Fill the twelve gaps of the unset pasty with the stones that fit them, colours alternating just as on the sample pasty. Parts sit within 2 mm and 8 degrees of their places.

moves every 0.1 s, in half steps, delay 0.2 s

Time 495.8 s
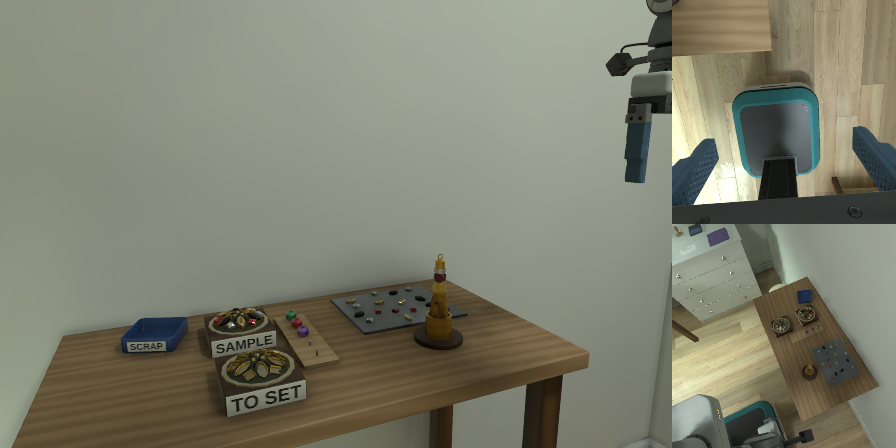C512 R608517398500600500592500540110e620395333

hold
B504500505
B513500518
B524501538
R496502504 B534501557
B541502571
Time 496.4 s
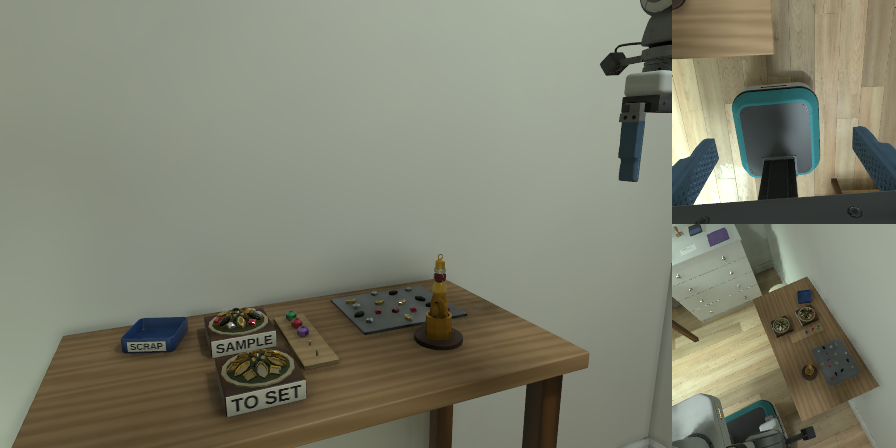C512 R605517401500600501591500541110e619395334

R498500500 B543503578
B538503577
B529503565
B516505542
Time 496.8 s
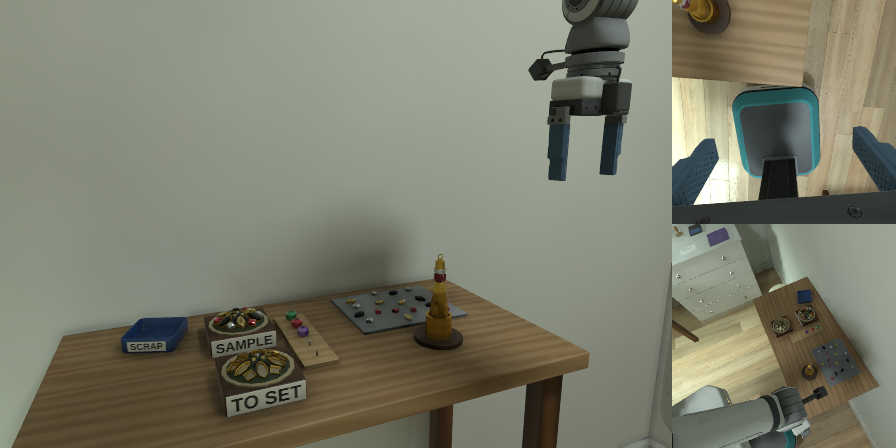C512 R584517411500600500585500553110e609395346

hold
hold
R504498498
hold
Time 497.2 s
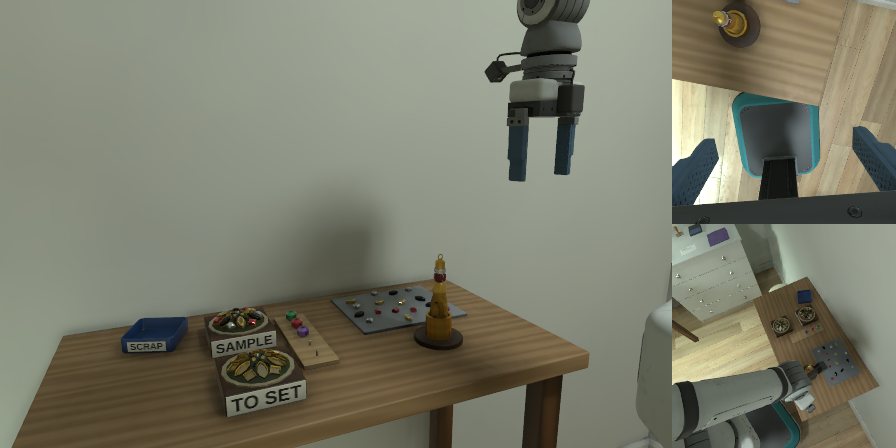C512 R574517413500600500579499561110e602395352

hold
hold
hold
hold
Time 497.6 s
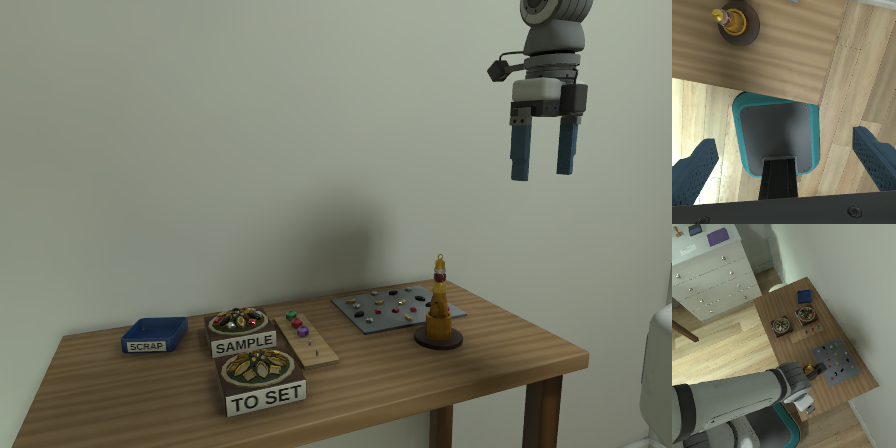C512 R575517413500600500579500561110e603395352

hold
R473494508500504500500 B500500500
R445488516500508500500
R418480524500510500500
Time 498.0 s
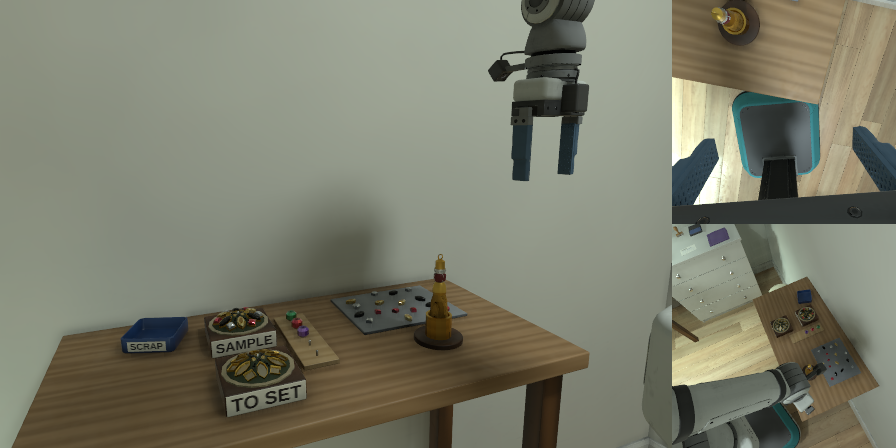C512 R575517412500600500579500561110e603395352

R405478531500512500500
R395476534500512500500
R393476530500512502500
R395476528500512502500
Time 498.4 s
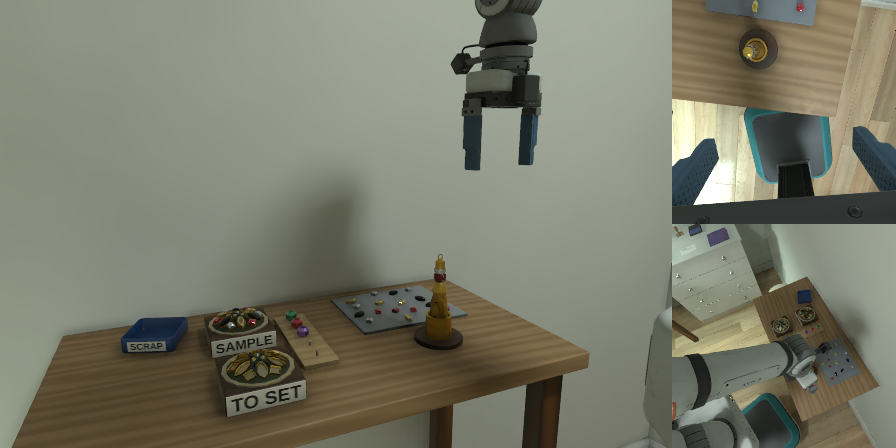C512 R560514416501600501583499556110e598397356

R401478528500512502500
R399480528500512500500
R397480530500512500500
R401482530500512502500
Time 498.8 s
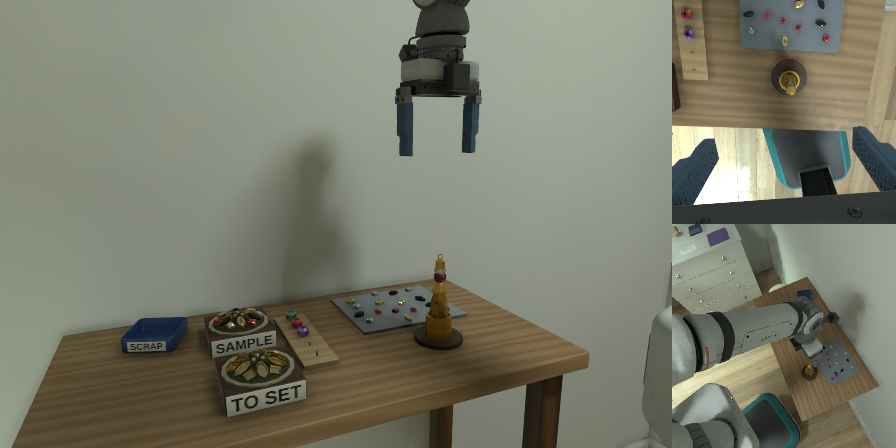C512 R537508423500600500588499547110e588400363

R411486529500512502500
R430488523500510502500
R449490514502508500500
R473494506502506500500
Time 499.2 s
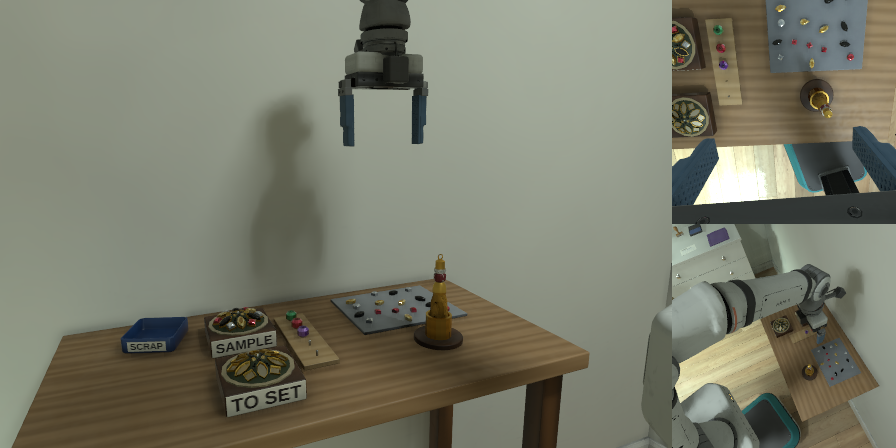C512 R517505429501600500592499540110e576406370

hold
R502500500500500502500
hold
hold
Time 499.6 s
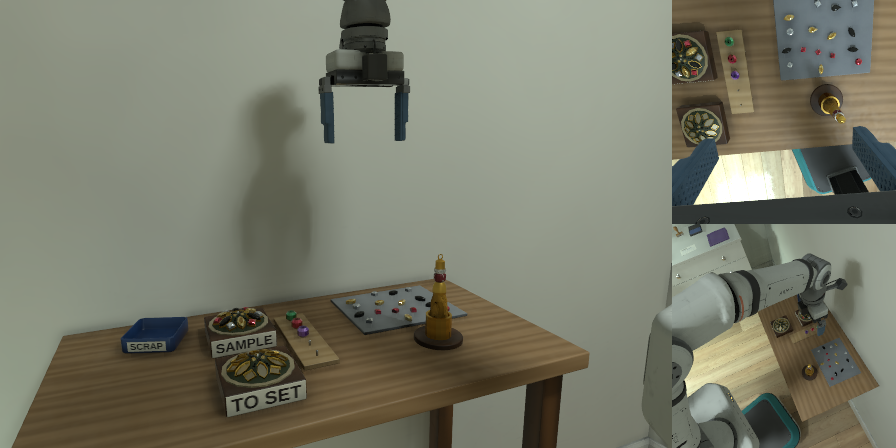C512 R512504430501600501593499536110e572409372

hold
R500504500
R500514500e498514500
R500526500e500528500
R500536500e500540500
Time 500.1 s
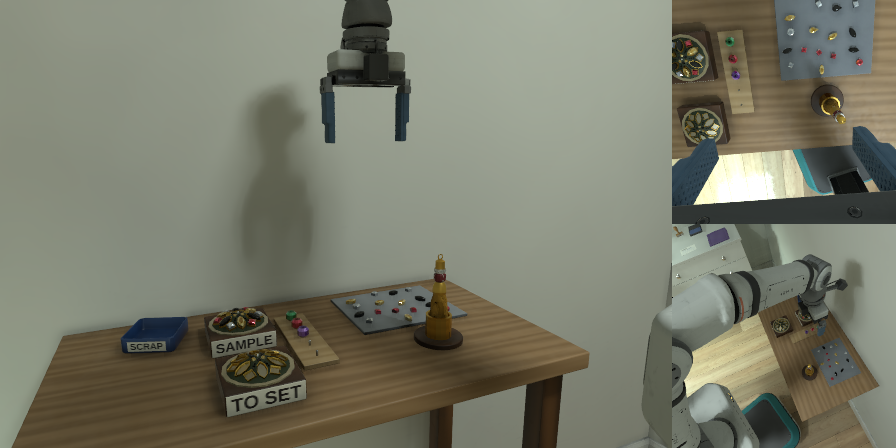C512 R512504430500600501593500537110e573408372

R500542500e500544500
R500550500e498548502
R500556500e496548504
R500552500e498546502
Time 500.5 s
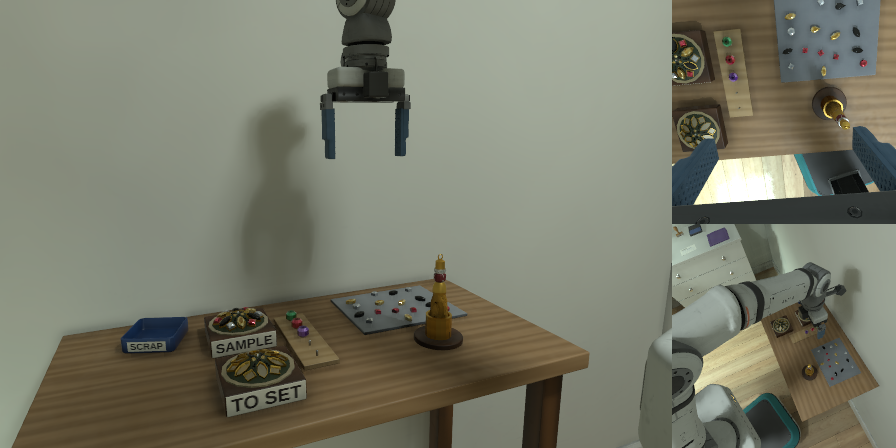C512 R512511430500600501593500537110e573415372

R500546498e500544500
R500542498e500544500
R500542500e500544500
R500542500e500544500
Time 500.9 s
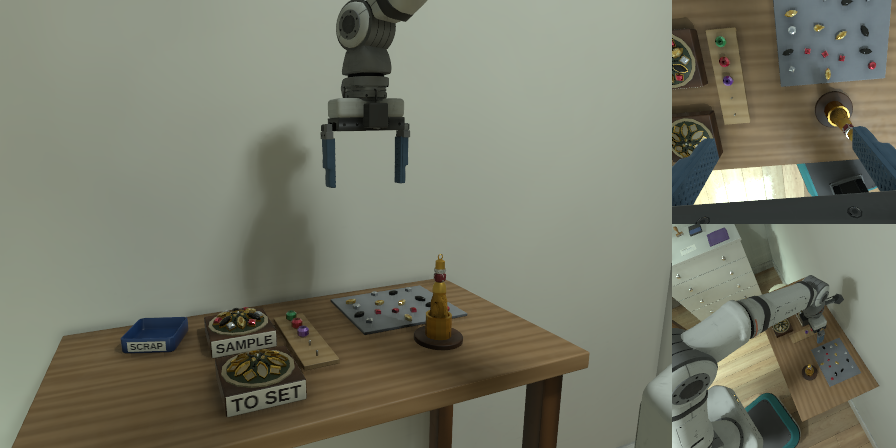C512 R512521430500600501593500537110e572425372

R500544500e500544500
R500542500e500544500
R500544500e500544500
R502542500e500544500
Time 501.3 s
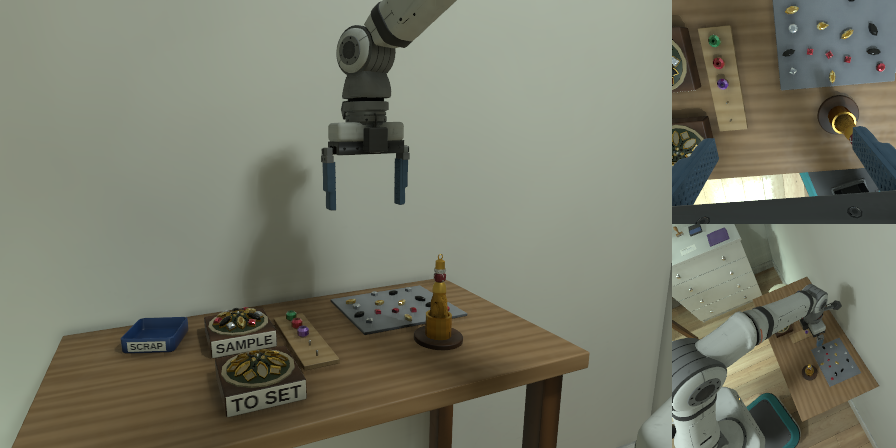C512 R512531430500600501593500537110e572434372

R502544498e500544500
R500544500e500544500
R500544500e498544502
R500540500e500542500
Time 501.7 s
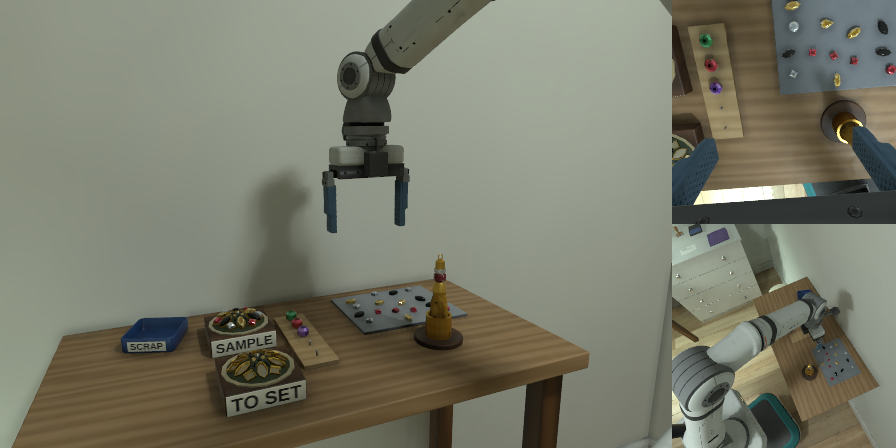C512 R512540430500600501593500537110e572443372

R500542500e500544500
R500542500e500546500
R500546500e500546500
R500544500e500544500
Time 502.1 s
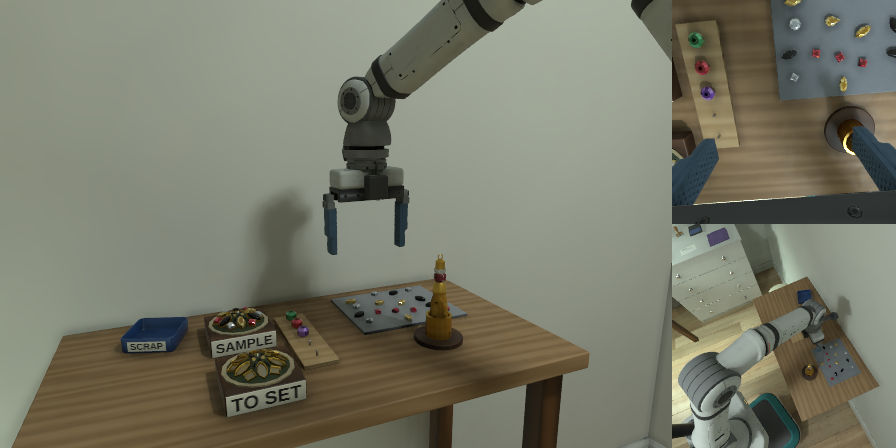C512 R512549430500600501593500537110e572452372

R500542500e500544500
R500538500e502544498
R500530498e504542496
R500520498e502530498
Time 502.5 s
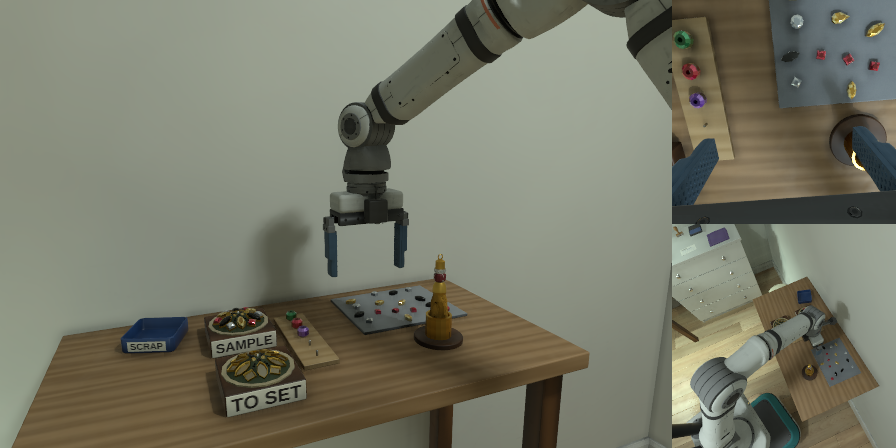C512 R512558430500600501593500537110e572461373

R500510500
hold
hold
hold
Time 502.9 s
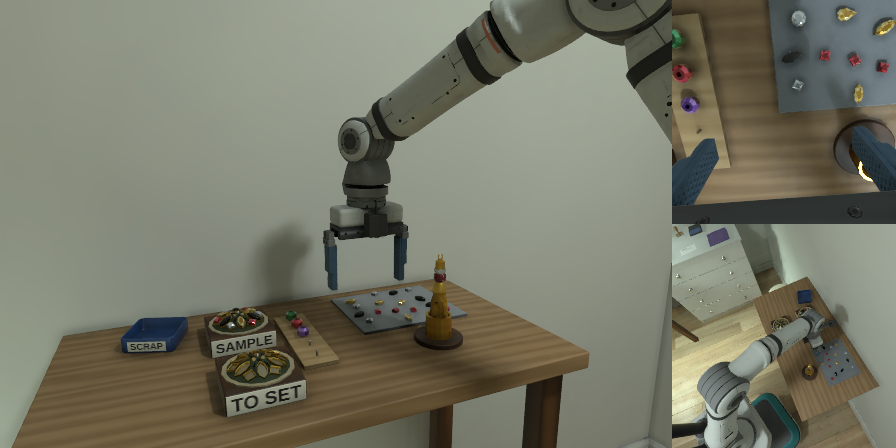C512 R512562430500600501593500537110e573467372

hold
R517506517502488502460
R535512539504474504460
R552520558506466504460
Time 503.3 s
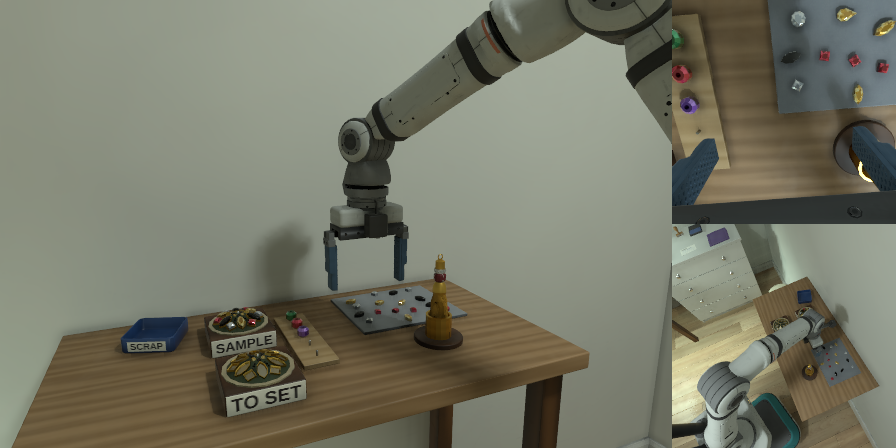C512 R512562430500600501593500537110e573467372

R557524565508462507460
R563524569508462507460
R565522571508460507460
R562522573508460505460
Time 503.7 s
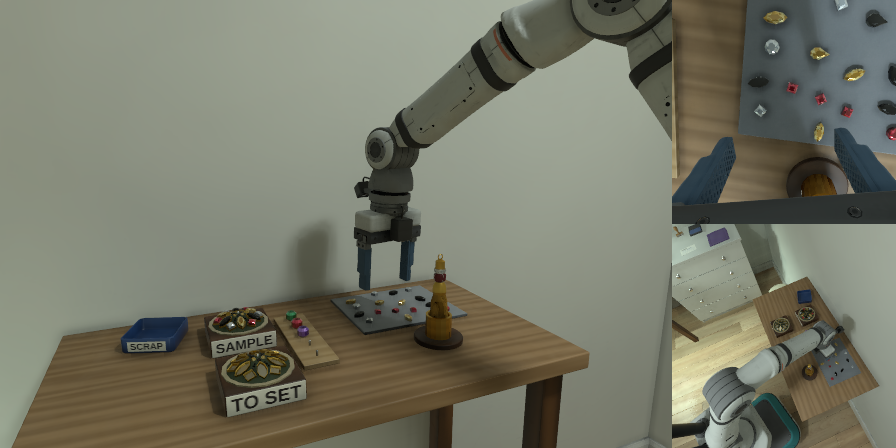C512 R523567442495600504581502559076e576467376

R561526571508460505460
R555528569508462507463
R545532560508462507500
R529534542508466505500
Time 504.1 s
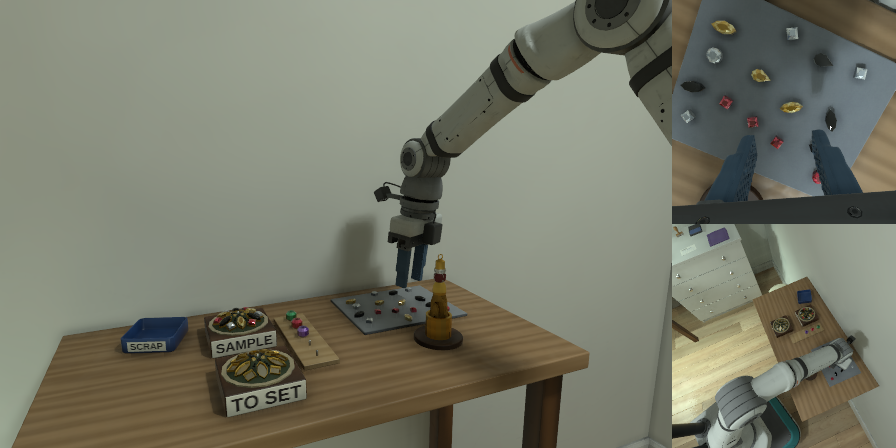C512 R535572457490599507561501579040e581469383

R514532523506470502500
R505526510504482502500
R502518506
R500510500500500500500
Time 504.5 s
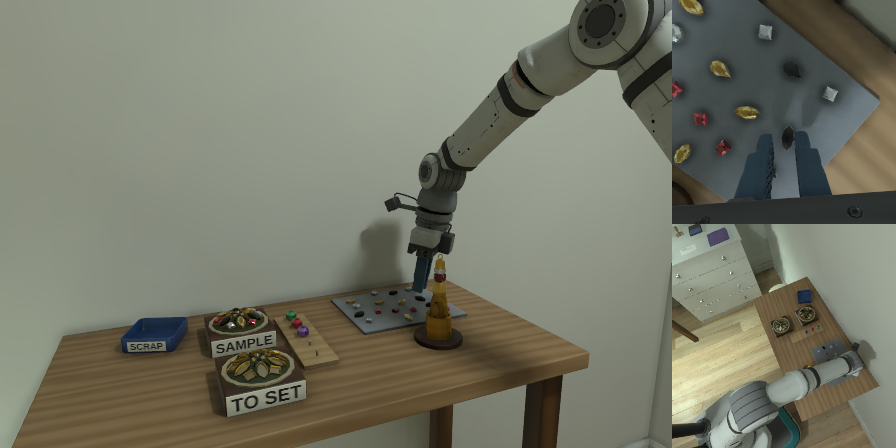C512 R540578465485599507542500591017e583472390

hold
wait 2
R500502500
R498506500500498500500
R498510502
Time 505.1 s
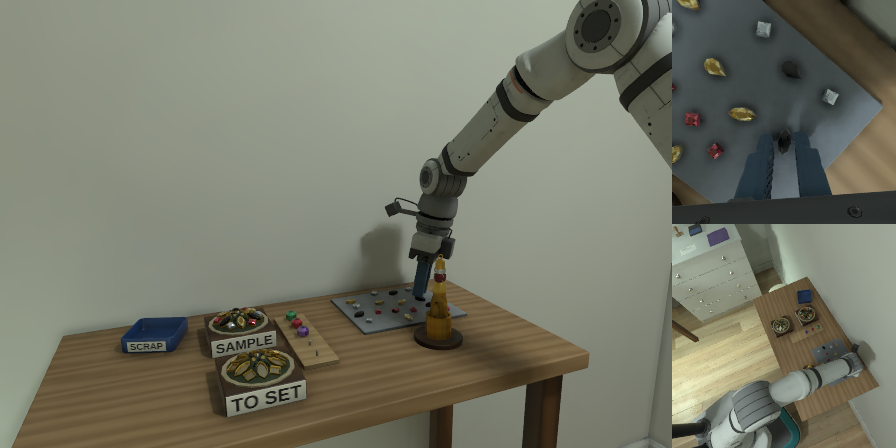C512 R541580466484598508541500591017e583473391

R498510502
R500508500
hold
R502502498
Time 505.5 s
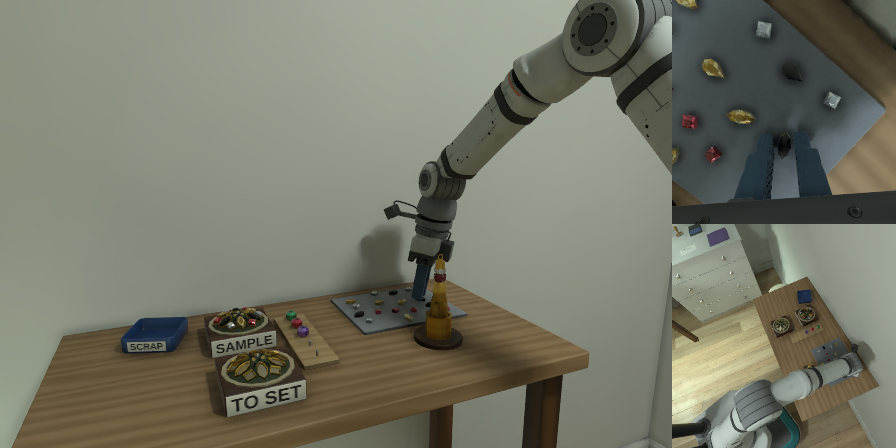C512 R540582466484598507540500592017e583474392

hold
R500500500500500500492
hold
hold
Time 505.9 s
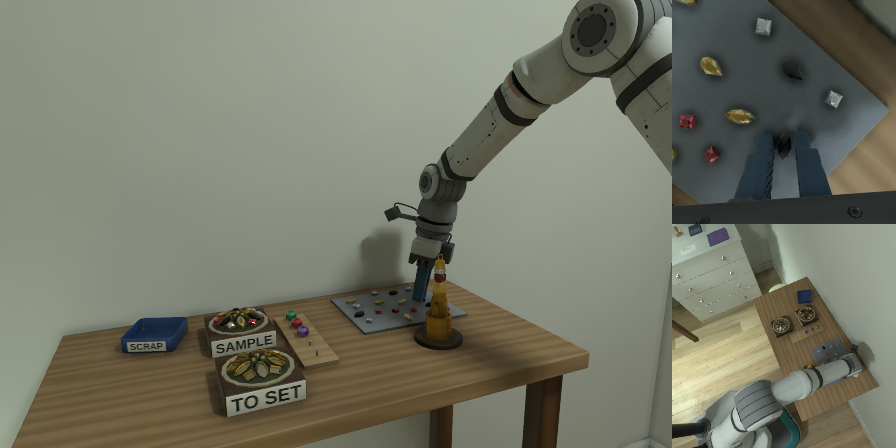C512 R540583466484598507540500592017e583474392

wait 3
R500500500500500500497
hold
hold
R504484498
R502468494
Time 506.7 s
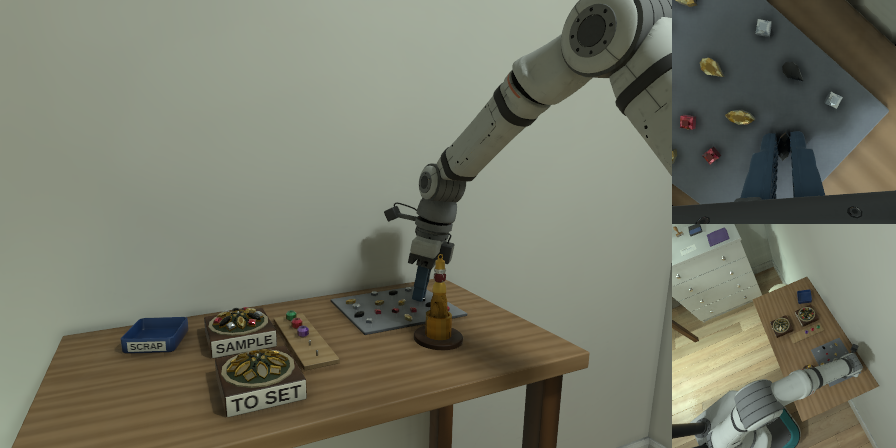C512 R540583466484598507540500592010e582474392

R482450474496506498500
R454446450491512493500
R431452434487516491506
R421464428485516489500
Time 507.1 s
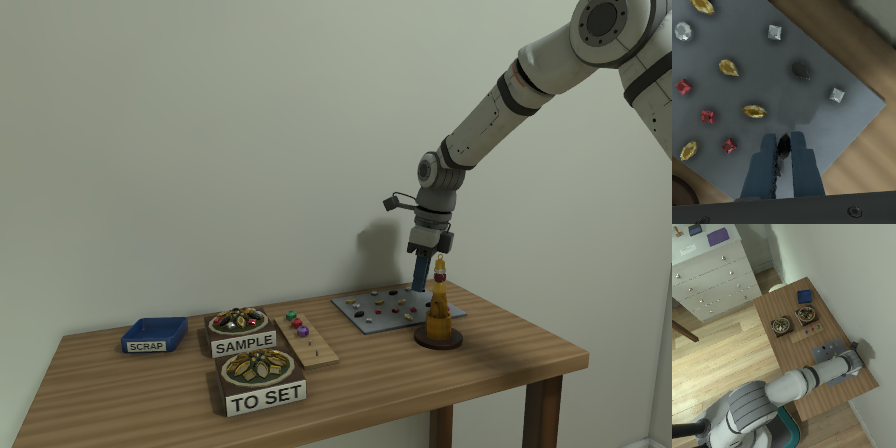C512 R538576463485599506543501590011e583472389

R414478425485516489500
R410488421485518489500
R408490420485518491500
R408488420485518491500
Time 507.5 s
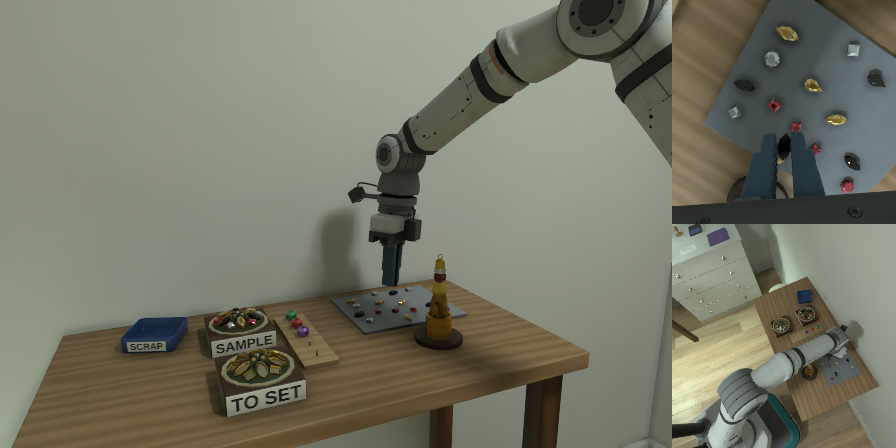C512 R524569450493600499552505585011e576470383

R410486419485518491500
R410488417485518489500
R410492419485518489500
R410496423483518489500
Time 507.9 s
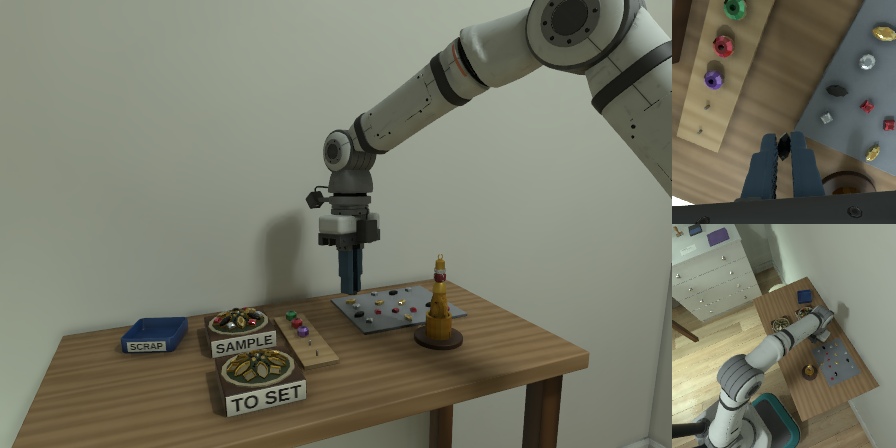C512 R504566431500599488564509576010e566474379

R408496426483518491500
R406494426485518491500
R410496425485518491500
R420500425485518491500
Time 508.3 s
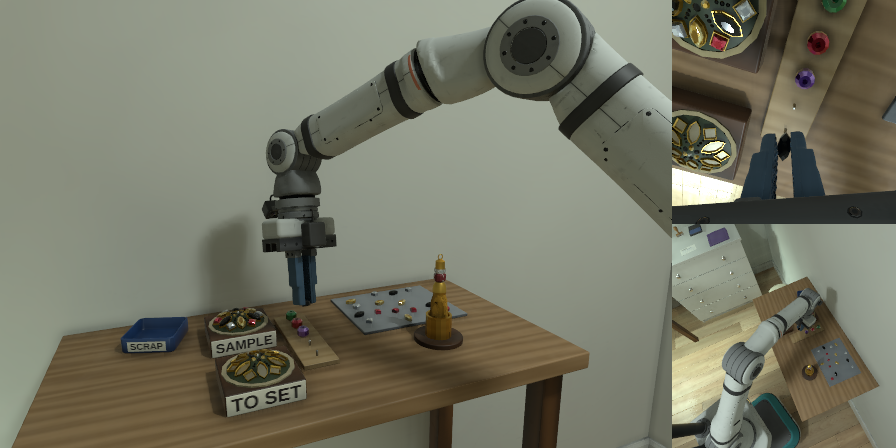C512 R485565415506597477574511566010e554481377

R441510437487516491500
R461516455489512493500
R484516475492508497500
R495512490
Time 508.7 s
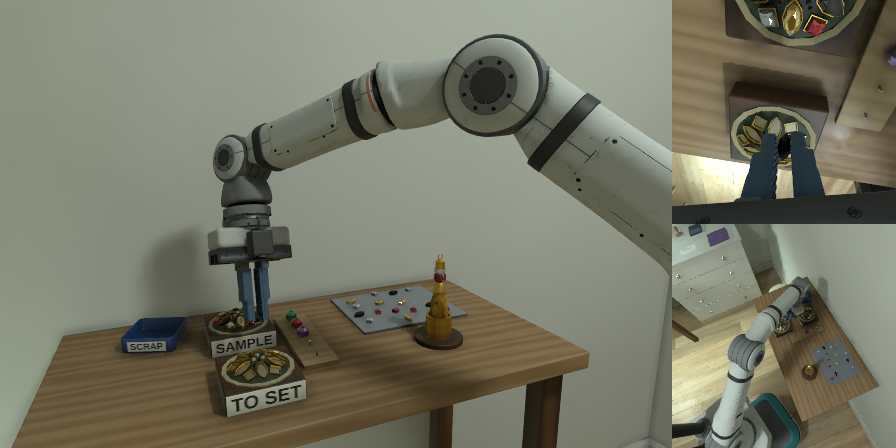C512 R470566401510594467582511556010e543490376

hold
R502502500
hold
hold
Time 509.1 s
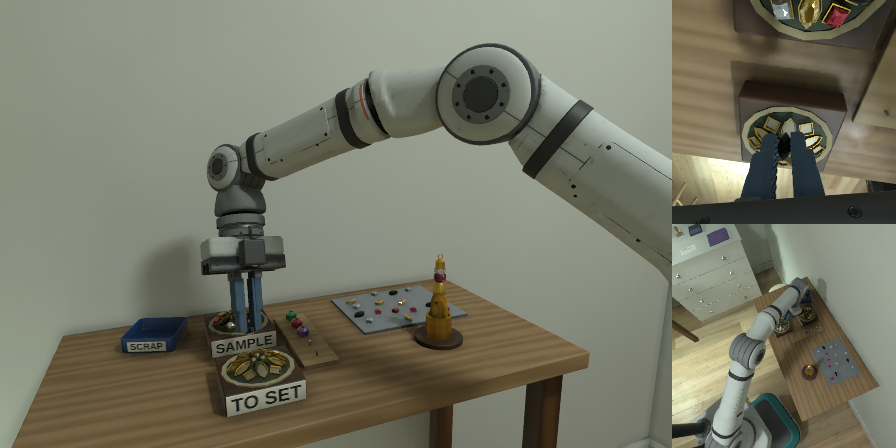C512 R469568399509593464584512553010e541492375

hold
R505518492502500500500
R509534487504500500500
R509534487
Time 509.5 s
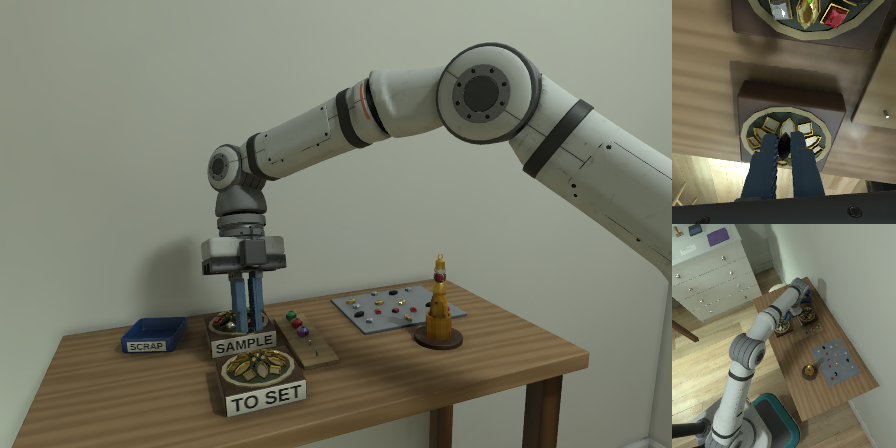C512 R469568399509593465584512553010e541492375

R507518492
R502508500
R500504504
hold
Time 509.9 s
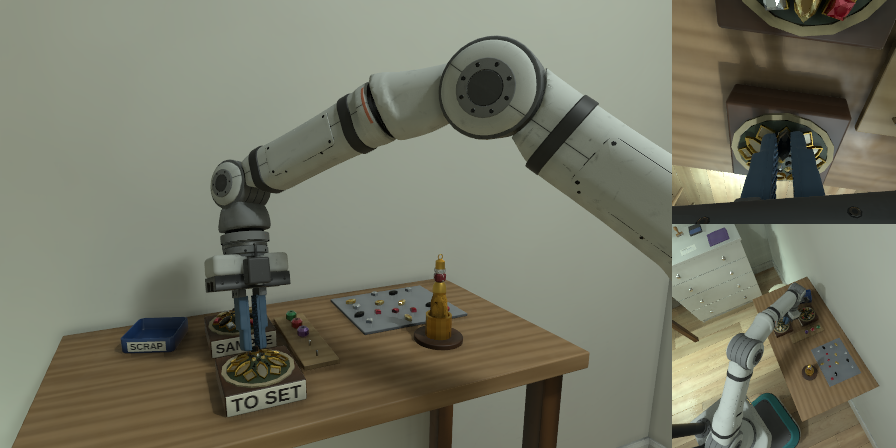C512 R471574396509594466584511554010e541491374

hold
R502502500
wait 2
R502502500500500500515
R502502500500500500504
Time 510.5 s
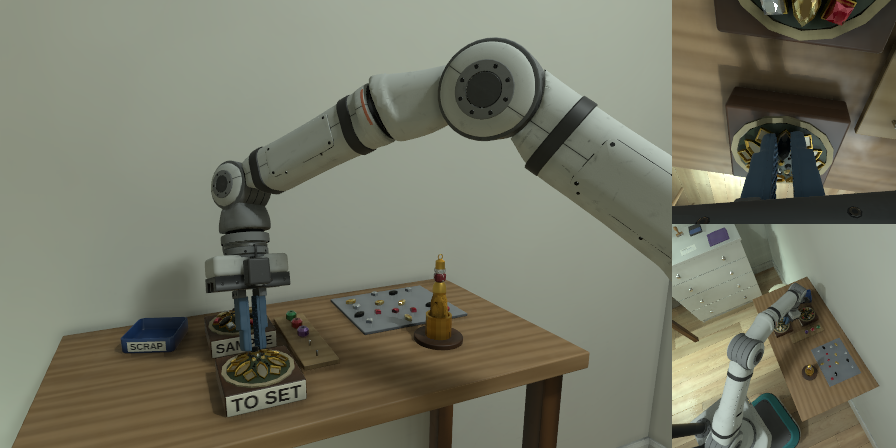C512 R470574397509594466584511554010e541491375

hold
hold
hold
hold
hold
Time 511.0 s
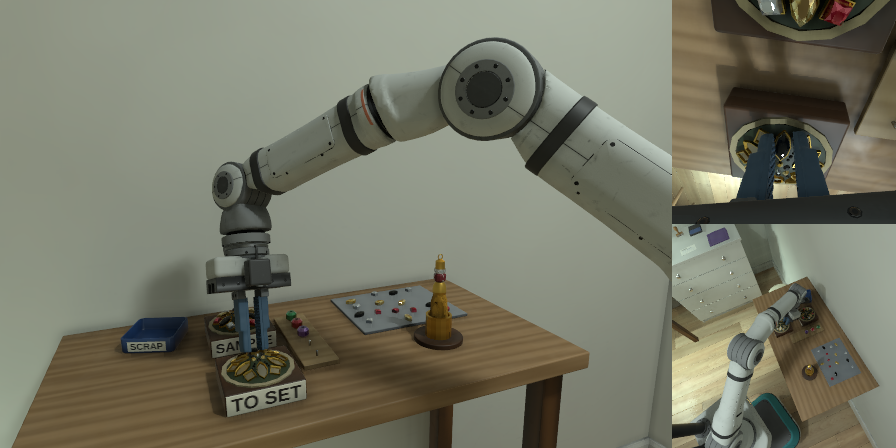C512 R471574397509594466584511554014e541491375

R498486504
R499472512502498500505
R521464534502490500500
R550468552504480500500
R575478568506472502500
R587490573506468502500
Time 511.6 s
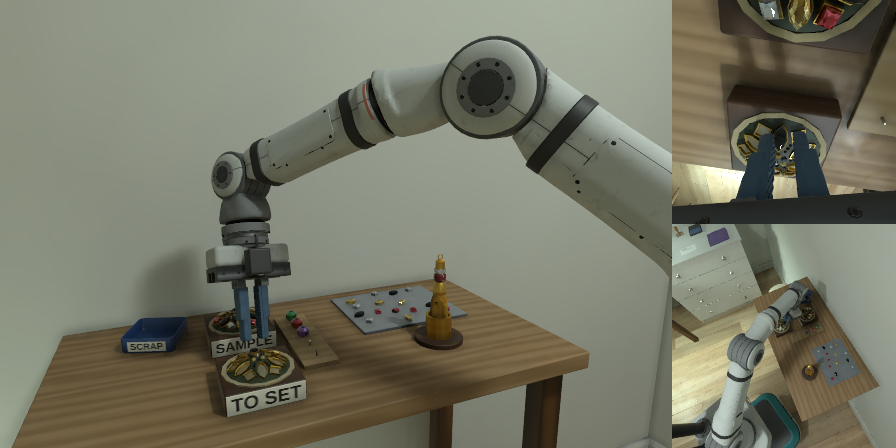C512 R472570400510594467582511556018e542490375

R592500576506468502500
R594504574506466502500
R595504572508466503500
R593502570508466503503
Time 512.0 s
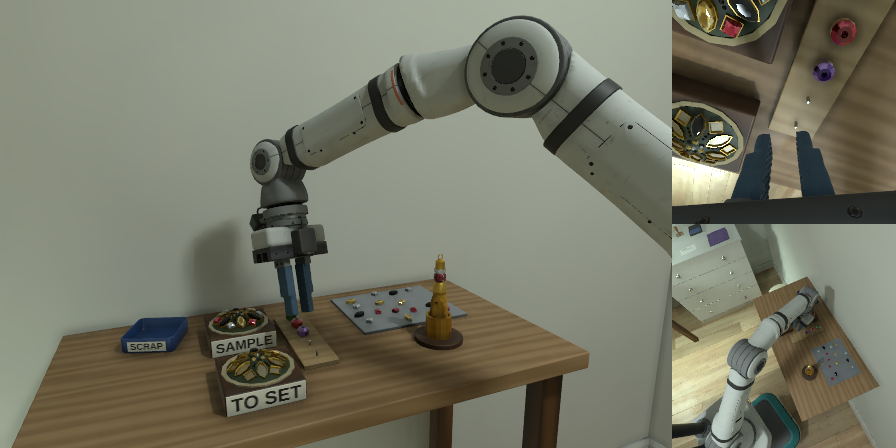C512 R488567415514595473569510572019e550484379

R593504570506468502500
R595508570506468502500
R597510572508466503494
R595512570508466503500
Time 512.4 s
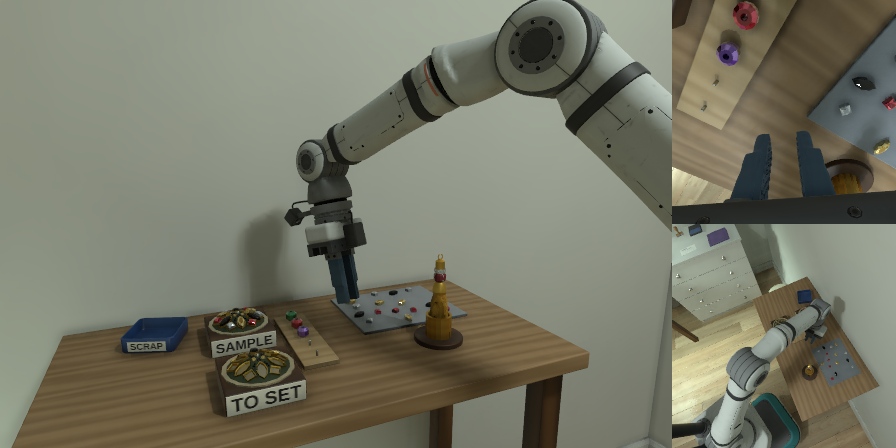C512 R507568430517597481550508586023e560479382

R595512568508466503500
R593516566508468503500
R589518563508468503500
R581520561506468502500
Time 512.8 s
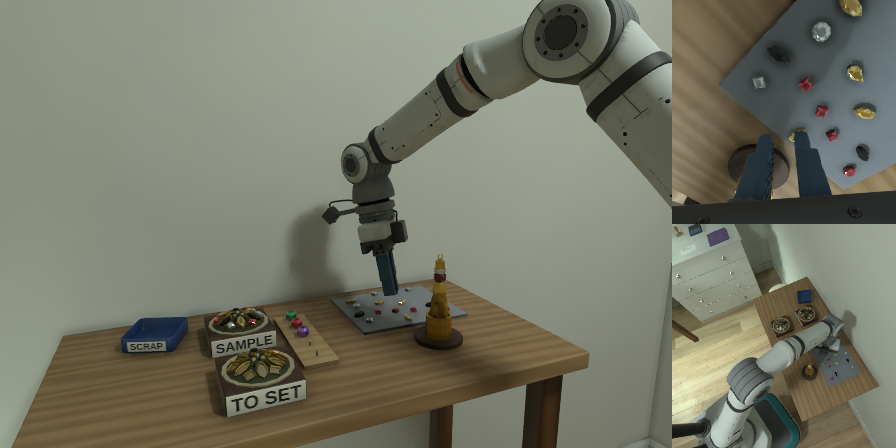C512 R526571444518598490528505596017e569476385

R563524545506470500500
R540528529506476500500
R517522511504486500500
R506516504502494500500
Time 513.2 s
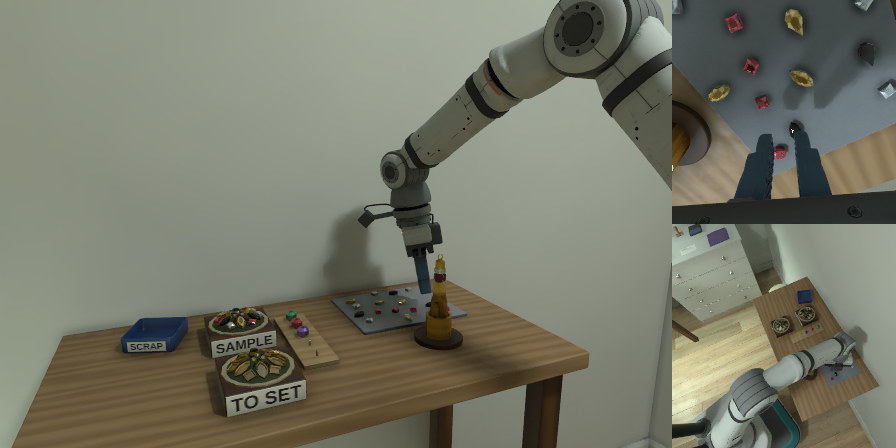C512 R541574456517598497508502600017e576474389

hold
R500504500
hold
hold
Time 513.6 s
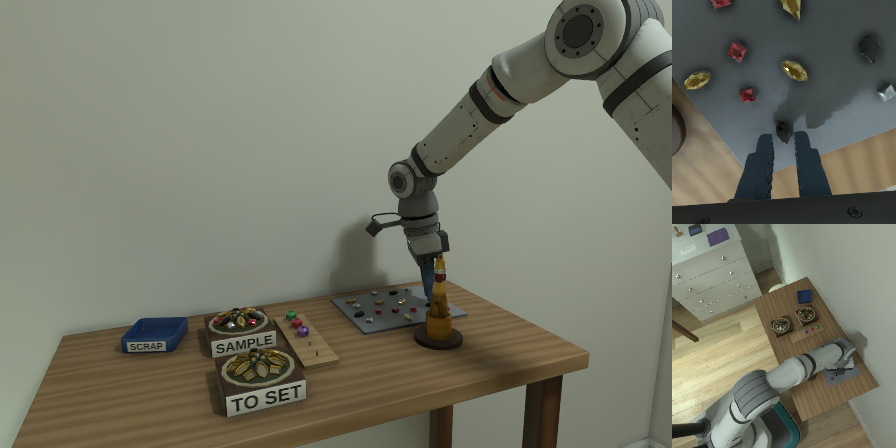C512 R544579458517598501499500600017e576475390

R500506500
R502512498
R502516498
R500514498
hold
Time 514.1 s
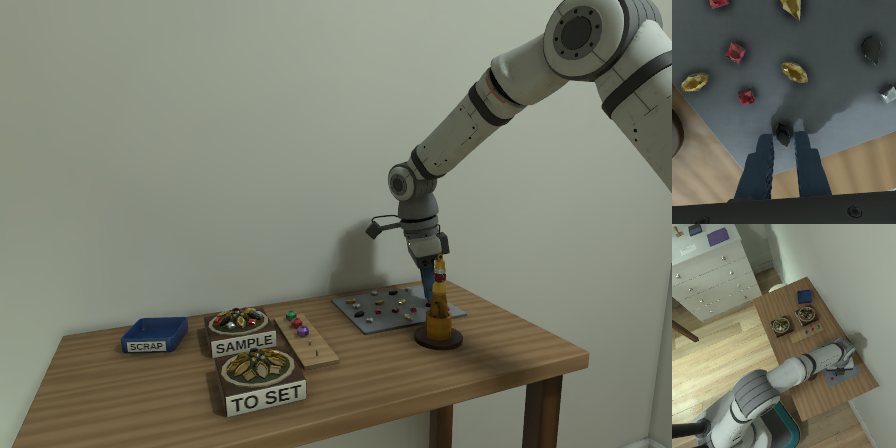C512 R545580458517598501499500600017e576475390

R500504500
hold
R500500500500500500492
hold
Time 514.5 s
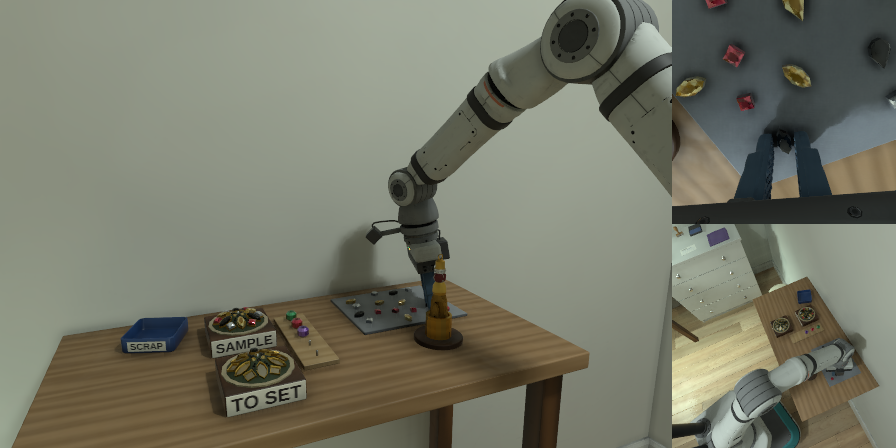C512 R545582458517598501499499600017e576476391

hold
hold
hold
hold
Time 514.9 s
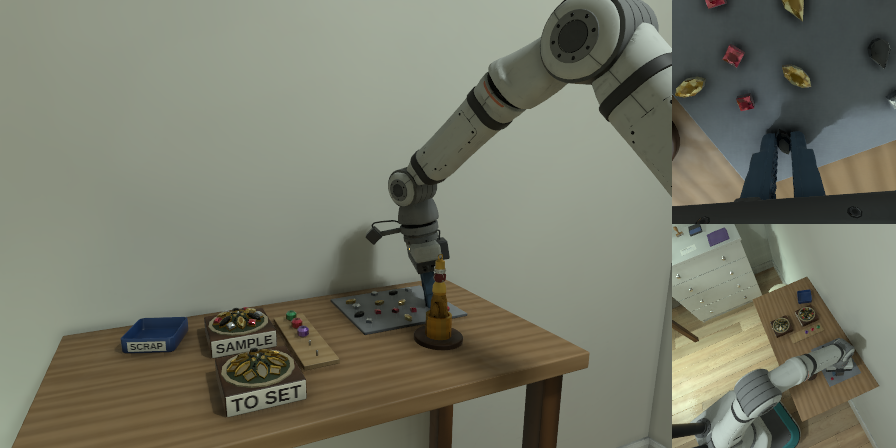C512 R545582458517598501499499600010e576476391

R500500500500500500497
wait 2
R498484500
R492468495500502502500
R472450478500504506500
R451444458499508512500
R435452439499510516500
R430466426499512518500
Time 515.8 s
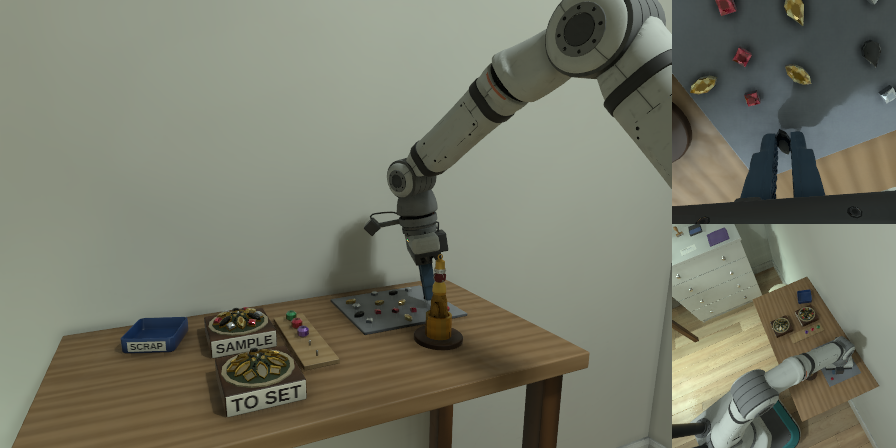C512 R542577457516599500500500600010e576474388

R426480418499512518500
R427486414499514518500
R425492410499514518500
R423492410498512520500
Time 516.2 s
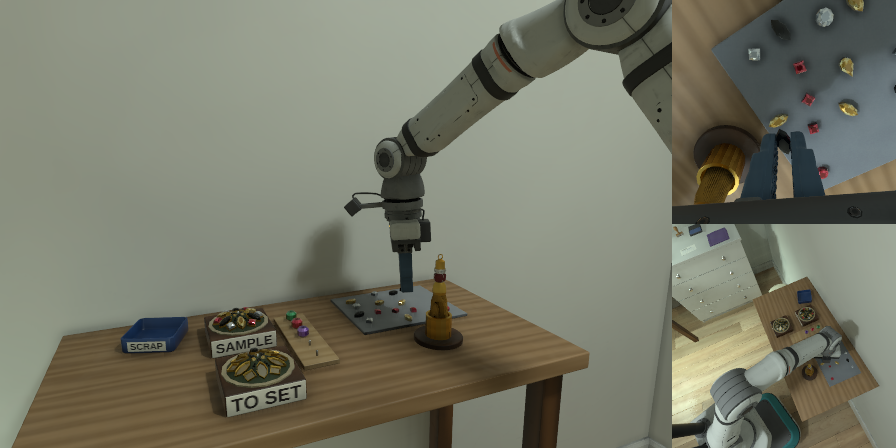C512 R529569442504600499508501600010e577468378

R421490411498512520500
R423490414498512520500
R422492416499512518500
R424494418499512518500
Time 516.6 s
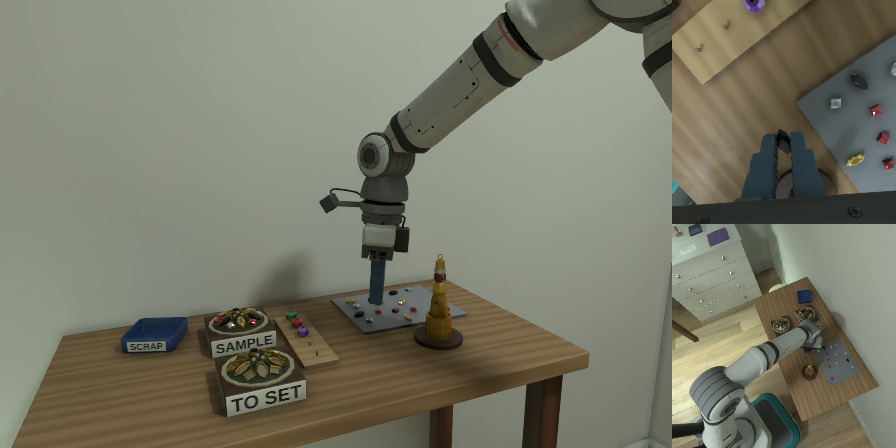C512 R513568424491600499517503599010e576464369

R424498418498512520500
R422500416498512520500
R424502418498512520500
R430502422499512518500
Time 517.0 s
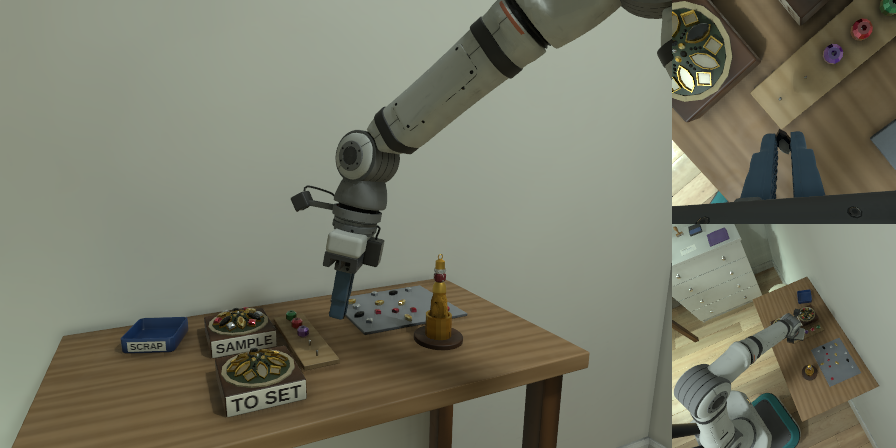C512 R500567409480598499524505597010e575462361

R446506444499512516500
R463512465499508514500
R479516486499506510500
R488514495
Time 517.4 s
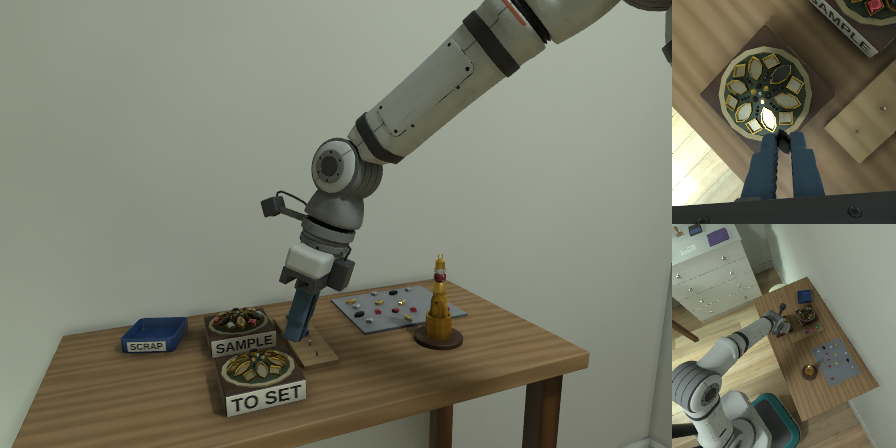C512 R484568391467594502532510594010e572462355

hold
R500504500
hold
hold
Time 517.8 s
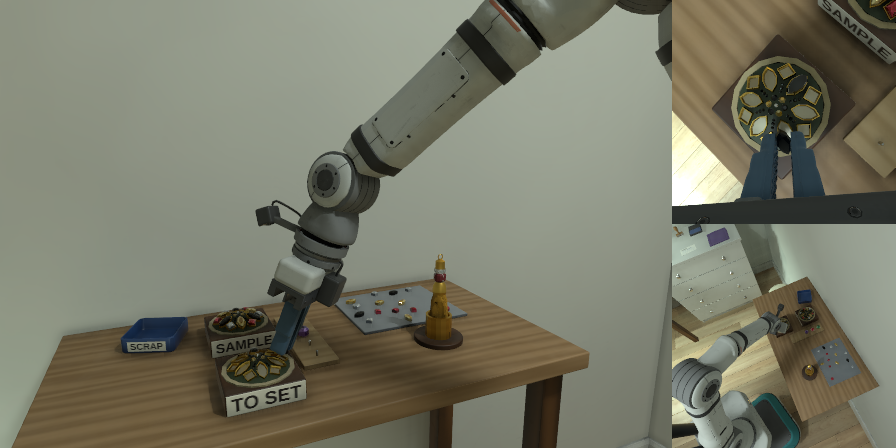C512 R481571389463593502534511593010e570463355

hold
R496510500
R492520501500498500500
R490522501
R494514502
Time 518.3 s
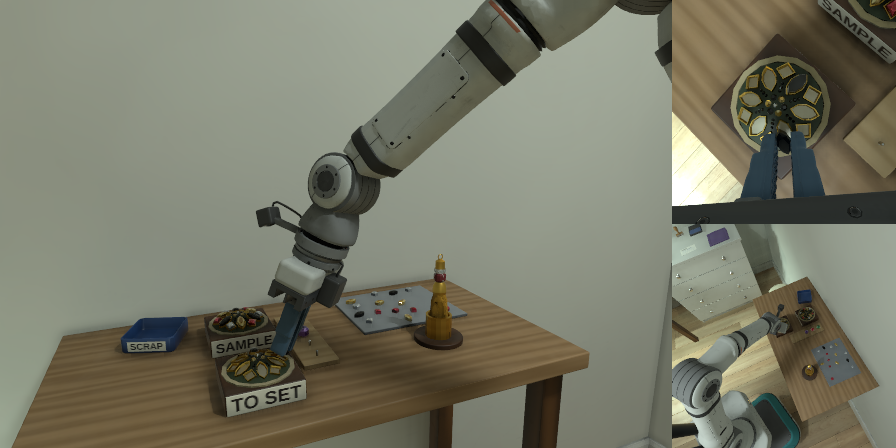C512 R482571389463593502534512593010e570463355

R500508498
R504504498
hold
R502502500
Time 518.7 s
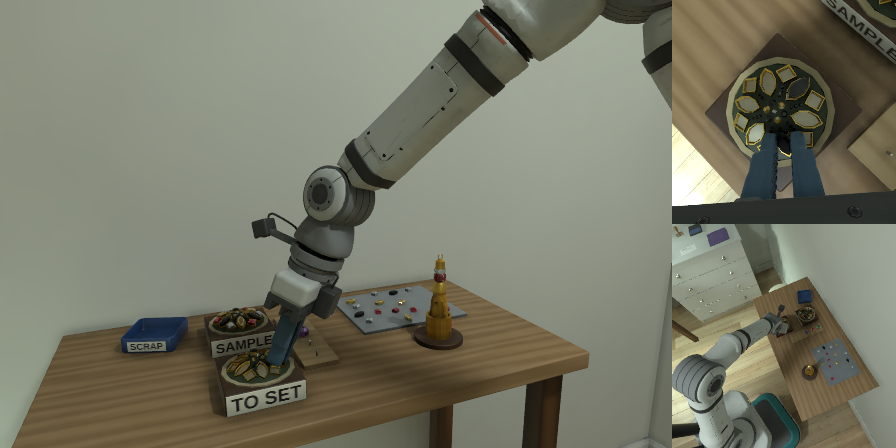C512 R480575390463593502533511594010e567464357

hold
hold
R500502500500500500504
hold
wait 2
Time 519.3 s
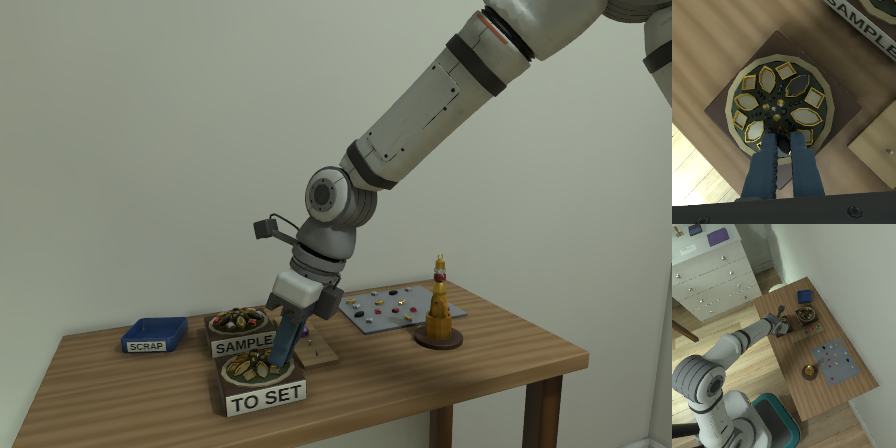C512 R480575389463593502533512594010e567464357

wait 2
R506486500
R514472505500500500505
R528462530502494498500
R535466559502486496500
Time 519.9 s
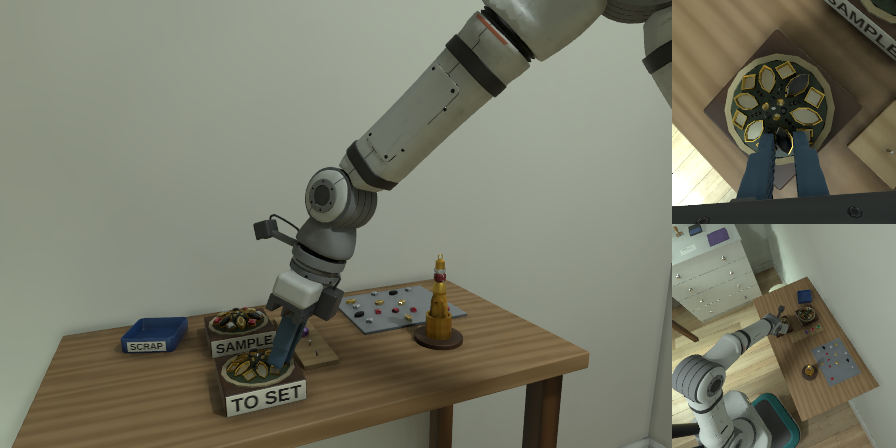C512 R481575389463593502533512594014e568464356

R539478585502478494497
R540494599505476492500
R540504605505476492500
R538506605505476492500
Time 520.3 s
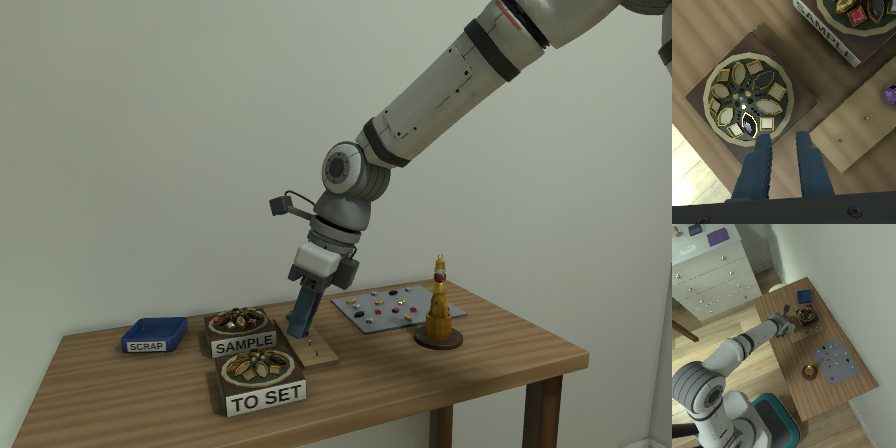C512 R487568400465594500525510596019e573462359

R536506605505476492500
R532510607507476492500
R530512607505476492500
R530512605505476492500
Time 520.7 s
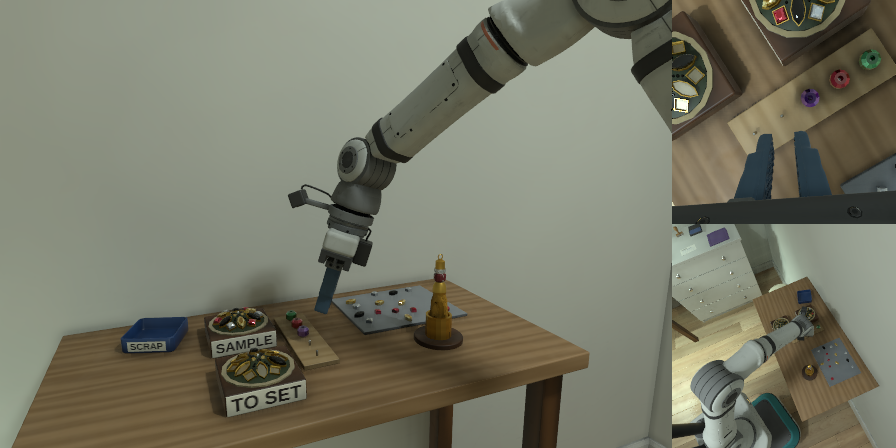C512 R495569422470595497509506599016e571466370

R532514605505478492500
R534518603507478492500
R530524597507476492500
R527528586505476492500
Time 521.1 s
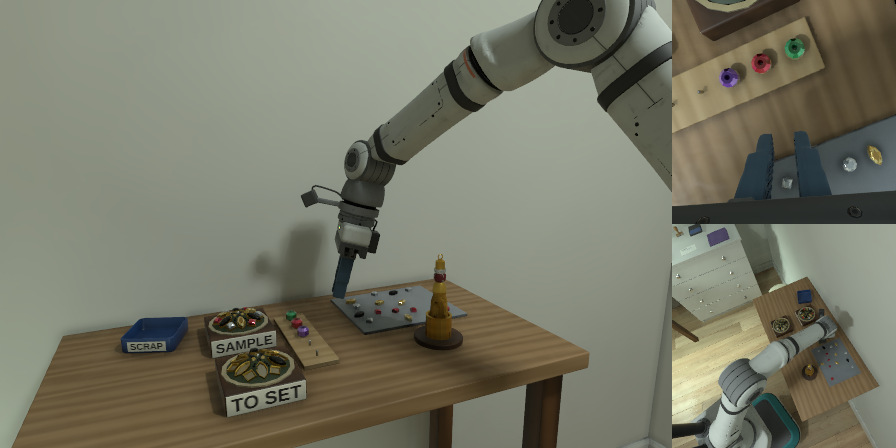C512 R500571444476597495492503600016e569474383

R517528566505480492500
R511528543504484494500
R503520516504490498500
R500514504
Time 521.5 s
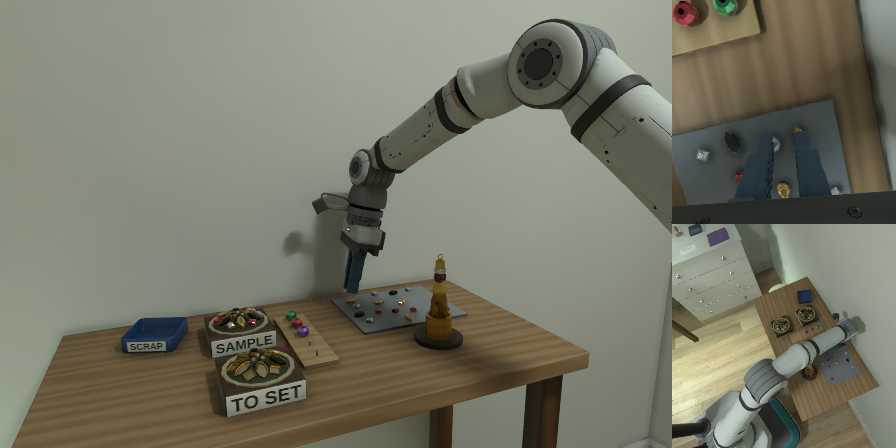C512 R506576462482598495476501597016e567484394

R498508498
hold
R498500500
hold
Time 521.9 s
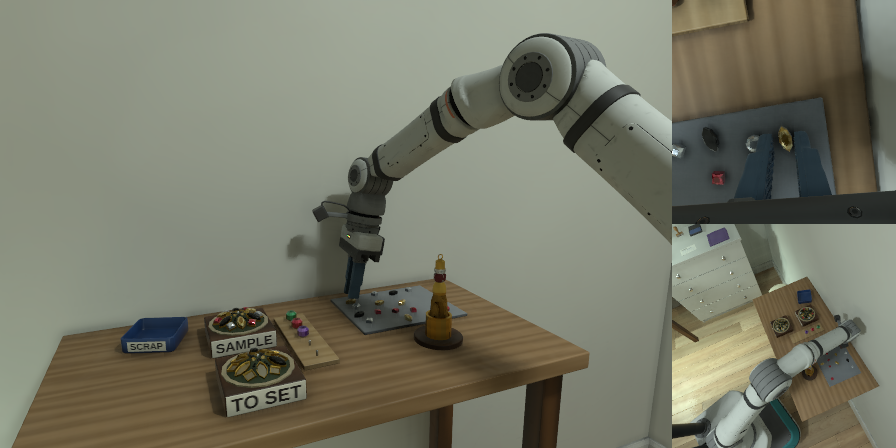C512 R506580464483598496472499596016e566486396

hold
hold
R500504500
R500510502
R500514502
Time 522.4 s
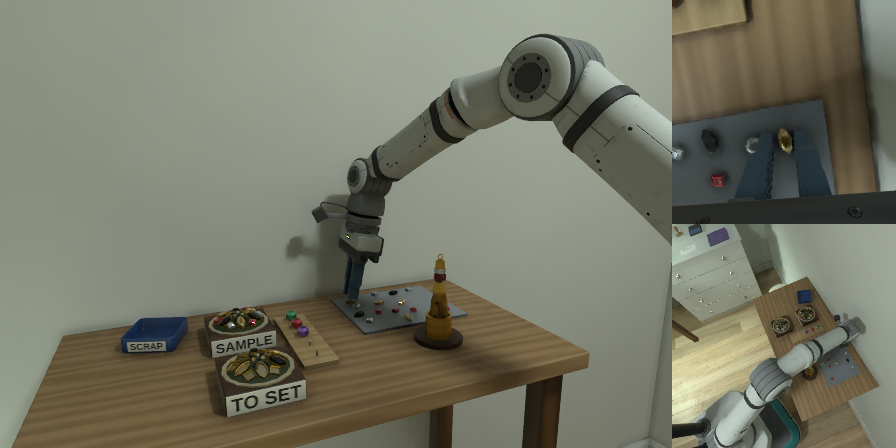C512 R505580464483598496472499596016e565486396

R500512500
R500508500
R498504500
hold
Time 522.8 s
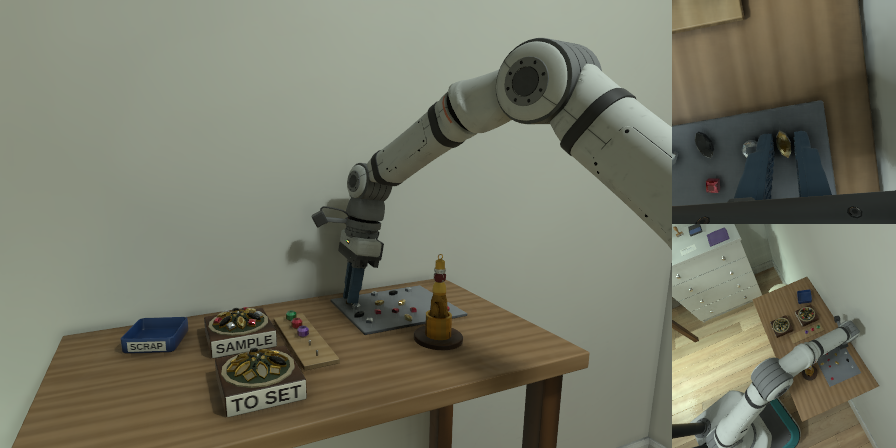C512 R505582464483598496472499596016e565487397

R500500500
R500500500500500500492
hold
hold
hold
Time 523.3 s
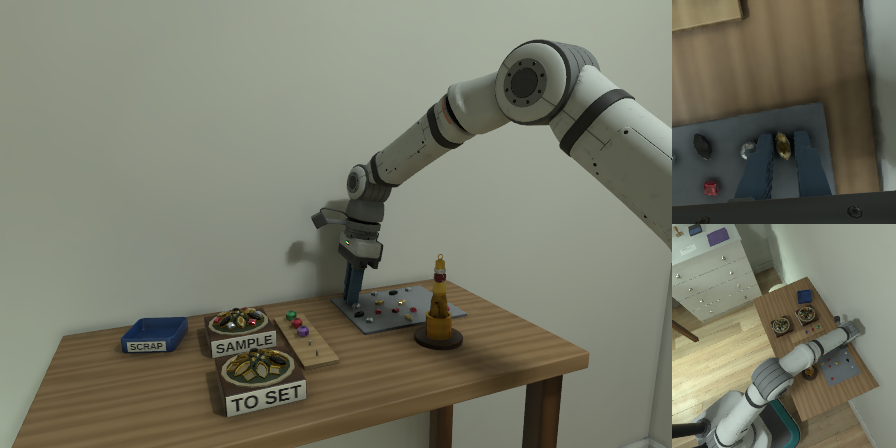C512 R505583464483598496472499596016e565487397

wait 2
R504486500
R506470496500502498500
R494452477500508494500
R476446452501514488500
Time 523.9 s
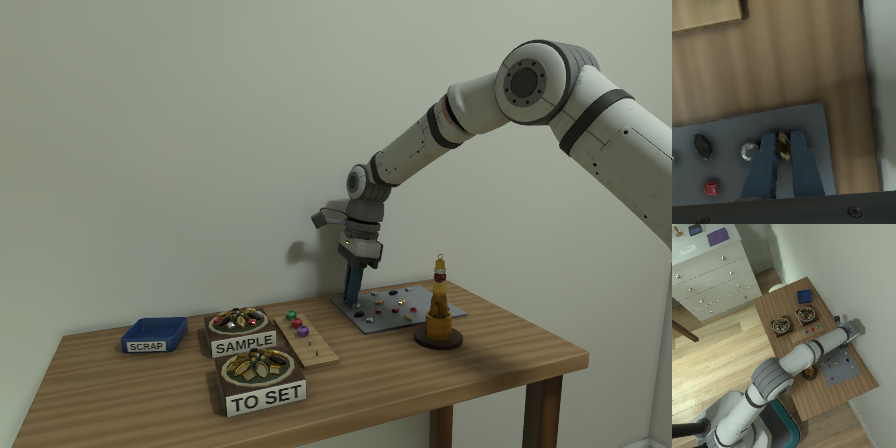C512 R505582464483598496472499596011e565487397

R459454431503518484500
R452466422503520482500
R448476416504520480500
R447480412504520480500
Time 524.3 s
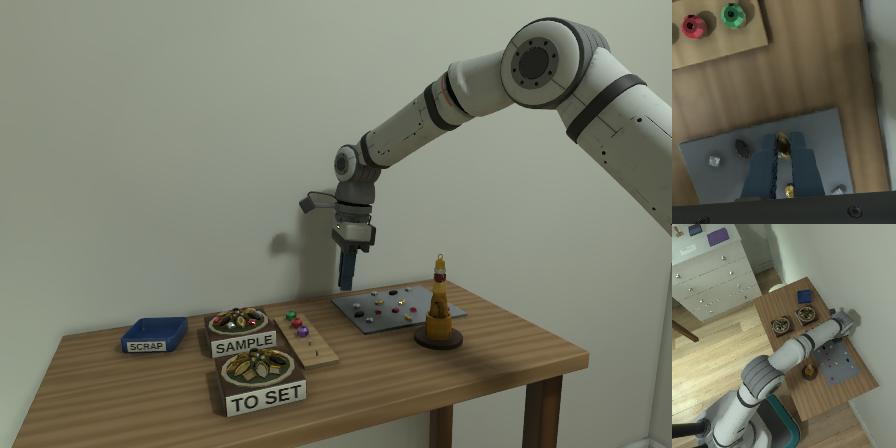C512 R503573458488599497478500598011e564482390

R447484412503522482500
R449488414501522482500
R447492416501522482500
R443494413501520482500
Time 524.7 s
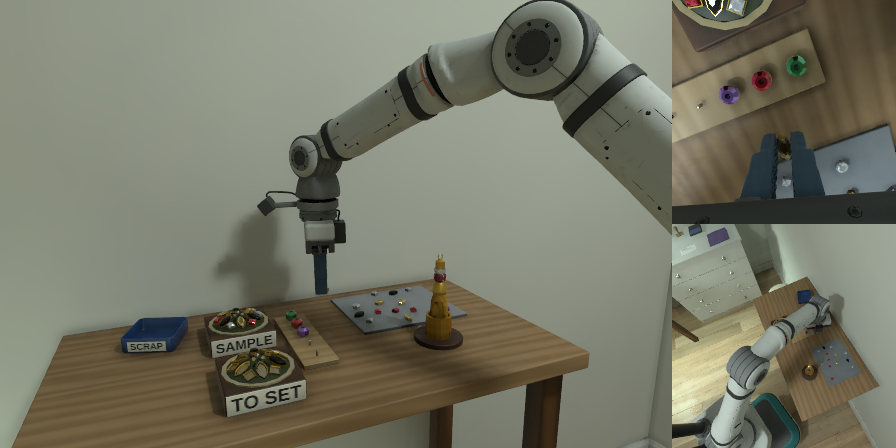C512 R491568438502600501495499600011e556480380

R439494409503520482500
R441494407504520480500
R441494407501522482500
R445498411501522482500
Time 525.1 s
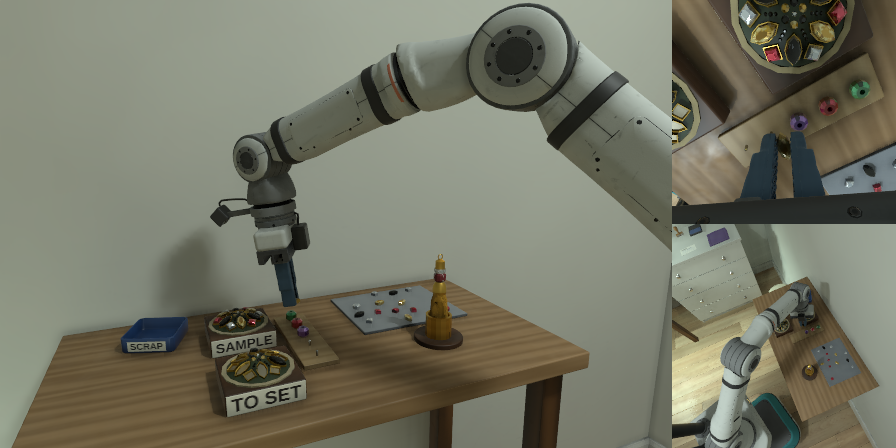C512 R480566420515599502509496600011e547484373

R450502416503522482500
R458508422503520482500
R471512439501518484500
R483518461501516486500
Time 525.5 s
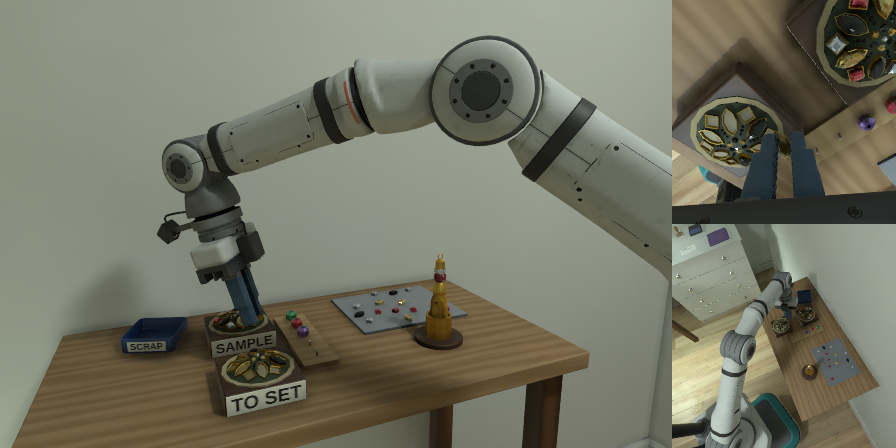C512 R468565401528596501524492597011e535493366

R493516481501510492500
R501512492
hold
R502502500
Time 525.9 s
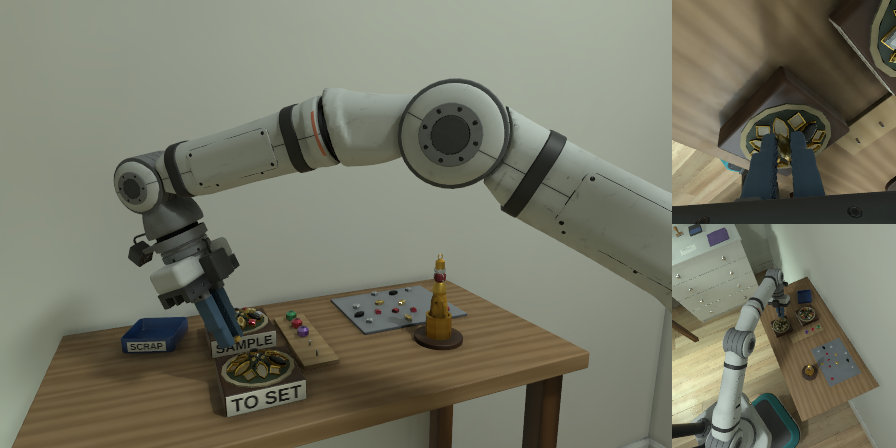C512 R464569392538593499533488594011e528502363

hold
hold
hold
R504510500
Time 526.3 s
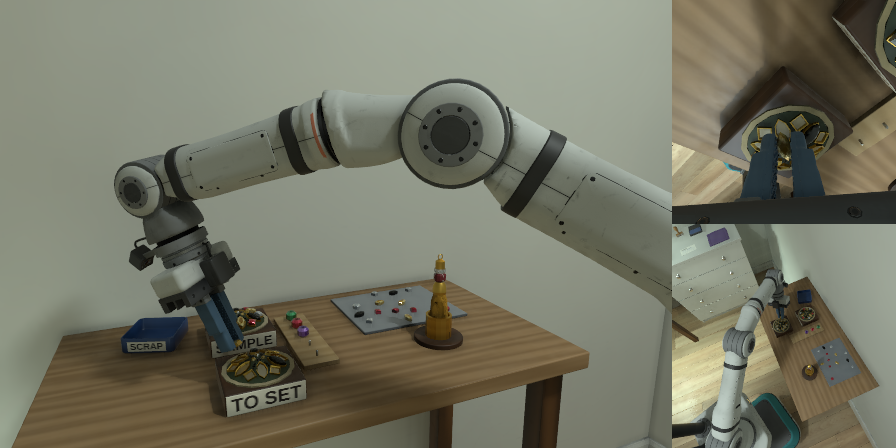C512 R464569392537593499533488594011e528502363

R510520499
R510520499
R504512498
R498508498
R496506498
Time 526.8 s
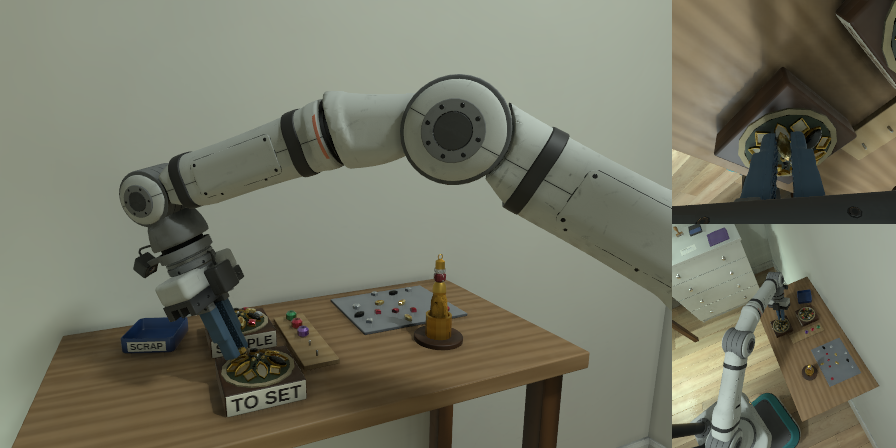C512 R466572392537593499533488594011e529500363

hold
R498502500
R500502500
R500502500
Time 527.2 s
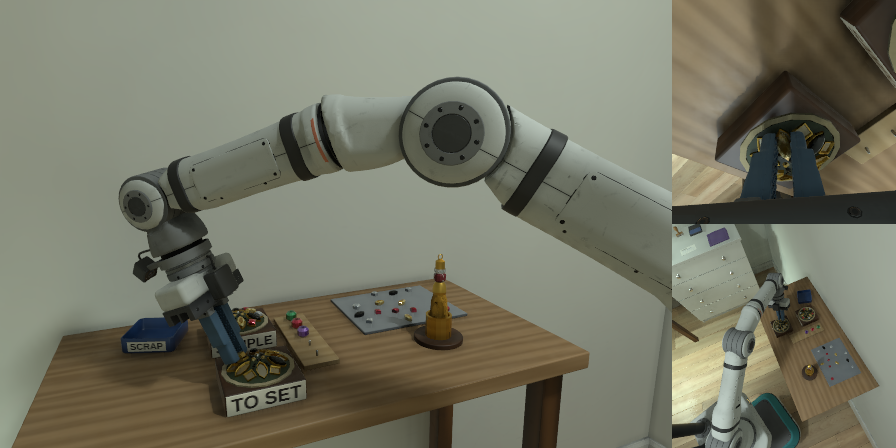C512 R465573392537593499533488594011e529501363

hold
hold
R500500500500500500504
hold
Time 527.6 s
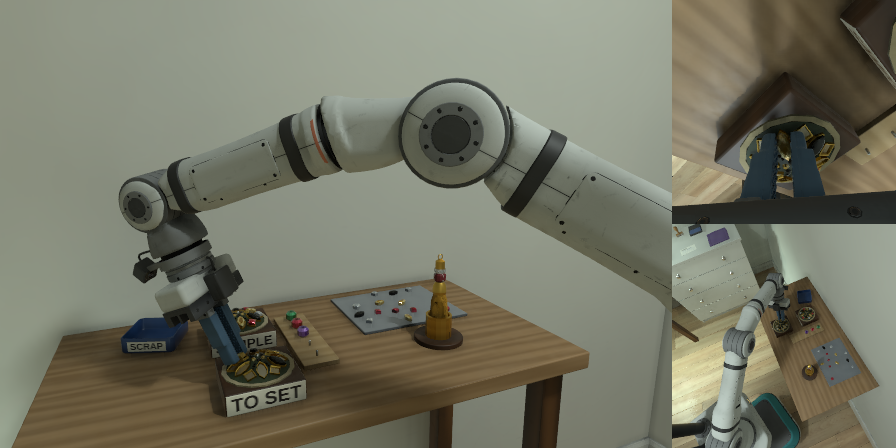C512 R465574392537593499533488594011e528501363

hold
hold
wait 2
R496484500
R494470504500502502505
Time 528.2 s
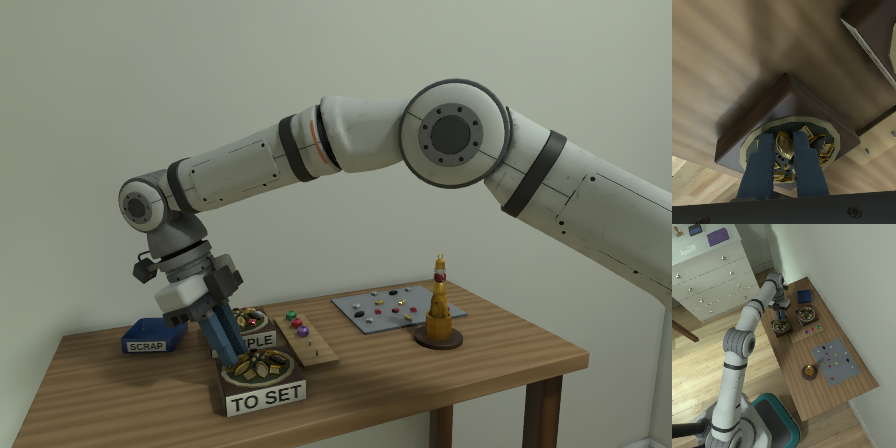C512 R465574392537593499533488594015e528501363

R512464521502512504500
R541468543502522504500
R568476558502530506500
R579488562502534506497
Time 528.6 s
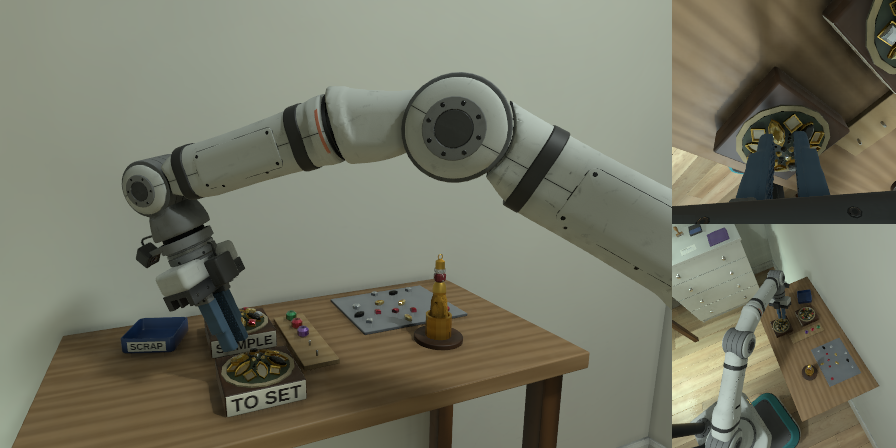C512 R467569394536593498538488592019e530500364

R585496565504536506500
R585500567504536506500
R585504565503536508500
R587506563501536508500
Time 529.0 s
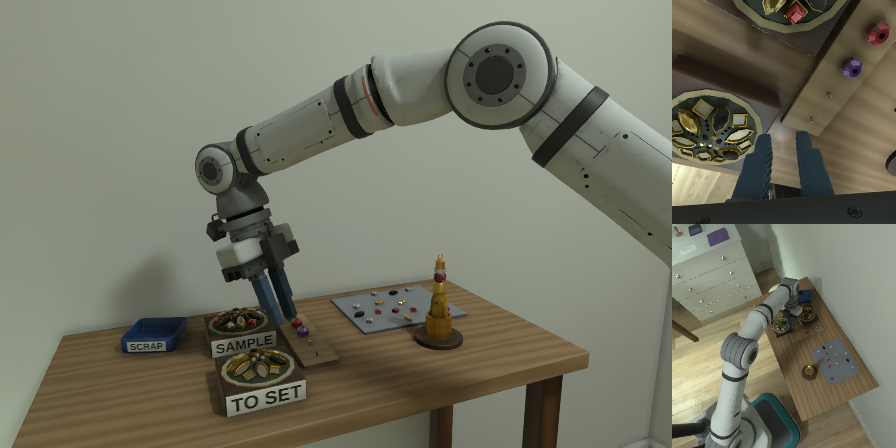C512 R482567407530595491559489580016e541488370

R589510561502536506500
R589512561504536506500
R588514559504536506500
R586512559503534508500
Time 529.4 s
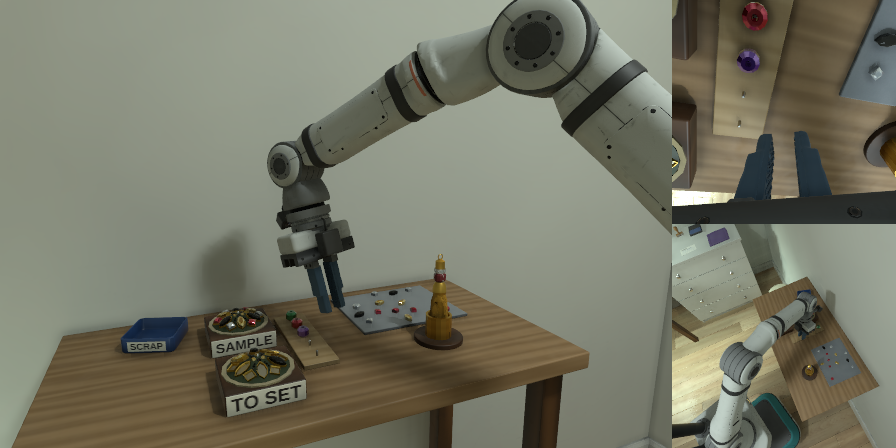C512 R500568420522596485578491562017e554480376

R586516559504534506500
R586520559504536506500
R580522554504536506500
R570520550502534506500
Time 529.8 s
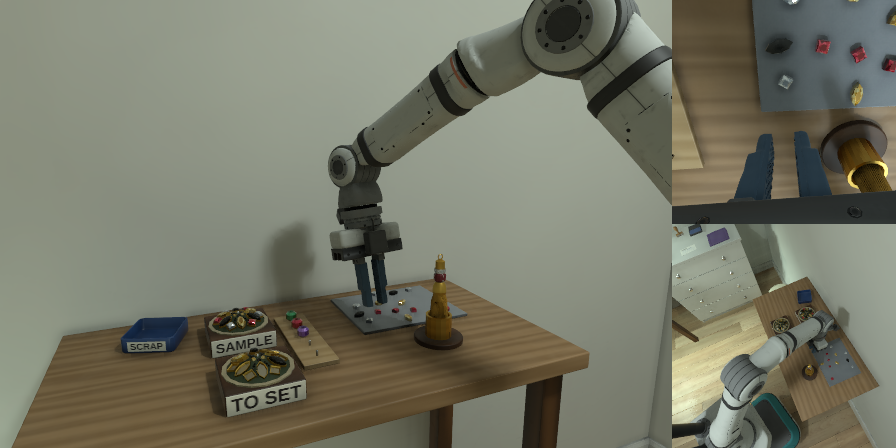C512 R518572431513598483591495540017e566475381

R551522534502530506500
R530524520502526506500
R513522507502516502500
R504514502502506500500
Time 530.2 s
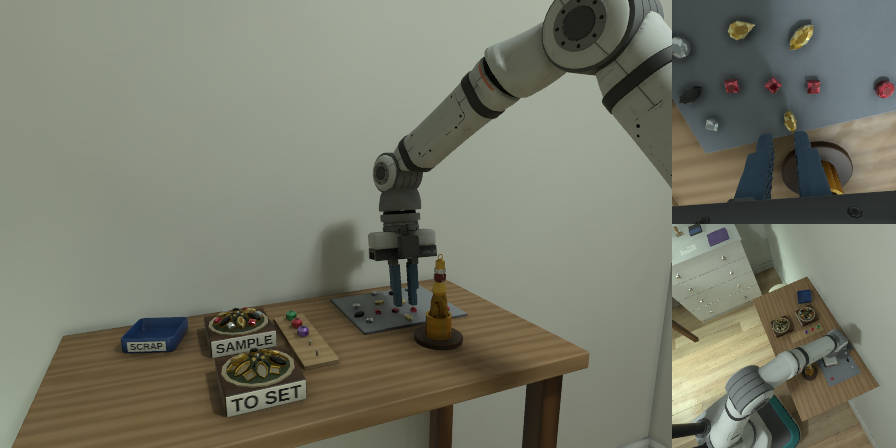C512 R530576440505598482598499520017e574473386

R500508498
hold
hold
hold
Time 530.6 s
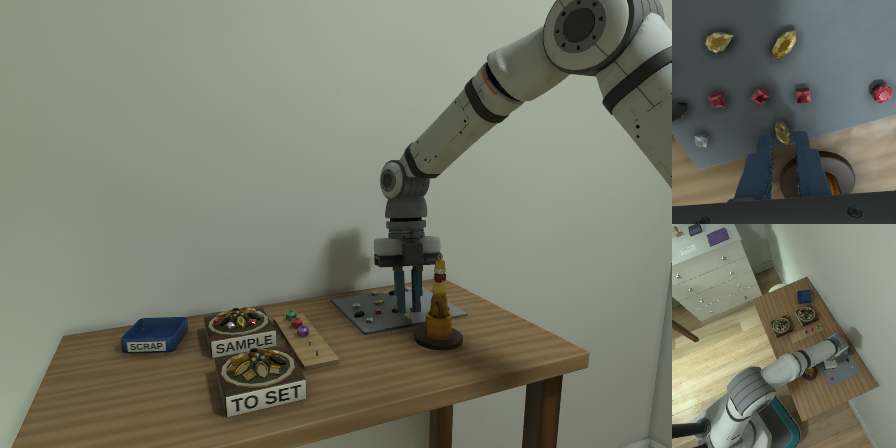C512 R531579440503598483599500513017e575474387

R498504500
R498510500
R498514500
R500514500
hold
R500504500
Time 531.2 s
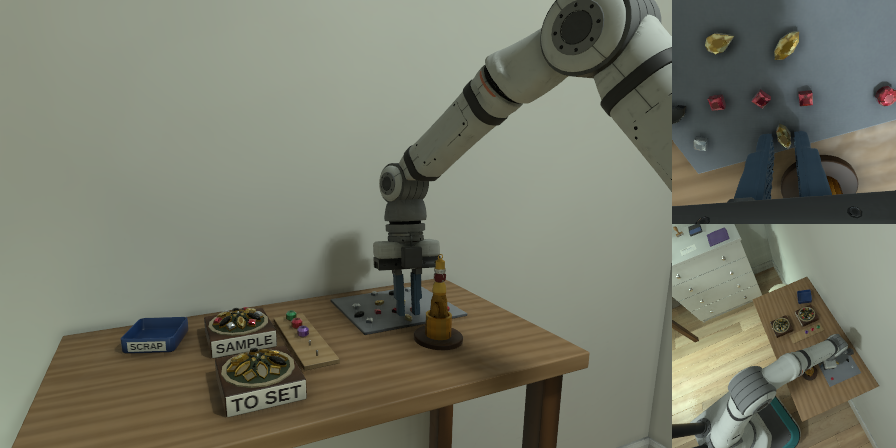C512 R531581440503599483599500513017e574474387

hold
R500500500500500500492
hold
hold
hold
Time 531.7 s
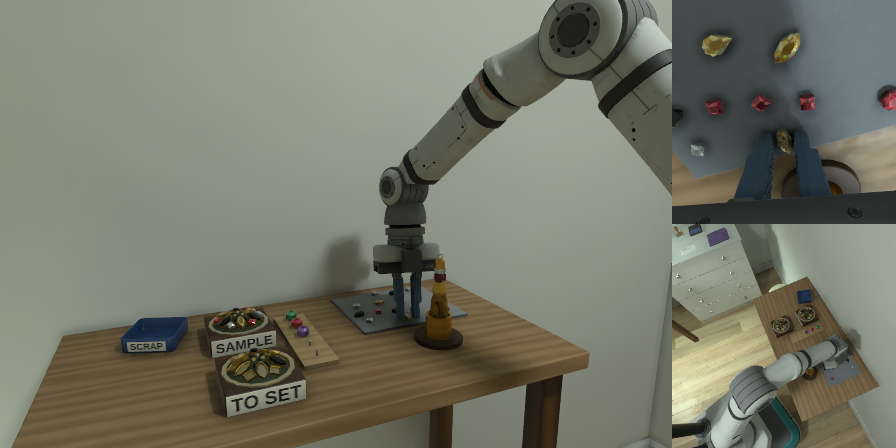C512 R531582440503599483599500513017e574475388

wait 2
R500486502
R498468500
R481450482506500502500
R461442461512498505500
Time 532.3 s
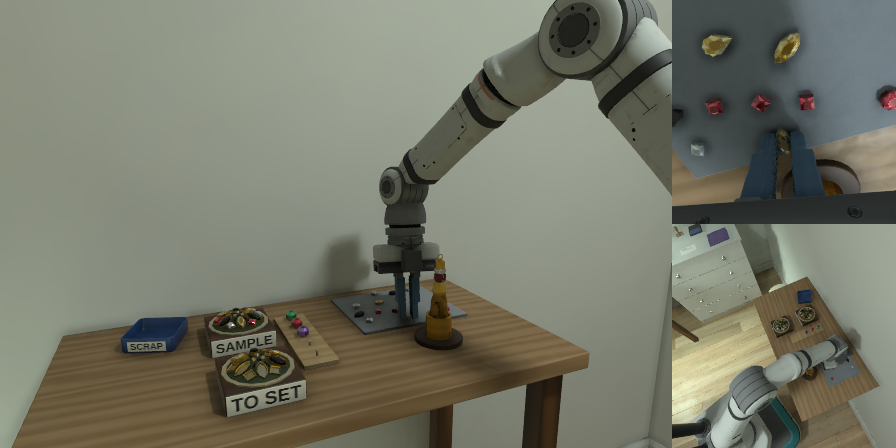C512 R531582440503599483599500513011e574475388

R439448437518498505500
R428464424520500506500
R423478414519500508500
R425484412519500508500
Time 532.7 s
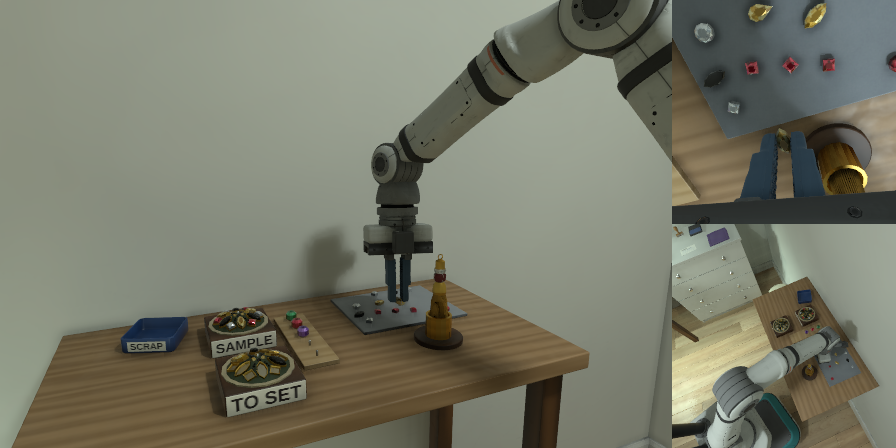C512 R524571434500600490599501514011e575469378

R427488412519500508500
R425490414517500507500
R425492414517500507500
R422490416519500508500
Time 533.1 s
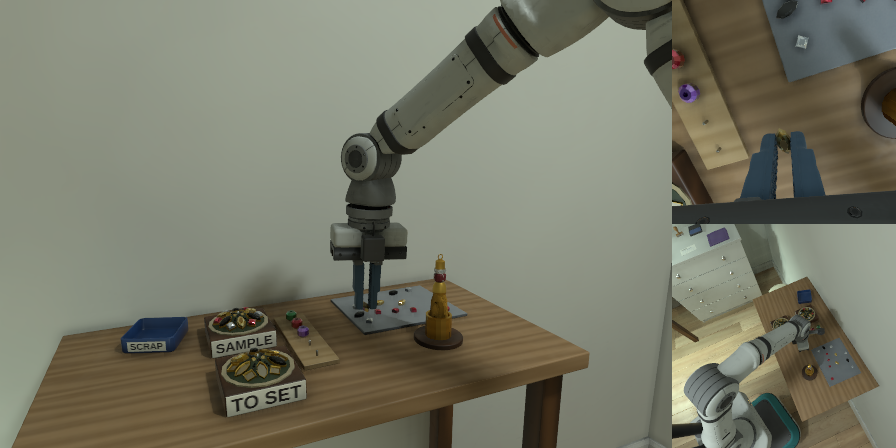C512 R509568416496600505599504514011e574464365

R423494412519498508500
R423496412517498507500
R424500416517500507500
R428502426519500508500
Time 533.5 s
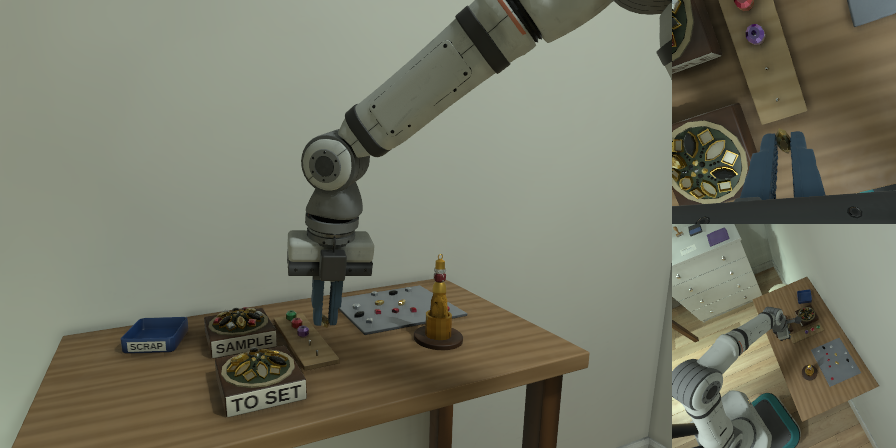C512 R493566398491598518599506515011e570463355

R442510445517500507500
R459516467513498507500
R477518488
R490514499
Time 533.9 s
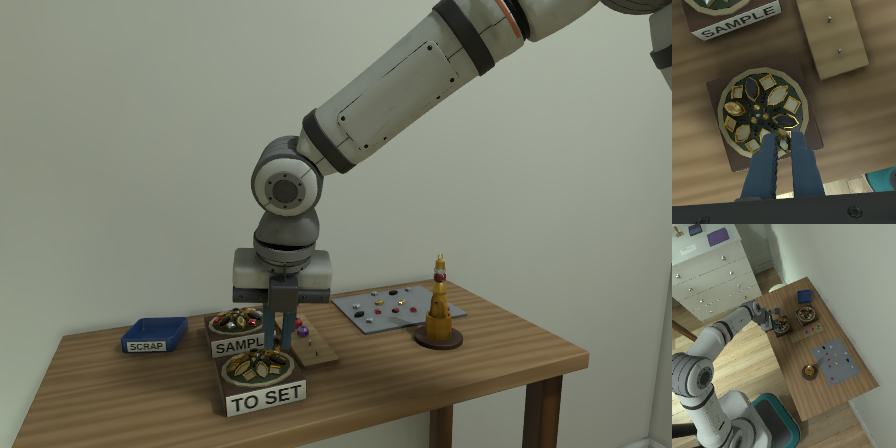C512 R479567383486594531598509517011e564465348

hold
R500502502
hold
R500500500
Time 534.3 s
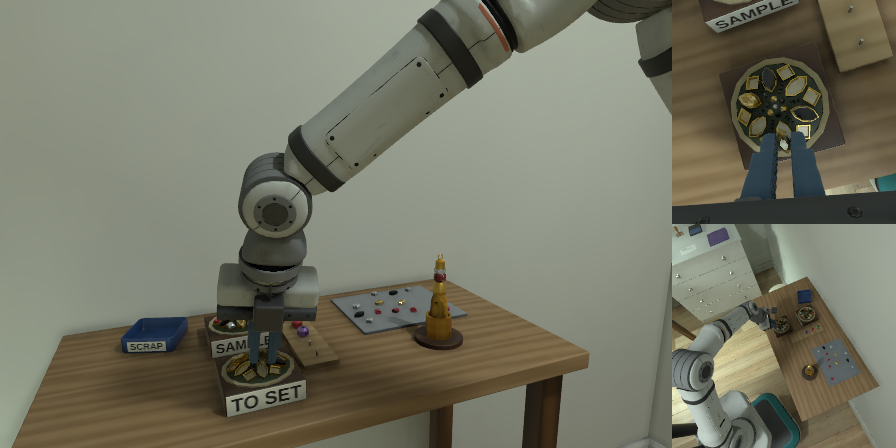C512 R476570381484593533598510518011e561466347

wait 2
R498512502502502500500
R496522506
R496522506
R498512504
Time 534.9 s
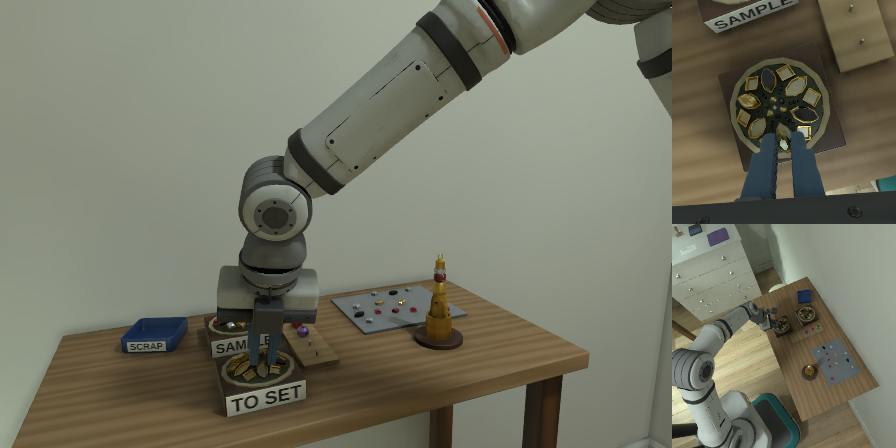C512 R476572382484593534598510517011e560466347

R500506500
R500506496
hold
R500502498
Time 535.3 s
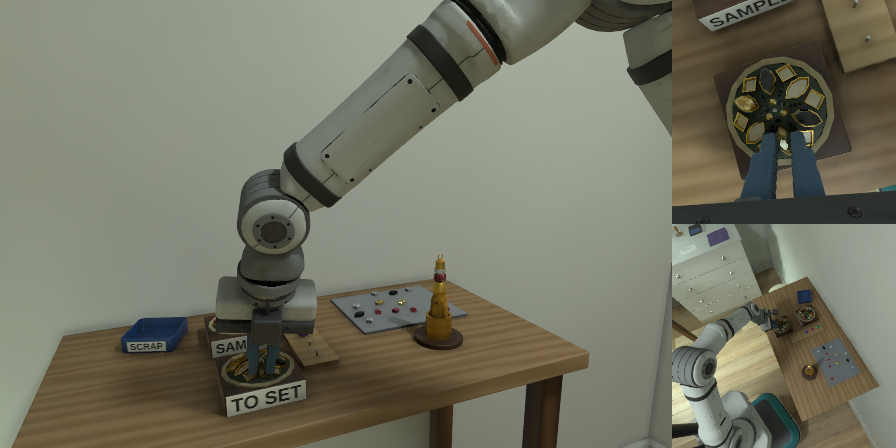C512 R475575382484593534598510517011e558468348

hold
hold
R500502500500500500504
hold
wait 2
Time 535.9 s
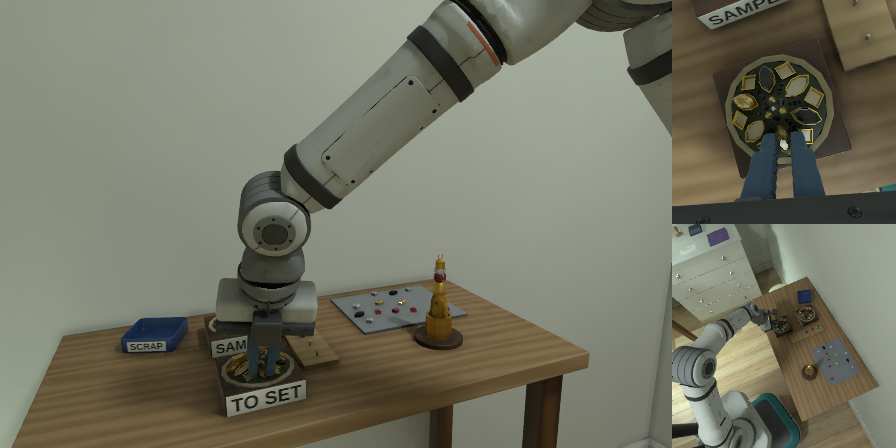C512 R475575382484593534598510517011e558468347

R500498500
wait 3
R504486494
R510472495498500500505
R531464516498506498500
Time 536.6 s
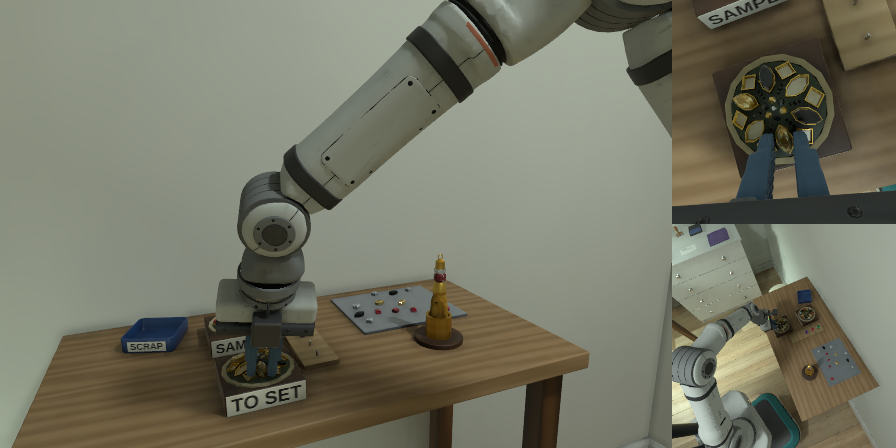C512 R475575382484593534598510517015e558468347

R548468548496512498500
R562480575494516498497
R567494586492520497500
R569504594492520497500
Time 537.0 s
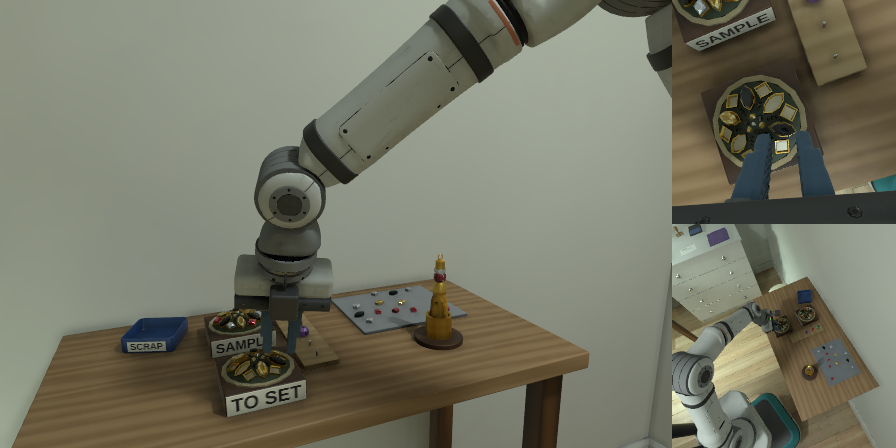C512 R482568387487593533599510511020e564465348

R567506598494520498500
R568506602494520498500
R568506602494520496500
R568508600494520496500
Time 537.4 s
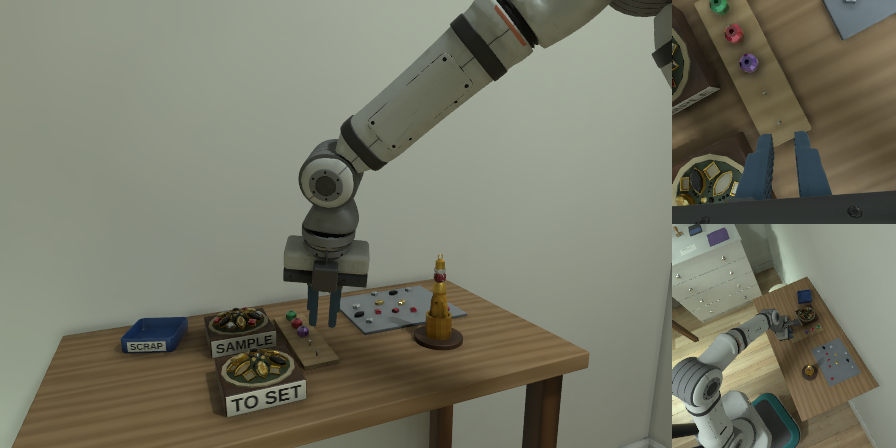C512 R496569406493595529600508497017e569463355

R567508598494520496500
R567510598494520498500
R566512600494520498500
R571516596494520498500
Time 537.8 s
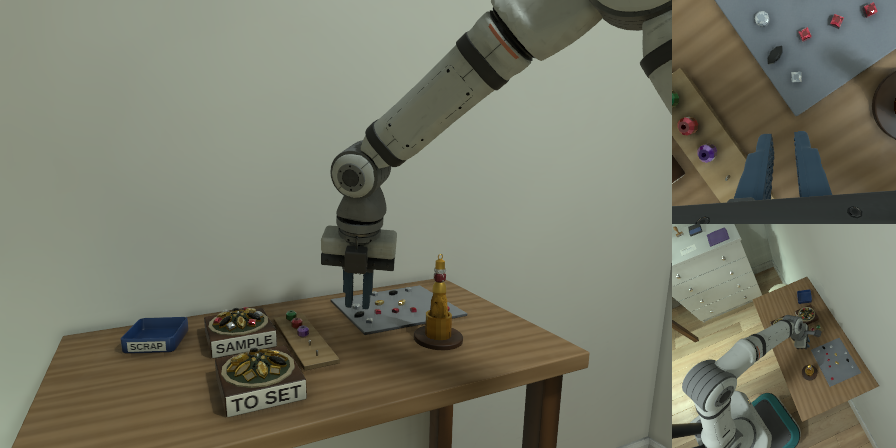C512 R509570427499597525598505483017e572464364

R571518592494520496500
R565518589494520498500
R555520585494518498500
R543526566494516498500
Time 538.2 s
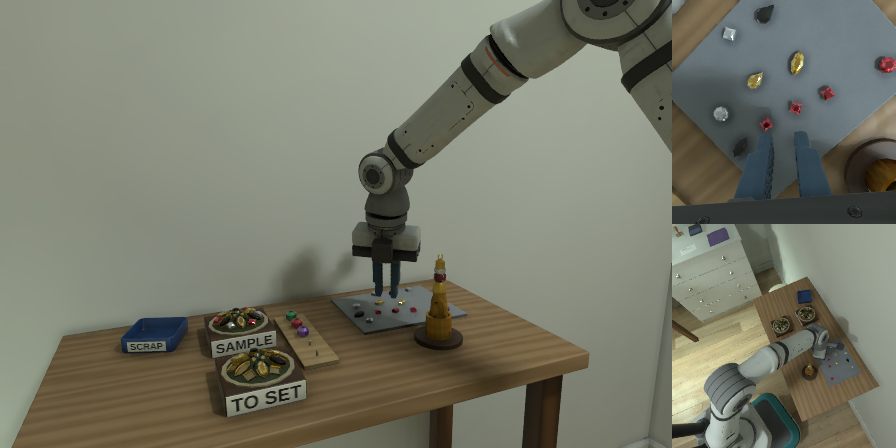C512 R523573446504598520595502469017e573468375

R529526544496514498500
R512520521498510498500
R501514508
hold
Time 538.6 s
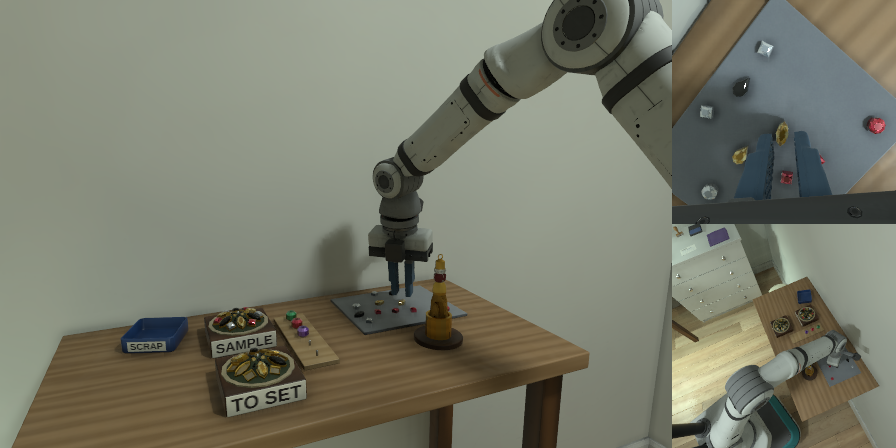C512 R530578458507598516591500459017e574473386

R500502500
hold
R500500500
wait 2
R500504500
R500508500
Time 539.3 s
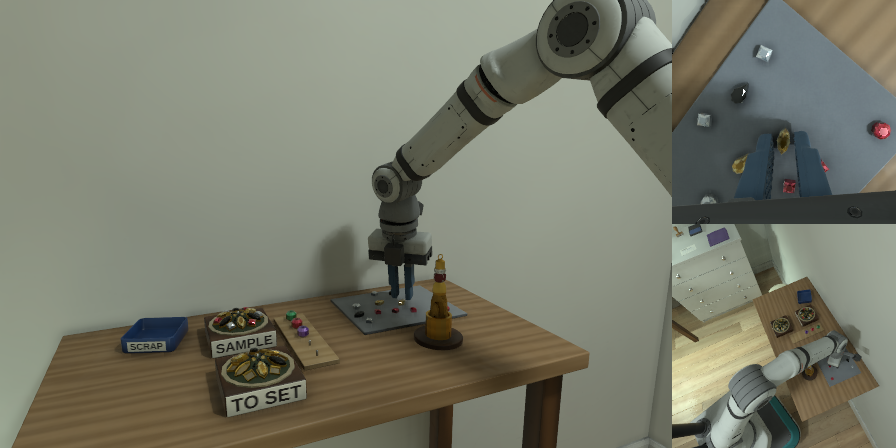C512 R530580459508598516591499458017e573475387

R500512500
R502512500
R502508500
R500504500
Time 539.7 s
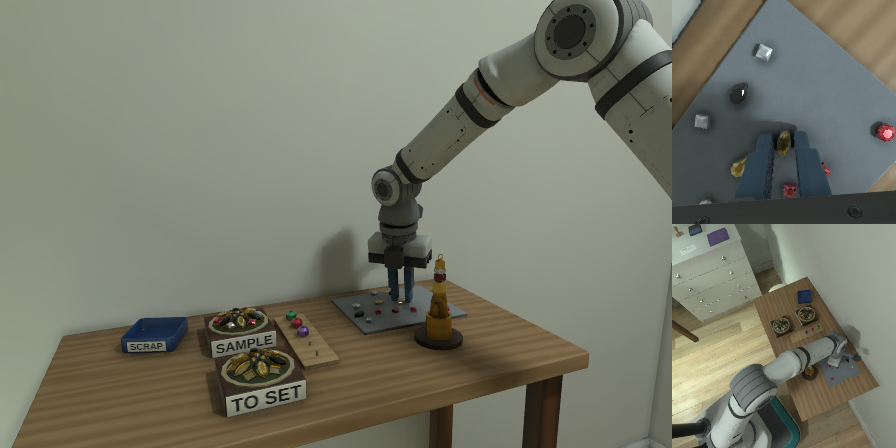C512 R530582459508598516591499458017e572475388

hold
R500500500500500500492
hold
hold
R500500500
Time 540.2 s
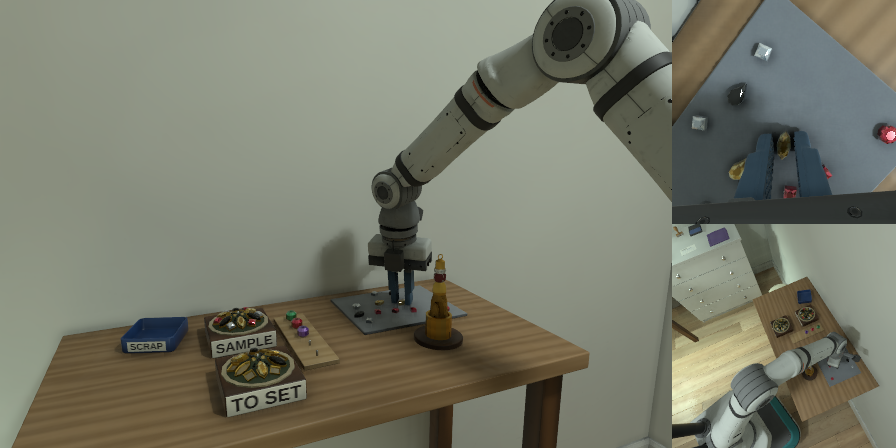C512 R530583459508598516591499458017e572476388

hold
hold
R500500500500500500497
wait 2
R500486498
R495470492
R478452472496500504500
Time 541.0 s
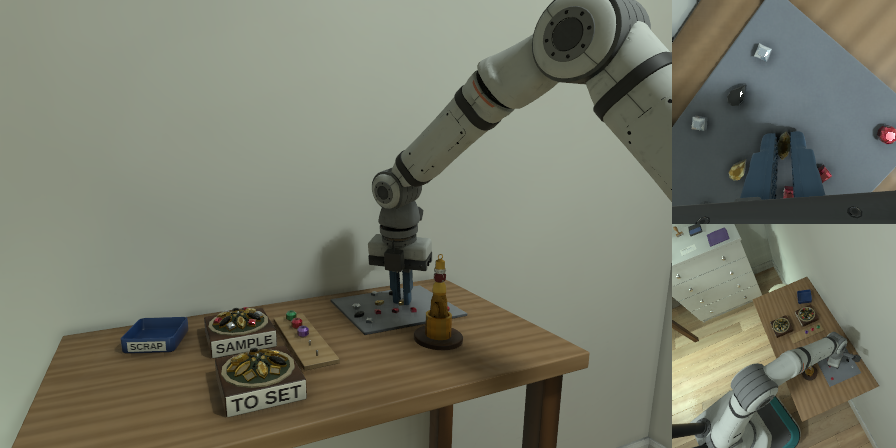C512 R530583459508598516591499458010e572476388

R460446451489500509500
R443454429487500511500
R434466419485500513500
R427476410483500513500
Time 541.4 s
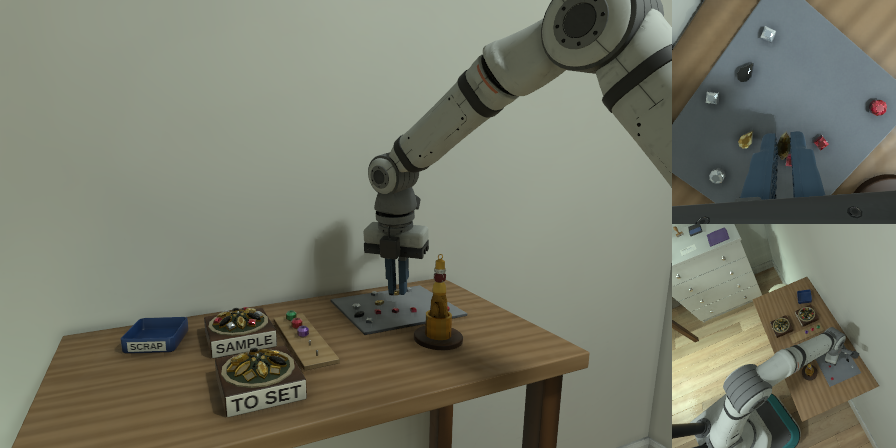C512 R526575454505599513591501458010e573472384

R425480408483500513500
R423484408483500513500
R423488410483500515500
R425492412483500515500
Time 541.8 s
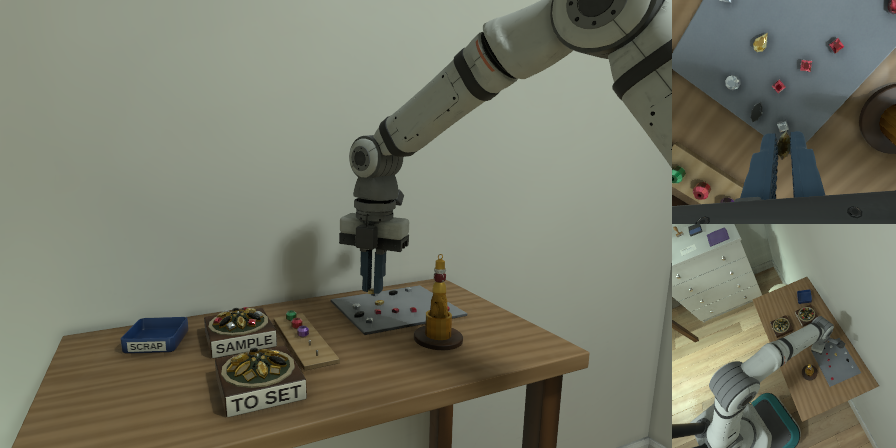C512 R512569436497600502590504457010e572469377

R427494410485500515500
R427496410485500513500
R425498412483500513500
R424498418483500515500
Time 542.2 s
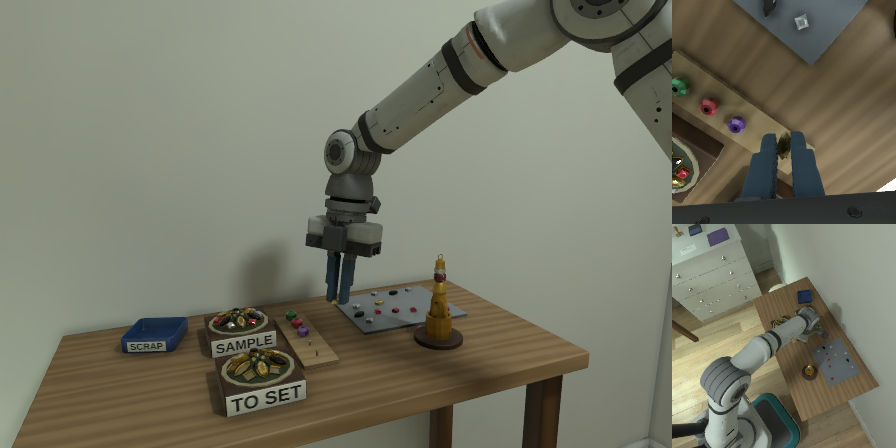C512 R499567420489599492590507457010e568468371

R430500424483500515500
R446508442485500513500
R463518461487500509500
R481520480
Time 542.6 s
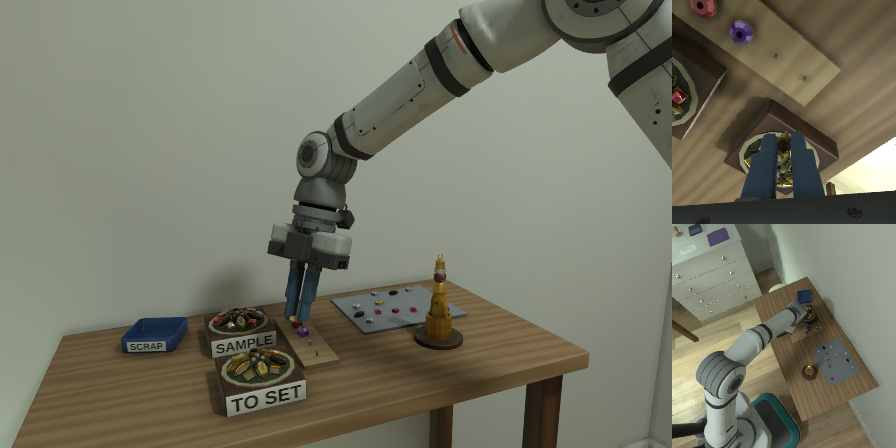C512 R482566401479596480589511456010e564469368

R493514491498500504500
R498508496
hold
hold
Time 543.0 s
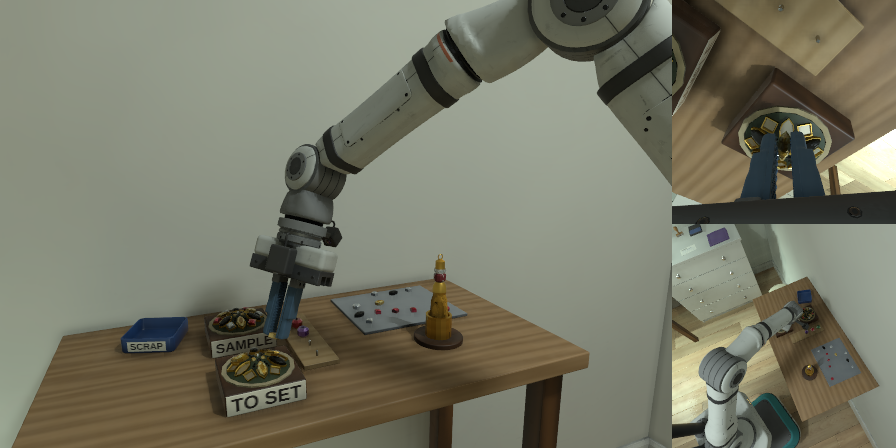C512 R477569395475594475589512455010e561471368

hold
R498510498500502498500
R496520496502504498500
R496522496
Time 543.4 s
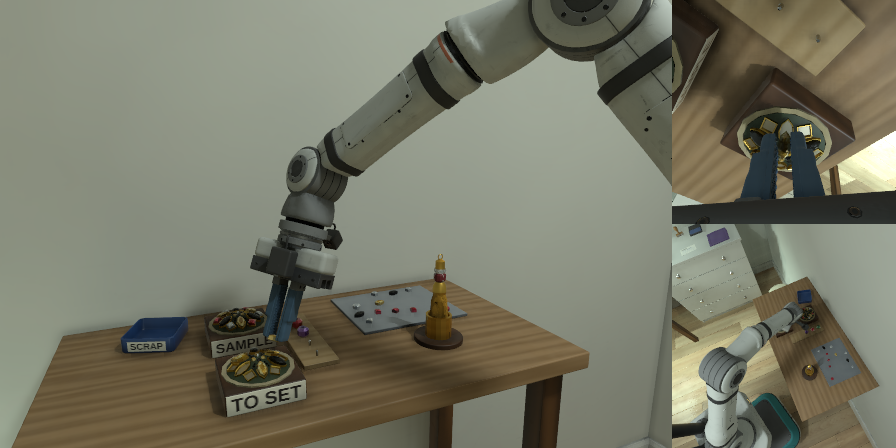C512 R477570395474593475589513455010e561471368

R498514496
R500508498
R502506500
hold
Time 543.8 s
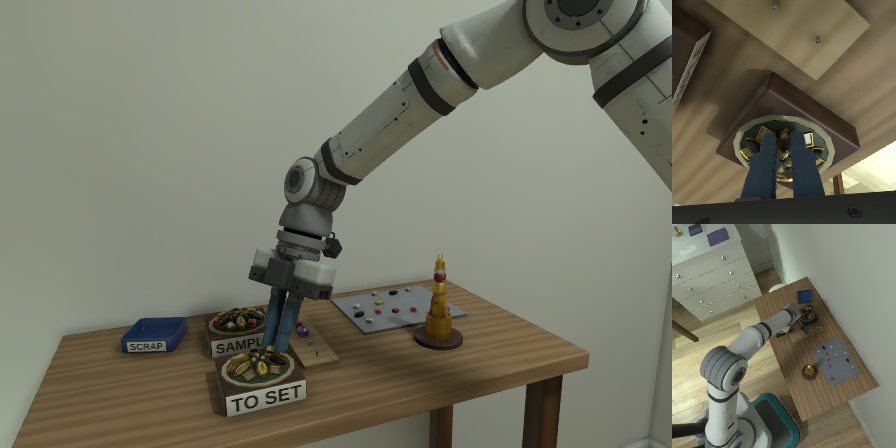C512 R477573394474594476588512454010e559472368

hold
hold
R502500500500500500504
hold
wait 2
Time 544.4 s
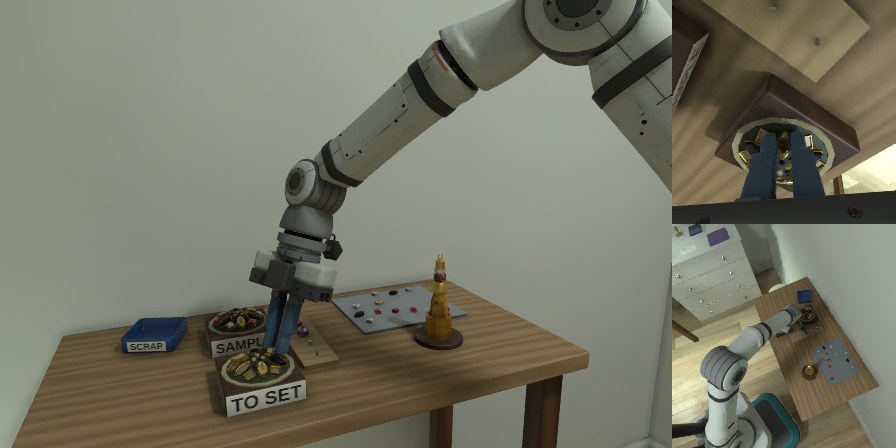C512 R477574395474594476588512454010e559472368

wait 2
R504488502
R509476511500500500505
R527464536500504496500
R543464564502506494500
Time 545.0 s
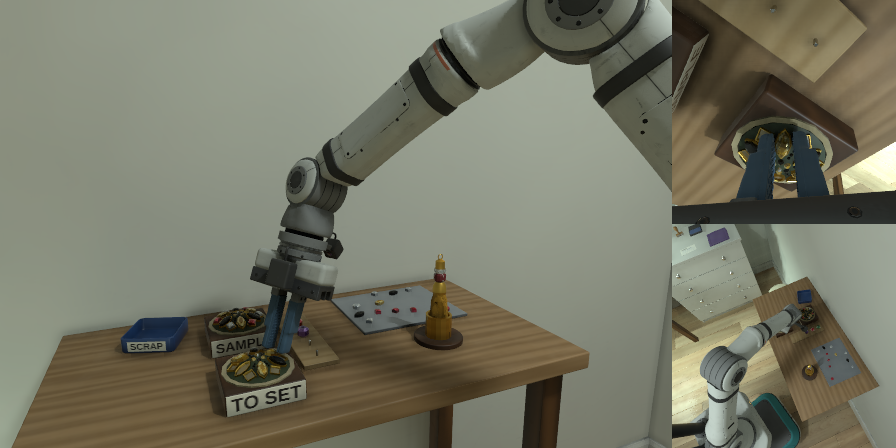C512 R477573395474594476588512454014e560472368

R555478585503510492500
R561496593503510490500
R560508599503510488500
R560510601505510488500
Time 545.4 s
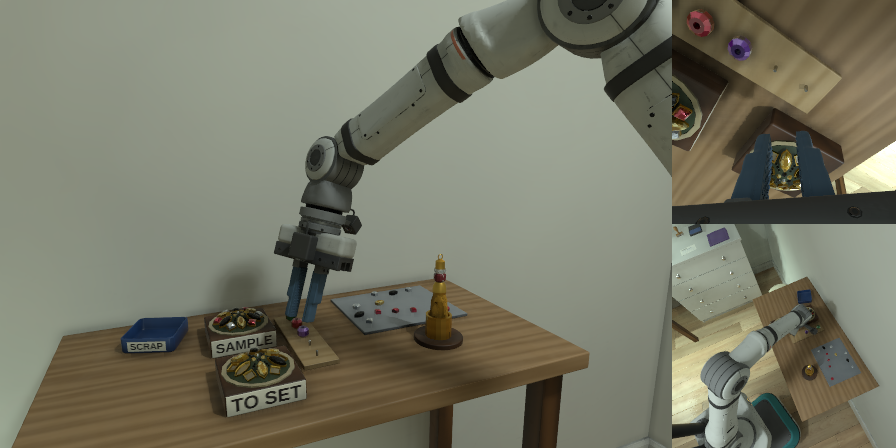C512 R486567408477595479586509450019e565470371

R562514601505512490500
R562518599505512490503
R557526593503510490500
R548530580503510488500
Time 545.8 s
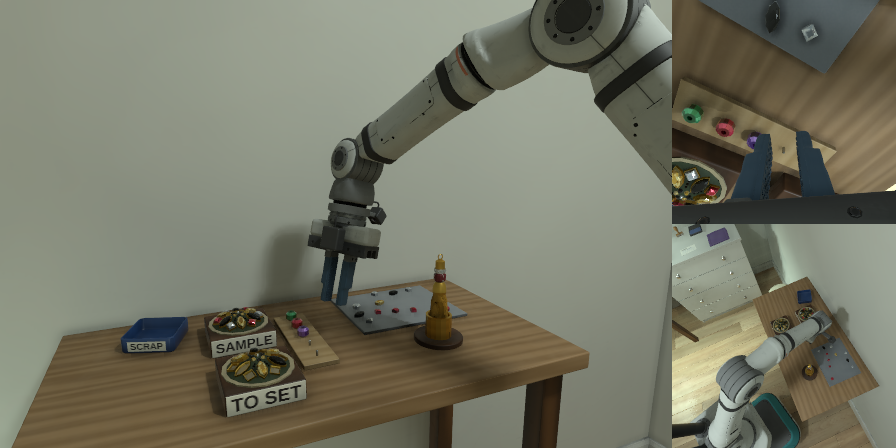C512 R499570429482597483582505443019e567473379

R533532559505510490494
R519530534505508492500
R511524513
R504518502
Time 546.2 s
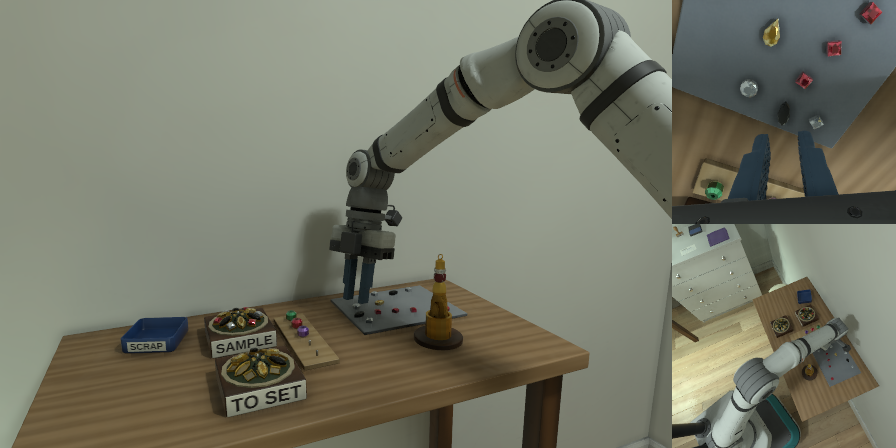C512 R507576444488598486578501438020e567478388

R500508498
R500504498
hold
hold
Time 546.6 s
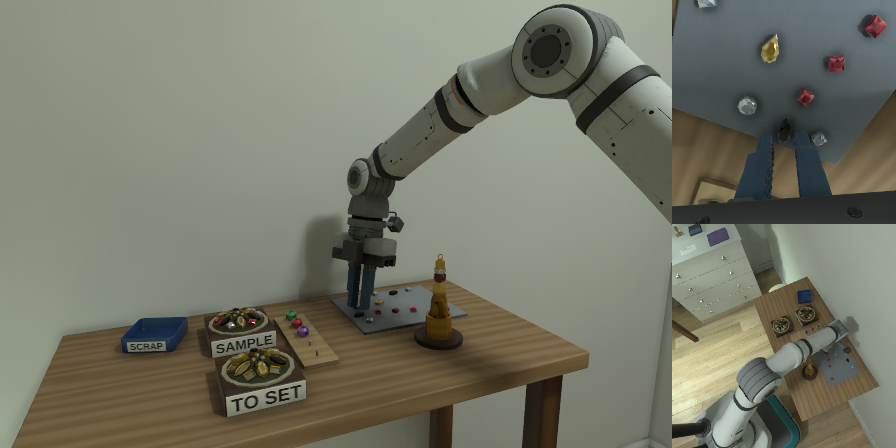C512 R508579444489598487578500437017e567480390

hold
R498504500
R498510500
R500514500
R502512500
R502508502
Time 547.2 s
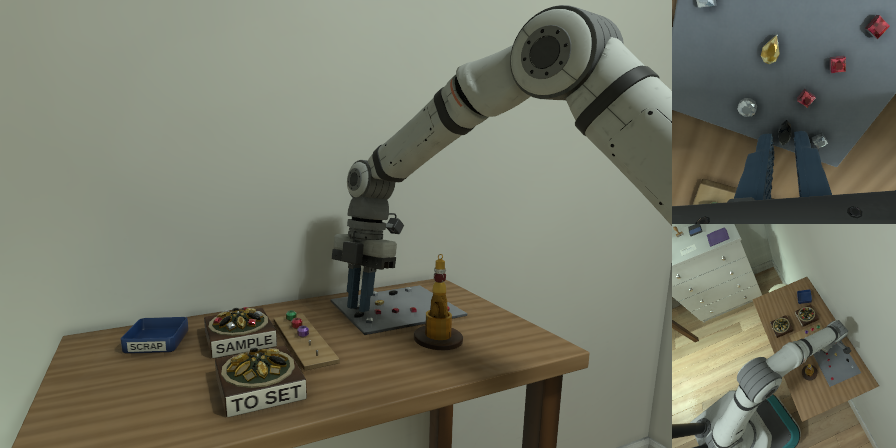C512 R508580444489599487578500437017e566480390

R502504502
hold
hold
R500500498500502500492
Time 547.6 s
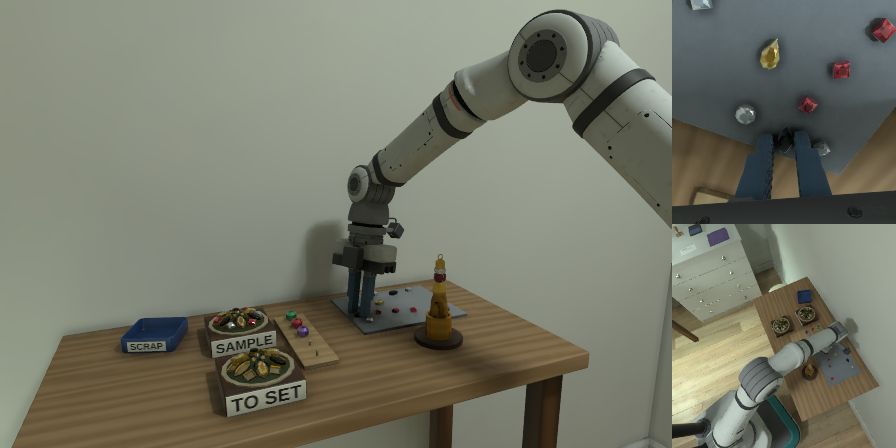C512 R508582445489598487578500437017e566481391

hold
R500500500500500500500
hold
hold
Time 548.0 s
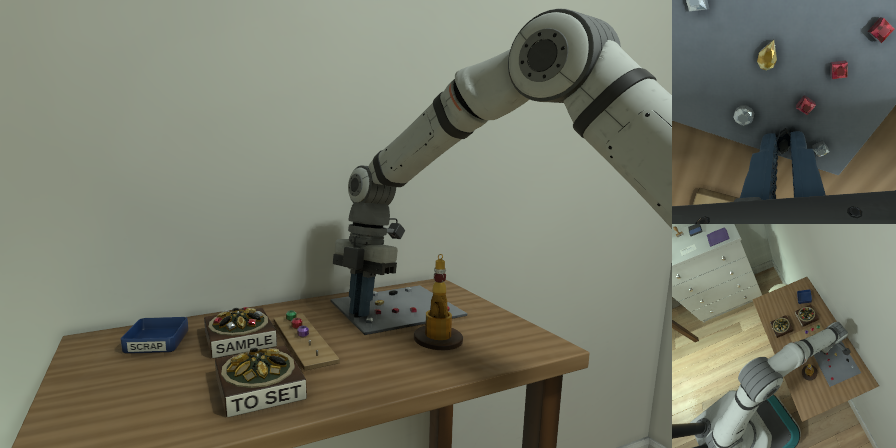C512 R508582444489598487577500436011e566481391

hold
R500486500
R498470498500500498500
R487452481504498494500
R471446458509494491500
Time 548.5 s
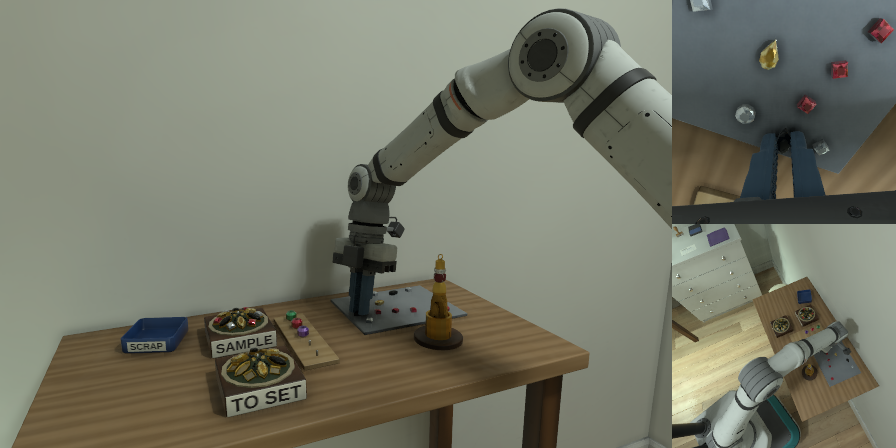C512 R508581445489598486577500437011e566481390

R455452434513492489500
R448466420513490485500
R443480411513490485500
R437484409513490485500
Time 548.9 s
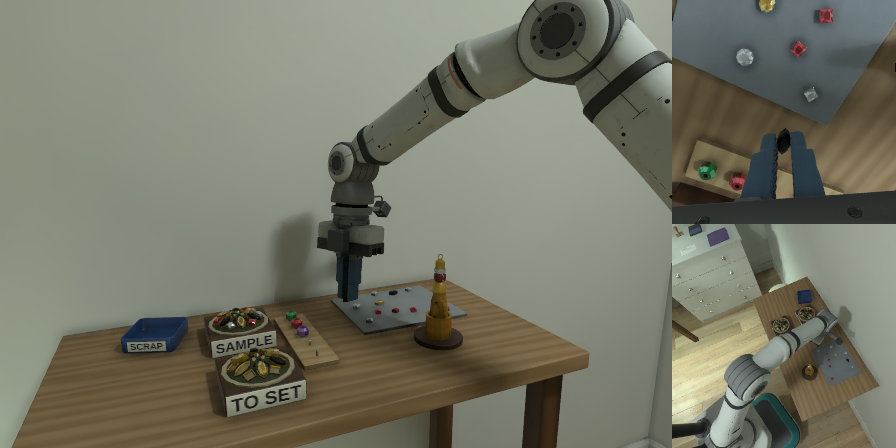C512 R503572437495600492579499439011e565476383

R437488409513492485500
R439488409513492485500
R439490407513492485500
R437490407515490487500
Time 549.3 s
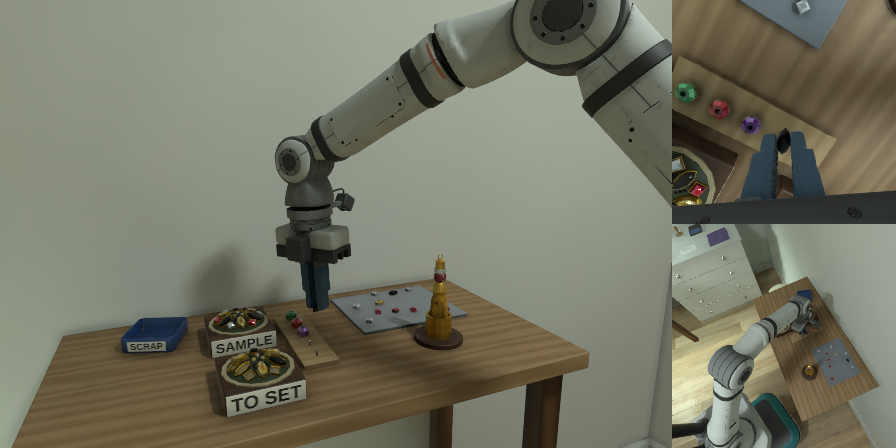C512 R489568416507600503583495445011e558474372

R435494407515490487500
R439498409513490485500
R439500413513492485500
R442502421513492485500
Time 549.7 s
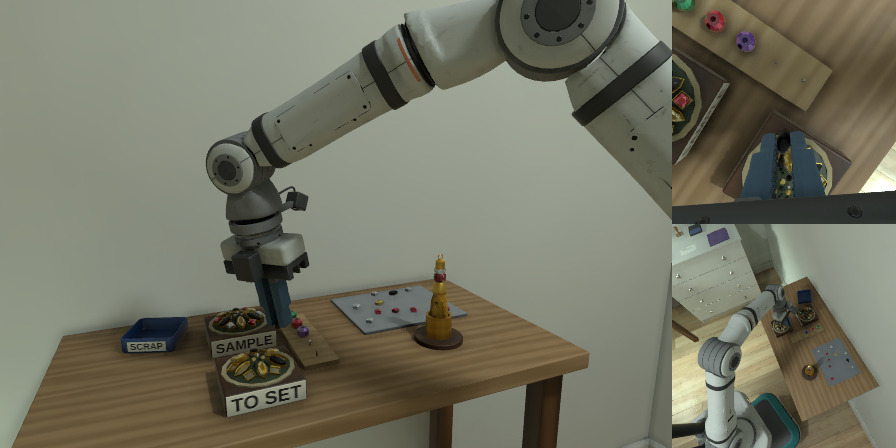C512 R477566397516598514586493450011e550477361

R457510440513492487500
R475518462509494491500
R491518481504496494500
R500512494
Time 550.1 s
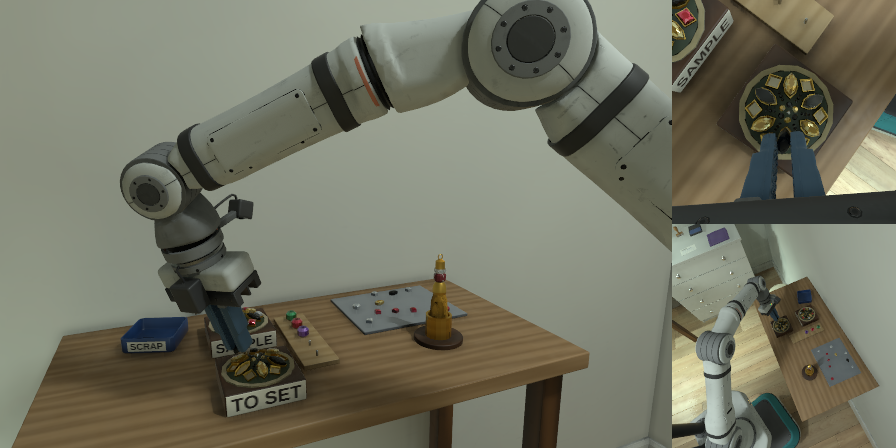C512 R466568383525594524588488454011e539484352

R502508500
hold
R502500500
hold
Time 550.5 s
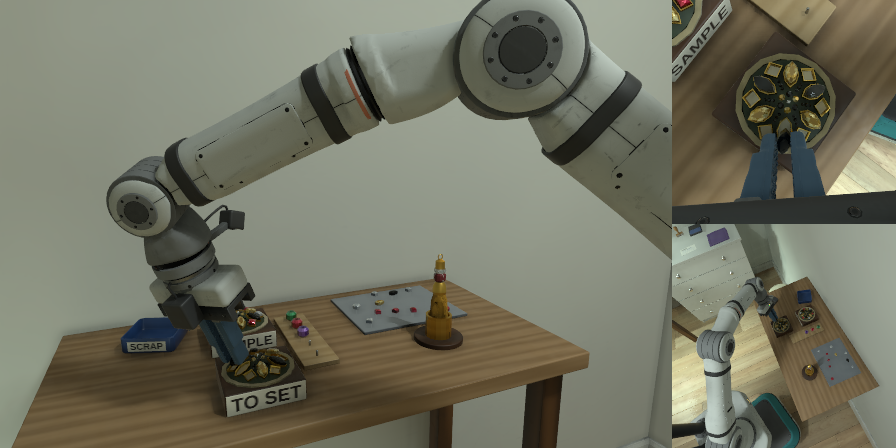C512 R466571382526593526588487455011e537486351

hold
hold
R504510504
R507520509
R507520509502500500500
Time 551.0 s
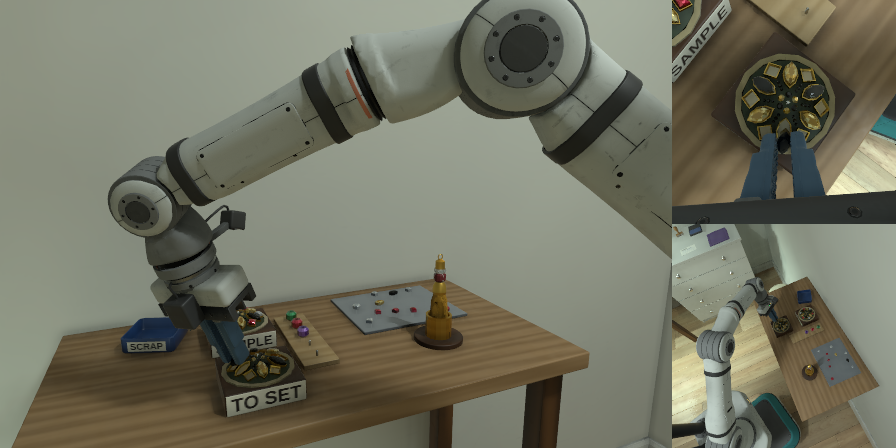C512 R466570382526593525588487455011e537486351

R506512506
R502506500
R500502498
R500502498
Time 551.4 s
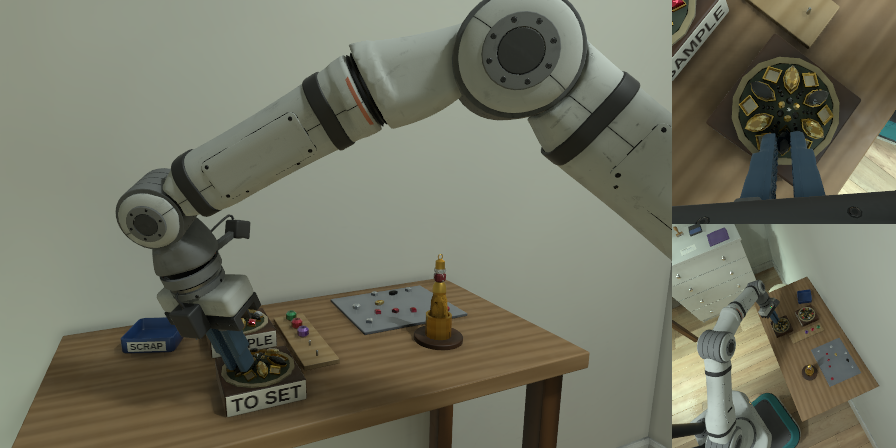C512 R467574383526593526588488455011e537486352

R500502498
R500502498
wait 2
R500502500498500500504
hold
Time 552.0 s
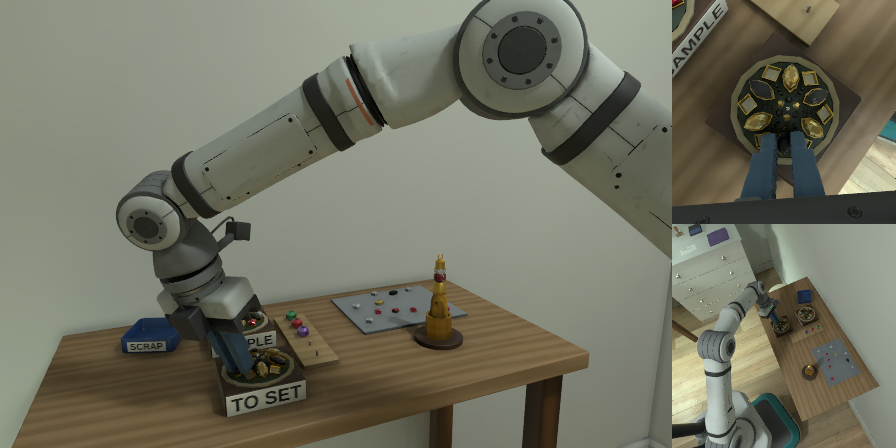C512 R467574383526593526588488455011e537486351

R500502500500500500500
hold
hold
hold
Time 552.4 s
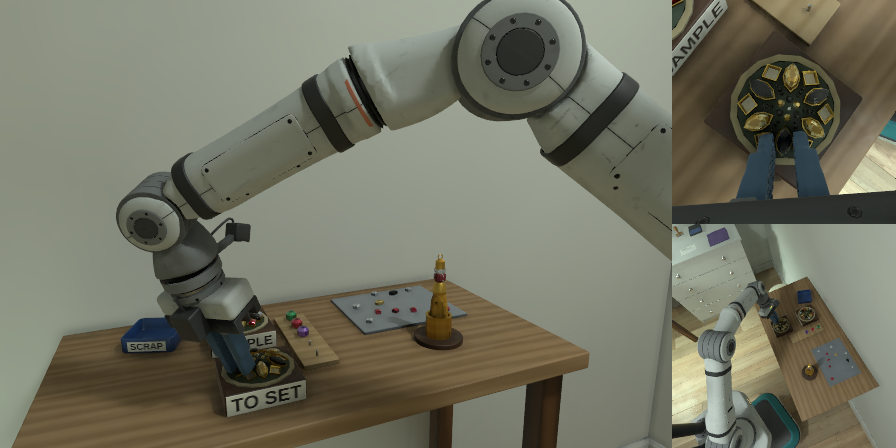C512 R467575383526593526588488455015e537486352

R498486498
R498472498498500500504
R517466515496494502500
R539470537492490503500
R562478559488486505500
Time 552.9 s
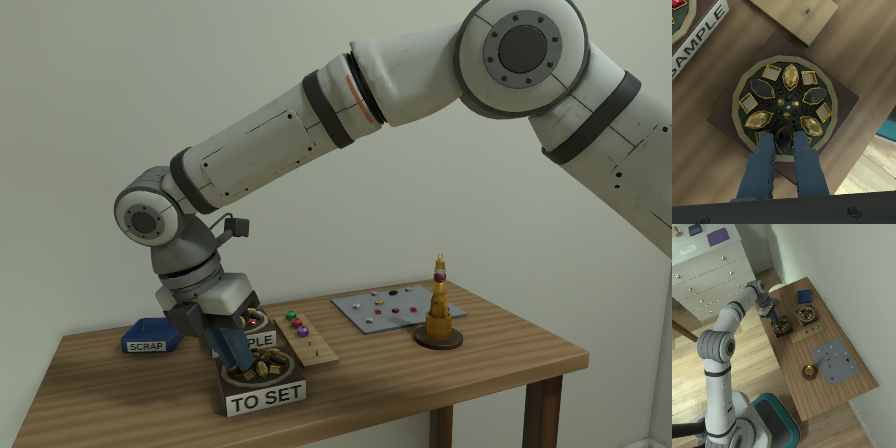C512 R467573382526593526588488455015e537486351

R571486570483484507497
R574496576483482507500
R574500578485482507500
R574504578486484505500
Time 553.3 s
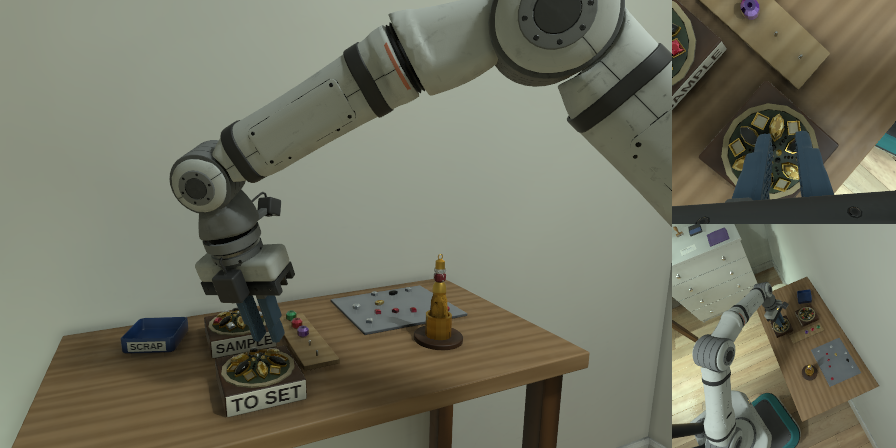C512 R476568391522595522592487463019e548477356

R576506580486484505500
R576508578486482505500
R576508574485482507500
R577506572486484505500
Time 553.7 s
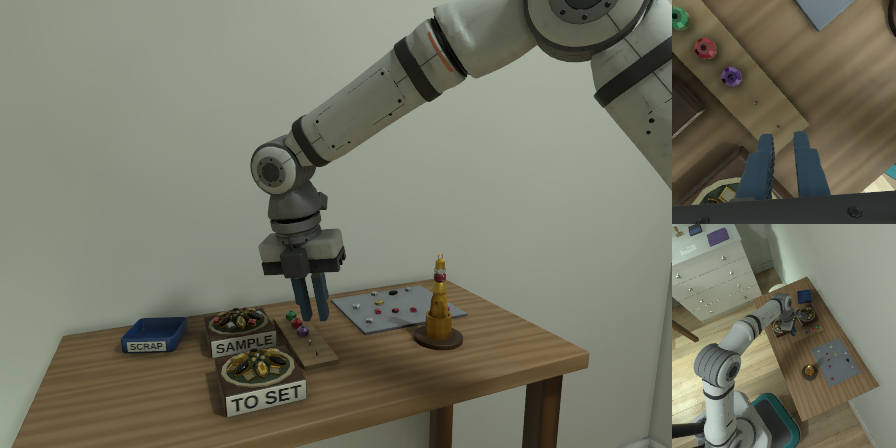C512 R491568407515598513596488475016e558472364

R575506570486484505500
R575508570486482505500
R577510568485482507500
R579514570485484507500
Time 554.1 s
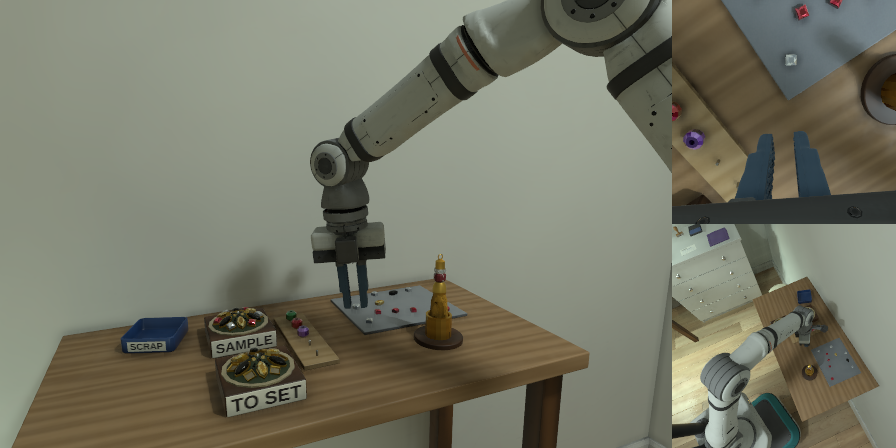C512 R507569423510599504599490488016e567470372

R577516570486484505500
R573518570486482505500
R565522563486482505500
R548524548488484505500
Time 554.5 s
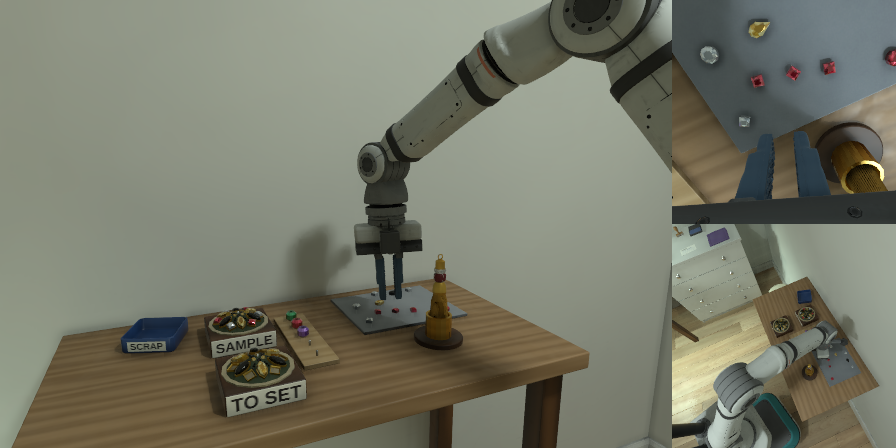C512 R525572439505600493600495503016e573471381

R530524528490488503500
R511520511494492502500
R504514502
R500508498500500500500
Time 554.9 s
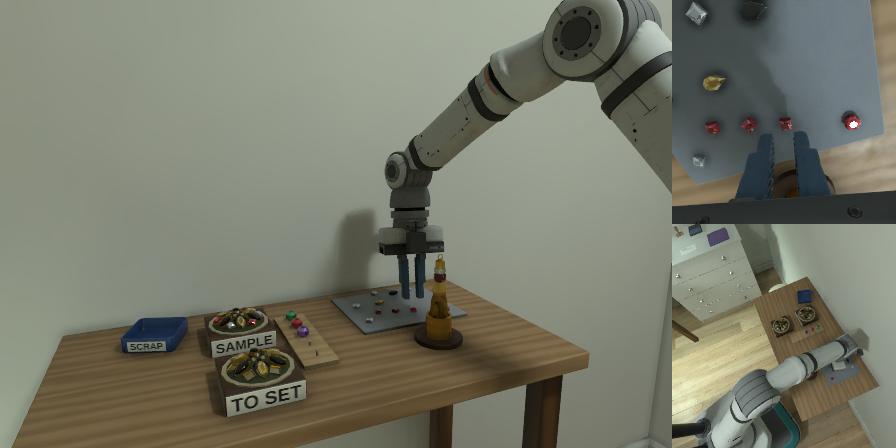C512 R535577449503599484599499514016e576476391

R498502498
hold
hold
hold
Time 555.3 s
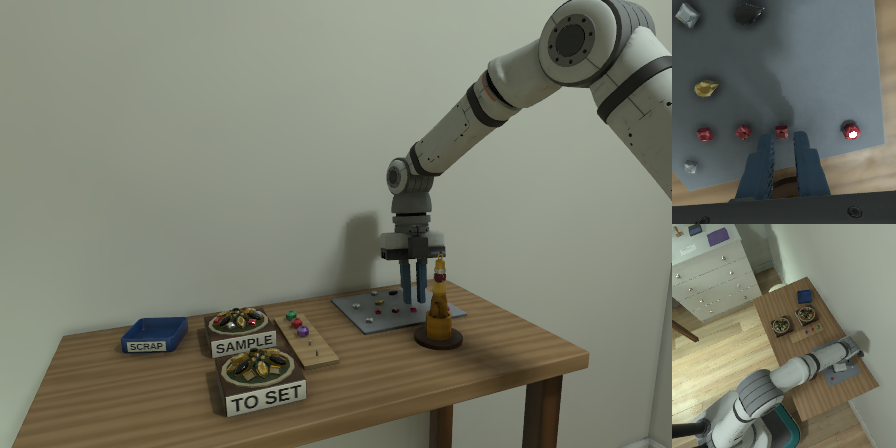C512 R535579450503599483599500516016e576477392

R500506500
R500512500
R500516500
R500514498
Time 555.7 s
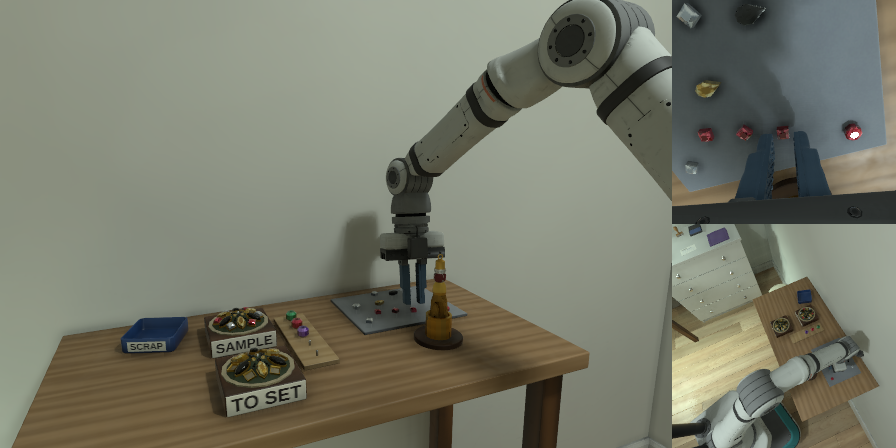C512 R535579450503599483599500515016e575477392

R500508498
R500504500
hold
R500500500500500500492
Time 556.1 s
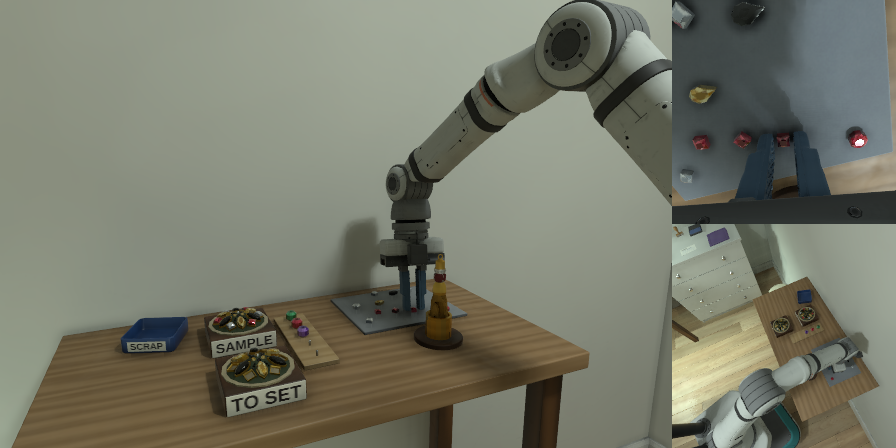C512 R535582449503599483599500515016e575478393

hold
hold
hold
hold
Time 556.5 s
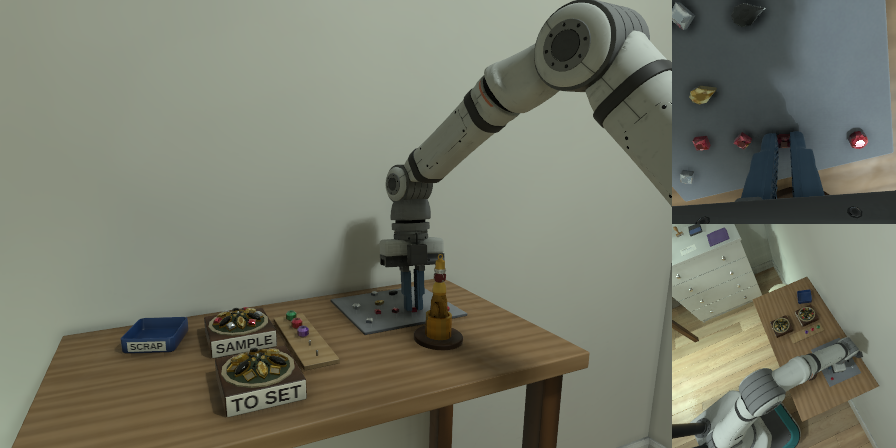C512 R535582449503599483599500515009e575478393

hold
R498486502
R494470502
R479452486504500504500
R463446463507500511500
R451452438511502515500
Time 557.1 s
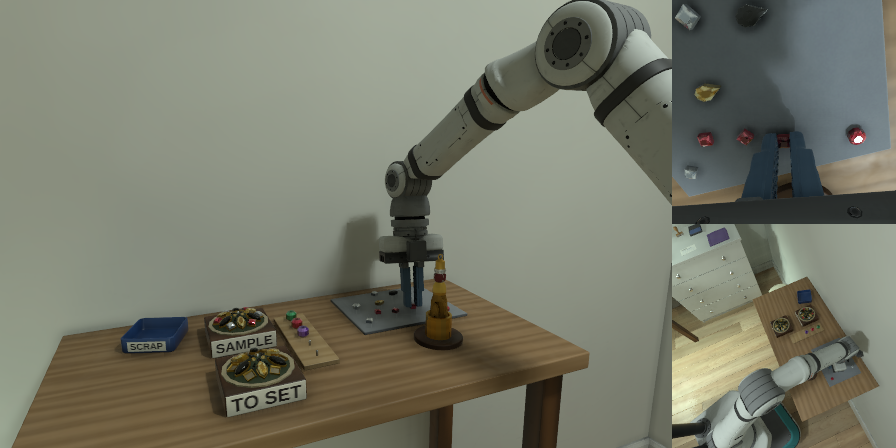C512 R534579450503599483599500515009e575477392

R444466421513502515500
R437478413513502515500
R433484408513502517500
R437490411511502517500
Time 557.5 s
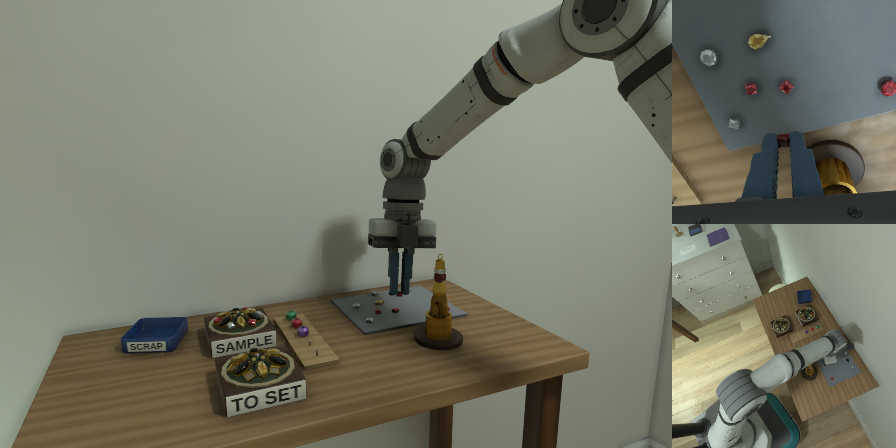C512 R526570439494599490599507515009e577469380

R439494413511502517500
R439494413511502517500
R439490413513502517500
R435492415513502517500
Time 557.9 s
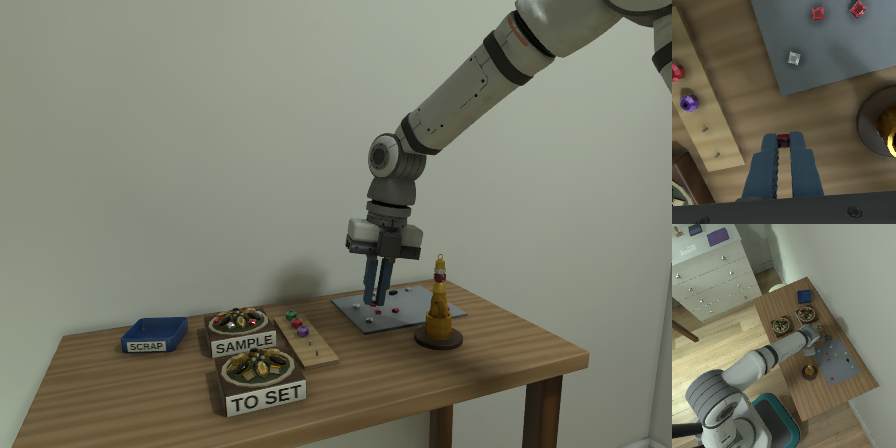C512 R513568420483599499598517514009e578463367

R428496416513502517500
R427500414511500517500
R431498412511500517500
R439498415513502517500
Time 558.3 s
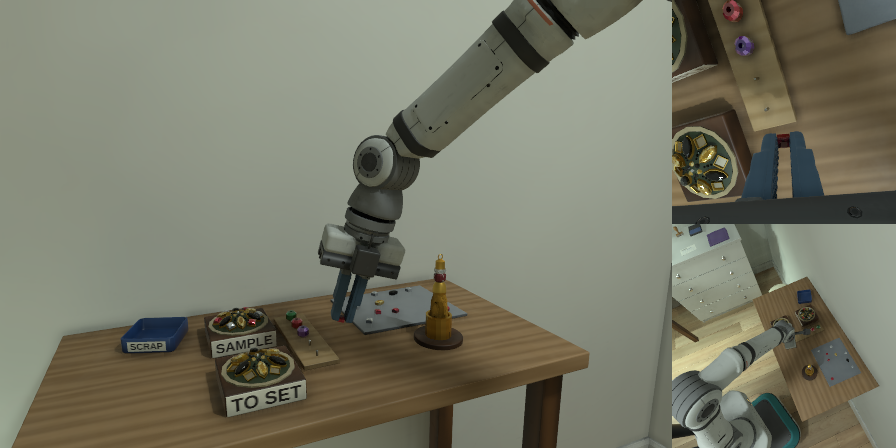C512 R501567405473596507596526515009e579460357

R446500423513502517500
R456506444511502515500
R466512467507500513500
R479514488503500508500
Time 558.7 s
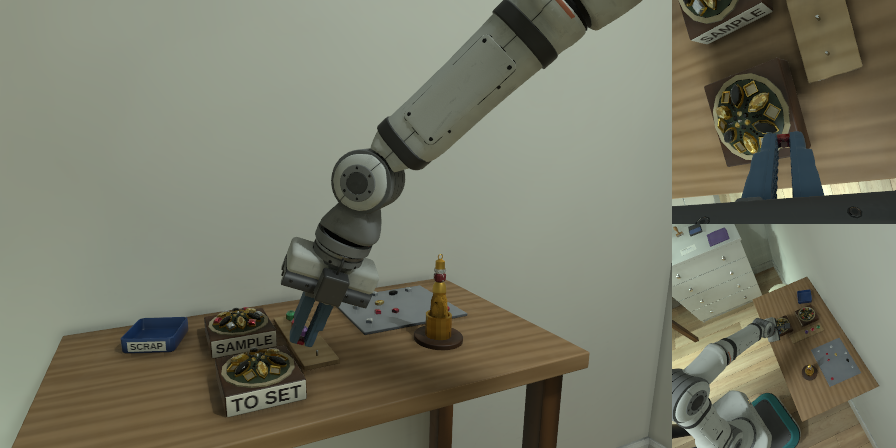C512 R486568386461591517592536517009e577459350

R490510499
R496506504
hold
hold
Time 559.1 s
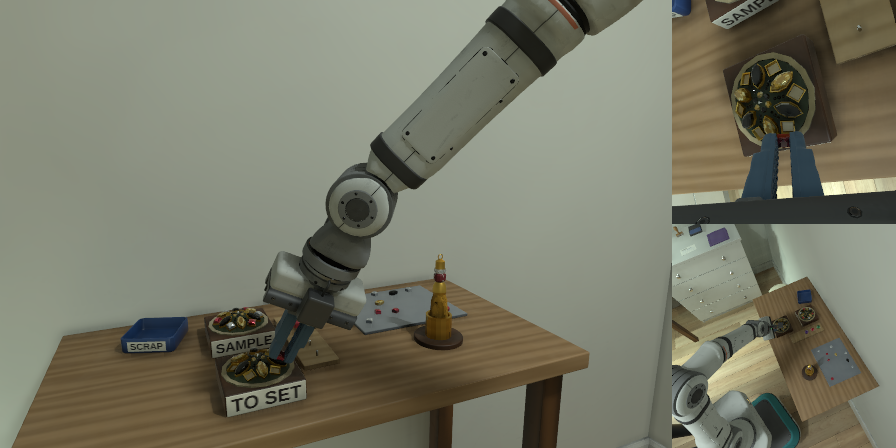C512 R482570382456588520589541518009e574460348

hold
R496512502
R494524506
R494526506502502500500
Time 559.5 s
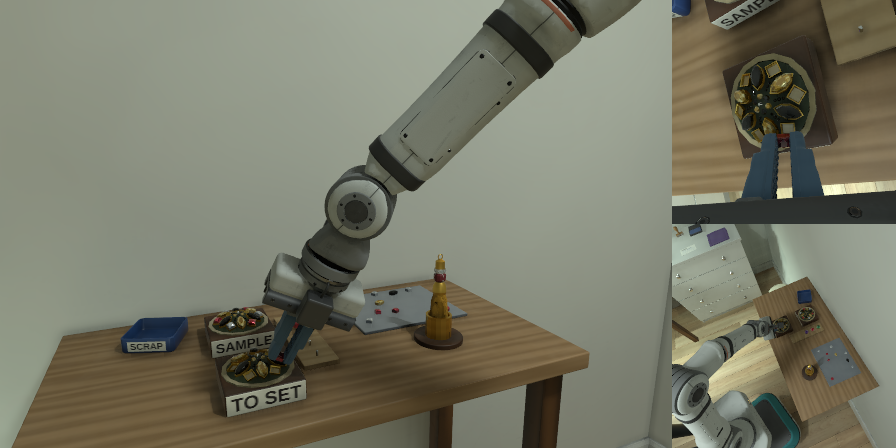C512 R481571382456588520589541518009e574460349

R496516504
R500508500
R500506500
hold
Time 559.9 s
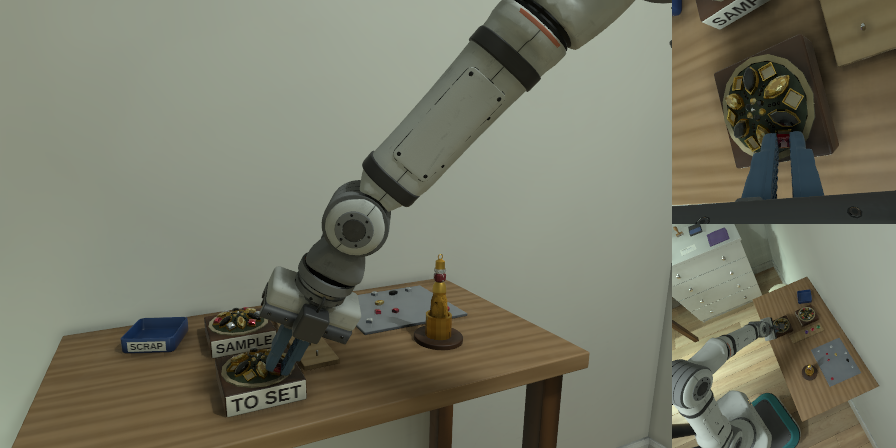C512 R480575383456587521590541517009e570462350

hold
hold
R502500500498500500505
hold
hold
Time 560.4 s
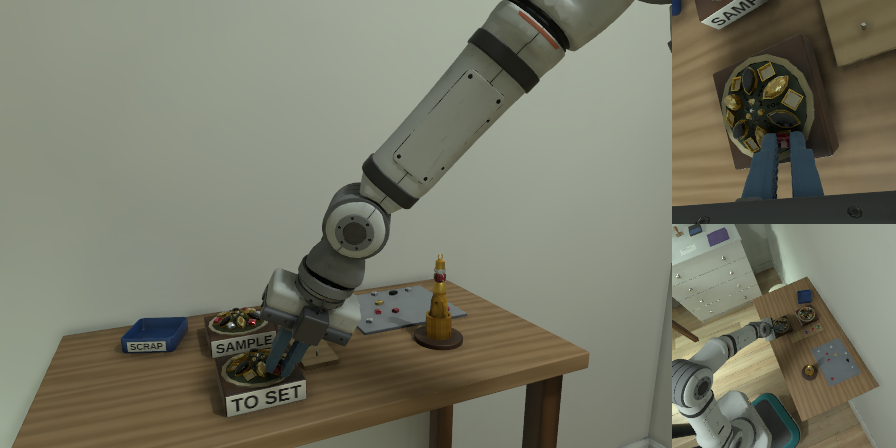C512 R480575383456587521589541517009e570462350

hold
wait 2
R506488496
R516476497500500498504
R533466519500498494500
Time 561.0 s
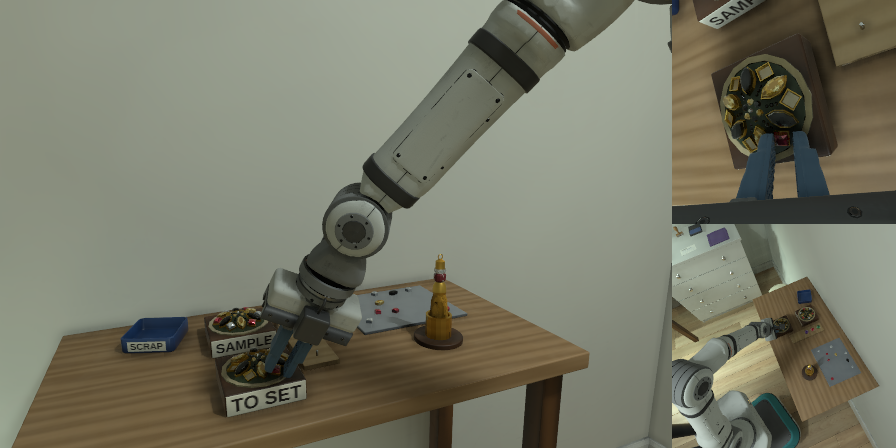C512 R480576383456587520589541517014e570462350

R548470550501498490500
R554480577499500486500
R555492589499500484500
R553502594499500482500
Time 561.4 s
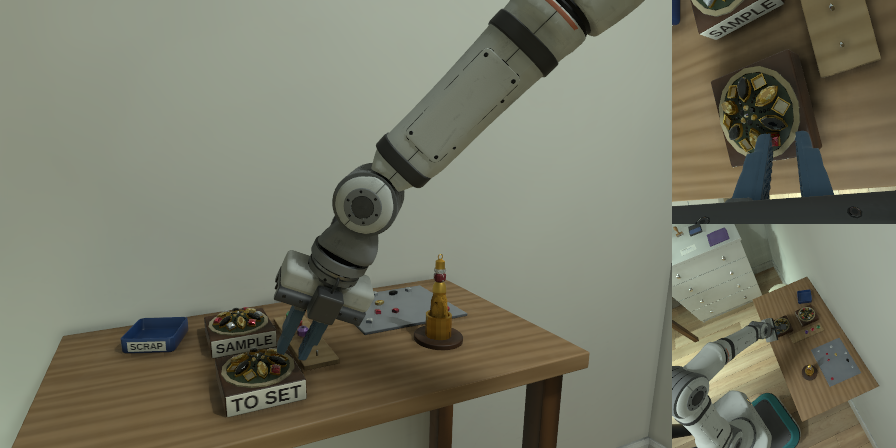C512 R486570387459589520591538518018e576459350

R551506594499500482500
R551504594499500484503
R551506594499500484500
R549510594499500484495
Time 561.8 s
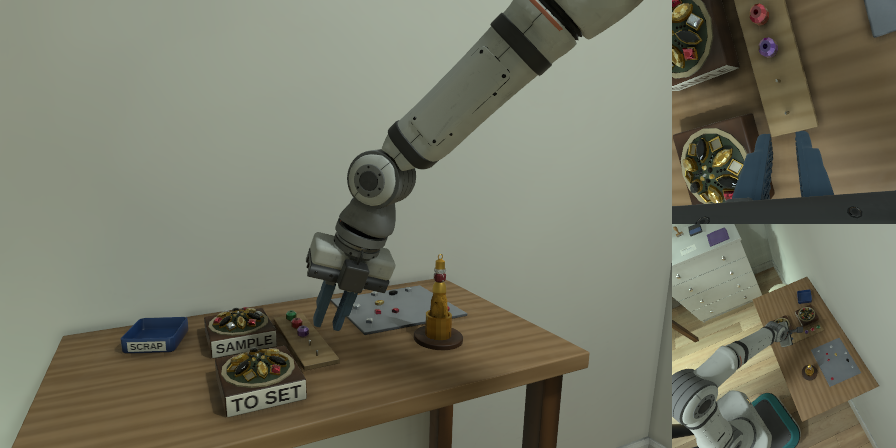C512 R497569405469593520594527518018e578460356

R545514592499500482500
R545516594499500482500
R547516596499500482500
R547520594499498484500
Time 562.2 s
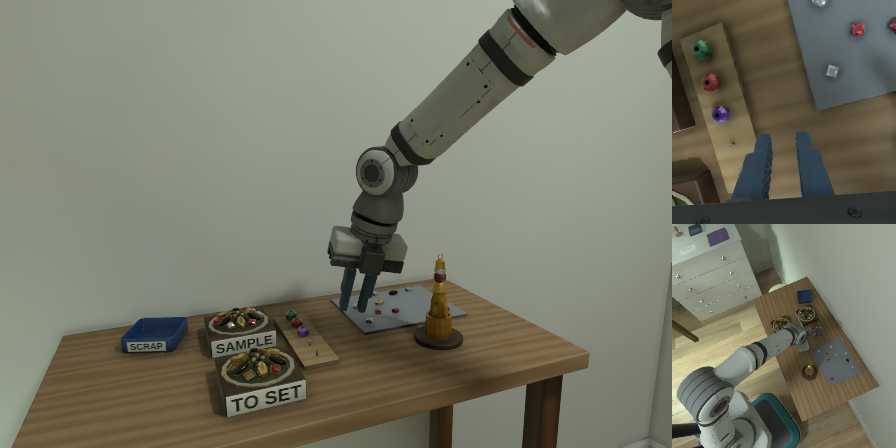C512 R507571424480596518597517518016e576463365

R543524586499498484500
R533526563501500484500
R519524540501500486500
R509520519
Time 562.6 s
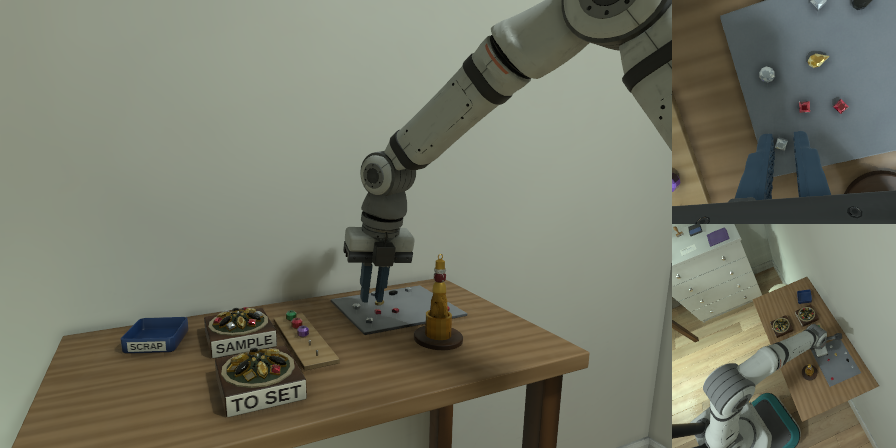C512 R516575443491598517598506519016e573469377

R503514508
R500506502
R498502500
hold
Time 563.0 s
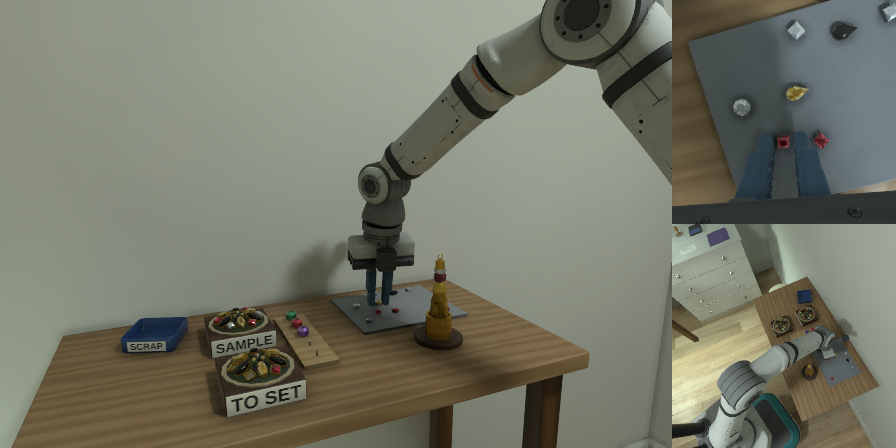C512 R518579449497598517598499519016e571472381

hold
R500500498
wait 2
R500504500
R500510500
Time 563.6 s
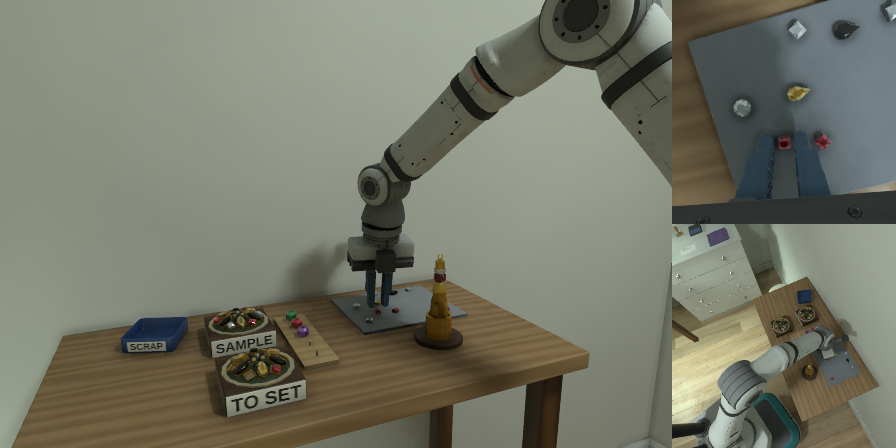C512 R518580449497598518598500519016e571472381

R500514500
R498514498
R498510498
hold
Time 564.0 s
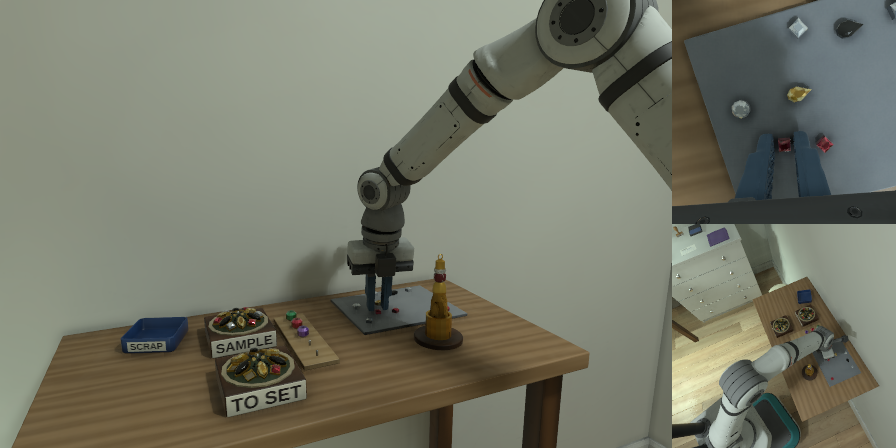C512 R518582449497598517598500519016e570473382

hold
R502500500500500500492
hold
hold
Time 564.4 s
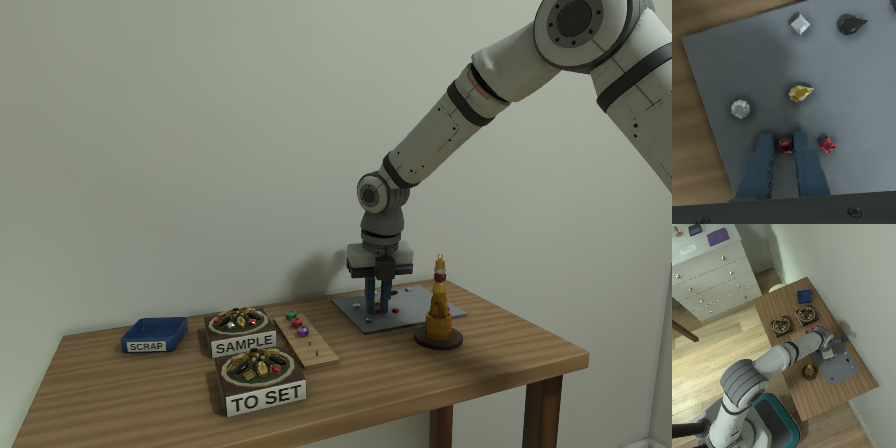C512 R518583449497598517598500519016e570473382

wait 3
R500484498
R499468492
R486448473492494503500
R470442449483488507500
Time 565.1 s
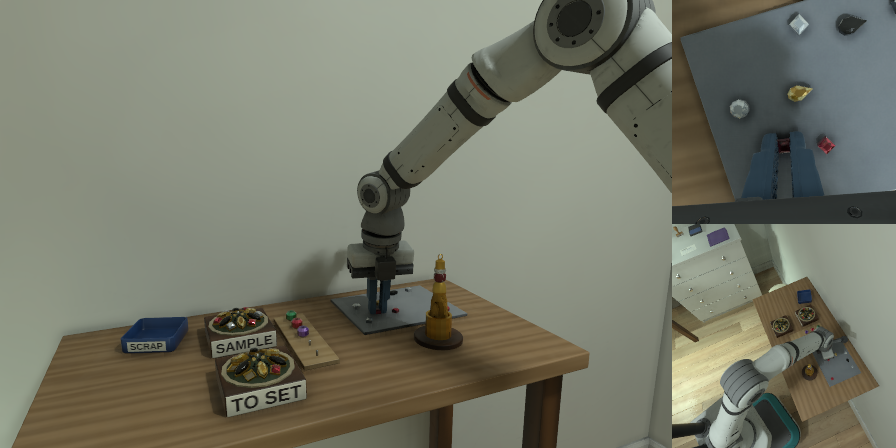C512 R518583449497598517598499519010e570473382

R451448434479484508500
R438464423477482510500
R430478420475480510500
R428484422473480510500
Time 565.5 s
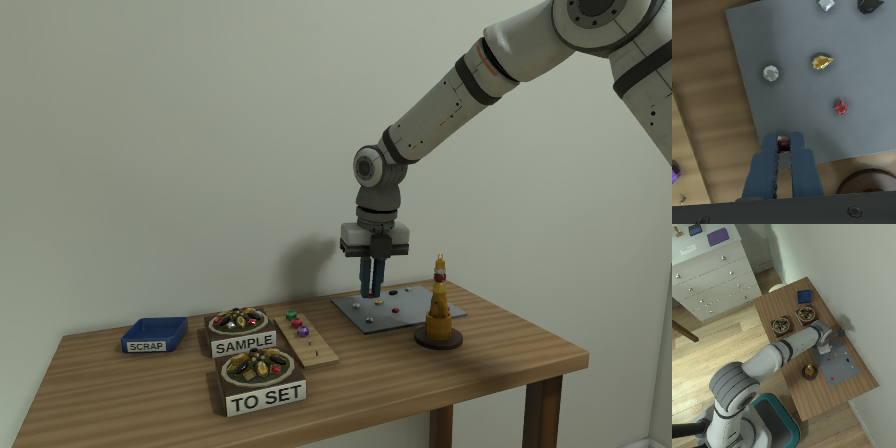C512 R514572442493599510597504524010e572469377

R424490422473480510500
R418494423473480512500
R418496421475480512500
R420500421475480510500
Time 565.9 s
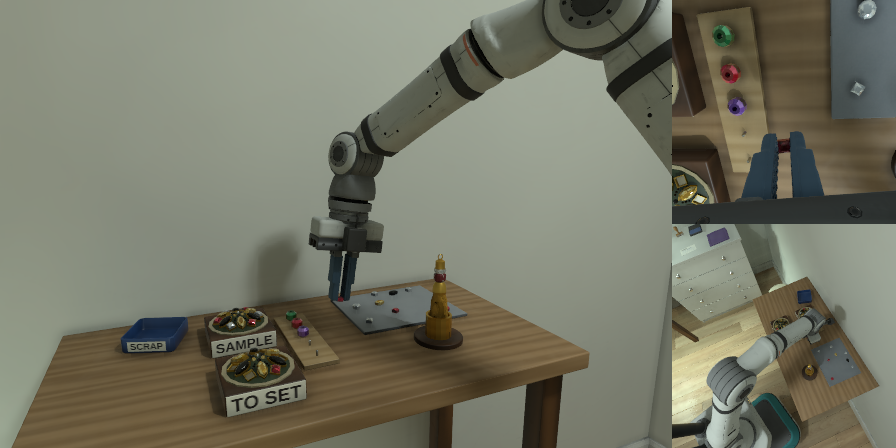C512 R498567424486599490592517537010e568471375

R426504424473480510500
R433506435473482510500
R450510448477484510500
R467516459481486509500
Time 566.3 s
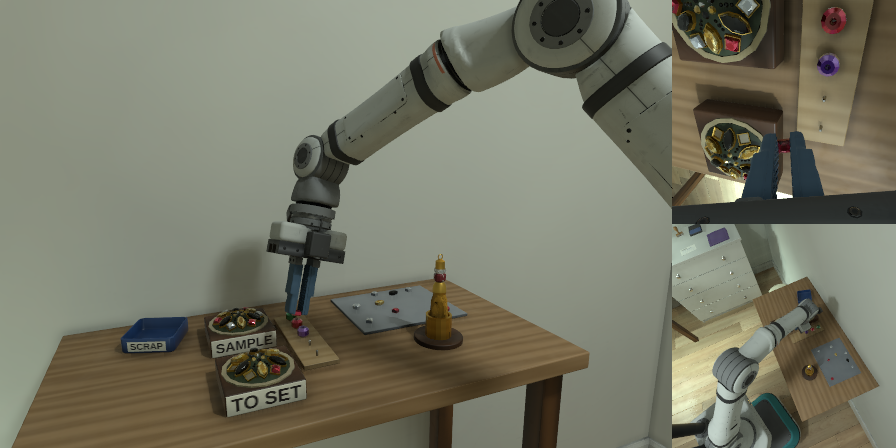C512 R484567411483595473585528544010e559476375

R482516474488492505500
R491512487
R498508496
R500504498
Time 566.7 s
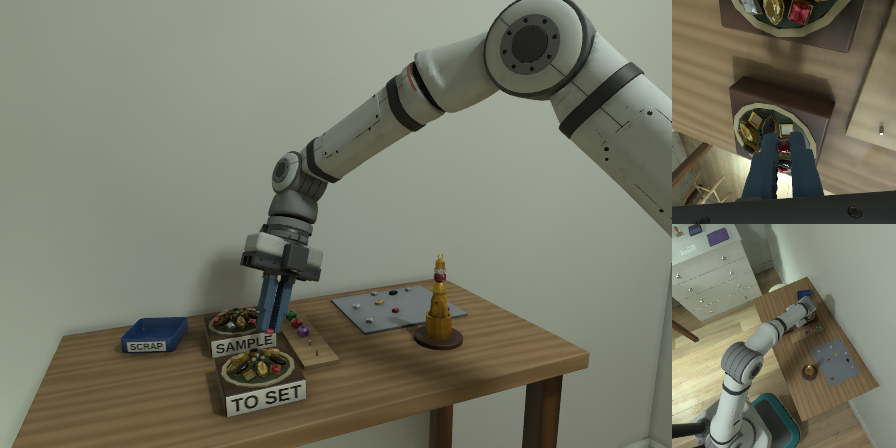C512 R475570401481588457578540548010e553481377

hold
hold
hold
R500510496
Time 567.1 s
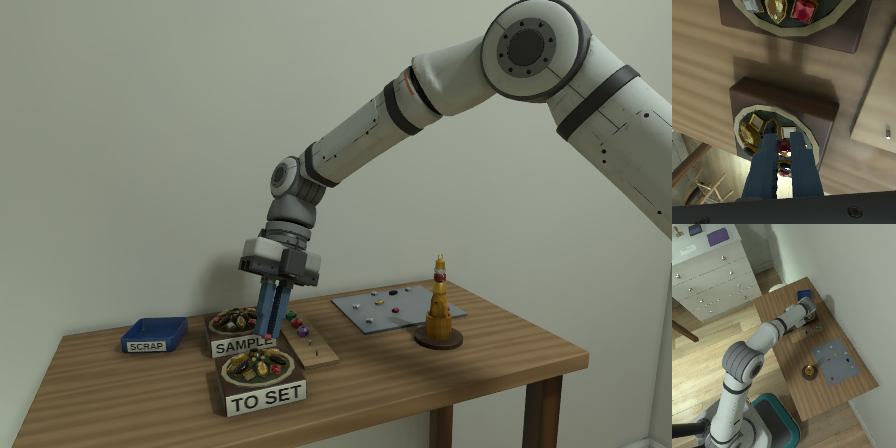C512 R475571400481588456578541548010e553481377

R498520494
R498522494500498500500
R498514496
R500506498
R500502502
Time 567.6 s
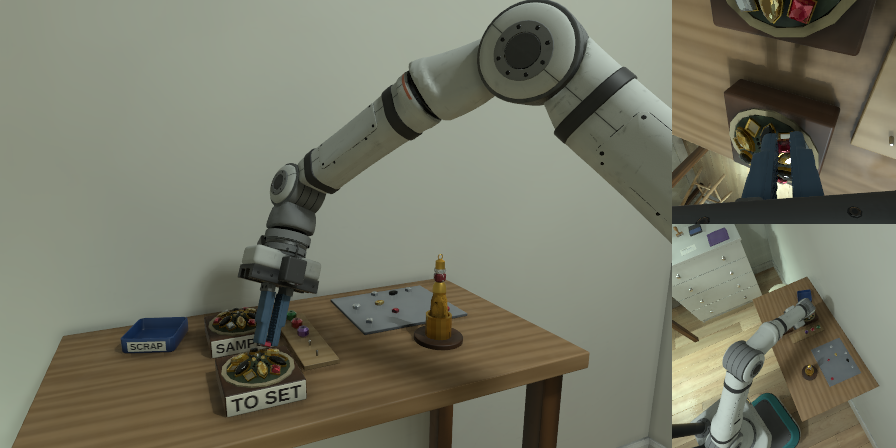C512 R474574399481588456578541548010e552482377

hold
R502500502
hold
hold
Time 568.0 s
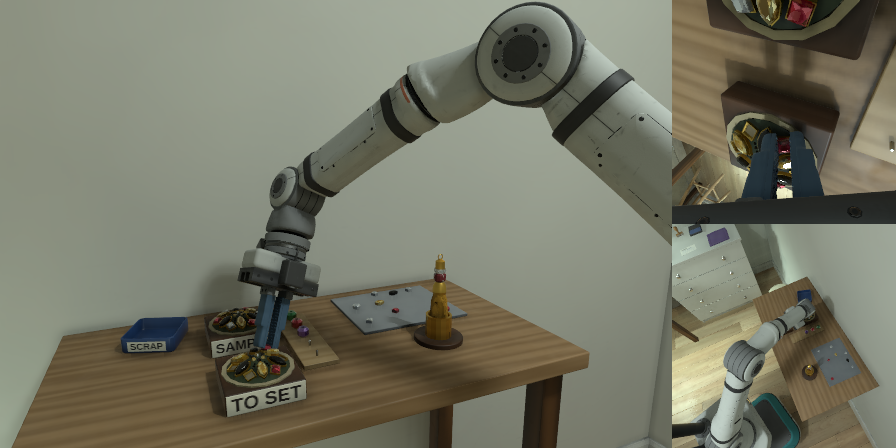C512 R474575399481588456577541548010e552482377

hold
R500500500500500500505
hold
hold
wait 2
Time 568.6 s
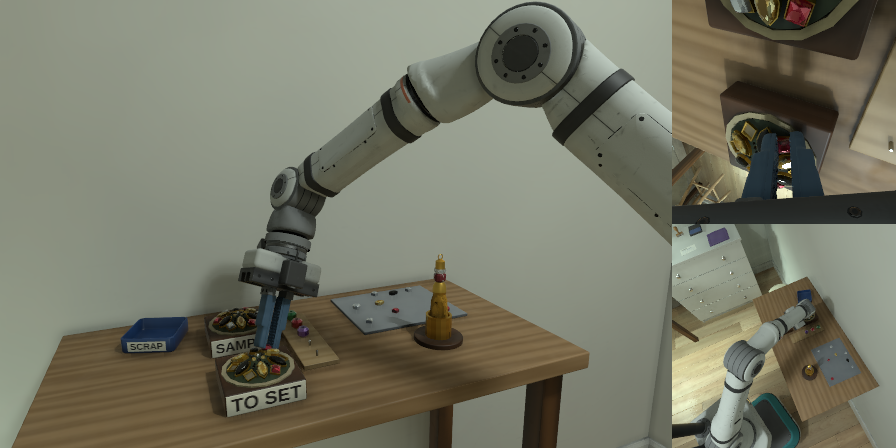C512 R474575399481588456577541548010e552482377

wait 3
R502486506
R507474517502500500504
R525464542508498501500
R547466568514494501500
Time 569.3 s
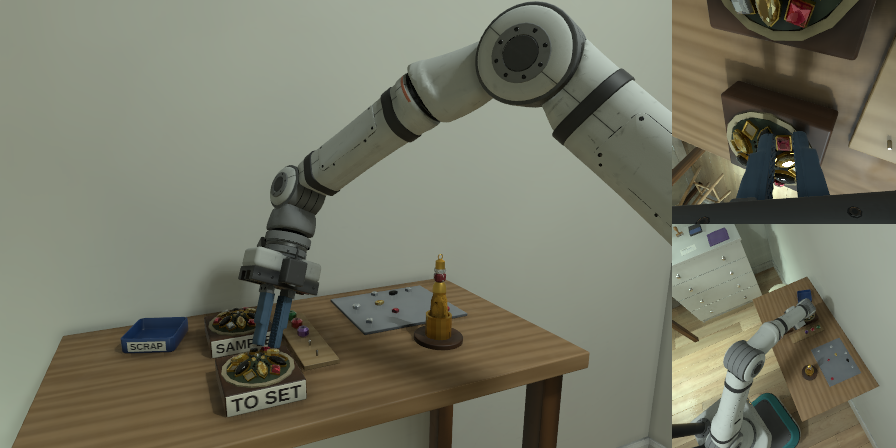C512 R475574400481588456577541548015e552482378

R561478593520492500500
R566496604522492498497
R562506605522492498500
R560508601522492500507
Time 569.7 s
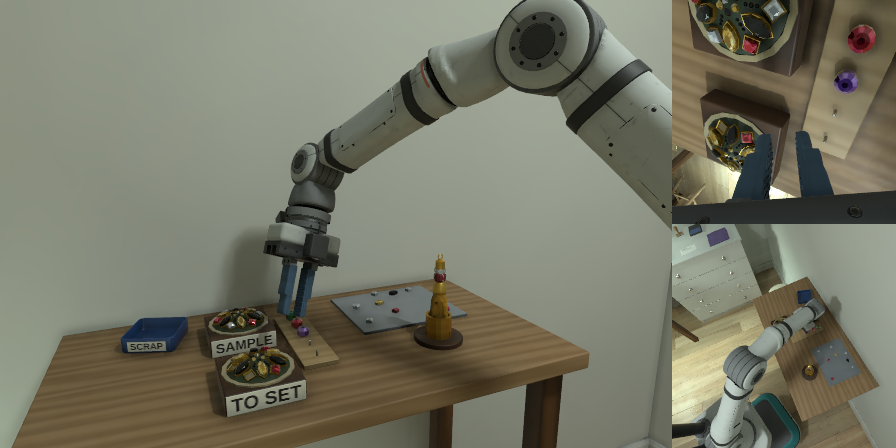C512 R484568415482592465575535555019e557479380

R561506597524492498500
R565504595524492498500
R562504599524492498500
R560508603524490500500
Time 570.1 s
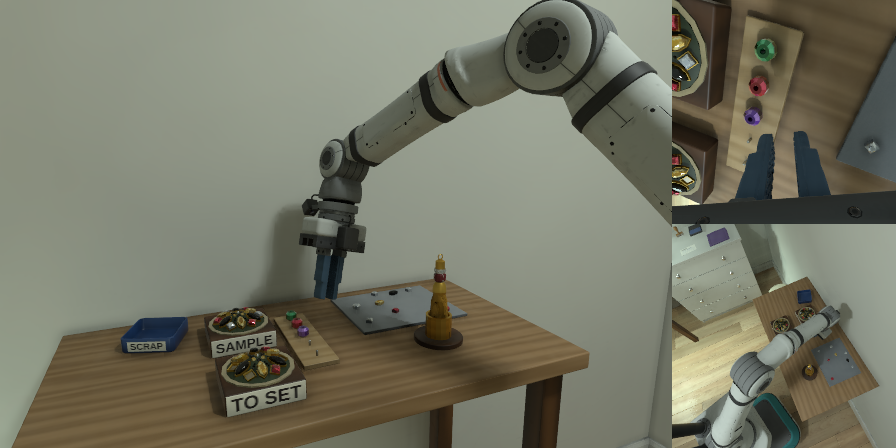C512 R495570433484596477573527563016e563479385

R558514601524490498500
R561516597524492498500
R559520591524492498500
R555522585524492500500
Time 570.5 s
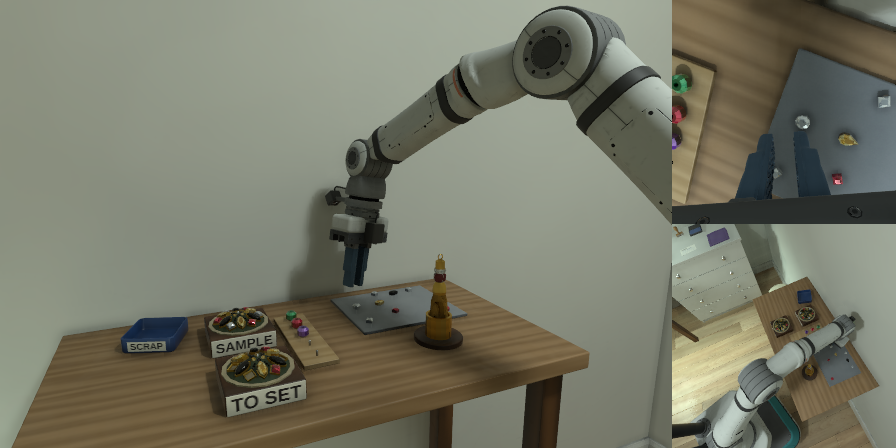C512 R507571454486599492568516571016e567480391

R539526563522492500500
R523524542518494499500
R507520519
R501514508
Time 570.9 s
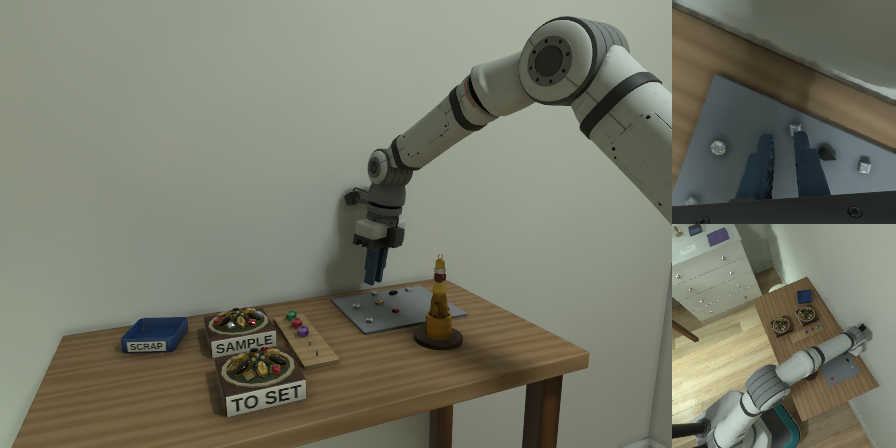C512 R518576471486599508564502577016e571481395

R498508502502500500500
hold
R500502498
hold
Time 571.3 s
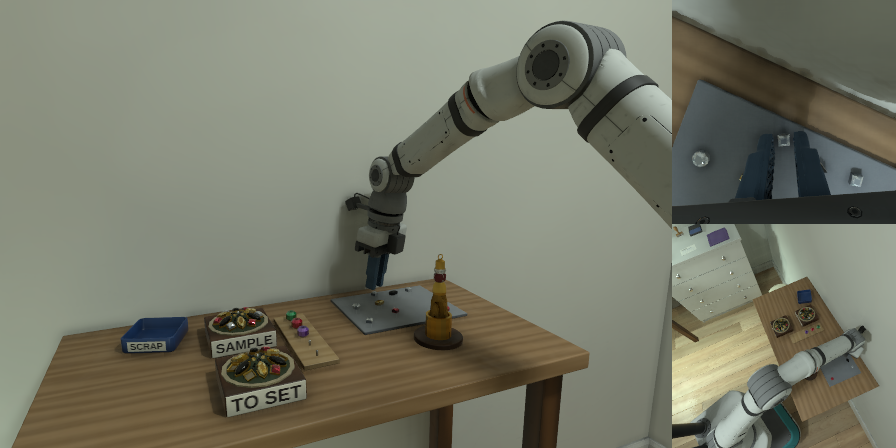C512 R519579473486598511563500578016e571482396

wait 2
R500504500
R500512500
R500516500
R500514500
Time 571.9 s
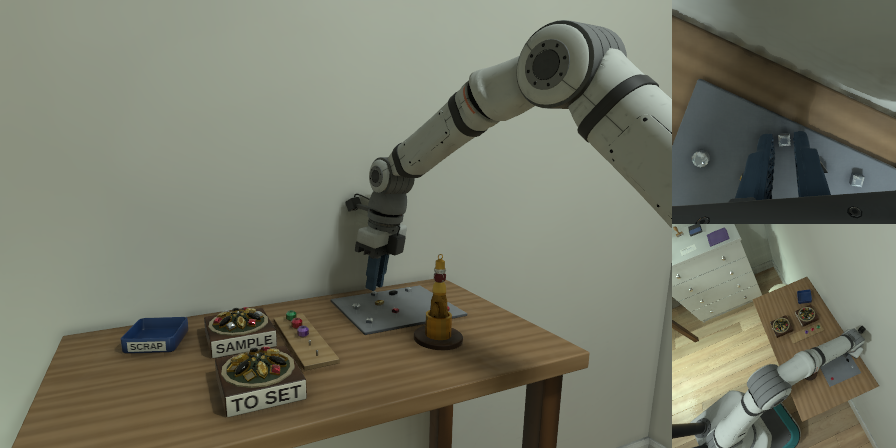C512 R519579473486598511563500578016e571482396

R502508500
R502504500
hold
R500500500500500500492
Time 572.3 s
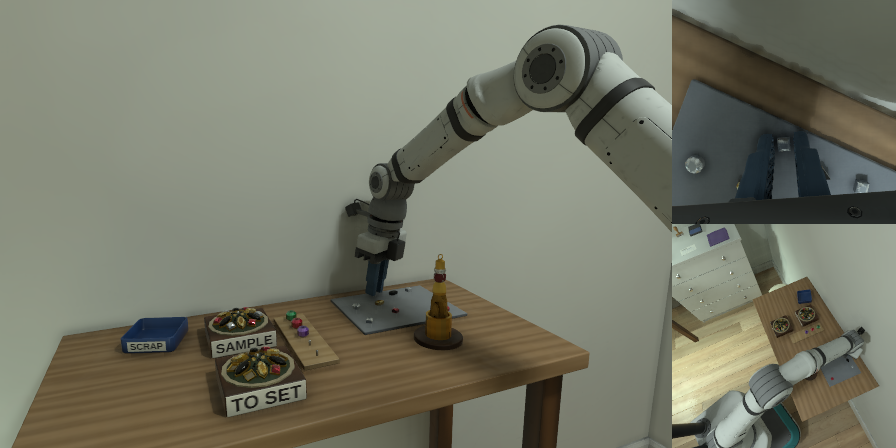C512 R519582473486598511563500578016e571483397

hold
hold
hold
hold
hold
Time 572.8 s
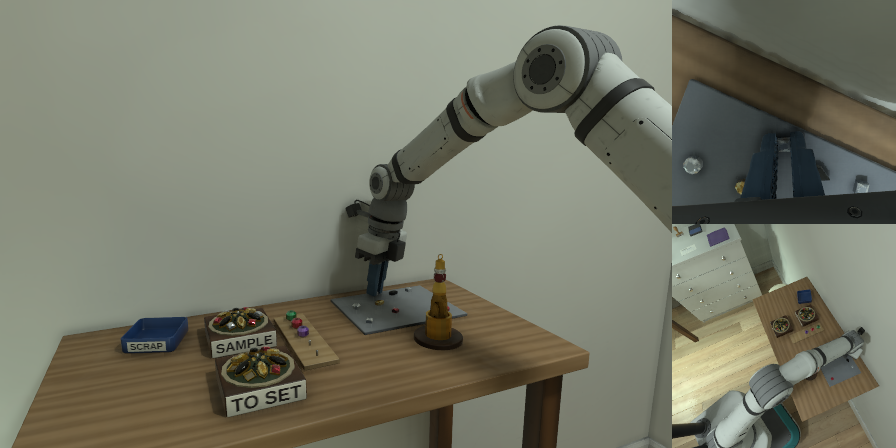C512 R519582473486598511563500578010e571484397

R502484498
R500468494
R486452475494492498500
R468448451489484493500
R448456428485478491500
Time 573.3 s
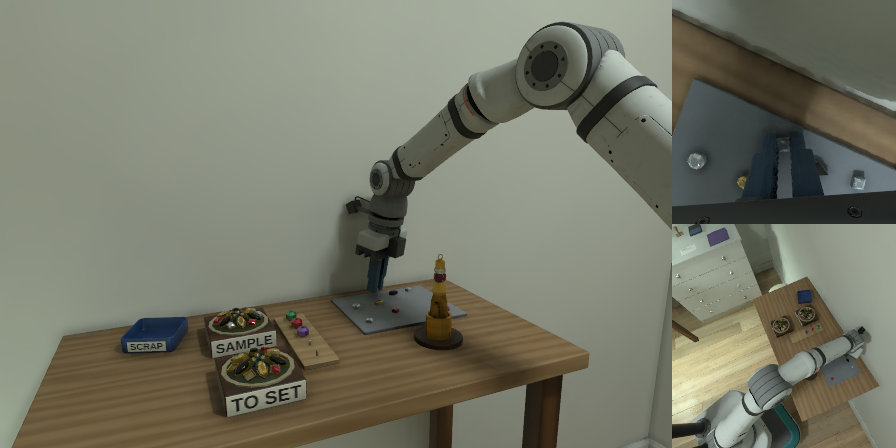C512 R519579473486598511563500578009e571482396

R441470415483476491500
R433480408481474490500
R433484408479474490500
R431486408481474490500
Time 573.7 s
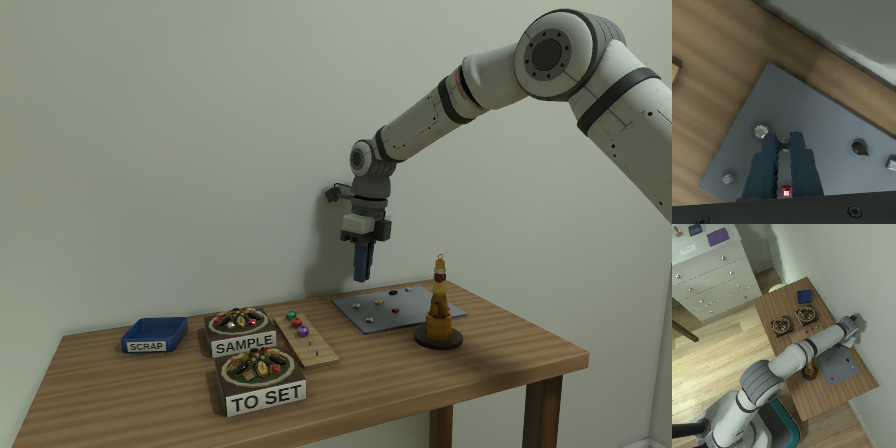C512 R512571462490599502554503584009e567480391

R433490410481474490500
R433492408481474490500
R431494408481474490500
R429494406481474490500
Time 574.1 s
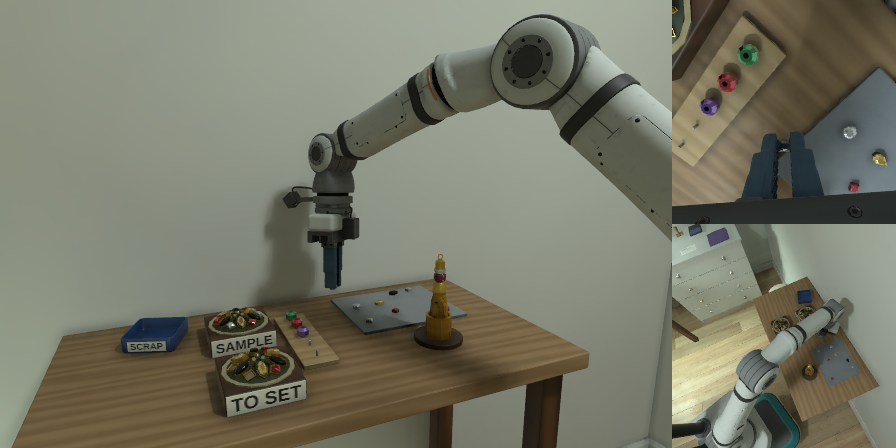C512 R496568442499599486536513592009e558483387

R427494406481476490500
R429498406481476490500
R429502406481474490500
R435504407479474490500
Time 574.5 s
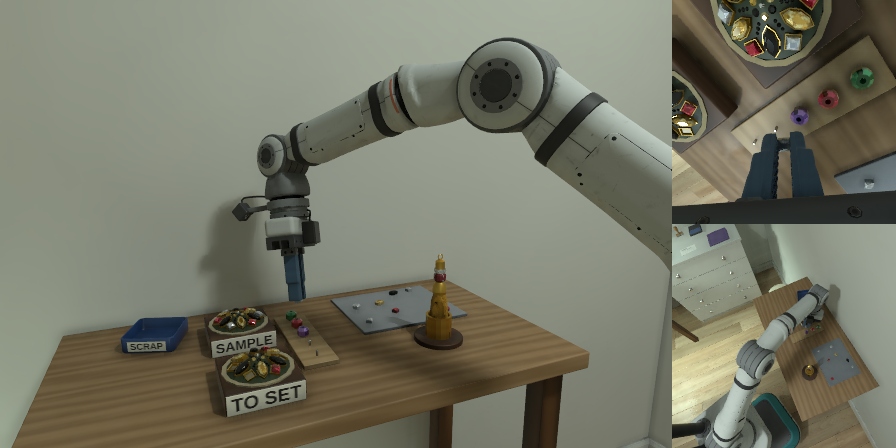C512 R482567423510596474520523595009e547490383

R441504413481476490500
R457508430483478493500
R474512452487482493500
R490514473490490495500
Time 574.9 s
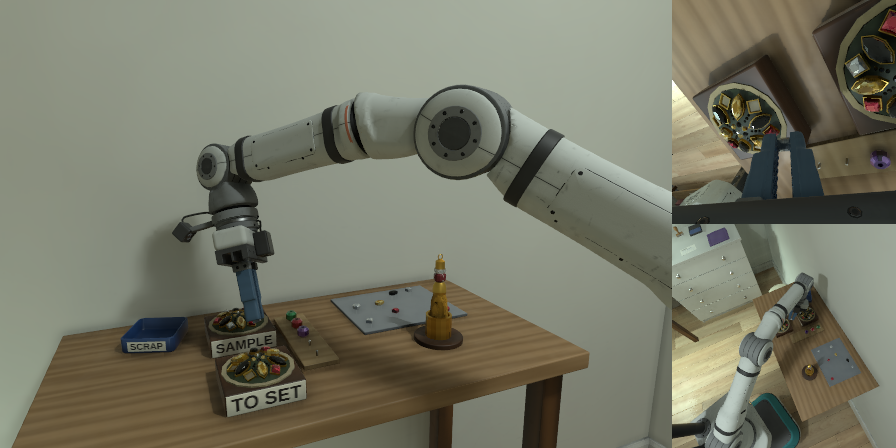C512 R468567405522591465505535593009e534503379

R499512486
R502508496
R502504500
hold
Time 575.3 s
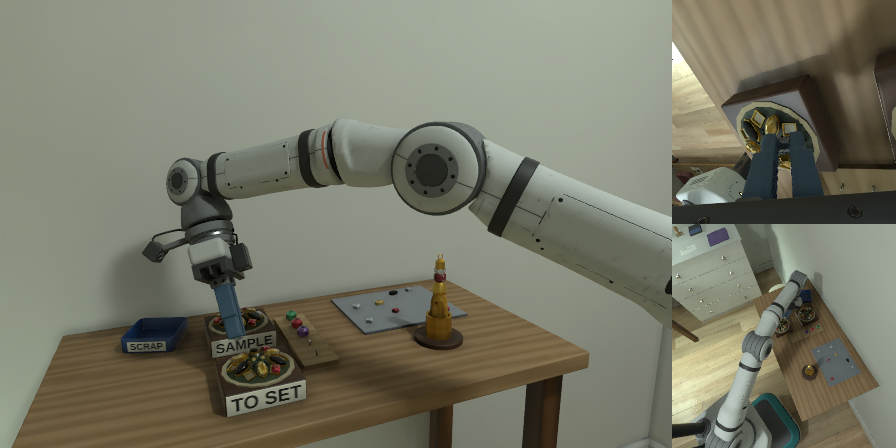C512 R465570398529587461499541591009e529510378

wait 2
R500500500
R500502500
R502510496
R504518494
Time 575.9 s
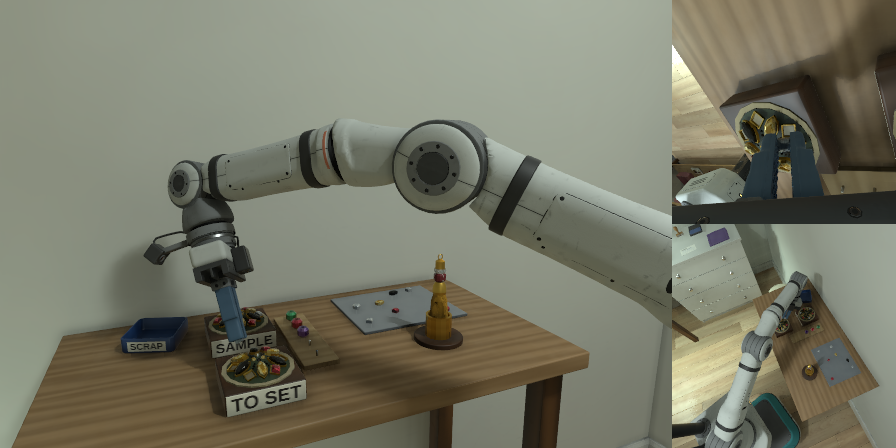C512 R465570398528587461499541591009e529510378

R504518494
R502514496
R500510500
R498506502
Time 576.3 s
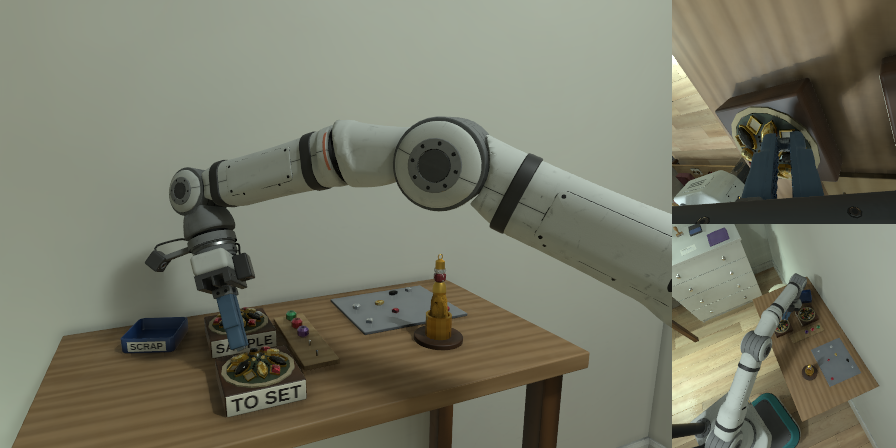C512 R465573397528587461499541591009e530509377

hold
R498500502
hold
hold
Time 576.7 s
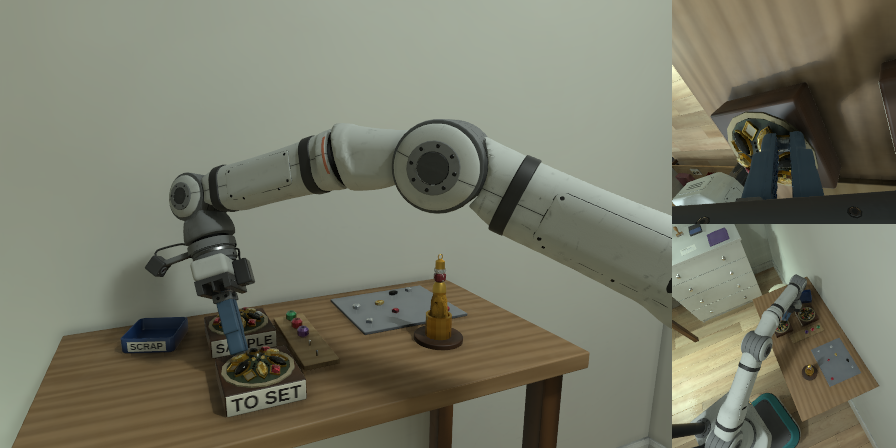C512 R465575397528587461499541591009e529510377

R498500502500500502505
hold
hold
hold
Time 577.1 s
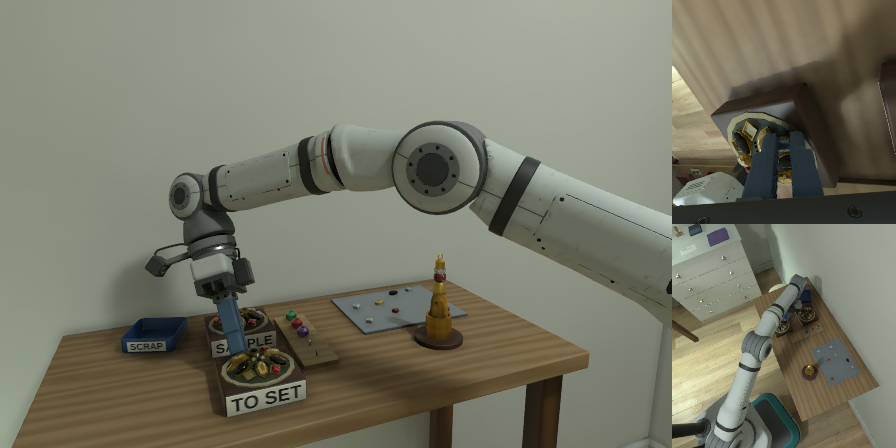C512 R465575397528587460499542591010e529510377

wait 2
R498486504
R497474514502502500504
R515466535506504500500
R540470557512506501500
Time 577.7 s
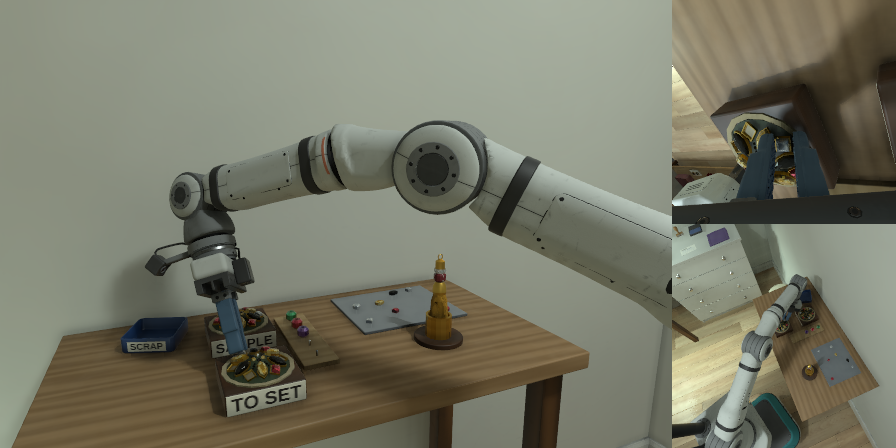C512 R465575397528588460499542591014e529510378

R563480569516508501500
R575494572518508501500
R583502571520508504500
R587502567520510504500
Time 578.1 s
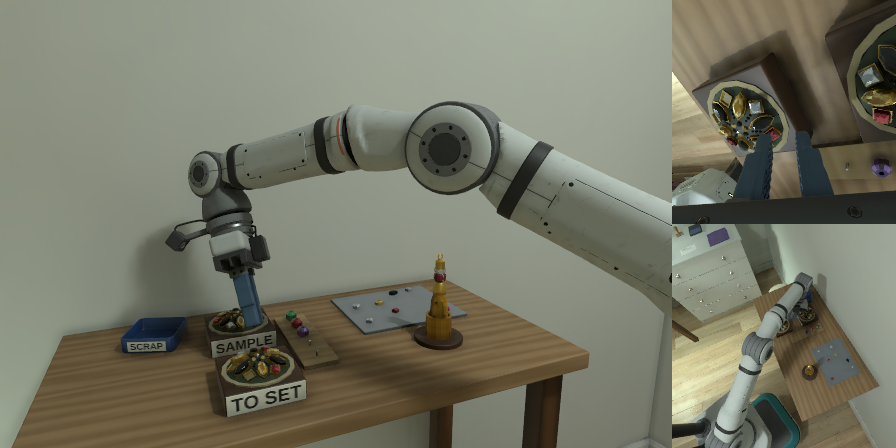C512 R471568408526590466502535594018e535504380

R587504565520510504500
R583508567520510502503
R583512565520508502500
R585516563520508502500
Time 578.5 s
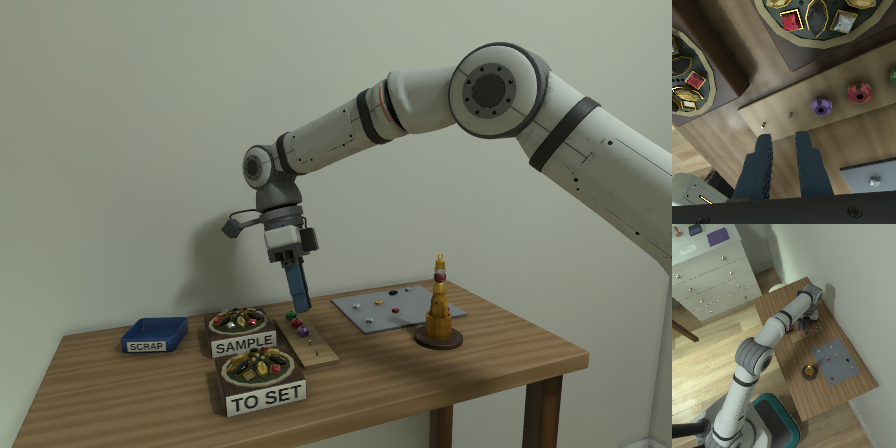C512 R488569422521595476508522597018e547489382

R584522559520508504494
R578526552520510504500
R557528537518508501500
R534526523514506501500
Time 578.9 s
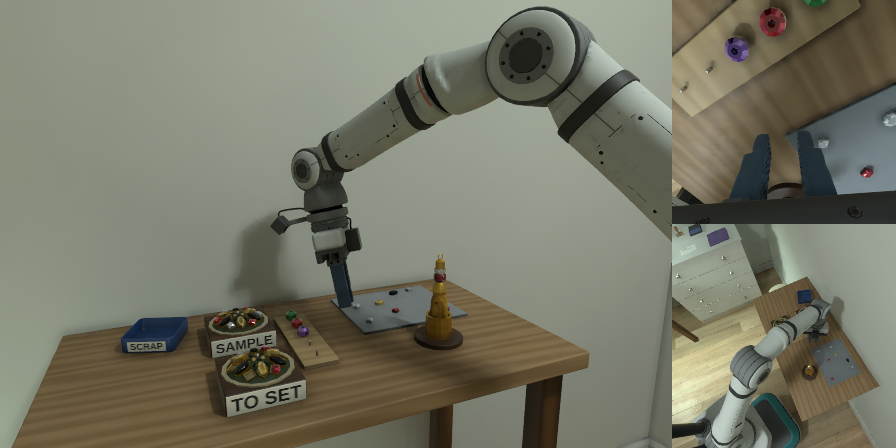C512 R505572434518598488514509599019e558481383

R513520511508504501500
R506514504
R500508500
R500506500
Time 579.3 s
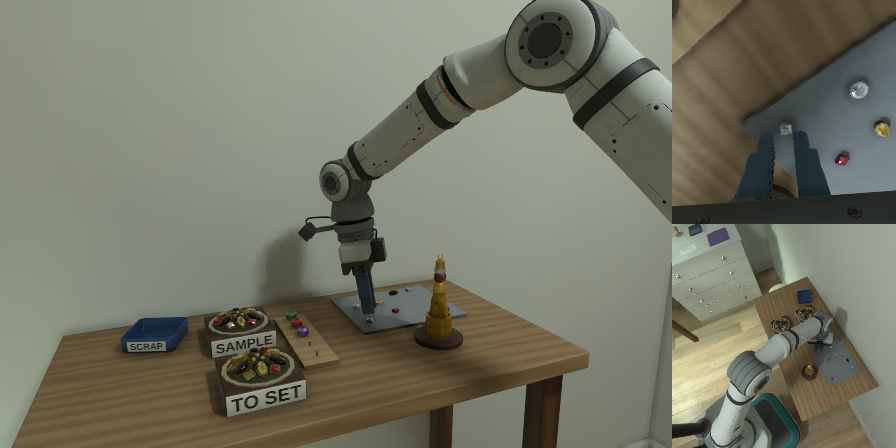C512 R514578440517599497518500598015e562478383

hold
R500500500
hold
hold
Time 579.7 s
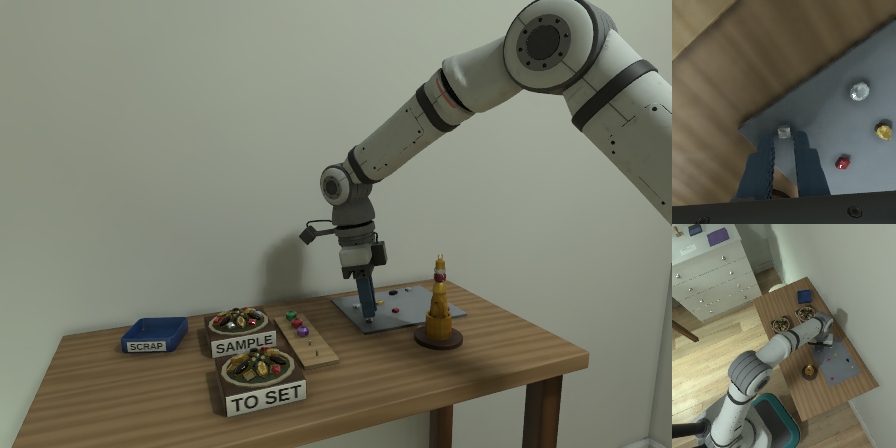C512 R514579440517599497519500598015e562479384

R500504500
R500508500
R500512500
R500512500
R500510500
hold
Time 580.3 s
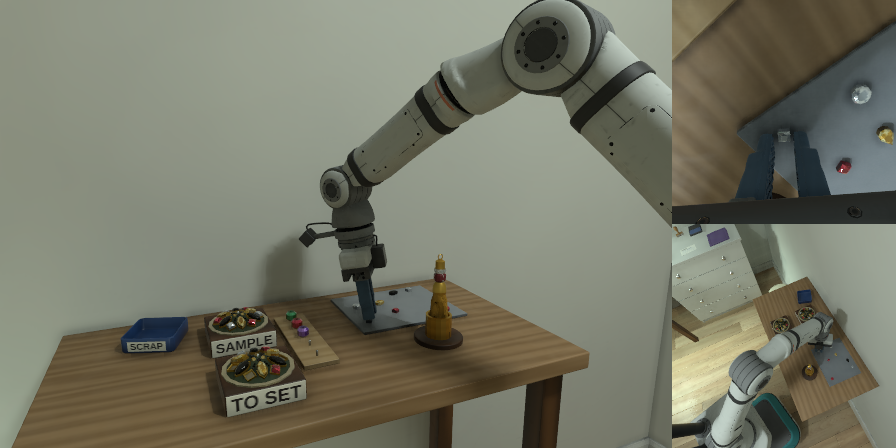C512 R514580440517599497519500598015e561479384

hold
R500500500500500500492
hold
hold
hold
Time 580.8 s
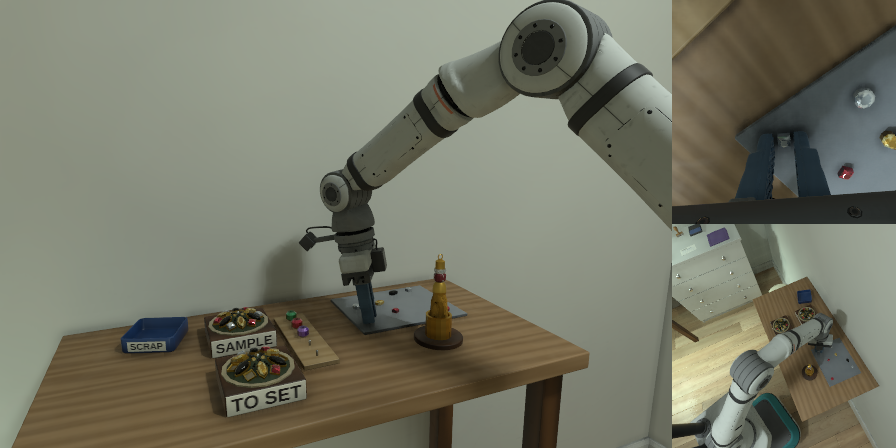C512 R514582440517599497519500598015e561480384

hold
hold
R496484502
R492470499502502500500
R477454480508508501500
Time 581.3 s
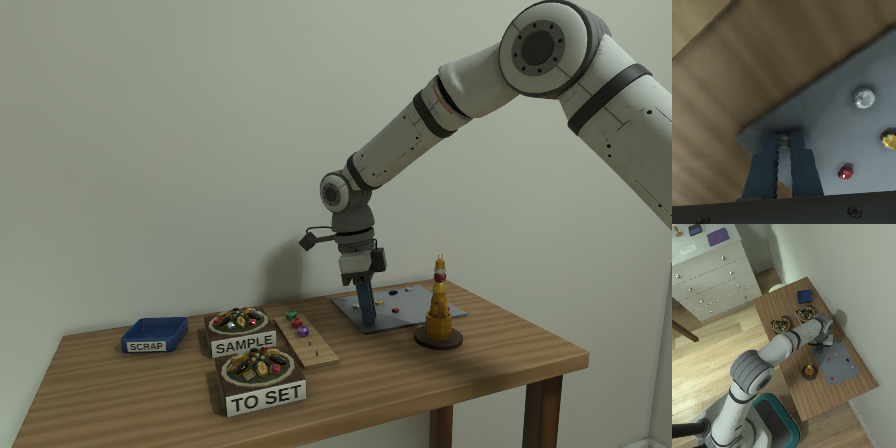C512 R514582440517599497519500598009e561480385

R463448459514516503500
R449454436520522504500
R444468421522526506500
R439480411524526504500
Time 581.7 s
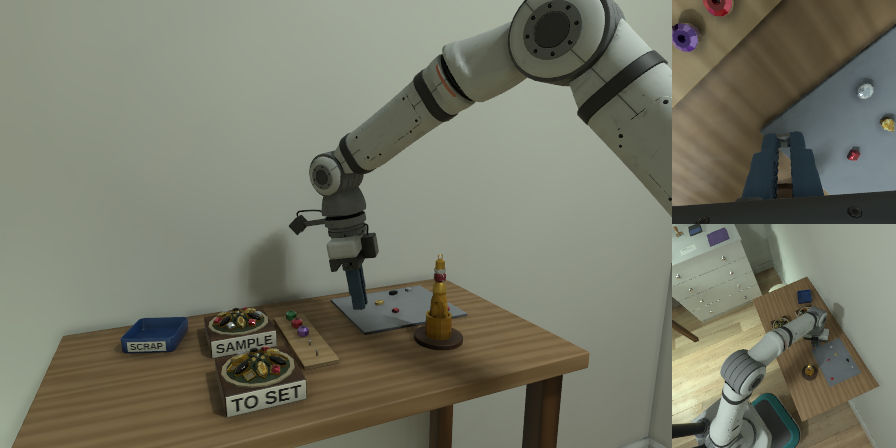C512 R508572435515599502526494596009e562476380

R439484409524526506500
R439488413522526506500
R440490417522526506500
R443492415522526504500
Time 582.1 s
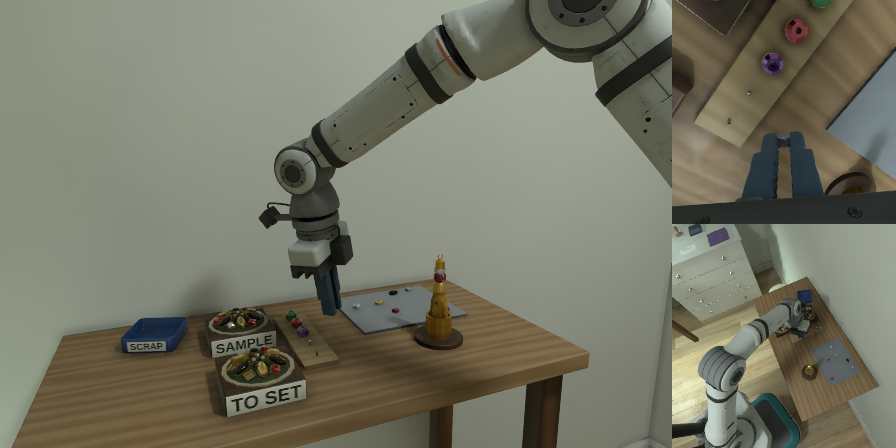C512 R496568416514598516544479588009e560472367

R445494411522526504500
R443494409522528506500
R441494411524528506500
R443496415524526506500
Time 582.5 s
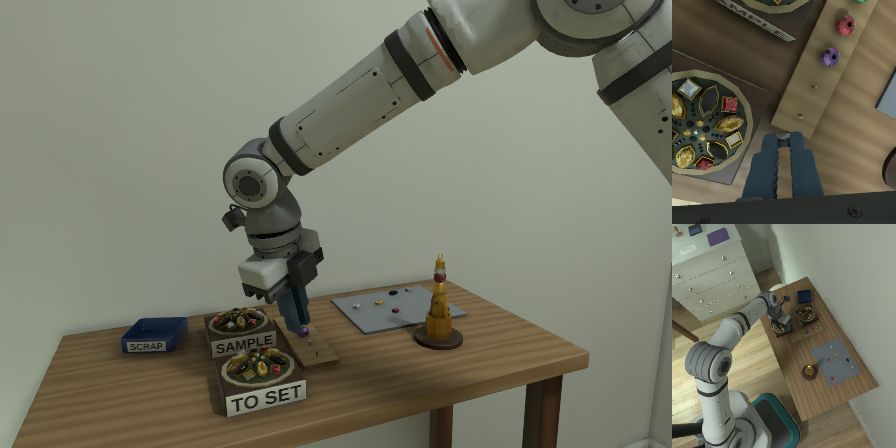C512 R486567401515595527557469576009e555472357

R448500424522526506500
R460510445520524506500
R473520466516520503500
R487520487510510501500
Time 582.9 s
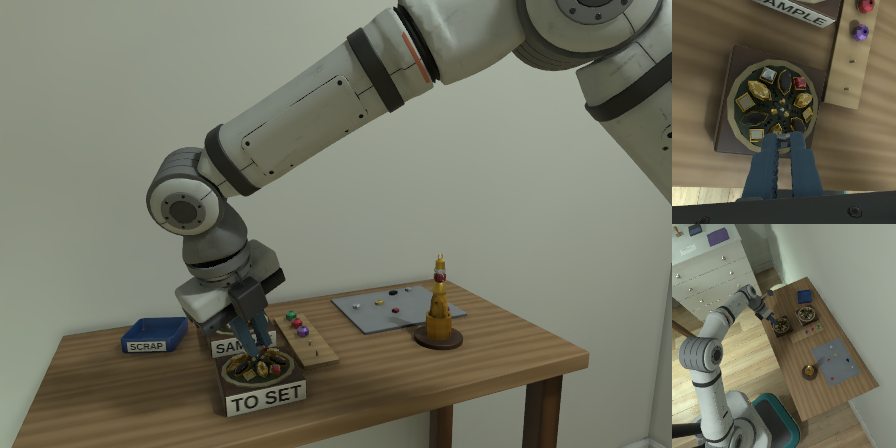C512 R474566381518590541573460555009e547476347

R496512498
R502506502500500502500
hold
hold
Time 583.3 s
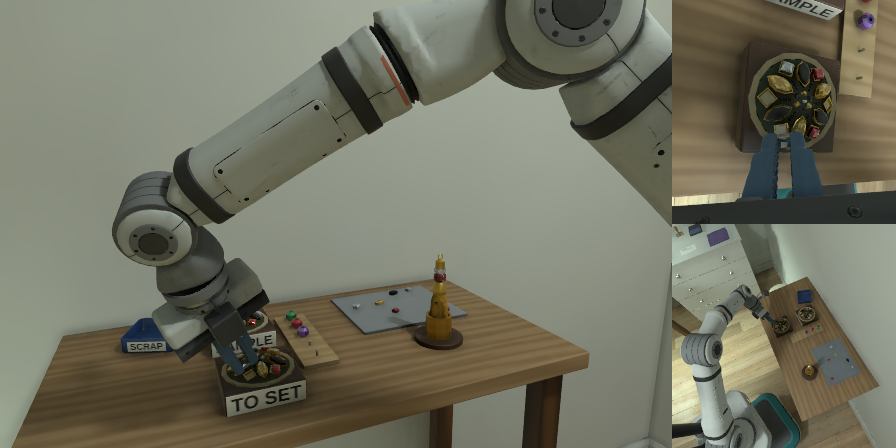C512 R471570378520587545577458548009e542480344

hold
R504510506
R505520510500498500500
R505522510
R502514506
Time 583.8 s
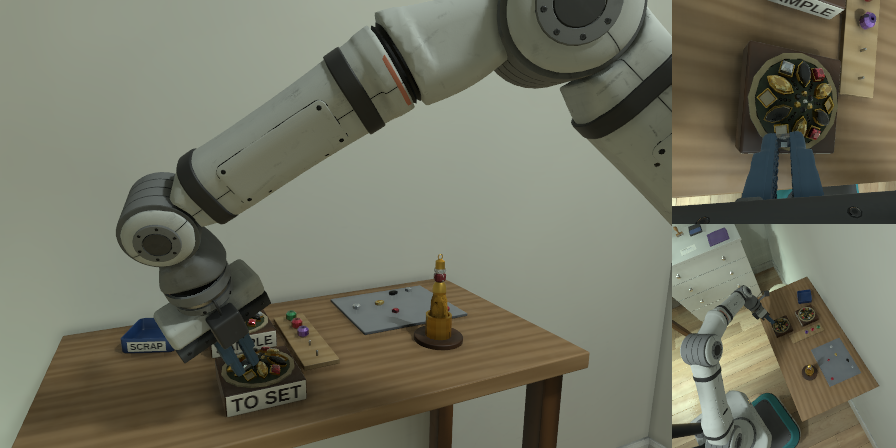C512 R471570379519587545577459548009e542480344

R500508502
R498506498
hold
R500502498
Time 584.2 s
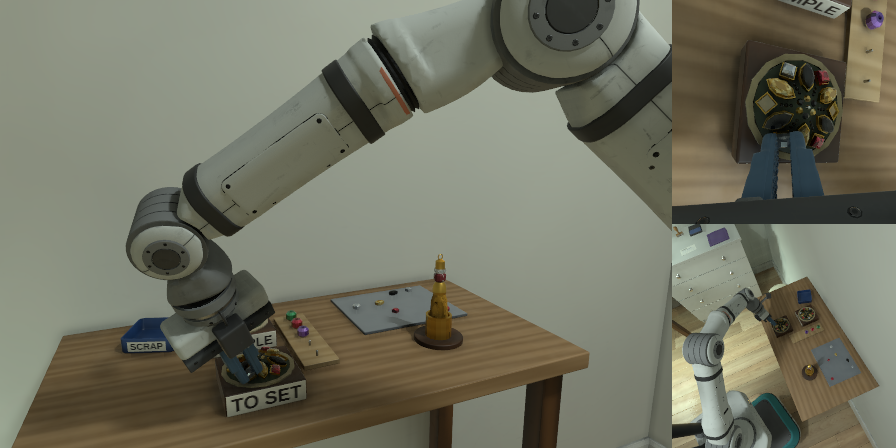C512 R472574380519587545577459549009e541480345

hold
hold
R500502498500500500506
hold
R500500500
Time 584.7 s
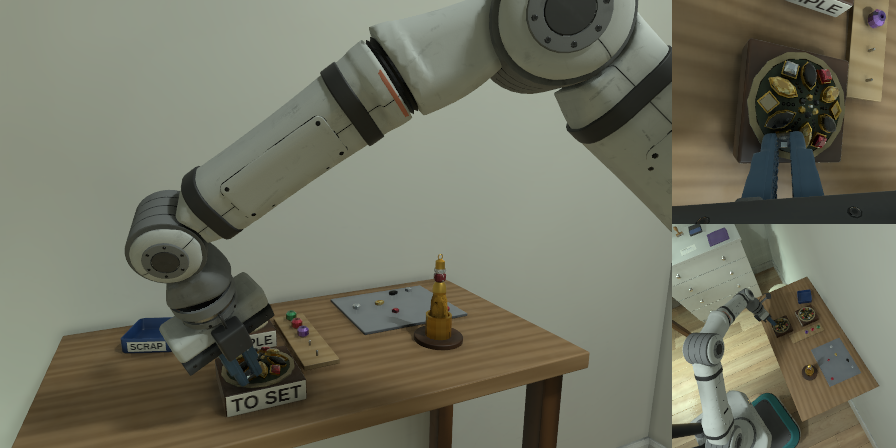C512 R472575380519587545577459549009e541481345

hold
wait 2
R499486492
R499474490
R515464513498500502500
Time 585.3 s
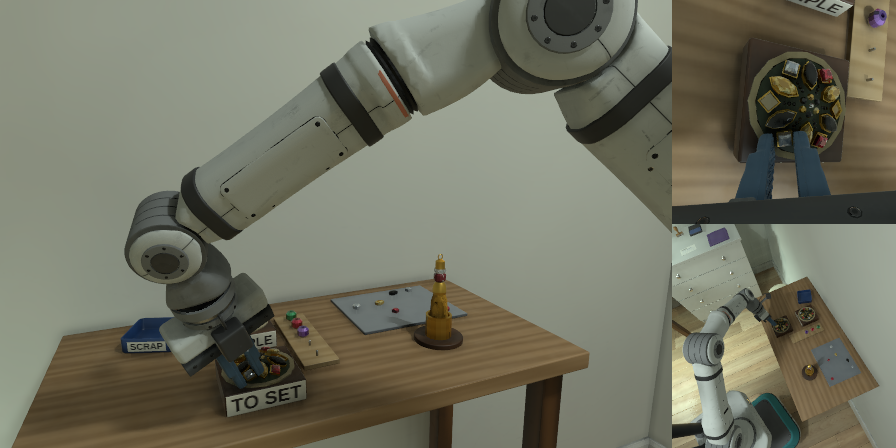C512 R472575380519587545577458549015e541481345

R536464549496500504500
R556472579491500507500
R565486589491498507500
R569496596491498507500
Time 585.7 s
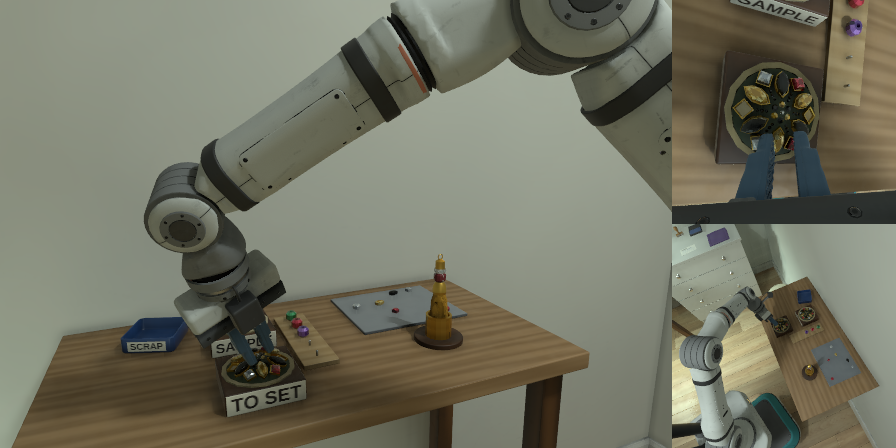C512 R476568385517589543578461550015e546477346

R568498598491500507500
R566498600491500509500
R566500600491498507500
R565504597491498507500
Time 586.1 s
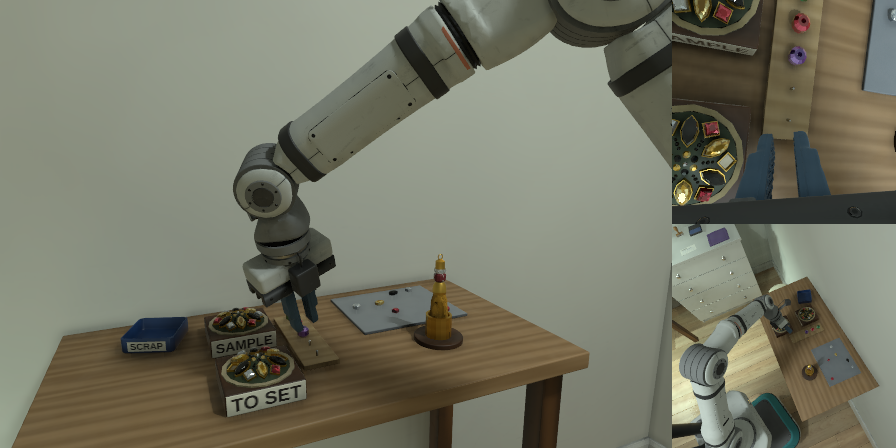C512 R488567402512592538579468552015e557470355

R565508597493500508500
R562508599493500508500
R562508599491500507500
R563508597491498507500
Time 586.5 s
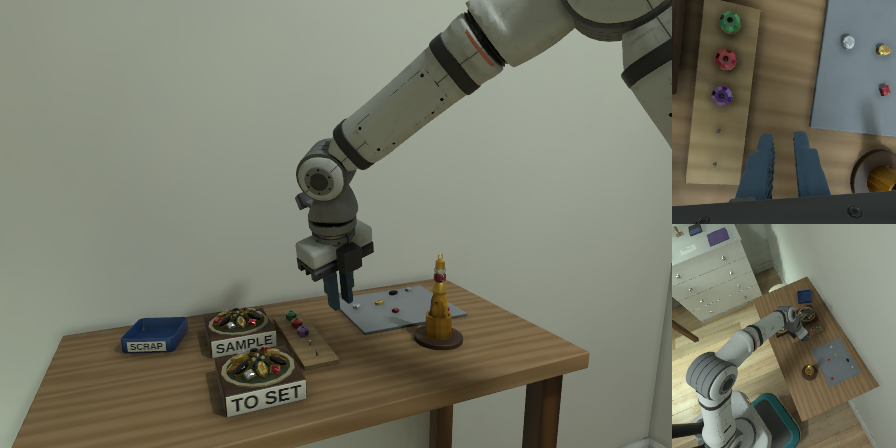C512 R501568423507594532580476555015e565467363

R567508594491498507500
R569506592493500509500
R569508594493500509500
R564510599493500508500
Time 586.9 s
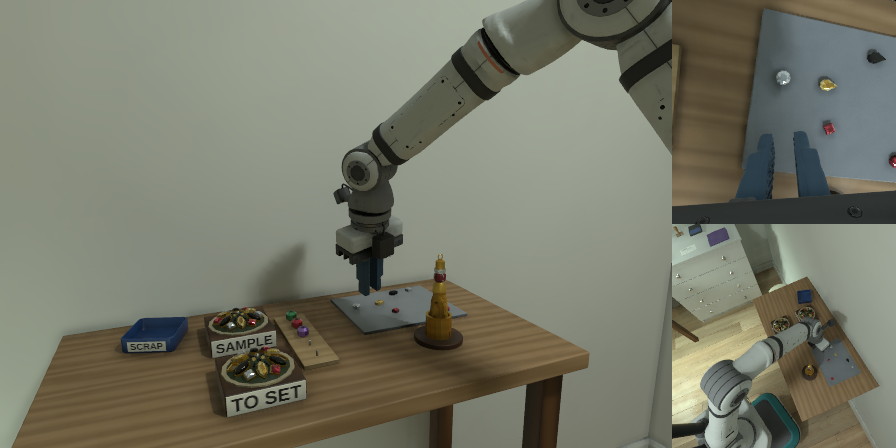C512 R516570445501597525581485557015e571468373

R560512601491498507500
R561518597491498507500
R561522589491500507500
R545528566493500508500
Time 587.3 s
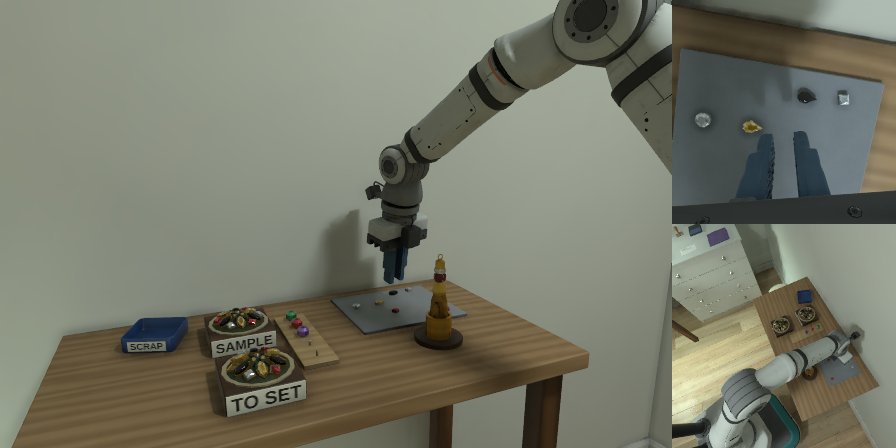C512 R529572465495598519581493558015e576472384

R527528542496500506500
R508520521
R499514508
R498508502500500500500
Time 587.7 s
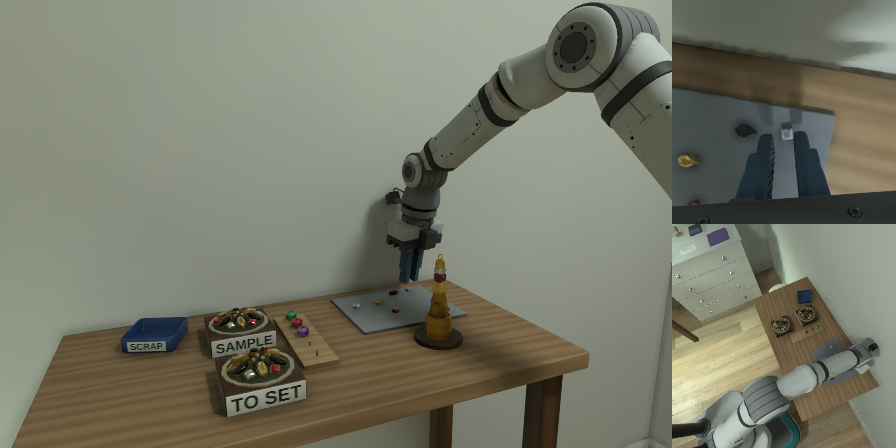C512 R537578477490598515581499559015e579478395

hold
hold
hold
R498506500
R498512500
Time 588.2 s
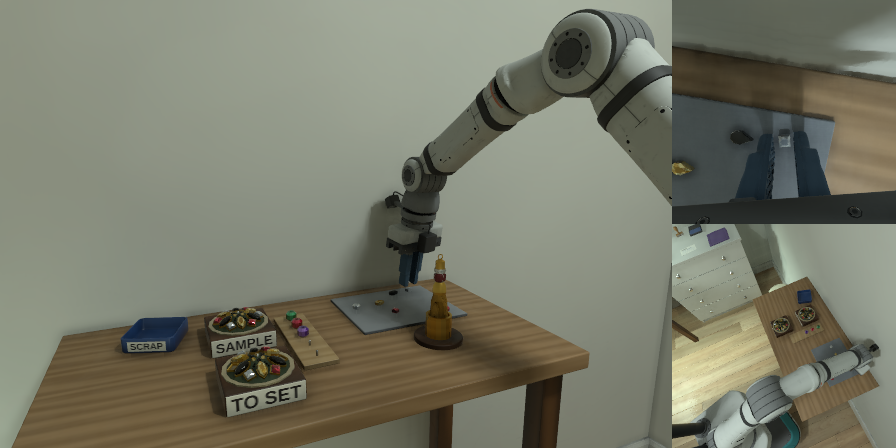C512 R537579478490598514581499559015e579479397

R500514500
R502510498
R502506500
R500504500
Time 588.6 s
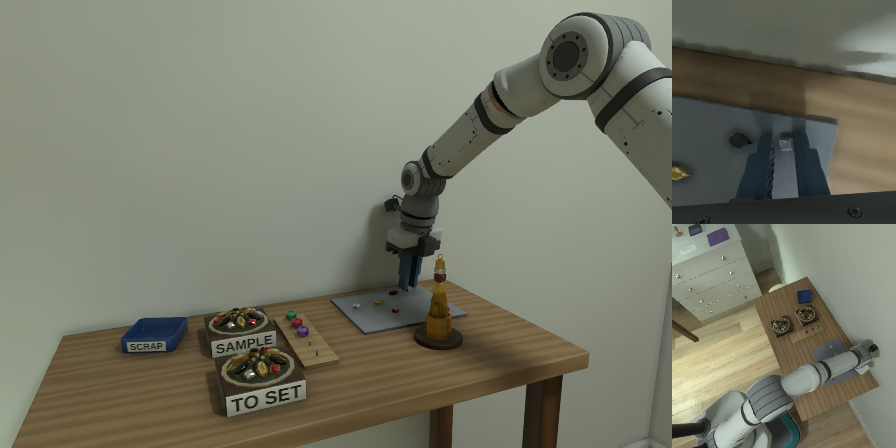C512 R537581478490598514581499559015e578480398

hold
R500500500500500500493
hold
hold
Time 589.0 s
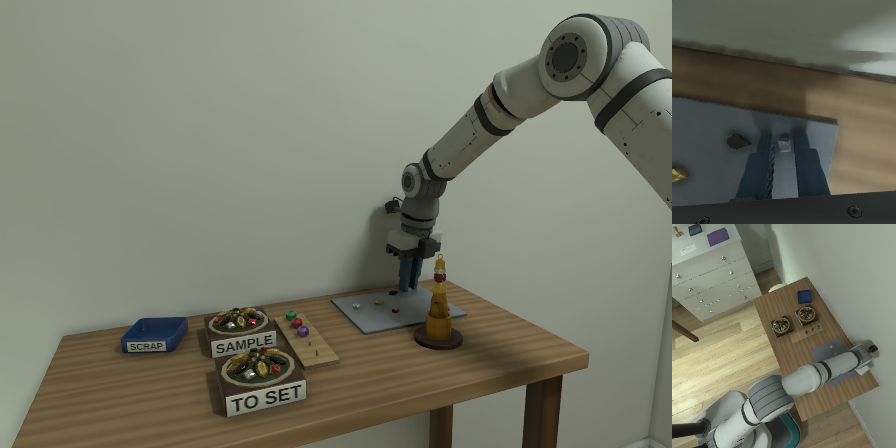C512 R537582478490598515581499559015e578480398

hold
hold
R500500500500500500497
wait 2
R502486498
R501470490500502502500
R485452465496510506500
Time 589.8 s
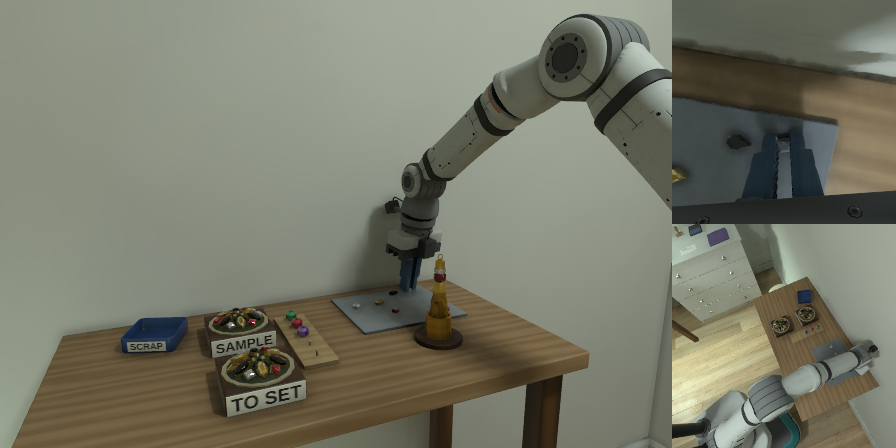C512 R537582478490598514581499559009e578480398

R467446437489520507500
R453456414485528511500
R446470401483530513500
R440480397483532513500
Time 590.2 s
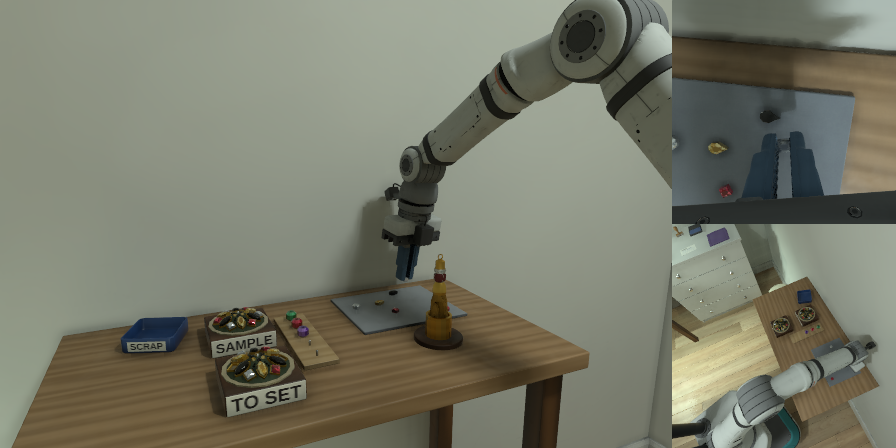C512 R533573469488599511586505551009e579475392

R438482399483532513500
R438486399483532515500
R438490397483532515500
R432492396483532515500
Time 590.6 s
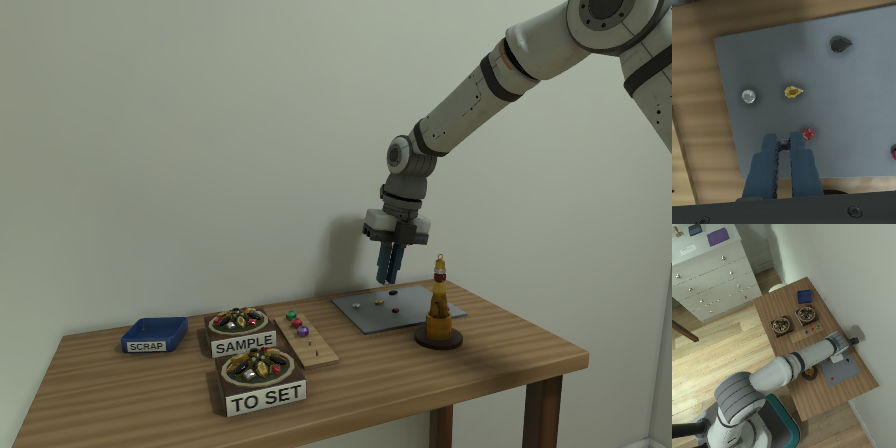C512 R522569451481598505593516532009e579469382

R430490400483532515500
R432492400483532515500
R434494400483532513500
R434498398483532513500
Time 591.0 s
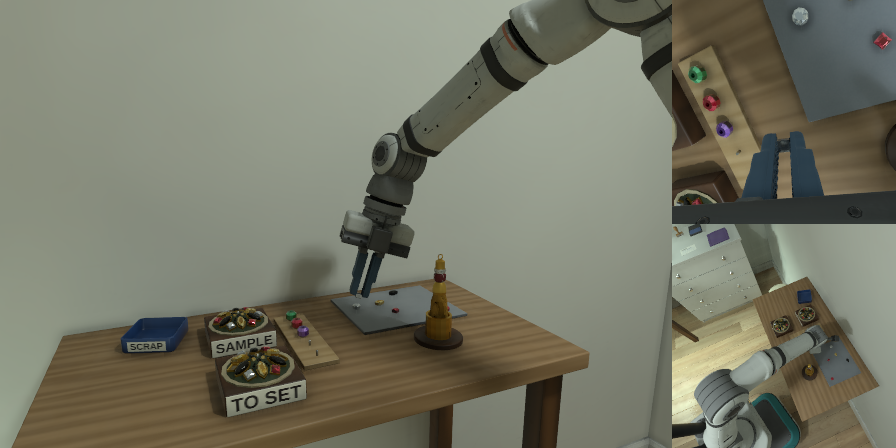C512 R507567427471596498596529504009e578465372

R434500400483532515500
R433502402483532515500
R433506410485532515500
R443512431485530513500
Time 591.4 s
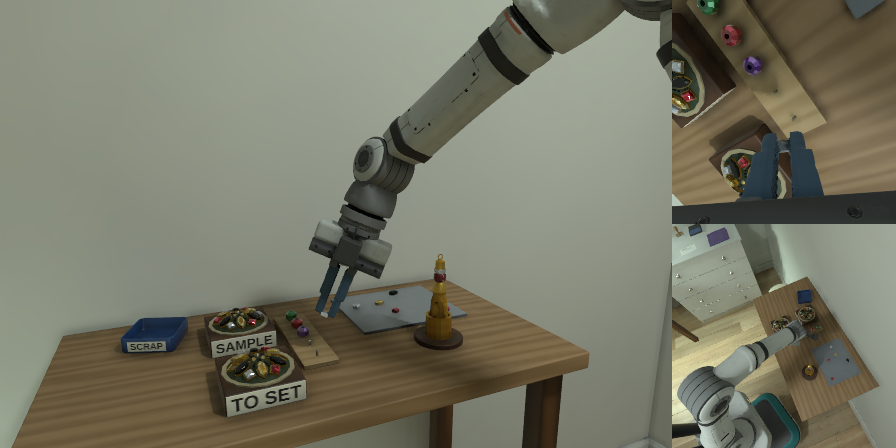C512 R495567409463593495592536482009e576462364

R460514453487524511500
R478512476491514507500
R491510489
R498508498
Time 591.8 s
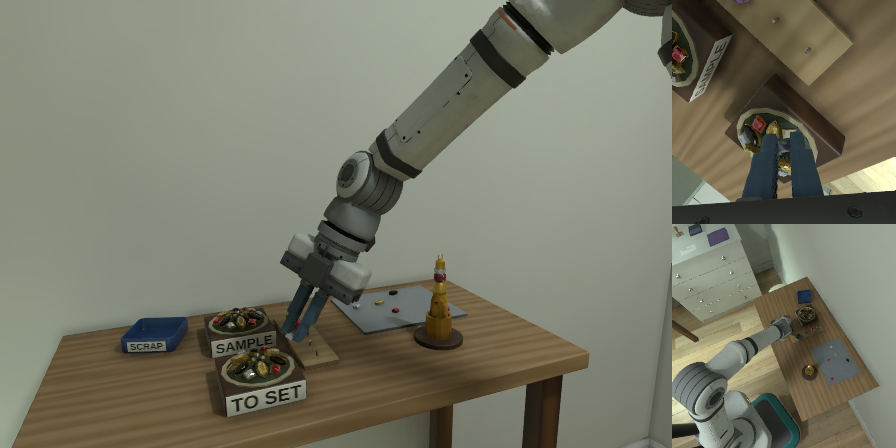C512 R483569394454589495582540460009e573462359

hold
hold
hold
R496512498
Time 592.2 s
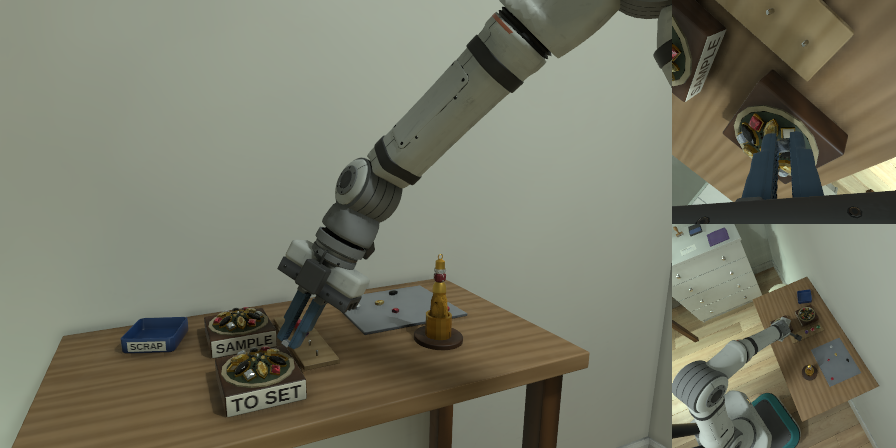C512 R482571393453588494581541457009e572463359

R492522495
R490522495
R492512497502500500500
R498506498
R502504500
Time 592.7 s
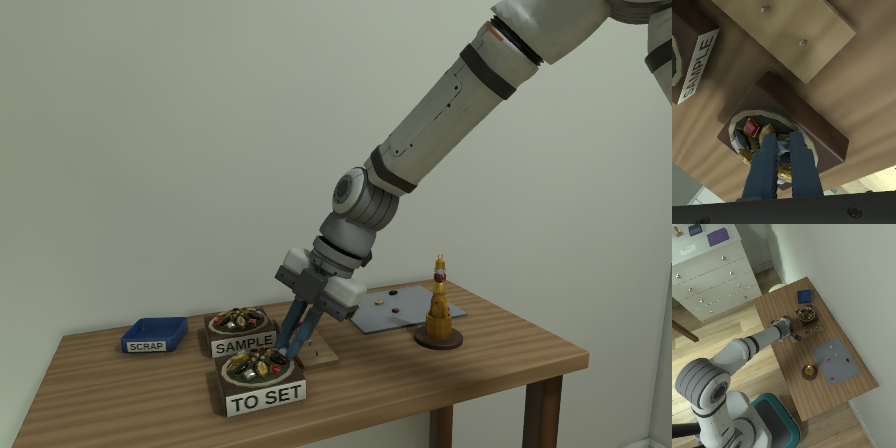C512 R481574392453588494581541457009e570464360

hold
R500502500
hold
hold
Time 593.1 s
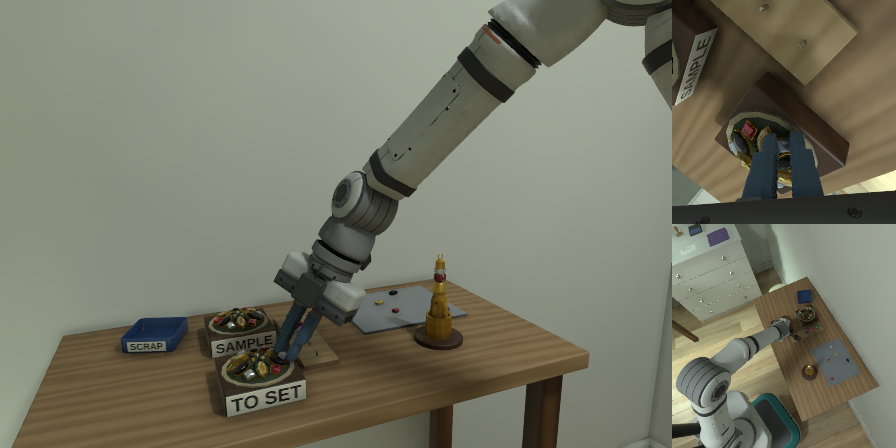C512 R481575392453588495581541458009e569464360

R500500500500500500506
hold
hold
hold
hold
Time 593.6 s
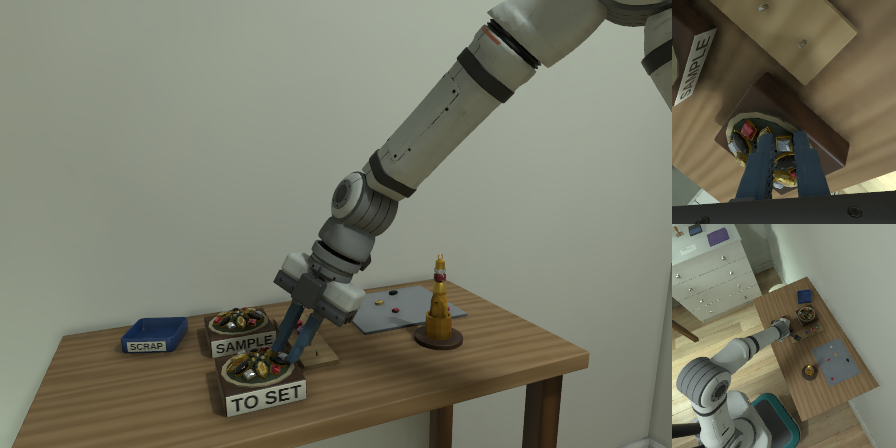C512 R481575392453588495581541458015e569464360

hold
R508486501
R518474505500500498500
R538466527498502494500
R554470552495506490500
R568482578493508485500
R571496588493508483500
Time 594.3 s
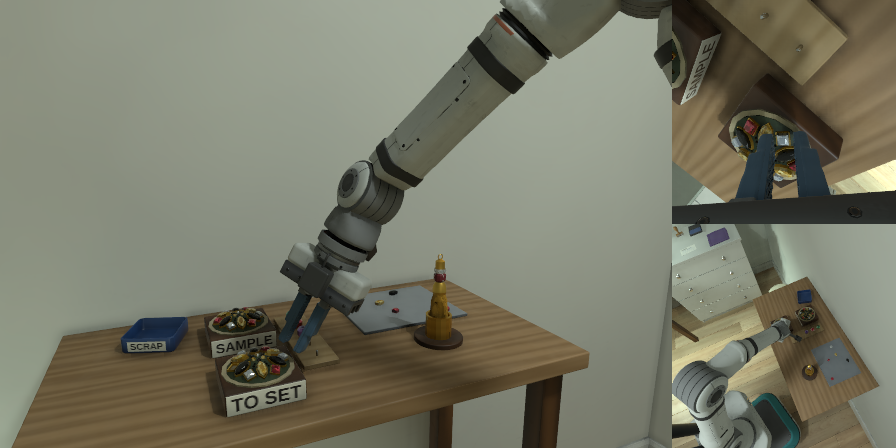C512 R483572393453588495581540458015e573462360

R575504592493506481500
R577506590493506481500
R577510590493508481500
R573514590495508482500
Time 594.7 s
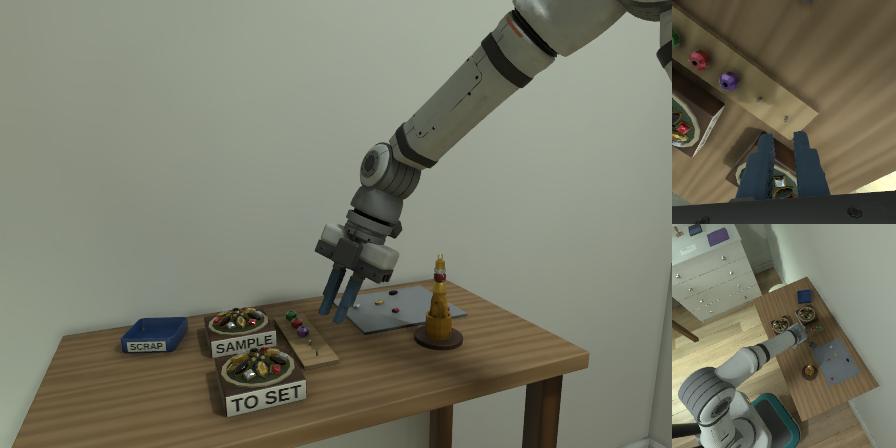C512 R498569411463593493583529451015e577463366

R569516594496508480500
R567514596494508479500
R563520595493508481500
R559526589493508483500
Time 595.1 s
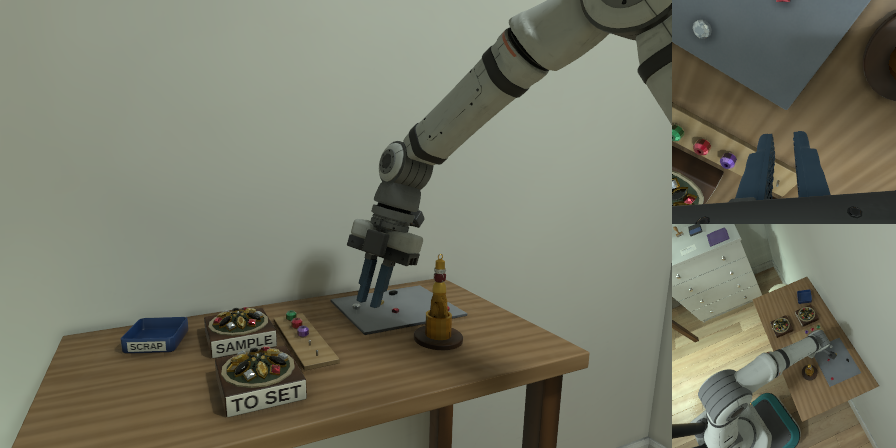C512 R513571429475596490583516446015e578466376

R543530566495508484500
R525530540497506486500
R509524515
R502514502
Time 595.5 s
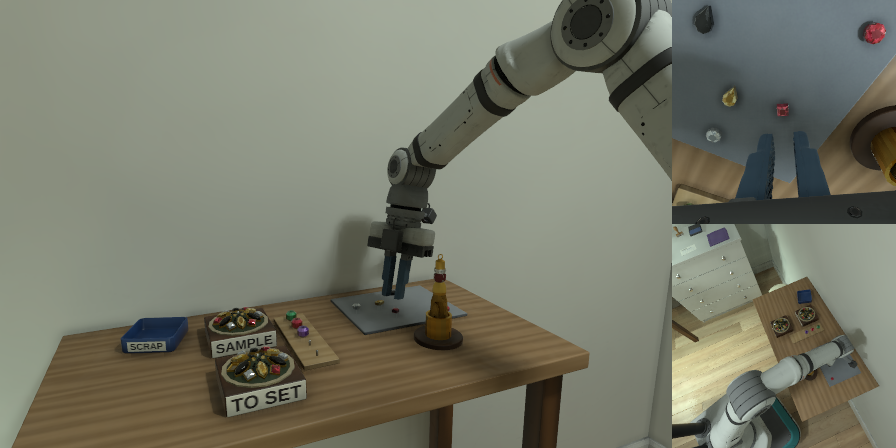C512 R524575447486598486581503441015e577474388

hold
R498502498
hold
hold
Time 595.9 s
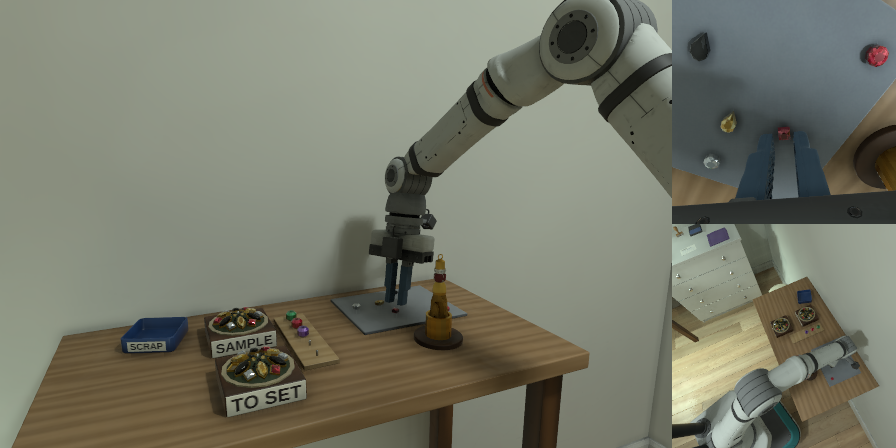C512 R525579449490598486580500440015e575476391

hold
R500504500
R500510500
R500514500
R500512498
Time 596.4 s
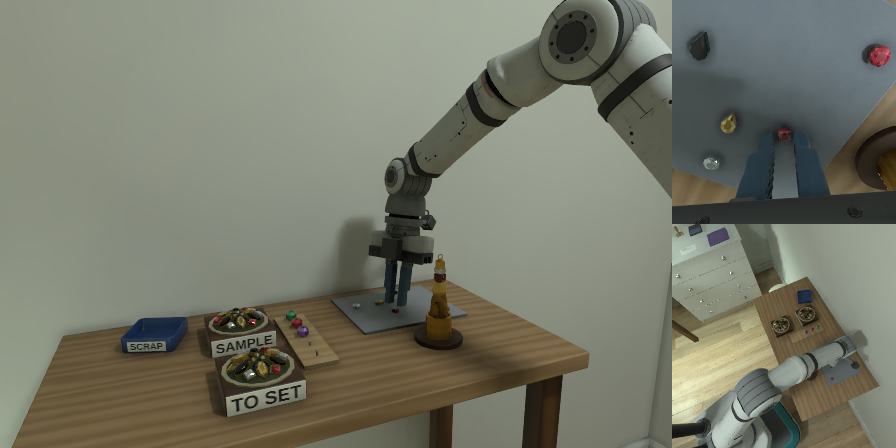C512 R525580449490599486580500440015e575476391

R500508498
hold
R500502500
R500500500500500500493
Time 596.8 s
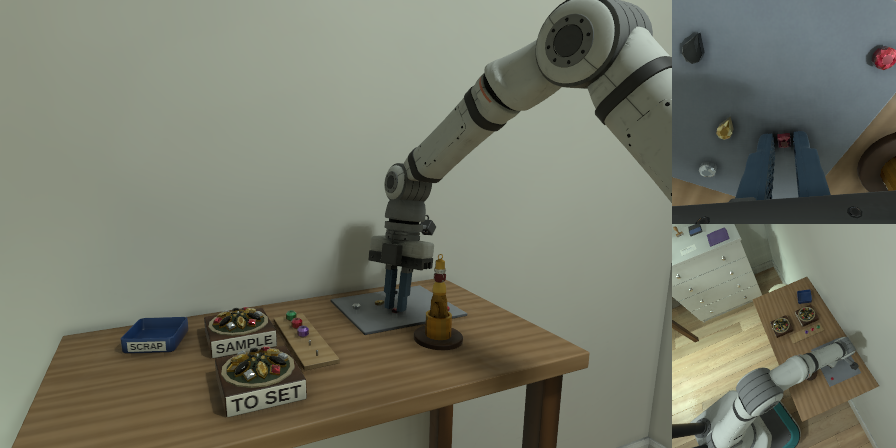C512 R525582449490599486580500440015e575477391

hold
hold
hold
hold
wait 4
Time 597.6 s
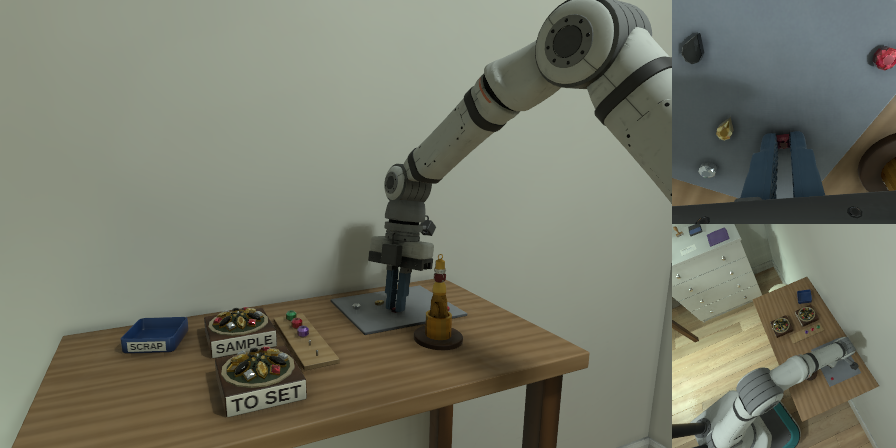C512 R525582449490599486580500440010e575477391

R500500500500500500497
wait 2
R502484502
R500468500500500498500
R483450485500498494500
R461444463503496488500
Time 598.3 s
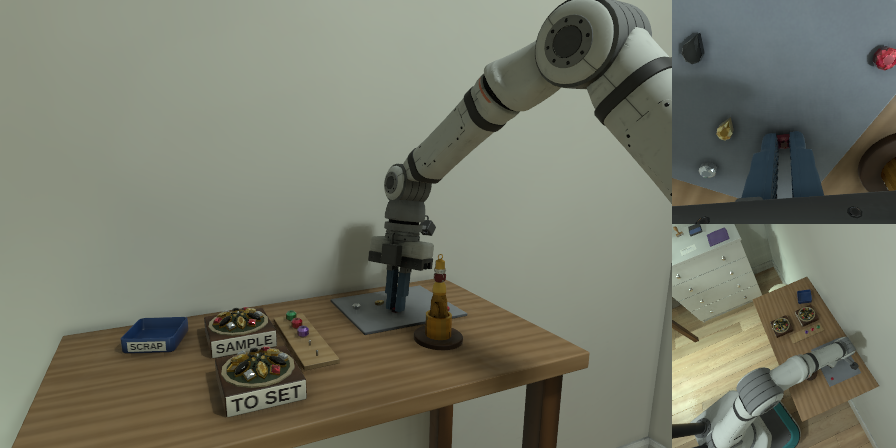C512 R525581449490599486580500440009e575477391

R437452439505492482500
R426466424506492480500
R418482419504492480500
R418486421504492480500
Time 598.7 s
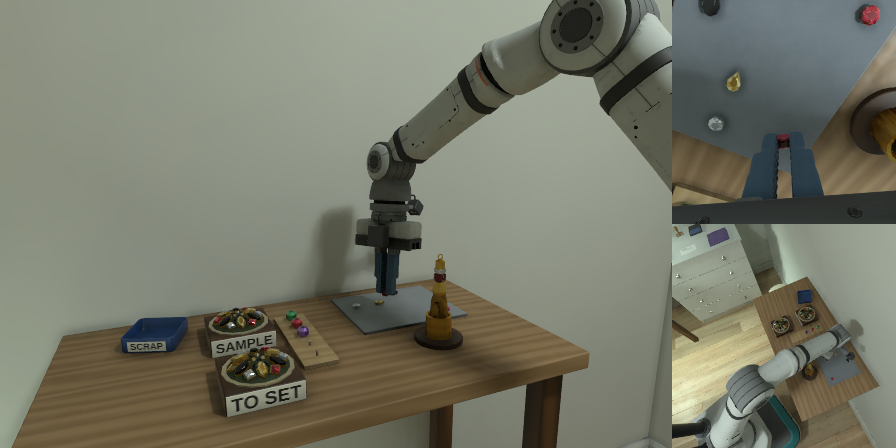C512 R518571442497599488582495442009e572474385

R416490421506492480500
R414492419506492480500
R416492417506492480500
R420494419504492480500
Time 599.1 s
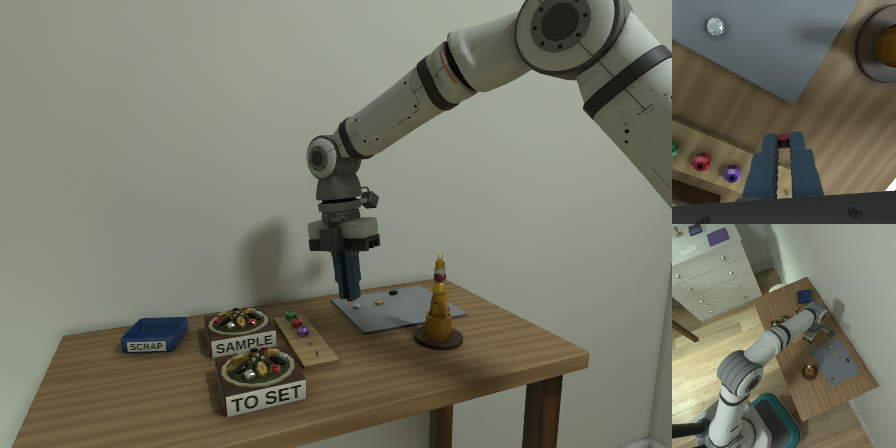C512 R502568426512599492583486447009e561475377

R420496421504492480500
R420500421504492480500
R420500417506492480500
R422500416506492480500
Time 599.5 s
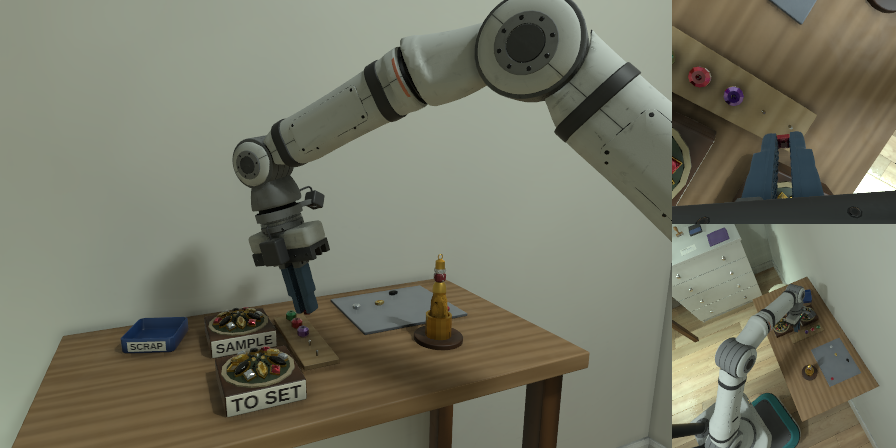C512 R485566409526596497583475451009e547482371

R426500418506492480500
R432506426503492482500
R450512444503494484500
R471518462503496486500
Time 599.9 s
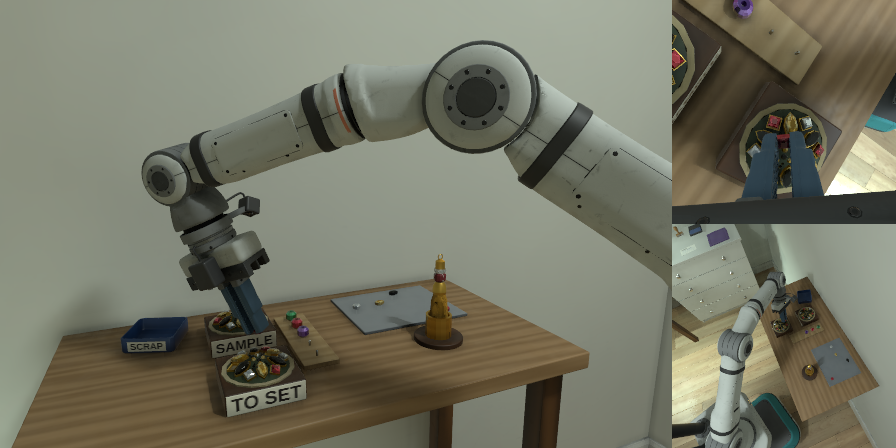C512 R469566392540592503582466454009e532496363

R489518483503498490500
R500514496
hold
R504502502
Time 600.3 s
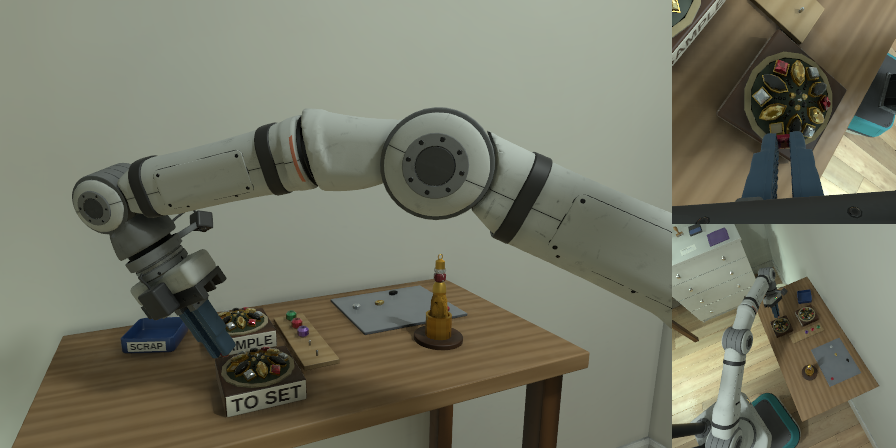C512 R462569384548588506580459456009e523508359

hold
hold
hold
R504508502
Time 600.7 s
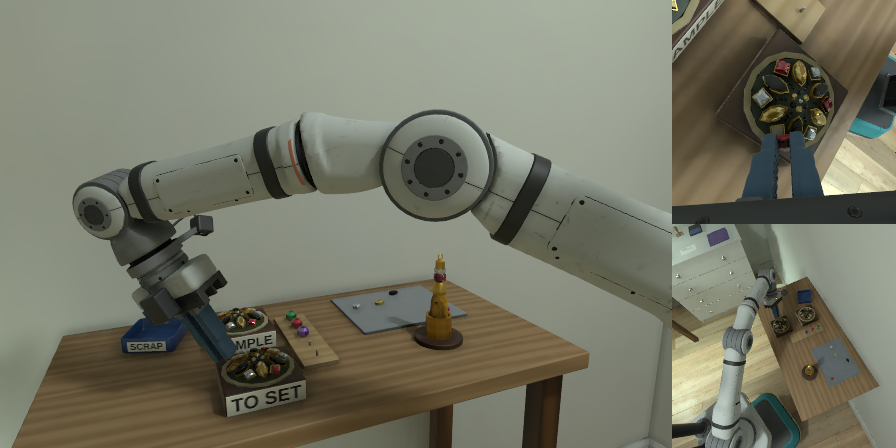C512 R462570384549587506580459456009e523508359

R508518505
R508520505
R504516504
R500508502
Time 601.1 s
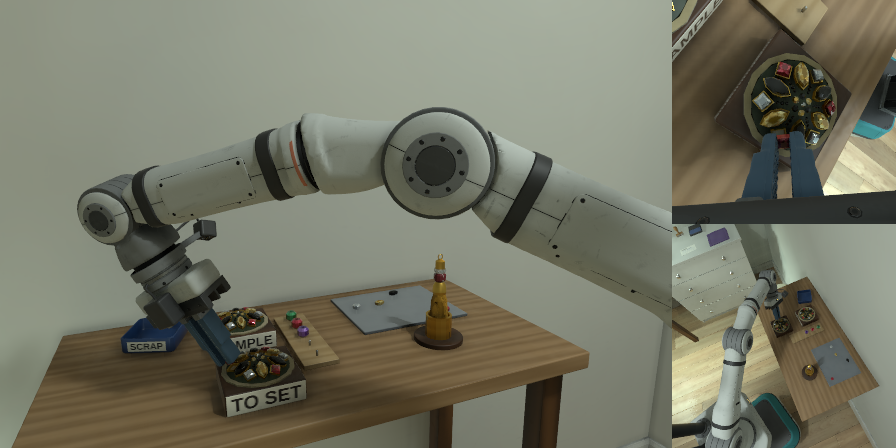C512 R463573385549587506580459456009e524508359

R498506500
hold
hold
hold
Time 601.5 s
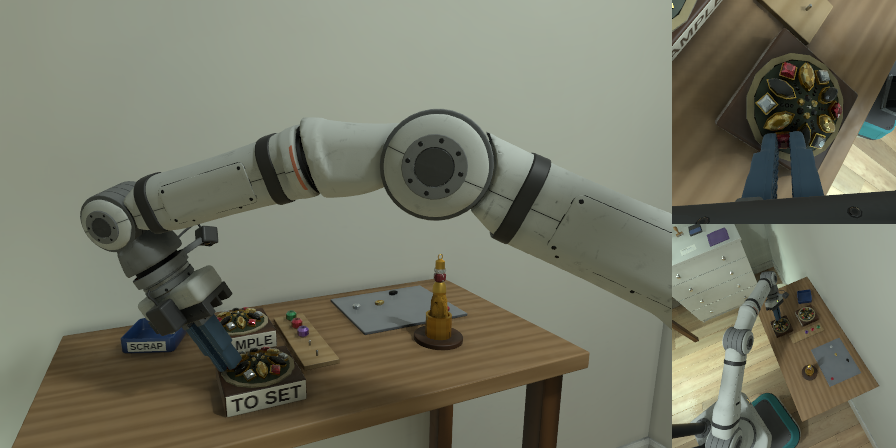C512 R463575385549587506580459456009e523508359

R500500500500500500506
hold
hold
hold
hold
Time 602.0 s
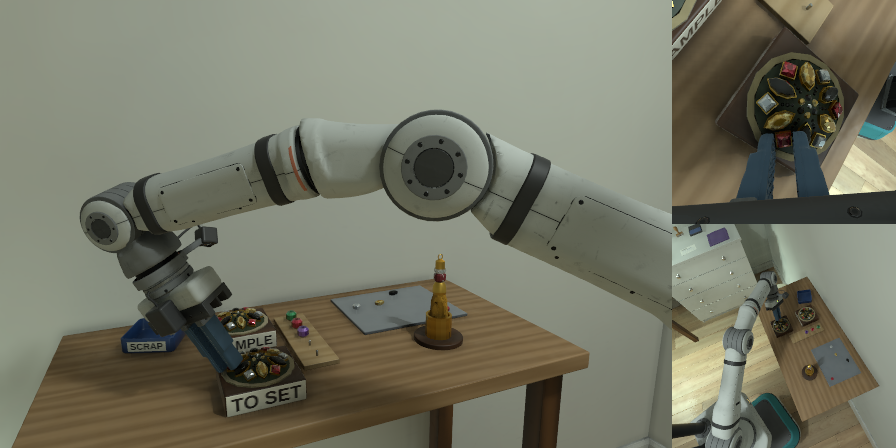C512 R463575385549587506580459456015e523508359

hold
R492488497
R486474497500500502505
R492456497499500514500
R504444498496498526540
R524434498495496536540
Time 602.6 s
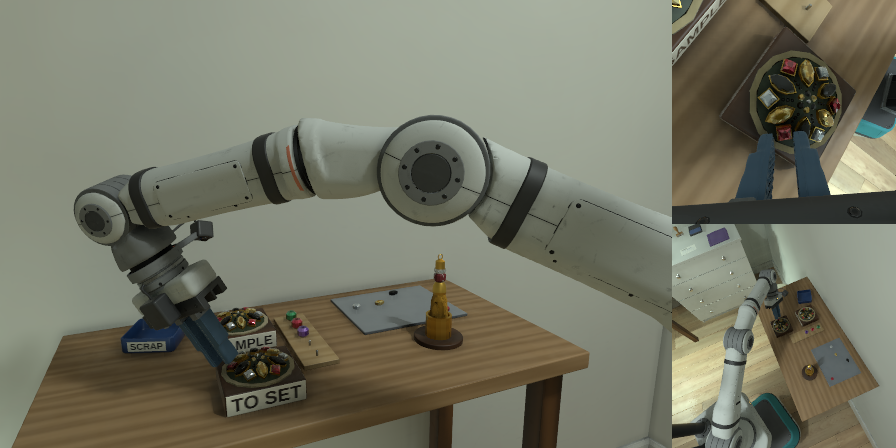C512 R461572384548588506580459456018e523509359

R534436499493496538540
R538440503495496540540
R532448507495496540540
R524460506495496536540
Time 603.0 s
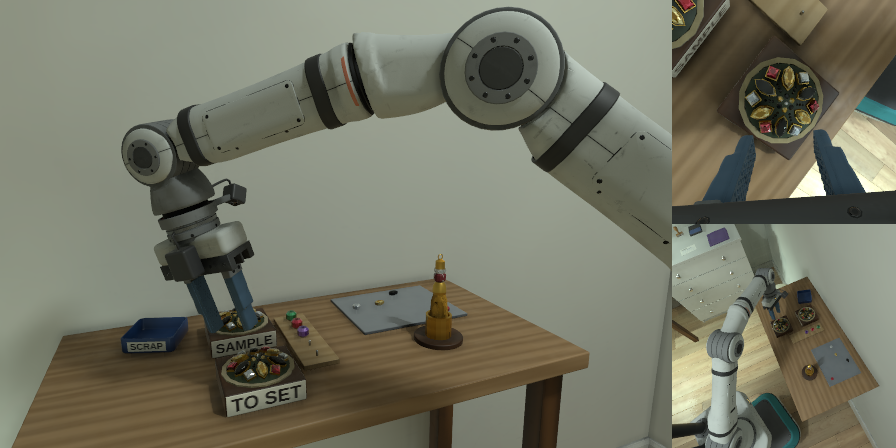C512 R467559384525597503589478459052e536488358

R518470505496496530540
R508484503497498518536
R502494500
hold
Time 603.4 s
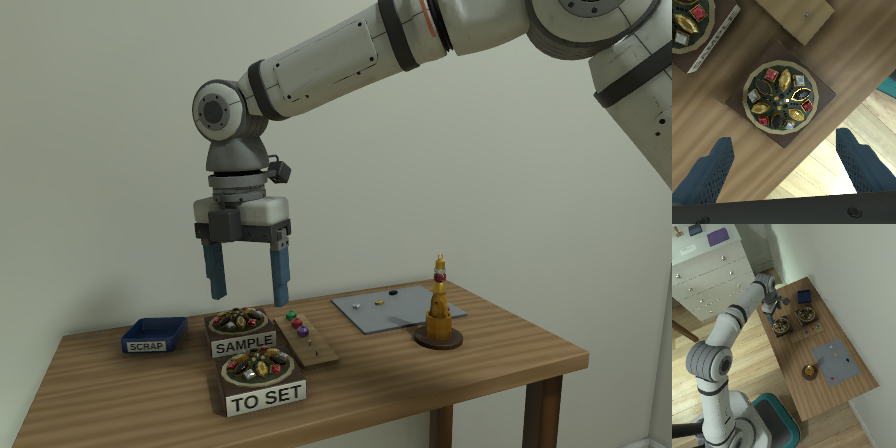C512 R471552385502600501593499462088e554472356

hold
hold
hold
hold
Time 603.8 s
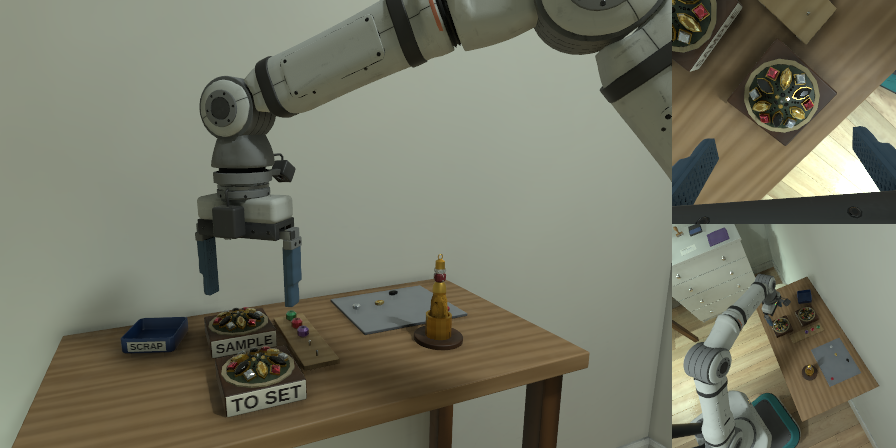C512 R471551386501600500593500462110e555471356

hold
hold
hold
hold
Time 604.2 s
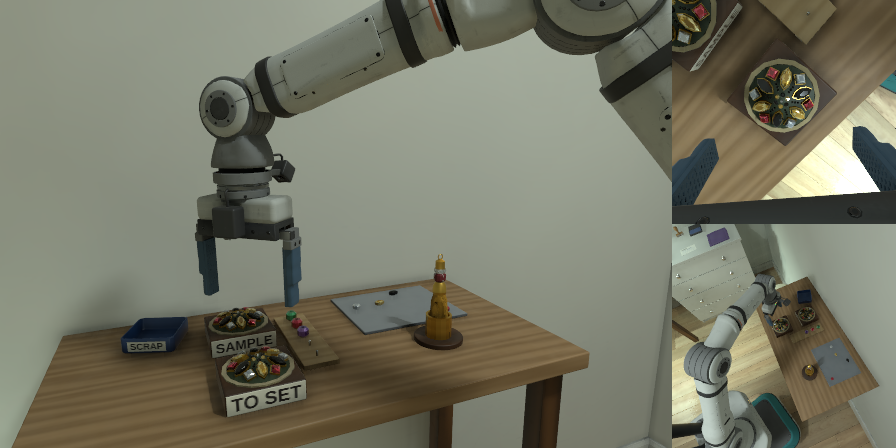C512 R471552386501600500593499462110e555471356

hold
hold
hold
hold
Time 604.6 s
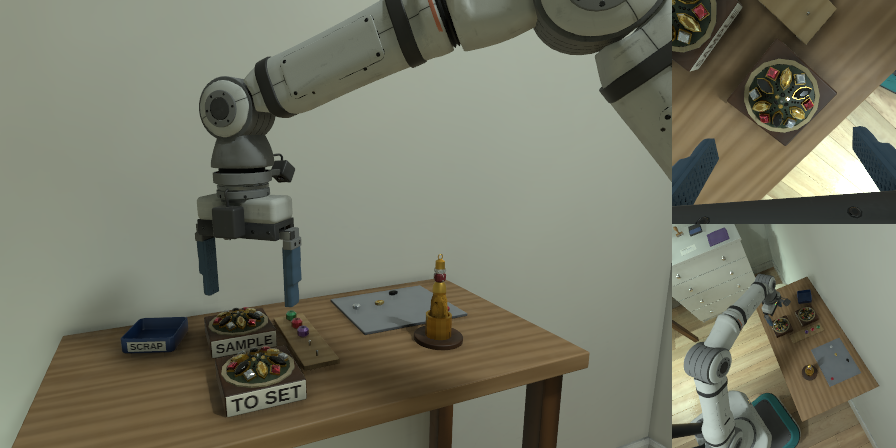C512 R471552386501600500593499462110e555471356

done
